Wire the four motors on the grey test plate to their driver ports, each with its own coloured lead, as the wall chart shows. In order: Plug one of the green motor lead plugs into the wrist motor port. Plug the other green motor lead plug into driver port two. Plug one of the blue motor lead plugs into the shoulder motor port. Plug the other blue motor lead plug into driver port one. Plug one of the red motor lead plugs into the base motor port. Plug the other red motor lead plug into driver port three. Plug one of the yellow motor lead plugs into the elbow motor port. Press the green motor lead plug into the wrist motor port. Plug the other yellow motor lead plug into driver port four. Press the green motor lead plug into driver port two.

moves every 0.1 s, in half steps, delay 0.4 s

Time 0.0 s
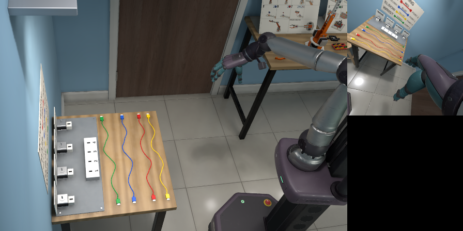C549 R594772540500600500400500499096t515488623i521606624m504606625r487607622l472604602e675693479

hold
Rm500498500
Ri498500500m500481499r500489501l500498501
Ri496500500m500456485r500458494l502476507
Ri495500500m502444462r502436467l506446496
Rm502458456r503448447l507438468
Ri498500500m502482468r502476456l504462454
Rm501496486l502488462
Rm500499494l500500484
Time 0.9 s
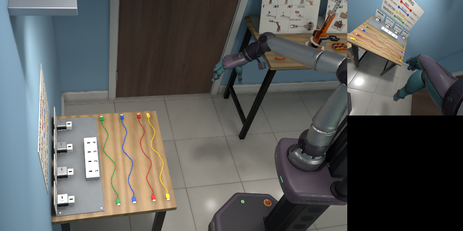C549 R594772540500600500400500499081t515488623i517606624m504562610r488564614l474578609e675693479

Rm500500496r500501495l501500495
Rm500500497r500500498 B502498501
Rr500500498 B509494503
Rr500500498l500500499 B518488506
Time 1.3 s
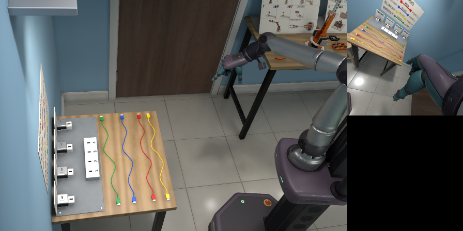C549 R594772540500600500400500499072t515488623i516605624m506544578r490540570l479539562e675693479

R497502502r500500498 B527482509
R495502504 B535476512
B542471515
B548468517
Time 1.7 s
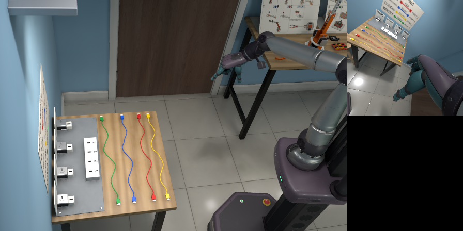C549 R591771541500600500400500498072t515488623i516605624m506544575r490540567l479539560e671693481

B552466518
B555464519
B556462520
R500500500 B556462520
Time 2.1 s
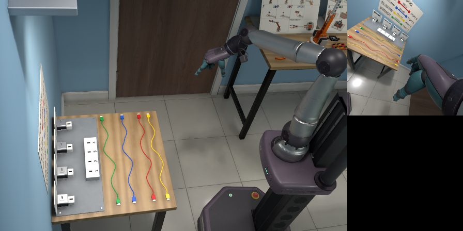C549 R570771548500600500400500493072t515488623i516605624m506544575r490540566l479539559e653693492

B554464519
B551466518
B547469516
B541472514
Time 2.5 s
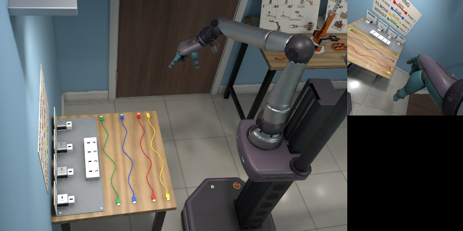C549 R541772557500600500401500488072t515488623i516605624m506544575r490540566l479539559e628693505

B534477512
B526482510
B517488506
B508494503
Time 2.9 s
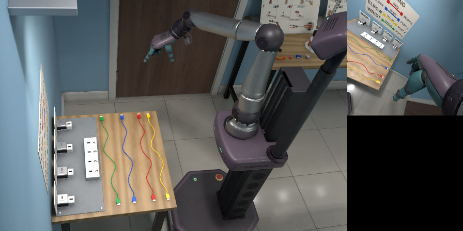C549 R516772562500600500402500483072t515488623i516605624m506544575r490540566l479539559e605693515

hold
hold
hold
hold
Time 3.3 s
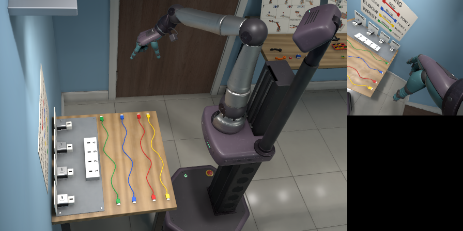C549 R506772564500600500402500481072t515488623i516605624m506544575r490540566l479539559e596693519

hold
hold
R494514494505500502500t500502501i500498501
R483532486511498503500t500512501i500489501
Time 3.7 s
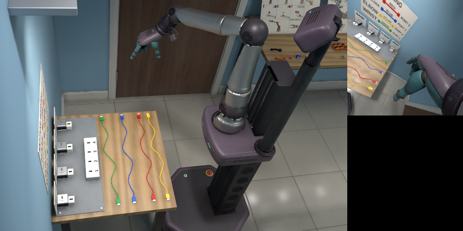C549 R506772564500600500402500481072t515488623i516605624m506544575r490540566l479539559e596693519

R467560472522496506500
R452584462530494509500t500513501i499486501
R445604453538494511500i499487500
R439612451541494512500t500505498i500487500
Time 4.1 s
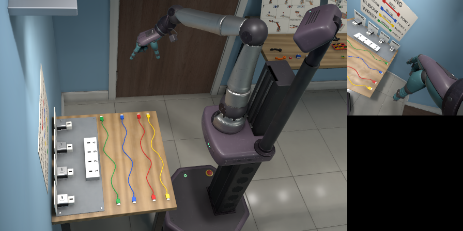C549 R505774563500600502402500480067t515490624i516602625m506544575r490540566l479539559e596693519

R438616449542494511500t500509500i500489500
R438616449542494511500t500511500i500488500
R440610448541492512500t500512500i500488500
R444602451536492512500t500510500i500488500
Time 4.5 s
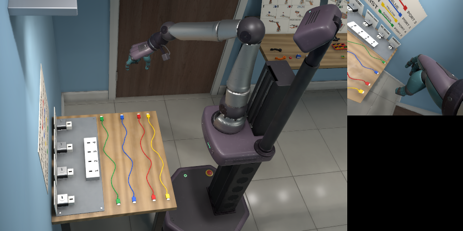C549 R496789557494598521403499477045t515504625i515584625m506544575r490540566l479539559e592693522

R445600453536492512500t500509500i500495500
R443608454536494512500t500509500i500496500e360550473
R439616451539494513500t500500499i500497500e349568468
R437620452541494512500t501509498i502487497m500500498r500501499l500501499e343588462
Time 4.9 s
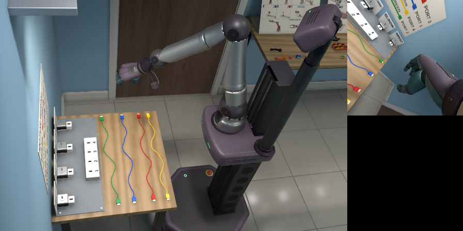C549 R485808550488590542404499473025t515517625i515570626m506544574r490540566l479539559e577697525

R441616455538494511500t500504500i500499500m500500499r500501500l500501500
R449610461534494509500t500503500m500500501
R461598471524496507500i499505501m500500501l501500501
R474586482516496505500t499501500i499502500
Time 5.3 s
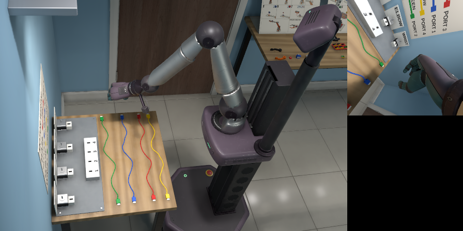C549 R475826543480578559405499470015t515523624i516563625m506544574r490540566l478539559e553707520

R482574492511498503500r500499500
R486568496
R489558497504500503500
R494546497e468546504
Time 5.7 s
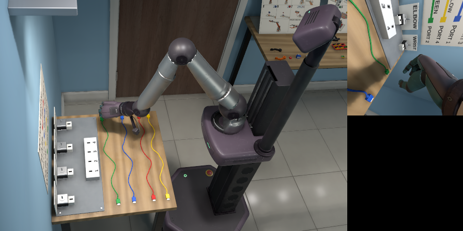C549 R467843538476567570406500467013t515526624i515564625m506544574r490541566l479539560e534722514

R496528497
R500514500
hold
hold
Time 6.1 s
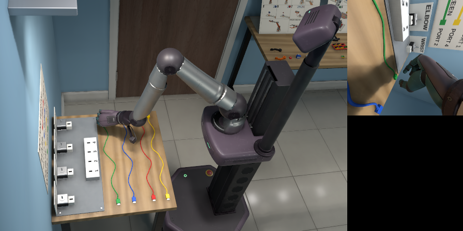C549 R465853537475565572406500467011t515528624i515565625m506544574r490540566l479539560e527732513

hold
hold
hold
hold
R503498501
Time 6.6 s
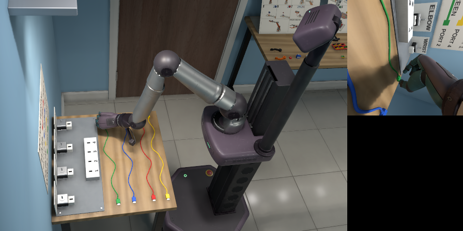C549 R465855537474565572406500467011t515528624i515565625m506544574r490540566l479539560e526734513

hold
hold
R499504510503500501500
R496510518
R493518524
R493520524
R494518519
R497514511
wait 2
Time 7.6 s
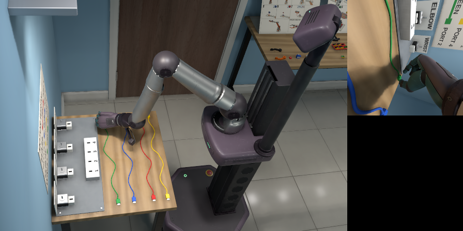C549 R464857540474564573406500467011t515528624i515565625m506544574r490540566l479539560e524736515

R503500501
Rt500504500i500496500
hold
Rt500504500i500496500
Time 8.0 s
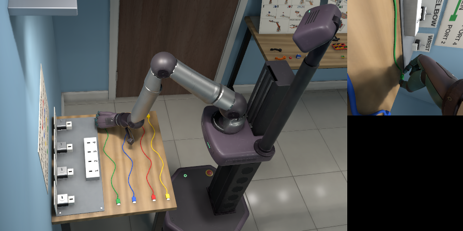C549 R463859542474564573406500467011t515528624i515565625m506544574r490540566l479539560e523738516

Rt500503500i500495500
Rt500503500
Rt500502499i500497499
Rt501510497i501491496m500500498r500501498l500500498
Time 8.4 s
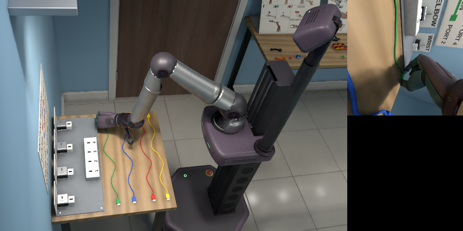C549 R463859542474564573406500467006t515531624i515561625m506544574r490540566l479539560e523738516

Rt502517494i503484493m500500497r500500497
Rt502519494i503482493m500500497r500500497l500500497
Rm500500497r500500497
Rt501509497i502490496m500500497r500500497l501501498
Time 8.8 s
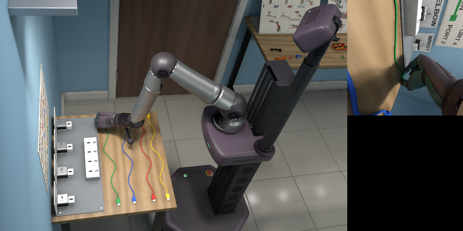C549 R463859542474564573406500467004t515532624i516559625m506544574r490540566l479539559e523738516

Rt500507497i501492497m500500497r500500497l501501498
Rm500500497r500500497l501501498
Rt500508497m500500497l500500498
Rm500500497r500501497l500500498
Rt500506498i501493497m500500499r500500499
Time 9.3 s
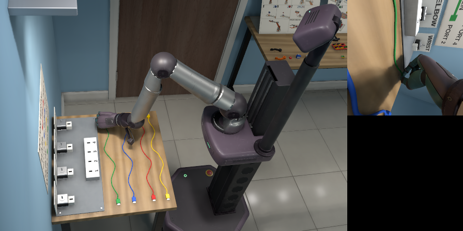C549 R463859542474564573406500467000t516539623i517553623m506544570r490540562l479540556e523738516

Rt500499500i500501500m500500502r500500502l500500502
Rt500492502i499509502m500499505r500501505l500500503
Rt499490502i498512502m500500504r500500506l500499503
Rt499489502i498512502
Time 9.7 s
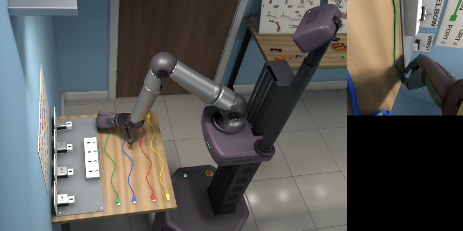C549 R463859542474564573406500467000t516539622i517554624m507544566r490540558l479541553e523738516

Rt499495500i499505500m500500502l500500502
Rt500498500m500500502r500500502l500500502
Rm500500502
R503494496m500500502l500500501
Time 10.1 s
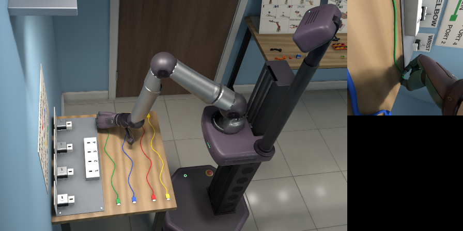C549 R463859542474564573406500467009t515530624i515564626m507544571r490540564l478540556e523738516

R505488488l500500501
R508480477
R510476472l501499501
R508478477
R507488487499502498500
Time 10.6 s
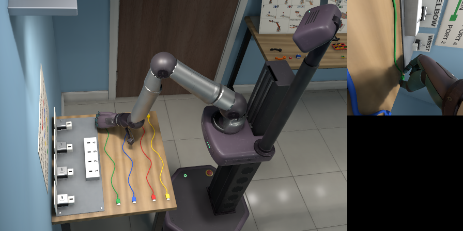C549 R463859541474564573406500467012t515528624i515566625m507544573r490540566l478540558e523738515

hold
hold
hold
hold
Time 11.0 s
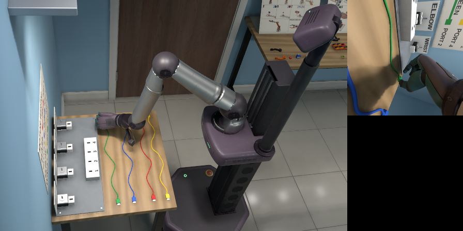C549 R464856537474564573406500467012t515528624i515566625m507544574r490540566l479539559e525734512

R500502512501496502500
R498508522501494502500
R497514531501492502500
R497516531498492501500
R499514523498494501500
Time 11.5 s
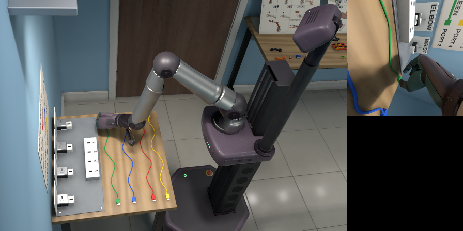C549 R464855537475564572405500467012t515528624i515566625m507544574r490540566l479539559e525734512

R500512513
R500508504500498500500
hold
hold
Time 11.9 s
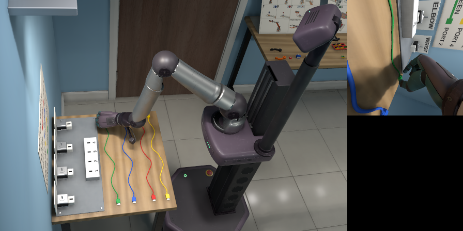C549 R463858542472564571407500463012t515528624i515566625m507544574r490540566l479539559e524737517

Rt500505500i500496500
hold
Ri500496500
Rt500504500i501495500
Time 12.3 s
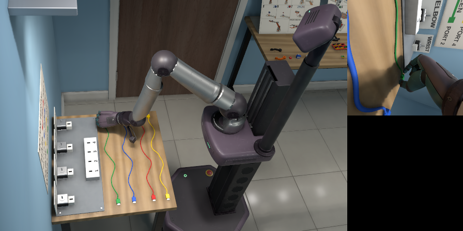C549 R463859542471564571407500462012t515528624i515566625m507544574r490540566l479539559e524738518

Rt500504500
Rt500504500i501495500
Rt500504498i500495498r500500499
Rt501509497i501490497m500500497r500500497l500500498
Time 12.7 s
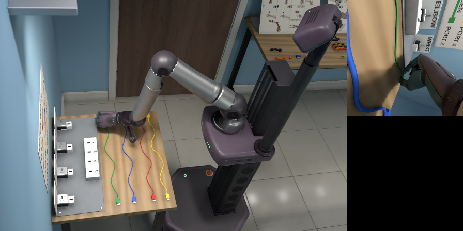C549 R463859542471564571407500462005t515533624i515561625m507544574r490540566l479539559e524738518

Rt501507498i501493498
Rm500500497r500500497l501500497
Rt500505499i501495498m500500497r500500497
Ri501494498m500500497l501501497
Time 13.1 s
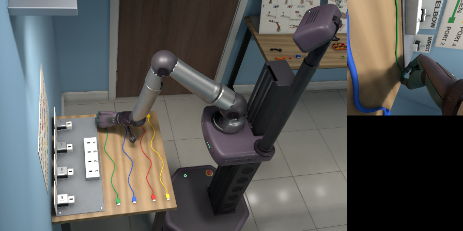C549 R463859542471564571407500462000t515537623i516556625m507544573r490540565l479539559e524738518

Rt500506498m500500497r500500497
Ri501493498m500500497r500500497l500500498
Rm500500497l500500498
Rt500505499i501495498m500500499
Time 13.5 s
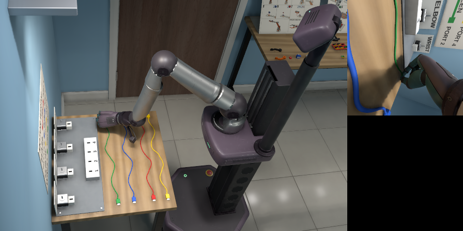C549 R463859542471564571407500462000t516540623i516555625m507544569r491540562l480539556e524738518

Rt500498500i500502499m500500502r499500502l500500501
Rt499491501i499509501m499500505r499500504l500500505
Rt499488501i499511501r500499504l500499505
Rt499489501i498510501r500500502
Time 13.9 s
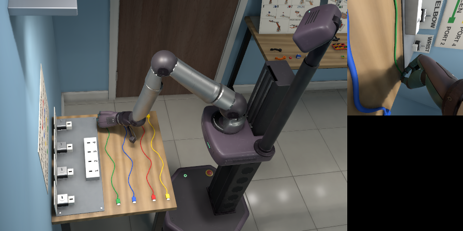C549 R463859542471564571407500462000t516539623i516554625m507544566r491540559l479540553e524738518

Rt500495500i499505500m500500502r500500502l500500502
Rm500500502
Rm500500502r500500502
R504496498m500500502r500501501
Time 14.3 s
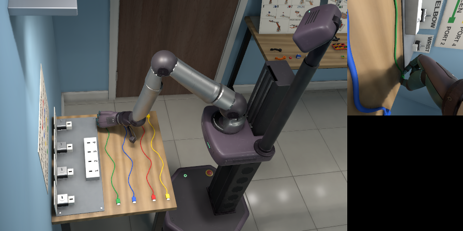C549 R463859542471564571407500462010t515529624i515564625m506544571r490539563l479539558e524738518

R504492495r500501501
R507486487e506490499
R510480481
R511478478i500499500
R510482481
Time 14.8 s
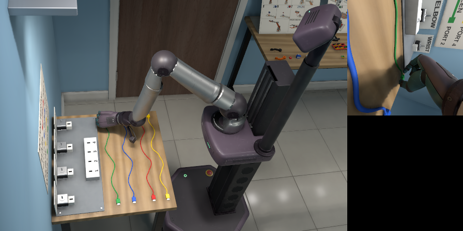C549 R463859542471564571407500462012t515528624i515566625m506544573r490540565l479539559e524737517

R507486487
R505492493
hold
hold
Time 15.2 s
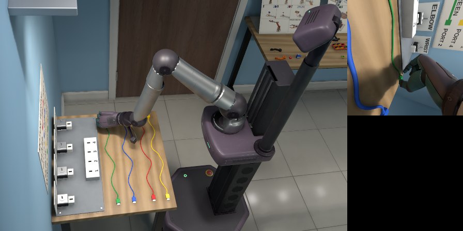C549 R465856539471564571407500462012t515528624i515566625m506544574r490540566l479539559e525734516

hold
R500504512
R495510521500498500500
R493516529
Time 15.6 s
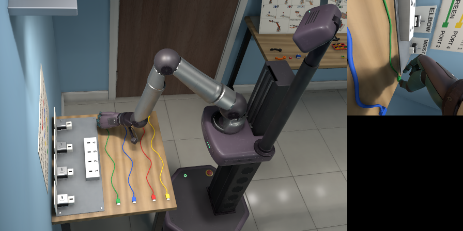C549 R465855538471564571407500462012t515528624i515565625m506544574r490540566l479539559e526733515

R493518529500496500500
R494516522
R498512513
R501508506
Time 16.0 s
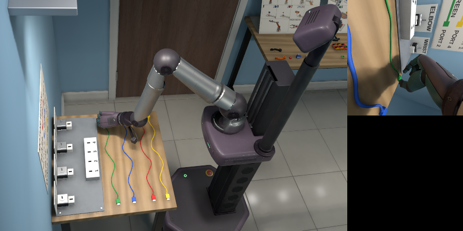C549 R464856540471564571408500462012t515528624i515565625m506544574r490540566l479539559e525735517

hold
hold
Rt500504500i500495500
hold
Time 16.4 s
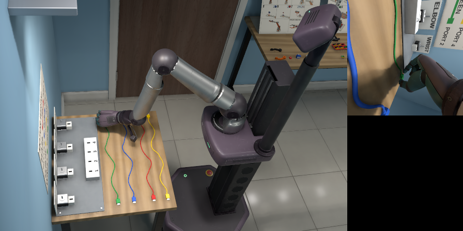C549 R464859543470564570408500460012t515528624i515565625m506544574r490540566l479539559e524737519

Ri501495500
Rt500503500i501495500
Rt500503500i501495500
Rt500501500i500499500
Rt500505499i500495498
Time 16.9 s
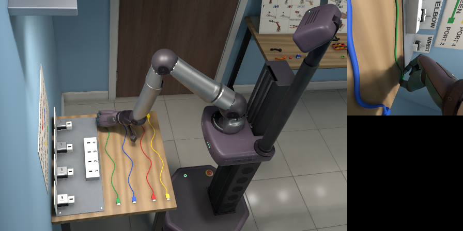C549 R464859543470564570408500460007t515531624i515561625m506544574r490540566l479539559e524737519

Rt501510497i501490496m500500497r500500497l500500498
Rt501515495i502485494l501500497
Rt501508497i502491497m500500497r500500497
Rt500503499i501496499m500500497r500500497l501501498
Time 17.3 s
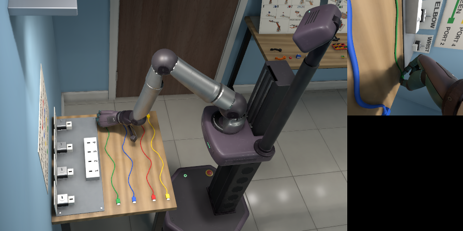C549 R464859543470564570408500460005t515532624i516559626m506544574r490540566l479539559e524737519

Rm500500497r500500497l501501498
Rm500500497l500500498
Rt500504499i500495498m500500497r500500497l500500498
Rt500505499m500500497l500500498
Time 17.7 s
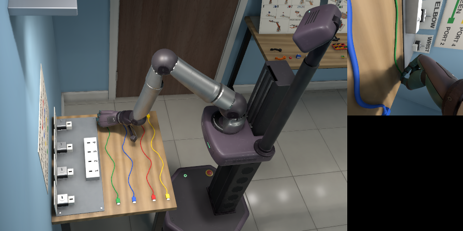C549 R464859543470564570408500460000t516538623i517553624m506544571r490540563l479539556e524737519

Rt500503499i501497499m500500499
Rt500498500i500503500m500500502r500500502l500500502
Rt499492501i499510501m500499504r500500504l500499506
Rt499490502i498512502m500500503
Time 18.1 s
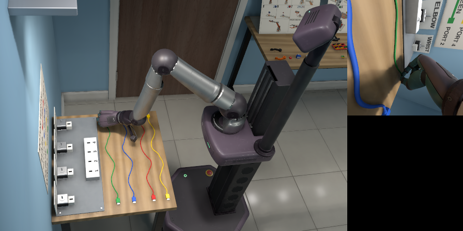C549 R464859543470564570408500460000t516538623i517553624m506544567r490540559l479540554e524737519

Ri498510501m500500502
Rm500500502r500500502l500500502
Rt500499500m500500502r500500502
Rm500500502
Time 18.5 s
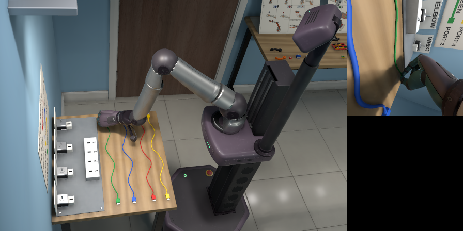C549 R464859543470564570408500460002t515534623i516558624m506544569r490540561l479539557e524737519

R501498497m500500502r500500502
R503494494m500500502
R506488485
R509480479m500500501
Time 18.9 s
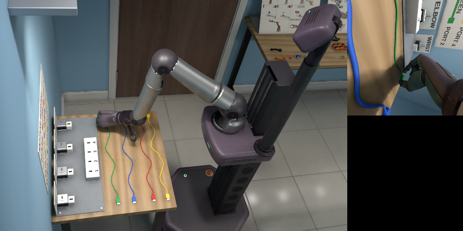C549 R464859543470564570408500460011t515528624i515565625m506544572r490540564l478539560e524737519

R510478476
R509480479
R506486485
hold
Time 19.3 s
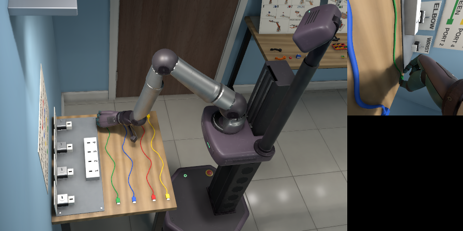C549 R464857541470564570408500460011t515528624i515566625m507544574r490540566l478539560e525736518

hold
hold
R499504510
R495508521
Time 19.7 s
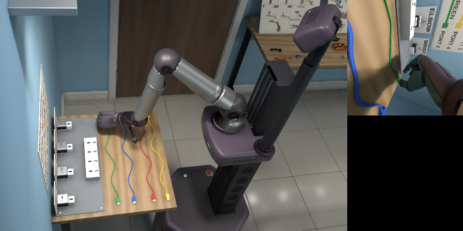C549 R465855538470564570408500460011t515528624i515566625m507544574r490540566l478539560e526734516

R493516529
R493518529
R494516522
R498512513
R501508506
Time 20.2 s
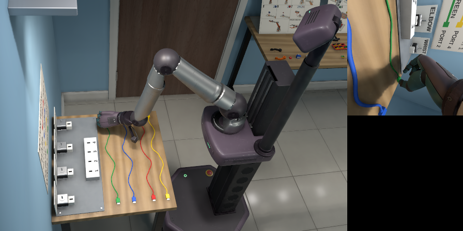C549 R464856541470564570408500460011t515528624i515566625m507544574r490540566l478539560e525735517

hold
hold
Rt500505500i500496500
hold
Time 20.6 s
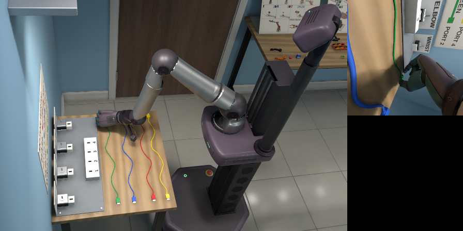C549 R463859544470564570408500460011t515528624i515566625m507544574r490540566l478539560e524737519

Rt500505500
Rt500505500i501496500
Rt500504500i501496500
Rt499500500i500498500
Rt500505498i500495498l501500499
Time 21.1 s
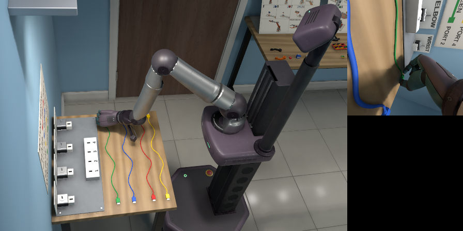C549 R463859544470564570408500460006t515532624i515563625m507544574r490540566l478539560e524738519

Rt501510497i501491497m500500497r500500497l501500497
hold
Rt501506499i501495499m500500497
Rt500504499m500500497r500500497l500500498
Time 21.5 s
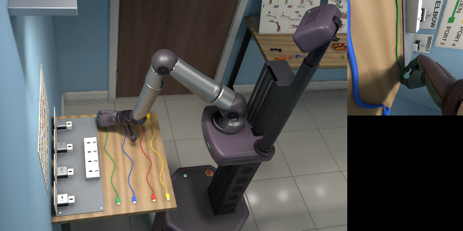C549 R463859544470564570408500460002t515535625i516560625m507544574r490540566l478539560e524738519

Rt500505498i501495498m500500497l500500498
Rm500500497r500500497l501501498
Rm500500497r500500497l501501498
Rm500500497l500501498
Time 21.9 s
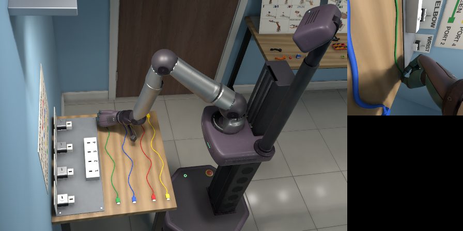C549 R463859544470564570408500460000t516541623i516556624m507544571r491540563l479539557e524738519

Rt500504499i501496499m500500499l500500499
Rt500497500i500501500m500500502r500500502l500500502
Rt499490501i499507501m500499505r499500504l500500503
Rt499488501i498510501m500500504r500499504l500499503
Rt499489501r500500502l500500502
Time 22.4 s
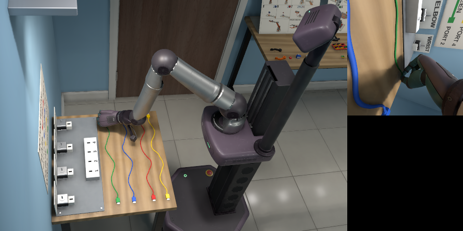C549 R463859544470564570408500460000t516541623i516556624m507544566r491540559l479540553e524738519

Rt500495501m499500502r500500502l500500502
Rm499500502r500500502l500500502
Rm500500502l500499502
R504494495m500500502r500500502l500500501
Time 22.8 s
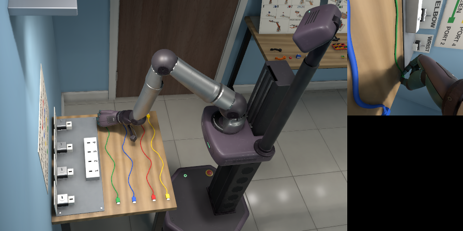C549 R463859544470564570408500460007t515531624i515563625m507544570r490539562l479540556e524738519

R507486487499498498500m500500502l500500501
R512480480r500501501
R514476476e514476492
R514480479
R508486486
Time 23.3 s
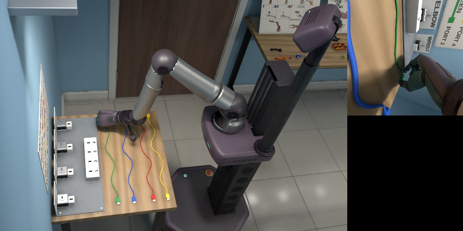C549 R463859543470564570408500460012t515528625i515566625m506544573r491539565l478539559e524737519

hold
hold
hold
R496502509
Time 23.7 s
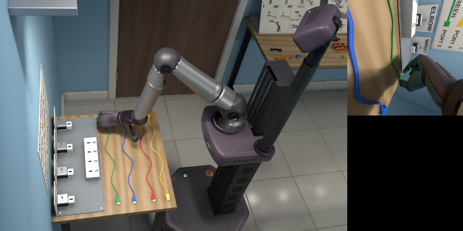C549 R465855540469565570409500460012t515528625i515566625m506544574r491540566l478539559e526733518

R492508518501500502500
R488514527
R488518527
R491518521
R495512512
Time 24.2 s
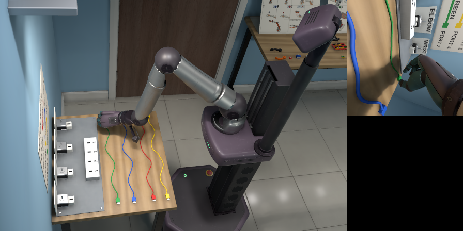C549 R465855540469565570409500460012t515528625i515566625m506544574r491540566l478539559e526734518

R500508504
hold
hold
Rt500506499i500496500
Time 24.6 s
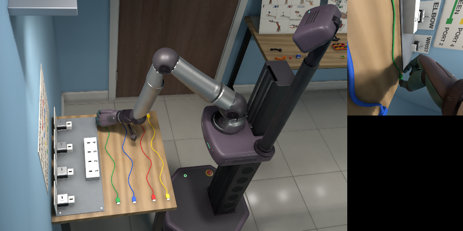C549 R463858544469564570409500460012t515528625i515566625m506544574r491540566l478539559e524737520

hold
Rt500506500i501495500
Ri501495500
Rt500503500
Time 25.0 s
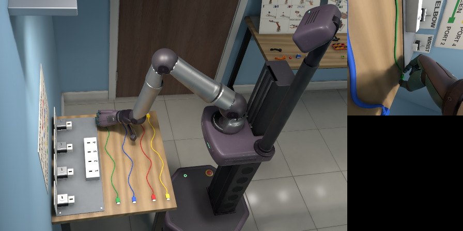C549 R463859544469564570409500460012t515528625i515566625m506544574r491540566l478539559e524738520

Rt500502499i500497499
Rt501508497i501493497m500500498r499500498l501500499
Rt501510497i501490497m500500497r500500497l501500497
Rt500506499i500494499m500500497
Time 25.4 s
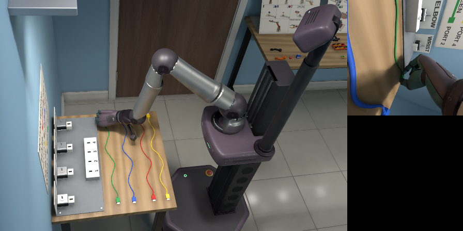C549 R463859544469564570409500460004t515534625i516561626m506544574r491540566l478539559e524737520

Rm500500497r500500497
Rt500504499i501496499m500500497r500500497l500500498
Rt500506498i501495498m500500497l500500498
Ri501494498m500500497r500500497l501501498
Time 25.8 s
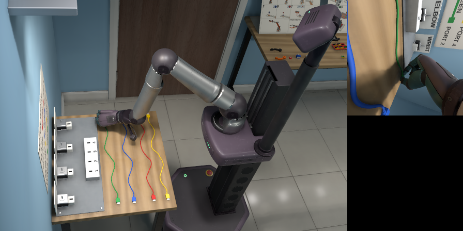C549 R463859544469564570409500460000t516540623i516555624m506544572r490540564l479539558e524737520

Rm500500497l501501498
Rm500500497r500501497l500501498
Rt500504499i501496499m500500499r500500499l500500499
Rt500498500i500502500m500500502r500500502l500499502
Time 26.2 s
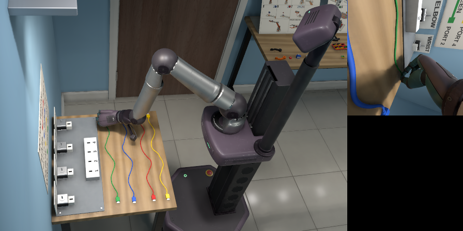C549 R463859544469564570409500460000t516540623i516555624m506544568r491540560l479540555e524737520

Rt499491501i499508501m500499505r500500504l500499504
Rt499488501i498511501m500500504r499500507l500499503
Rt499489501r499501504
Rt500495500m500500502r500501503l500500502
Rm500500502r500500502
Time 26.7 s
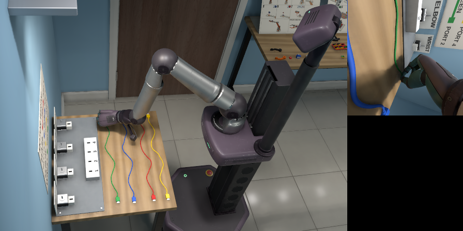C549 R463859544469564570409500460000t516539623i517555625m506544567r491540559l479540554e524737520

Rm500500502
R503494496500502500500m500500502l500500502
R507486487
R511480478
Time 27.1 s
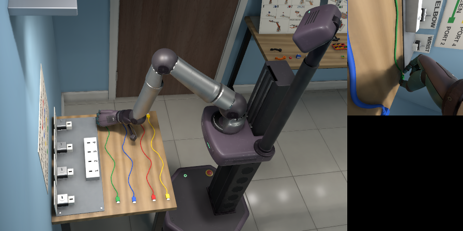C549 R463859544469564570409500460011t515528624i515565626m506544571r490541565l478539557e524737520

R512476473l501500500
R513480477
hold
hold
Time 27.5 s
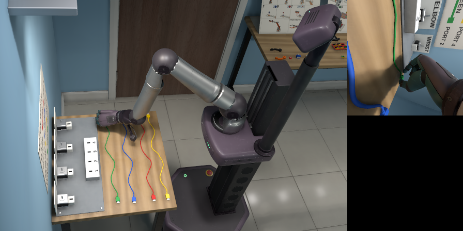C549 R463857542470564570408500460011t515528624i515566626m507544574r490540566l478539560e525736519

hold
hold
R500504512
R495508521498496501500
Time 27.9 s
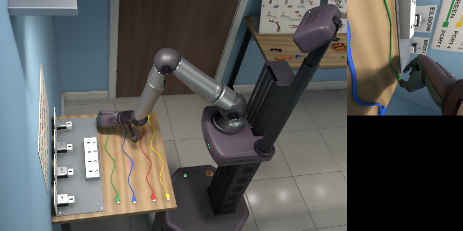C549 R465855539470564570408500460012t515528624i515566626m507544574r490540566l479539559e526734516

R492514532
R491518530498494501500
R495516523
R496512514
R501508506
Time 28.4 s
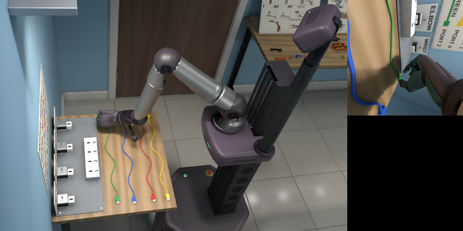C549 R464856542469565570409500459012t515528624i515566626m507544574r490540566l479539559e526735519

R501504502
hold
Rt500504500i501494500
hold
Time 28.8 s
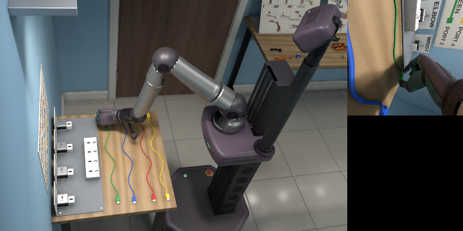C549 R463859545467565569409500458012t515528624i515566626m507544574r490540566l479539559e524737522

Ri501494500
Rt500503501i501494500m500500501
Rt500503501i501494500
Rt500501500i500496499
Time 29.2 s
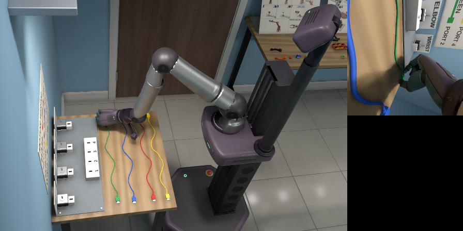C549 R463859545467565569409499458007t515531624i516562626m507544574r490540566l479539559e524737522

Rt501507497i501492497m500500498r500500498l500500499
Rt501514495i502486495m500500497r500500497l500500497
Rt500509498i501491498m500500497
Rm500500497r500500497
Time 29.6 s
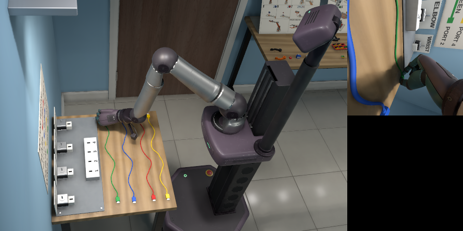C549 R463859545467565569409499458002t515533625i516557626m507544574r490540566l479539559e524737522

Rt500506499i501493498m500500497r500500497l501501498
Rt500507498m500500497l501501498
Rt500508498i502492497m500500497r500500497l501501498
Rm500500497l500500498
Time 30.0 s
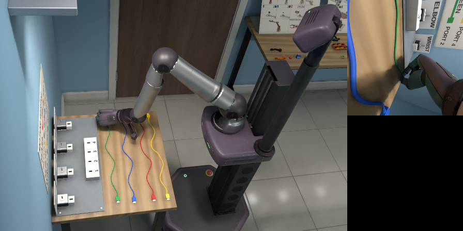C549 R463859545467565569409499458000t516537624i517552625m507544571r490540563l479539557e524737522

Ri501492497m500500497r500501497l500500498
Rt499506498i500494498m500500499r500500499
Rt499499499i499502499m500500503r500500502l500500502
Rt499492500i499510500m500500503r500500504l501499506
Rt499490500i498513500m500500507l500499505
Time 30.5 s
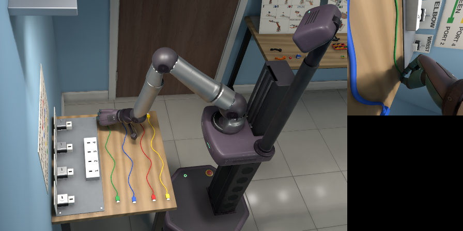C549 R463859545467565569409499458000t517538624i517552625m507544567r490540560l479540554e524737522

Rt499489501i498514501r500500502l500499504
Rt500495501i499507501m499500505r500500502
Ri500502500r500500502
Rm500500501r500500502
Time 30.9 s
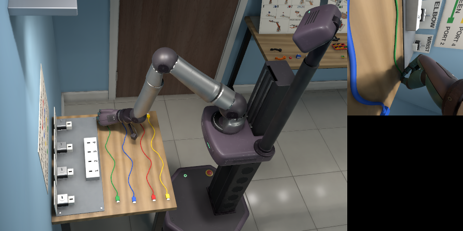C549 R463859545467565569409499458000t515535624i516556625m507544569r490540562l479540557e524737522

R504496498t500501500r500500502
R503492494
R507486487503500501500
R509482479e508484489
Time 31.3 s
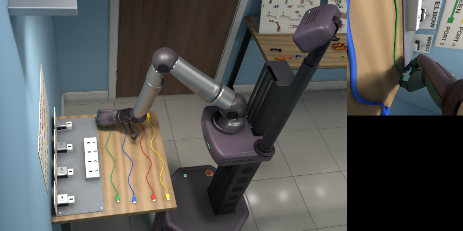C549 R463859545467565569409499458012t515527625i515566625m506544575r490540564l479539559e524737522

R511480478e508482489
R509482479
R506486485
R504492491
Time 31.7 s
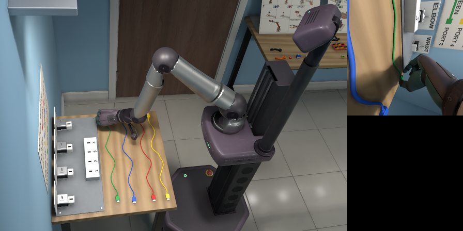C549 R464857543467564569409500458011t515528625i515566625m507544575r490540566l479539559e525736520

hold
hold
hold
R500504512500496500500
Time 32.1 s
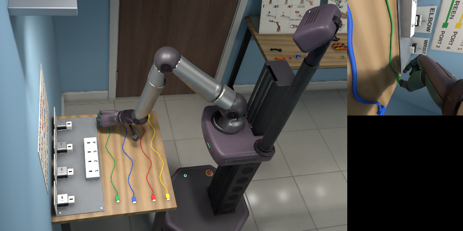C549 R465855540467564570409500458011t515528625i515566625m507544575r490540566l479539559e526734519

R496508523499494498500
R492516532499492498500
R491518530
R495518523500494500500
R496512514
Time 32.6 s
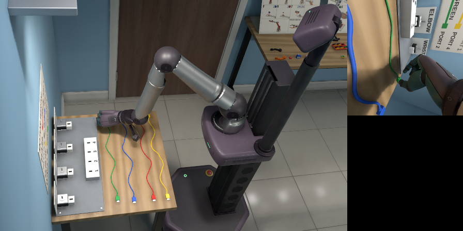C549 R464855541466564569410500456011t515528625i515566625m507544575r490540566l479539559e526734520

hold
R501502502
hold
Rt500505500i500496501
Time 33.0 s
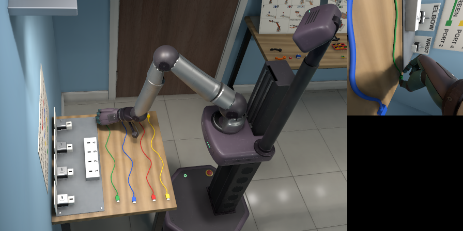C549 R463859545464564568412501453011t515528625i515566625m507544575r490540566l479539559e525737524

hold
Rt500505500i500495500
Rt500505500i501493500
Rt500505500i501493500
Rt500504498i501495498
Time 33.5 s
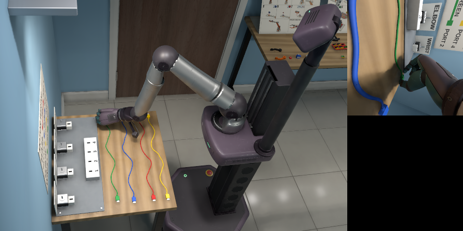C549 R463859546464564568412500453009t515530625i515564626m507544575r490540566l479539559e525737524

Rt501511496i502489495m500500497r500501498l500500498
Rt501516495i502485494r500500497l501500497
Rt500508498i501492498m500500497
Rt500506499i501493499m500500497r500500497l501501497
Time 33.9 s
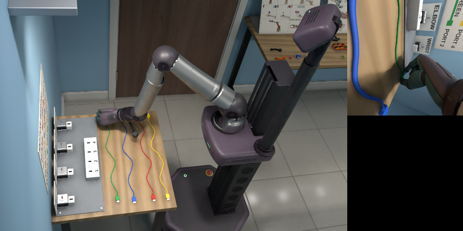C549 R463859546464564568412500453001t515535625i516558627m507544575r490540566l479539559e525737524

Rt500507498i501492498m500500497r500500497
Rm500500497l500500498
Rm500500497r500500497l500500498
Ri501492497m500500497l500500498
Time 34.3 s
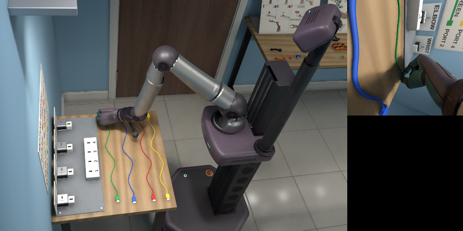C549 R463859546464564568412500453000t516540623i516554625m507544571r491540563l479539556e525737524

Rm500500497r499501497l500501498
Rt500506498i501494498m500500499r499500499l500500499
Rt499499499i500501499m500500502r500500502l500500502
Rt499491500i499509500m500500505r500499504l500499503
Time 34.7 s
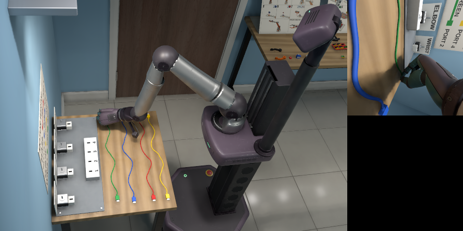C549 R463859546464564568412500453000t516540624i516553625m507544567r491540559l479540553e525737524

Rt499489501i499512500m500500504r500500507l500499506
Rt499488501i498512500
Rt500494501i499506501m500500502
Rt500498500r500500502l501500502
Ri500499500m499500502r500500501
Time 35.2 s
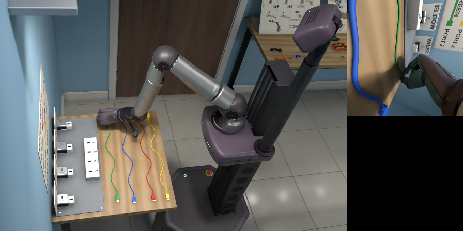C549 R463859546464564568412500453000t515536623i516558625m507544569r490540561l478539555e525737524

R504494495m499500502
R509488488498502501500
R515480481m500500502
R516476475
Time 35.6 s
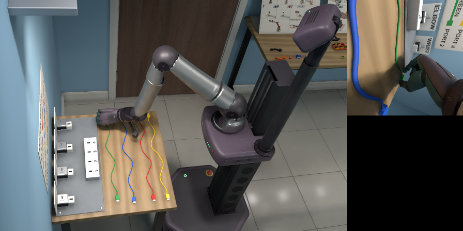C549 R463859546464564568412500453012t515528624i515566626m507544572r490540566l479539560e525737524

R515478478
hold
hold
hold
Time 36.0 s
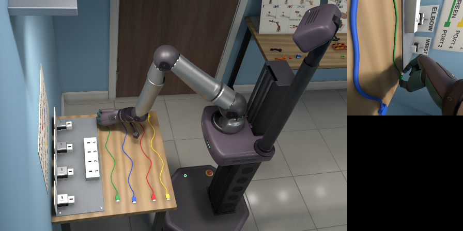C549 R464857543464565568411500454012t515528624i515565625m506543574r490540566l479539560e526735523

hold
R497504511
R491510521
R486516528
R484518529
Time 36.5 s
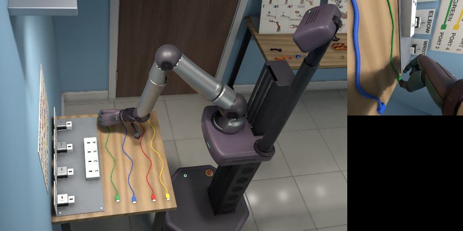C549 R465855541464565568411500454012t515528624i515565625m506544574r490540566l479539560e527733521

R488516520
R493512513
R500508504
hold
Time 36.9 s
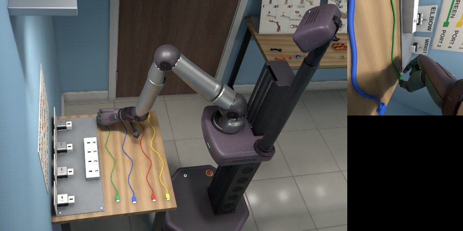C549 R463857545465565568411500454012t515528624i515565625m506544574r490540566l479539560e526736523

hold
Rt500504500i500496500
hold
Rt500504500i500496500
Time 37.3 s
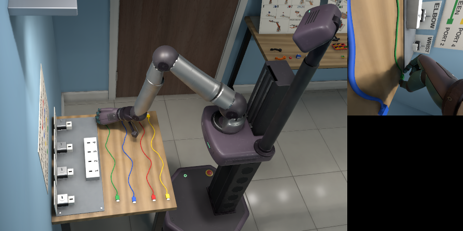C549 R462859547465565568411500454012t515528624i515565625m506544574r490540566l479539560e525737524

Rt500504500i500496500
Rt500504500i500496500
Rt500504500i501495500
Rt500503499i500496499
Rt501509497i502490497m500500497r500500498l500500498
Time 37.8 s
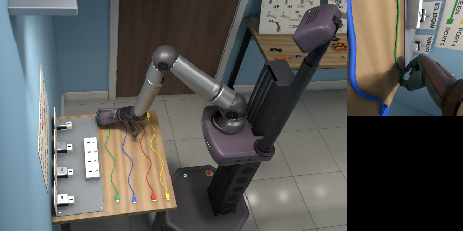C549 R462859546464565568411500454006t515532624i515562625m506544574r490540566l479539560e525738525

Rt502518494i503483493r500500497
Rt501514496i502487495m500500497l501500497
Rt500504499i501495498m500500497r500500497l501501497
Rt500504499m500500497r500500497
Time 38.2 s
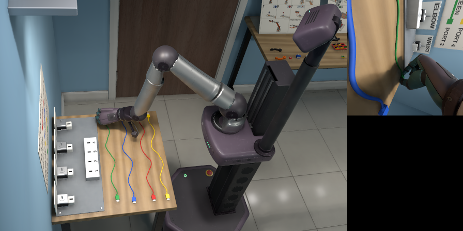C549 R462859546464565568411500454003t515533625i516559626m506544574r490540566l479539560e525737524

Rt500505498i501494498m500500497r500500497l500500498
Rm500500497r500500497l500500498
hold
Rm500500497r500501497l500501498
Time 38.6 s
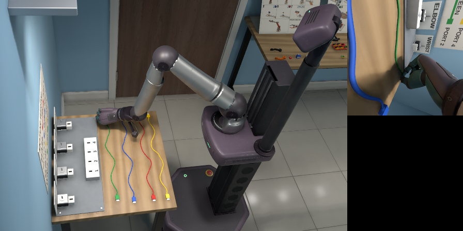C549 R462859546464565568411500454000t516539623i516555624m506544570r490540562l479539556e525738524

hold
Rt500503499i501496499l500500499
Rt500498500i500502500m500500502r500500502l500500502
Rt499491501i499509501m500499508r500499506l500499506
Rt499489501i499511501
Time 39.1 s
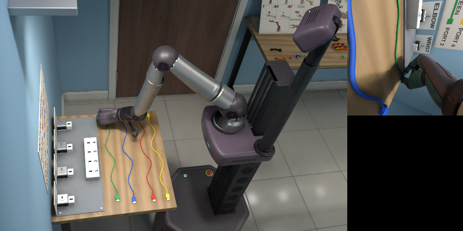C549 R462859546464565568411500454000t516539623i516554624m506544566r490541558l479540553e525738524

Rt499490501i498510501m500501504
Rt500495501m500500502r500500502l500500502
Rt500499500i499501500m500500502r500500502
hold
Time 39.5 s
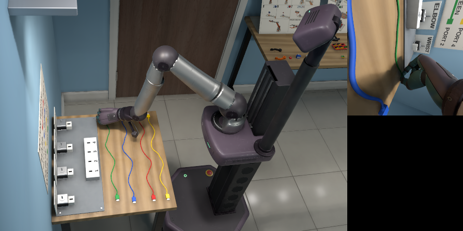C549 R462859546464565568411500454005t515532624i516561625m506543572r490540563l478539557e525738524

R504496498r500500502
R503492494502500499500
R507486487
R510482481
R514480479
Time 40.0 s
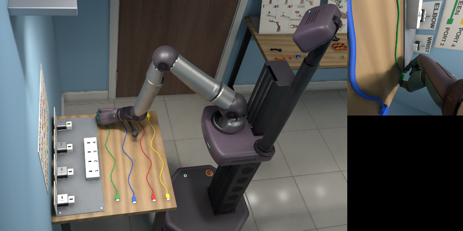C549 R462859546464565568411500454011t515528624i515565625m506543574r490540565l478539559e525737524

R513482482
R508486486
hold
R504496498
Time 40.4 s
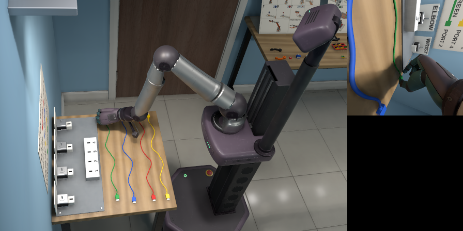C549 R464857544465564568411501454011t515528624i515565625m506543574r490540566l478539559e526735522

hold
hold
R497504511e498508513
R493508520501502502500e494514519
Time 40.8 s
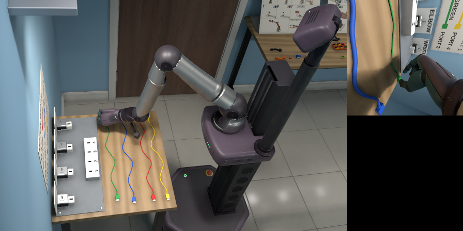C549 R465855542465564568411501454011t515528624i515565625m506543574r490540566l478539559e526733521

R488514527e492520523
R486518528e490522519
R489516522e492520514
R496514514498500501500
hold
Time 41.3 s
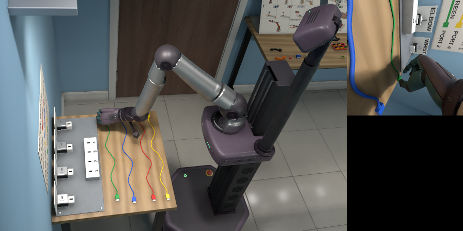C549 R463856545465564569411500454011t515528624i515565625m506543574r490540566l478539559e526735523

R501502502
hold
Rt500504500i501495500
hold
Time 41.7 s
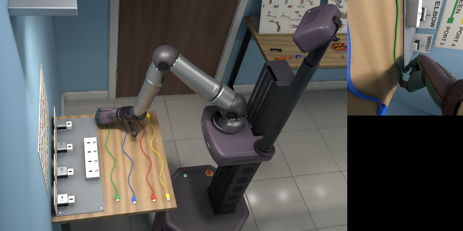C549 R462859547465564568411500454011t515528624i515565625m506543575r490540566l478539559e525738525

Ri501495500
Rt499503500i500495500
Rt500503500i500497500
Ri500496499
Rt501509497i501490496m500500497r500501498l501500498
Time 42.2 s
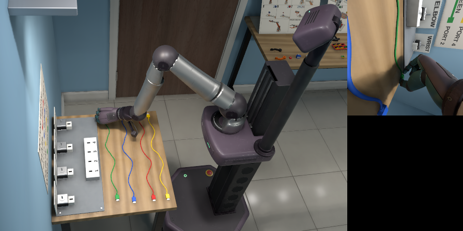C549 R462859547465564568411500454006t515531624i516561626m506543575r490540566l478539559e525738525

Rt502515495i503484494r500500497
Rt502517494i503483493m500500497l501501497
Rt500506498i501493498m500500497r500500497
Rm500500497r500500497l501500498
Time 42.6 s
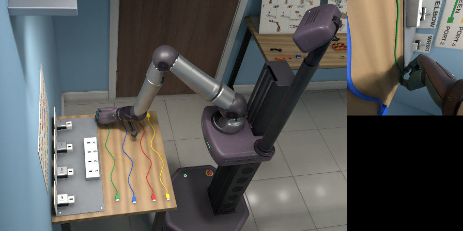C549 R462859547465564568411500454004t515532624i516559626m506543575r490540566l478539559e525738525

Rt500507498m500500497r500500497l500500498
Ri501492497m500500497r500500497l500500498
Rt500508498m500500497r500500497l500500498
Rm500500497l500501498
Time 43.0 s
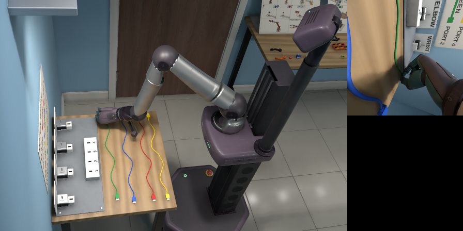C549 R462859547465564568411500454000t516538623i517553624m507544570r491540563l479540556e525738525

Rt501509497i502491497m500500497r499501498l500501498
Rt500507498i501493498m500500499l500500499
Rt500500499i500501499m500500502r500500502l500500502
Rt499493501i498510501m500500507r500500504l501498506
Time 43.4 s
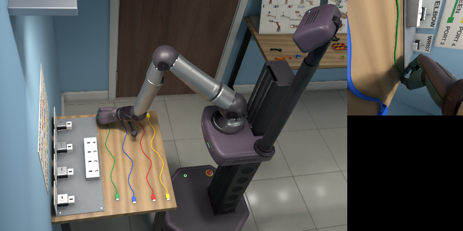C549 R462859547465564568411500454000t516538623i517553624m507544567r491540559l479540554e525738525

Rt499490501i498513501m500500505r500500507l500499506
Rt499489502i498512502l500500503
Rt500494501i499506501m500500502l500500502
Rt500498500i500501500r500500502
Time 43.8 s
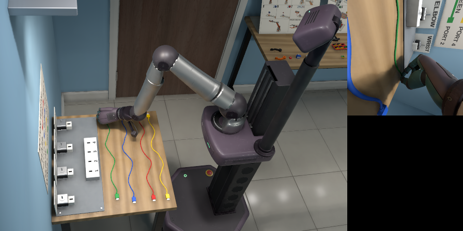C549 R462859547465564568411500454000t516538623i517553624m507544566r490540559l479540554e525738525

Rm499500502
Rm499500502l500500501
hold
hold
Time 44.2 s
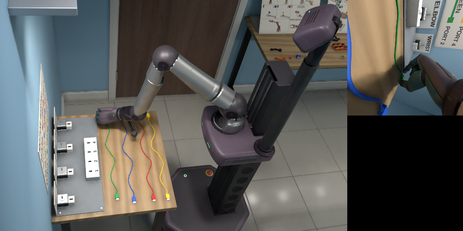C549 R462859547465564568411500454012t515528625i515566626m507544572r490540565l479539559e525738525

Rm500500501
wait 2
R500500504
R499500507
R499500510
R499498510
R500498509
hold
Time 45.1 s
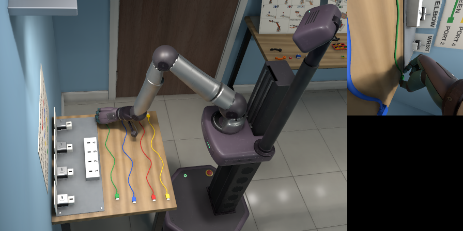C549 R462859548465564568411500454011t515528624i515565626m506543574r490540566l478539560e525738526

hold
Rt500504500i500495500
hold
Rt500504500i500494500
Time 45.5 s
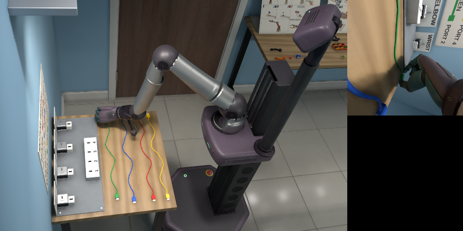C549 R461859549465564568411500454011t515528624i515565626m506543574r490540566l478539560e525738526

Rt500504500i501494500
Rt500504500i500498500
Rt501506498i501493497m500500499r500500499l501500499
Rt502513495i503486494m500500497r500500497l501500497
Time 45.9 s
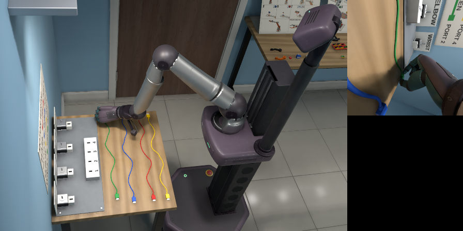C549 R461859549465564568411500454006t515531624i515561626m506543574r490540566l478539560e525738526

Rt502519493i503480492
Ri503482493m500500497r500500497
Rm500500497r500500497l500500498
Rm500500497l501500498
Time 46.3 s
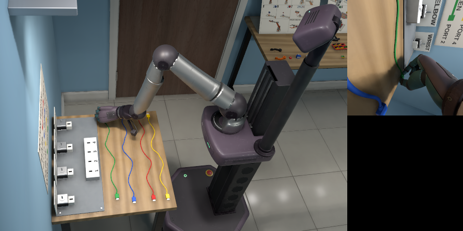C549 R461859549465564568411500454004t515532624i516559625m506544573r490540565l479539559e525738526

Rm500500497r500500497l501501498
Rm500500497r500500497l500501498
hold
Rt503519493m500500497r500501497l500500498
R502496499
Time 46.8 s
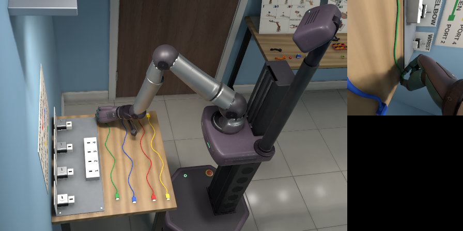C549 R461859549465564568411500454003t515533624i516558625m506544569r490540561l479540555e525738526

R502490499m500500497l500501498
R502480499496500497500
R500468500488502495500m500501498r499501499
R499462498476504490500
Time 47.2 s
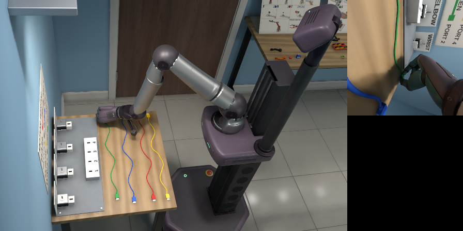C549 R461859549465564568411500454003t515533624i516558625m506544566r490541558l479540553e525738526

R496460497467504486500
R496462497460504481500r500502499
R495462498457506480500
R496464497455506479500
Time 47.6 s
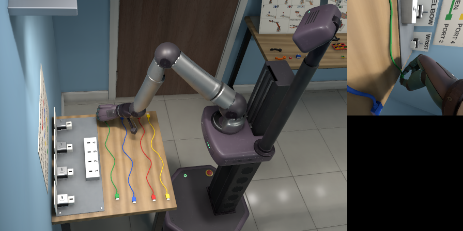C549 R461855549467569565411499455003t515533624i516558625m506545563r490542557l478541552e528733528

R495464498455506479500
R495464498455506479500
R495462498455506481500
R494464497455506481500
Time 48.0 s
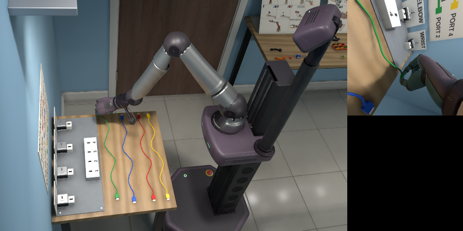C549 R461850548477585547409499458003t515533624i516558625m506545563r490543556l478541551e536726537

R492466498455506484500
R485472492454504486500
R474476485452504492500
R463482477452504496500
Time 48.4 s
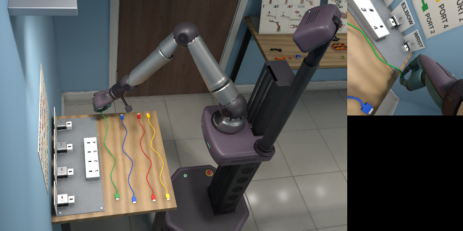C549 R460845546490596525408500462003t515533624i516558625m506545563r490543556l478541551e545725551

R455486472451506502500
R452488469452506503500
R451490468451506506500
R449492469453506505500
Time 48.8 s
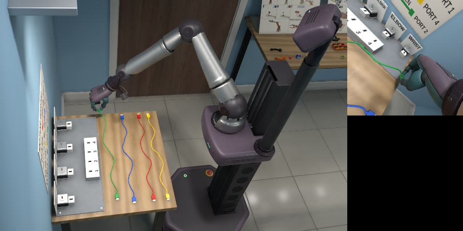C549 R456841543496600498407496465003t515533624i516558625m506545563r490543556l478541551e550733565

R449494469452506503500
R444500473451506502500
R437510477452504499500
R434518483455504497500
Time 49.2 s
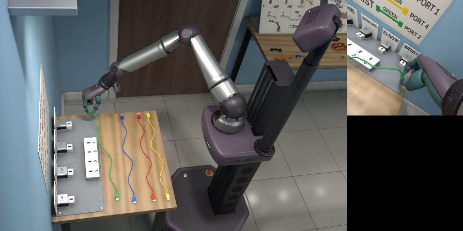C549 R447839537494596471406485471003t515533624i516558625m506545563r490543556l478541551e549748574

R433524486463502495500
R441526489473502496500
R450526488483502498500
R464522492
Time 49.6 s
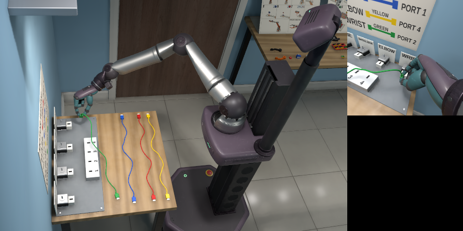C549 R437840532493584447405479478003t515533624i516558625m506545563r490543556l478541551e545765577

R479516495
R492510498499500498500
R499504498500500500500
R501502497
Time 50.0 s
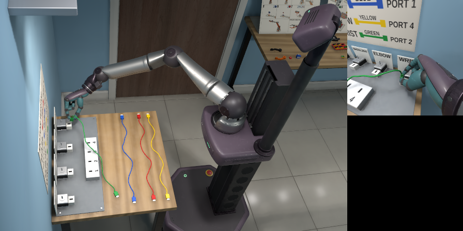C549 R428844530495577436404478482003t515533624i516558625m506545563r490543556l478541551e537777571

hold
hold
hold
hold
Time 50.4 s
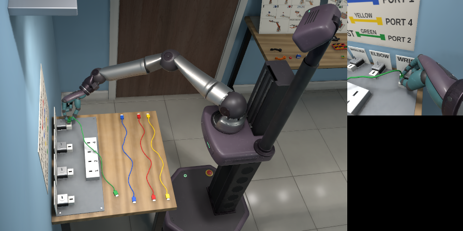C549 R427846530495577436404478482003t515533624i516558625m506545563r490543556l478541551e536779570

hold
R503496496
hold
hold
R502498499
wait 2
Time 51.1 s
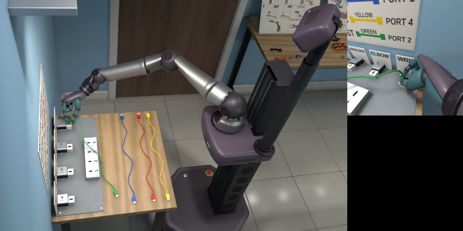C549 R427846529495577436404478482003t515533624i516558625m506545563r490543556l478541551e536779570

R501502502497500499500
R503504505494500501500
R502506508491500500500
R502506508491498500500
R501506506
R501506502
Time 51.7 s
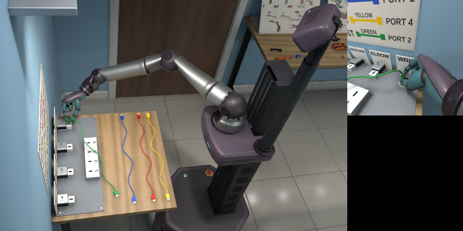C549 R426846530495576435404478482003t515533624i516558625m506545563r490543556l478541551e536780570

R502506499
hold
R503504496
R504502495
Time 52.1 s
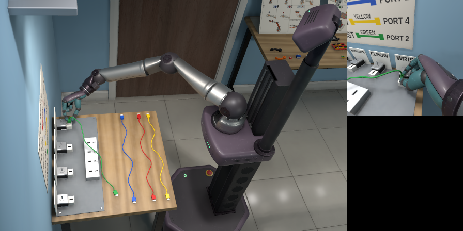C549 R426847531495573432404477482003t515533624i516558625m506545563r490543556l478541551e535783569

R505502497
R508502498
R509502500
R510500501
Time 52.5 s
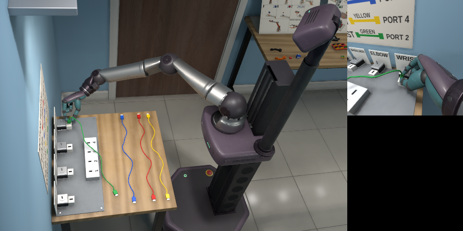C549 R426848531495573432404477482003t515533624i516558625m506545563r490543556l478541551e535784569

hold
R504502500
R502502499501500493500
R499502498503500485500
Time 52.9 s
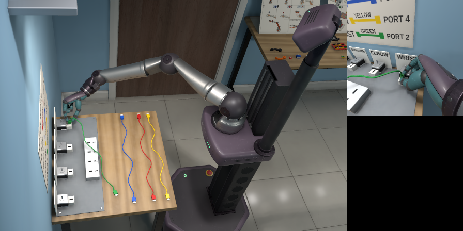C549 R427848531495573432404477482003t514533624i516558625m506545563r490543556l478541551e536783570

R496504497505500479500
R495504496505500477500
hold
R500506496
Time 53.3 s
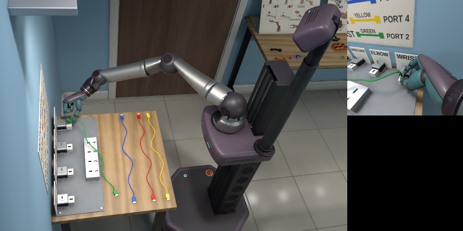C549 R427848531497573432404480482003t514533624i516558625m506545563r490543556l478541551e535783569

hold
hold
hold
R503508496503500494500t505528488i505473487
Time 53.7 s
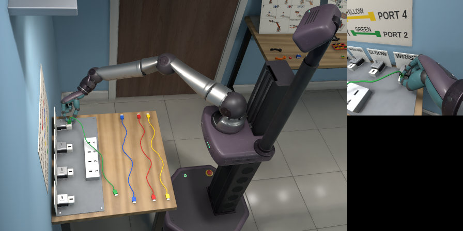C549 R426849531504574433402490482003t514533624i516558625m506545563r490543556l478541551e532781565

R500508496505502488500t507535483i507467482
R500510496505504484500t507535482i507466481
R499510494505504484500t506536482i507465481
R502510495503502494500
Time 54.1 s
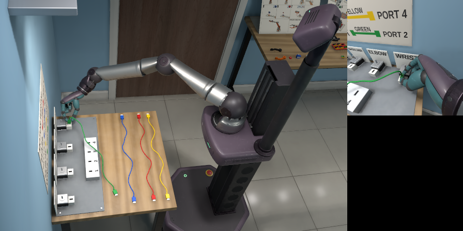C549 R426849531505575434402490483003t515534624i516558625m506545563r490543556l478541551e531780564

R502510495500500504500
R504512495499500514500
R504512495498500517500
R504514495497500515500
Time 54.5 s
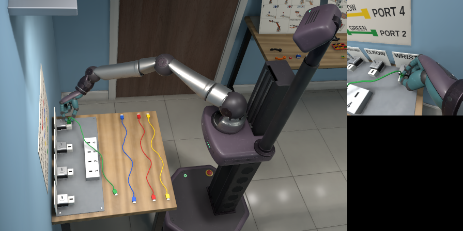C549 R426849531509575435401498485003t515533624i516557625m506545563r490543556l478541551e529779562

R504514495498500513500
R506516494499500510500
R506518494500500509500
R506518494
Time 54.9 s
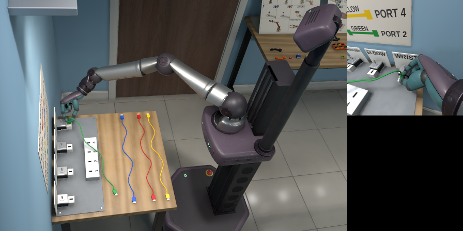C549 R426849531502575434402489485003t516533624i516557625m506545563r490543556l478541551e532780565

hold
R503516494500500500500
hold
Rt503536482i507465480
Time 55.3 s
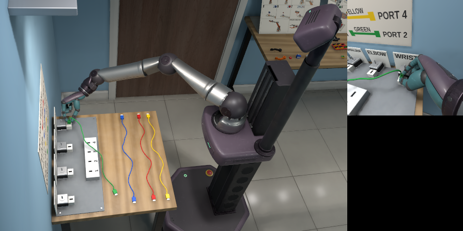C549 R426849531498574433403484485003t517533624i516557625m506545563r490543556l478541551e533782567

hold
R502512495
R502502495
R502498495t501519493i503481492
R502498495t501500500i500499500
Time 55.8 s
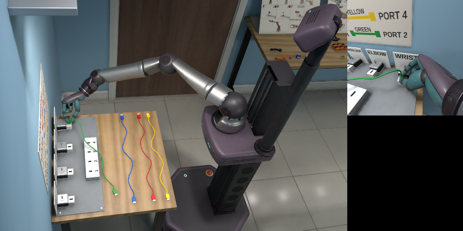C549 R426849531497574433403483485003t517533624i516557625m506545563r490543556l478541551e534782568

Rt500498500i500502500
Rt501497500i500504500
Rt500494500i499509500m500500502r500499502l500499502
Ri499511500m500501504r500497503l500499504
Rt499496500i499513501m500499504r500499505l500499503
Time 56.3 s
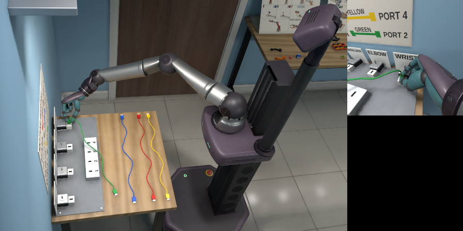C549 R426849531498574433403484485005t516531624i516558625m506545563r490543556l478541551e534781568

Rt499499500i498513501m500498507r500499503l501499505
R503492496501498502500t499501500i498509501m500499506
R510480493499494503500i498506501m500501504r500499505l501499504
R511476492499492503500m500500502l500500502
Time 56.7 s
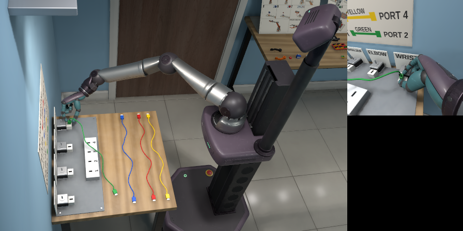C549 R426849530498574433403484485013t516525624i516562624m506545566r490541558l478540554e534781568

R510482493499494503500i500499500m500500502
Ri501495500r500500502l500500501
R504494498i501494500m500500502
hold
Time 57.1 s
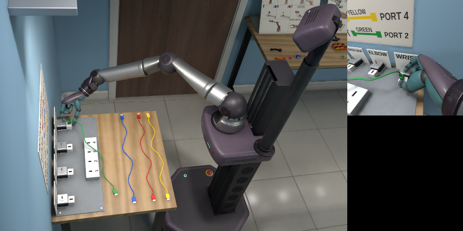C549 R427848530499574433403483483018t515526624i514574626m506544572r490540563l479539559e534780568

hold
R504496498
R504494495501500502500t500504500i500494500
hold
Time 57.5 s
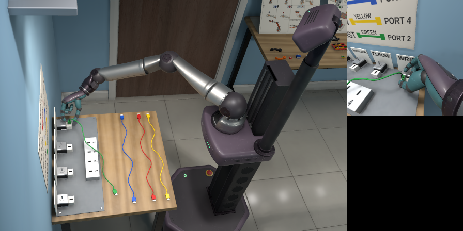C549 R427846529499574433403482481015t515526624i515569626m506544574r490540566l478539560e535780569

Ri500494500
Rt500504500i501494500
Ri501494500
Rt500504500i501494500
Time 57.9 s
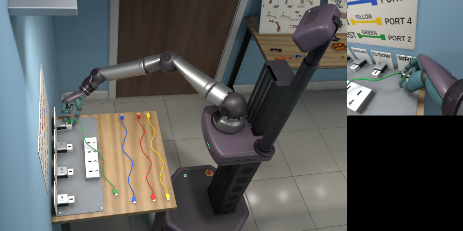C549 R428846529499574433404481481010t515529624i515564626m506544574r490540566l478539560e535779569

Rt500504500i501494500
Rt499504500i500494499
Rt500504500i501493499
Rt500504500i501493499
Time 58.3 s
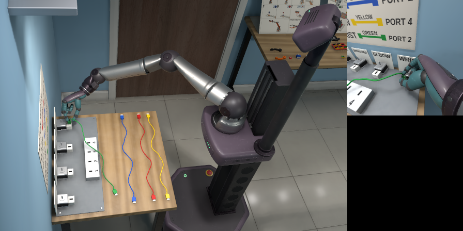C549 R428846529499574433404481481003t515532624i516558626m506544574r490540566l478539560e535779569

Rt500504500
R504504498t500505500i500498499
R504506498t500505500
R500506500502500495500t500506500
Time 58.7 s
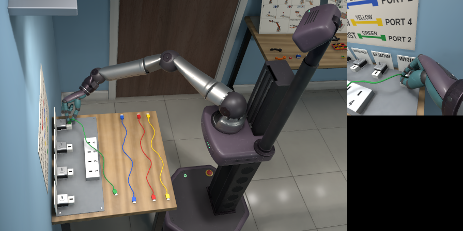C549 R428845529499574433404481481000t515537624i517553626m506544574r490540566l478539560e535779569

R497506499503500489500t500504500
R494506501503498485500t501508497i502488496m500500499r500500499l500500499
R493506499504500482500t501515493i503480492m500500497r500500497l501500497
R494506501504500482500t502520491i504475490
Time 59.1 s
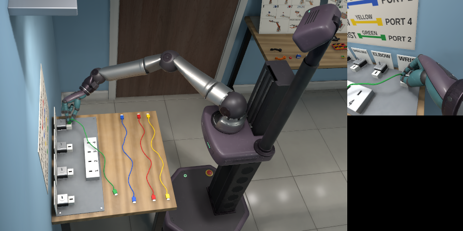C549 R428846529499574433403482481000t515541625i516556626m506544575r490540566l478539560e535779569

R494506501505500484500m500500497r500500497
R498508501m500500497r500500497l501500497
R500512500m500500497
R502516499501500497500m500500497r500500497
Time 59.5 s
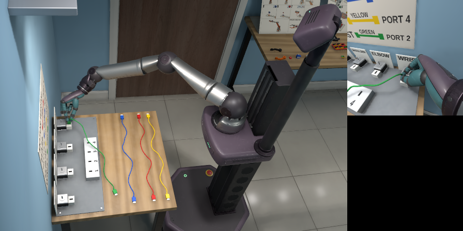C549 R427846529506575434402491481000t516542624i516553626m506544572r490540564l479539558e531778564

R504518498m500500497r500500497l500500498
R504522495m500500497l500500498
R505524497m500500497r500501497l500501498
Ri503478490m500500497l500501498
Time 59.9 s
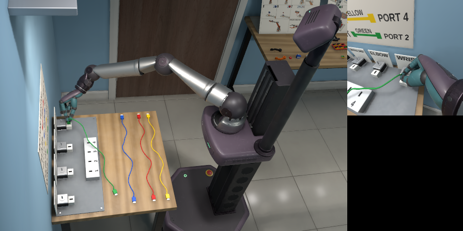C549 R426846530509575435402495481000t517542624i517553626m506544569r490540561l479539555e529778562

hold
R503516496m500501498r499501499l500501499
hold
Rr499502499l500501499
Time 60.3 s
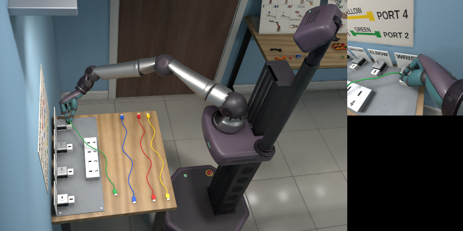C549 R426847530510575434402496481000t519542624i518552626m507544565r491541557l479540552e529780561

hold
hold
R503512496
R503508496
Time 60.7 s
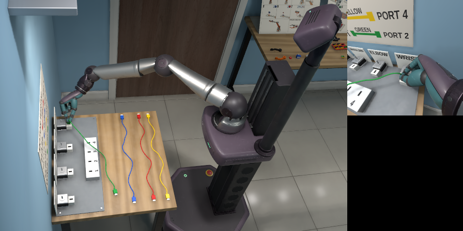C549 R426847530510575434402496481000t519542624i517553626m507545563r490542556l478541551e529780561

R501506497
R497508499
R497512499
R499516498
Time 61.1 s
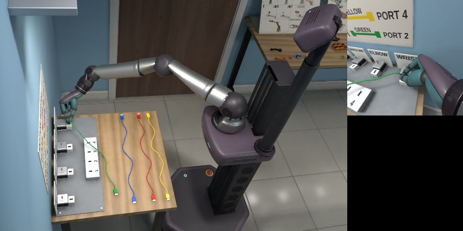C549 R426847530510575434402496481000t519542624i517553626m507545563r490543556l478541551e529780561

R501520497
R501524497
hold
hold
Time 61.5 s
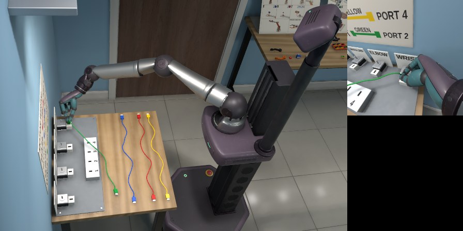C549 R426847530510575434402496480000t519542624i517552626m507545563r490543556l478541551e528780561

hold
hold
hold
R501518497
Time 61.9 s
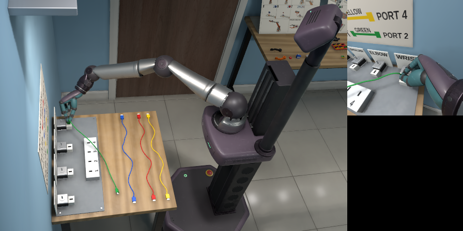C549 R426847530510574434402495481000t519542624i518552626m507545563r490543556l478541551e528780561

R499512498
R499504498
R499500498
R497498499
hold
R500500500
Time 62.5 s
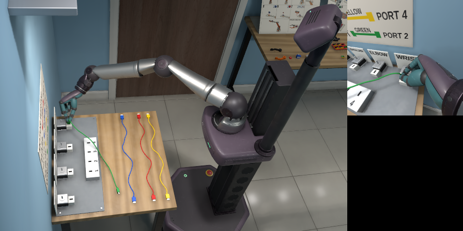C549 R426847530510575434402496480000t519542624i517552626m507545563r490543556l478541551e528780561

hold
hold
hold
R500498500
R500496500
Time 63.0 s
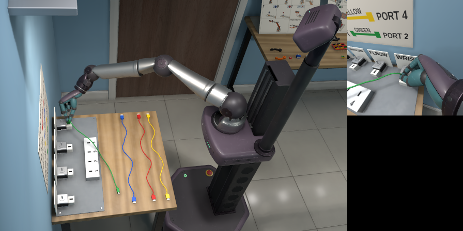C549 R426847530510575435402496480000t519542624i517552626m507545563r490543556l478541551e528779561

Rt498511495i502487494m500500502r500499502l500499501
Rt497496499i499503499m500500506r500498507l501499503
Rt496486500i498514500m500497509r500498506l501498507
R500498496t495485500i498516500m500498508l501499505
Rt496486501i498515500m500499504r500500502
Rt499494500i499506500m500500502r500500502l500500502
Rt500499500i500501500m500501502
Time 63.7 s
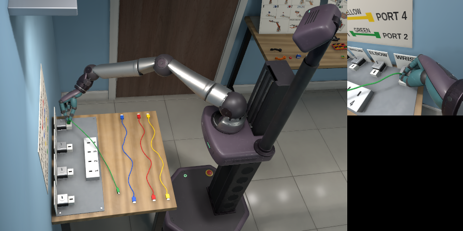C549 R426847530510575435402496481000t519539624i517553625m507545567r490541560l478540553e529779561

Ri500499500r500500502l500500502
Rr500500502
hold
hold
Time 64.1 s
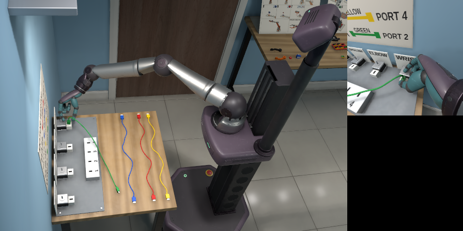C549 R425847530510575435402496481015t514525624i515568625m507543573r490540564l479539558e529779561

hold
hold
hold
R504498498502510499500t500501500
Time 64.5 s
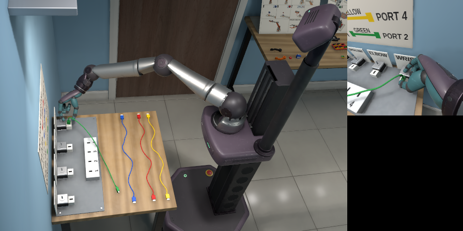C549 R425847530510575435402496481015t515526624i515568625m507543574r490540566l478539559e529779561

R504498500501522497500t501506499i501495499m500500499
R507496501501534497500t500501500i500499500m499500500
R507496501499542498500t501507499i501493499m500500499r500500499
R509496500498546496500t500498500i500502500m500500501r500500501
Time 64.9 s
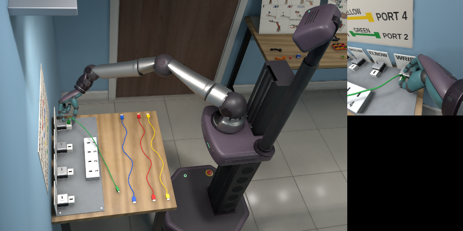C549 R425847530510575435402496481015t515526624i515568625m507544574r490540566l478539559e529778561

R509496500500548496500t500505499i500496499m500500499r500500499
R510496497500548496500t499497501i499503501m500500501r500500501
R510496497501550497500
R510498497500550500500
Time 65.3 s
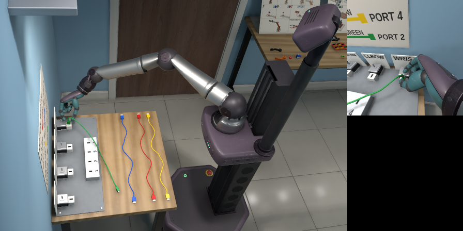C549 R425847530498575434400498500008t516530624i516563625m506543574r490540565l478539559e534770567

R508498498500550500500
R508498498500548500500t500499500
R508498498502548499500
R509498495502548499500
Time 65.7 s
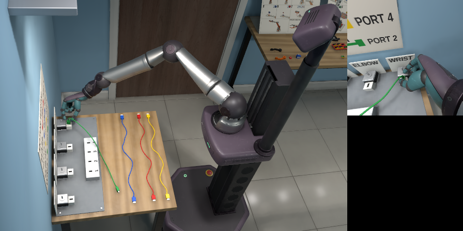C549 R426846530482575436404500528011t515529624i515566626m507543574r490540566l478539559e537761568

R509500495502550499500
R506498494500550500500e478472455
R506498494501550502500e475480454
R508500493500548500500e473484451
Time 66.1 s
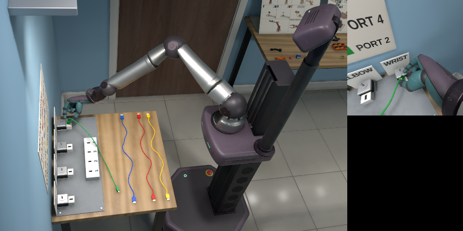C549 R426846530465575444416500554012t515528625i515566626m507543575r490540566l478539559e536754564

R508500493502548499500e471486447
R506498494502548499500
R505500493502550499500
R505500493500550500500
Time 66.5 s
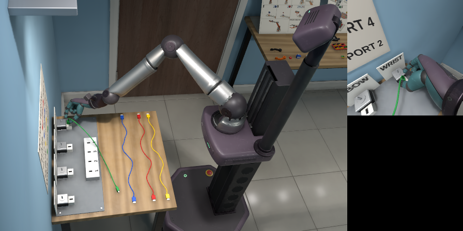C549 R426846530450575456435500576012t515528625i515566626m507543575r490540566l478539559e532750557

R505502493500550500500
R505502493500550500500
R505502493501548502500
R505506493501542502500
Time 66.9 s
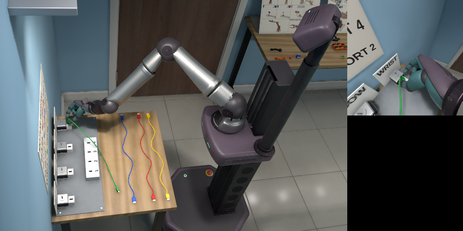C549 R427846530440575472458500591012t515528625i515566626m507543575r490540566l478539559e527749548

R503508494501536502500
R503514496500524500500
R502514499
hold
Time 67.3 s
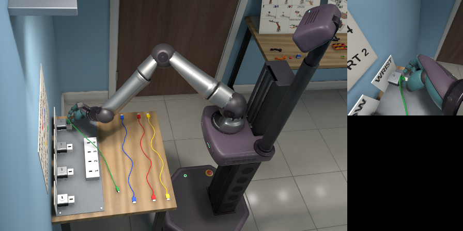C549 R427847530434575490485500599012t515528625i515566626m507543575r490540566l478539559e523752540

R503504501
hold
hold
hold
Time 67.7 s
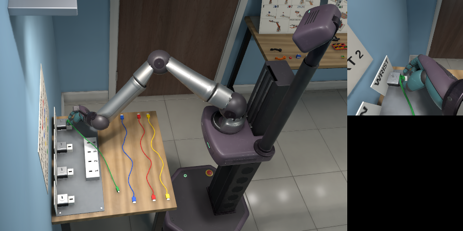C549 R427849529434575499499500600012t515528625i515566626m507543575r490540566l478539559e521755537

hold
hold
hold
hold
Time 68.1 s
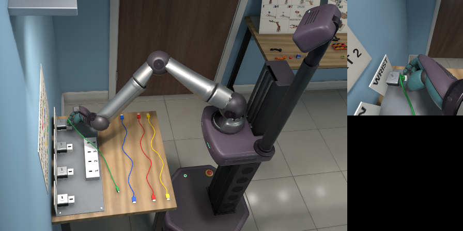C549 R427849529434575499499500600012t515528625i515566626m507543575r490540566l478539559e520755537

hold
hold
hold
hold
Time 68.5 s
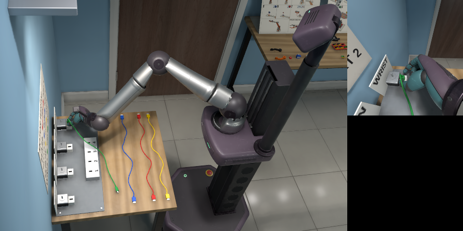C549 R427849529434575499499500600012t515528625i515566626m507543575r490540566l478539559e520755537

hold
R500500500500498500500
R500500500500490500500
R501500502500482500500
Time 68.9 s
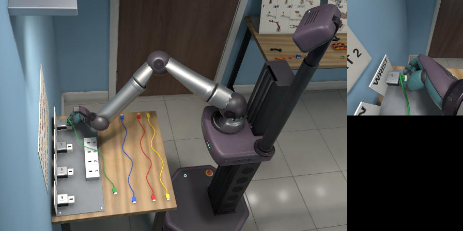C549 R427849529434575499499500600012t515528625i515566626m507543575r490540566l478539559e520755537

R501500502501476502500
R501502502501476502500
R500502500500482500500
hold
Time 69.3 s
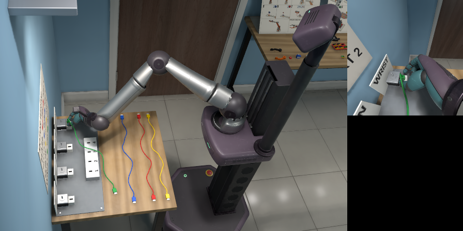C549 R427850529434575496494500600012t515528625i515566626m507543575r490540566l478539559e521754538

hold
Rt500506500i500494500
hold
Ri500494500
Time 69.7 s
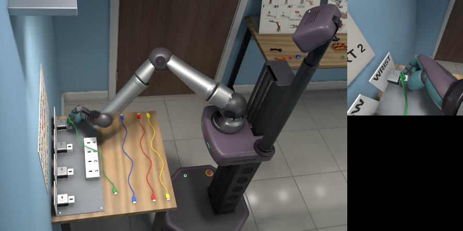C549 R427850529434575489483500599012t515528625i515566626m507543575r490540566l478539559e522753541

Rt500505500i501494500
Rt500505500i501494500
Rt500501500i501493500
Rt500502499
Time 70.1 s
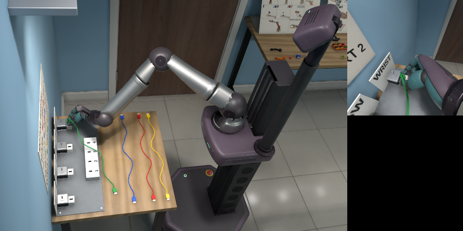C549 R427850529435575489483500599004t515533625i515561626m507543575r490540566l478539559e522753541

Rt502517494i503483493m500500498r500500498
Rt504532486i506469484m500500497r500500497l500500497
Rt505541479i508461475m500500497l501500497
Ri508462476m500500497r500500497
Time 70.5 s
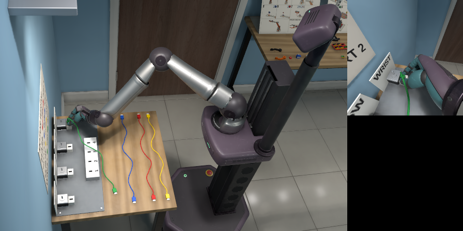C549 R427850529434575489483500599001t515534625i516556627m506543575r490540566l478539559e522753541

R502502499t506540479m500500497r500500497l501501498e499510507
R500506500m500500497l501501498e498512505
R500510500m500500497r500500497l500500498
R500512500m500500497l500500498
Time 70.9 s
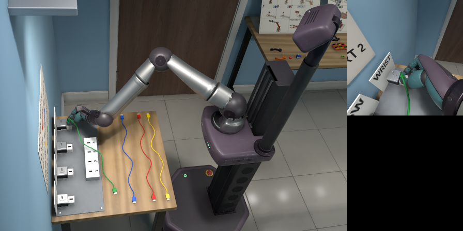C549 R427850529434575489483500599000t514536624i517554626m507544571r490540563l479539556e522753541

R502514499m500500497r500501497l500500498
R502516499
R501518497m500500497r500501498l500501498
R501520497
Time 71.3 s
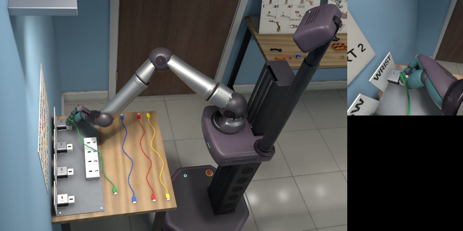C549 R427850529434574489483500599000t515536624i516554626m507544567r490540560l479540554e522754541

Rm500501498r500501498
hold
hold
R499512498
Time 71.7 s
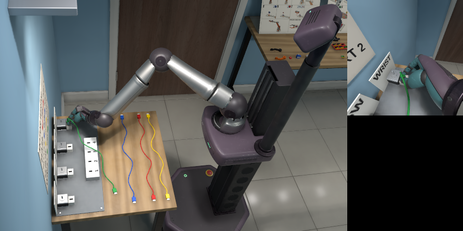C549 R427850529434574489483499599000t515537624i516554626m507544564r490541557l478541552e522755541

R500506500
R502500499
R502496499
R502494499500500500500
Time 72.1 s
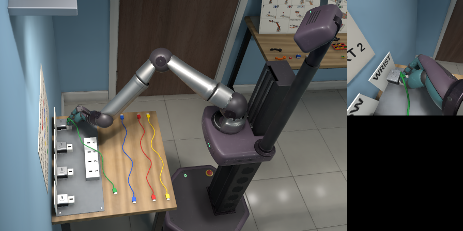C549 R427851529434574489483499599000t515537624i517554626m507545563r490542556l478541551e522755541

R502494499
R503492501
hold
R503492501
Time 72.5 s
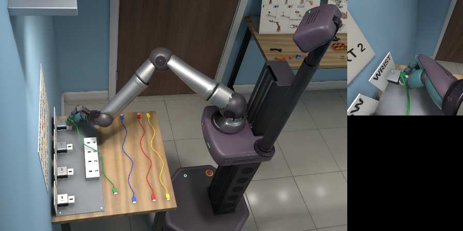C549 R427850529434575489483500599000t514537624i516554626m507545563r490542556l478541551e522754541

hold
hold
hold
hold
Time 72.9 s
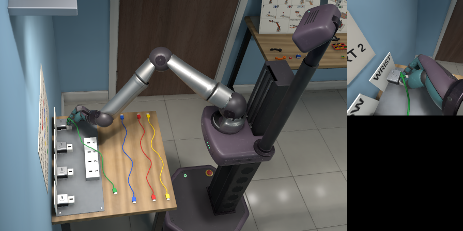C549 R427850529434575489483500599000t514537624i516554626m507545563r490542556l478541551e523753541

R503496501
R503500501t506539480i508462477r500501500l500501500
Rt505529487i506472485m500500502r500500501l500500501
Rt502509496i501493495m500499507r500499506l500499503
Rt501493500i499509499m500499506l500499505
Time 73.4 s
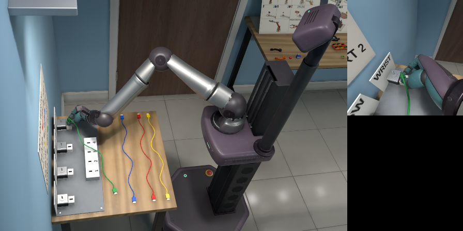C549 R427850529434575489483500599000t514537624i516554626m507545563r490542556l478541551e523753541

Rt501491500i499511499m500499508l500499504
Rt502491500i499512500r500500502
Rt501494500i499506500r500500502l500500502
Rt500499500i499501500m500500502
Ri500499501r500500502
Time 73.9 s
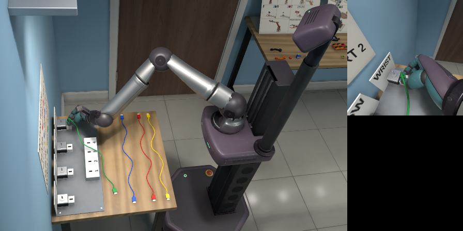C549 R427850529434574489483500599002t514534624i516558624m507544569r490541561l478541555e523753541

Rr500500502l501500501
Rr500499502l501499502
Ri500499500
hold
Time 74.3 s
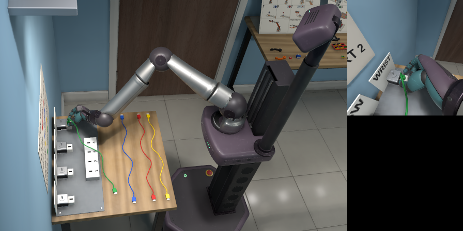C549 R427850529434574489483500599013t515527624i515566625m507543574r490541564l478540557e523753541

hold
R507490501
R513480502
R528462505500498500500
R546448509500494500500
R574436514500486500500
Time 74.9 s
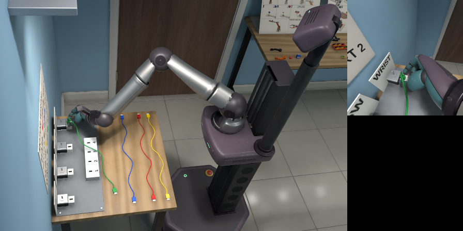C549 R427850529434574489483500599012t515528624i515566626m507543575r490540566l479539559e523753541

R597430515500480500500
R608436505500472500500e579410546
R607448487502466499500e579422541
R598468463502460499500
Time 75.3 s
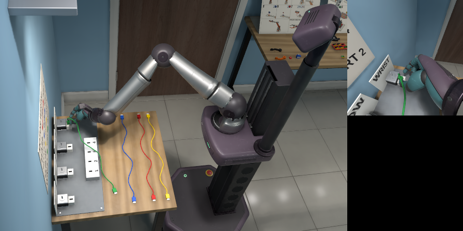C549 R432844530434574488481500598012t515528624i515566626m507543575r490540566l479539559e528744544

R589480442502456499500
R583490430502452499500
R580490425502452499500
R580492425502452499500
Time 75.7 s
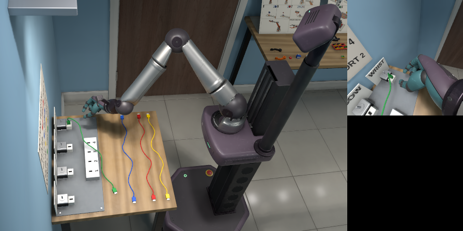C549 R449834530437575478465499594012t515528624i515566626m507543575r490540566l479539559e540731551

R579492423501452497500e536484524
R580492425501452497500
R577492424502452499500
R573492424502452499500
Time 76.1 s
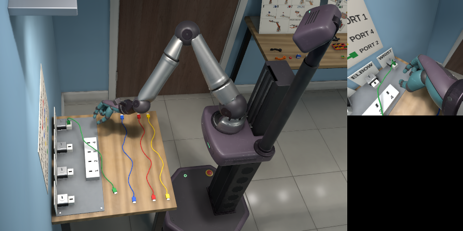C549 R463832518446575463442498581012t515528624i515566626m507543575r490540566l479539559e547725554

R564494422500452500500
R548502421502452499500
R531508419502452499500
R516512416502452499500
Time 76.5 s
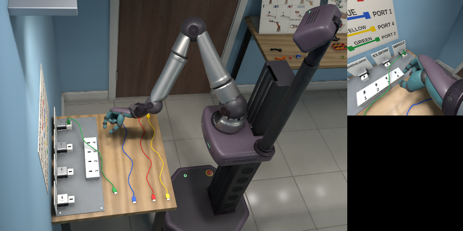C549 R476831505458576451422498563012t515528624i515566626m507543575r490540566l479539559e552724557

R509512416499452498500
R506514415499452498500
R504514416502452499500
R504514416502452499500
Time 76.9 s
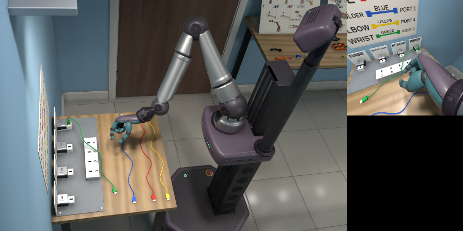C549 R484831491474577442408498539012t515528624i515566626m507543575r490540566l479539559e551725559

R503514414502454499500
R503514414502454499500
R504516416502454499500
R503520421502456499500
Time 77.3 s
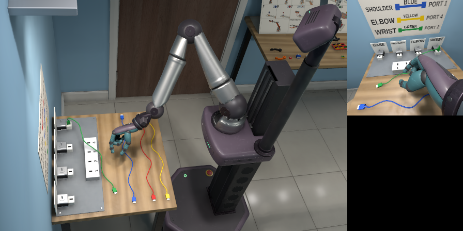C549 R486834477492578438401499512012t515528624i515566626m507543575r490540566l479539559e545731558

R501526431500460500500
R497540452500470500500
R493552470500478500500
R490562485500486500500
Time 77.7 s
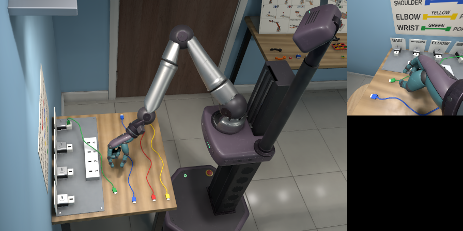C549 R487837462509578439401500485012t515528624i515566626m507543575r490540566l479539559e538738556

R490564494500490500500
R490556499500492500500
R493542499
R496524500
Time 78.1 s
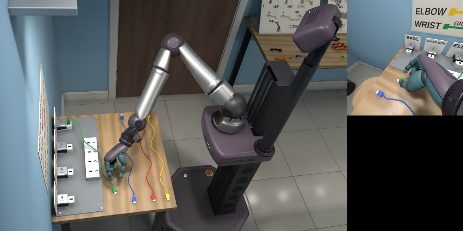C549 R486844454520579442405500468012t515528624i515566626m507543575r490540566l479539559e531750555

hold
hold
hold
hold
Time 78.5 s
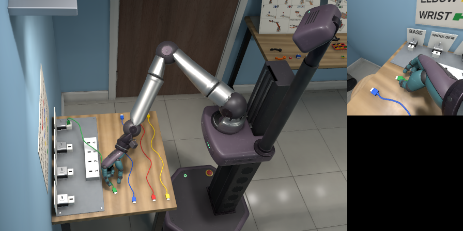C549 R485853454523579442407500464012t515528624i515566626m507543575r490540566l479539559e529759557

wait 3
R501498502
hold
hold
R502508495504494503500
R502516487509486504500
R502524483509484504500
R502524483509484504500
R500520488
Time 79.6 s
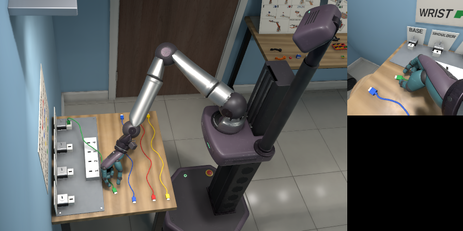C549 R484854454523579443407500463012t515528624i515566626m507543575r490540566l479539559e528759556

R502514492
hold
hold
Rt499504500i500494500
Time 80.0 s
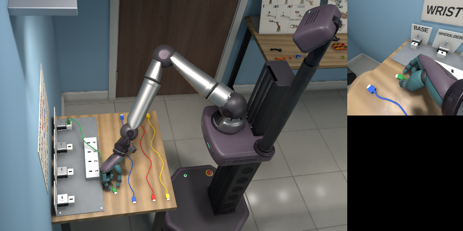C549 R485858451526582449410500456012t515528624i515566626m507543575r490540566l479539559e526761552

hold
Ri501493500
Rt500504500i501492499
Rt500504500i501493500
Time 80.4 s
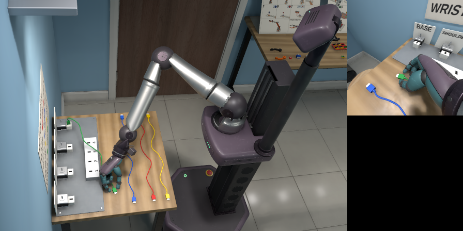C549 R484859451526582450411500455011t515528624i515565626m507543575r490540566l479539559e525761552

Rt500503499i501495498
Rt500511496i502488495m500500497r500500498l500500498
Rt501518494i503482492r500500497
Rt501520493i503481492m500500497l501500497
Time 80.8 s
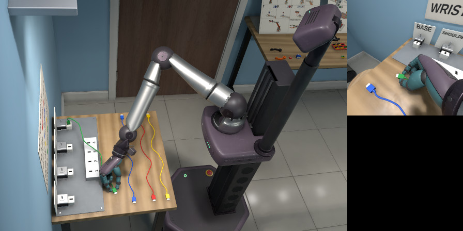C549 R484859451526582450411500455005t516531625i516559626m507543575r490540566l479539559e525761552

Rt501520493m500500497r500500497
Rm500500497r500500497l501501498
Rm500500497l500500498
Rm500500497r500500497l500500498
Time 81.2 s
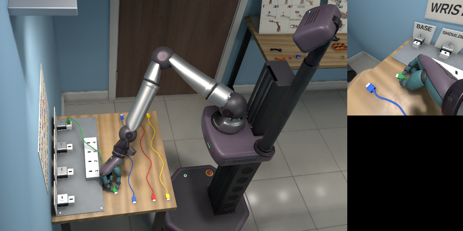C549 R484859451526582450411500454004t516531624i516557625m507543572r490540563l479539557e525761552

hold
Rm500500497r500501497l500501498
R502498499
R504492498m500500497l500501498
R504482498503500501500r499501498l500501498
R504470500510502501500t500514496i502487495m500501498
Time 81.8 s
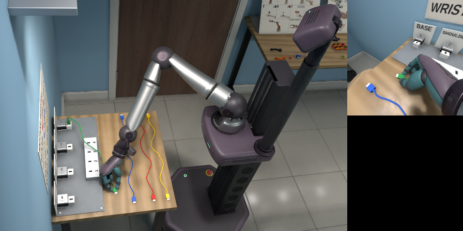C549 R484859451526582450411500454003t516532624i516557625m507544566r491540558l479540553e525761552

R501464502521504505500t500508498i501492498l500501499
R497464504531506506500m500501499r500502499
R495466507539506509500
R491464509542506511500t501510497i502490496
R490464510545506512500t501512497i502488496
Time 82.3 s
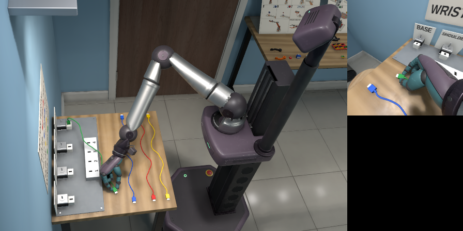C549 R485856451525584452411501455004t515532624i516557625m507544564r490541556l478542551e525752547

R490464510545508512500t501514496i502486495
R487464509547508511500t502516495i503485494
R489464508547508511500t502518494i503483493
R487464509547508511500t502520493i503481492
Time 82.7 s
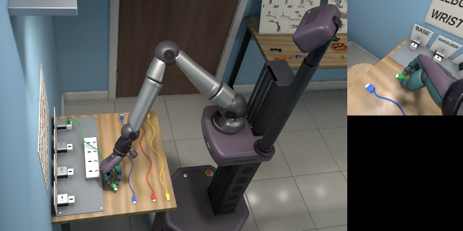C549 R484852453520593470409506459005t515531624i516558626m507545563r490543556l478542551e529729521

R488464511545508512500
R485468515544508515500
R484476520544508517500
R481484524543508520500
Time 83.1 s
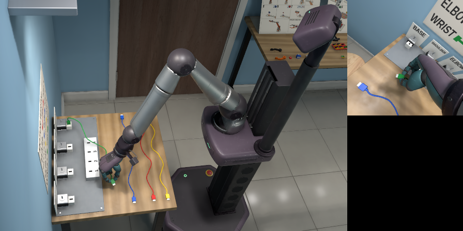C549 R482847455514599495407511465004t515532624i516557625m507545563r490543556l478542551e542718490

R478490530541508525500
R475496534540506528500
R474498537540506528500
R474500537540506528500
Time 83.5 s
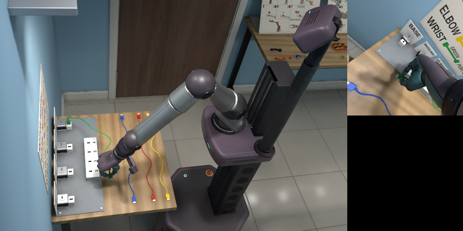C549 R479842459506598519405511472004t515532624i516557625m507545563r490543556l478542551e557719465

R474500537540506528500
R474500537539506529500
R473500535539506529500
R473500535539506529500
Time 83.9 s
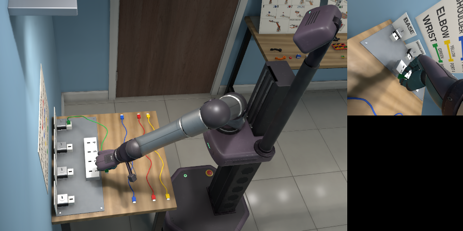C549 R474841465493591540403503478004t515532624i516557625m507545563r490543556l478542551e569733443

R473500535538506527500
R471504530534506525500
R466510521528506521500t503518494i503484493
R463516511521504514500t502512496i502489496
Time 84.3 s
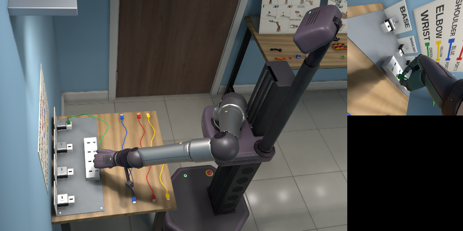C549 R469841471482578559402491481004t515532624i516557625m507545563r490543556l478542551e579757429

R462520502514502508500t502509498i501492498
R469518501t501508498
R481514499504500503500
R491510500i502491497
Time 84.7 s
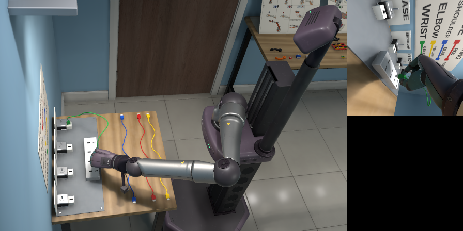C549 R463841476474563573403482482004t515532624i516557625m507545563r490543556l478542551e582780425

hold
hold
hold
hold
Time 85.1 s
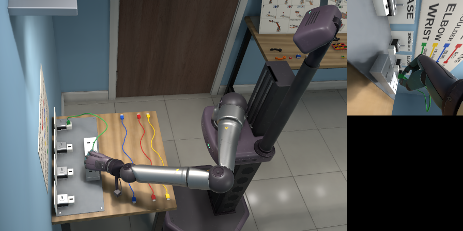C549 R458844476473559576404480482005t516532624i516558626m507545563r490543556l478542551e580786426

hold
hold
R502498504
hold
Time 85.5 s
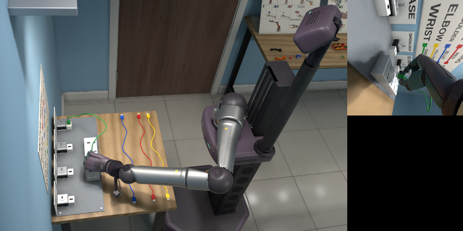C549 R458845476473559576404480482005t516532624i517558626m507545563r490543556l478542551e579787426

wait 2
R502506504507498508500
R503512505511496512500
R502514504511496512500
R502510504
R501508502
R500506504
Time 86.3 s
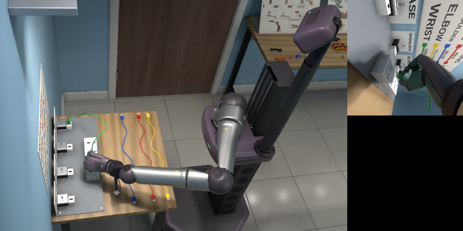C549 R458846476471556578405478480005t516532624i517558626m507545563r490543556l478542551e581792426

R500504504
R501504506
R504502507
R506502506t502511497i501489496
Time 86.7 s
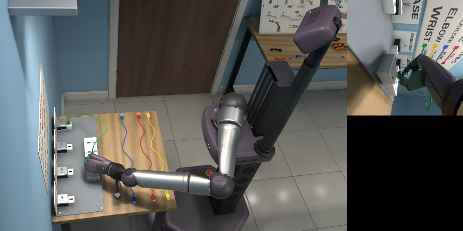C549 R458847476468552579405475479005t516532624i517558626m507545563r490543556l478542551e583797426

R507502505t502513496i501487495
R509502504t502515495i502485494
Rt502517495i503483494
R505502504501500497500t501518494i503481493
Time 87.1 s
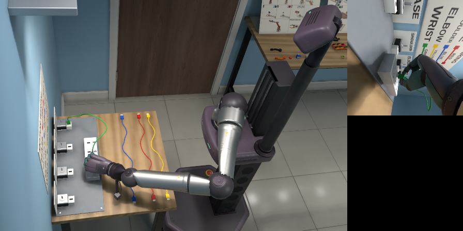C549 R458848477468552579406475478004t516532624i516558626m507545563r490543556l478542551e583798427

R499502503501500490500t501518493i504480492
R496502502503500480500
R494502501505500475500t500517494
R495504503505500472500
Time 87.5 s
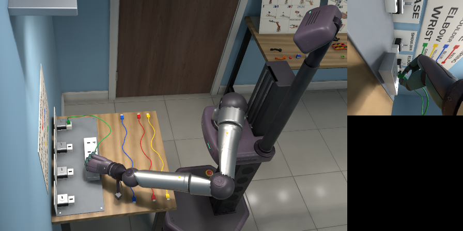C549 R459848477468552579406475478003t517533624i516559626m507545563r490543556l478542551e584798426

R496506505505500479500
R498508505
R500508504
Rt504516495i499478491
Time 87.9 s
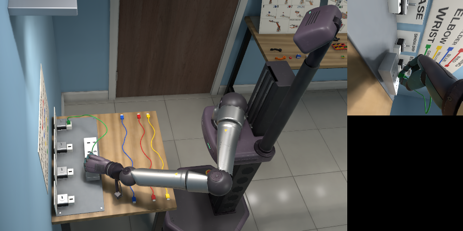C549 R458848477474554580403487478003t516534623i521559626m507545563r490543556l478542551e578788426

hold
hold
hold
hold
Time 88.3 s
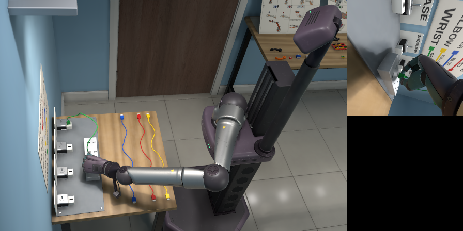C549 R457848476476554581403492477002t515535623i520559626m507545563r490543556l478542551e575785427

Rt506517494i501479491
hold
hold
hold
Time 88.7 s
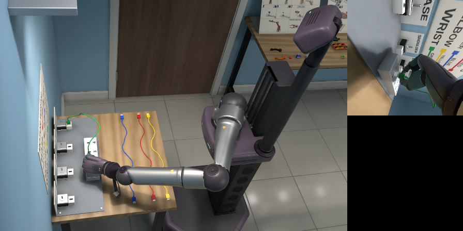C549 R457848476477554581403492477003t515534624i518559626m507545563r490543556l478542551e575785427

hold
hold
hold
R500506504500498491500
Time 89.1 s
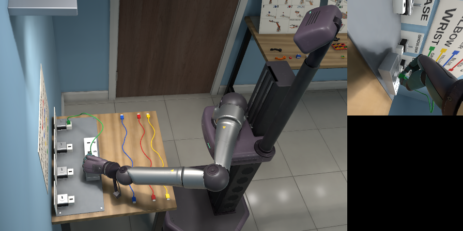C549 R457848477477554581403492477003t516533624i516558626m507545563r490543556l478542551e575785427

R498506505502498483500t506527488i506471486r500500501
R498508505t507534483i508465480
R499510507501498490500t507535482i508464479
R501512506t507535483i508463479
R501512506r500500499
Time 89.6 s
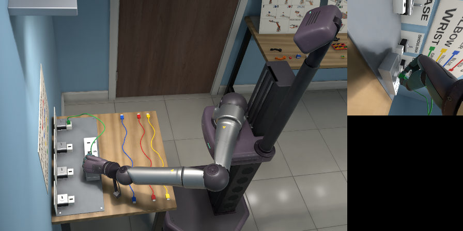C549 R457848476477554581403494477003t516533624i516558626m507545563r490543556l478542551e574782427

R501514506
R502514508
R502516508
hold
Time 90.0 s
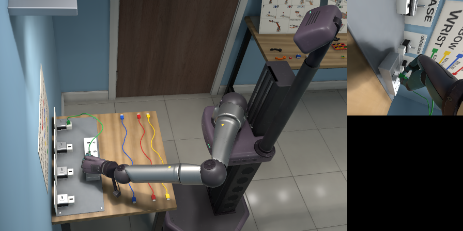C549 R457849477479554581403500476002t515534623i516558626m507545563r490543556l478542551e572779428

hold
hold
R502510508
hold
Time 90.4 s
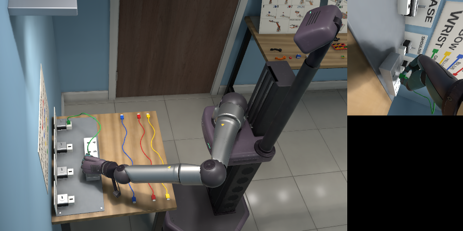C549 R457849476479554581403500475002t514534623i516558626m507545563r490543556l478542551e572780428

hold
R502502508
R501496506t507527488i506471485
Rt502510497i502489496
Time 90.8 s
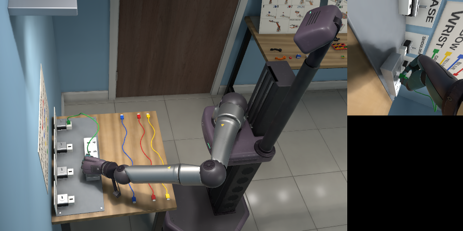C549 R457850476479555581403500475002t515534623i516558626m507545563r490543556l478542551e572780428

Rt499499500i500501500
Rt499497500i500503500
Rt499496500i499505500
Rt500495500i499507499m500498503r500498504l500498504
Rm499499507r500499504l500499503
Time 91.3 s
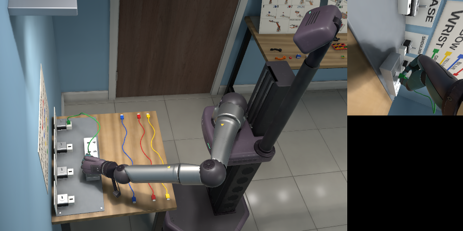C549 R457850477480555581403500476004t515532624i516559626m507545563r490543556l478542551e571779428

Rt500499501i500503500m499500506r500498507l501498506
Rm500500503l500500503
Ri500499500m500500502r500500504l500500503
Ri500498500m500500502r500500502l500500502
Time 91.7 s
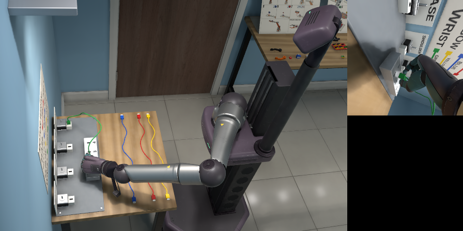C549 R457850477480555581403500476012t515528624i515566625m507543566r490541559l478541553e571779428

Rm500500502r500500502
Rm500500502
Rm500500502r500500502l500500501
Rm500500502
R502494499m500500502
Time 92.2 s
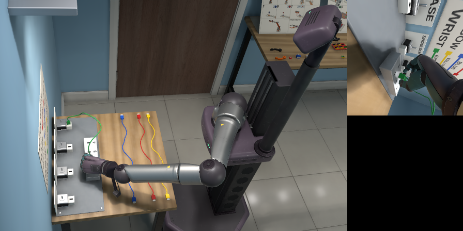C549 R457850477480555581403500476011t515528625i515566625m507543571r490541565l478540558e571779428

R505488493m500500502l501499501
R514474483
R526460477497500499500
R553446476492502498500
R584436482486502499500
R606434490480502497500
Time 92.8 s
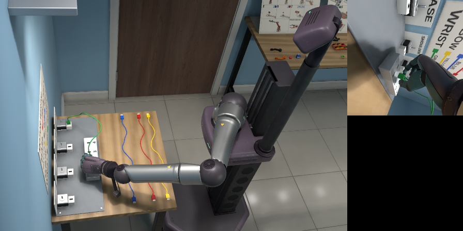C549 R457848476480555581403500476011t515528625i515566625m507543574r490541566l479539560e572778428

R610438493474500498500
R595450491469500501500
R573464488462498502500
R553472485457498505500
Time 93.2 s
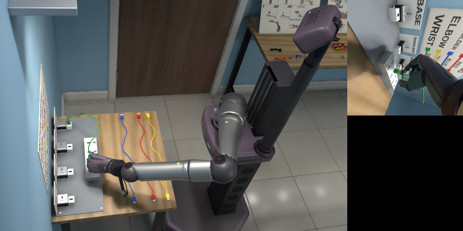C549 R469839472481560577403499476011t515528625i515565625m507543574r490541566l479539560e583765426

R541478483454498507500
R537480480455498509500
R537480480455496509500
R537482480453496510500
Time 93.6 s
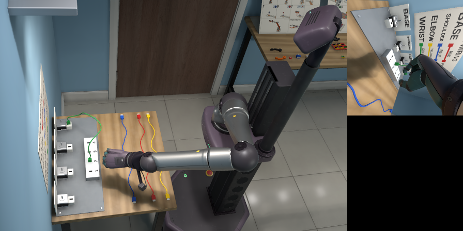C549 R482832469479574563403493476011t515528625i515565625m507543574r490541566l479539560e593748429

R535482481452496508500
R534484484452498508500
R533486482453496505500
R533492482454498502500
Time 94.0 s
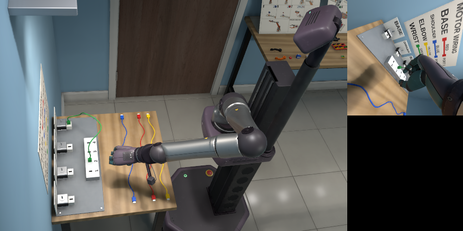C549 R488830464474587541404482477011t515528625i515565625m507543574r490541566l479539560e596735435

R533500482456498494500
R532510483457498487500
R529514482457496480500
R529518482456496478500
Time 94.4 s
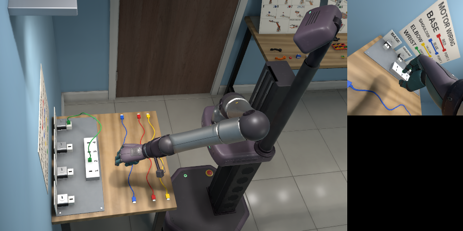C549 R493828461470594519405474481011t515528625i515565625m507543574r490541566l479539560e595726442

R526518481456496478500
R528520480458496477500
R528522480457496476500
R528522480457494476500
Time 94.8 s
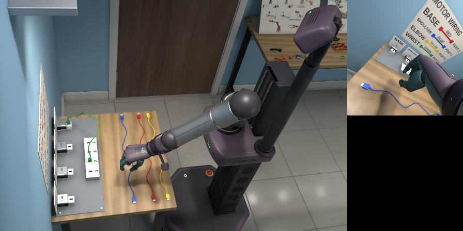C549 R498830456477597495404477486011t515528625i515565625m507543574r490541566l479539560e586715454

R529522482457496476500
R527526483458496477500
R525530484461496478500
R518540488467496481500
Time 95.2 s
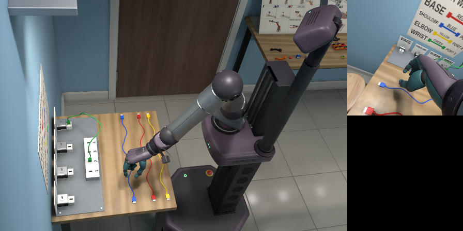C549 R504834451492594468401488489011t515528625i515565625m507543574r490541566l479539560e568709470

R507552492474498487500
R498562496482500492500
R493568499486500496500
R492562502490500499500
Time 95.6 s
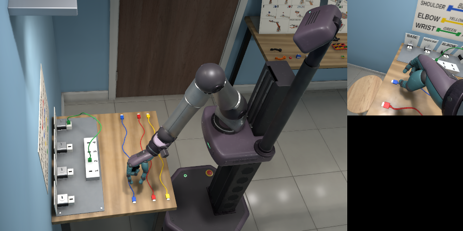C549 R508839447504585448401497488011t515528625i515565625m507543574r490541566l479539560e555713477

R492550502e455558481
R495534503496500500500e473540483
Re487522489
hold
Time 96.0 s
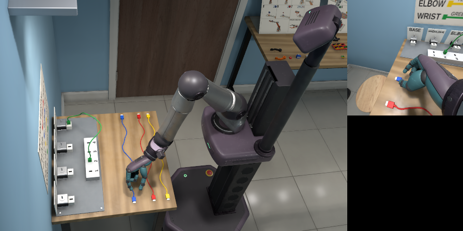C549 R507849446507580440401500488011t515528625i515565625m507543574r490541566l479539560e543724475

R501500502
hold
hold
R501508493500502500500
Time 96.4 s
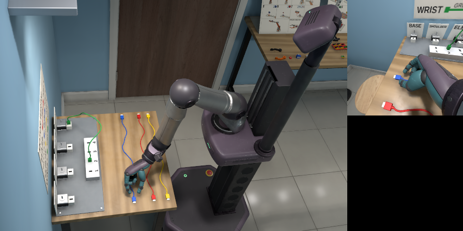C549 R506854446507579439401500488011t515528625i515565625m507543574r490541566l479539560e540729473

R500516488500504500500
R499524482500504500500
R500526484500504500500
R500522488
R502516495
hold
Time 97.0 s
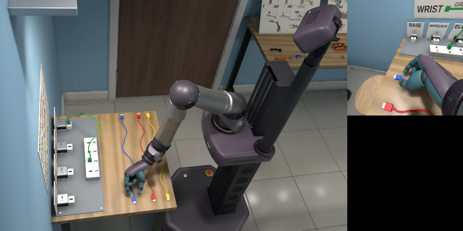C549 R506856445507579439401500489011t515528625i515565625m507543574r490541566l479539560e539731471

hold
hold
Rt499506500i500495500
hold
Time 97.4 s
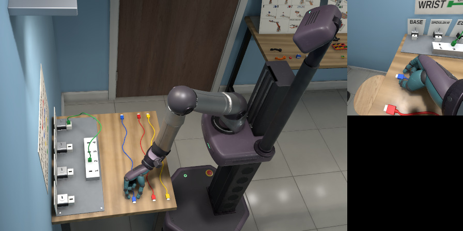C549 R506859443506579439400500491011t516528625i515565625m507543574r490541566l479539560e538734469

Ri500494500
Rt499507499i501494500
Rt499505500i501494500
Rt499506498i501494498r500500499
Rt500513495i502487495m500500498r500500497l500500498
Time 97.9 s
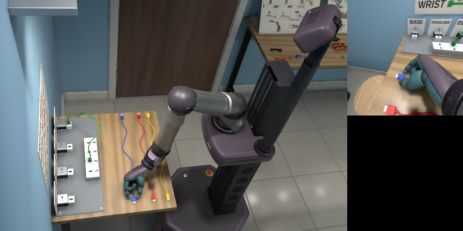C549 R506859443506579439400500491006t517531625i515562626m507543574r490541566l479539560e538734469

Rt500520492i503480491m500500497
Rt500521492m500500497r500500497l501500497
Ri503481492m500500497r500500497
Rm500500497l501501497
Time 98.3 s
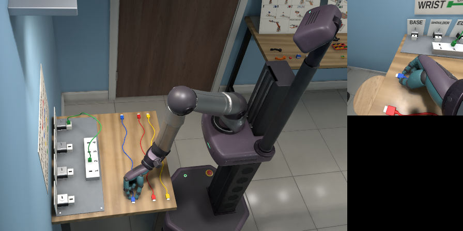C549 R506859443506579439400500491003t517533625i516560626m507543574r490541566l479539560e538734469

Rm500500497r500500497
hold
Rm500500497r499500497l500500498
R501498502500500500500
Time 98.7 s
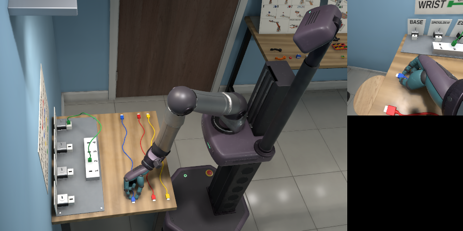C549 R506859443506579439400500491002t517534624i516559625m507543569r491540562l479540555e538734469

hold
Rt501521492m500500497r500501498l500501498
hold
Rt501518494i503484494
Rt500507498i501493498m500500501r500500501l500500501
Rt500499500i500501500m500500502r500499501
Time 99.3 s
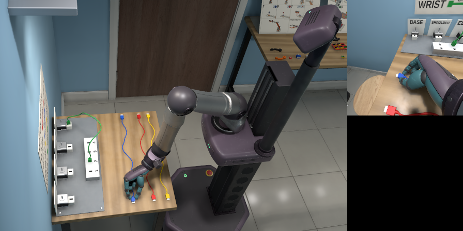C549 R506859443506579439400500491002t516534624i516559625m507544566r490540558l479540553e538734469

Rt500497500i500502500l500499501
Rt500496500i500503500
hold
hold
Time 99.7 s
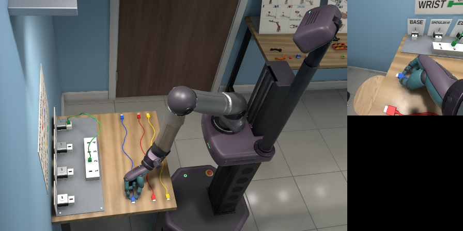C549 R506859443506579439400500491004t516533625i516560626m507544565r490541558l478541553e538734469

hold
hold
R502498504
R503498505
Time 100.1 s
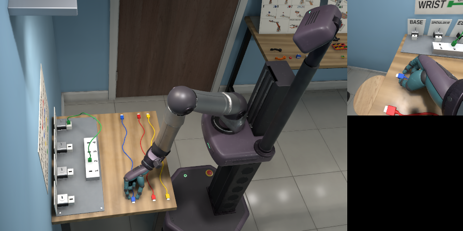C549 R506859443506579439400500491009t516529624i516563626m507544566r490540558l478540553e538734469

R503500505
R502502504m500500502r500500502l501500502
Rt499500500r500500504l500500502
Ri499501500
Rt498505500i500495500m499500507r500500506l500499505
hold
Rt499506500
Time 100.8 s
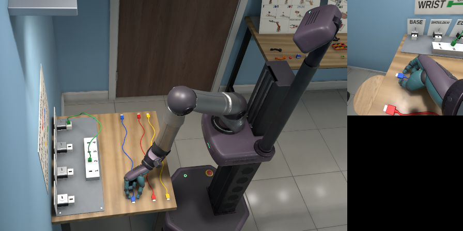C549 R506859443506579439400500491009t517529624i516563626m507544567r490540559l479540554e538734469

Rt499502499i500498499
Rt499508497i501492497r500500499
Rt500515495i503485495m500500497r500500497l501501498
Rt501521492i504480492
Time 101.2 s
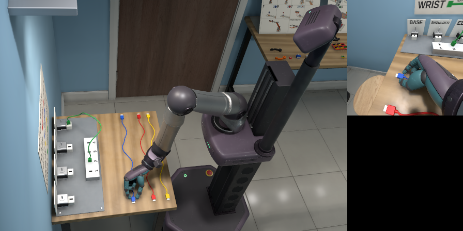C549 R506859443506579438400500491005t516531625i516560626m506543573r490540565l478539559e538734469

R502502504m500500497r500500497l501501497
Rm500500497r500500497
Rt500519493i500481492m500500497l500500498
Rm500500497r500500497l500500498
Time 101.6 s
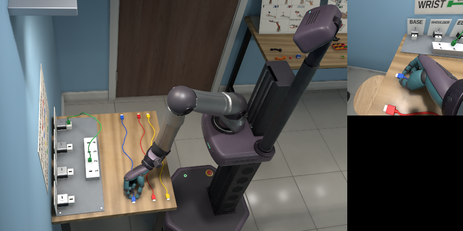C549 R506859443506579439400500491003t517533624i517559625m506544573r490540564l479539558e538734469

Rm500500497l500500498
Rt501519493m500500497r500501497l500501498
hold
Rm500500497r500501498l500501498
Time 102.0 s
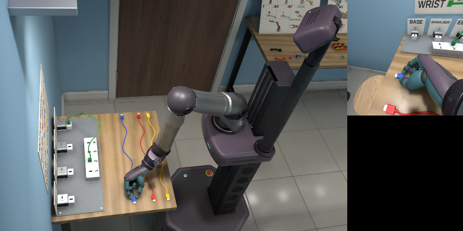C549 R506859443506579439400500491003t517534624i518559625m506544569r490540561l479540555e538734469

R503496501
R503488501
R502476499507500501500t501518494i503483493m500501498r499501499l500501499
R497464499514500501500t500512496i502489496l500501499
R489460501526500502500t500509498i501492498
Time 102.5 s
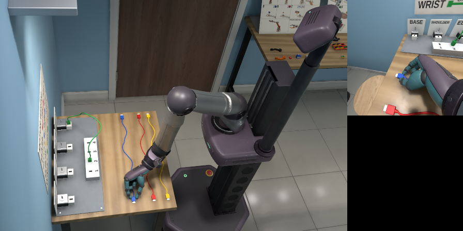C549 R506859443506579438400500491003t517533624i516558625m506544565r490541558l478541552e538734469

R481460506535500501500r500501499
R475462509542498502500i501491497r500502499
R471464509547498502500t501511497i502488496
R471464509549498503500t501513496i502486495r500501500
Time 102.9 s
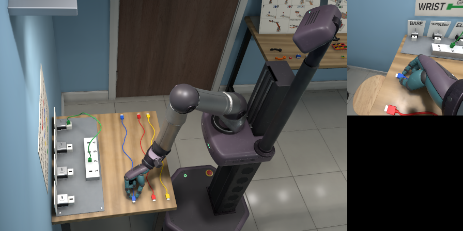C549 R506855443505582443400500490004t516533624i516559625m506545563r490542556l478542551e543728469

R471466509551498502500t501515495i502485495
R473466508549498503500t502517494i503483494
R471466509549500503500t502519493i504481492
R469466510550500505500t502519493i504480492
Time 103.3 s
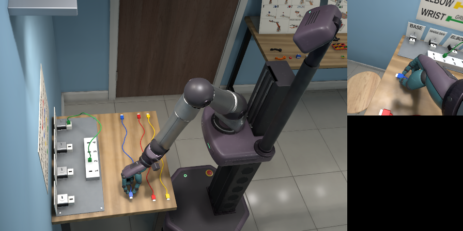C549 R501850445505593464401501490004t516533624i516559626m506545562r490543556l478542551e555719466

R464468513549500505500
R447474520547500511500
R427480528545498516500
R408486536544498522500t502515495i499485494
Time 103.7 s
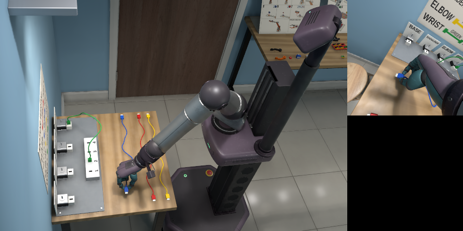C549 R496845447504600491401503490003t517534624i518559626m506545562r490543556l478542551e567717459

R399488541543498524500t503515495i499484494
R394490544542498527500t503517494i500482493
R392492545542498527500t503520493i502481492
R394494544542498527500
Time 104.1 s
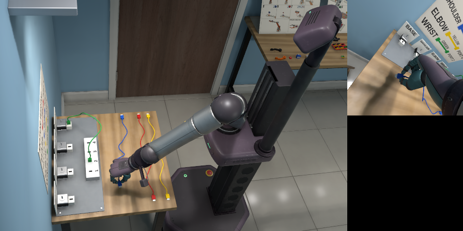C549 R486841452498598518401500490003t516534624i519559626m506545562r490543556l478542551e573725448

R397496540542498527500t501519493e481630449
R404504529543500524500e477638458
R412512514545500521500e475634470
R423520501541500517500e468624483
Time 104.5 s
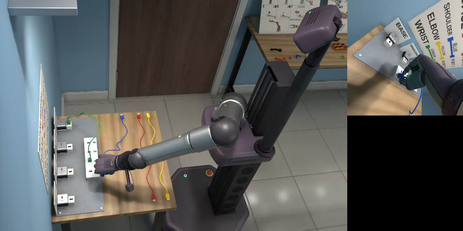C549 R468839459484590541401488487003t518534624i516559625m506545562r490543556l478542551e572743436

R432524492534500513500e466604496
R443524492524500510500e463584504
R454526491515500506500t500515495i503485494e466564509
R468522495508500502500t499509497i502491497
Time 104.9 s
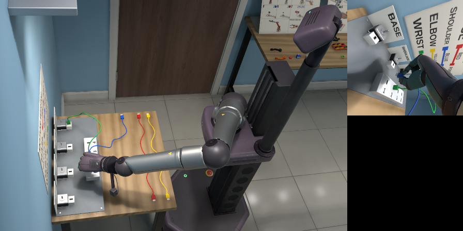C549 R451840464474574562404480483003t518534624i516559625m506545562r490543556l478542551e568764431

R481516499
Rt499508497i501491497
R499504503
hold
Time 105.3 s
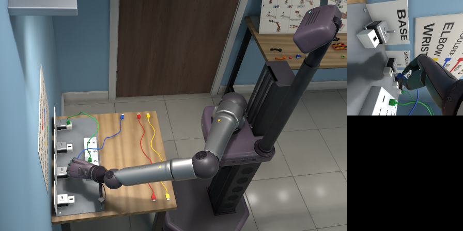C549 R442843463470563572405477480003t518534624i516559625m506545562r490543556l478542551e562775432

hold
hold
hold
hold
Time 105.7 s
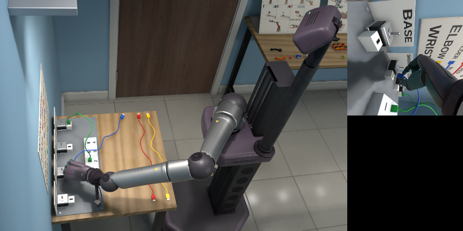C549 R440845463470562572405478480004t517533624i516559625m506545562r490543556l478542551e561777432

hold
hold
hold
hold
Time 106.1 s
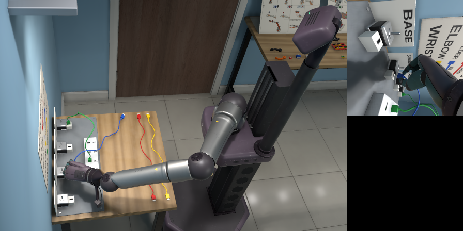C549 R440845463470562572405478480004t517533624i516559625m506545562r490543556l478542551e561777432

hold
hold
hold
hold
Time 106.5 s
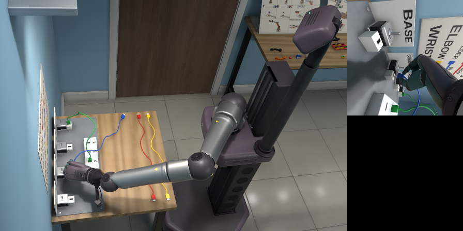C549 R440845463470562572405478480004t517533624i516559625m506545562r490543556l478542551e561777432

Rt499509498
hold
hold
hold
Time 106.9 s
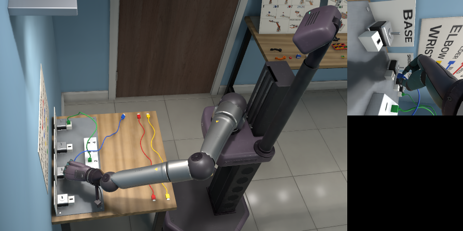C549 R440845463470562572405478480004t517533624i516559625m506545562r490543556l478542551e561777432

hold
hold
hold
hold
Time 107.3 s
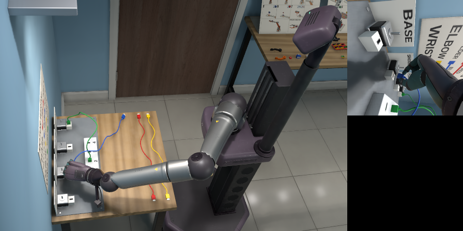C549 R440845463470562572405478480004t517532624i516559625m506545562r490543556l478542551e561777432

hold
hold
hold
hold
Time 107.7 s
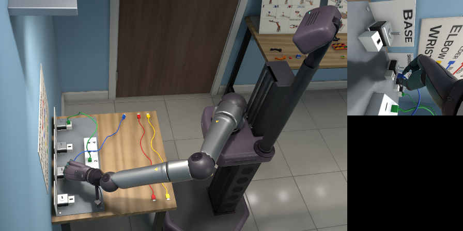C549 R440845463470562572405478480004t516532624i516559625m506545562r490543556l478542551e561777432

hold
hold
hold
hold
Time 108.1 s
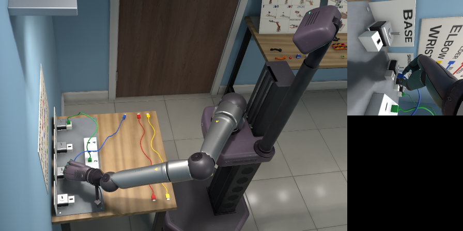C549 R440845463470562572405478480004t516532624i516559625m506545562r490543556l478542551e561777432

hold
hold
hold
hold
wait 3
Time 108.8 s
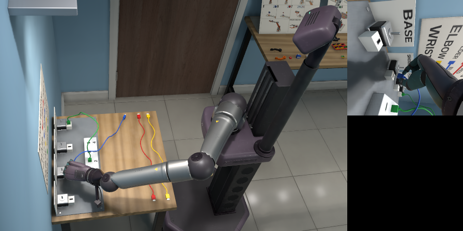C549 R440845463470562572405478480004t516532624i516559625m506545562r490543556l478542551e561777432

R500504500509498500500
R498512501518498499500
R498514501518498499500
R500512500
R501506502
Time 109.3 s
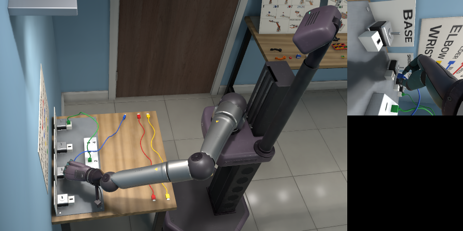C549 R440845463470562572405478480004t516532624i516559625m506545562r490543556l478542551e561777432

R501506502
R501504506
hold
R504502507
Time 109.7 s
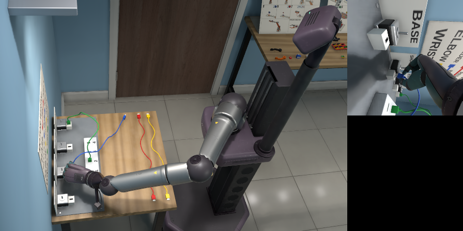C549 R439847462470556577405480477004t516532624i516559625m506545562r490543556l478542551e561781432

R507502505t501511497i502489497
R509502504t501513496i502487495
R509502504t501515495i503484494
Rt501516495i503482493
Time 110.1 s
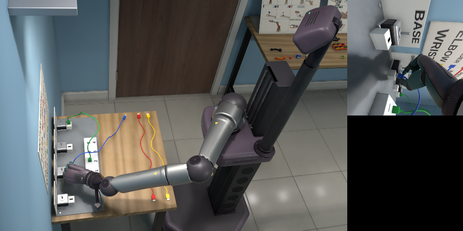C549 R439848463470556577405480477004t516533624i516559625m506545562r490543556l478542551e561782432

R505504504499500498500t501517494i504480492
R502502504501500493500t501515495i503483494
R497502504503500485500t500516494i503481493
R495504503504500477500t500517494i502480492
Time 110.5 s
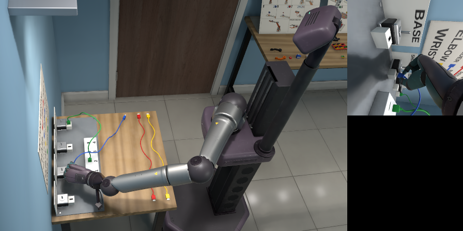C549 R440848463469556577405480477003t516534624i516559625m506545562r490543556l478542551e562782432

R494502501504500477500
R495504503502500483500
R496506502
hold
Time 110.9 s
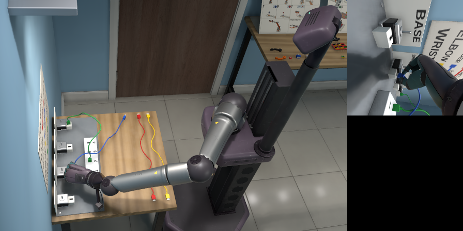C549 R440848463472556578404484477002t517535624i516559625m506545562r490543556l478542551e559778434

hold
hold
hold
hold
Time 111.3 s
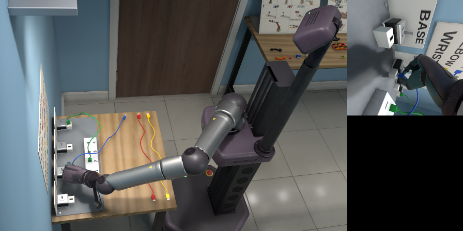C549 R439849463477557579403493476003t515534624i516559625m506545562r490543556l478542551e555775436

R501504506495510498500
R499506507490518499500t504528488i506470486m500500501
R498506508489516504500t506535483i508464480
R499508507491510509500t506535482i508463479
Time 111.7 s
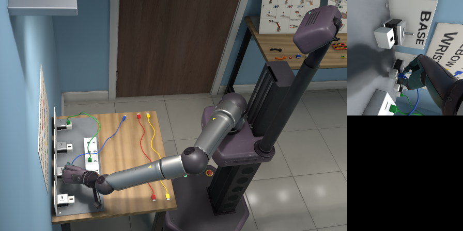C549 R439849463477557579403493476003t515534624i516559625m506545562r490543556l478542551e555775436

R502508508493504517500t507536482
R503508505494502519500
R504510507495500516500
R506512506496500514500
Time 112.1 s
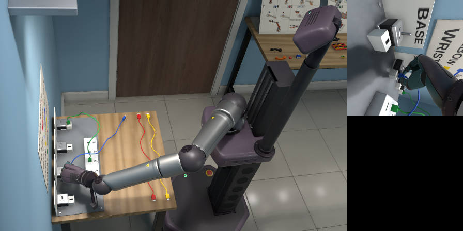C549 R439849463481561577402490484002t514535624i516559625m506545563r490543556l478542551e553775437

R506514506499500510500
R506514506498500508500
R504514507t511535482i508462478
hold
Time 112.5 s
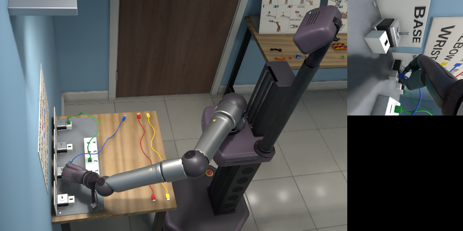C549 R439849463476561576403481485001t512536624i516559625m506545563r490543556l478542551e556779435

Rt512534482i508463479
hold
hold
R501504506
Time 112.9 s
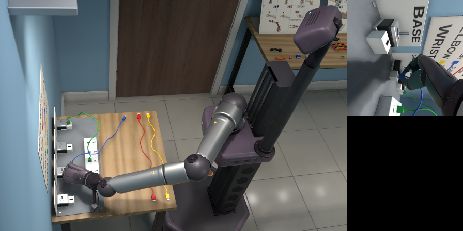C549 R439850463473560575404476485001t512536623i516560626m506545563r490543556l478542551e558782434

R501498506t509527488i506471486
R500496504t503510497i502489497
Rt499499500i500501500
R502498504t499498500i500503500
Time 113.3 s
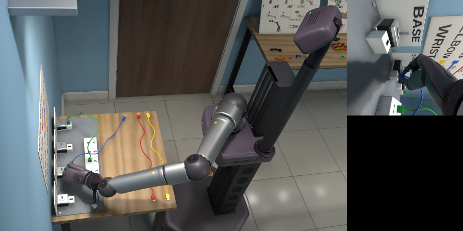C549 R439849463473560575404476485001t513536623i516560625m506545563r490543556l478542551e558782434

Rt499496500i499505500
Rt501492500i499508499m500498503r500498503l501498503
Rt502492500i499506499m500499504r500499503l500499503
Rt503495501i500503500m500499508r500498506l500499504
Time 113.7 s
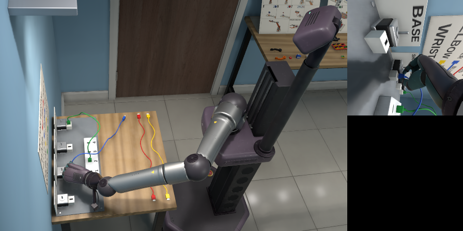C549 R439849463474560575404477485005t512533624i516562626m506545563r490543556l478542551e558781434

Rr500499503l500499502
R500492504496498493500i500499500m500500503l501497504
R499484507491496484500m500500502r500500502l501498503
R499478510488492477500t500501500m500500502l501499503
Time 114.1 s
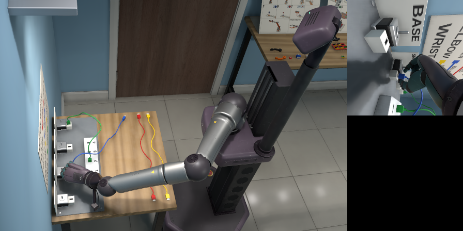C549 R439849463474560575404477485015t514526624i515569625m506543568r490542559l478541554e558781434

R499478510487492475500r500500502
R499484507490494482500m500500502r500500502
Rm500501502r500500502l500501501
R501496502498498496500
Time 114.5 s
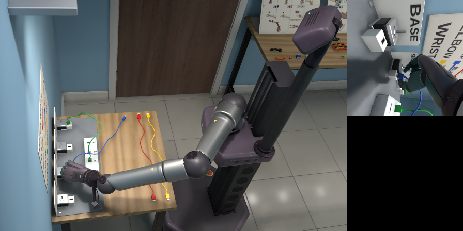C549 R439848464477565573403483484015t515525625i515568625m506543572r490541563l479538558e556774435

R501498502r500499501
Rr500499501
hold
R502498504499500503500
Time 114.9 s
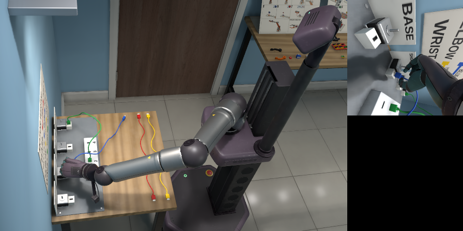C549 R439846464480569569402490482015t515526625i515568625m506543574r490541565l479539559e553767438

R505496504499500507500
R506496506498500508500t500506500i500496500
hold
Rt500506500i500496500
Rt500505500i500496500
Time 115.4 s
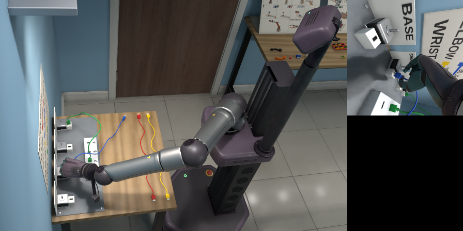C549 R439846465479569569402489481015t515526625i515568625m506544574r490540566l479539559e554767438

Rt500505500i500496500
Rt500505500i500496500
Rt500505500i501495500
Rt500506499i500495500
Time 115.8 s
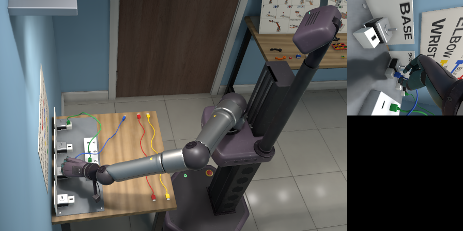C549 R439846465477569569403486482006t515533625i515564625m506544574r490540566l479539559e555768437

Rt500506499i500495500
Rt500505500i500495500
Rt501506500i501495500
Rt501507499i501494499
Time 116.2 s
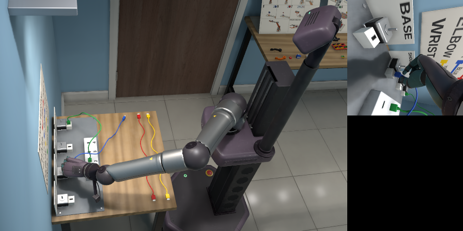C549 R439846465477569569403486482000t515538625i516558625m506544574r490540566l479539559e555768437

Rt501508499i501492499
Rt501507498
Rt502515494i503484494m500500497r500501498l500500498
Rt503525491i505475490r500500497
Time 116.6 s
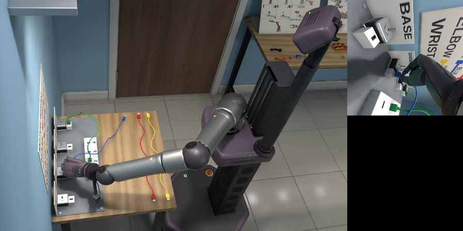C549 R439846465477569569403486482000t514540626i516557627m506544574r490540566l479539559e555768437

R502502504t503527490i505474489m500500497l501500497
R502506504m500500497r500500497
R503508501501500497500m500500497r500500497l501501498
R501508497502500492500m500500497r500500497l500500498
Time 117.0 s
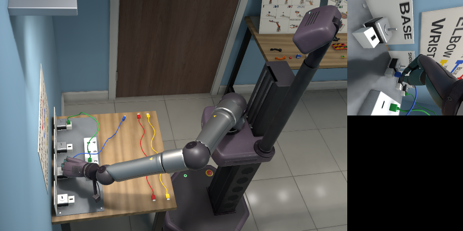C549 R439846465477569569403486482000t514540626i516555626m506544572r490540564l479539558e555768437

R500508496501498490500m500500497r500500497l500500498
R500510496m500500497l500500498
R504512498500500496500m500500497r500501497l500501498
Rm500500497l500501498
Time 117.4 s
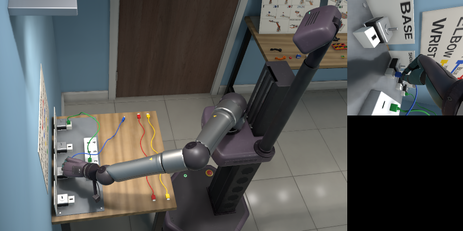C549 R439846465478569569402488482000t514541626i516555627m506544569r490540561l479540555e554768437

Rm500500497l500501498
Rm500501498r499501499
Rl500501499
Rr499501499
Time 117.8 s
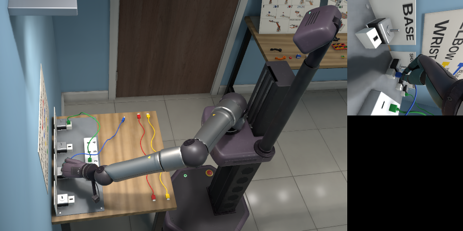C549 R439846464480569570402490481000t514542626i516555627m506544565r490541558l479541553e553767438

Rr500501499
R504508498r500502499
R504510498
R504512498
R504514500
R505518502
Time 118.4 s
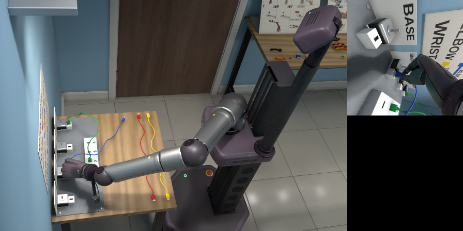C549 R439846464480569570402490481000t514542626i516555627m506545563r490542556l478542551e553767438

R506520503
hold
hold
R504512503
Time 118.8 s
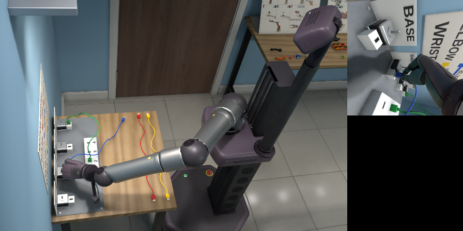C549 R439846463480569570402490481000t514542626i516556627m506545563r490543556l478542551e553767438

hold
hold
R503514505
R503518505
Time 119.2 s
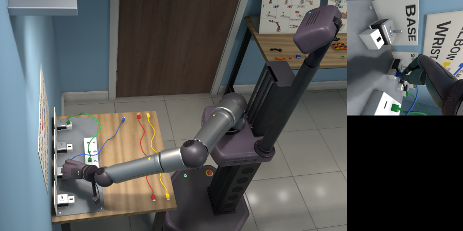C549 R439847464480569570402490481000t514542626i516556627m506545563r490543556l478542551e553768438

hold
R505520504
hold
R503520505
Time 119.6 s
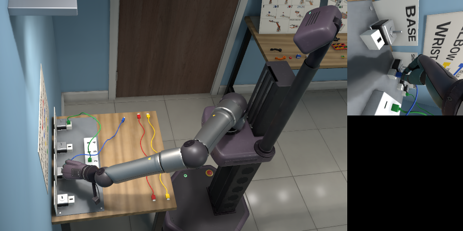C549 R439847463480569570402490481000t514542626i516556627m506545563r490543556l478542551e553768438

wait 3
R503508505
R502498504
R502496504t502516494i503482493m500499502r500499502l500499501
Rt502499498i501497498m500500506r500499504l501498505
Rt501488499i499508499m500499510r500496507
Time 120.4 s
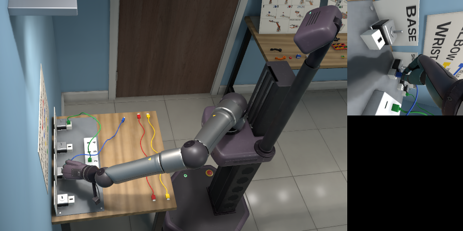C549 R440847463480569570402490481000t514542626i516556627m506545563r490543556l478542551e553768438

Rt501486499i499510499r500498507l501498507
R503500501t500486499i499510499r500499505l500499504
Rt500494499m500500502r500501503
Rt500499500i500501500r500500502l500500501
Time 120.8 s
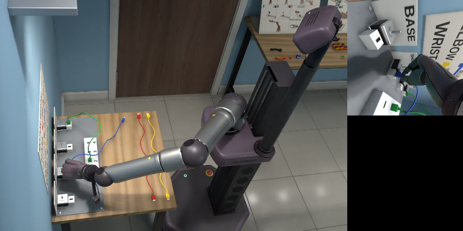C549 R439847464480569570402491481000t515539625i516558626m507544569r490541560l479540555e553767438

hold
hold
R503490496
R507482492
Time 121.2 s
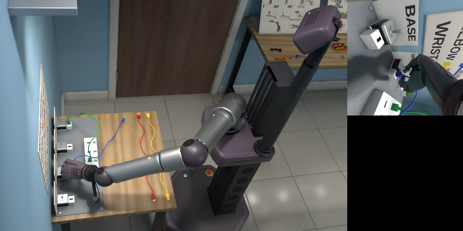C549 R440847464480569570402491481013t515527624i515567625m507544574r490540566l478539559e553767438

R516468482
R530458479
R561450483500502500500
R589448492500504500500
R609452509501508497500
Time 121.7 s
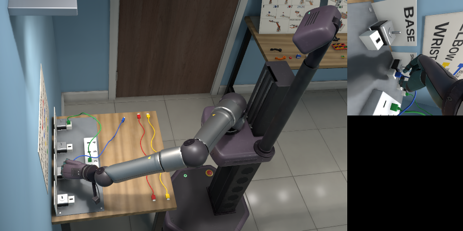C549 R440846462480569569402491481012t515528624i515566625m507544574r490540566l478539559e554765438

R614458529501510497500
R602468563503514496500
R589478593503516496500
R577484617503518496500
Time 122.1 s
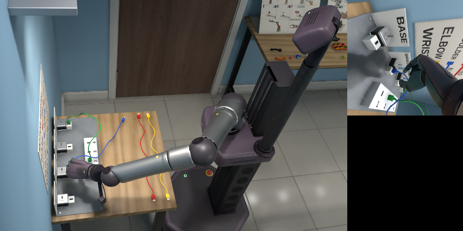C549 R450838460481569570402491482012t515528624i515566625m507544574r490540566l478539559e566756434

R570488628503520496500
R567488632503520496500
R565490633504520495500
R560496636504520495500
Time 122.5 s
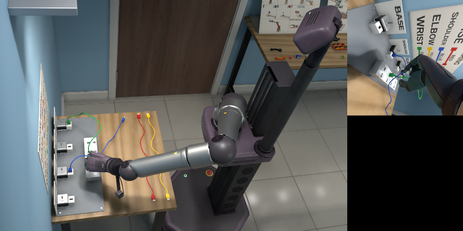C549 R467833470487569571401493489012t515528624i515566625m507544574r490540566l478539559e576749433

R552504638504522495500
R540514640503522496500
R530522643503524496500
R524530644504524495500
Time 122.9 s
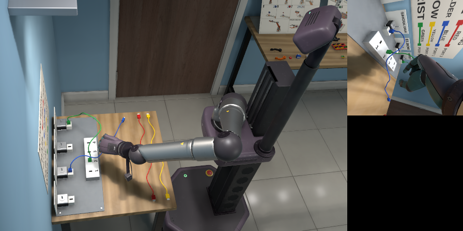C549 R478831492497568573400495500012t515528624i515566625m507544574r490540566l478539559e577745434

R520532642504524495500
R517538627503522496500
R513542607503518496500
R505550572501512497500
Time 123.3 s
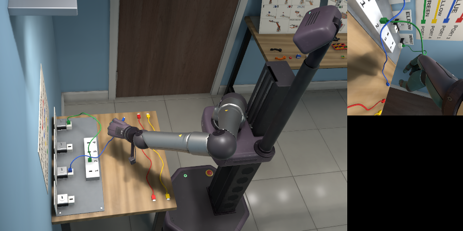C549 R485833515508566574401497513012t515528624i515566625m507544574r490540566l478539559e568748436

R497558540502508499500
R492564515
R489564504500504500500
R491554500
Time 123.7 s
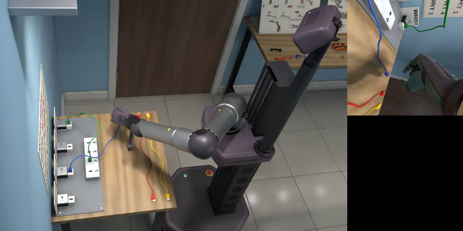C549 R488840535519565574403499525012t515528624i515566625m507544574r490540566l478539559e555756440

R494540501
hold
R498510501
hold
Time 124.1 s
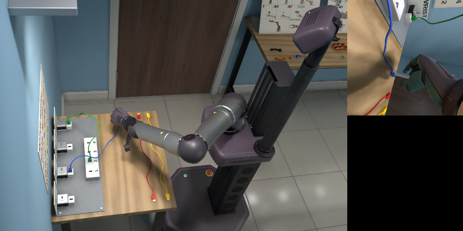C549 R487850538522564574404500528012t515528624i515566625m507544574r490540566l478539559e550766440

hold
hold
R502504512
R503510523500502500500
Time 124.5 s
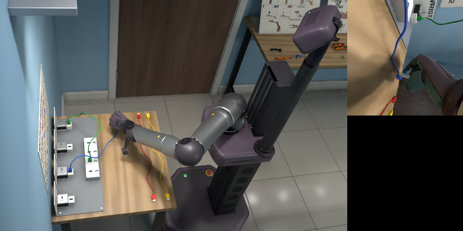C549 R486854538522564573404500529012t515528624i515566625m507544574r490540566l478539559e550768440

R506518531500504500500
R504522532
R504520525
R504514516
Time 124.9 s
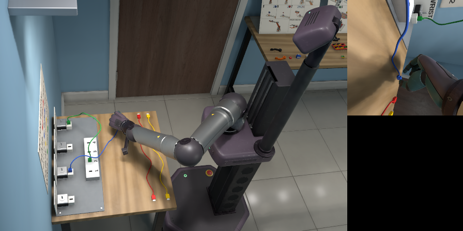C549 R486855539522564573404500529012t515528624i515566625m507544574r490540566l478539559e549769441

R504508507
hold
hold
Rt500505500i500495500
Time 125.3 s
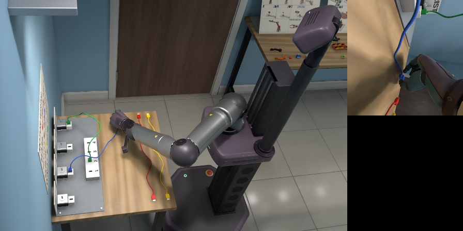C549 R486858543523564573405500530012t515528624i515566625m507544574r490540566l478539559e546773442

hold
Rt500505500i500495500
Rt500505500i501494500
Rt500504500i501495500
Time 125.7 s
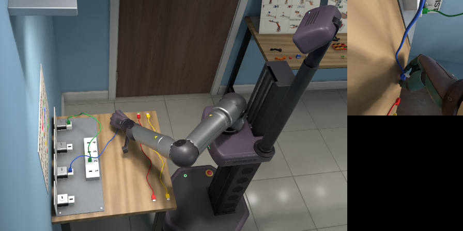C549 R486859544523564573405500530012t515528624i515566625m507544574r490540566l478539559e546774442

Rt500504500i501494500
Rt500501500i500497500
Rt501511496i502488495m500500499r500500499l500500499
Rt502523490i504478489m500500497r500500497l501500497
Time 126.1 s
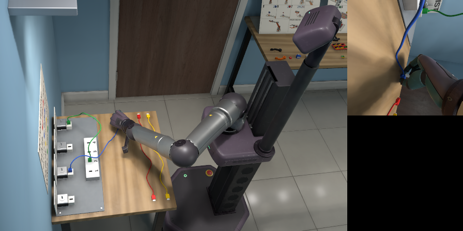C549 R487859544523564573405500530001t515535625i516558626m507544574r490540566l478539559e546774442

Rt504531485i506471484
Ri505472485m500500497r500500497l501501497
Rm500500497r500500497l501501497
Rt504528487m500500497
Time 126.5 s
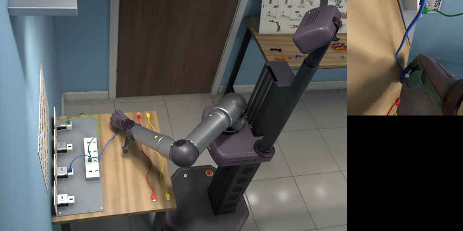C549 R487859544523564573405500530000t515536624i516556625m507544573r490540565l478539558e546774442

Rm500500497r500500497l500500498
Rm500500497r500500497l500500498
hold
Rm500500497r500501498l500501498
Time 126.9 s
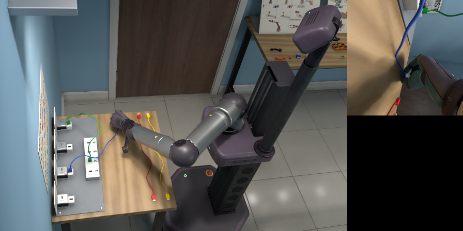C549 R487859544523564573405500530000t515537624i517556625m507544569r490540561l479540555e546774442

R501496502
R503490501
R504480495497502504500t505528487m500501498r500501499l500501499
R503472489493506508500
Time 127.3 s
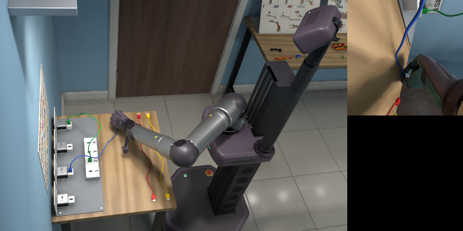C549 R487859544523564573405500530000t515537624i517556625m507544566r490540558l479540552e546774442

R501468481486510517500
R498470476480514522500r499501499
R497472474475518529500
R496474472472520531500
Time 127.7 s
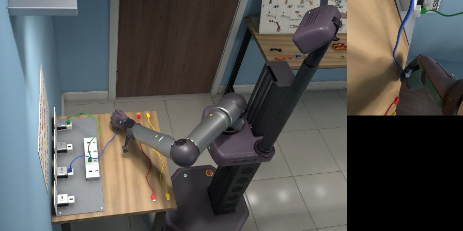C549 R487857543523566572405499531000t515537624i517556625m507545563r490541557l478541551e547771442

R496474472471522534500
R498476471470522532500
R497476470471522534500
R498478471472522531500
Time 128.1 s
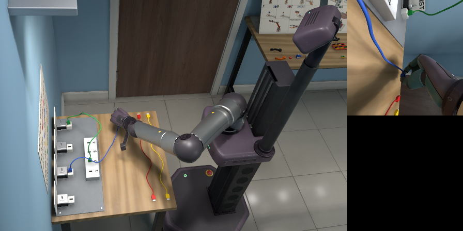C549 R486852538518577561409489541000t515537624i517556625m507545563r490542556l478542551e549763442

R498478471472520533500
R496476472470520532500
R498476471471520534500t506528487r500501499
R498478471470522532500
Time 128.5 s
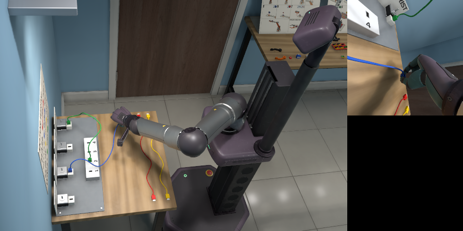C549 R485849532509589545418481554000t515537624i517556625m507545563r490542556l478542551e551755442

R498480467471522534500
R493482458471522534500
R489484447471522534500
R485490431472522531500
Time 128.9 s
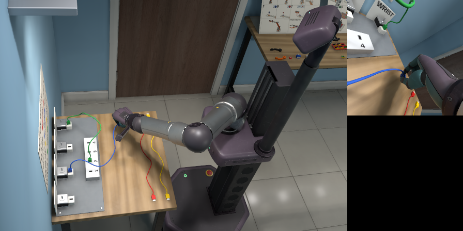C549 R484846526495596529430476567000t515537624i517556625m507545563r490543556l478542551e555749443

R481494419472520531500
R477496412470520532500
R479496411471520534500
R478496409471522534500
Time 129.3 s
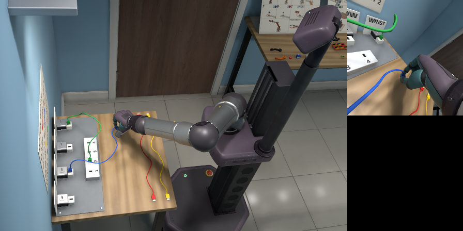C549 R482843517479597514444476579000t515537624i517556625m507545563r490543556l478542551e560746441

R478496409471522534500e558542460
R477498408470522532500e555546463
R477498408470520532500e554552466
R477500408470520532500e559564466
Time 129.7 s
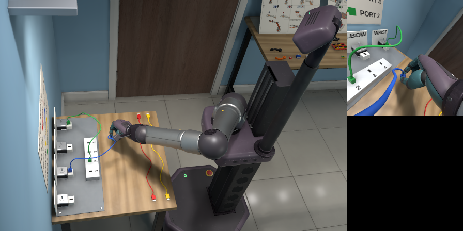C549 R477842502462592502458481589000t515537624i517556625m507545563r490543556l478542551e569751434

R478498409471520534500e561572469
R478498409471520534500e563580473
R475502416473518530500e550578479
R469506430478516526500
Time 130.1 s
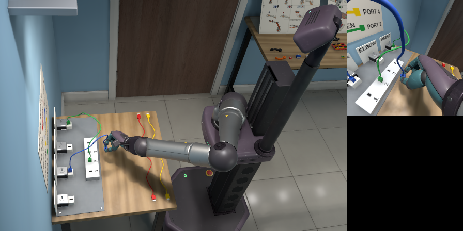C549 R472842486445583493473490596000t515537624i517556625m507545563r490543556l478542551e579759428

R464512451483512518500
R461518471489508513500
R467520486493504508500
R479516495
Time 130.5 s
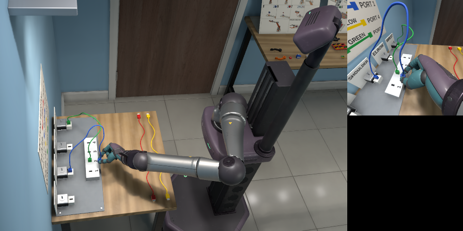C549 R467842471430570488484501599000t515537624i517556625m507545563r490543556l478542551e587772424

R491510500
Rt506529487
hold
hold
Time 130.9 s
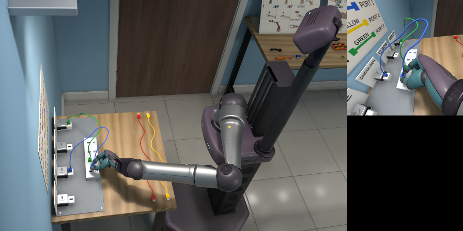C549 R461845467425565487488506599000t515537624i517556625m507545563r490543556l478542551e585780424

hold
R501498502
hold
hold
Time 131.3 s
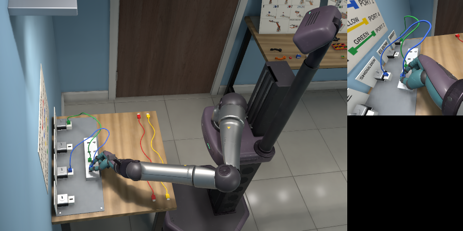C549 R461845467425565487488506599000t516537624i517556625m507545563r490543556l478542551e585781424

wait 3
R501502502503502501500
R502506499506504499500
R502508499509504500500
R502510499511504499500
R503510501
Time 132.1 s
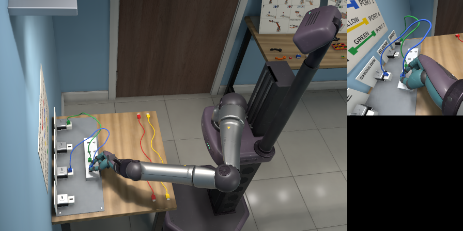C549 R461845467425565487488506599000t516537624i517556625m507545563r490543556l478542551e585781424

R501508502
R502506504
R501506502
R500504504
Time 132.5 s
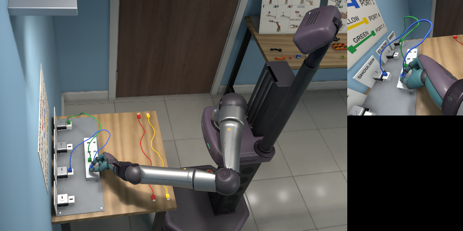C549 R461847466425566492490500600000t516537624i517556625m507545563r490543556l478542551e586787424

R500504504
R503502505
R505502504
R506502503
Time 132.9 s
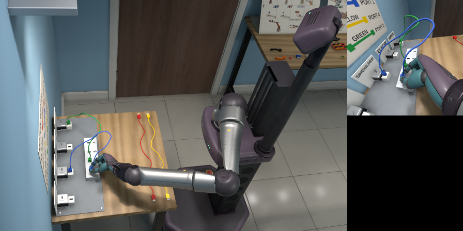C549 R461848467425566493490500600000t516537624i517556625m507545563r490543556l478542551e586788425

R507502501
hold
hold
R500500500501500490500
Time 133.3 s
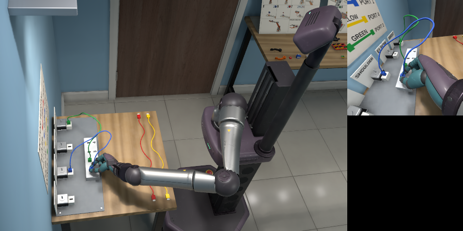C549 R461849467425566493490500600000t517537624i517556625m507545563r490543556l478542551e586788425

R496498500505500479500
R493498499504500470500
R491500500506500469500
R493502499504500477500
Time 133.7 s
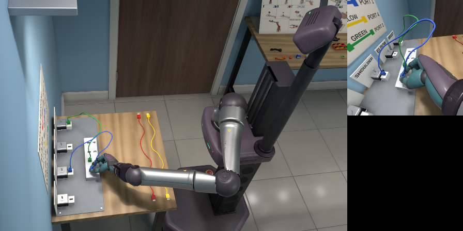C549 R462849467426566493490500600000t517537624i517556625m507545563r490543556l478542551e586788425

R496506500
R497508499501500493500
hold
R500508500
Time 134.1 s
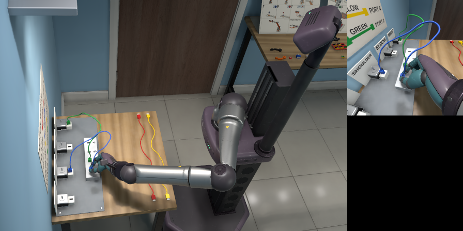C549 R461848467436577495490498599000t517537624i517556625m507545563r490543556l478542551e579780426

hold
hold
R500504500t504534482i506467481
R501502502t504535481i506466480
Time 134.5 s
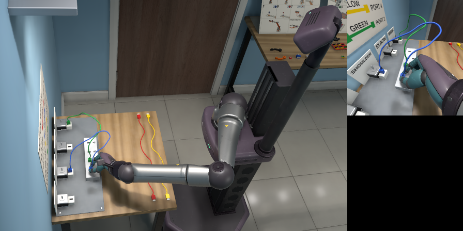C549 R461848467438579496490498599000t517537624i517556625m507545563r490543556l478542551e578779426

R503502501
Ri507466479
R505502502
R506504503
hold
R505506502
hold
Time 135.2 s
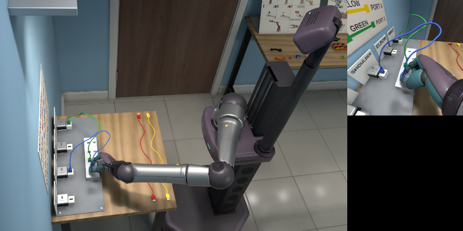C549 R461848467439579496490498599000t517538624i517556625m507545563r490543556l478542551e578779426

hold
hold
R503506501
R500506500500496488500
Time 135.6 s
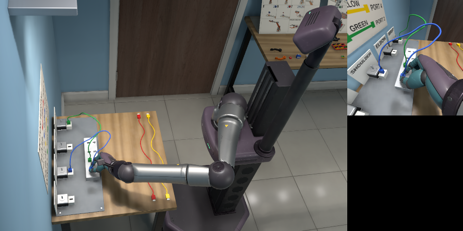C549 R461848467438579496490498599000t517538624i516556625m507545563r490543556l478542551e579779426

R498506501503494480500
R498508501503494480500
R500512500
R502514499
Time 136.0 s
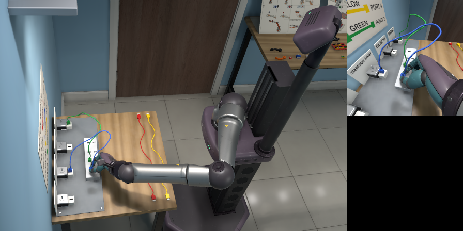C549 R461848467439579495489498599000t517538624i516556625m507545563r490543556l478542551e578778426

R502516499
hold
hold
R501510502t502534482i507465479
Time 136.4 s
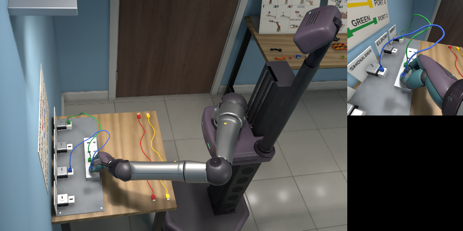C549 R461849467445584495487497599000t517538623i516556625m507545563r490543556l478542551e575775427

R501506502501500497500
R501504502506496499500
R502504499512492500500
R504506498514490501500
R504506500517490502500
R503508501512492500500
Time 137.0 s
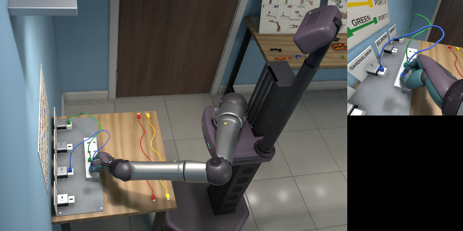C549 R460848467446584495486497599000t517538623i517556625m507545563r490543556l478542551e575775427

R504510503
hold
hold
hold
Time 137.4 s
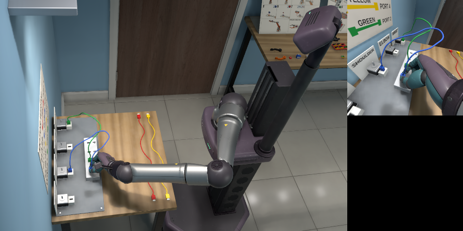C549 R460848466445583499481488598000t517538623i517556625m507545563r490543556l478542551e578779426

hold
hold
hold
hold
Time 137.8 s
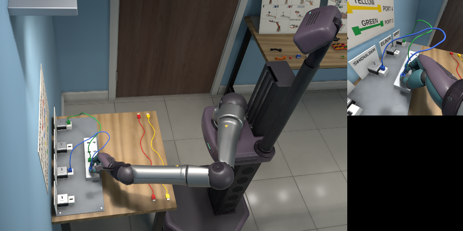C549 R460849466444583500480487597000t517538623i517556625m507545563r490543556l478542551e578780426

hold
hold
R503508505
R501510506
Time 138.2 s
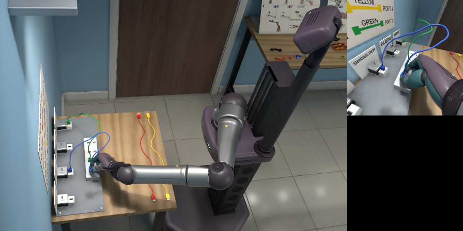C549 R460849466444583500480487597000t517538623i517556625m507545563r490543556l478542551e578780426

R503512505
R502514504t501533482i507464478
R502516504
R502516504
R502518504
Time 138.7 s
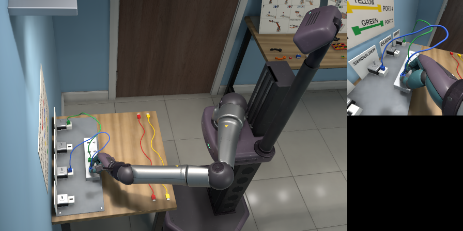C549 R460849466444583500480487597000t517538623i517556625m507545563r490543556l478542551e578780426

hold
hold
hold
hold
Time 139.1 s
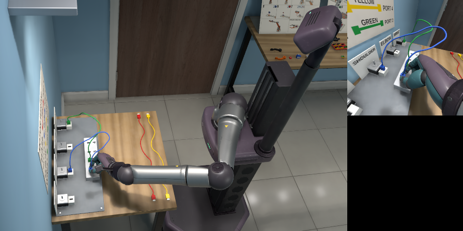C549 R460849466444583500480487597000t517538623i517556625m507545563r490543556l478542551e578780426

hold
R505504504
R505496504t500526488i505472485
Rt500509497i502490496
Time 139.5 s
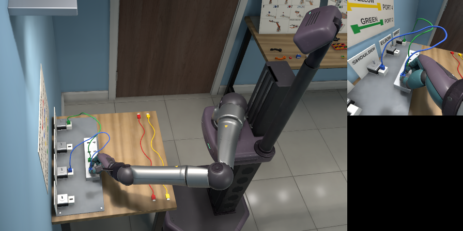C549 R460850466444583500480487597000t517538623i517556625m507545563r490543556l478542551e578781426

R505496504t500499500i500501500
Rt500497500i499503500
Rt500496500i499504500
Rt499492500i499508500m500498503r500498504l500499504
Rt498492500i499507500m500499504r500499504l500499503
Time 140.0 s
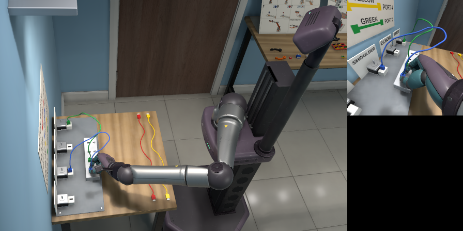C549 R460850466445583500480487597000t517537624i517557625m507545563r490543556l478542551e578780426

Rt498495500i499504500m500499508r500498507l501498506
Rl500499503
Rm500500503r500500504l500500503
Rm499500502r500500502l500500502
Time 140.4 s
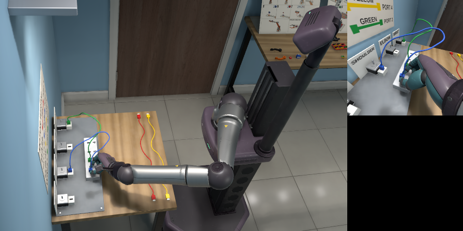C549 R461850467445584500480487597008t517531624i516563625m507544565r490542558l478541553e578780426

Rm499500502r500500502
hold
Rm500500502r500500502l501500501
Rm500500502
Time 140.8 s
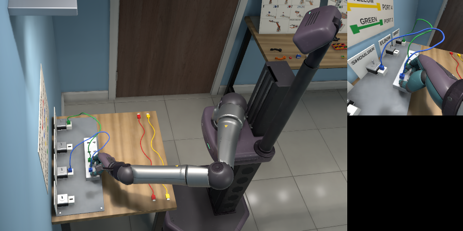C549 R461850467445584500480487597012t515528624i515566625m506543572r490541564l478539558e578780426

R504494503
R508486502l500500501
R518470504500498500500
R534454504500496500500
R558440510498488501500
R586432515498480501500
R601436518497470499500
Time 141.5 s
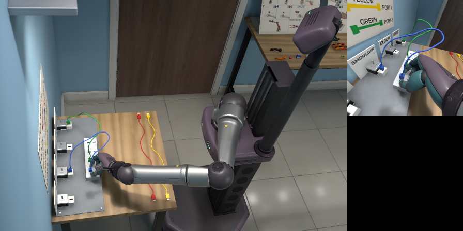C549 R461848467445584500480487597012t515528624i515566625m506543574r490541566l479539559e579778426

R602448515496462497500
R585464511495458498500
R565478503495456498500
R550488496495454498500
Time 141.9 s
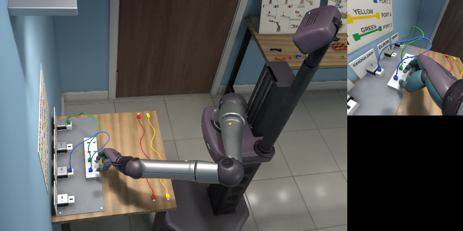C549 R471839468445583495472488595012t515528624i515566625m506543574r490541566l479539560e591764425

R541492491495454498500
R538494491495454498500
R538494491495452498500
R538494491495452498500
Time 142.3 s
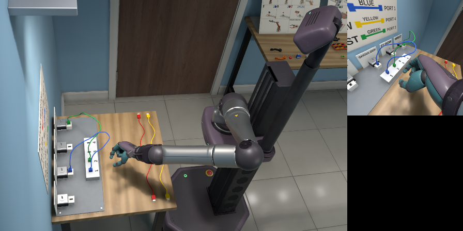C549 R484833469448584482453490588012t515528624i515566625m506543574r490541566l479539560e596748430

R537492489495452498500
R539492488492452498500
R538492486492452498500e445448566
R537492489492452498500e447458561
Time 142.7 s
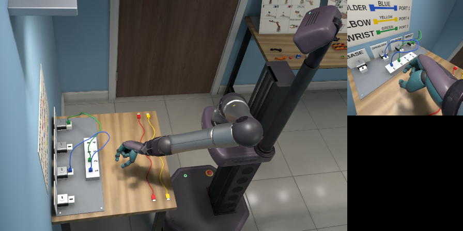C549 R492832466458584465429493570012t515528624i515566625m506543574r490541566l479539560e587726444

R537494489495452498500e452468554
R544498485494454497500e456476549
R554502482494454497500e465486535
R573512474494456497500e475500513
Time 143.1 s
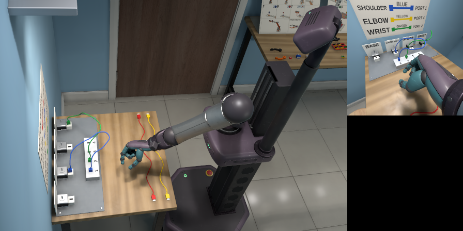C549 R498831463470582452412496548012t515528624i515566625m506543574r490541566l479539560e578716455

R596526464495458498500
R610538459495462498500
R610546459495464498500
R585552468495470498500
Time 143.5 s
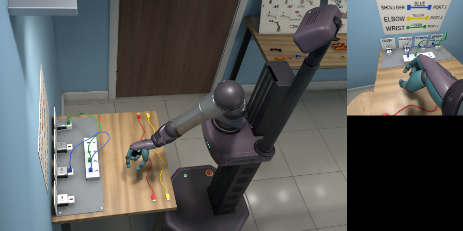C549 R506831460485581443403498523012t515528624i515566625m506543574r490541566l479539560e572713461

R549558478497478499500e467576443
R519564489497486499500e455586447
R500568496497490499500e450590454
R493564499497492499500
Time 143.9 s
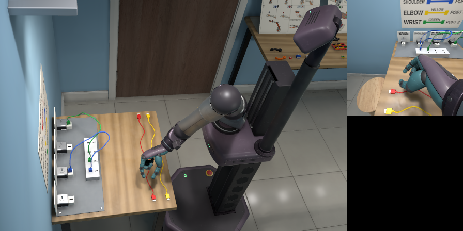C549 R524837453499580440400499501012t515528624i515566625m506543574r490541566l479539560e570720455

R492552502
R494534501500496500500
hold
hold
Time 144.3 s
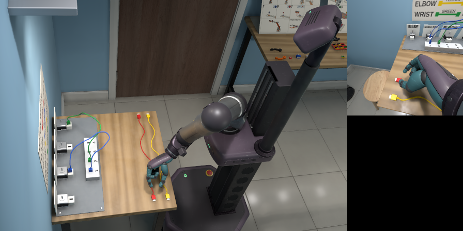C549 R528848450505579439400500492012t515528624i515566625m506543574r490541566l479539560e562734447

hold
hold
R502508495
R500516488
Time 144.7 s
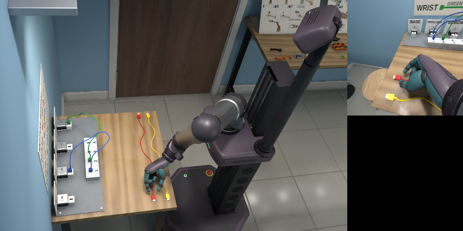C549 R527854450506579439401500490012t515528624i515566625m506543574r490541566l479539560e559739445

R500524484
R500526484
R500522488
R502516495
hold
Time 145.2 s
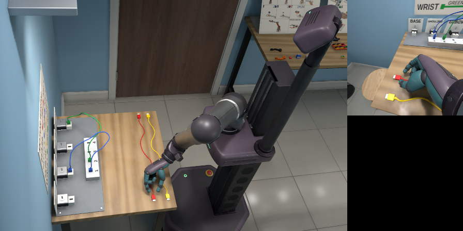C549 R527855449506579439401500490012t515528624i515566625m506543574r490541566l479539560e559741444

hold
Rt499502500i500497499r500500499
Rt500507499i501491498m500501498r500500497l500500498
Rt501514496i502485495m500500497l501500497
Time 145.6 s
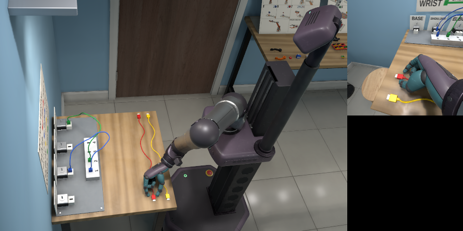C549 R526859447506579439401500490012t516528624i515566625m506543574r490541566l479539560e558744443

Rt501518494i503483494m500500497r500500497
Rt500516495m500500497r500500497l501501497
Rt500512497i502489497m500500497r500500497
Rt499509497i500491497m500500497r500500497l500500498
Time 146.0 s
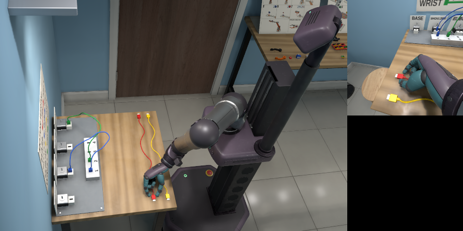C549 R526859447506579439401500490005t517531623i516559624m506544572r490541564l478539558e558744443

R501500502t500511496i501489496m500500497r500500497l500500498
Rt500513496i502487495m500500497l500500498
Rt500515496i502486495m500500497r500501497l500501498
R501496502t500516495i502485494m500500497l500501498
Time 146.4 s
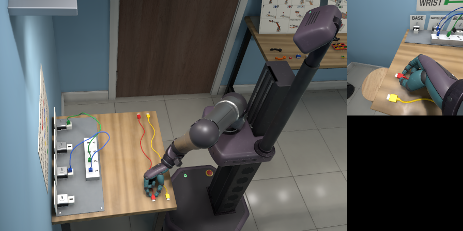C549 R526859447506579439401500490003t517533623i516559624m506544569r490541561l479540555e558744443

R503490501r500501498l500501498
R499478498503500501500e522474499
R494466497511502503500t500510497i502490497m500501498r500501499l500501499
R480456493522502506500t500505499i501495499
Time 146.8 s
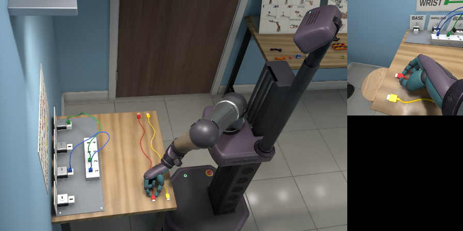C549 R526859447506579439401500490003t517533623i516559624m506544565r490541558l478541552e558744443

R466454489533502510500r499501499
R457454487541502512500i501494498r499501499
R449454487543502513500t501508498i501492498
R447454486546504514500t501510497i501490497r500501500
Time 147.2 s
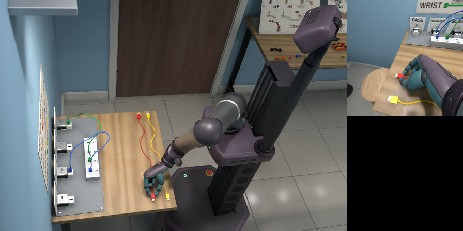C549 R525855446505582443400499491004t516533623i516559624m506545563r490542556l478542551e564737443

R445456487546504514500t501512496i502488496
R436460483548504513500t501514496i502487495
R421468479546504514500t502516495i503485494
R403474477547504515500t502517494i503484493
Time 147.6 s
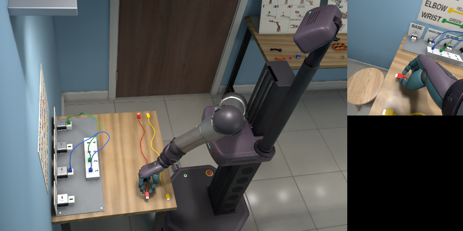C549 R517848445498593464401495491004t516532624i516559625m506545562r490543556l478542551e578725446

R389482476547504515500t502518494i503483493
R384484474549504514500
R379486475549504514500
R379486475547504515500
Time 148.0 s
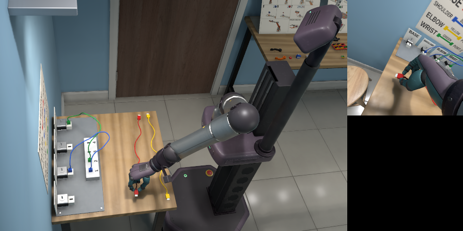C549 R504843442490599490401490491004t516533624i517558624m506545562r490543556l478542551e587724444

R379488475547502515500e460586460
R384490474546502514500e451588468
R387492477546504514500e444592473
R400496479547504515500e453598476
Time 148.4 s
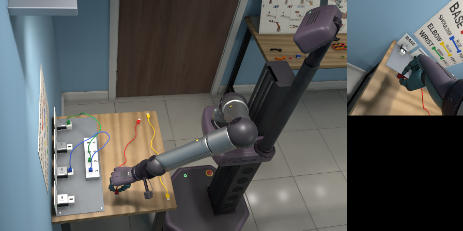C549 R483841439483597518402485489003t516533624i517558624m506545562r490543556l478542551e586736436

R421502481547502515500e463602477
R440508485547502515500
R452512487544502515500
R458514489542502514500
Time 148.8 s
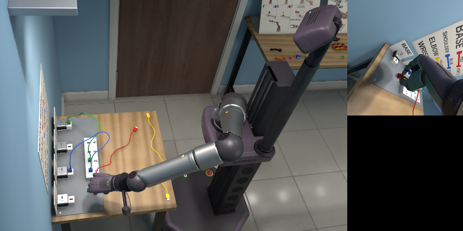C549 R464839435477587544403481487003t516533624i517558624m506545562r490543556l478542551e577751431

R458518489535502510500t502512496i501489496
R457520492525502509500t502507498i500494498
R459522492516502505500i500494499
R468522495509500504500
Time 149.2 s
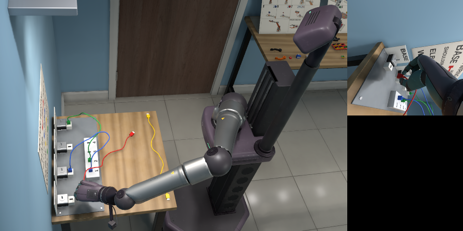C549 R454840433471570565404477482003t516533624i517558624m506545562r490543556l478542551e571767429

R478516498t500507498i501493498
R490510499
hold
R501500502t499508498i501492497
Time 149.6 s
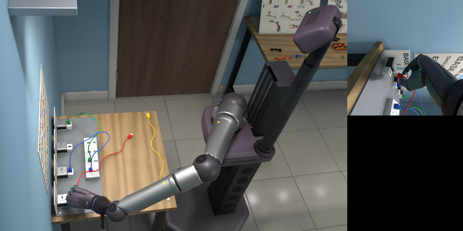C549 R447844432470561573405476481004t518533624i516559625m506545562r490543556l478542551e564778431

hold
hold
hold
R501498502502500499500
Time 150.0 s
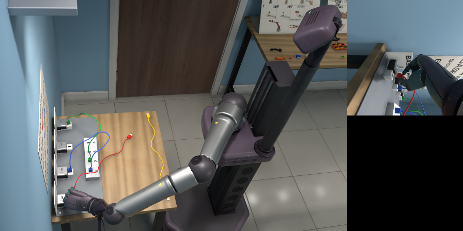C549 R445845432469560574405475480004t518533624i516559625m506545562r490543556l478542551e562780432

R502502499507498496500
R503506496513496495500
R503508494519494494500
R502510495521494493500
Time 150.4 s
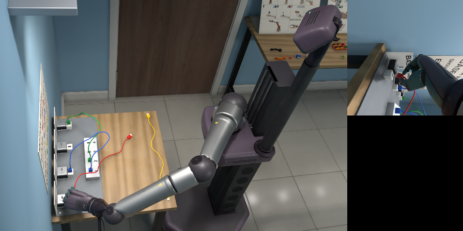C549 R445845432469560574405475480004t517533624i516559625m506545562r490543556l478542551e562780432

R503510496516496496500
hold
R503506501
R502504504t498508498
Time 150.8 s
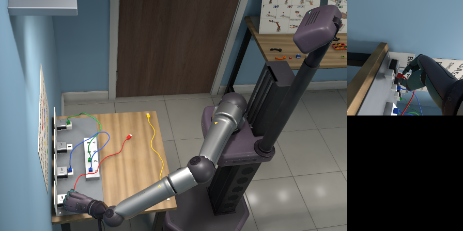C549 R446846431469554578405481475004t517533624i516559625m506545562r490543556l478542551e561783432

R500504504
R501502506
R504502507
R506502506t501509498i502489497
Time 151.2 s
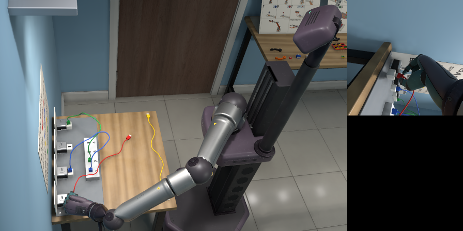C549 R446847430468551580405482474004t517533624i516559625m506545562r490543556l478542551e561784433

R509502504t501511497i502486496
Rt501509498i502489497
R506500503t501507498
R504500503501500497500t500509497i502488496
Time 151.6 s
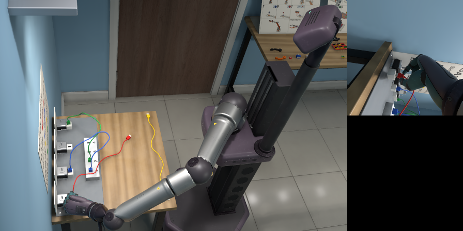C549 R446848431468551580405482474004t515533624i516560625m506545562r490543556l478542551e561784433

R502502504501500490500t500512496i502486495
R496502502503500485500t500514496i503484494
R495502503503500480500t500515495i503482493
R495502503504500477500t501517494i504480492
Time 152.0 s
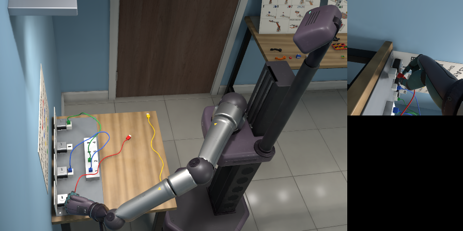C549 R447848431468551580405483474004t517533624i516559625m506545562r490543556l478542551e562784432

R496502505t501516494
R496500502i501492497
R498500501t501512495i500490495
Rt499498502i498504503m500499512r500497510l501497509
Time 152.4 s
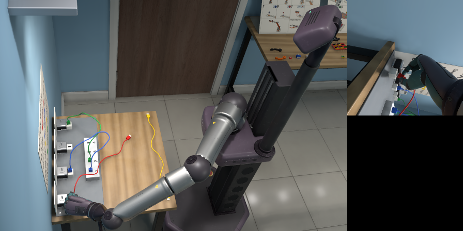C549 R446849431474552581404493473000t516540622i517550622m506545562r490543556l478542551e558782434

hold
Rt499500502i499502502
Rt500503501i500497501
R503496501t500490500i499508500
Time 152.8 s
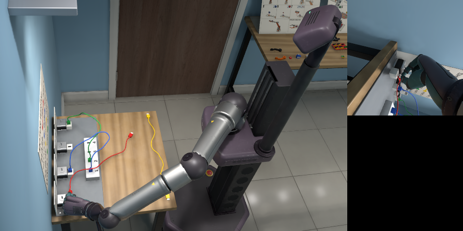C549 R445849431475553581404496473000t516540622i517551623m506544565r490542558l478541552e556782435

R503490496t500487500i499513500
R505480493498500501500
R506472490493498499500i499508500
R508468493484496500500
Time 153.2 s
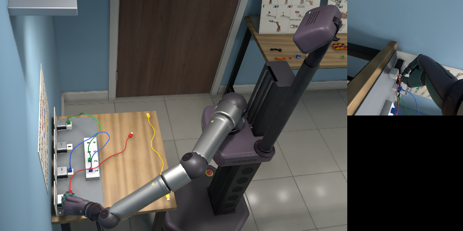C549 R445849431475553581404496473000t515539625i516554626m506544574r490540566l479539560e556782435

R508472502472494499500
R507476512463494499500
R506480519456492499500
R508482523453492498500
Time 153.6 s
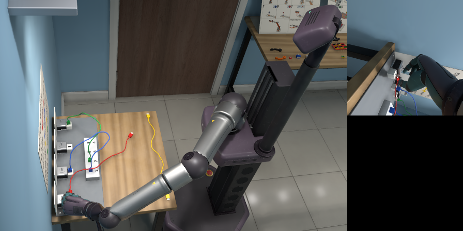C549 R446846429475556579404495473013t515527624i515567625m506544574r490540566l479539560e557778434

R508484523453490498500
R508484523453490498500
R506484524453490498500
R504484525452492499500
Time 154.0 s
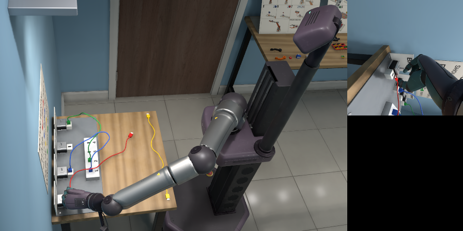C549 R447843431472572563405489470014t515527624i515567625m506544574r490540566l479539560e561765433

R504484525453492498500
R506486524453492498500
R505488527453490498500
R504490528453490498500
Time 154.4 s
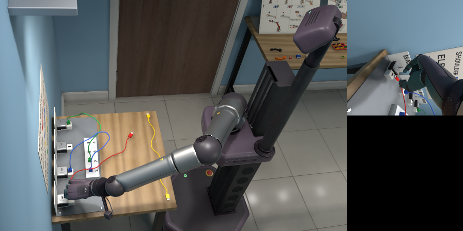C549 R447842433470586540407482469014t515527624i515567625m506544574r490540566l479539560e562753436

R502494529452490499500
R497500529452490499500
R496506530452492499500
R494508531453492498500
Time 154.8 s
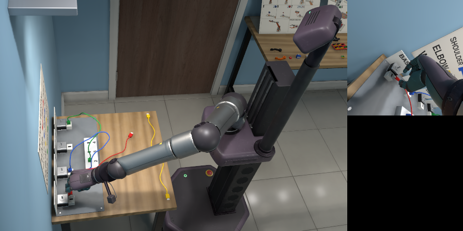C549 R448840436470594514408475470014t515527624i515567625m506544574r490540566l479539560e558743443

R494510531452490496500
R494508531453490498500
R495510532452490499500e429514579
R494512531452490499500
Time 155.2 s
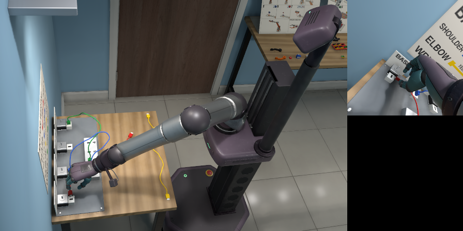C549 R447841440470595487409468473014t515527624i515567625m506544574r490540566l479539560e547737455

R494514531453490498500
R492514527455490497500
R493518520462492498500
R493518508472494499500
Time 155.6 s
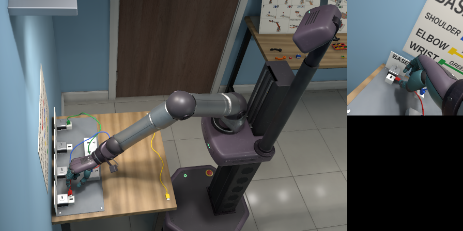C549 R446843443472588461410462477014t515527624i515567625m506544574r490540566l479539560e535738469

R495518498
R497514495
hold
hold
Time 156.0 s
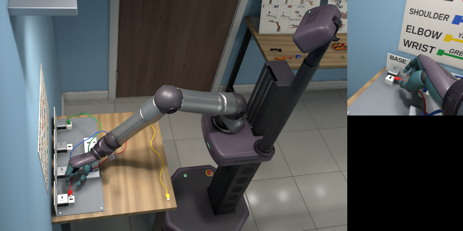C549 R445845446476577441411458482014t515527624i515567625m506544574r490540566l479539560e527744478

hold
hold
hold
hold
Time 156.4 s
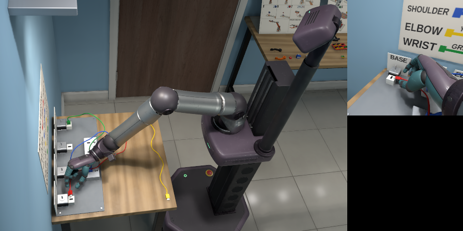C549 R444847445476575439411458483014t515527624i515567625m506544574r490540566l479539560e525747479

R499504498
R497510495498500501500
R494518489
R492520486497500504500
R492520486
R493518488
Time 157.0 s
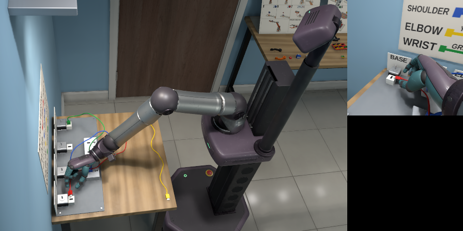C549 R444848445476575439411458483014t515527624i515567625m506544574r490540566l479539560e525748479

R495512491
hold
R501502497
hold
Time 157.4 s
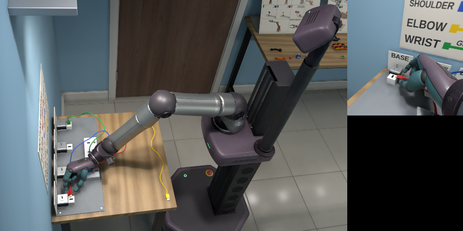C549 R442851442475574438412456483014t515527624i515567625m506544574r490540566l479539560e524752478

Rt500506500i500495500
R500500500
Ri500495500
Rt500505500i501495500
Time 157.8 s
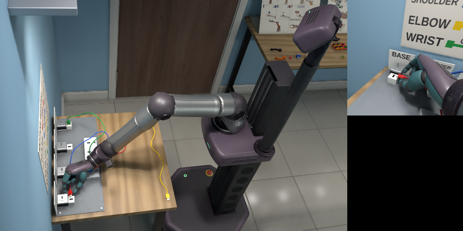C549 R442852441475575438412456483014t515527624i515567625m506544574r490540566l479539560e524753478

Rt500504500i501495500
Rt500504500i501495500
Rt500505500i500495500
Rt500506498i500494498
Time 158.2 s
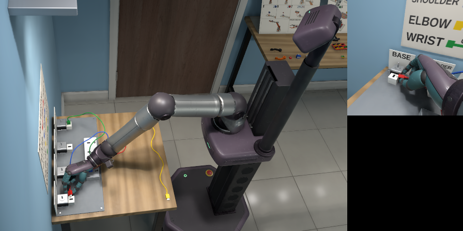C549 R442853441475575438412457483005t515532624i515562626m506544574r490540566l479539560e524753478

Rt502517494i503483493m500500497r500500498l500500498
Rt503527487i505473486r500500497l501500497
Rt504529486i506471485m500500497
Rt503529486i505471485m500500497r500500497l501501497
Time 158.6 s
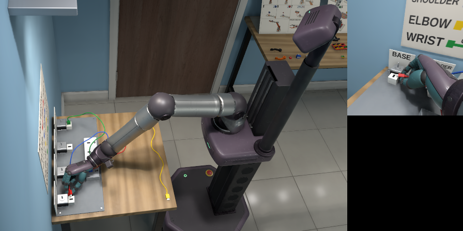C549 R442853441475575438412457483001t515535625i516558626m506544574r490540566l479539560e524753478

Rm500500497r500500497
Rm500500497l500500498
Rt504528487m500500497r500500497l500500498
hold
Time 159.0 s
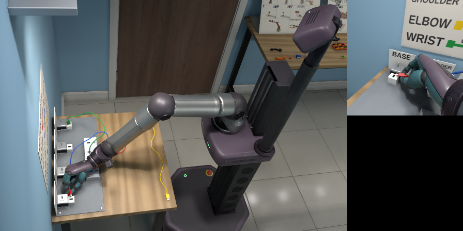C549 R442853441475575438412457483000t515538624i516556625m506544571r490540563l479539557e524753478

Rm500500497r500501497l500501498
R504496503
R505490502m500500497r500501498l500501498
R508480502
R513468502501500502500
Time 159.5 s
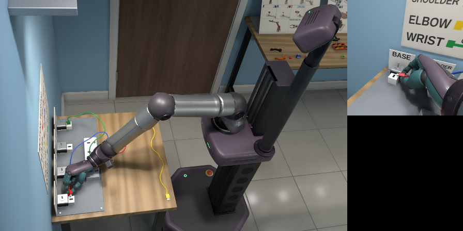C549 R442853441475575438412457483000t515538624i516556625m507544567r490540559l479540554e524753478

R515464503508496507500m500501499r500501499l500501499
R518468499515490515500
R516474496521486523500e521482472
R515480494526484527500
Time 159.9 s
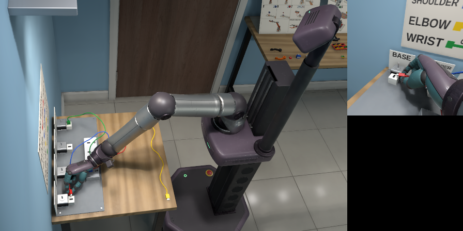C549 R442851441475574438412456483000t515538624i516556625m507544564r490541557l478541552e525751478

R516482491528482530500r499501499
R517484493531482531500
R517484493531480531500
R516484491531480531500
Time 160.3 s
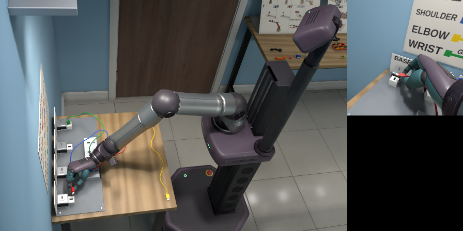C549 R445846441472577443417451474000t515538624i516556625m507545563r490542556l478542551e528747474

R516484491529480532500
R516484491529480532500
R517486493531482531500
R517486493531482531500
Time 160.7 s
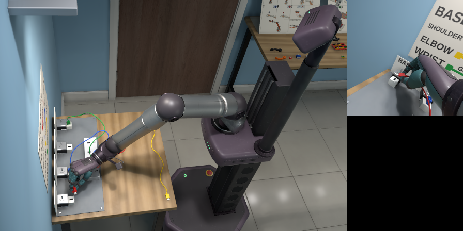C549 R447844440463581454430443456000t515538624i516556625m507545563r489543556l478542551e531745469

R516488491531482531500e526502463
R514490492529480532500
R512494493531480531500
R505496493532480533500
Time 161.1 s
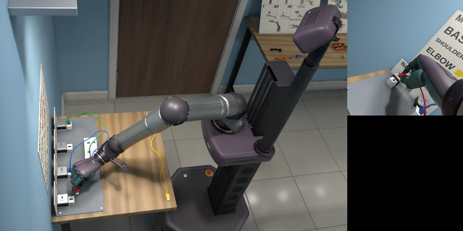C549 R449842438453580464447441439000t515538624i516556625m507545563r489543556l478542551e535744464

R501500493532482533500
R498504492529482532500
R496506493529482532500
R495506491529480532500
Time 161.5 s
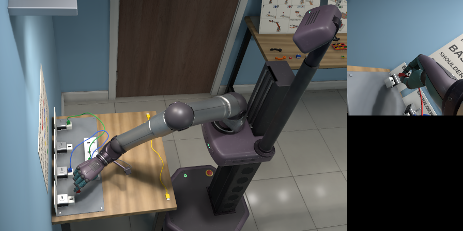C549 R451840437442576471465445424000t515538624i516556625m507545563r489543556l478542551e539745458

R494506494531480531500
R496508493531480531500
R494508494531482531500
R495508491529482532500e514534472
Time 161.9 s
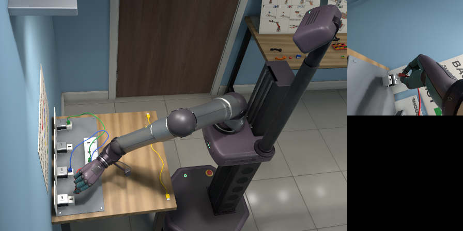C549 R450841436431569478483455412000t515538624i516556625m507545563r489543556l478542551e541749454

R494508494528484530500e512536473
R493510495523486526500
R491514496517490518500
R490516499
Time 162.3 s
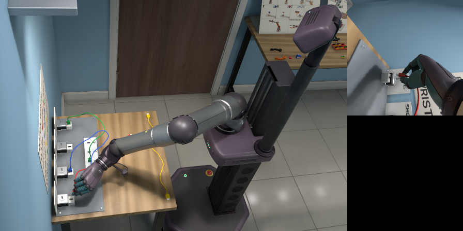C549 R448842434422559481501470405000t515538624i516556625m507545563r489543556l478542551e543754450

R491516500
R494514501501498502500
hold
hold
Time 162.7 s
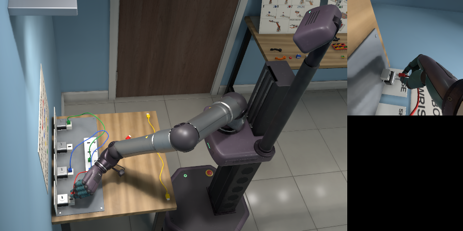C549 R446844433416550481511483402000t515538624i516556625m507545563r489543556l478542551e543759447

R501500502
hold
hold
R499500503502492499500
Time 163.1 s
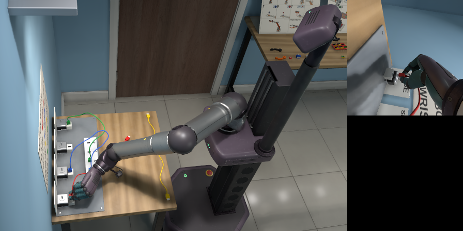C549 R445846433415550481513484402000t515538624i516556625m507545563r489543556l478542551e542761448

R500502504502482499500
R498504505503476501500
R498506505503472501500
R497506506503472501500
R498506505502472499500
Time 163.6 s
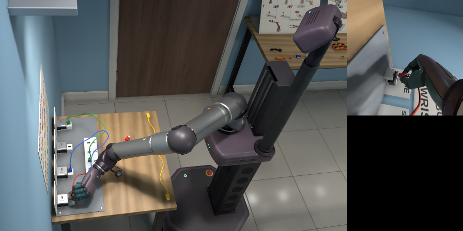C549 R445846433416550478516485403000t515538624i516556625m507545563r489543556l478542551e541762448

R498506505
R500506504500490500500
R501504502
R502504504
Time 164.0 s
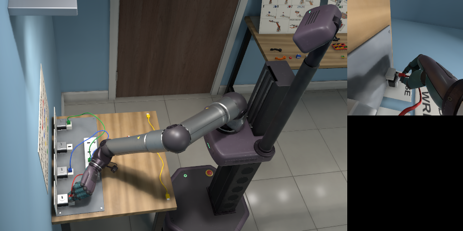C549 R445848433420550466532486406000t515538624i516556625m507545563r489543556l478542551e537765452

R505504504
R506504506
R506504506
R505506504497500499500
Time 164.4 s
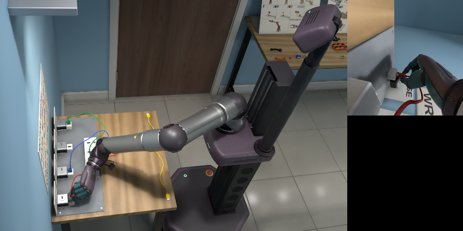C549 R445849433422550462536487408000t515538624i516556625m507545563r489543556l478542551e535767453

R502508504
R502508504499500498500t506527487i506470484
R502508504
R502508504
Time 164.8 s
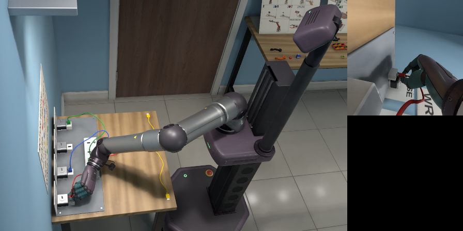C549 R445849433422550462536486408000t515538624i516557625m507545563r489543556l478542551e535767453

hold
hold
R502500504
R502494504
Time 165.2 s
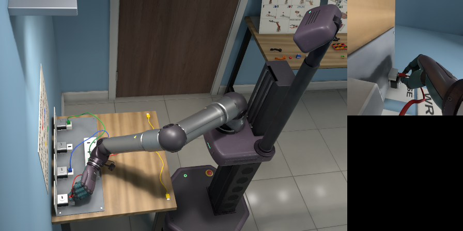C549 R445849433422549462536485408000t514538623i516557625m507545563r489543556l478542551e535768454

R503492501499510498500
R503494501497520499500
R504494498496528500500
R504494498496530500500
R504494498494530501500
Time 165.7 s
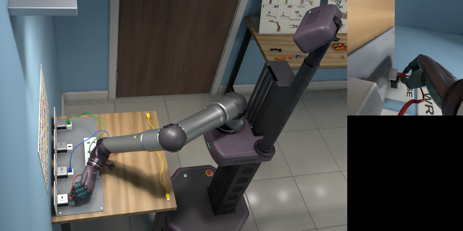C549 R445849433422550462536485408000t516538624i516557625m507545563r489543556l478542551e535767453

R504498498496528500500e526490477
R503498501496522500500
Rt501527488
hold
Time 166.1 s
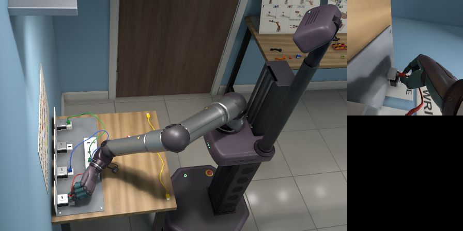C549 R445848433417549473521483404000t517538624i516556625m507545563r489543556l478542551e539763450

hold
hold
hold
hold
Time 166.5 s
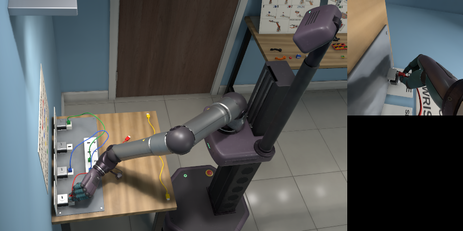C549 R445848433415549482510481402000t518538624i516556625m507545563r489543556l478542551e541762448

R501496502
R500496500t499527488
hold
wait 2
R502498504511494503500
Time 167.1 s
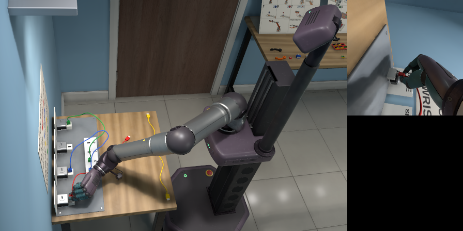C549 R445848433415549482510481402000t518538624i516556625m507545563r489543556l478542551e541762448

R502498504519486506500
R502498504527482508500
R502498504527482508500
R502498504519488506500
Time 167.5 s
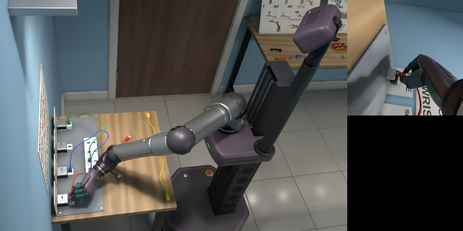C549 R445848433415549482511482402000t517538624i516556625m507545563r489543556l478542551e541762448

R502498504511494503500
hold
hold
R503500501
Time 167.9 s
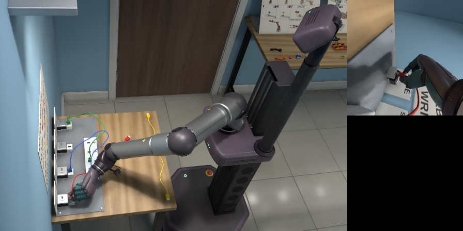C549 R445848433414548480521497402000t517538624i516556625m507545563r489543556l478542551e543763447

R503502501
R502504499501502502500t499527487i506469483
R502504499503502501500
R505504502
hold
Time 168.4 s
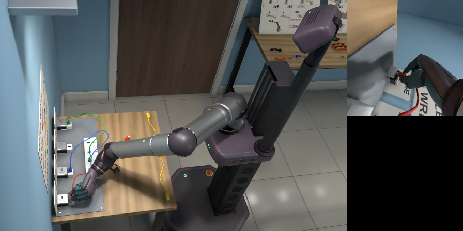C549 R445848433414548481522499402000t517538624i516556625m507545563r489543556l478542551e543763446

R503502505502502492500
R497502504505502484500
R497504504
R497506504
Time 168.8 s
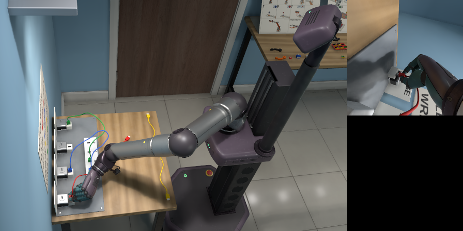C549 R445849433414548482521500402000t516538624i516557625m507545563r489543556l478542551e544763446

hold
hold
hold
hold
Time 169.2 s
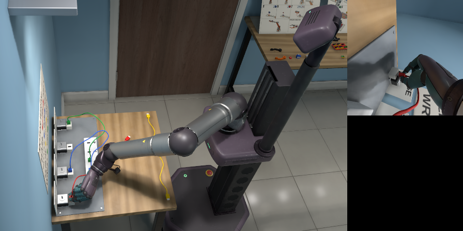C549 R445849433417553483520501402000t515538624i516557625m507545563r489543556l478542551e543762446

R501504506494504497500t503529486i507465480
R500506509485506497500t503532483i507463477
R500506509480510497500t504533483i508463477
R501506511478510498500
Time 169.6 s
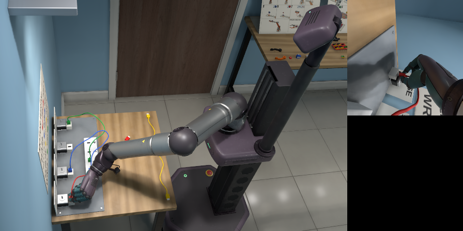C549 R445849433417554483520501402000t514539624i516557625m507545563r489543556l478542551e543762447

R502508508i508462476
hold
R501510506497502499500
R501512506
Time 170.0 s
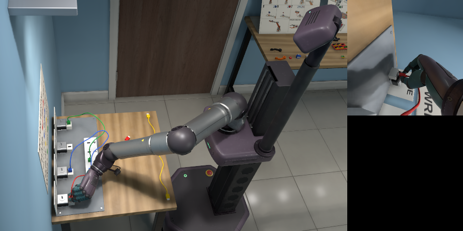C549 R445849433417553482516491402000t514539624i516557625m507545563r489543556l478542551e541762448

R501514506
R501516506
R501516506
hold
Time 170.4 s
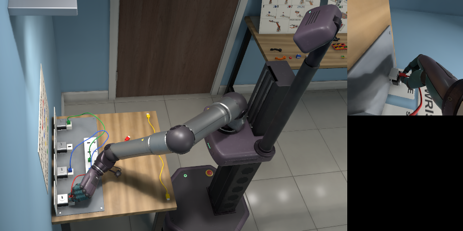C549 R445850433417553481515487402000t514539623i516557625m507545563r489543556l478542551e541762449

R500514509
Rt509531484
hold
hold
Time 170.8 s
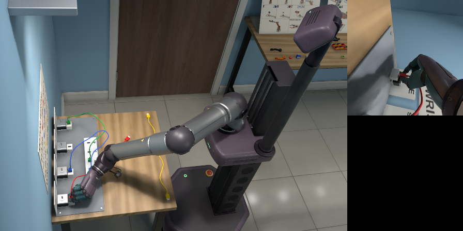C549 R445851433417552481515487402000t511540623i516557625m507545563r489543556l478542551e540763449

R500510509494500494500
R499508510485500490500
R498508513480500484500
R500508512478500485500
R500510509484500488500t511531484
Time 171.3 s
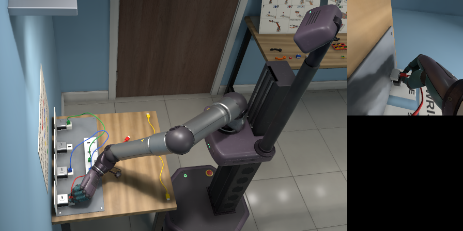C549 R445851433417552480515487402000t511540623i516557625m507545563r489543556l478542551e540763449

R502514508
R501516506
R501520506
R501522506
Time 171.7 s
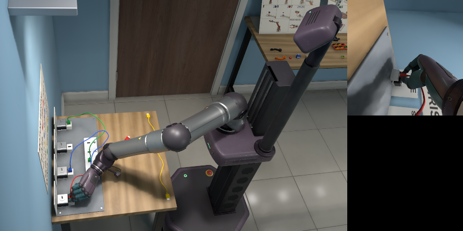C549 R445851433421556474513474404000t511540623i516557625m507545563r489543556l478542551e536764453

R501524506
Rt509533482i508463478
hold
hold
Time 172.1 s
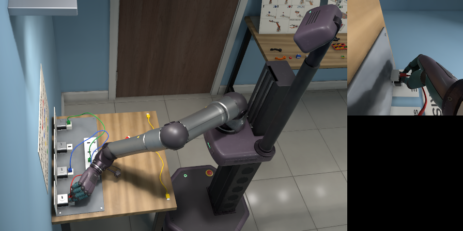C549 R445851434422556472513472405000t511540623i516557626m507545563r489543556l478542551e535764454

hold
hold
R500506504
R502500504t508524488i506470485
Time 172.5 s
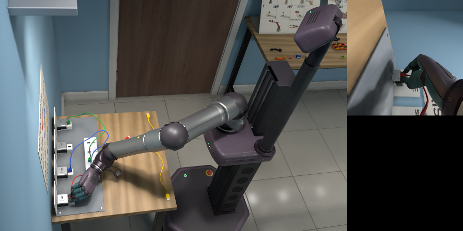C549 R445852434422556472513472405000t510541622i516558626m507545563r489543556l478542551e535765454

R502498504t503509497i502489496
Rt500499500i500501500
Rt500497500i500503500
Rt500495500i499504500
Rt502489501i499506499m500498503r500499504l501498503
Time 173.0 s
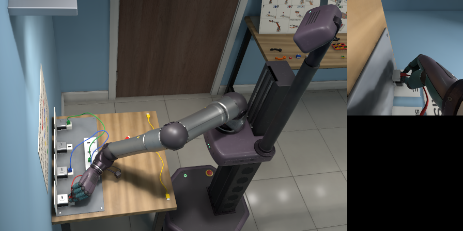C549 R445852434422557473513472405000t510540622i516558626m507545563r489543556l478542551e536764454

Rt504490502i499506499m500499503l500499503
Ri500503500m500499507r500498507l500499504
Ri500500501m500501505r500499503l500499502
R501498502t501499500i500498500m500500504l501498504
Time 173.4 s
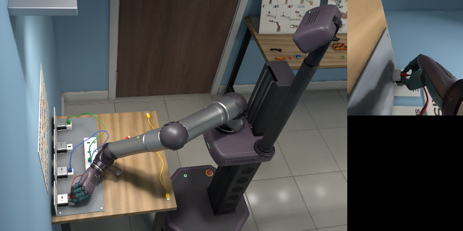C549 R445852434422557473513472405004t510535623i515563626m507545564r489542556l478542551e536764454

Rt501500500m500500502r500500502
Rm499500502l501499503
Rm499500502
Rm500500502r500500502l500500502
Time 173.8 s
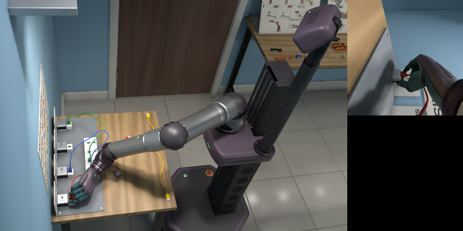C549 R445852434422557473513472405012t514528624i515567626m507544570r490540562l478540556e536764454

Rm500500502r500500502
R505494504m500500502
R512488505e508494493
R525474509500502500500e518476488
R541456512500504500500e531458481
R562438518499510498500
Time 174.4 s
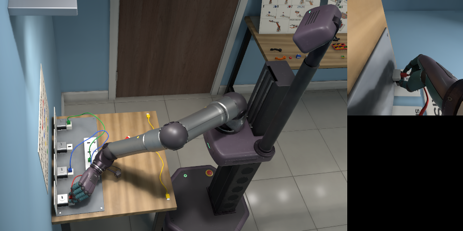C549 R445852434422557473513472405011t514528624i515566625m506543573r490540565l478539560e536764454

R584422520501518497500
R594420526502528495500
R591428533505534493500
R576446543508538489500
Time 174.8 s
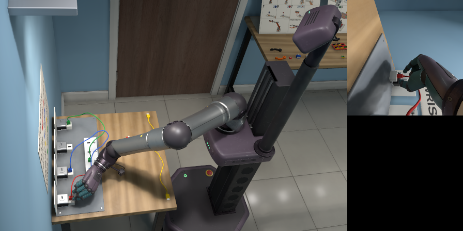C549 R451846436422557475511472404011t515528624i515565625m506543574r490540566l478539560e540757451

R559464550510540485500
R546476555511542483500
R539482559511544483500
R537486560511544483500e564454500
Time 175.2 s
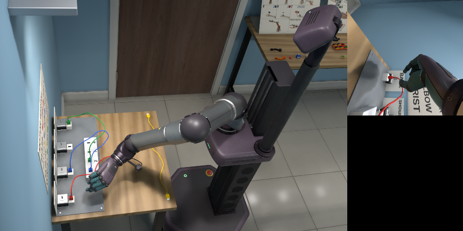C549 R465834441421560490493474404011t515528624i515565625m506543574r490540566l478539560e554740448

R537486560511544483500e564458500
R536486558511544483500
R536486558511544483500
R536488558511544483500
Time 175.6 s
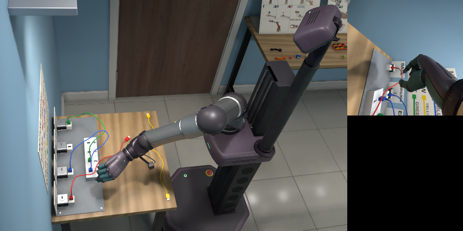C549 R472831451427568512468482407011t515528624i515565625m506543574r490540566l478539560e565730448

R534488559511544483500
R534486559511544483500
R534486559513544482500
R532488560511544483500
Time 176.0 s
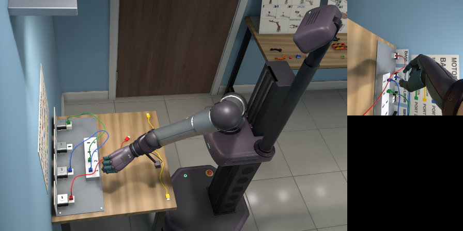C549 R479829462440573533444492418011t515528624i515565625m506543574r490540566l478539560e574724449

R530494559510544485500
R523500558509544491500
R517508557508546498500
R513514557508546502500
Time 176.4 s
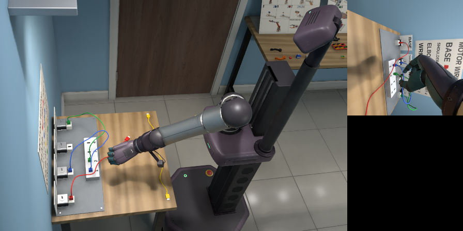C549 R485828472459575551425504434011t515528624i515565625m506543574r490540566l478539560e582721449

R511518558507546505500
R509518559508546507500
R508520557508546507500
R508520557508546507500
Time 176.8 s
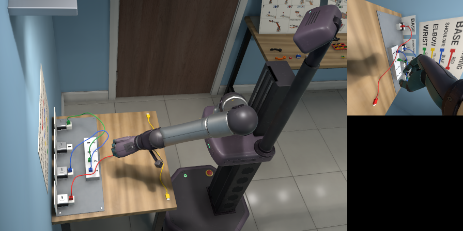C549 R489829482477574563411509456011t515528624i515565625m506543574r490540566l478539560e586728442

R508520557507548505500
R509520559508548507500
R507520560508546507500
R507520560508546507500
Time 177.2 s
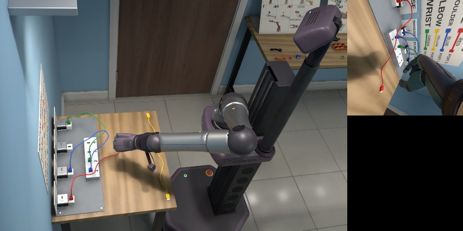C549 R490832492492571570402507482011t515528624i515565625m506543574r490540566l478539560e588742433

R507520560507546505500
R506522558506546506500
R506526553506542506500
R502536542505536504500
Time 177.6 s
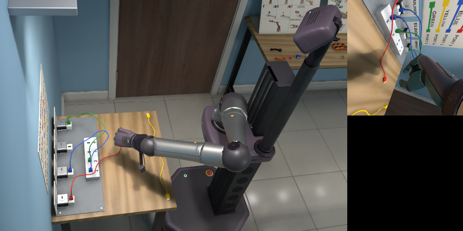C549 R492835501509567573401504509011t515528624i515565625m506543574r490540566l478539560e585757428

R497550529505528502500
R492560514502520499500
R488568507502514499500
R488562502499510498500
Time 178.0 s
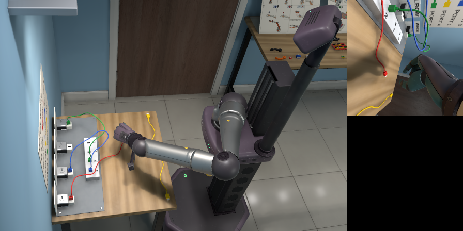C549 R494840510525566571406500534011t515528624i515565625m506543574r490540566l478539560e578768427

R491550500500508500500
R496532500500506500500
R498516501
hold
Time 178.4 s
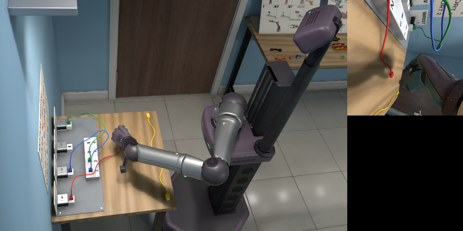C549 R492850511533564569410500543011t515528624i515565625m506543574r490540566l478539560e572778428

R501502502
hold
hold
hold
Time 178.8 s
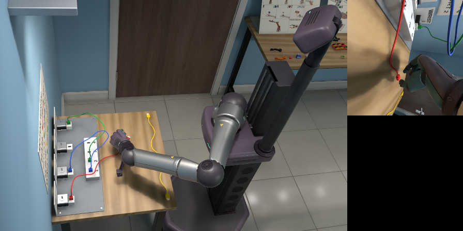C549 R491855511535564568411500546011t515528624i515565625m506543574r490540566l478539560e570781428

hold
R504504511500504500500
R505510522500508500500
R507518530499510498500
R507522530499510498500
R507520521
R505514513
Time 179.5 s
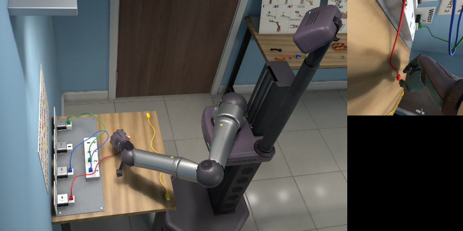C549 R492855512536564568412500547011t515528624i515565625m506543574r490540566l478539560e569782429

R504508507
hold
hold
Rt500505500i500495500
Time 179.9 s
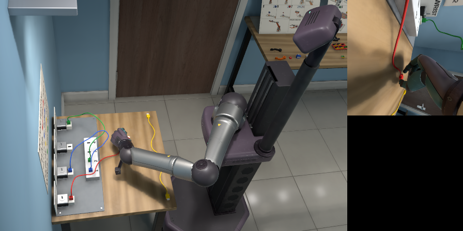C549 R493859516539564566414501551011t515528624i515565625m506543574r490540566l478539560e566784430

hold
hold
Rt501504500i501494500
Rt501502500
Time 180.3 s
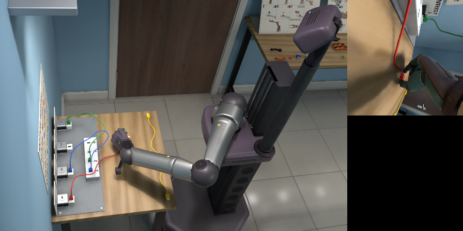C549 R493859516539564566414500551010t515529624i515565625m506543574r490540566l478539560e566784430

Rt501503499i501496499
R501500502t501511497i502489496m500500498r500500498l501501498
Rt501518493i503482492m500500497r500500497
Rt501513496i502487495l501501497
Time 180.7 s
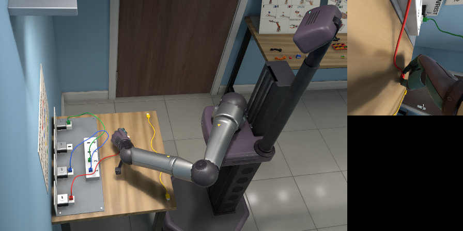C549 R493859516539564566414500551005t515533625i515561626m506543574r490540566l478539560e566784430

Rt501511496i502490496m500500497r500500497
Rt501508498i501493498m500500497r500500497l501500498
Rm500500497l501500498
Rt501508498m500500497r500500497l500500498
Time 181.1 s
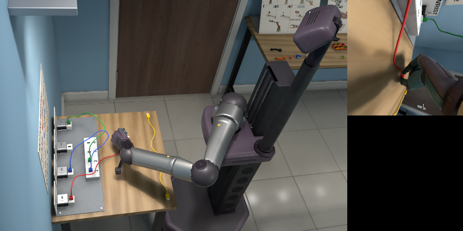C549 R493859516539564566414500551003t515534624i516559625m506544572r490541563l479540558e566784430

Rm500500497l500500498
hold
Rm500500497r500501497l500501498
hold
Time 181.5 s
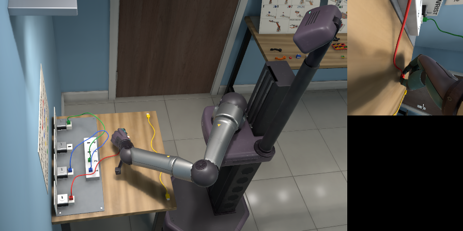C549 R493859516539564566414500551003t515533624i516560625m506544568r490540560l479540555e566784430

R502502504
Rm500501498r500501499l500501498
hold
Rt501510497i501490497r500502499
Rt501512496i502488496
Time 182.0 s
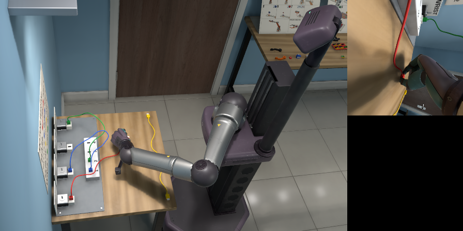C549 R493859516539564566414500551003t515533624i516560625m506544565r490541557l478541552e566784430

Rt501514495i502487495
Rt502516494i503485494
R501498502t502519493i503482493
R503490501
R502480499496498502500t502518494
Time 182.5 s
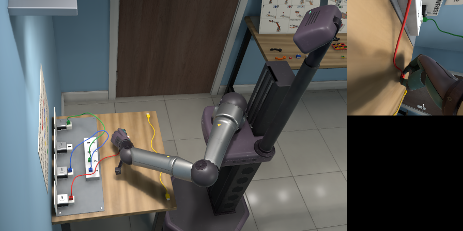C549 R493859516539564566414500551003t515534624i516560625m506545563r490543556l478542551e566784430

R501470497490496503500t502512496i502488496
R497466495481490506500t501507498i501493498m500500499
R494466494468486508500
R493468495462482509500
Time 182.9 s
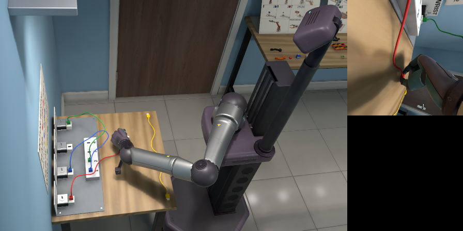C549 R493858516539564566414500551003t515534624i516560625m506545563r490543556l478542551e566783430

R491468496458480511500
R491470496457480512500
R491472496457480512500
R491472496455482513500
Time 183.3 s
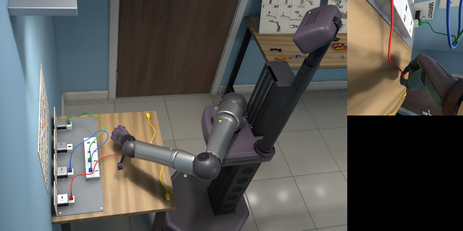C549 R492853515532575558410504544004t515534624i516560625m507545562r490543556l478542551e564768432

R489472497455482513500
R489472497455480513500t501509497i501491497
R489470497457480512500t502511497i502489496
R485470494457480512500t502513496i502487495
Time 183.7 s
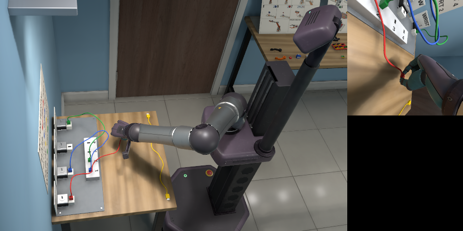C549 R489850513521589540406508532004t515534624i516560625m507545562r490543556l478542551e557741445

R480472493458480514500t502515495i503485495e475420718
R473478488458480514500t502518494i503483494e480450711
R465484482457480512500t502519493i503482493e484476700
R461490478457482512500e484500697
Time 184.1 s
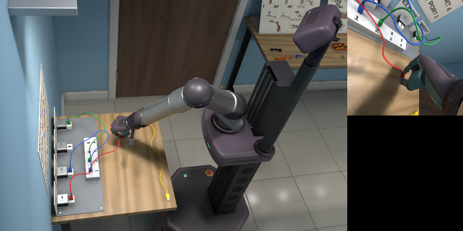C549 R487846511512598519402508519004t515534624i516560625m507545562r490543556l478542551e549718477

R455492476457482512500
R454494475454482511500
R453494476454480511500
R453494476454480511500
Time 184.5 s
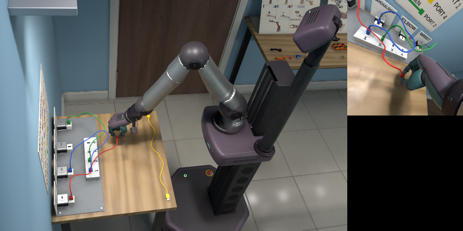C549 R482843508505600499400505508003t515534624i516559625m507545562r490543556l478542551e546711502

R450494475453480514500
R450496475452480512500
R450496475452480512500
R449498478456482510500
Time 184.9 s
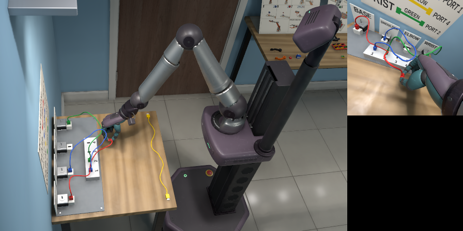C549 R474842502499596472400498495003t515534624i516560625m507545562r490543556l478542551e544720543

R448502480460486510500
R448512485468490508500
R452518487479492507500t502518494
R461522491t501512497i502488496
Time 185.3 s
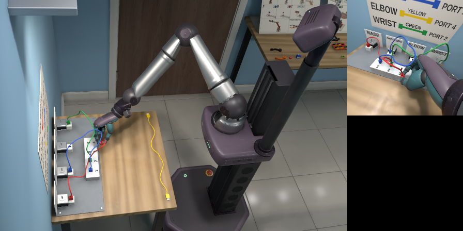C549 R465841497498586449402488485003t515534624i516560625m507545562r490543556l478542551e548749574

R476520493494498501500t501507498i501492497
R488514495t501508498
Ri501492498
hold
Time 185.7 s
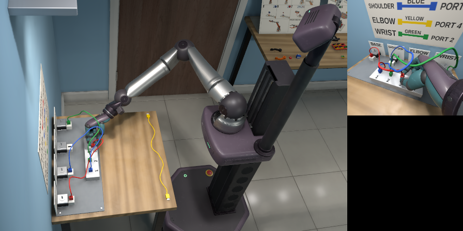C549 R456843494498578437403482481003t515534624i516559625m507545562r490543556l478542551e550776582

hold
R502500499
hold
hold
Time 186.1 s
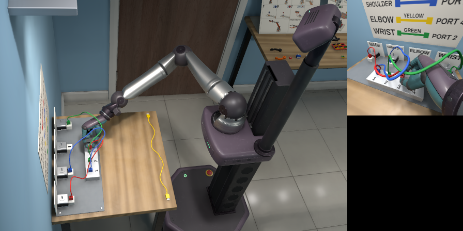C549 R455845494498577436403482481004t515534624i516560625m507545562r490543556l478542551e549780582

hold
hold
R503498496
hold
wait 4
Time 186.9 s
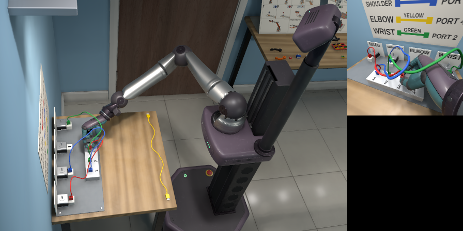C549 R455845494498577436403482481004t515534624i516560626m507545562r490543556l478542551e549780581

R501506497489502501500
R503512496480502502500
R502516499479502500500
R503510501
R502508499
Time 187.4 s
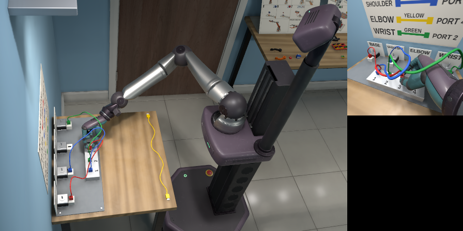C549 R455845493498576435403482482004t515534624i516560626m507545562r490543556l478542551e549781582

R502506499
R503506496
hold
R505502497t502509497i502490496
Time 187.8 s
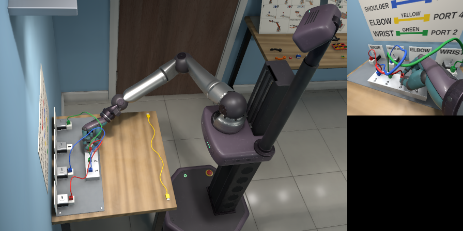C549 R455847493497570429403480484004t515534624i516560626m507545562r490543556l478542551e552792583

R508502498t501511497i502488496m500500501
R509502500t501513496i502486495
R509502500t501515495i502484494
R509502500t502516494i503482493
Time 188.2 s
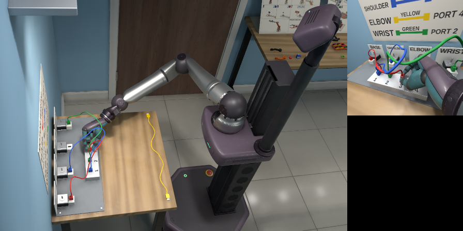C549 R455848493497570429403480484004t515534624i516560625m507545562r490543556l478542551e552793583

R506504499502500499500t503518493i504480492
R503504496504500491500
R498504496506500481500
R495502496506500474500
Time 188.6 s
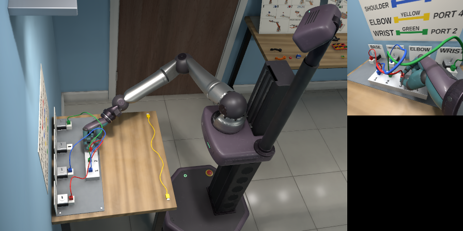C549 R456848493497570428403480485003t515535624i516560625m507545563r490543556l478542551e553793583

R493502495505500472500
R495504496505500479500
R500506496
R501506497
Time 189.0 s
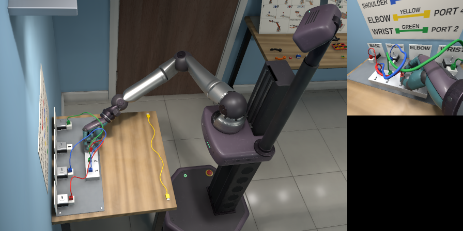C549 R455848493502571430402488485002t515535623i519560625m507545563r490543556l478542551e549786582

hold
hold
hold
hold
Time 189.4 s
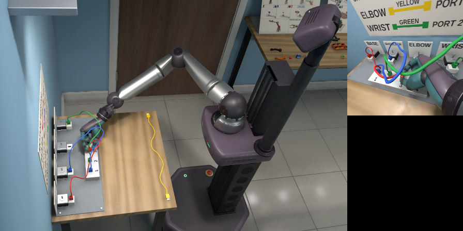C549 R455849493508572431401497485002t516535623i519560625m507545563r490543556l478542551e546781579

R504500498
R504494498
R504494500498502505500
R507494501497508511500t503517494
R508494502497510515500t503511497i499486495
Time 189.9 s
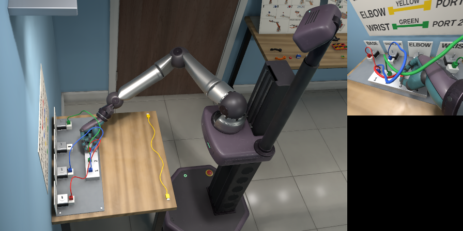C549 R454849493509572431401497485002t516535623i519560625m507545563r490543556l478542551e546781579

R507494501498512517500t503506499i498491497m500500499
hold
R503496501499504507500t502508498i501492498
Rt501509497
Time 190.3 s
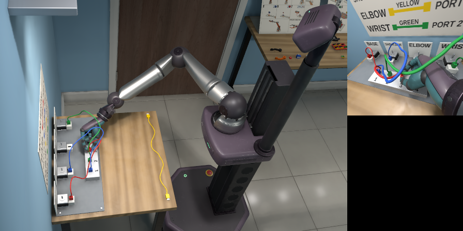C549 R455848493505572430401494487002t515535623i519560625m507545563r490543556l478542551e548781580

hold
hold
R501498497504494507500
R501498497510490515500
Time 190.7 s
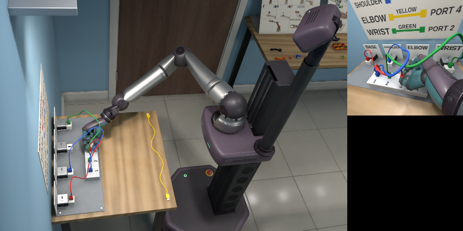C549 R455847493497571430401487491004t517533624i516560625m507545562r490543556l478542551e549782582

R501498497515486519500
R501498497515484519500
R503502496510488515500t499508498i501491497m500500501
R503506496
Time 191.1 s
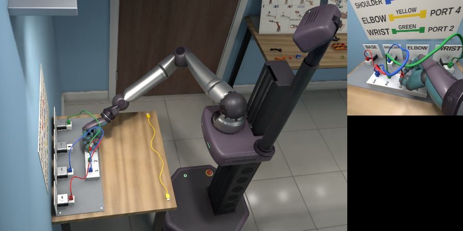C549 R455847493497572431402485489004t517534624i516560626m507545562r490543556l478542551e549783582

hold
R503504496
R504502498
R506502499
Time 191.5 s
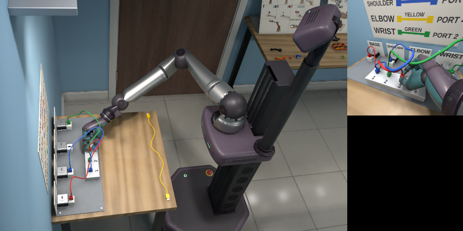C549 R455848493495576436405477480004t516534624i516560625m507545562r490543556l478542551e550786582

R507502501
R507500501
R506500499t501510497i501491497
R505502497501500497500t502512496i502489496
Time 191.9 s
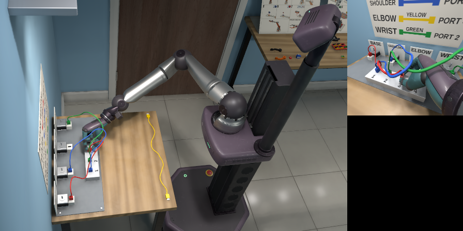C549 R455848493494577436405476480004t516533624i516559625m507545563r490543556l478542551e550787582

R503502496502500492500t502514496i502487496
R499502498503500485500t502516495i502485495
R496502497503500480500t503517494i503483493
R495504498504502477500t503518493i504480492e474466482
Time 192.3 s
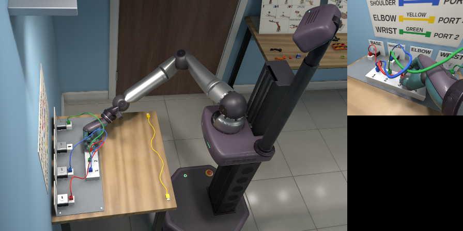C549 R455849493494577436405476480004t515533624i516560625m507545563r490543556l478542551e551786582

R496506497502502483500
R498506496
R501506497
hold
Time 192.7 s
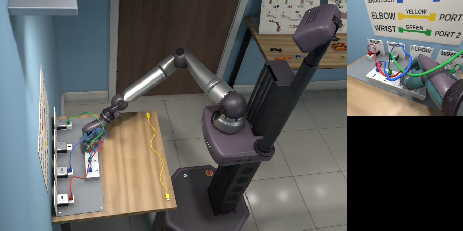C549 R455849493500577437403484480003t515534624i516560625m507545563r490543556l478542551e547781580

R503506496502498499500
hold
hold
hold
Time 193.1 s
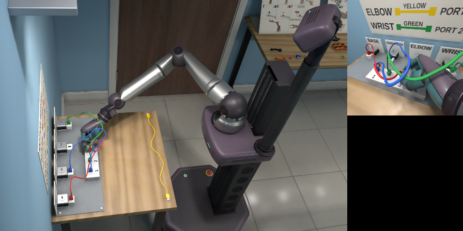C549 R455849493504578437402489481003t516534624i518559625m507545563r490543556l478542551e546780579

R504502498502502492500t503529488i503473487l501500501
R504500498503504485500t504536482i504466481
R503500496504504477500i505466481
R501502497505504475500
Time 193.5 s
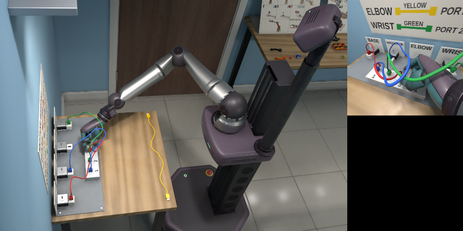C549 R454849493504578437402490481003t516534624i518559625m507545563r490543556l478542551e546780579

R501504497505504475500t506536482
R501506497503504476500
R501508497
R504508498501502490500
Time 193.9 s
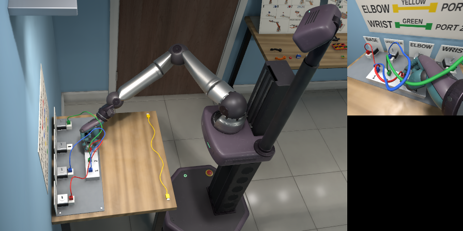C549 R454848493511578438402500483002t515535624i517559625m507545563r490543556l478542551e543774576

R505510497
R505510497
hold
R505510497
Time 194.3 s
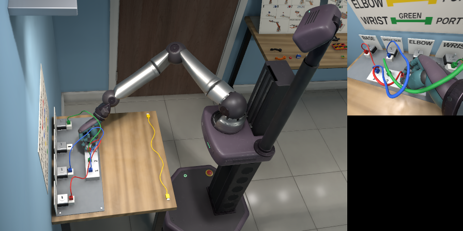C549 R454849493517577438402510485002t515535624i516559625m507545563r490543556l478542551e540770574

hold
hold
hold
R506510494
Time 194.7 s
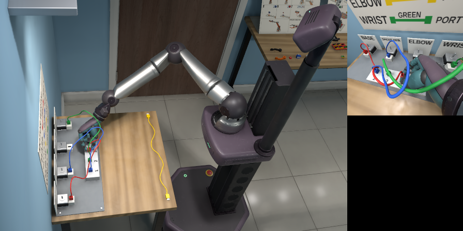C549 R454849493517577439402510485002t515535624i517559625m507545563r490543556l478542551e540770573

R506512494
R508514493
R508516493
R508518493
R508520493
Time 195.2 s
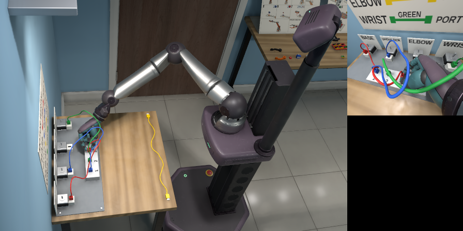C549 R454849493517577439402510485002t516535624i517559625m507545563r490543556l478542551e540770573

R508522493
R508518493
hold
hold
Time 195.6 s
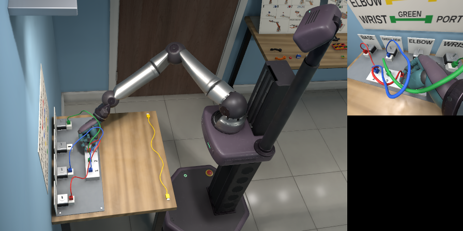C549 R454850493517577439402510485002t516535624i516559625m507545563r490543556l478542551e539771573

R506506494
R506496494t502528488i504473487
R504496495t500510497i501490497
R504496495t501499500i500501500
Rt501497500i499503500
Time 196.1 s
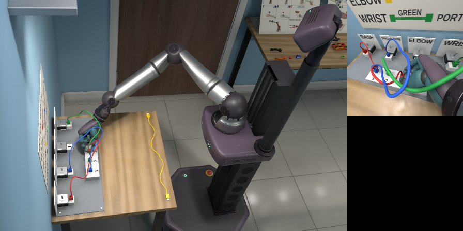C549 R454850493517577438402510486002t516535624i517559625m507545563r490543556l478542551e539771573

Rt501496500i500504500
hold
hold
Rt500498500m500500502r500499501l500499501
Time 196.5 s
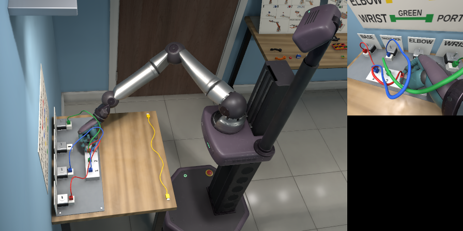C549 R454850492517577439402511485005t515533624i516561625m507545563r490543556l478542551e539770573

Ri499500500m500499505r500500503l500498504
Rt499499500i499501500m500498507r500499504l500499503
Rm500499507r500497505l501499506
Rr500498506
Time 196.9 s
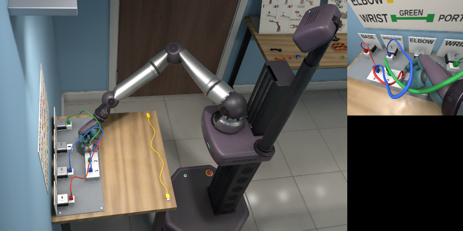C549 R454850492518577439402511485010t516530624i516564625m507545563r490543556l478541551e539770573

Rm500501503l501499504
Rm500500502l500500502
Rm499500502r500500502l500500501
R502494504
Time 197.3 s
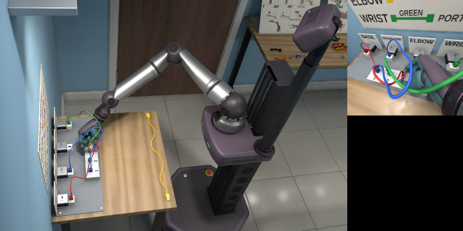C549 R454850492518577439402511485010t515529624i515565625m507543571r490540562l479540557e539770573

R500488509m500500501
R502476517
R510464527
R534460534500500504500
R570464537499498507500
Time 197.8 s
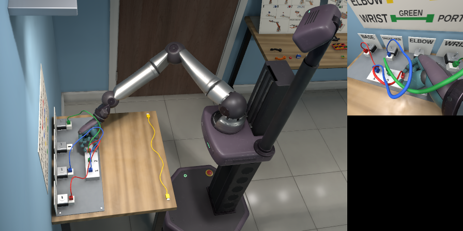C549 R454849492518577439402511485011t515529624i515565625m506543573r490540566l479539559e540770573

R605474538497498511500
R628480539498500513500
R624484535498500513500
R603488526499500510500
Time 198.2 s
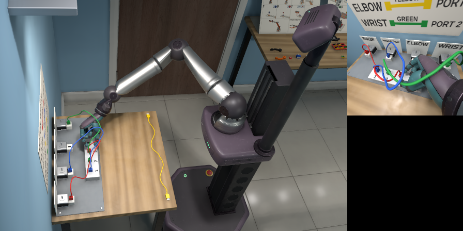C549 R457844497517577439402510485011t515529624i515565625m507543574r490540566l479539559e543767575

R568492516
R536496508
hold
hold
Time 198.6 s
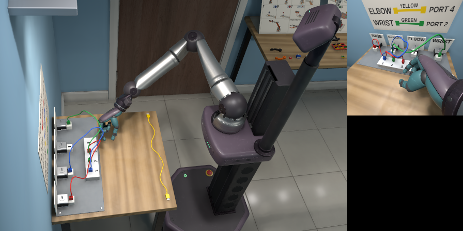C549 R478841504511578438401502485011t515529624i515565625m507543574r490540566l479539559e563760587

hold
hold
B496500500
B484500500
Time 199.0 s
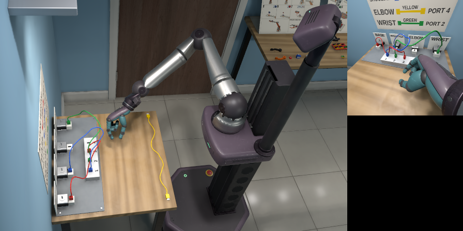C549 R482840505510578438401501485011t515529624i515565625m507543574r490540566l479539559e567760589

B472500500
R509496500499500503500 B468500500
B476500500
hold
hold
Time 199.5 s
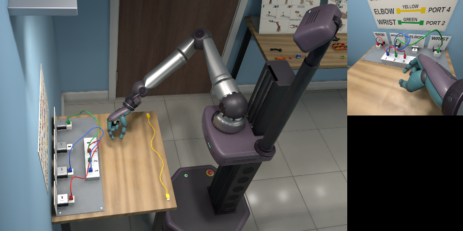C549 R486841505511578438401501485011t515529624i515565625m507543574r490540566l479539559e573760590

hold
hold
hold
hold
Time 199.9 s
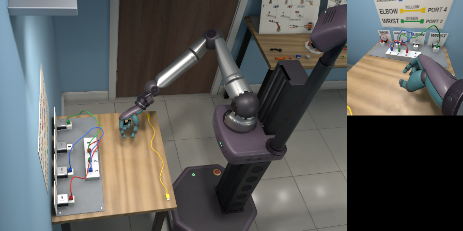C549 R495840507510577437401500485011t515529624i515565625m507543574r490540566l479539559e579761592

hold
R504496503505500502500
R507494505514500504500
R514490508526498506500
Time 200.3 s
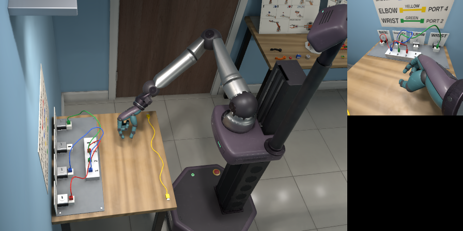C549 R494840507510577437401500485011t515529624i515565625m507543574r490540566l479539559e579761592

R518486513536496508500
R520482516541496509500
R522482520544496510500
R522482520546496509500
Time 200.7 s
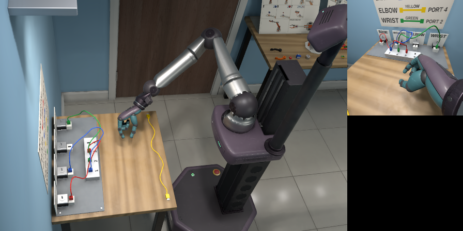C549 R494840508509580441401500485011t515529624i515565625m507543574r490540566l479539559e578754589

R522484520546498509500
R522482520547498511500
R522482520547498511500
R522480520547496511500
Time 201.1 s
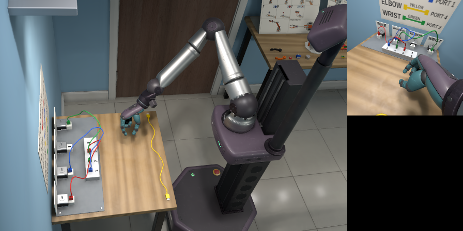C549 R497839511506591458402499483011t515529624i515565625m507543574r490540566l479539559e575736579

R520482521547496511500
R520482521547496511500
R520482521547496511500
R521482523547498511500
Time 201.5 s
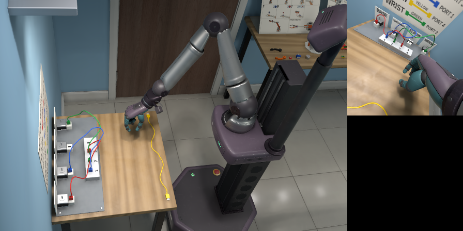C549 R501837516501599487402498480011t515529624i515565625m507543574r490540566l479539559e570710545

R521484523547498511500
R521486523547496511500
R524490523549496510500
R530498534549496510500
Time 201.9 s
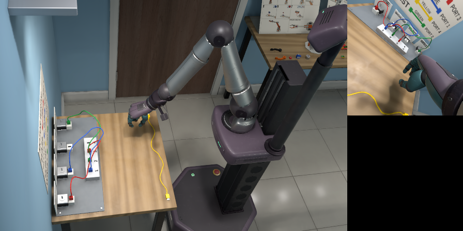C549 R504834520495599513403498477011t515529624i515565625m507543574r490540566l479539559e570703518

R539506547547498511500
R554522571546498509500
R565536590543498508500
R569548597539498509500
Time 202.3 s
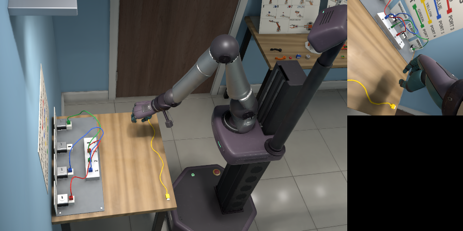C549 R507832525488592538403498475011t515529624i515565625m507543574r490540566l479539559e572704497

R563556591534498509500
R543564563526498506500
R521568534520498503500
R502570512513498502500
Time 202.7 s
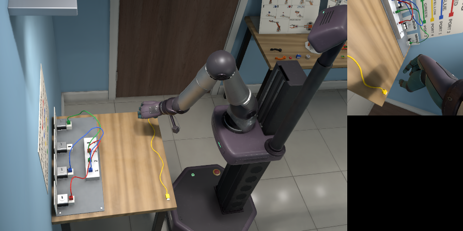C549 R515835537482578560404499473011t515529624i515565625m507543574r490540566l479539559e562713487

R495568503510500501500
R493558499506500503500
R495544498505500502500
R498526501
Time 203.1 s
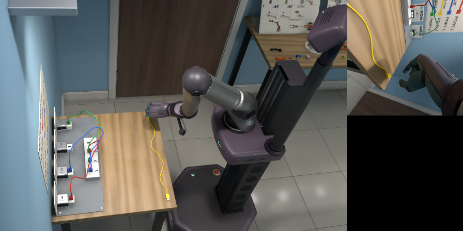C549 R521845547479568571404500472011t515529624i515565625m507543574r490540566l479539559e545732483

hold
hold
hold
hold
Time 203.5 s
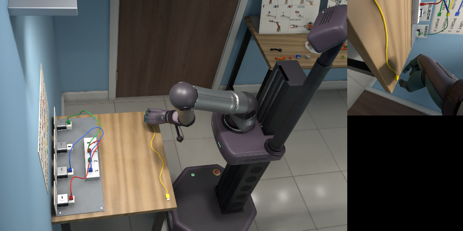C549 R520854547479564574404500472011t515529624i515565625m507543574r490540566l479539559e540743479

hold
hold
R499498503
hold
hold
R501500502
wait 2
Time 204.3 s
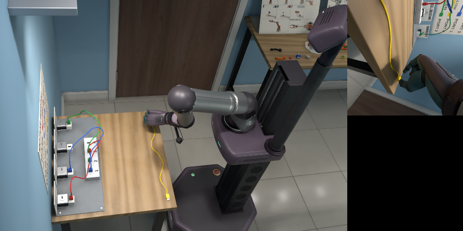C549 R520855548479564574404500472011t515529624i515565625m507543574r490540566l479539559e540743479

R497506511
R494512519498498501500
R490518528
R491520530498496501500
R494518522
R496514514
hold
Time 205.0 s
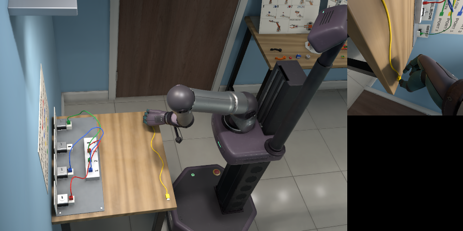C549 R519856549478564573404500472011t515529624i515565625m507543574r490540566l479539559e538746482

hold
hold
Rt500504500i500496500
hold
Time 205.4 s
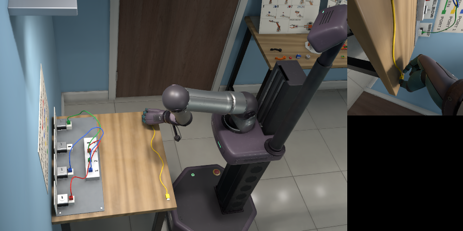C549 R518859553477565573405500470011t515529624i515565625m507543574r490540566l479539559e535749484

Ri500496500
Rt500504500i500495500
hold
Rt500499500
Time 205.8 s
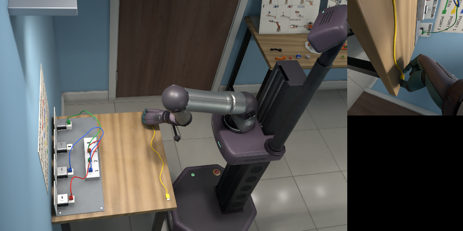C549 R518859553477565573405500470007t515531624i515563625m507543574r490540566l479539559e535749484

Rt501506498i501492497r500500499
Rt502513495i503485494m500500497r500500497l500500497
Rt502520493i503481492
Rt501513496i502488496m500500497r500500497l501500497
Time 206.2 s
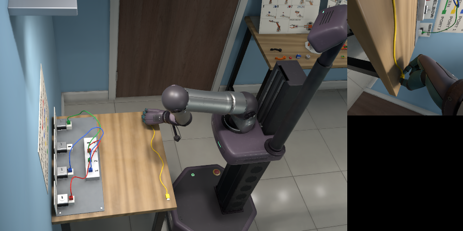C549 R518859553477565573405499470005t515532624i515561626m507543574r490540566l479539559e535749484

Rt501510497i501490497m500500497r500500497l501501498
Rt501507498i501493498m500500497l501501498
Rt502510497i502491497m500500497r500500497l500500498
Rt501508498i501493498m500500497l500500498
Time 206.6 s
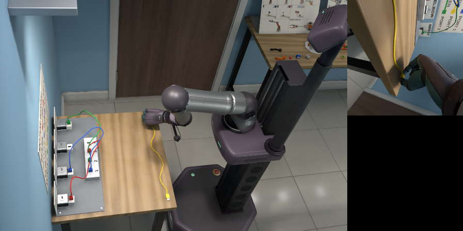C549 R518859553477565573405499470003t515533624i516559625m507543571r490540563l479539557e535749484

Rt501509498i501492498m500500497r500501497l500500498
Rt501511497i501490497m500500497l500501498
Rt501508498i501493498m500500497r500501498l500501498
R503494501t501510497i501491497r499501498
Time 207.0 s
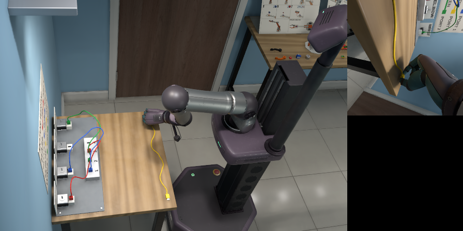C549 R518859553477565573405500470003t515533624i516559625m507544567r490540559l479540554e535749484

R503488501t502512496i502489496m500501498l500501499
R498476496494500501500t501510497i501491497r499501499
R493468492485498501500t501508498i501493498r500502499
R483464486472496504500
R477464483463496504500
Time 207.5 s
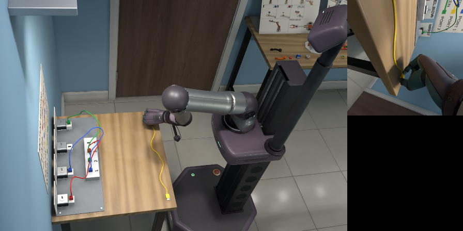C549 R518859553477565573405500470003t515533624i516559625m507544564r490542557l478541551e535748484

R473464480457494505500
R472466481455494506500
R472466481455494506500
R472466481455494506500
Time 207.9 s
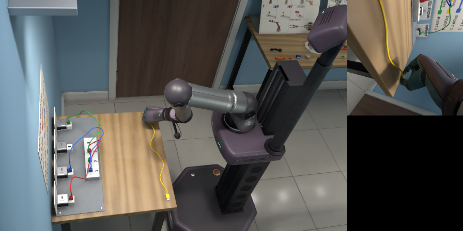C549 R516854551475571566405496469004t515533624i516560625m507545563r490543556l478542551e538738490

R472466481455492504500t501510497i501490497
R469466480453492505500t501509497i501491497
R469468480453492505500t501508498i501492498
R469470480453494505500t501509497i501490497
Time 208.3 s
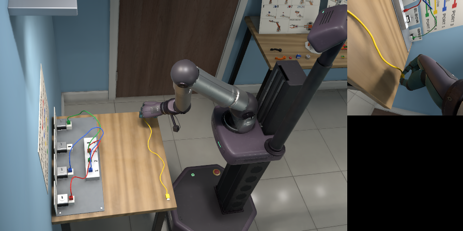C549 R511850546471584545406485469004t515533624i516560625m507545563r490543556l478542551e543727503

R462472475455494502500t501507498i501492497
R450478466456494499500t501509498i501491497
R433484452457494492500t501508498i501493498
R416492438457494487500i501493498
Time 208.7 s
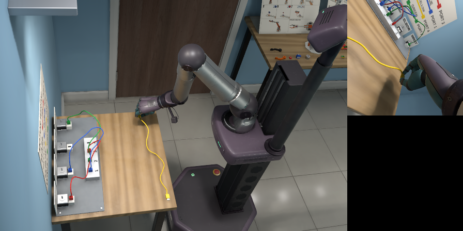C549 R505845542467592521408474470004t515533624i516560626m507545563r490543556l478542551e548720515

R405496431457494484500t501509497i501492497
R401500426458494482500t502511496i502489496
R400500425458494482500t502513496i502488496e471534509
R398500426458494482500t502515495i502486495e465542507
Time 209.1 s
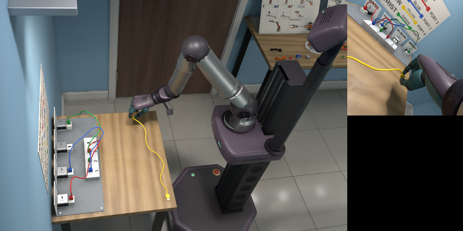C549 R496841535469595495408469475004t515533624i516560625m507545563r490543556l478542551e550719521

R400502425458494482500t502516495i503484494
R398502426458494482500t502518494i503482493
R396502429459496483500
R389502435462496484500
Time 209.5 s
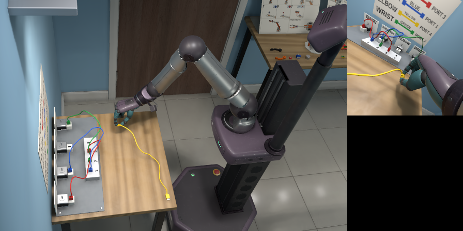C549 R480842521480594471406473478003t515534624i516560625m507545563r490543556l478542551e545724523

R381504444466498489500
R373506455471498493500
R382508466477500496500
R397508474486500499500
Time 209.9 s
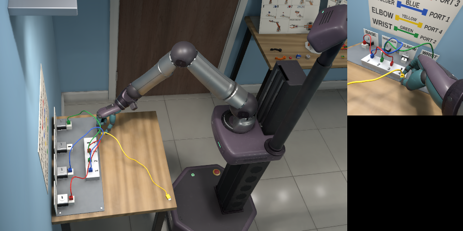C549 R463842508491586450404478481003t515534624i516559625m507545563r490543556l478542551e538735524

R422510483
R445510487
R469510494498502501500
R485508497t503515495i503485494
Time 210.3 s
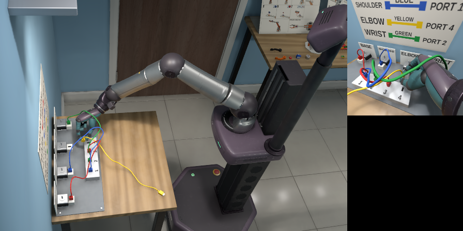C549 R442843500496577437404480482003t515534624i516559625m507545563r490543556l478542551e530751524

R496506500t502509497i502491497
Rt501507498i501493498
Rt501507498
hold
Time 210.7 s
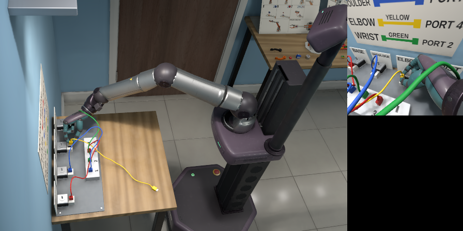C549 R433845498496576435404480483003t515534624i516559625m507545563r490543556l478542551e528759522

hold
hold
hold
hold
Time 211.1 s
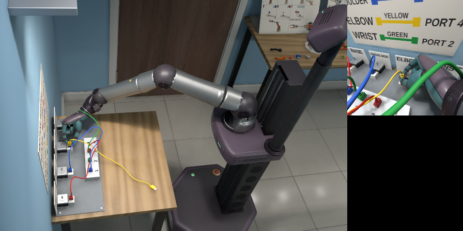C549 R432846498496576435404480483004t515533624i516560625m507545563r490543556l478542551e527759522

hold
hold
hold
hold
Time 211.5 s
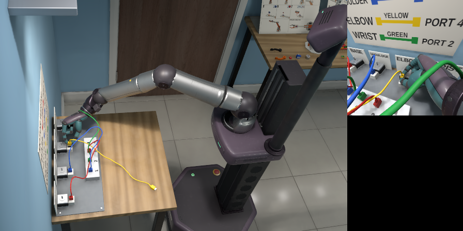C549 R433846498495576435403480483004t515533624i516560625m507545563r490543556l478542551e527759522

hold
hold
hold
hold
hold
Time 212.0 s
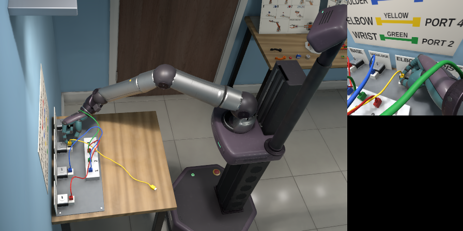C549 R433846498495576435404480483004t515533624i516560625m507545563r490543556l478542551e527759522

hold
hold
hold
hold
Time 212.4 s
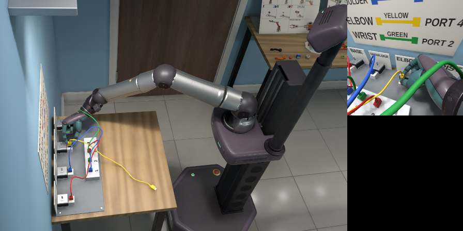C549 R433846498495576435404480483004t515533624i516560625m507545563r490543556l478542551e527759522

hold
hold
hold
hold
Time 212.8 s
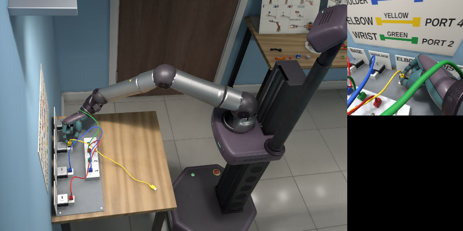C549 R433846498495576435404480483004t515533624i516560625m507545563r490543556l478542551e527759522

hold
hold
hold
hold
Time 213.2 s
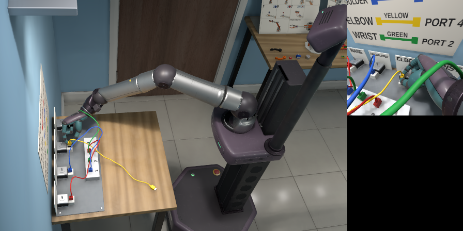C549 R433846498495576435404480483004t515533624i516560625m507545563r490543556l478542551e527759522

hold
hold
hold
hold
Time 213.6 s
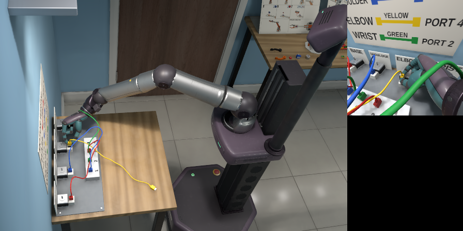C549 R433846498495576435404480483004t515533624i516560625m507545563r490543556l478542551e527759522

hold
hold
R501504502496502497500
R502508504493504495500
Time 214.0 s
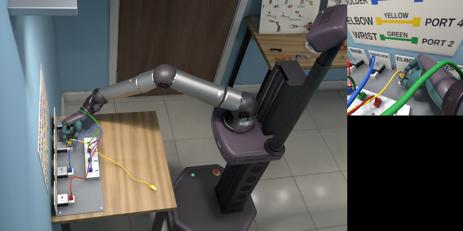C549 R433846498495576435404480483004t515533624i516560625m507545563r490543556l478542551e527759522

R502512504
R504508503495502496500
R503506501
R503504501
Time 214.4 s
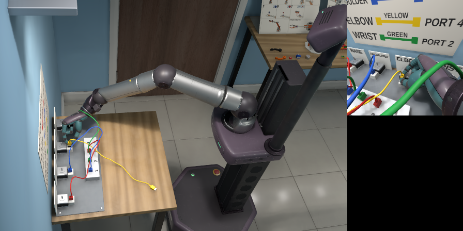C549 R432846498496575434403480484004t515533624i516560625m507545563r490543556l478542551e527760523

R502504499
R504502498
R506502499
R509502500
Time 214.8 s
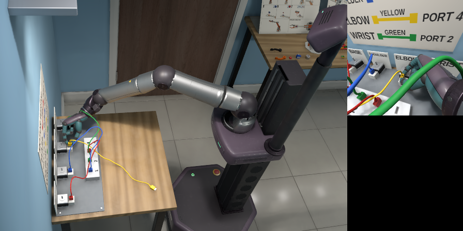C549 R433848499497573432403482486004t515533624i516560625m507545563r490543556l478542551e527762523

R504502500501500490500
R500502500504500482500t501508497i501491497
R495502498505500475500t502507498i501492498
R495504498504502473500t502508498
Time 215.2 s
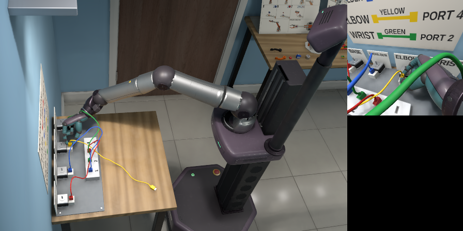C549 R433848498497573432403482486004t515533624i516560625m507545563r490543556l478542551e527761523

R495506498502502478500t502511497i501490497
R496504497t501513496i502487495
Rt501516495i502487495
Rt501517494i502486495
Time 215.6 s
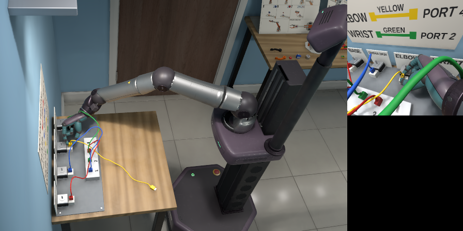C549 R433849498504574433401492485004t515533624i516560625m507545563r490543556l478542551e526763520

Rt502518493i503485494
hold
hold
R502502499499500498500t503527488i504476488r500500501
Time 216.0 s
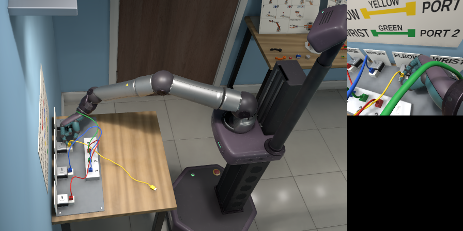C549 R432849498509574434401499486001t516534624i516557624m507545563r490543556l478542551e526765519

R504502500497500495500t504534483i505469483
R504502500496500493500t505535482i506468482
R505502502496500493500t505536482r500500499
R505504502497500495500
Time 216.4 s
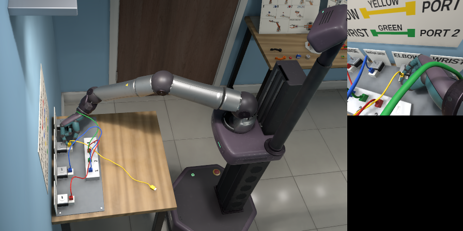C549 R432849498509574434401500486002t516534623i517558625m507545563r490543556l478542551e526765519

R504506500
R503508501
R502510499
hold
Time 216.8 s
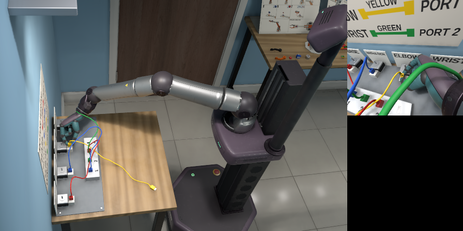C549 R432849498511573432401503486002t514534623i516558624m507545563r490543556l478542551e526766519

hold
hold
R502508499
R503506501501500497500
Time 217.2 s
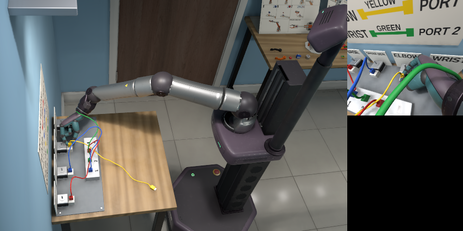C549 R432849498512572432401503486002t514534624i516558624m507545563r490543556l478542551e526767520

R503506501496500493500t507537481i506468483
R501506502490502490500
R502508504484502488500
R501508502483504486500
R501510502
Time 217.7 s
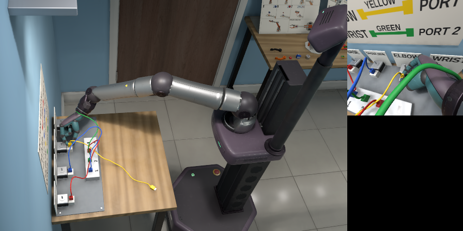C549 R432849498512572432401504486002t514534624i516558624m507545563r490543556l478542551e526768520

R502512499
R502514499
R504516498499500498500
Rt509538481i505469483
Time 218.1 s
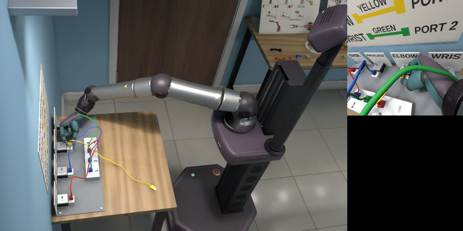C549 R432849499516565426401510487002t514533624i517557625m507545563r490543556l478542551e525772522

hold
hold
R506514499501500502500
R506514499499500507500
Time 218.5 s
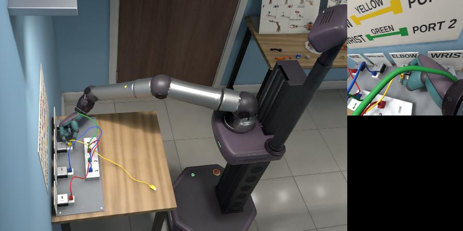C549 R432849499516564425401510487003t514533624i517556624m507545563r490543556l478542551e525774522

R508514498500500512500
R508514498498500513500
R508514498500500513500
R508514498502500512500
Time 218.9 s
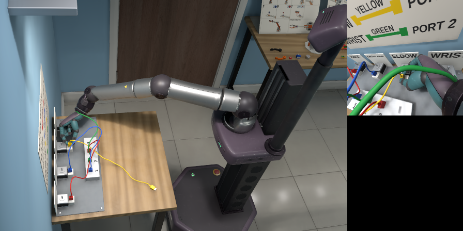C549 R432849499515564425401508487003t515533624i517557624m507545563r490543556l478542551e525773523

R508514498503500514500
R505516497503500514500
Rt507539479i505470483
R505514497
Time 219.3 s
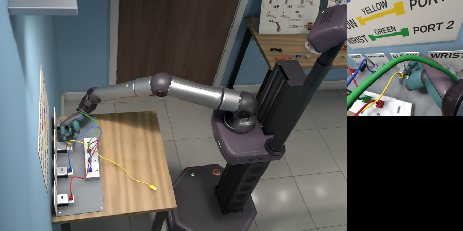C549 R432850499509564424401499487003t516533624i517557625m507545563r490543556l478542551e525771524

Rt506538480
R504514498
hold
hold
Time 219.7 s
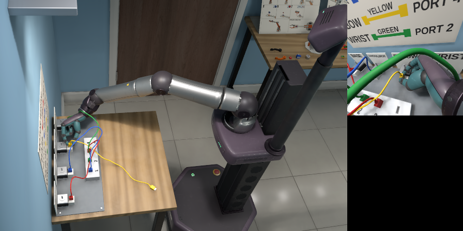C549 R432850499505566425401493487003t517533624i517557625m507545563r490543556l478542551e526770524

R502508499
R502502499
R502500499
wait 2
Rt505535483i505472486
R502502499499500503500t504528488i503479491
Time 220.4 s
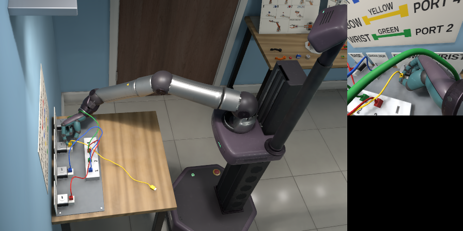C549 R432850499505566425401493487003t517533624i517557625m507545563r490543556l478542551e526769524

R504500498498500513500t503523491i502484494
R504500500496500523500t503519493i501487495
R506498499495502532500t502516495i500489496
R505500502495502532500t502514496i501490497
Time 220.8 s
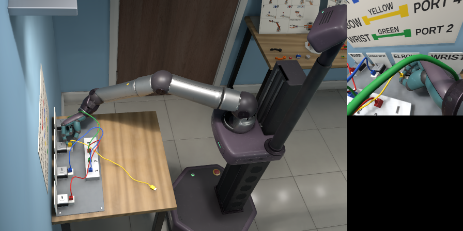C549 R432850499505566425401493487003t517533624i517558625m507545563r490543556l478542551e526769524

R503500501495502525500t501512496i501491497
Ri500492497
Rt500510497
Ri501493498
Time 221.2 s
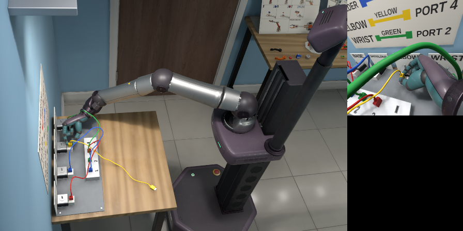C549 R433850499496564423403479487003t518534624i516559625m507545563r490543556l478542551e526768527

Rt499509498
hold
R499498498498498505500
R500498500498494513500t498509497
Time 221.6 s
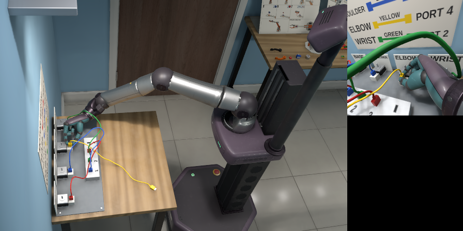C549 R433850499492563423404473488003t518534624i516560625m507545563r490543556l478542551e527769529

R500498500494490519500
R500496500495488523500
R502498499495488521500t498508498
R503496501t499507498i501493498
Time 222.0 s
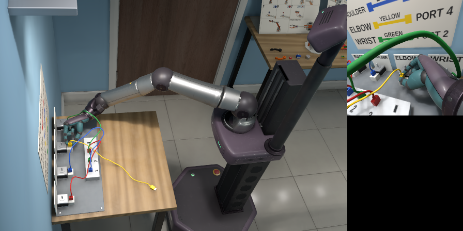C549 R433849499492562422405471487003t518534624i516560626m507545563r490543556l478542551e526770529

Rt499503499i501495498m500500501r500499501l500500501
Ri501496499m500500503r500499502l501499502
Rm500499504r500499503l501499503
Rt500504499r500499503
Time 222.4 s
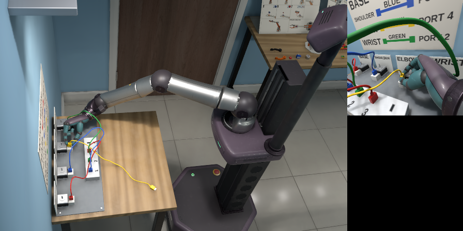C549 R432849499490560420410460482003t516534624i515561626m507545563r490543556l478542551e526775531

hold
hold
R502498499
hold
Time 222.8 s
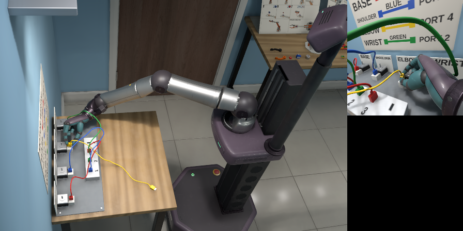C549 R432849499490559420410460481004t515533624i516561626m507544567r490542559l479541554e526775531

hold
R504494498t500508498i501492497m499500501
R504492498t501512497i502488496m499501499r500500499l500500499
R502492499500504491500i502487496m500501498r500501498l500500498e500488500
R500494500502508483500t501512496m500500497r500501497e500478496
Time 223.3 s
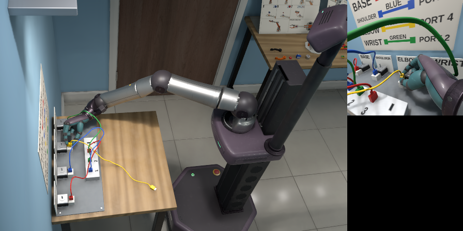C549 R432849499490559420410460481004t515533624i516561626m507544567r490542560l479541554e526775531

R500494500503510476500m500500497l500501498
R501496497504510473500r499501498
R501496497504512473500
R500496500504512473500
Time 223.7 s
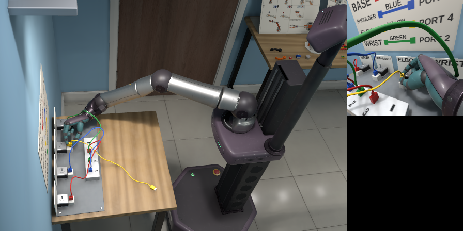C549 R432848499491560420409463483003t515534624i516560626m506544565r490542558l478541552e527773531

R502496499504512473500
R500496500505510475500
R502498499504508482500
hold
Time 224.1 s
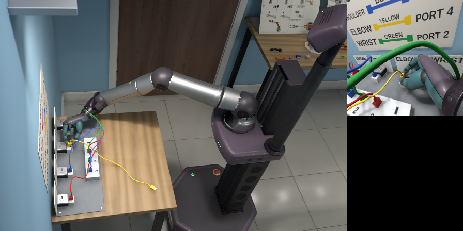C549 R433848498495562422403478489003t515534624i516560626m506544563r490543556l478542551e527768528

hold
hold
hold
R502498504500498496500t502515495i502484494m500501500
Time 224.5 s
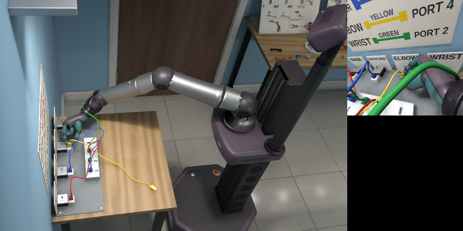C549 R432848498499564423401490493003t515534624i516560626m506544563r490543556l478542551e527765525

R500500504500496491500t502516495i502483494
R500502504498496492500t502517494
R501504502
R503504501499498498500
R503504501
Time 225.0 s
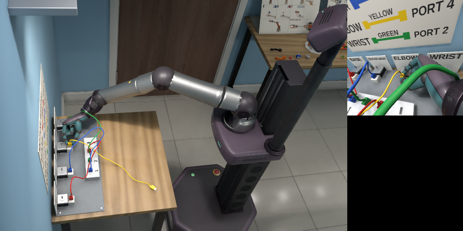C549 R432848499501564423401492493003t515534624i516560625m506545563r490543556l478542551e526765525

R500504500502500495500
R500504500501500490500
R499506498501500486500t502519493i503481492
R499506498501500486500t503523491i504477490
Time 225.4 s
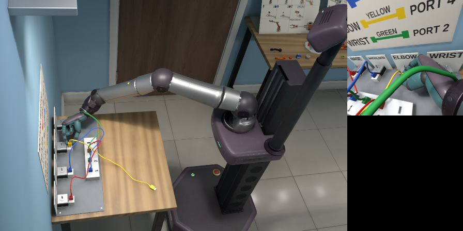C549 R432849499503563423401494491003t515534624i516560626m506545563r490543556l478542551e526767525

R499508498t504527489i505474488
R502510499t504531486i505472486
R504508498501500497500t504534484i503468483
R504512500t506537481i506466481
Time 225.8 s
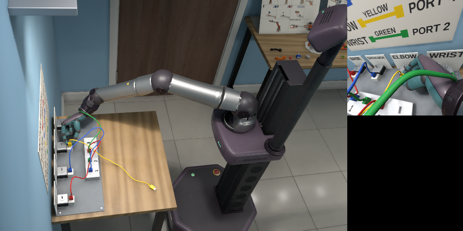C549 R432849499507563423400500491003t515534624i516559625m506545563r490543556l478542551e526769524

Ri506467481
hold
hold
R504506500500500504500
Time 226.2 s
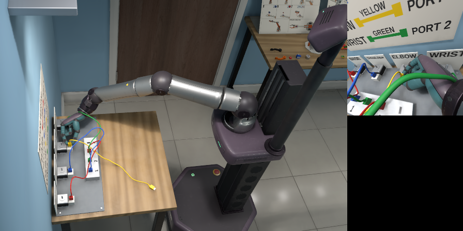C549 R432849499508563423400503491003t515533624i517557625m506545563r490543556l478542551e526769523

R504502500501502511500
R507494501500504516500
R509486500502504520500
R516474500500502516500
R529468503t505531485i505473487m500500499l500500499
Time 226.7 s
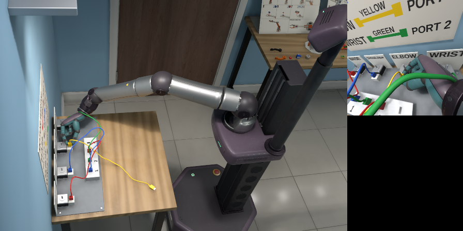C549 R432849499508563423400501491003t515534624i517557625m506545563r490543556l478542551e526769524

R551470513500500504500t504524490i503481492m500500498r500501498l500501499
R569480522t504518494i502486495r500501499e519438522
R582486529i503484494e522438529
R582492530m500500501
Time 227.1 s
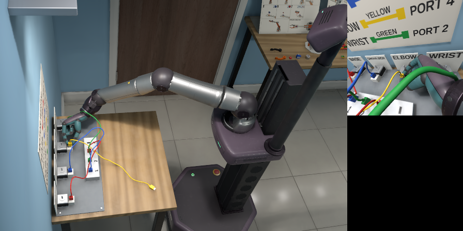C549 R433847499500564423401492493003t515534624i516558625m506545563r490543556l478542551e527762525

R568500525t502521492i504479492l501499500
R549508514t502525490i504476489r500499500
R529514507t501523491i503477490
R518514504t501516494i501482493
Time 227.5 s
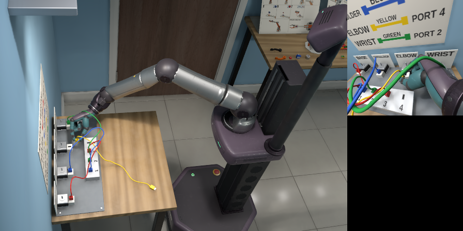C549 R444844503499564423401490493003t517534624i516560625m506545561r490544555l478543550e531752529

R512510500
R507504501t504516494
hold
hold
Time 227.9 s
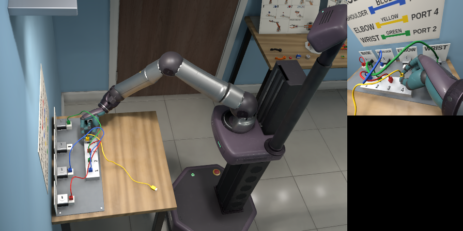C549 R452845505499564423401490493002t515535624i520559626m506545562r490543555l478542550e532749531

hold
hold
R500502500499498498500
R497506499501494497500
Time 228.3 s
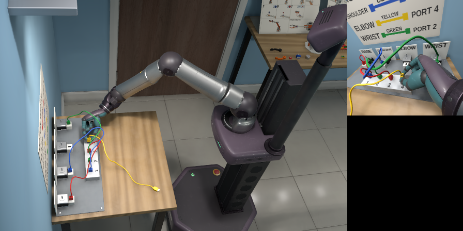C549 R453846505499564423401490493003t516534624i517560626m506545562r490543555l478542550e532750531

R497508499
R499506498
R502506499
R502506499
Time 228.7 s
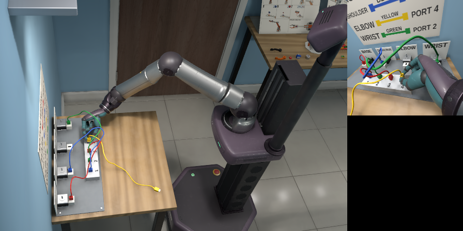C549 R452847505500564423401491492003t516534624i517560626m506545562r490543555l478542550e531751531

R500504500502500495500
R499504498503500489500
R499504498505500484500t502521492i502479491l500500501
R499504498505500484500t502524490i503476489
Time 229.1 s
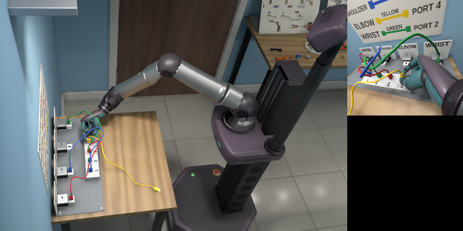C549 R452848505502564423401492490003t516534624i517560626m506545562r490543555l478542550e531752531

R502506499504500486500t503528488i506473487
R502510499t503531485i506470484
R504512498t503534483i506466482
Rt503536482i507465481
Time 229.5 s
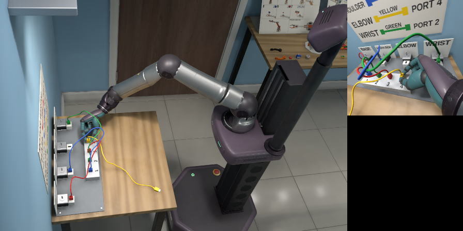C549 R452848505506565424401498490003t517534624i515559625m506545562r490543555l478542551e530752529

R505512497i507465480
Rt502535482
hold
hold
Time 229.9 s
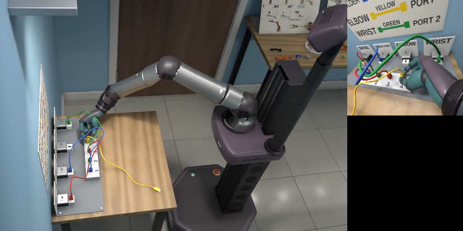C549 R451849505509565425401502490002t518535623i516559625m506545562r490543555l478542551e530752528

R506510499500500500500
R506510499498498505500
R509510500498496513500
R509510500498494517500
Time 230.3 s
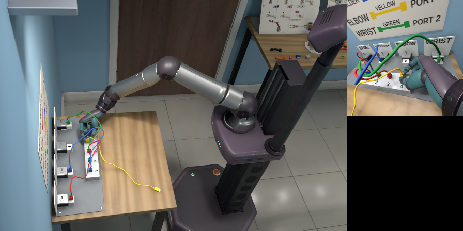C549 R451849505509565425401502490002t518536623i516560625m506545562r490543555l478542551e530753528

R509510500496492518500
R509512500498494513500
R508514498t500534483i507464480
hold
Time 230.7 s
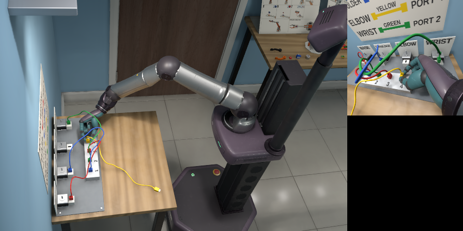C549 R451849505507565424401498488002t518536623i516560625m506545562r490543555l478542551e530753530

hold
hold
hold
R506504499
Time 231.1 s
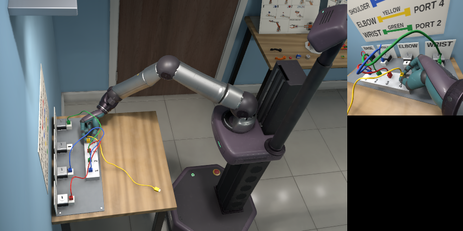C549 R452849505505564423402490486002t518536623i516560625m506545562r490543555l478542551e530755531

R504500500t499526488i505471486
R504498500t499509497i501490497
Rt501499500i500501500
Rt501497500i500503500
R504500498t501495500i500504500
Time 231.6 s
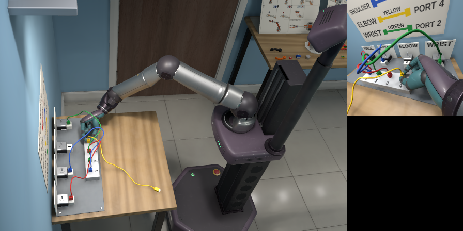C549 R452849505505564423402490486002t518536623i516560625m506545562r490543555l478542551e530755531

Rt498493500i499505499m500499505r500498504l501498502
Rm500498507r500499503l500499503
Rt497497501i499502500m500499504r500498507l501498506
Rm500500506r500499504
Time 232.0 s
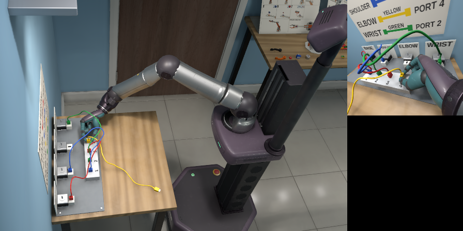C549 R452849505505564424401491486006t518533624i516563626m506545562r490543555l478542551e530754531

R502492499497506499500m500500505l501500502
R501488497496512497500i500499500m500500505r500500502l500500502
R501488497496512497500r500500502
R499492498m500500502r500500502
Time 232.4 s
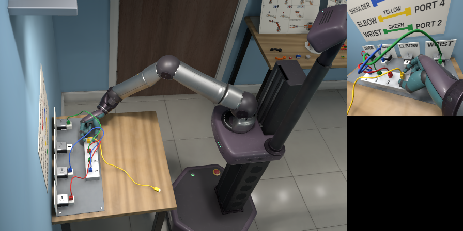C549 R452849505505564424401491485013t516527624i515567625m506544568r490541561l478540555e530754531

Rr500500502l501500502
Rr500500502
R502498499
hold
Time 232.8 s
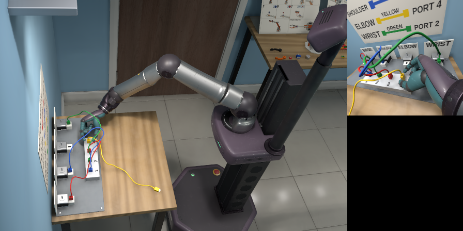C549 R452848505502563422401492491013t515527625i515567626m507544573r490540564l478539558e531752531

R504498498504498503500
R503498496510494506500
R503496496513492507500t500506500i501494500
R503498496
Ri501494500
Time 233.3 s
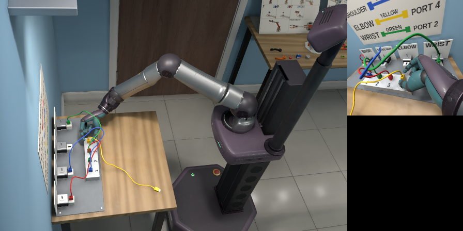C549 R452848505502563422401492491013t515527625i515567626m507543574r490540566l479539560e531752531

Rt499505500i500494500
Rt500501499i500498499
Rt500509497i501491497m500500499r500500499l500500499
Rt502518493i503483493m500500497r500500497l500500497
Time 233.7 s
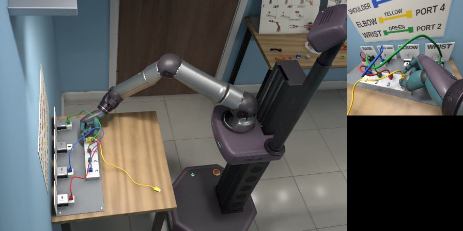C549 R452848504502567426401489487006t515532625i516562626m507543574r490540566l479539560e531751530

Rt503523491i504479491
Rm500500497r500500497
Rt502522492i503479491m500500497r500500497l501501498
Rm500500497l501501498
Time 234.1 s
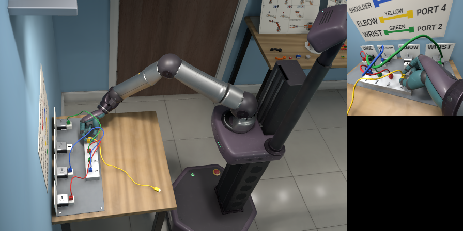C549 R452848504502567426401489487004t515533624i516560625m507544574r490540565l479539559e531751530

Rm500500497r500500497l501501498
Rm500500497l500500498
Rt502523491m500500497r500501497l500500498
hold
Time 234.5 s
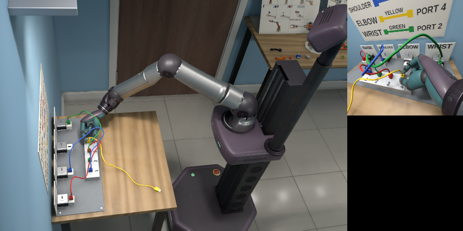C549 R452848504502568426401490487002t516534624i521559625m507544570r490540561l479540556e531751530

Rm500500497r500501498l500501498
hold
hold
R501494497500496504500t503520493i498482492m500501499r500501499l500501499
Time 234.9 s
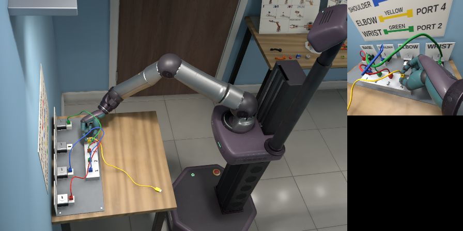C549 R452848504502568426401490487002t517534624i522558625m507544566r490541559l479540553e531751530

R501494497500490509500t503518493i497483493
R502496499499486514500t503517494i497485494m500501499
R503500501500486516500i500486495r499501499
R503502501498488513500t502516495i502487495
Rt501515495
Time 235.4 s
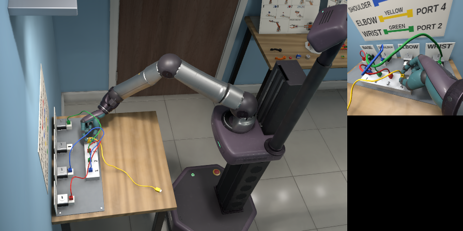C549 R452848504502568426402489486003t517534624i520559625m507544563r490542557l478542552e531751530

hold
R502500499501500502500i502487496
hold
Rt500513496
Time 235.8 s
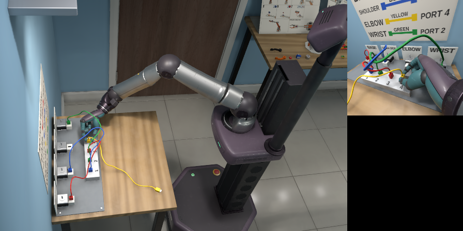C549 R452847504503567426404481479003t518534624i516559625m507545563r490543556l478542551e530754532

Ri502486495
Rt499513496
R502496499i503485495
R502492499
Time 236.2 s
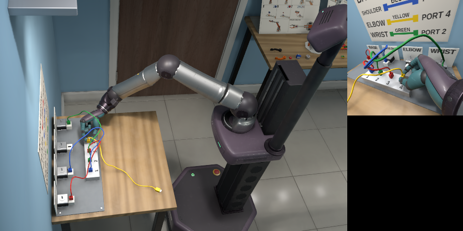C549 R452847504502568426404480479003t518535624i516560625m507545563r490543556l478542551e530754532

R496490497500498500500
R485488494498496501500t500515495
R472490490496494502500
R461494487496492500500
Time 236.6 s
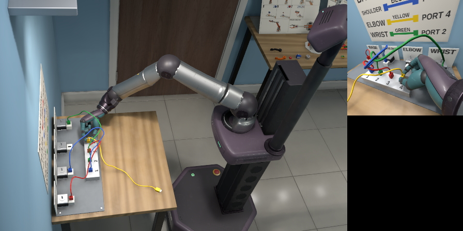C549 R452847504502568426404480479003t518534624i516560625m507545563r490543556l478542551e530754532

R454496486494490501500
R449498487494490501500
R449498487495490503500
R451498486495492503500
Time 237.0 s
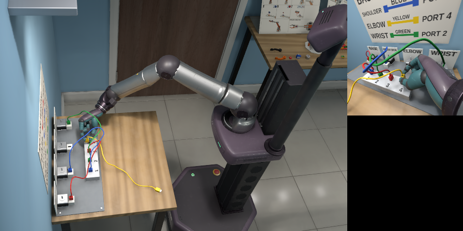C549 R449846503504567426405480477003t516534624i517560625m507545563r490543556l478542551e529757531

R457500487496494502500
R462502489496496502500
R472504490
R480506493498498501500
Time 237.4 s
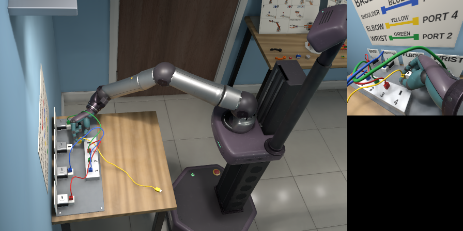C549 R440846501508564424407478472003t516534624i517560625m507545563r490543556l478542551e527768530

R485506494
R491504496
hold
hold
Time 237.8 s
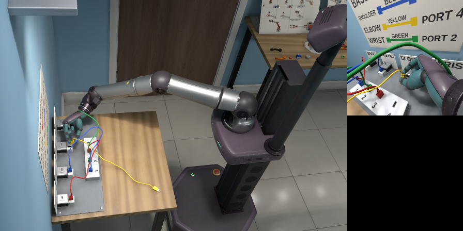C549 R434846499510563423408477469003t516534624i517560625m507545563r490543556l478542551e526777529

hold
R502498499500502500500
R503500501500508496500
R503498501501514490500
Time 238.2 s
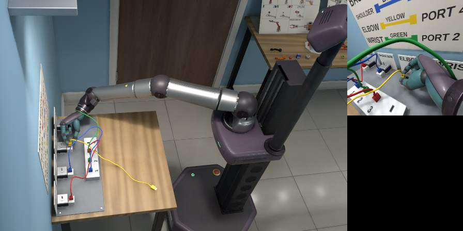C549 R432847498510563423408477469003t516534624i517560625m507545563r490543556l478542551e526780529

R503498501501518486500
R502500499501518486500
R503500501500514488500
hold
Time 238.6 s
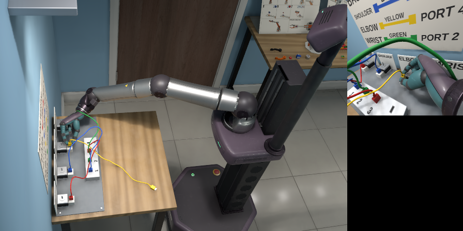C549 R432847498509563423406479472003t516534624i517560625m507545563r490543556l478542551e526778529

hold
hold
hold
R502498499
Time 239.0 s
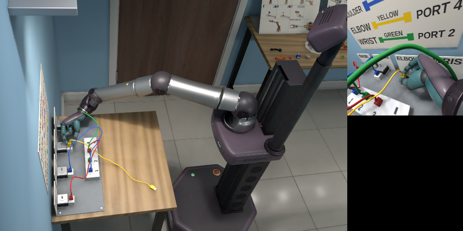C549 R432848498506563422403486481003t516534624i517560625m507545563r490543556l478542551e526773527

Rt502518494i502482493
R502502499500504500500i502481492
R502504499t502519493
R502504499
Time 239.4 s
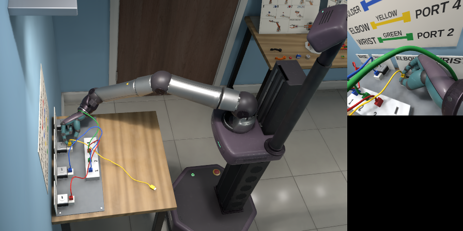C549 R432848498506563422403486481003t516534624i517560625m507545563r490543556l478542551e526772527

R502504499499502498500t502520493
R500506500501500493500
hold
R502504499502500495500
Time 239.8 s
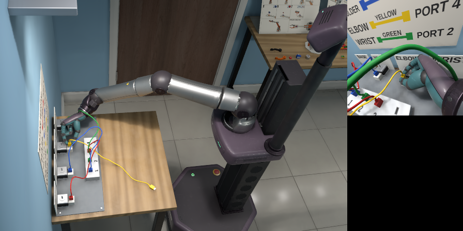C549 R432848498505562422403486482003t516534624i516559625m507545563r490543556l478542551e526772527

hold
hold
hold
R502502499501494502500t502529488i505473487
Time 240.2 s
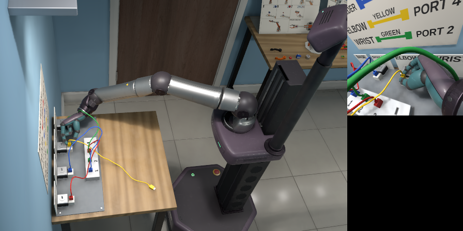C549 R432849498507562422402489483003t517534624i516559625m507545563r490543556l478542551e526773527

R504502498505488504500t504534484i507468483
R504504498t504534483i507467482
R504504498t503534483
R504506498
R504508498
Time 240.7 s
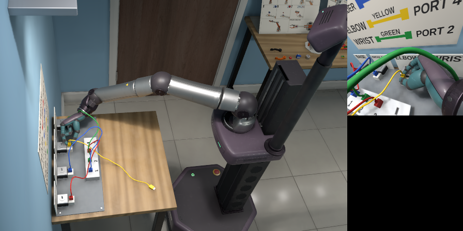C549 R432849498508563423402489481002t517534624i516559625m507545563r490543556l478542551e526774526

hold
hold
hold
R504508500498500508500
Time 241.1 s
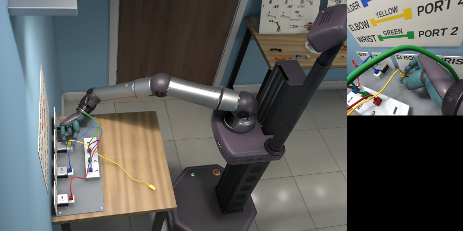C549 R432849498510564424403488478002t517535624i516559625m507545563r490543556l478542551e526775526

R504510500494500515500
R503512501491500521500
R503512501491500521500
R503510501495500516500t499533484i507466482e503516519
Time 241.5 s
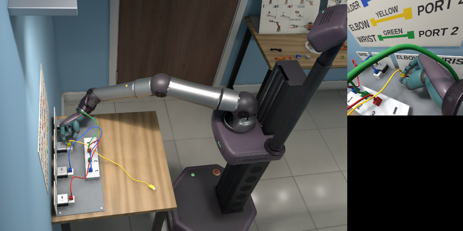C549 R432849498510564424403488478002t517535624i516559625m507545563r490543556l478542551e526776527

hold
hold
hold
hold
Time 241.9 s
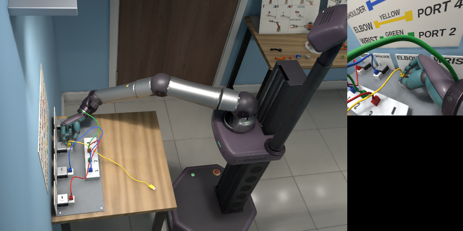C549 R432849498503561421405476478001t520535624i516559625m507545563r490543556l478542551e526778529

R504510500496500505500t496532484i507465481
R505512502493500508500
R505514502490500510500
R505514502491498512500
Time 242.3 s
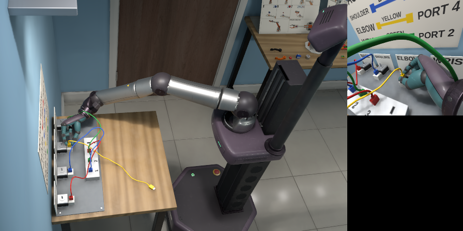C549 R432849498501561421406474478001t520536624i516559625m507545563r490543556l478542551e526778530

R507514501491498512500
R507516501491498512500
Rt495532484i507465480
hold
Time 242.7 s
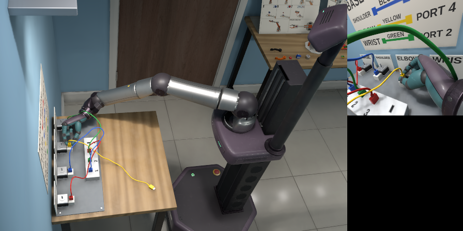C549 R432850499499557418408468479001t520536624i516559625m507545563r490543556l478542551e527781532

hold
R503512496500500500500
Rt494532484
hold
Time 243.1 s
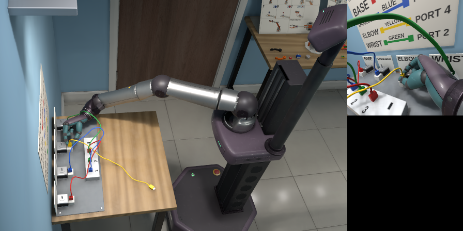C549 R432850499497553415410462480001t520536624i516559625m507545563r490543556l478542551e527785534

hold
hold
R502510492509504500500t494533483i507463478
R503510489518506499500t494534483i507462478
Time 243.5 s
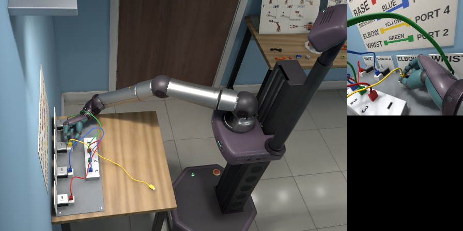C549 R432850499496552415410462480001t520536624i516559625m507545563r490543556l478542551e527785534

R503512489518506499500
R502514492
R503518496
R503520496
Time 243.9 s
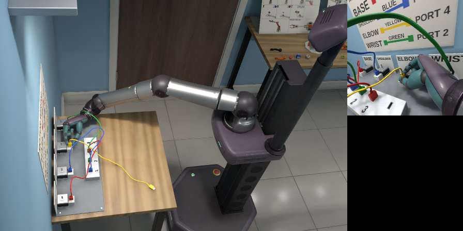C549 R433850499495555417410462480001t519536624i516559625m507545563r490543556l478542551e527782533

hold
Rt501535481i506464479
hold
hold
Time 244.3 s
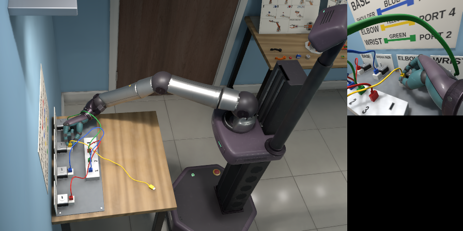C549 R433850498494559419409463480001t519536624i517560625m507545563r490543556l478542551e527778532

R503516496
R501508497
R501500497t500527488i504472487
R501498497t500510497i501490497
Rt500499500i500501500
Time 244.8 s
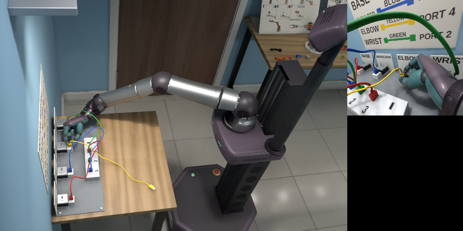C549 R433850498494559419409463480001t520536623i517560625m507545563r490543556l478542551e527779532

Rt500497500i500504500
Rt500496500i500505500
Rt497492500i499507500m500499505r500498504l501498503
Rt496492500i499507500m500499506r500499504l500499503
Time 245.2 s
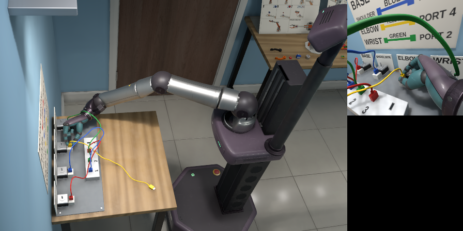C549 R432850498494559420409464479003t520535624i517561626m507545563r490543556l478542551e527778532

Rt496495501i499503500m500500506r500498507l501498505
Ri499500500m500500506l500499502
R501492497507502492500m500500505r500500504l500500502
R501486497515506485500t499501500m500499504r500500502l500500502
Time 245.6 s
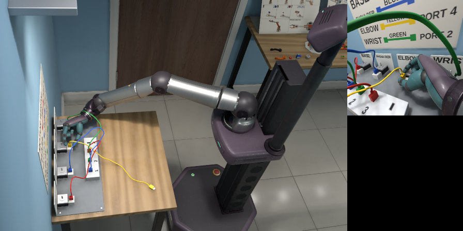C549 R433850498494559420409464480014t518527624i516568626m507544567r490541559l478541553e527777532

R500480496521508480500i500499500m499500502r500500502
R502480495524508478500r500500502
R502480495525508475500l500500501
R502480495524508478500m500500501
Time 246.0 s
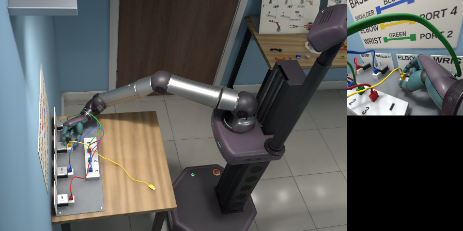C549 R432850498496562422408468480015t516525625i515568626m507543573r490541564l478540557e526774531

R501484497516506484500l501500501
hold
hold
Rl500499501
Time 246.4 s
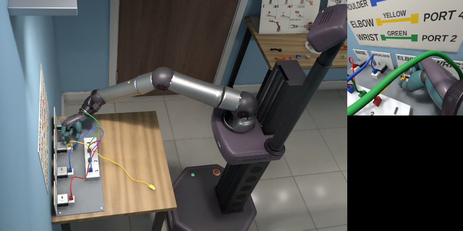C549 R433847497501572431403483481015t515526625i515568626m506543574r490541566l478540558e527764524

hold
hold
R502498499502498495500
R502498499502498492500t500506500i500494500
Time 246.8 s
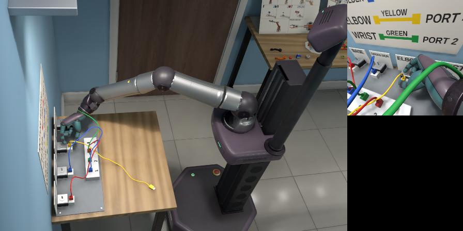C549 R432846497503575434403487482015t515526625i515568626m506543574r490541566l478539560e527762522

R502498499502500492500
Rt500506500i500494500
Rt500505500i501494500
Rt500505500i501494500
Rt500505500i501494500
Rt499505500i500494500
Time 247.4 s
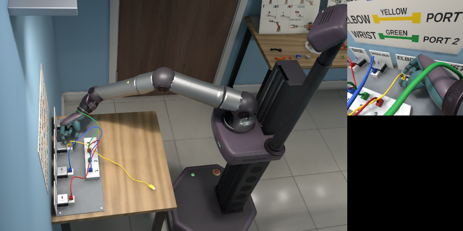C549 R433846497506575435402491481007t515531625i515563626m506543574r490541566l478539560e527762521

Rt499505500i500494500
R502500499t500506500i501493499
R502504499t500508499i501492498
R502508499t500508499i501496499
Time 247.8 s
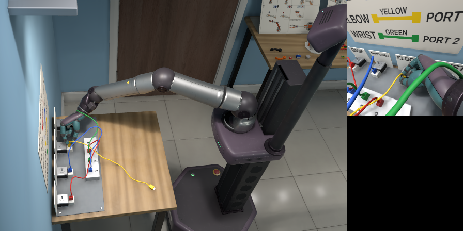C549 R433846497506575435402492481000t515536625i516557626m506543574r490541566l478539560e527762521

R498508501502498495500t500508497i501492497
R496510502503500489500t501515494i503484494m500500497r500500498l501501498
R498510501t502522491i504476490r500500497
R501510502501500493500t502523491i504476490m500500497l501501497
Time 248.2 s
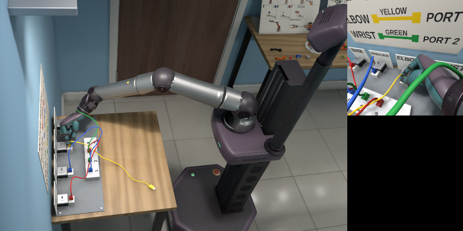C549 R432846497506575435402491481000t515539626i516554626m506543574r490541566l478539560e526762521

R502506499m500500497r500500497
Rm500500497r500500497l500500498
Rt504524491i504479490m500500497l500500498
Ri503480490m500500497r500500497l500500498
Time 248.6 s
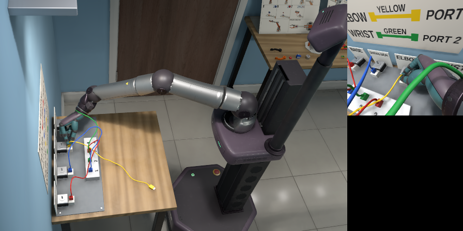C549 R432848498509576436402496481000t514542625i517550625m506543572r490541564l479540558e526764520

Rm500500497l500501498
Rm500500497r500501497l500501498
R505510497m500500497r500501497l500501498
R504502498i503479490l500501498
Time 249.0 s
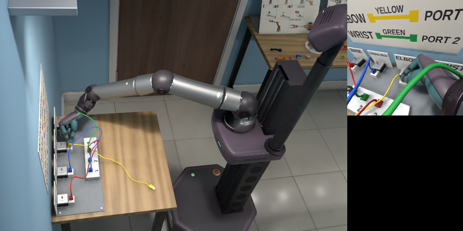C549 R431846498510575435402496481000t514540625i517548625m506543568r490540561l479540555e526765520

R504498498t503521492i503482492r500500499l500500499
R504498500t502508496i500495497m500500504r500500502l501499502
Rt503492499i498514501m500500506r500499506l500499503
Rt503487499i498518501m500500506l501498506
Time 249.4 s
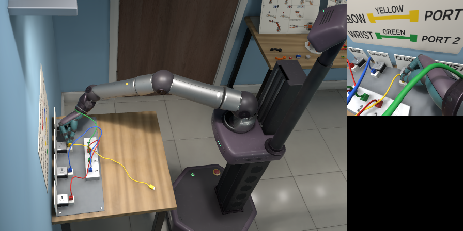C549 R432846498510575435402497481000t514541625i518549625m506544565r490541558l478541552e526765520

Rt502488500i498517500
Ri498513500m500500502r500500502l501499504
Ri500502499m500500502r500500502l500500502
Ri500499500m500500502r500500502
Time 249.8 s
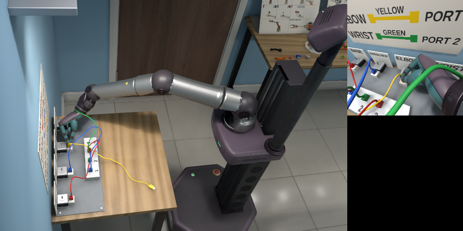C549 R432846498510575435402497481000t514539624i517553625m506543569r490540561l478540554e526764520

Rm500500502r500500502l500500501
Ri500498501m500500502
hold
Ri500499500
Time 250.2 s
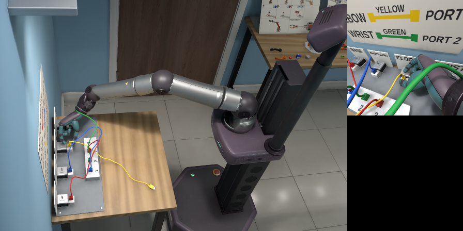C549 R432846498510576435402497481012t515528624i515567625m506543572r490540565l479539559e526764520

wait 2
R500494504
R501486511
R505478522
R514474534
R532476546501500497500
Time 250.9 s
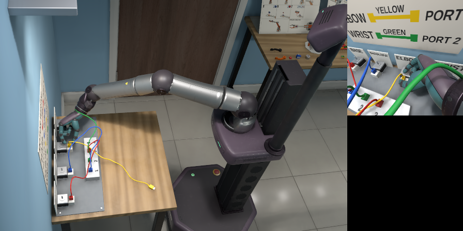C549 R432846498510576435402497481011t515528624i515566625m506543574r490540566l479539560e526764520

R549482557e514456529
R561488567500500496500
R568490570500500496500
R569492576
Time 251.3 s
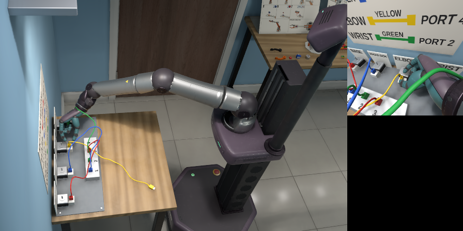C549 R433843502510576435402497481011t515528624i515566625m506543574r490540566l479539560e527761522

R565492583
R560494593
R551494598t500498500i500502500
R537492601
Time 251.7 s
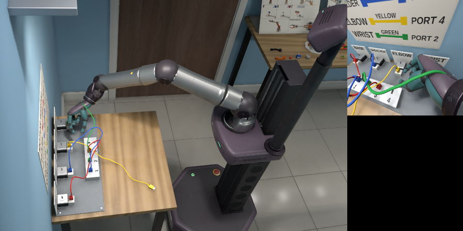C549 R442841513512575435402499481011t515528624i515566625m506543574r490540566l479539560e530752527

R523494597
R512496580
R505496559
R503500530
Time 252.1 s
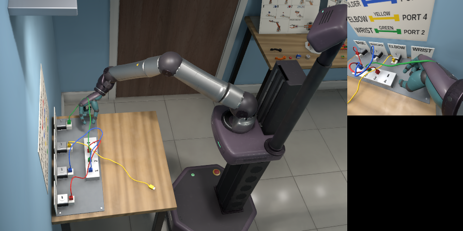C549 R452840528512575435402500481013t515527624i515566625m506543574r490540566l479539560e533750535

hold
R502498504
hold
hold
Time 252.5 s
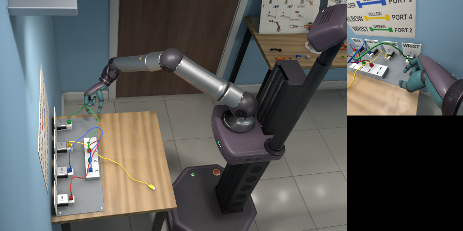C549 R453840540512575435402500481014t515526624i515567625m506543574r490540566l479539560e533753540

hold
B504500500
B514500500
B527500500
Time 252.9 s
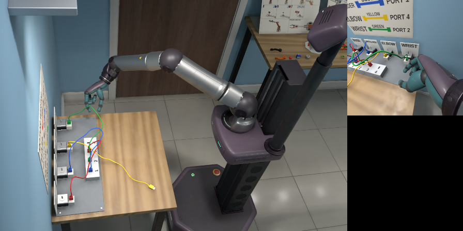C549 R453840542512575435402500481014t515526624i515567625m506543574r490540566l479539560e533753541

B533500500
B529500500
B515500500
hold
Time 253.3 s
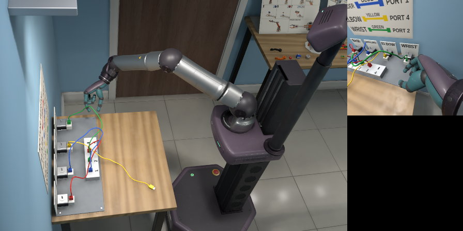C549 R450839541512575435402500481014t515526624i515567625m506543574r490540566l479539560e528754540

hold
hold
hold
hold
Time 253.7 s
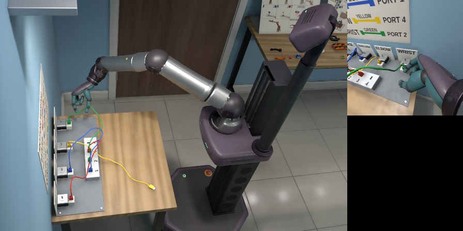C549 R439840539513575436402500481014t515526624i515567625m506543574r490540566l479539560e520753538

hold
hold
R495500507498500505500
R484504513499500510500
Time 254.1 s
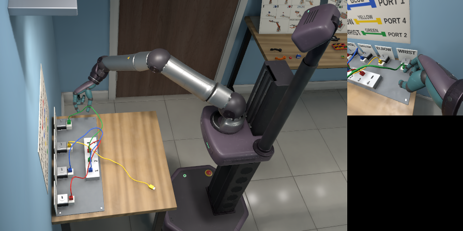C549 R441840539512575435402500481014t515526624i515567625m506543574r490540566l479539560e520753538

R466510514498500513500
R449512507499500510500
R438514499499500507500
R436514491
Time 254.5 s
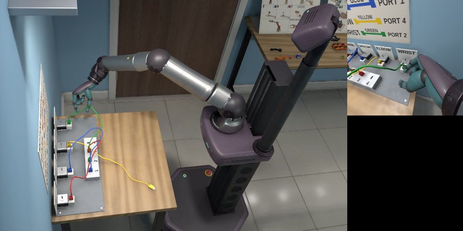C549 R440840540511575435402498481014t515526624i515567625m506543574r490540566l479539560e520755539

R450514479
R468514470
R484512463
R495512462
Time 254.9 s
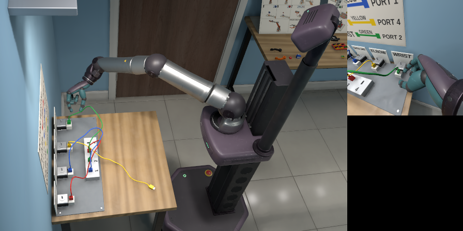C549 R430843541508575435402493481014t515526624i515567625m506543574r490540566l479539560e518766541

R502510462
R505508468
R507504476
R506502481
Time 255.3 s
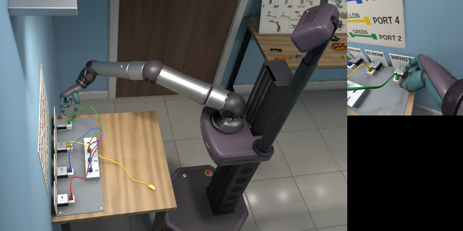C549 R425845535507575435402493481014t515526624i515567625m506543574r490540566l479539560e517770539

hold
hold
hold
hold
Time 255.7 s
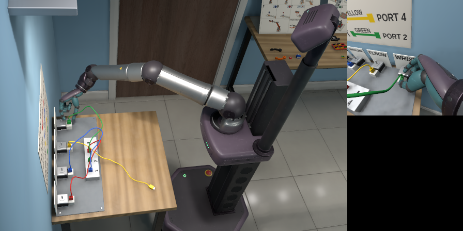C549 R426847531507575435402493481014t515526624i515567625m506543574r490540566l479539560e516768536

hold
hold
hold
R504498498
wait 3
R504498503499502503500
R503496505t500505500i500495500
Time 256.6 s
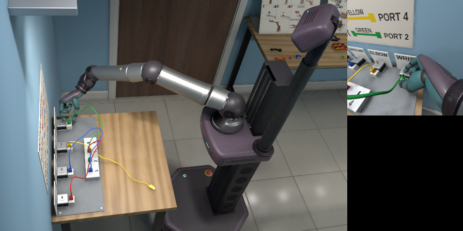C549 R426847530507575435402493481014t515526624i515567625m506543574r490540566l479539560e516768536

R503496505497502504500
R501496502499500503500t500505500i500495500
Rt500504500i500495500
Rt500504500i500495500
Rt500504500i501495500
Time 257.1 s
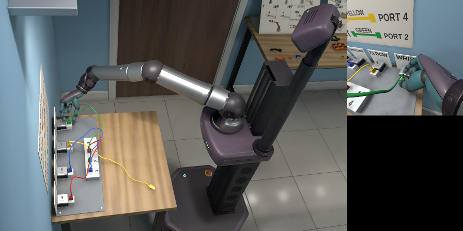C549 R426846531506575434402492482009t515529624i516564626m506543574r490540566l479539560e516767536

Rt500504500i501495500
Rt500505500i501495500
Ri500495500
Rt499505500i500494500
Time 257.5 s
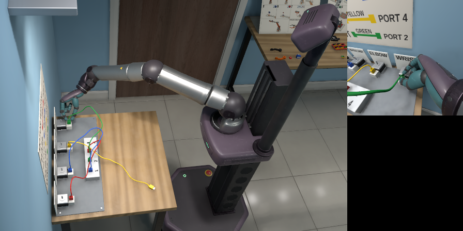C549 R426846531505575434402491482002t515534624i516558626m506543574r490540566l479539560e516767536

Rt500506500i501494499
Rt500507499i501493498
Rt500508499i501497499
Rt500510496i501489496m500500499r500500499l500500499
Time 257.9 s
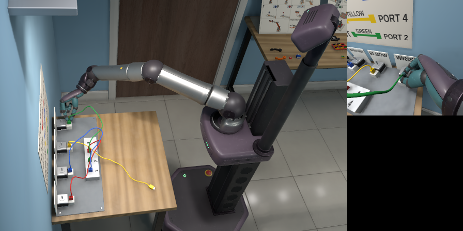C549 R426846531505575434402491482000t515537625i516554626m506543574r490540566l479539560e516767536

Rt501517493i503482493m500500497r500500497l501500497
Rt502522490i504475489
Ri504477490m500500497r500500497
R503502501m500500497r500500497l501500497
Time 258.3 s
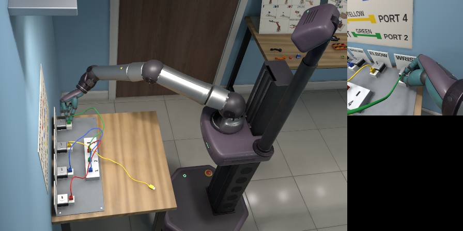C549 R426846531505575434402491482000t515540625i516554626m506543574r490540566l479539560e516767536

R502504499m500500497
R501506497501500497500m500500497r500500497
R500506496502500495500m500500497r500500497l500500498
R501506493502500492500m500500497l500500498
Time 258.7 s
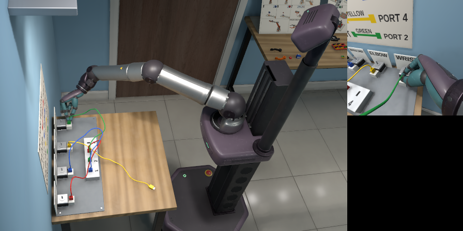C549 R426846531505575434402491482000t516540625i517551626m506543570r490540562l479539556e516767536

R501506493502500492500m500500497r500501498l500501498
R502508495501500493500
R503510496m500501498r500501499l500501499
Rr499501499l500501499
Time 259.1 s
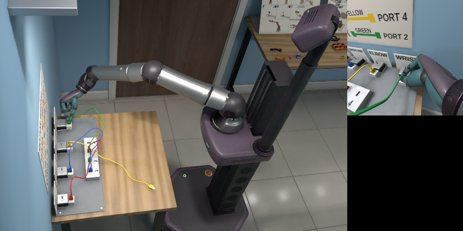C549 R426847531507575435402493482000t516540625i518551626m506543566r490540559l479539553e516768536

hold
Rm500501499r499501499l500501499
R504508498r500501499
hold
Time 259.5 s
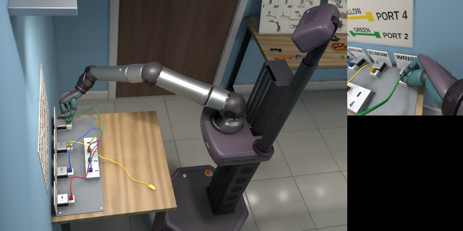C549 R426847530509575435402496481000t516540625i518551626m506544563r490541557l479540552e516769535

Rr500501499
R502508499
R500508500
Rr500501500
R502512499
R504514498
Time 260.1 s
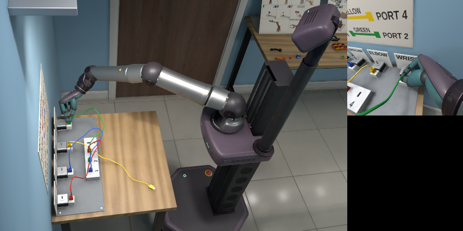C549 R426847530509575435402496482000t516540625i518551626m506545563r490542556l478541551e516769535

R504516498
R504518498
R505522497
hold
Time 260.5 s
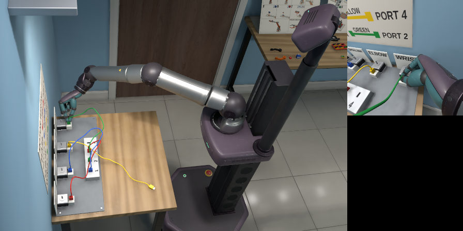C549 R425847530509575435402496481000t516540625i518551626m506545563r490543556l478541551e516770536

R504522495
hold
hold
R503514496
R504508498
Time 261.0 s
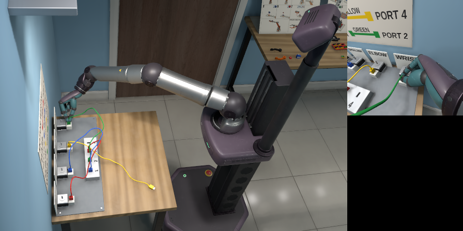C549 R425848530509575434402496482000t517540625i518551626m506545563r490543556l478541551e516771536

R502500499
R502494499
R502490499
R502488499
hold
Rt501516494i502485494
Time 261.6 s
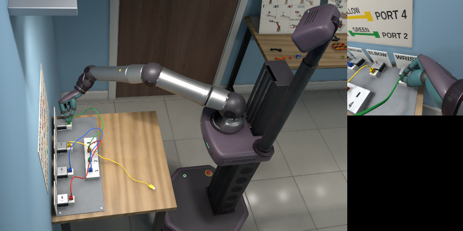C549 R425847530510575435402497481000t516540625i518551626m506545563r490543556l478541551e516770535

Rt500511496i501490496l500501500
hold
hold
hold
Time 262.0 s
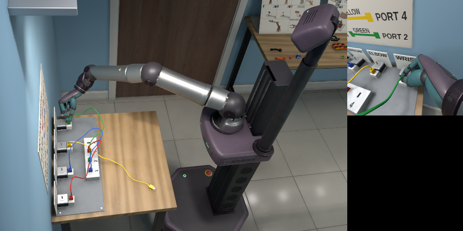C549 R425847530510575435402497482000t516540625i518551626m506545563r490543556l478541551e516769535

R502494499
R502492499
hold
R500492500
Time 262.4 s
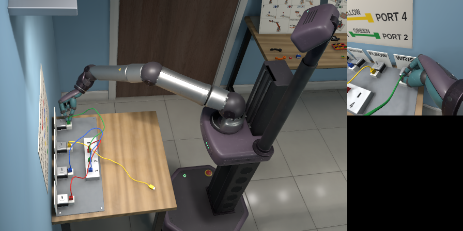C549 R425846530510575435402497481000t515540625i516552626m506545563r490543556l478542551e516769535

Rt501513496i502488496
Rt501515495i502486495
Rt501517494i503483494
Rt502519493i504482493
Rt502521492i504480492
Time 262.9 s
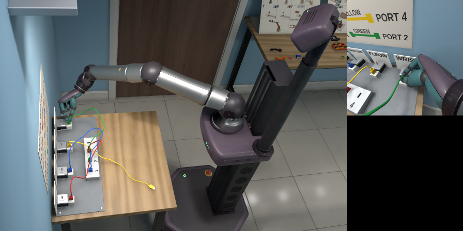C549 R425846530510575435402497481000t515539625i516552626m506545563r490543556l478542551e516769535

Rt502523490i504478490
R502496499
R504504498t501518494i503484494
R504512498t501520493i503482492
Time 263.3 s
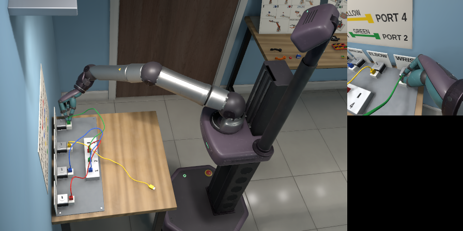C549 R425846530510575435402497481000t515539625i517551625m506545563r490543556l478542551e516769535

R504516498t501518494i503484493
R504520500t501516495i503485495
R505522497t501518494i503483493
R505526497t500519493i502481492
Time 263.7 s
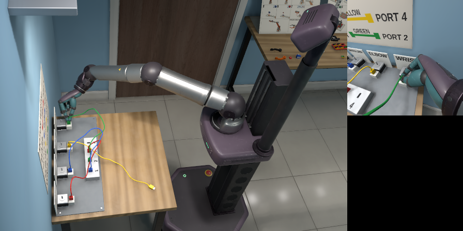C549 R425846530509575435402496482000t515540625i517551626m506545563r490543556l478542551e516769535

R506528494t500521492i502478491
R507534496t501523491i505477490
hold
Rt500525490i504478490
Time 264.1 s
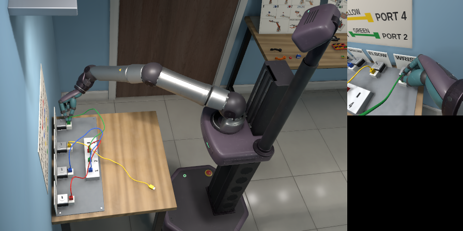C549 R425847530509575434402496482000t517540625i516552626m506545563r490543556l478542551e516770535

hold
Ri504479490
hold
hold
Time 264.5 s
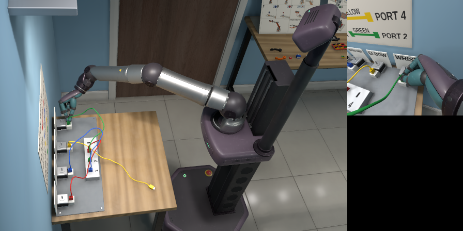C549 R425847530509575434402495482000t519540625i517549625m506545563r490543556l478542551e516771536

R505516493
R504504495i504479490
R504502495t497516494i502487494m500499503r500499502l500499501
Rt497501498i500503499m500498507r500499503l501498505
Rt496490499i498514500m500499507r500498508l501498505
R504504495t496488499i498516500m500499508r500499505
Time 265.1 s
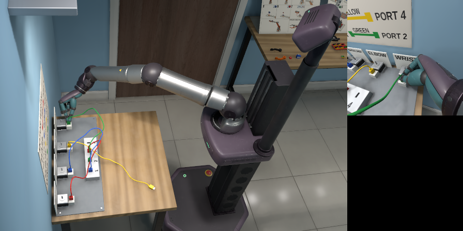C549 R425847530508575434402495482000t519540625i517549625m506545563r490543556l478542551e516771536

Rt495487499i498515500m500499504
Rt497490499i499507500m500499503r500500502l500500502
Rt499497500i500501500m500501502
Rt501501501i500500501r500500502
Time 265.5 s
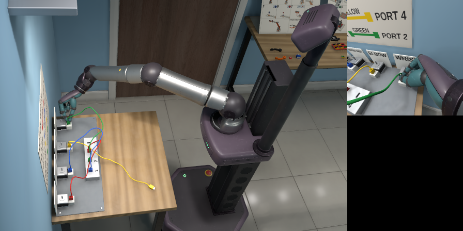C549 R425847530509575435402496482000t517536624i516557625m506544569r490541561l479540555e516770535

Rt501503501m500501501r500500502l500500502
Rr500499501
Rr500499501
Ri500499500l501499501
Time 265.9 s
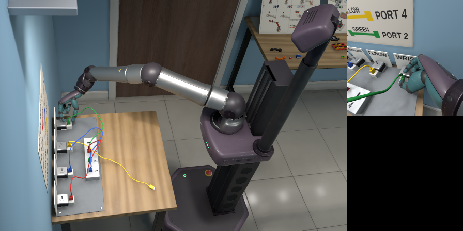C549 R425848530509575435402496482015t514525624i515566625m506543574r490541564l478540558e516770535

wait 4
R502500499
R504502498
hold
hold
R502498499
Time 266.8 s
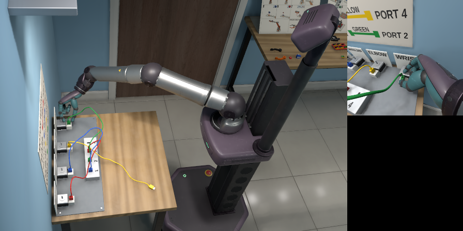C549 R425848530510575435402496482012t515528625i515565626m507544574r490540566l479539560e516770535

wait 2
R501496506
R500494513
R501490527
R505486538
R519480547
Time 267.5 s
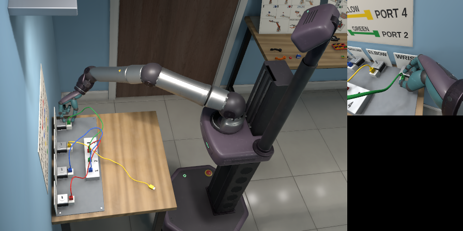C549 R425848530510575435402496481012t515528625i515565626m507544574r490540566l479539560e516770535

R538474550e515464528
R567464543501498502500
R593456533
R613448523500494500500
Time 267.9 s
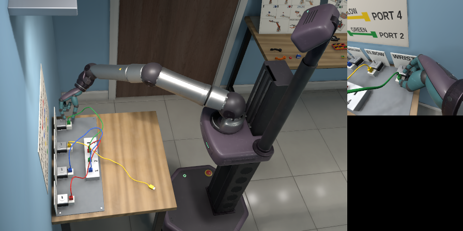C549 R426846535510575435402497482012t515528625i515565626m507544574r490540566l479539560e516771538

R622446511502492499500
R621452489502488499500
R615460460502482499500
R608470430502478499500
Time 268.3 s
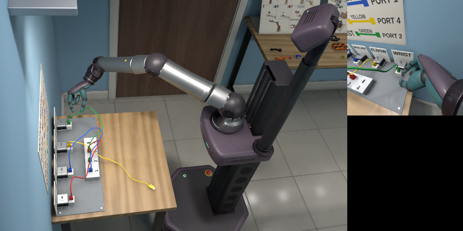C549 R439840542509575435402496481012t515528625i515565626m507544574r490540566l479539560e520756541

R600476407502472499500
R598480395502470499500e527432453
R595482389502468499500
R595484389502470499500
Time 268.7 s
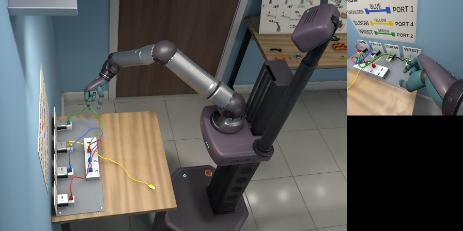C549 R458833538515576437404496473012t515528625i515565626m507544574r490540566l479539560e526739537

R595484389502470499500
R594486388502470499500
R594490388502468499500
R591500387502468499500
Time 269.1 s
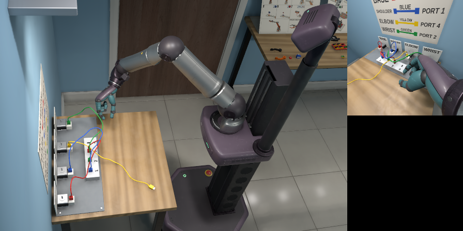C549 R474830521525577441410496458012t515528625i515565626m507544574r490540566l479539560e531728529

R589510388502468499500
R587518387502470499500
R584522386502470499500
R584524386502470499500e507490458
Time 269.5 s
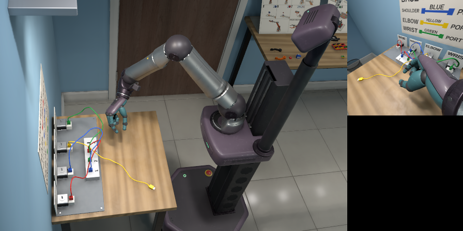C549 R490829502535578447418497442012t515528625i515565626m507544574r490540566l479539560e535720520

R584526386503470501500e505494459
R585526388503470501500
R583528389503470501500
R572532402502474499500
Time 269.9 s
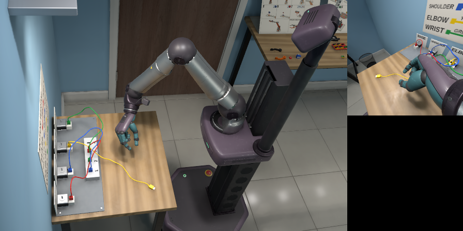C549 R504832483544578455430498429012t515528625i515565626m507544574r490540566l479539560e537718512

R555538420500478500500
R531548449500484500500
R511556474
R497562490500494500500
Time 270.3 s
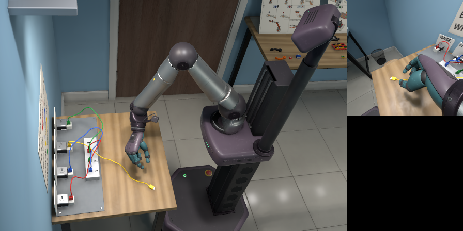C549 R518837465550579464443499418012t515528625i515565626m507544574r490540566l479539560e537718504

R492562498500496500500
R493550499
R495536498501498502500
R498520501
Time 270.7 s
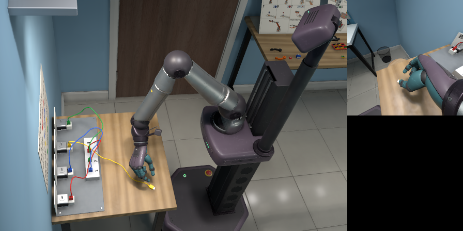C549 R521846458553578468449500414012t515528625i515565626m507544574r490540566l479539560e532724500

hold
hold
hold
hold
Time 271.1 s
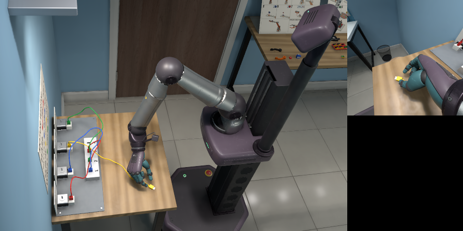C549 R520854458554579469450500413012t515528625i515565626m507544574r490540566l479539560e527731500

hold
hold
R499498503
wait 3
R508508498
R515516494
R519524492
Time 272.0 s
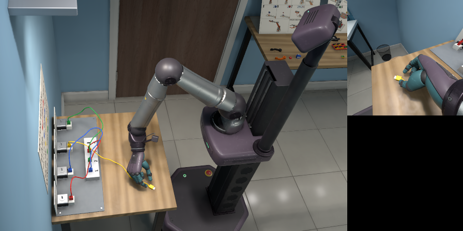C549 R520854458553579469450500413012t515528625i515565626m507544574r490540566l479539560e527731500

R519524492
R513520495
R508514498
R504508500
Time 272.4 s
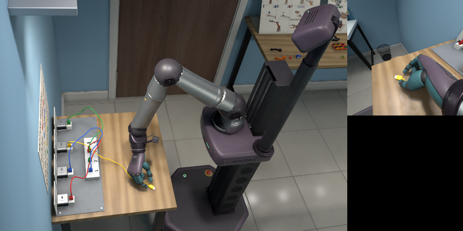C549 R521856457553579469450500413012t515528625i515565626m507544574r490540566l479539560e526732499

hold
Rt499505500i500494500
hold
Rt499506500i500493500
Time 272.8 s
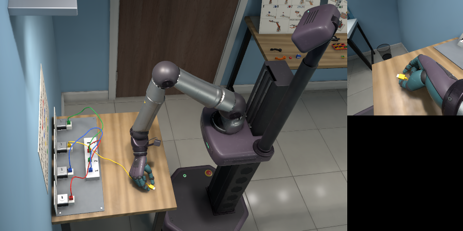C549 R523859457553579469450500413011t516528625i515565626m507544574r490540566l479539560e525735499

R503504501500498500500t499506499i501492499
Rt499506499i501492499
Rt499505498i501493498
R504504503500500500500t500513496i502486495m500500497r500500498l500500498
Rt501520493i504480492r500500497l500500497
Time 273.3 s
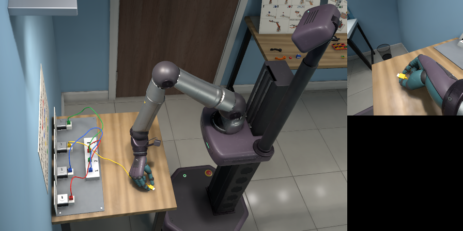C549 R523859456553579469450500413006t516532625i515561626m507544574r490540566l479539560e525735499

Rt501522492i504479491m500500497l501500497
Rm500500497r500500497l501500497
Rm500500497r500500497
Rm500500497l500500498
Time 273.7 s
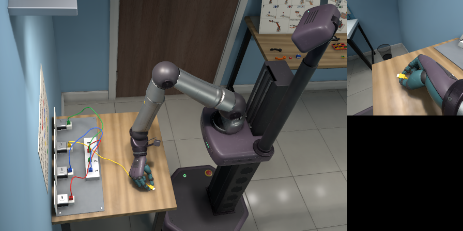C549 R523859456554579469451499413004t516533625i516559626m507544573r490540565l479539559e525735499

Rt501520493m500500497r500500497l500500498
hold
Rm500500497r500501497l500501498
R502498499
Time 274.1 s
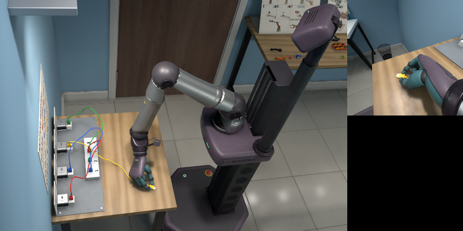C549 R523859457554579470451500413002t517534624i519559626m507544569r490540561l479539555e525735499

R503492501t502520493m500500497l500501498
R501482502502502504500m500501498r499501499
R498470505508506507500t503518494i500482493m500501498r499501499l500501499
R493466513515512515500t503512497i499488496l500501499
R487468518523518522500t503510497i499490496r500501499
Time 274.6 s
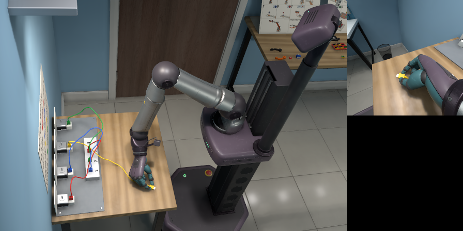C549 R523859457554579470451500413002t516534624i519559626m507544565r491541558l479540552e525735499

R482470521528522526500
R480472522531524528500i501490497r500502499
R480474522531524528500t501511497i501489497
R480474522531524528500t500510497i501490497
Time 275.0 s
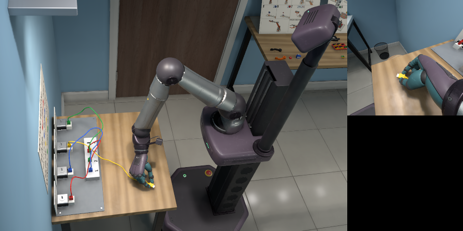C549 R521854458546584473446502416004t517533625i516559626m507545563r490542557l478541551e530727499

R479476525531524528500
R481476524531524528500
R483476523531524528500
R482476521531524528500t500512497i502487496
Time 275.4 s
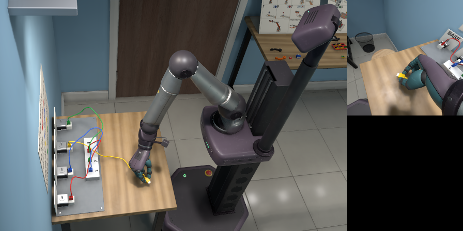C549 R517850462529594483434507425004t518533624i515559626m507545563r490543556l478541551e540716496

R480478522532524530500t500514496i502485495
R474478523532524530500t501516495i503483494
R463480529532524530500t501518494i503481493
R448484538532524530500t501520493i504480492
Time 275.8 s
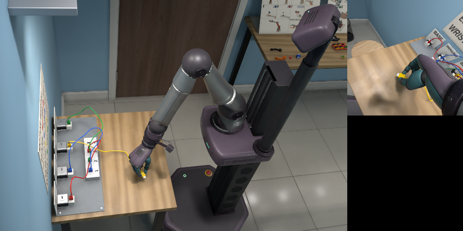C549 R513847466511599498423508437004t518533624i516559626m507545563r490543556l478541551e551710489

R433488548532524530500t501521492i504479491
R420492555532524530500
R412492557532524530500
R411494558532524530500
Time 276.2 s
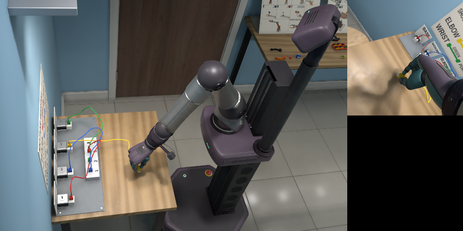C549 R507844471496599516414505449003t518534625i516559626m507545563r490543556l478541551e563710472

R409494559533524532500
R408494557533524532500
R408494557533524532500
R408496557532524533500
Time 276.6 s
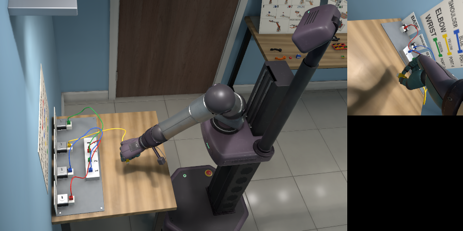C549 R493843481484593535407499462003t517534624i518559626m507545563r490543556l478541551e567721454

R409496559532524533500
R407498560533522532500
R411500550531520528500
R416506539527518524500t500520493i502478491
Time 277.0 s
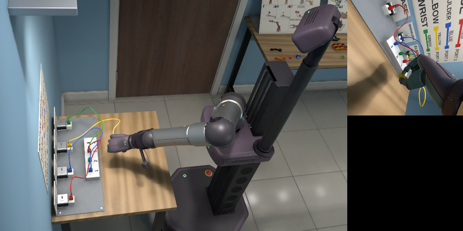C549 R477842492476581554404488475003t517534624i518559626m507545563r490543556l478541551e570744436

R428514523519512519500
R441522509512508514500
R460522501507504508500t500518494i503481493
R477518499t500512497i502487496
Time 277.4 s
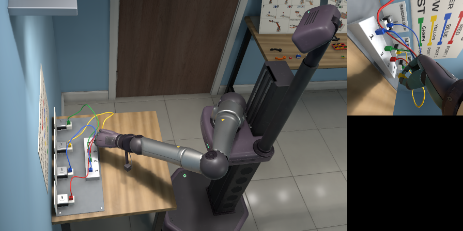C549 R462841501472566570404476484003t517534624i517559626m507545563r490543556l478541551e571775428

R488510500t500510497i502489496
R496506502501500502500i502488496
Rt500511497
hold
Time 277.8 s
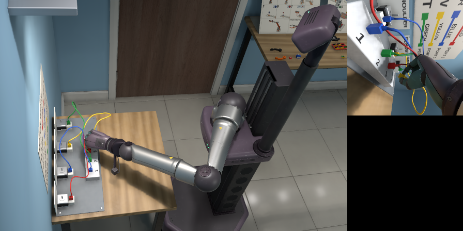C549 R454844502471560574405472486003t516534625i516559626m507545563r490543556l478541551e569792429

hold
hold
hold
R498502501503500489500
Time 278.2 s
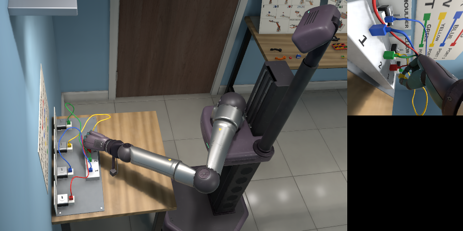C549 R453845502471560575405471486004t516533625i516559626m507545563r490543556l478541551e569794429

R496504500509498479500
R494506497511498469500
R494508497512496468500
R495506498509498475500
R497506499
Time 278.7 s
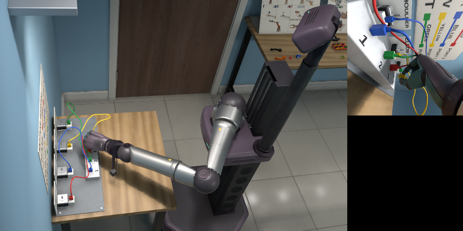C549 R453845502473560575405474486004t516533625i516559626m507545563r490543556l478541551e568791429

hold
hold
hold
hold
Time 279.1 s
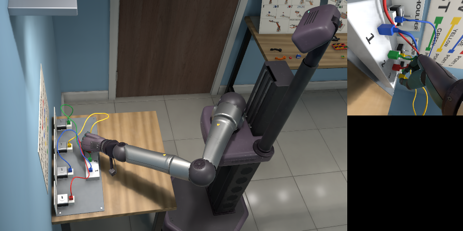C549 R452847501481559579402491483004t516533625i516559626m507545563r490543556l478541551e562782431

hold
hold
hold
hold
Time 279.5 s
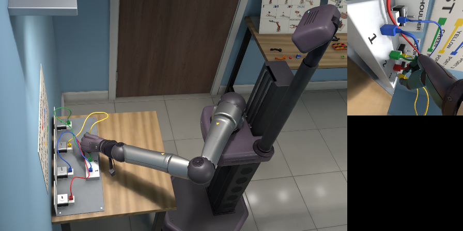C549 R453847501482559579402492483004t516533625i516559626m507545563r490543556l478541551e562782431

hold
R501502502498498496500
R501504502497496495500
R501506502
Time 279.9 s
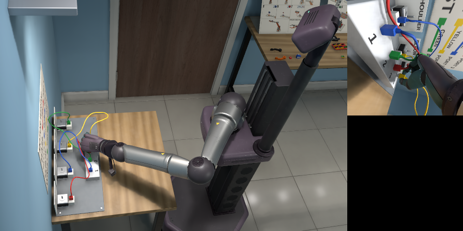C549 R452847501482559579402492483004t516533625i516559626m507545563r490543556l478541551e562782431

R502506504498498496500
R500508504499500494500
R500508504501500490500t501513496i502486496
Rt501515495i503484495
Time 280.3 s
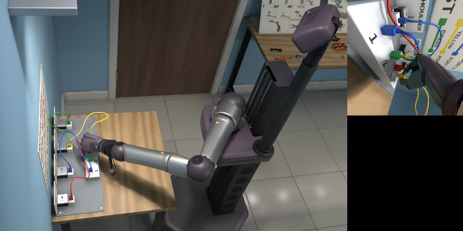C549 R452848501482560578402494482004t516533625i516559626m507545563r490543556l478541551e561779432

Rt502517494i503482493
R502504504t503519493i504480492
Rt503521493i504478491
Rt503522492i504477491
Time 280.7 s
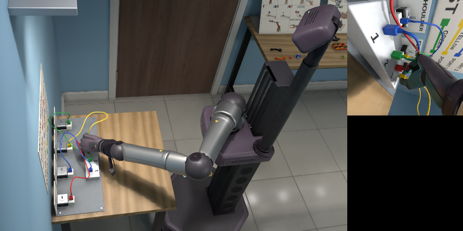C549 R452848501484560578402497481004t514533625i516559626m507545563r490543556l478541551e559777433

R503504505499502498500
hold
hold
hold
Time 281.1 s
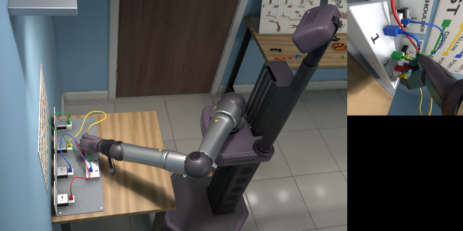C549 R452848501484560578402498481002t514535624i518559626m507545563r490543556l478541551e558777433

hold
hold
hold
hold
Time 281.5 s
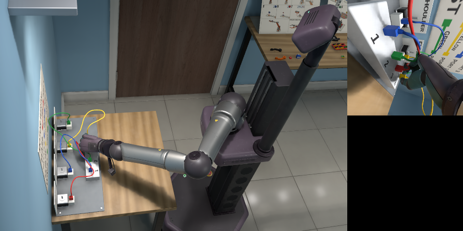C549 R452849501485561578402499482002t513535624i515559626m507545563r490543556l478541551e558776433

hold
hold
hold
R504502507493504508500t504524491i505473488
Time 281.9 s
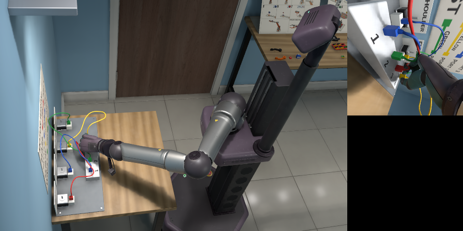C549 R452849501485561578402499482002t513535624i516559626m507545563r490543556l478541551e558776433

R507502508488508516500t505530487i506468484
R507504510488508516500t505531486i506467483
R505506509
R504508507i506467483
R504510507
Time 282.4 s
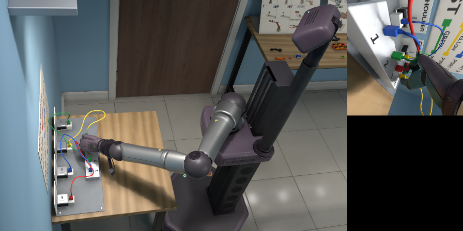C549 R452849501484562577402496483002t513535624i516559626m507545563r490543556l478541551e559777433

R504512507
R504512507
hold
hold
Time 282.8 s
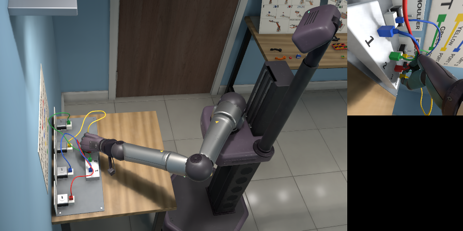C549 R452849501482564575402490485001t512536624i516559626m507545563r490543556l478541551e560779432

hold
hold
hold
Rt509532485i507464481
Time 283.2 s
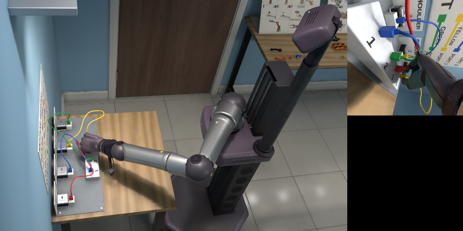C549 R452849501482564575402489485001t510536623i516560626m507545563r490543556l478541551e560780432

Rt509534484i508462480e494498501
Rt509534483i508462479
hold
hold
hold
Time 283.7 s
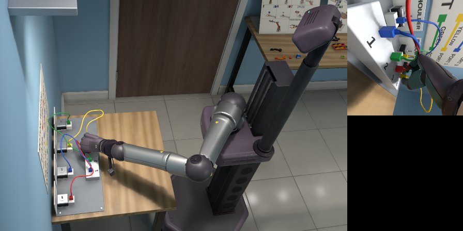C549 R452849501482564575402489485001t510536623i516560626m507545563r490543556l478541551e560780432

R509510509503502505500e505514497
R511512508504500511500e520544491
R513514507505500518500
R513514507506500519500
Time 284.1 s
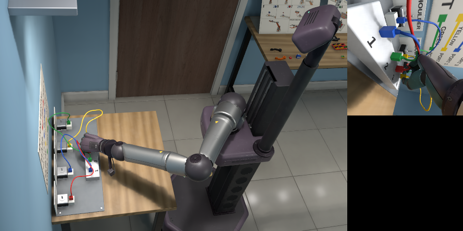C549 R452849501482564575402489485000t510537623i515560626m507545563r490543556l478541551e559779432

R511514508507500521500
R511512508506500519500
R509512509503500514500
R508510507502500508500
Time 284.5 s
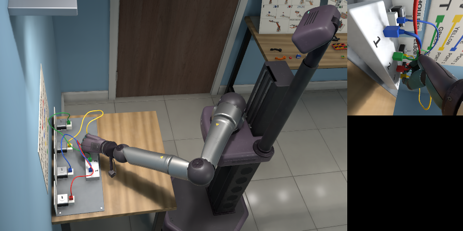C549 R453850501476560576403481485000t509538623i515561627m507545563r490543556l478541551e564787430

hold
hold
hold
Rt510533483i509458477
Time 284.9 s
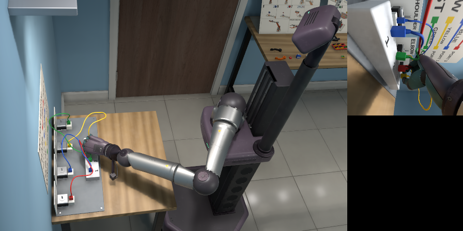C549 R453850501471556577405472484000t509539622i515562627m507545563r490543556l478541551e570799430

Rt510534483i509457476
hold
Re494494501
hold
R505510509
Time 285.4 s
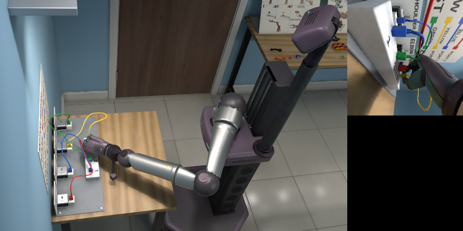C549 R453850501470556578405472484000t509539622i515562627m507545563r490543556l478541551e571800430

R505512509
R505516509
R505518509
R505520509
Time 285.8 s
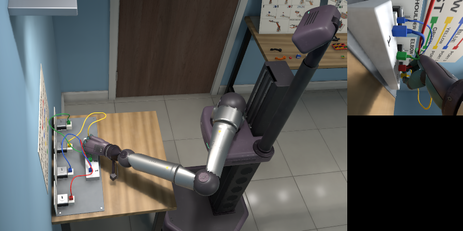C549 R453850501470556578405472484000t508541622i515563627m507545563r490543556l478541551e570799430

R506520511
R506520511
hold
hold
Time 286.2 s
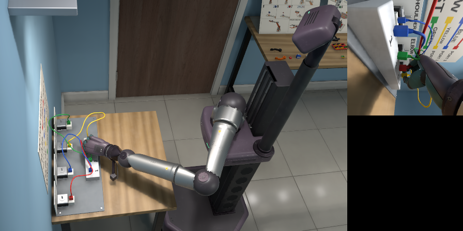C549 R453851501470556578405472484000t507543621i515565627m507545563r490543556l478541551e570800430

hold
hold
hold
hold
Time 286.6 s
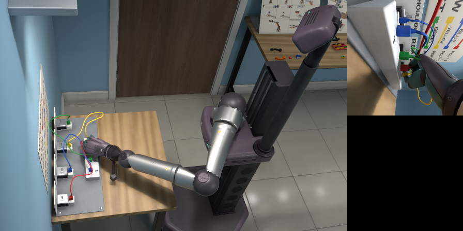C549 R454852501470556577405472484000t505546620i515566627m507545563r490543556l478541551e570800430

hold
hold
R501510511502500492500t513521490i507458480
R500504509503500485500t513516493i506462484
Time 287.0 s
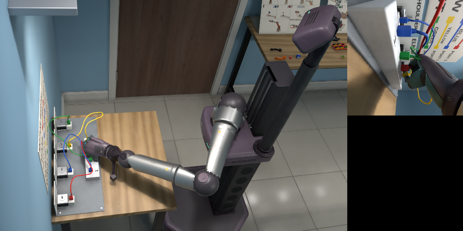C549 R454852501470556577405471484000t504546620i516566627m507545563r490543556l478541551e570801430

R498500508503500480500t512513495i505466486
R497498506503500480500t512512496i505468488
R497496506503500480500t511511497i504471490
R497494506502500478500t511512497i504473491
R496492505502500478500t510513496i504475491
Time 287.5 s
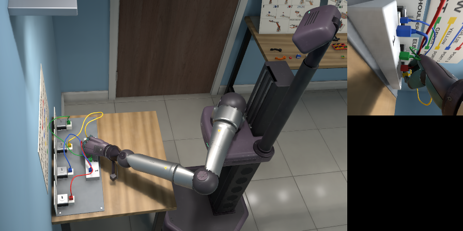C549 R453851501473557578404477484000t505543621i516564627m507545563r490543556l478541551e567795430

R496490505501500481500t509514496
Rt507508498i501483494m500499502r500499502l500499501
R499494503499500494500t506499500i501497498m500500505r500499504l501498506
Rt505492500i500507499m500498508r500496507l501498505
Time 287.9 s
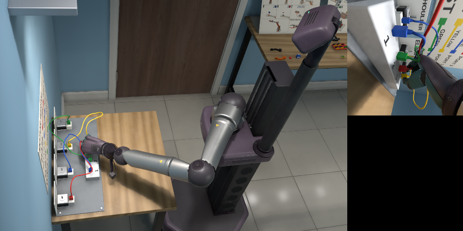C549 R452850501480558579402488483000t509538623i518561627m507545563r490543556l478541551e561782432

Rt503492500i498508499m500499509r500498508l500499504
Rt502492500i498509499r500499505l500500502
Rt501496500i499506499m500500502r500501503l500500502
Rt500499500i499504500m499501501
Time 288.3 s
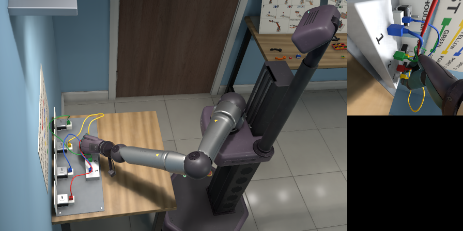C549 R452849501483559579402494483005t513532624i516561626m507544567r490541560l479539555e558776433

R500498504499500498500t500501500r500500501l500500502
R498490505494498494500
R498482508487498489500m500500501
R498476508482496484500l501500501
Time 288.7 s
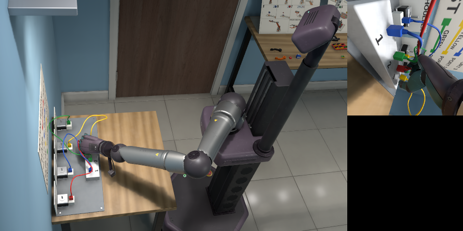C549 R452849501483559579402494483016t515525624i515569625m507543573r490541565l478539558e558776433

R498474508480496484500i500499500
R498480505
Ri501498500
R501496502496500497500
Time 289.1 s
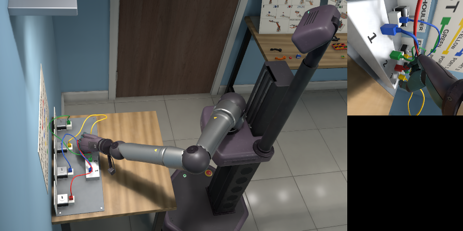C549 R452848502485564575402498482016t515526624i514570625m506544574r490540566l478539559e554766437

Ri500498500
hold
hold
hold
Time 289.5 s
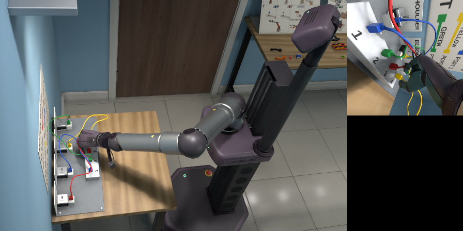C549 R452845502487569571402502481015t515526624i515569625m506543574r490540566l479539560e550756442

R506498503499500510500
R510498506495500521500
R515496508495500528500
R515492506494500531500
R509494504496500523500
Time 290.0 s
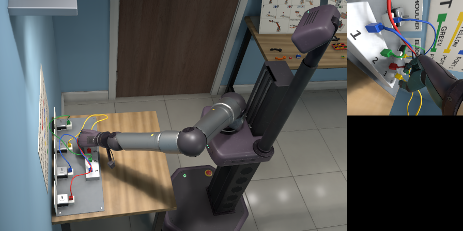C549 R452845502488569571402502481015t515526624i515568625m506543574r490540566l479539560e550756441

hold
R502498504
Rt500505500i500495500
hold
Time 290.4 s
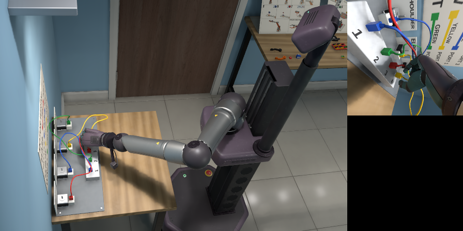C549 R453845503478569569403487481015t515526624i515568625m506543574r490540566l479539560e559771433

Ri500495500
R501498502t499504500i500495500
Rt500504500i501495500
Rt500504500i501495500
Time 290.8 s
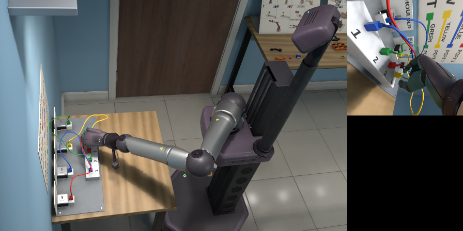C549 R453845503475568569403483481011t515528624i515566625m506543574r490540566l479539560e560773432

Rt500504500i501495500
Rt500504500i500495500
Rt500505500i500495500
Rt500505500i500495500
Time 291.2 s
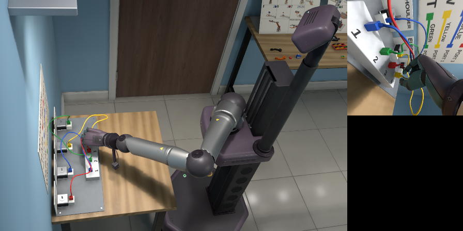C549 R453845503475568569403484481003t515533624i516559625m506544574r490540566l479539560e560773432

Rt500506500i501494499
Rt500507499i501493498
Rt500509499i501493498
Rt501508498
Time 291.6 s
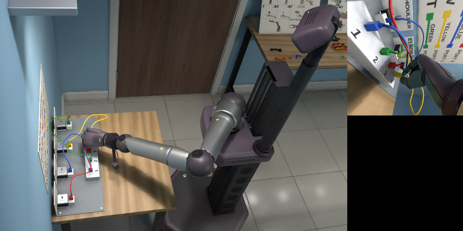C549 R453845503475568569403484481000t515537625i516555626m506544574r490540566l479539560e560773432

Rt502515495i503485495m500500497r500500498l500500498
Rt503522491i504477491r500500497
Rt503524490i504475489m500500497l501500497
R501504502m500500497r500500497
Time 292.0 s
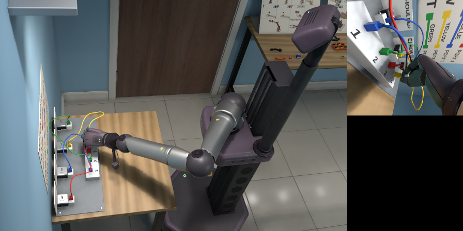C549 R453844503475568569403483481000t514539626i516555627m506544574r490540566l479539560e560773432

R501508502499500498500m500500497r500500497l501501497
R500510500500500491500m500500497
R499510498503500485500m500500497r500500497l500500498
R498510496501500486500m500500497l500500498
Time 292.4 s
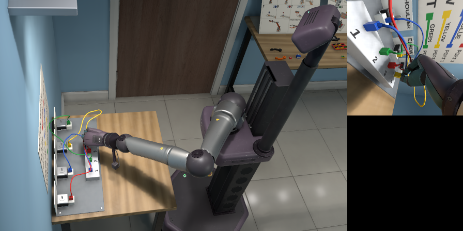C549 R453844503475568569403483481000t515539625i517553626m506544571r490540563l479539557e560773432

R499512498m500500497r500501497l500500498
Rm500500497l500501498
Rr500501498l500501498
R502510504m500501498
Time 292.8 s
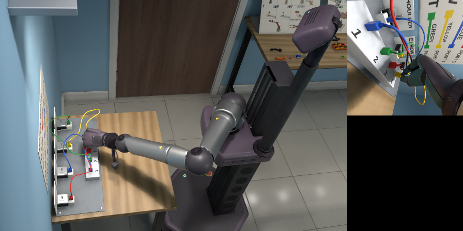C549 R453845503478569569402488481000t515539625i517553626m506544567r490540560l479540554e557768435

Rr499501499l500501499
Rr499501499
hold
Rr500501499
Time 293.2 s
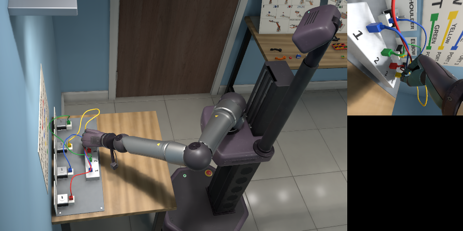C549 R453845502480569570402490481000t515539625i517553626m506544564r490541557l479541552e556767435

hold
Rr500501499
R502510504501500497500
R501510502502500492500
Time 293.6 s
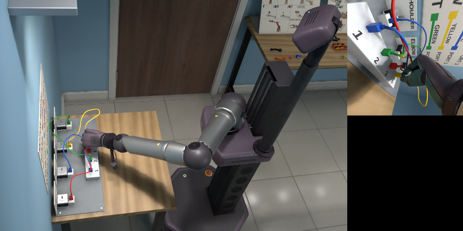C549 R453845502480569569402490481000t515539625i517553626m506545563r490542556l478542551e556767435

R498510501505502488500
R496510500505502484500
R495510498505502484500
R495510498505502484500e466456534
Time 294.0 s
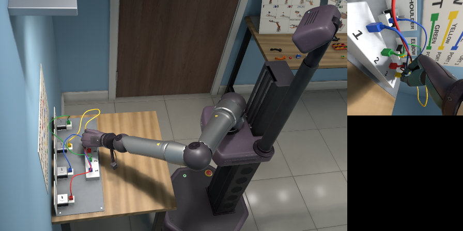C549 R453845502481569570402491481000t515539625i517553626m506545563r490543556l478542551e556766436

R496510497505502484500
R498510501
R500512504
R502514504
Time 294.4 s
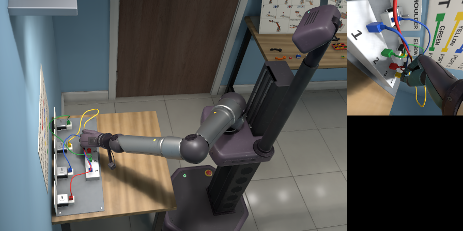C549 R452846502487568573402500482000t515539625i517553626m506545563r490543556l478542551e551759440

R503518505
R503520505
R504522507
hold
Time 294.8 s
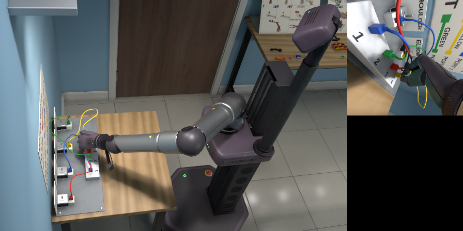C549 R451846502490567574402505483000t515539625i517553626m506545563r490543556l478542551e549756443

hold
R504518507
R502508504
R499498503i504477490
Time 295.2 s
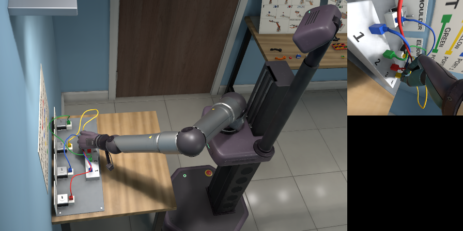C549 R451846502490566574402504483000t514539625i517553626m506545563r490543556l478542551e549757443

R498496501t502516494i502485494m500500502r500499502l500499501
Rt501501498i500501499m500499507r500498507l500499503
Rt501491499i499512500m500500508r500498506l501497506
Rt501489499i499512499m500500506l501498507
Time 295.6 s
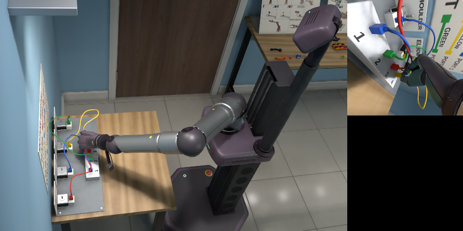C549 R452846501491567574402505483000t514539625i517553626m506545563r490543556l478542551e549756443

Rt501489500i499513499r500500502
Rt500494500i499507499m500500502r500500502
Rt500499500m500500502r500500502
Rr500500502l500500501
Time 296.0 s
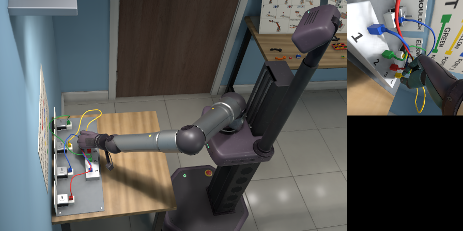C549 R451846501491567574402505483005t515532624i516561626m506544571r490541562l479539557e548755443

Rm500499501r500500502
Ri500500501m500499501
hold
Ri500499501
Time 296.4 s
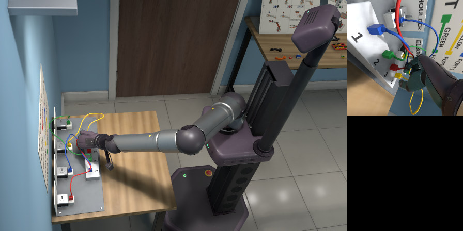C549 R451846501491567574402505483014t515527624i515568625m506544573r490541564l479539559e548755443

Ri499498500
Ri499498500
hold
R503496501i500498500
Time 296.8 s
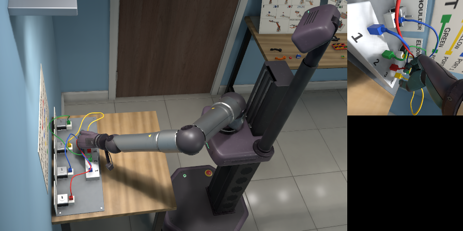C549 R451846501491567574402505483013t515528624i515568626m506543574r490541566l479539560e548755443

R503490496
R504480491i500499500
R508468482
R520458478i500501500
R539452479
R560452485
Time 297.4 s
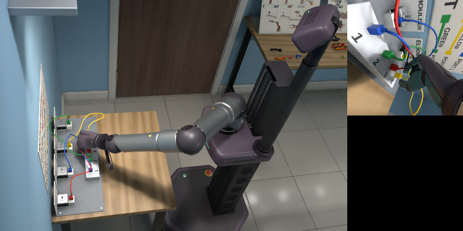C549 R451845501491567574402505483011t515528624i515565626m506543574r490541566l479539560e549754443

R578452492
R589454488
R598456479
R604460462
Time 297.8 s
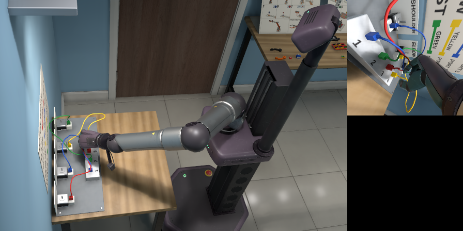C549 R455838497491567574402505483012t515528624i515565626m506543574r490541566l479539560e555747442

R607464442
R609466429
R611468419
R611468419
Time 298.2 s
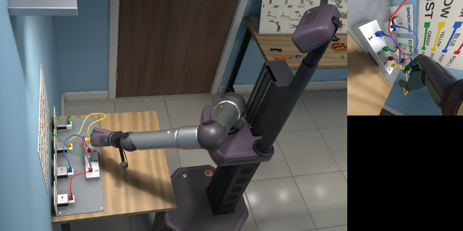C549 R470831494490567573402505483012t515528624i515566626m506543574r490541566l479539560e570739438

R612468417
R611470419
R610470417
R599472426
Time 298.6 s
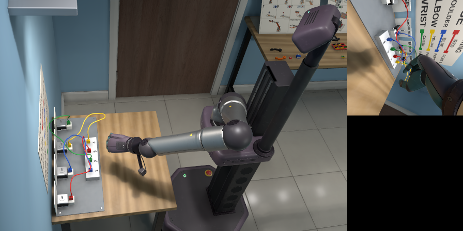C549 R488825482490567573402505483012t515528624i515566626m506543574r490541566l479539560e591732437

R578478442
R552486462
R528492480
hold
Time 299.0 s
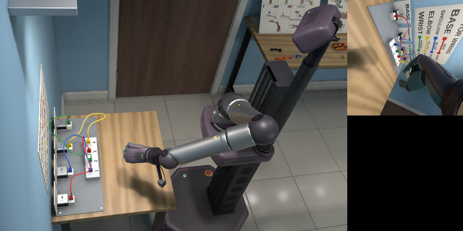C549 R506820468490567573402505483012t515528624i515566626m506543574r490541566l479539560e609726442

hold
hold
hold
R496500505496506502500t500499500i500501500
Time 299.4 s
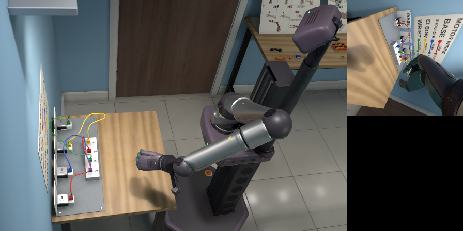C549 R515818462491567574402505483012t515528624i515566626m506543574r490541566l479539560e614724444

R490500507491512505500
R482502512484520509500
R476504515478526514500
R471504518473532517500
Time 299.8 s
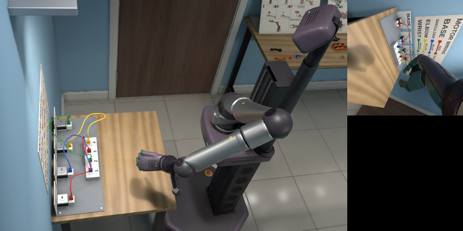C549 R515818462491567573401505484012t515528624i515566626m506543574r490541566l479539560e614724444

R471504518471534518500
R471504518471536518500
R471506518471536518500
R470506521471536518500
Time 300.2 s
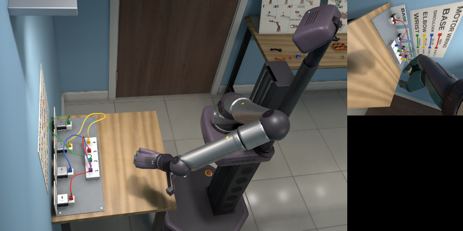C549 R511819463496574567400497497013t515527624i515566626m506543574r490541566l479539560e611726442

R470506521471536518500
R472504520471536518500
R472506520471534518500
R472506520471534518500
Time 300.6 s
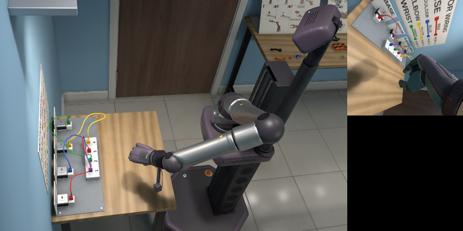C549 R507820465500584554403488519013t515527624i515566626m506543574r490541566l479539560e607728440

R472506520471534518500
R472506520471536518500
R475506521471536518500
R475506521471534518500
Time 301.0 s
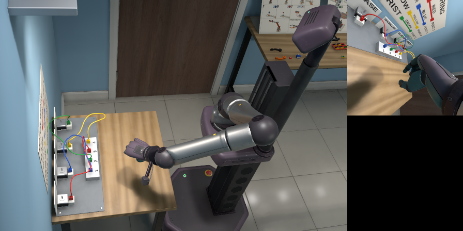C549 R502822468501592538410484541013t515527624i515566626m506543574r490541566l479539560e602729439

R473506522469534519500
R470510521471532522500
R466514521473530526500
R466518521475528529500
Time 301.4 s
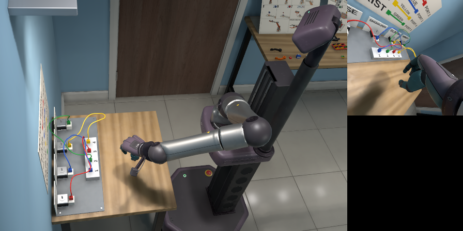C549 R497823470497597523422484561013t515527624i515566626m506543574r490541566l479539560e596730438

R464520522474526532500
R463522520474526532500
R461522521475526534500
R461522521475526534500
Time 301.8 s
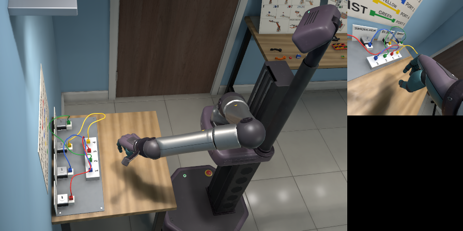C549 R491826473486599508437485576013t515527624i515566626m506543574r490541566l479539560e592733437

R461522521475524534500
R461522521473526535500
R461524521475526534500
R462524518475526534500
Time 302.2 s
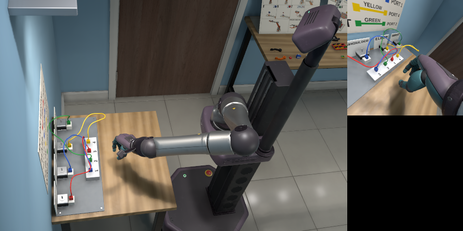C549 R483830475468595498452486587013t515527624i515566626m506543574r490541566l479539560e588740433

R463524520474524532500
R462526518478522530500
R462528514480518527500
R463530507487512518500
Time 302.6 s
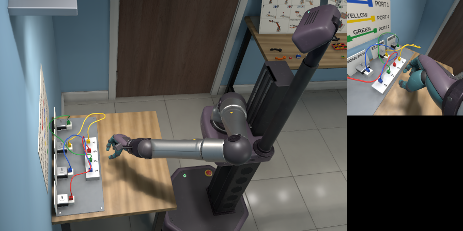C549 R476833478449586491468491594013t515527624i515566626m506543574r490541566l479539560e584749430

R467534502491508509500
R467536498
R469538497
R468538495500500500500
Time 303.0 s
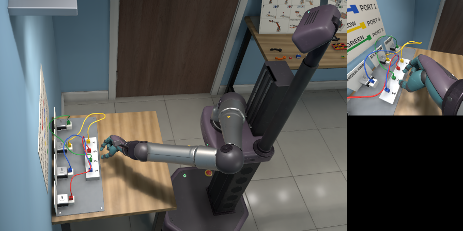C549 R469838480435575488480499598013t515527624i515566626m506543574r490541566l479539560e580759427

R469536497
R474530498
R481522499
hold
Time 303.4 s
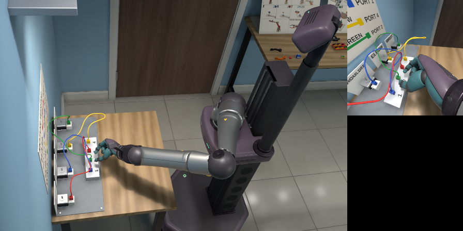C549 R463844479434574488482500598013t515527624i515566626m506543574r490541566l479539560e575766427

R496504500
hold
hold
hold
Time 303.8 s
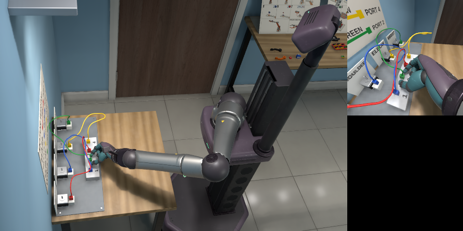C549 R459849478434574488481500598013t515527624i515566626m506543574r490541566l479539560e572771428

R497500504
R496502505t500505500i500494500
R494502506
Rt500505500i501494500
R500498504t500504500i501493500
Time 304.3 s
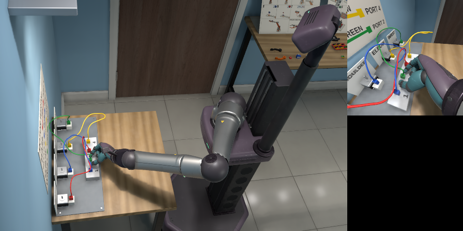C549 R459849478434574488481500598013t515527624i515566626m506543574r490541566l479539560e572771428

Rt500504500i501494500
Rt500504500i501493500
Rt500504500i500498499
Rt500506498i501491497
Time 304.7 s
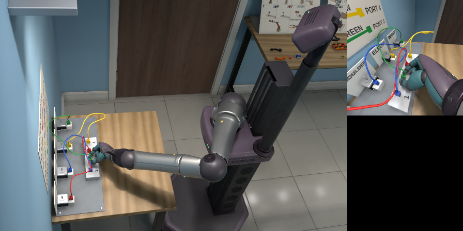C549 R458849479434574488481500598004t515532624i516559626m506543574r490541566l479539560e571771428

Rt502519493i504478490m500500498r500500498l500501498
Rt504532485i507468482m500500497r500500497l501500497
R502500499t505536482i508466479m500500497l501501497
R499502498501500493500t505537482i508465479m500500497r500500497l501501497
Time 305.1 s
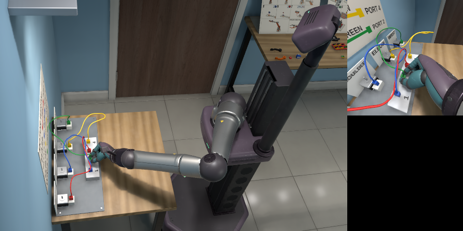C549 R458849479434574488481500598000t515534625i516555626m506543574r490541566l479539560e571771428

R497504499502500487500m500500497r500500497
R497506499502500487500t504535482m500500497l500500498
R497510499i508464479m500500497r500500497l500500498
R499512498
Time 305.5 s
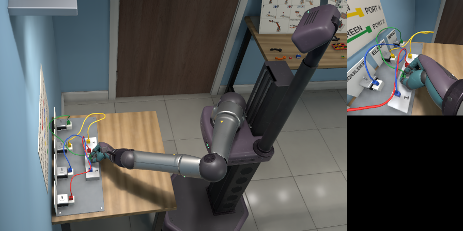C549 R458849479435575488482500598000t515536624i516554626m506544571r490541562l479540556e570771428

R500514500m500500497r500501497l500501498
R500514500
Rt504533483i508463478m500500497l500501498
Rm500501498r500501498
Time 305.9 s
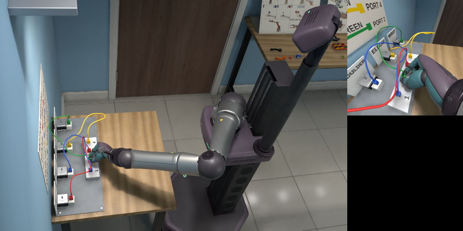C549 R457849479439578489482500598000t516537624i516555626m506544567r490541559l479540554e568769429

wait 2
R501506502
R501500502t502526489i505471485m500500499r499501500
R501498502t501509497i502489496m500500499r500501500
Rt500499500i500501500m500500501r500499500
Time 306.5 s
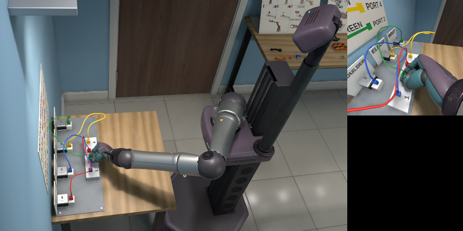C549 R457850479439578489482500598000t516537624i516555626m506545564r490542556l478541551e568770429

Rt500497500i499503500m500500501r500499500
Rt500495500i499504500
Rt500490500i499511498m500500503r500500503l500499501
Rt500493500i499511498m500499507r500499503l500498505
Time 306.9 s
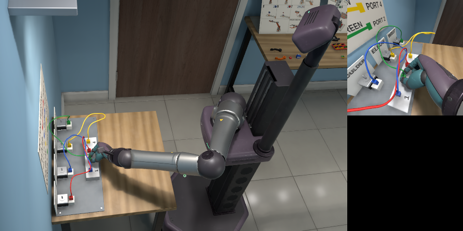C549 R457849479439579489482500598000t516536624i517556627m506545563r490542556l478541551e568769429

Rt499497500i499506499m500500505r500499507l500499504
Ri499500500m500500502
Rm500500502l501500502
Rr500500502
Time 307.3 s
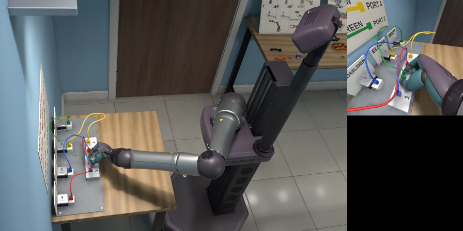C549 R457850479439579489481500598012t516528624i516565625m506544567r490541558l478540553e568769429

Ri500499500r500500502l500500502
Rm500500502r500500502l500500502
Rm500500502
Rm500500502r500500501
R505496502m500500502l500500501
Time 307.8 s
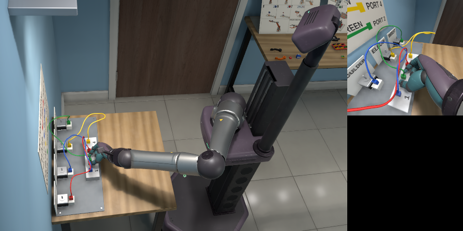C549 R457850479439579489482500598012t515528624i515566625m507544571r490540565l478540558e568769429

R509490504
R519478506
R529464507l501499501
R541450508
R550438505
R564428501e562428501
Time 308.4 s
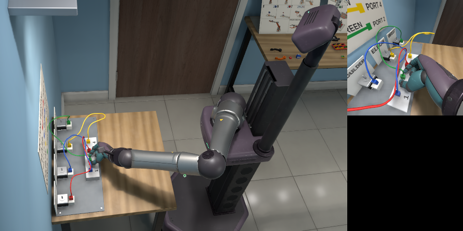C549 R458848479439579489482500598012t515528624i515566625m507543574r490540566l478540559e569767429

R579420495e581424502
R594420488e603432501
R604424478e622446502
R611434469e639460504
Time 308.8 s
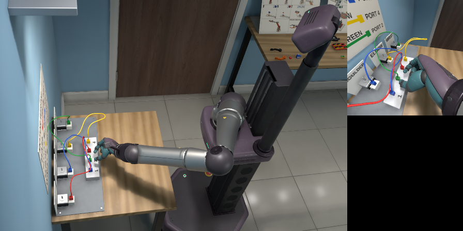C549 R466839480439578489481500598012t515528624i515566625m507543574r490540566l479539560e576758429

R615442460e644476510
R618450457e653486517
R617452455e653494526
R603460460e635498531
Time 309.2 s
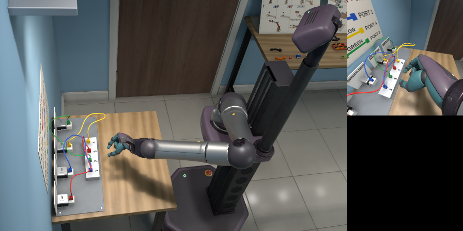C549 R482826476439578489481500598012t515528624i515566625m507543574r490540566l479539560e595747429

R580468468e605500530
R553480480e569500522
Re535502510
R510496497
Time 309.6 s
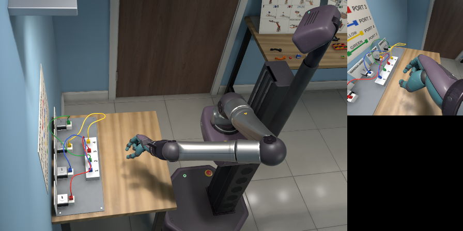C549 R502818469439578489481500598012t515528624i515566625m507543574r490540566l479539560e620745433

hold
hold
hold
hold
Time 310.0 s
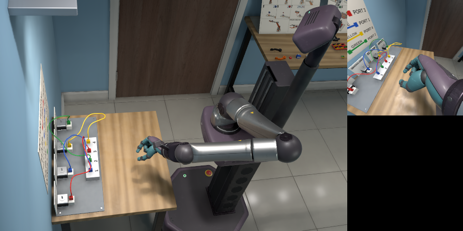C549 R508815466439578489482500598012t515528624i515566625m507543574r490540566l479539560e629745436

hold
hold
hold
hold
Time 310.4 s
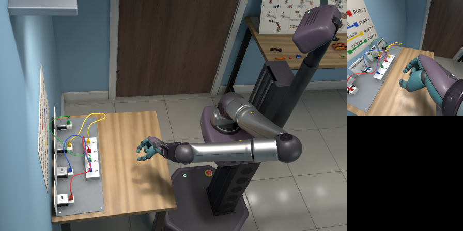C549 R508815466439578489482500598012t515528624i515566625m507543574r490540566l479539560e629745436

hold
hold
hold
hold
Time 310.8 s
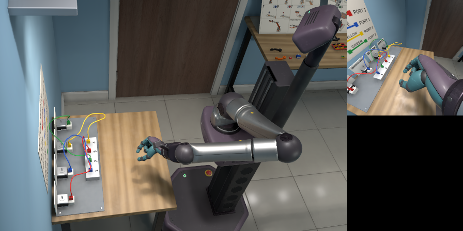C549 R508815466439579489482500598012t515528624i515566625m507543574r490540566l479539560e629745436

done
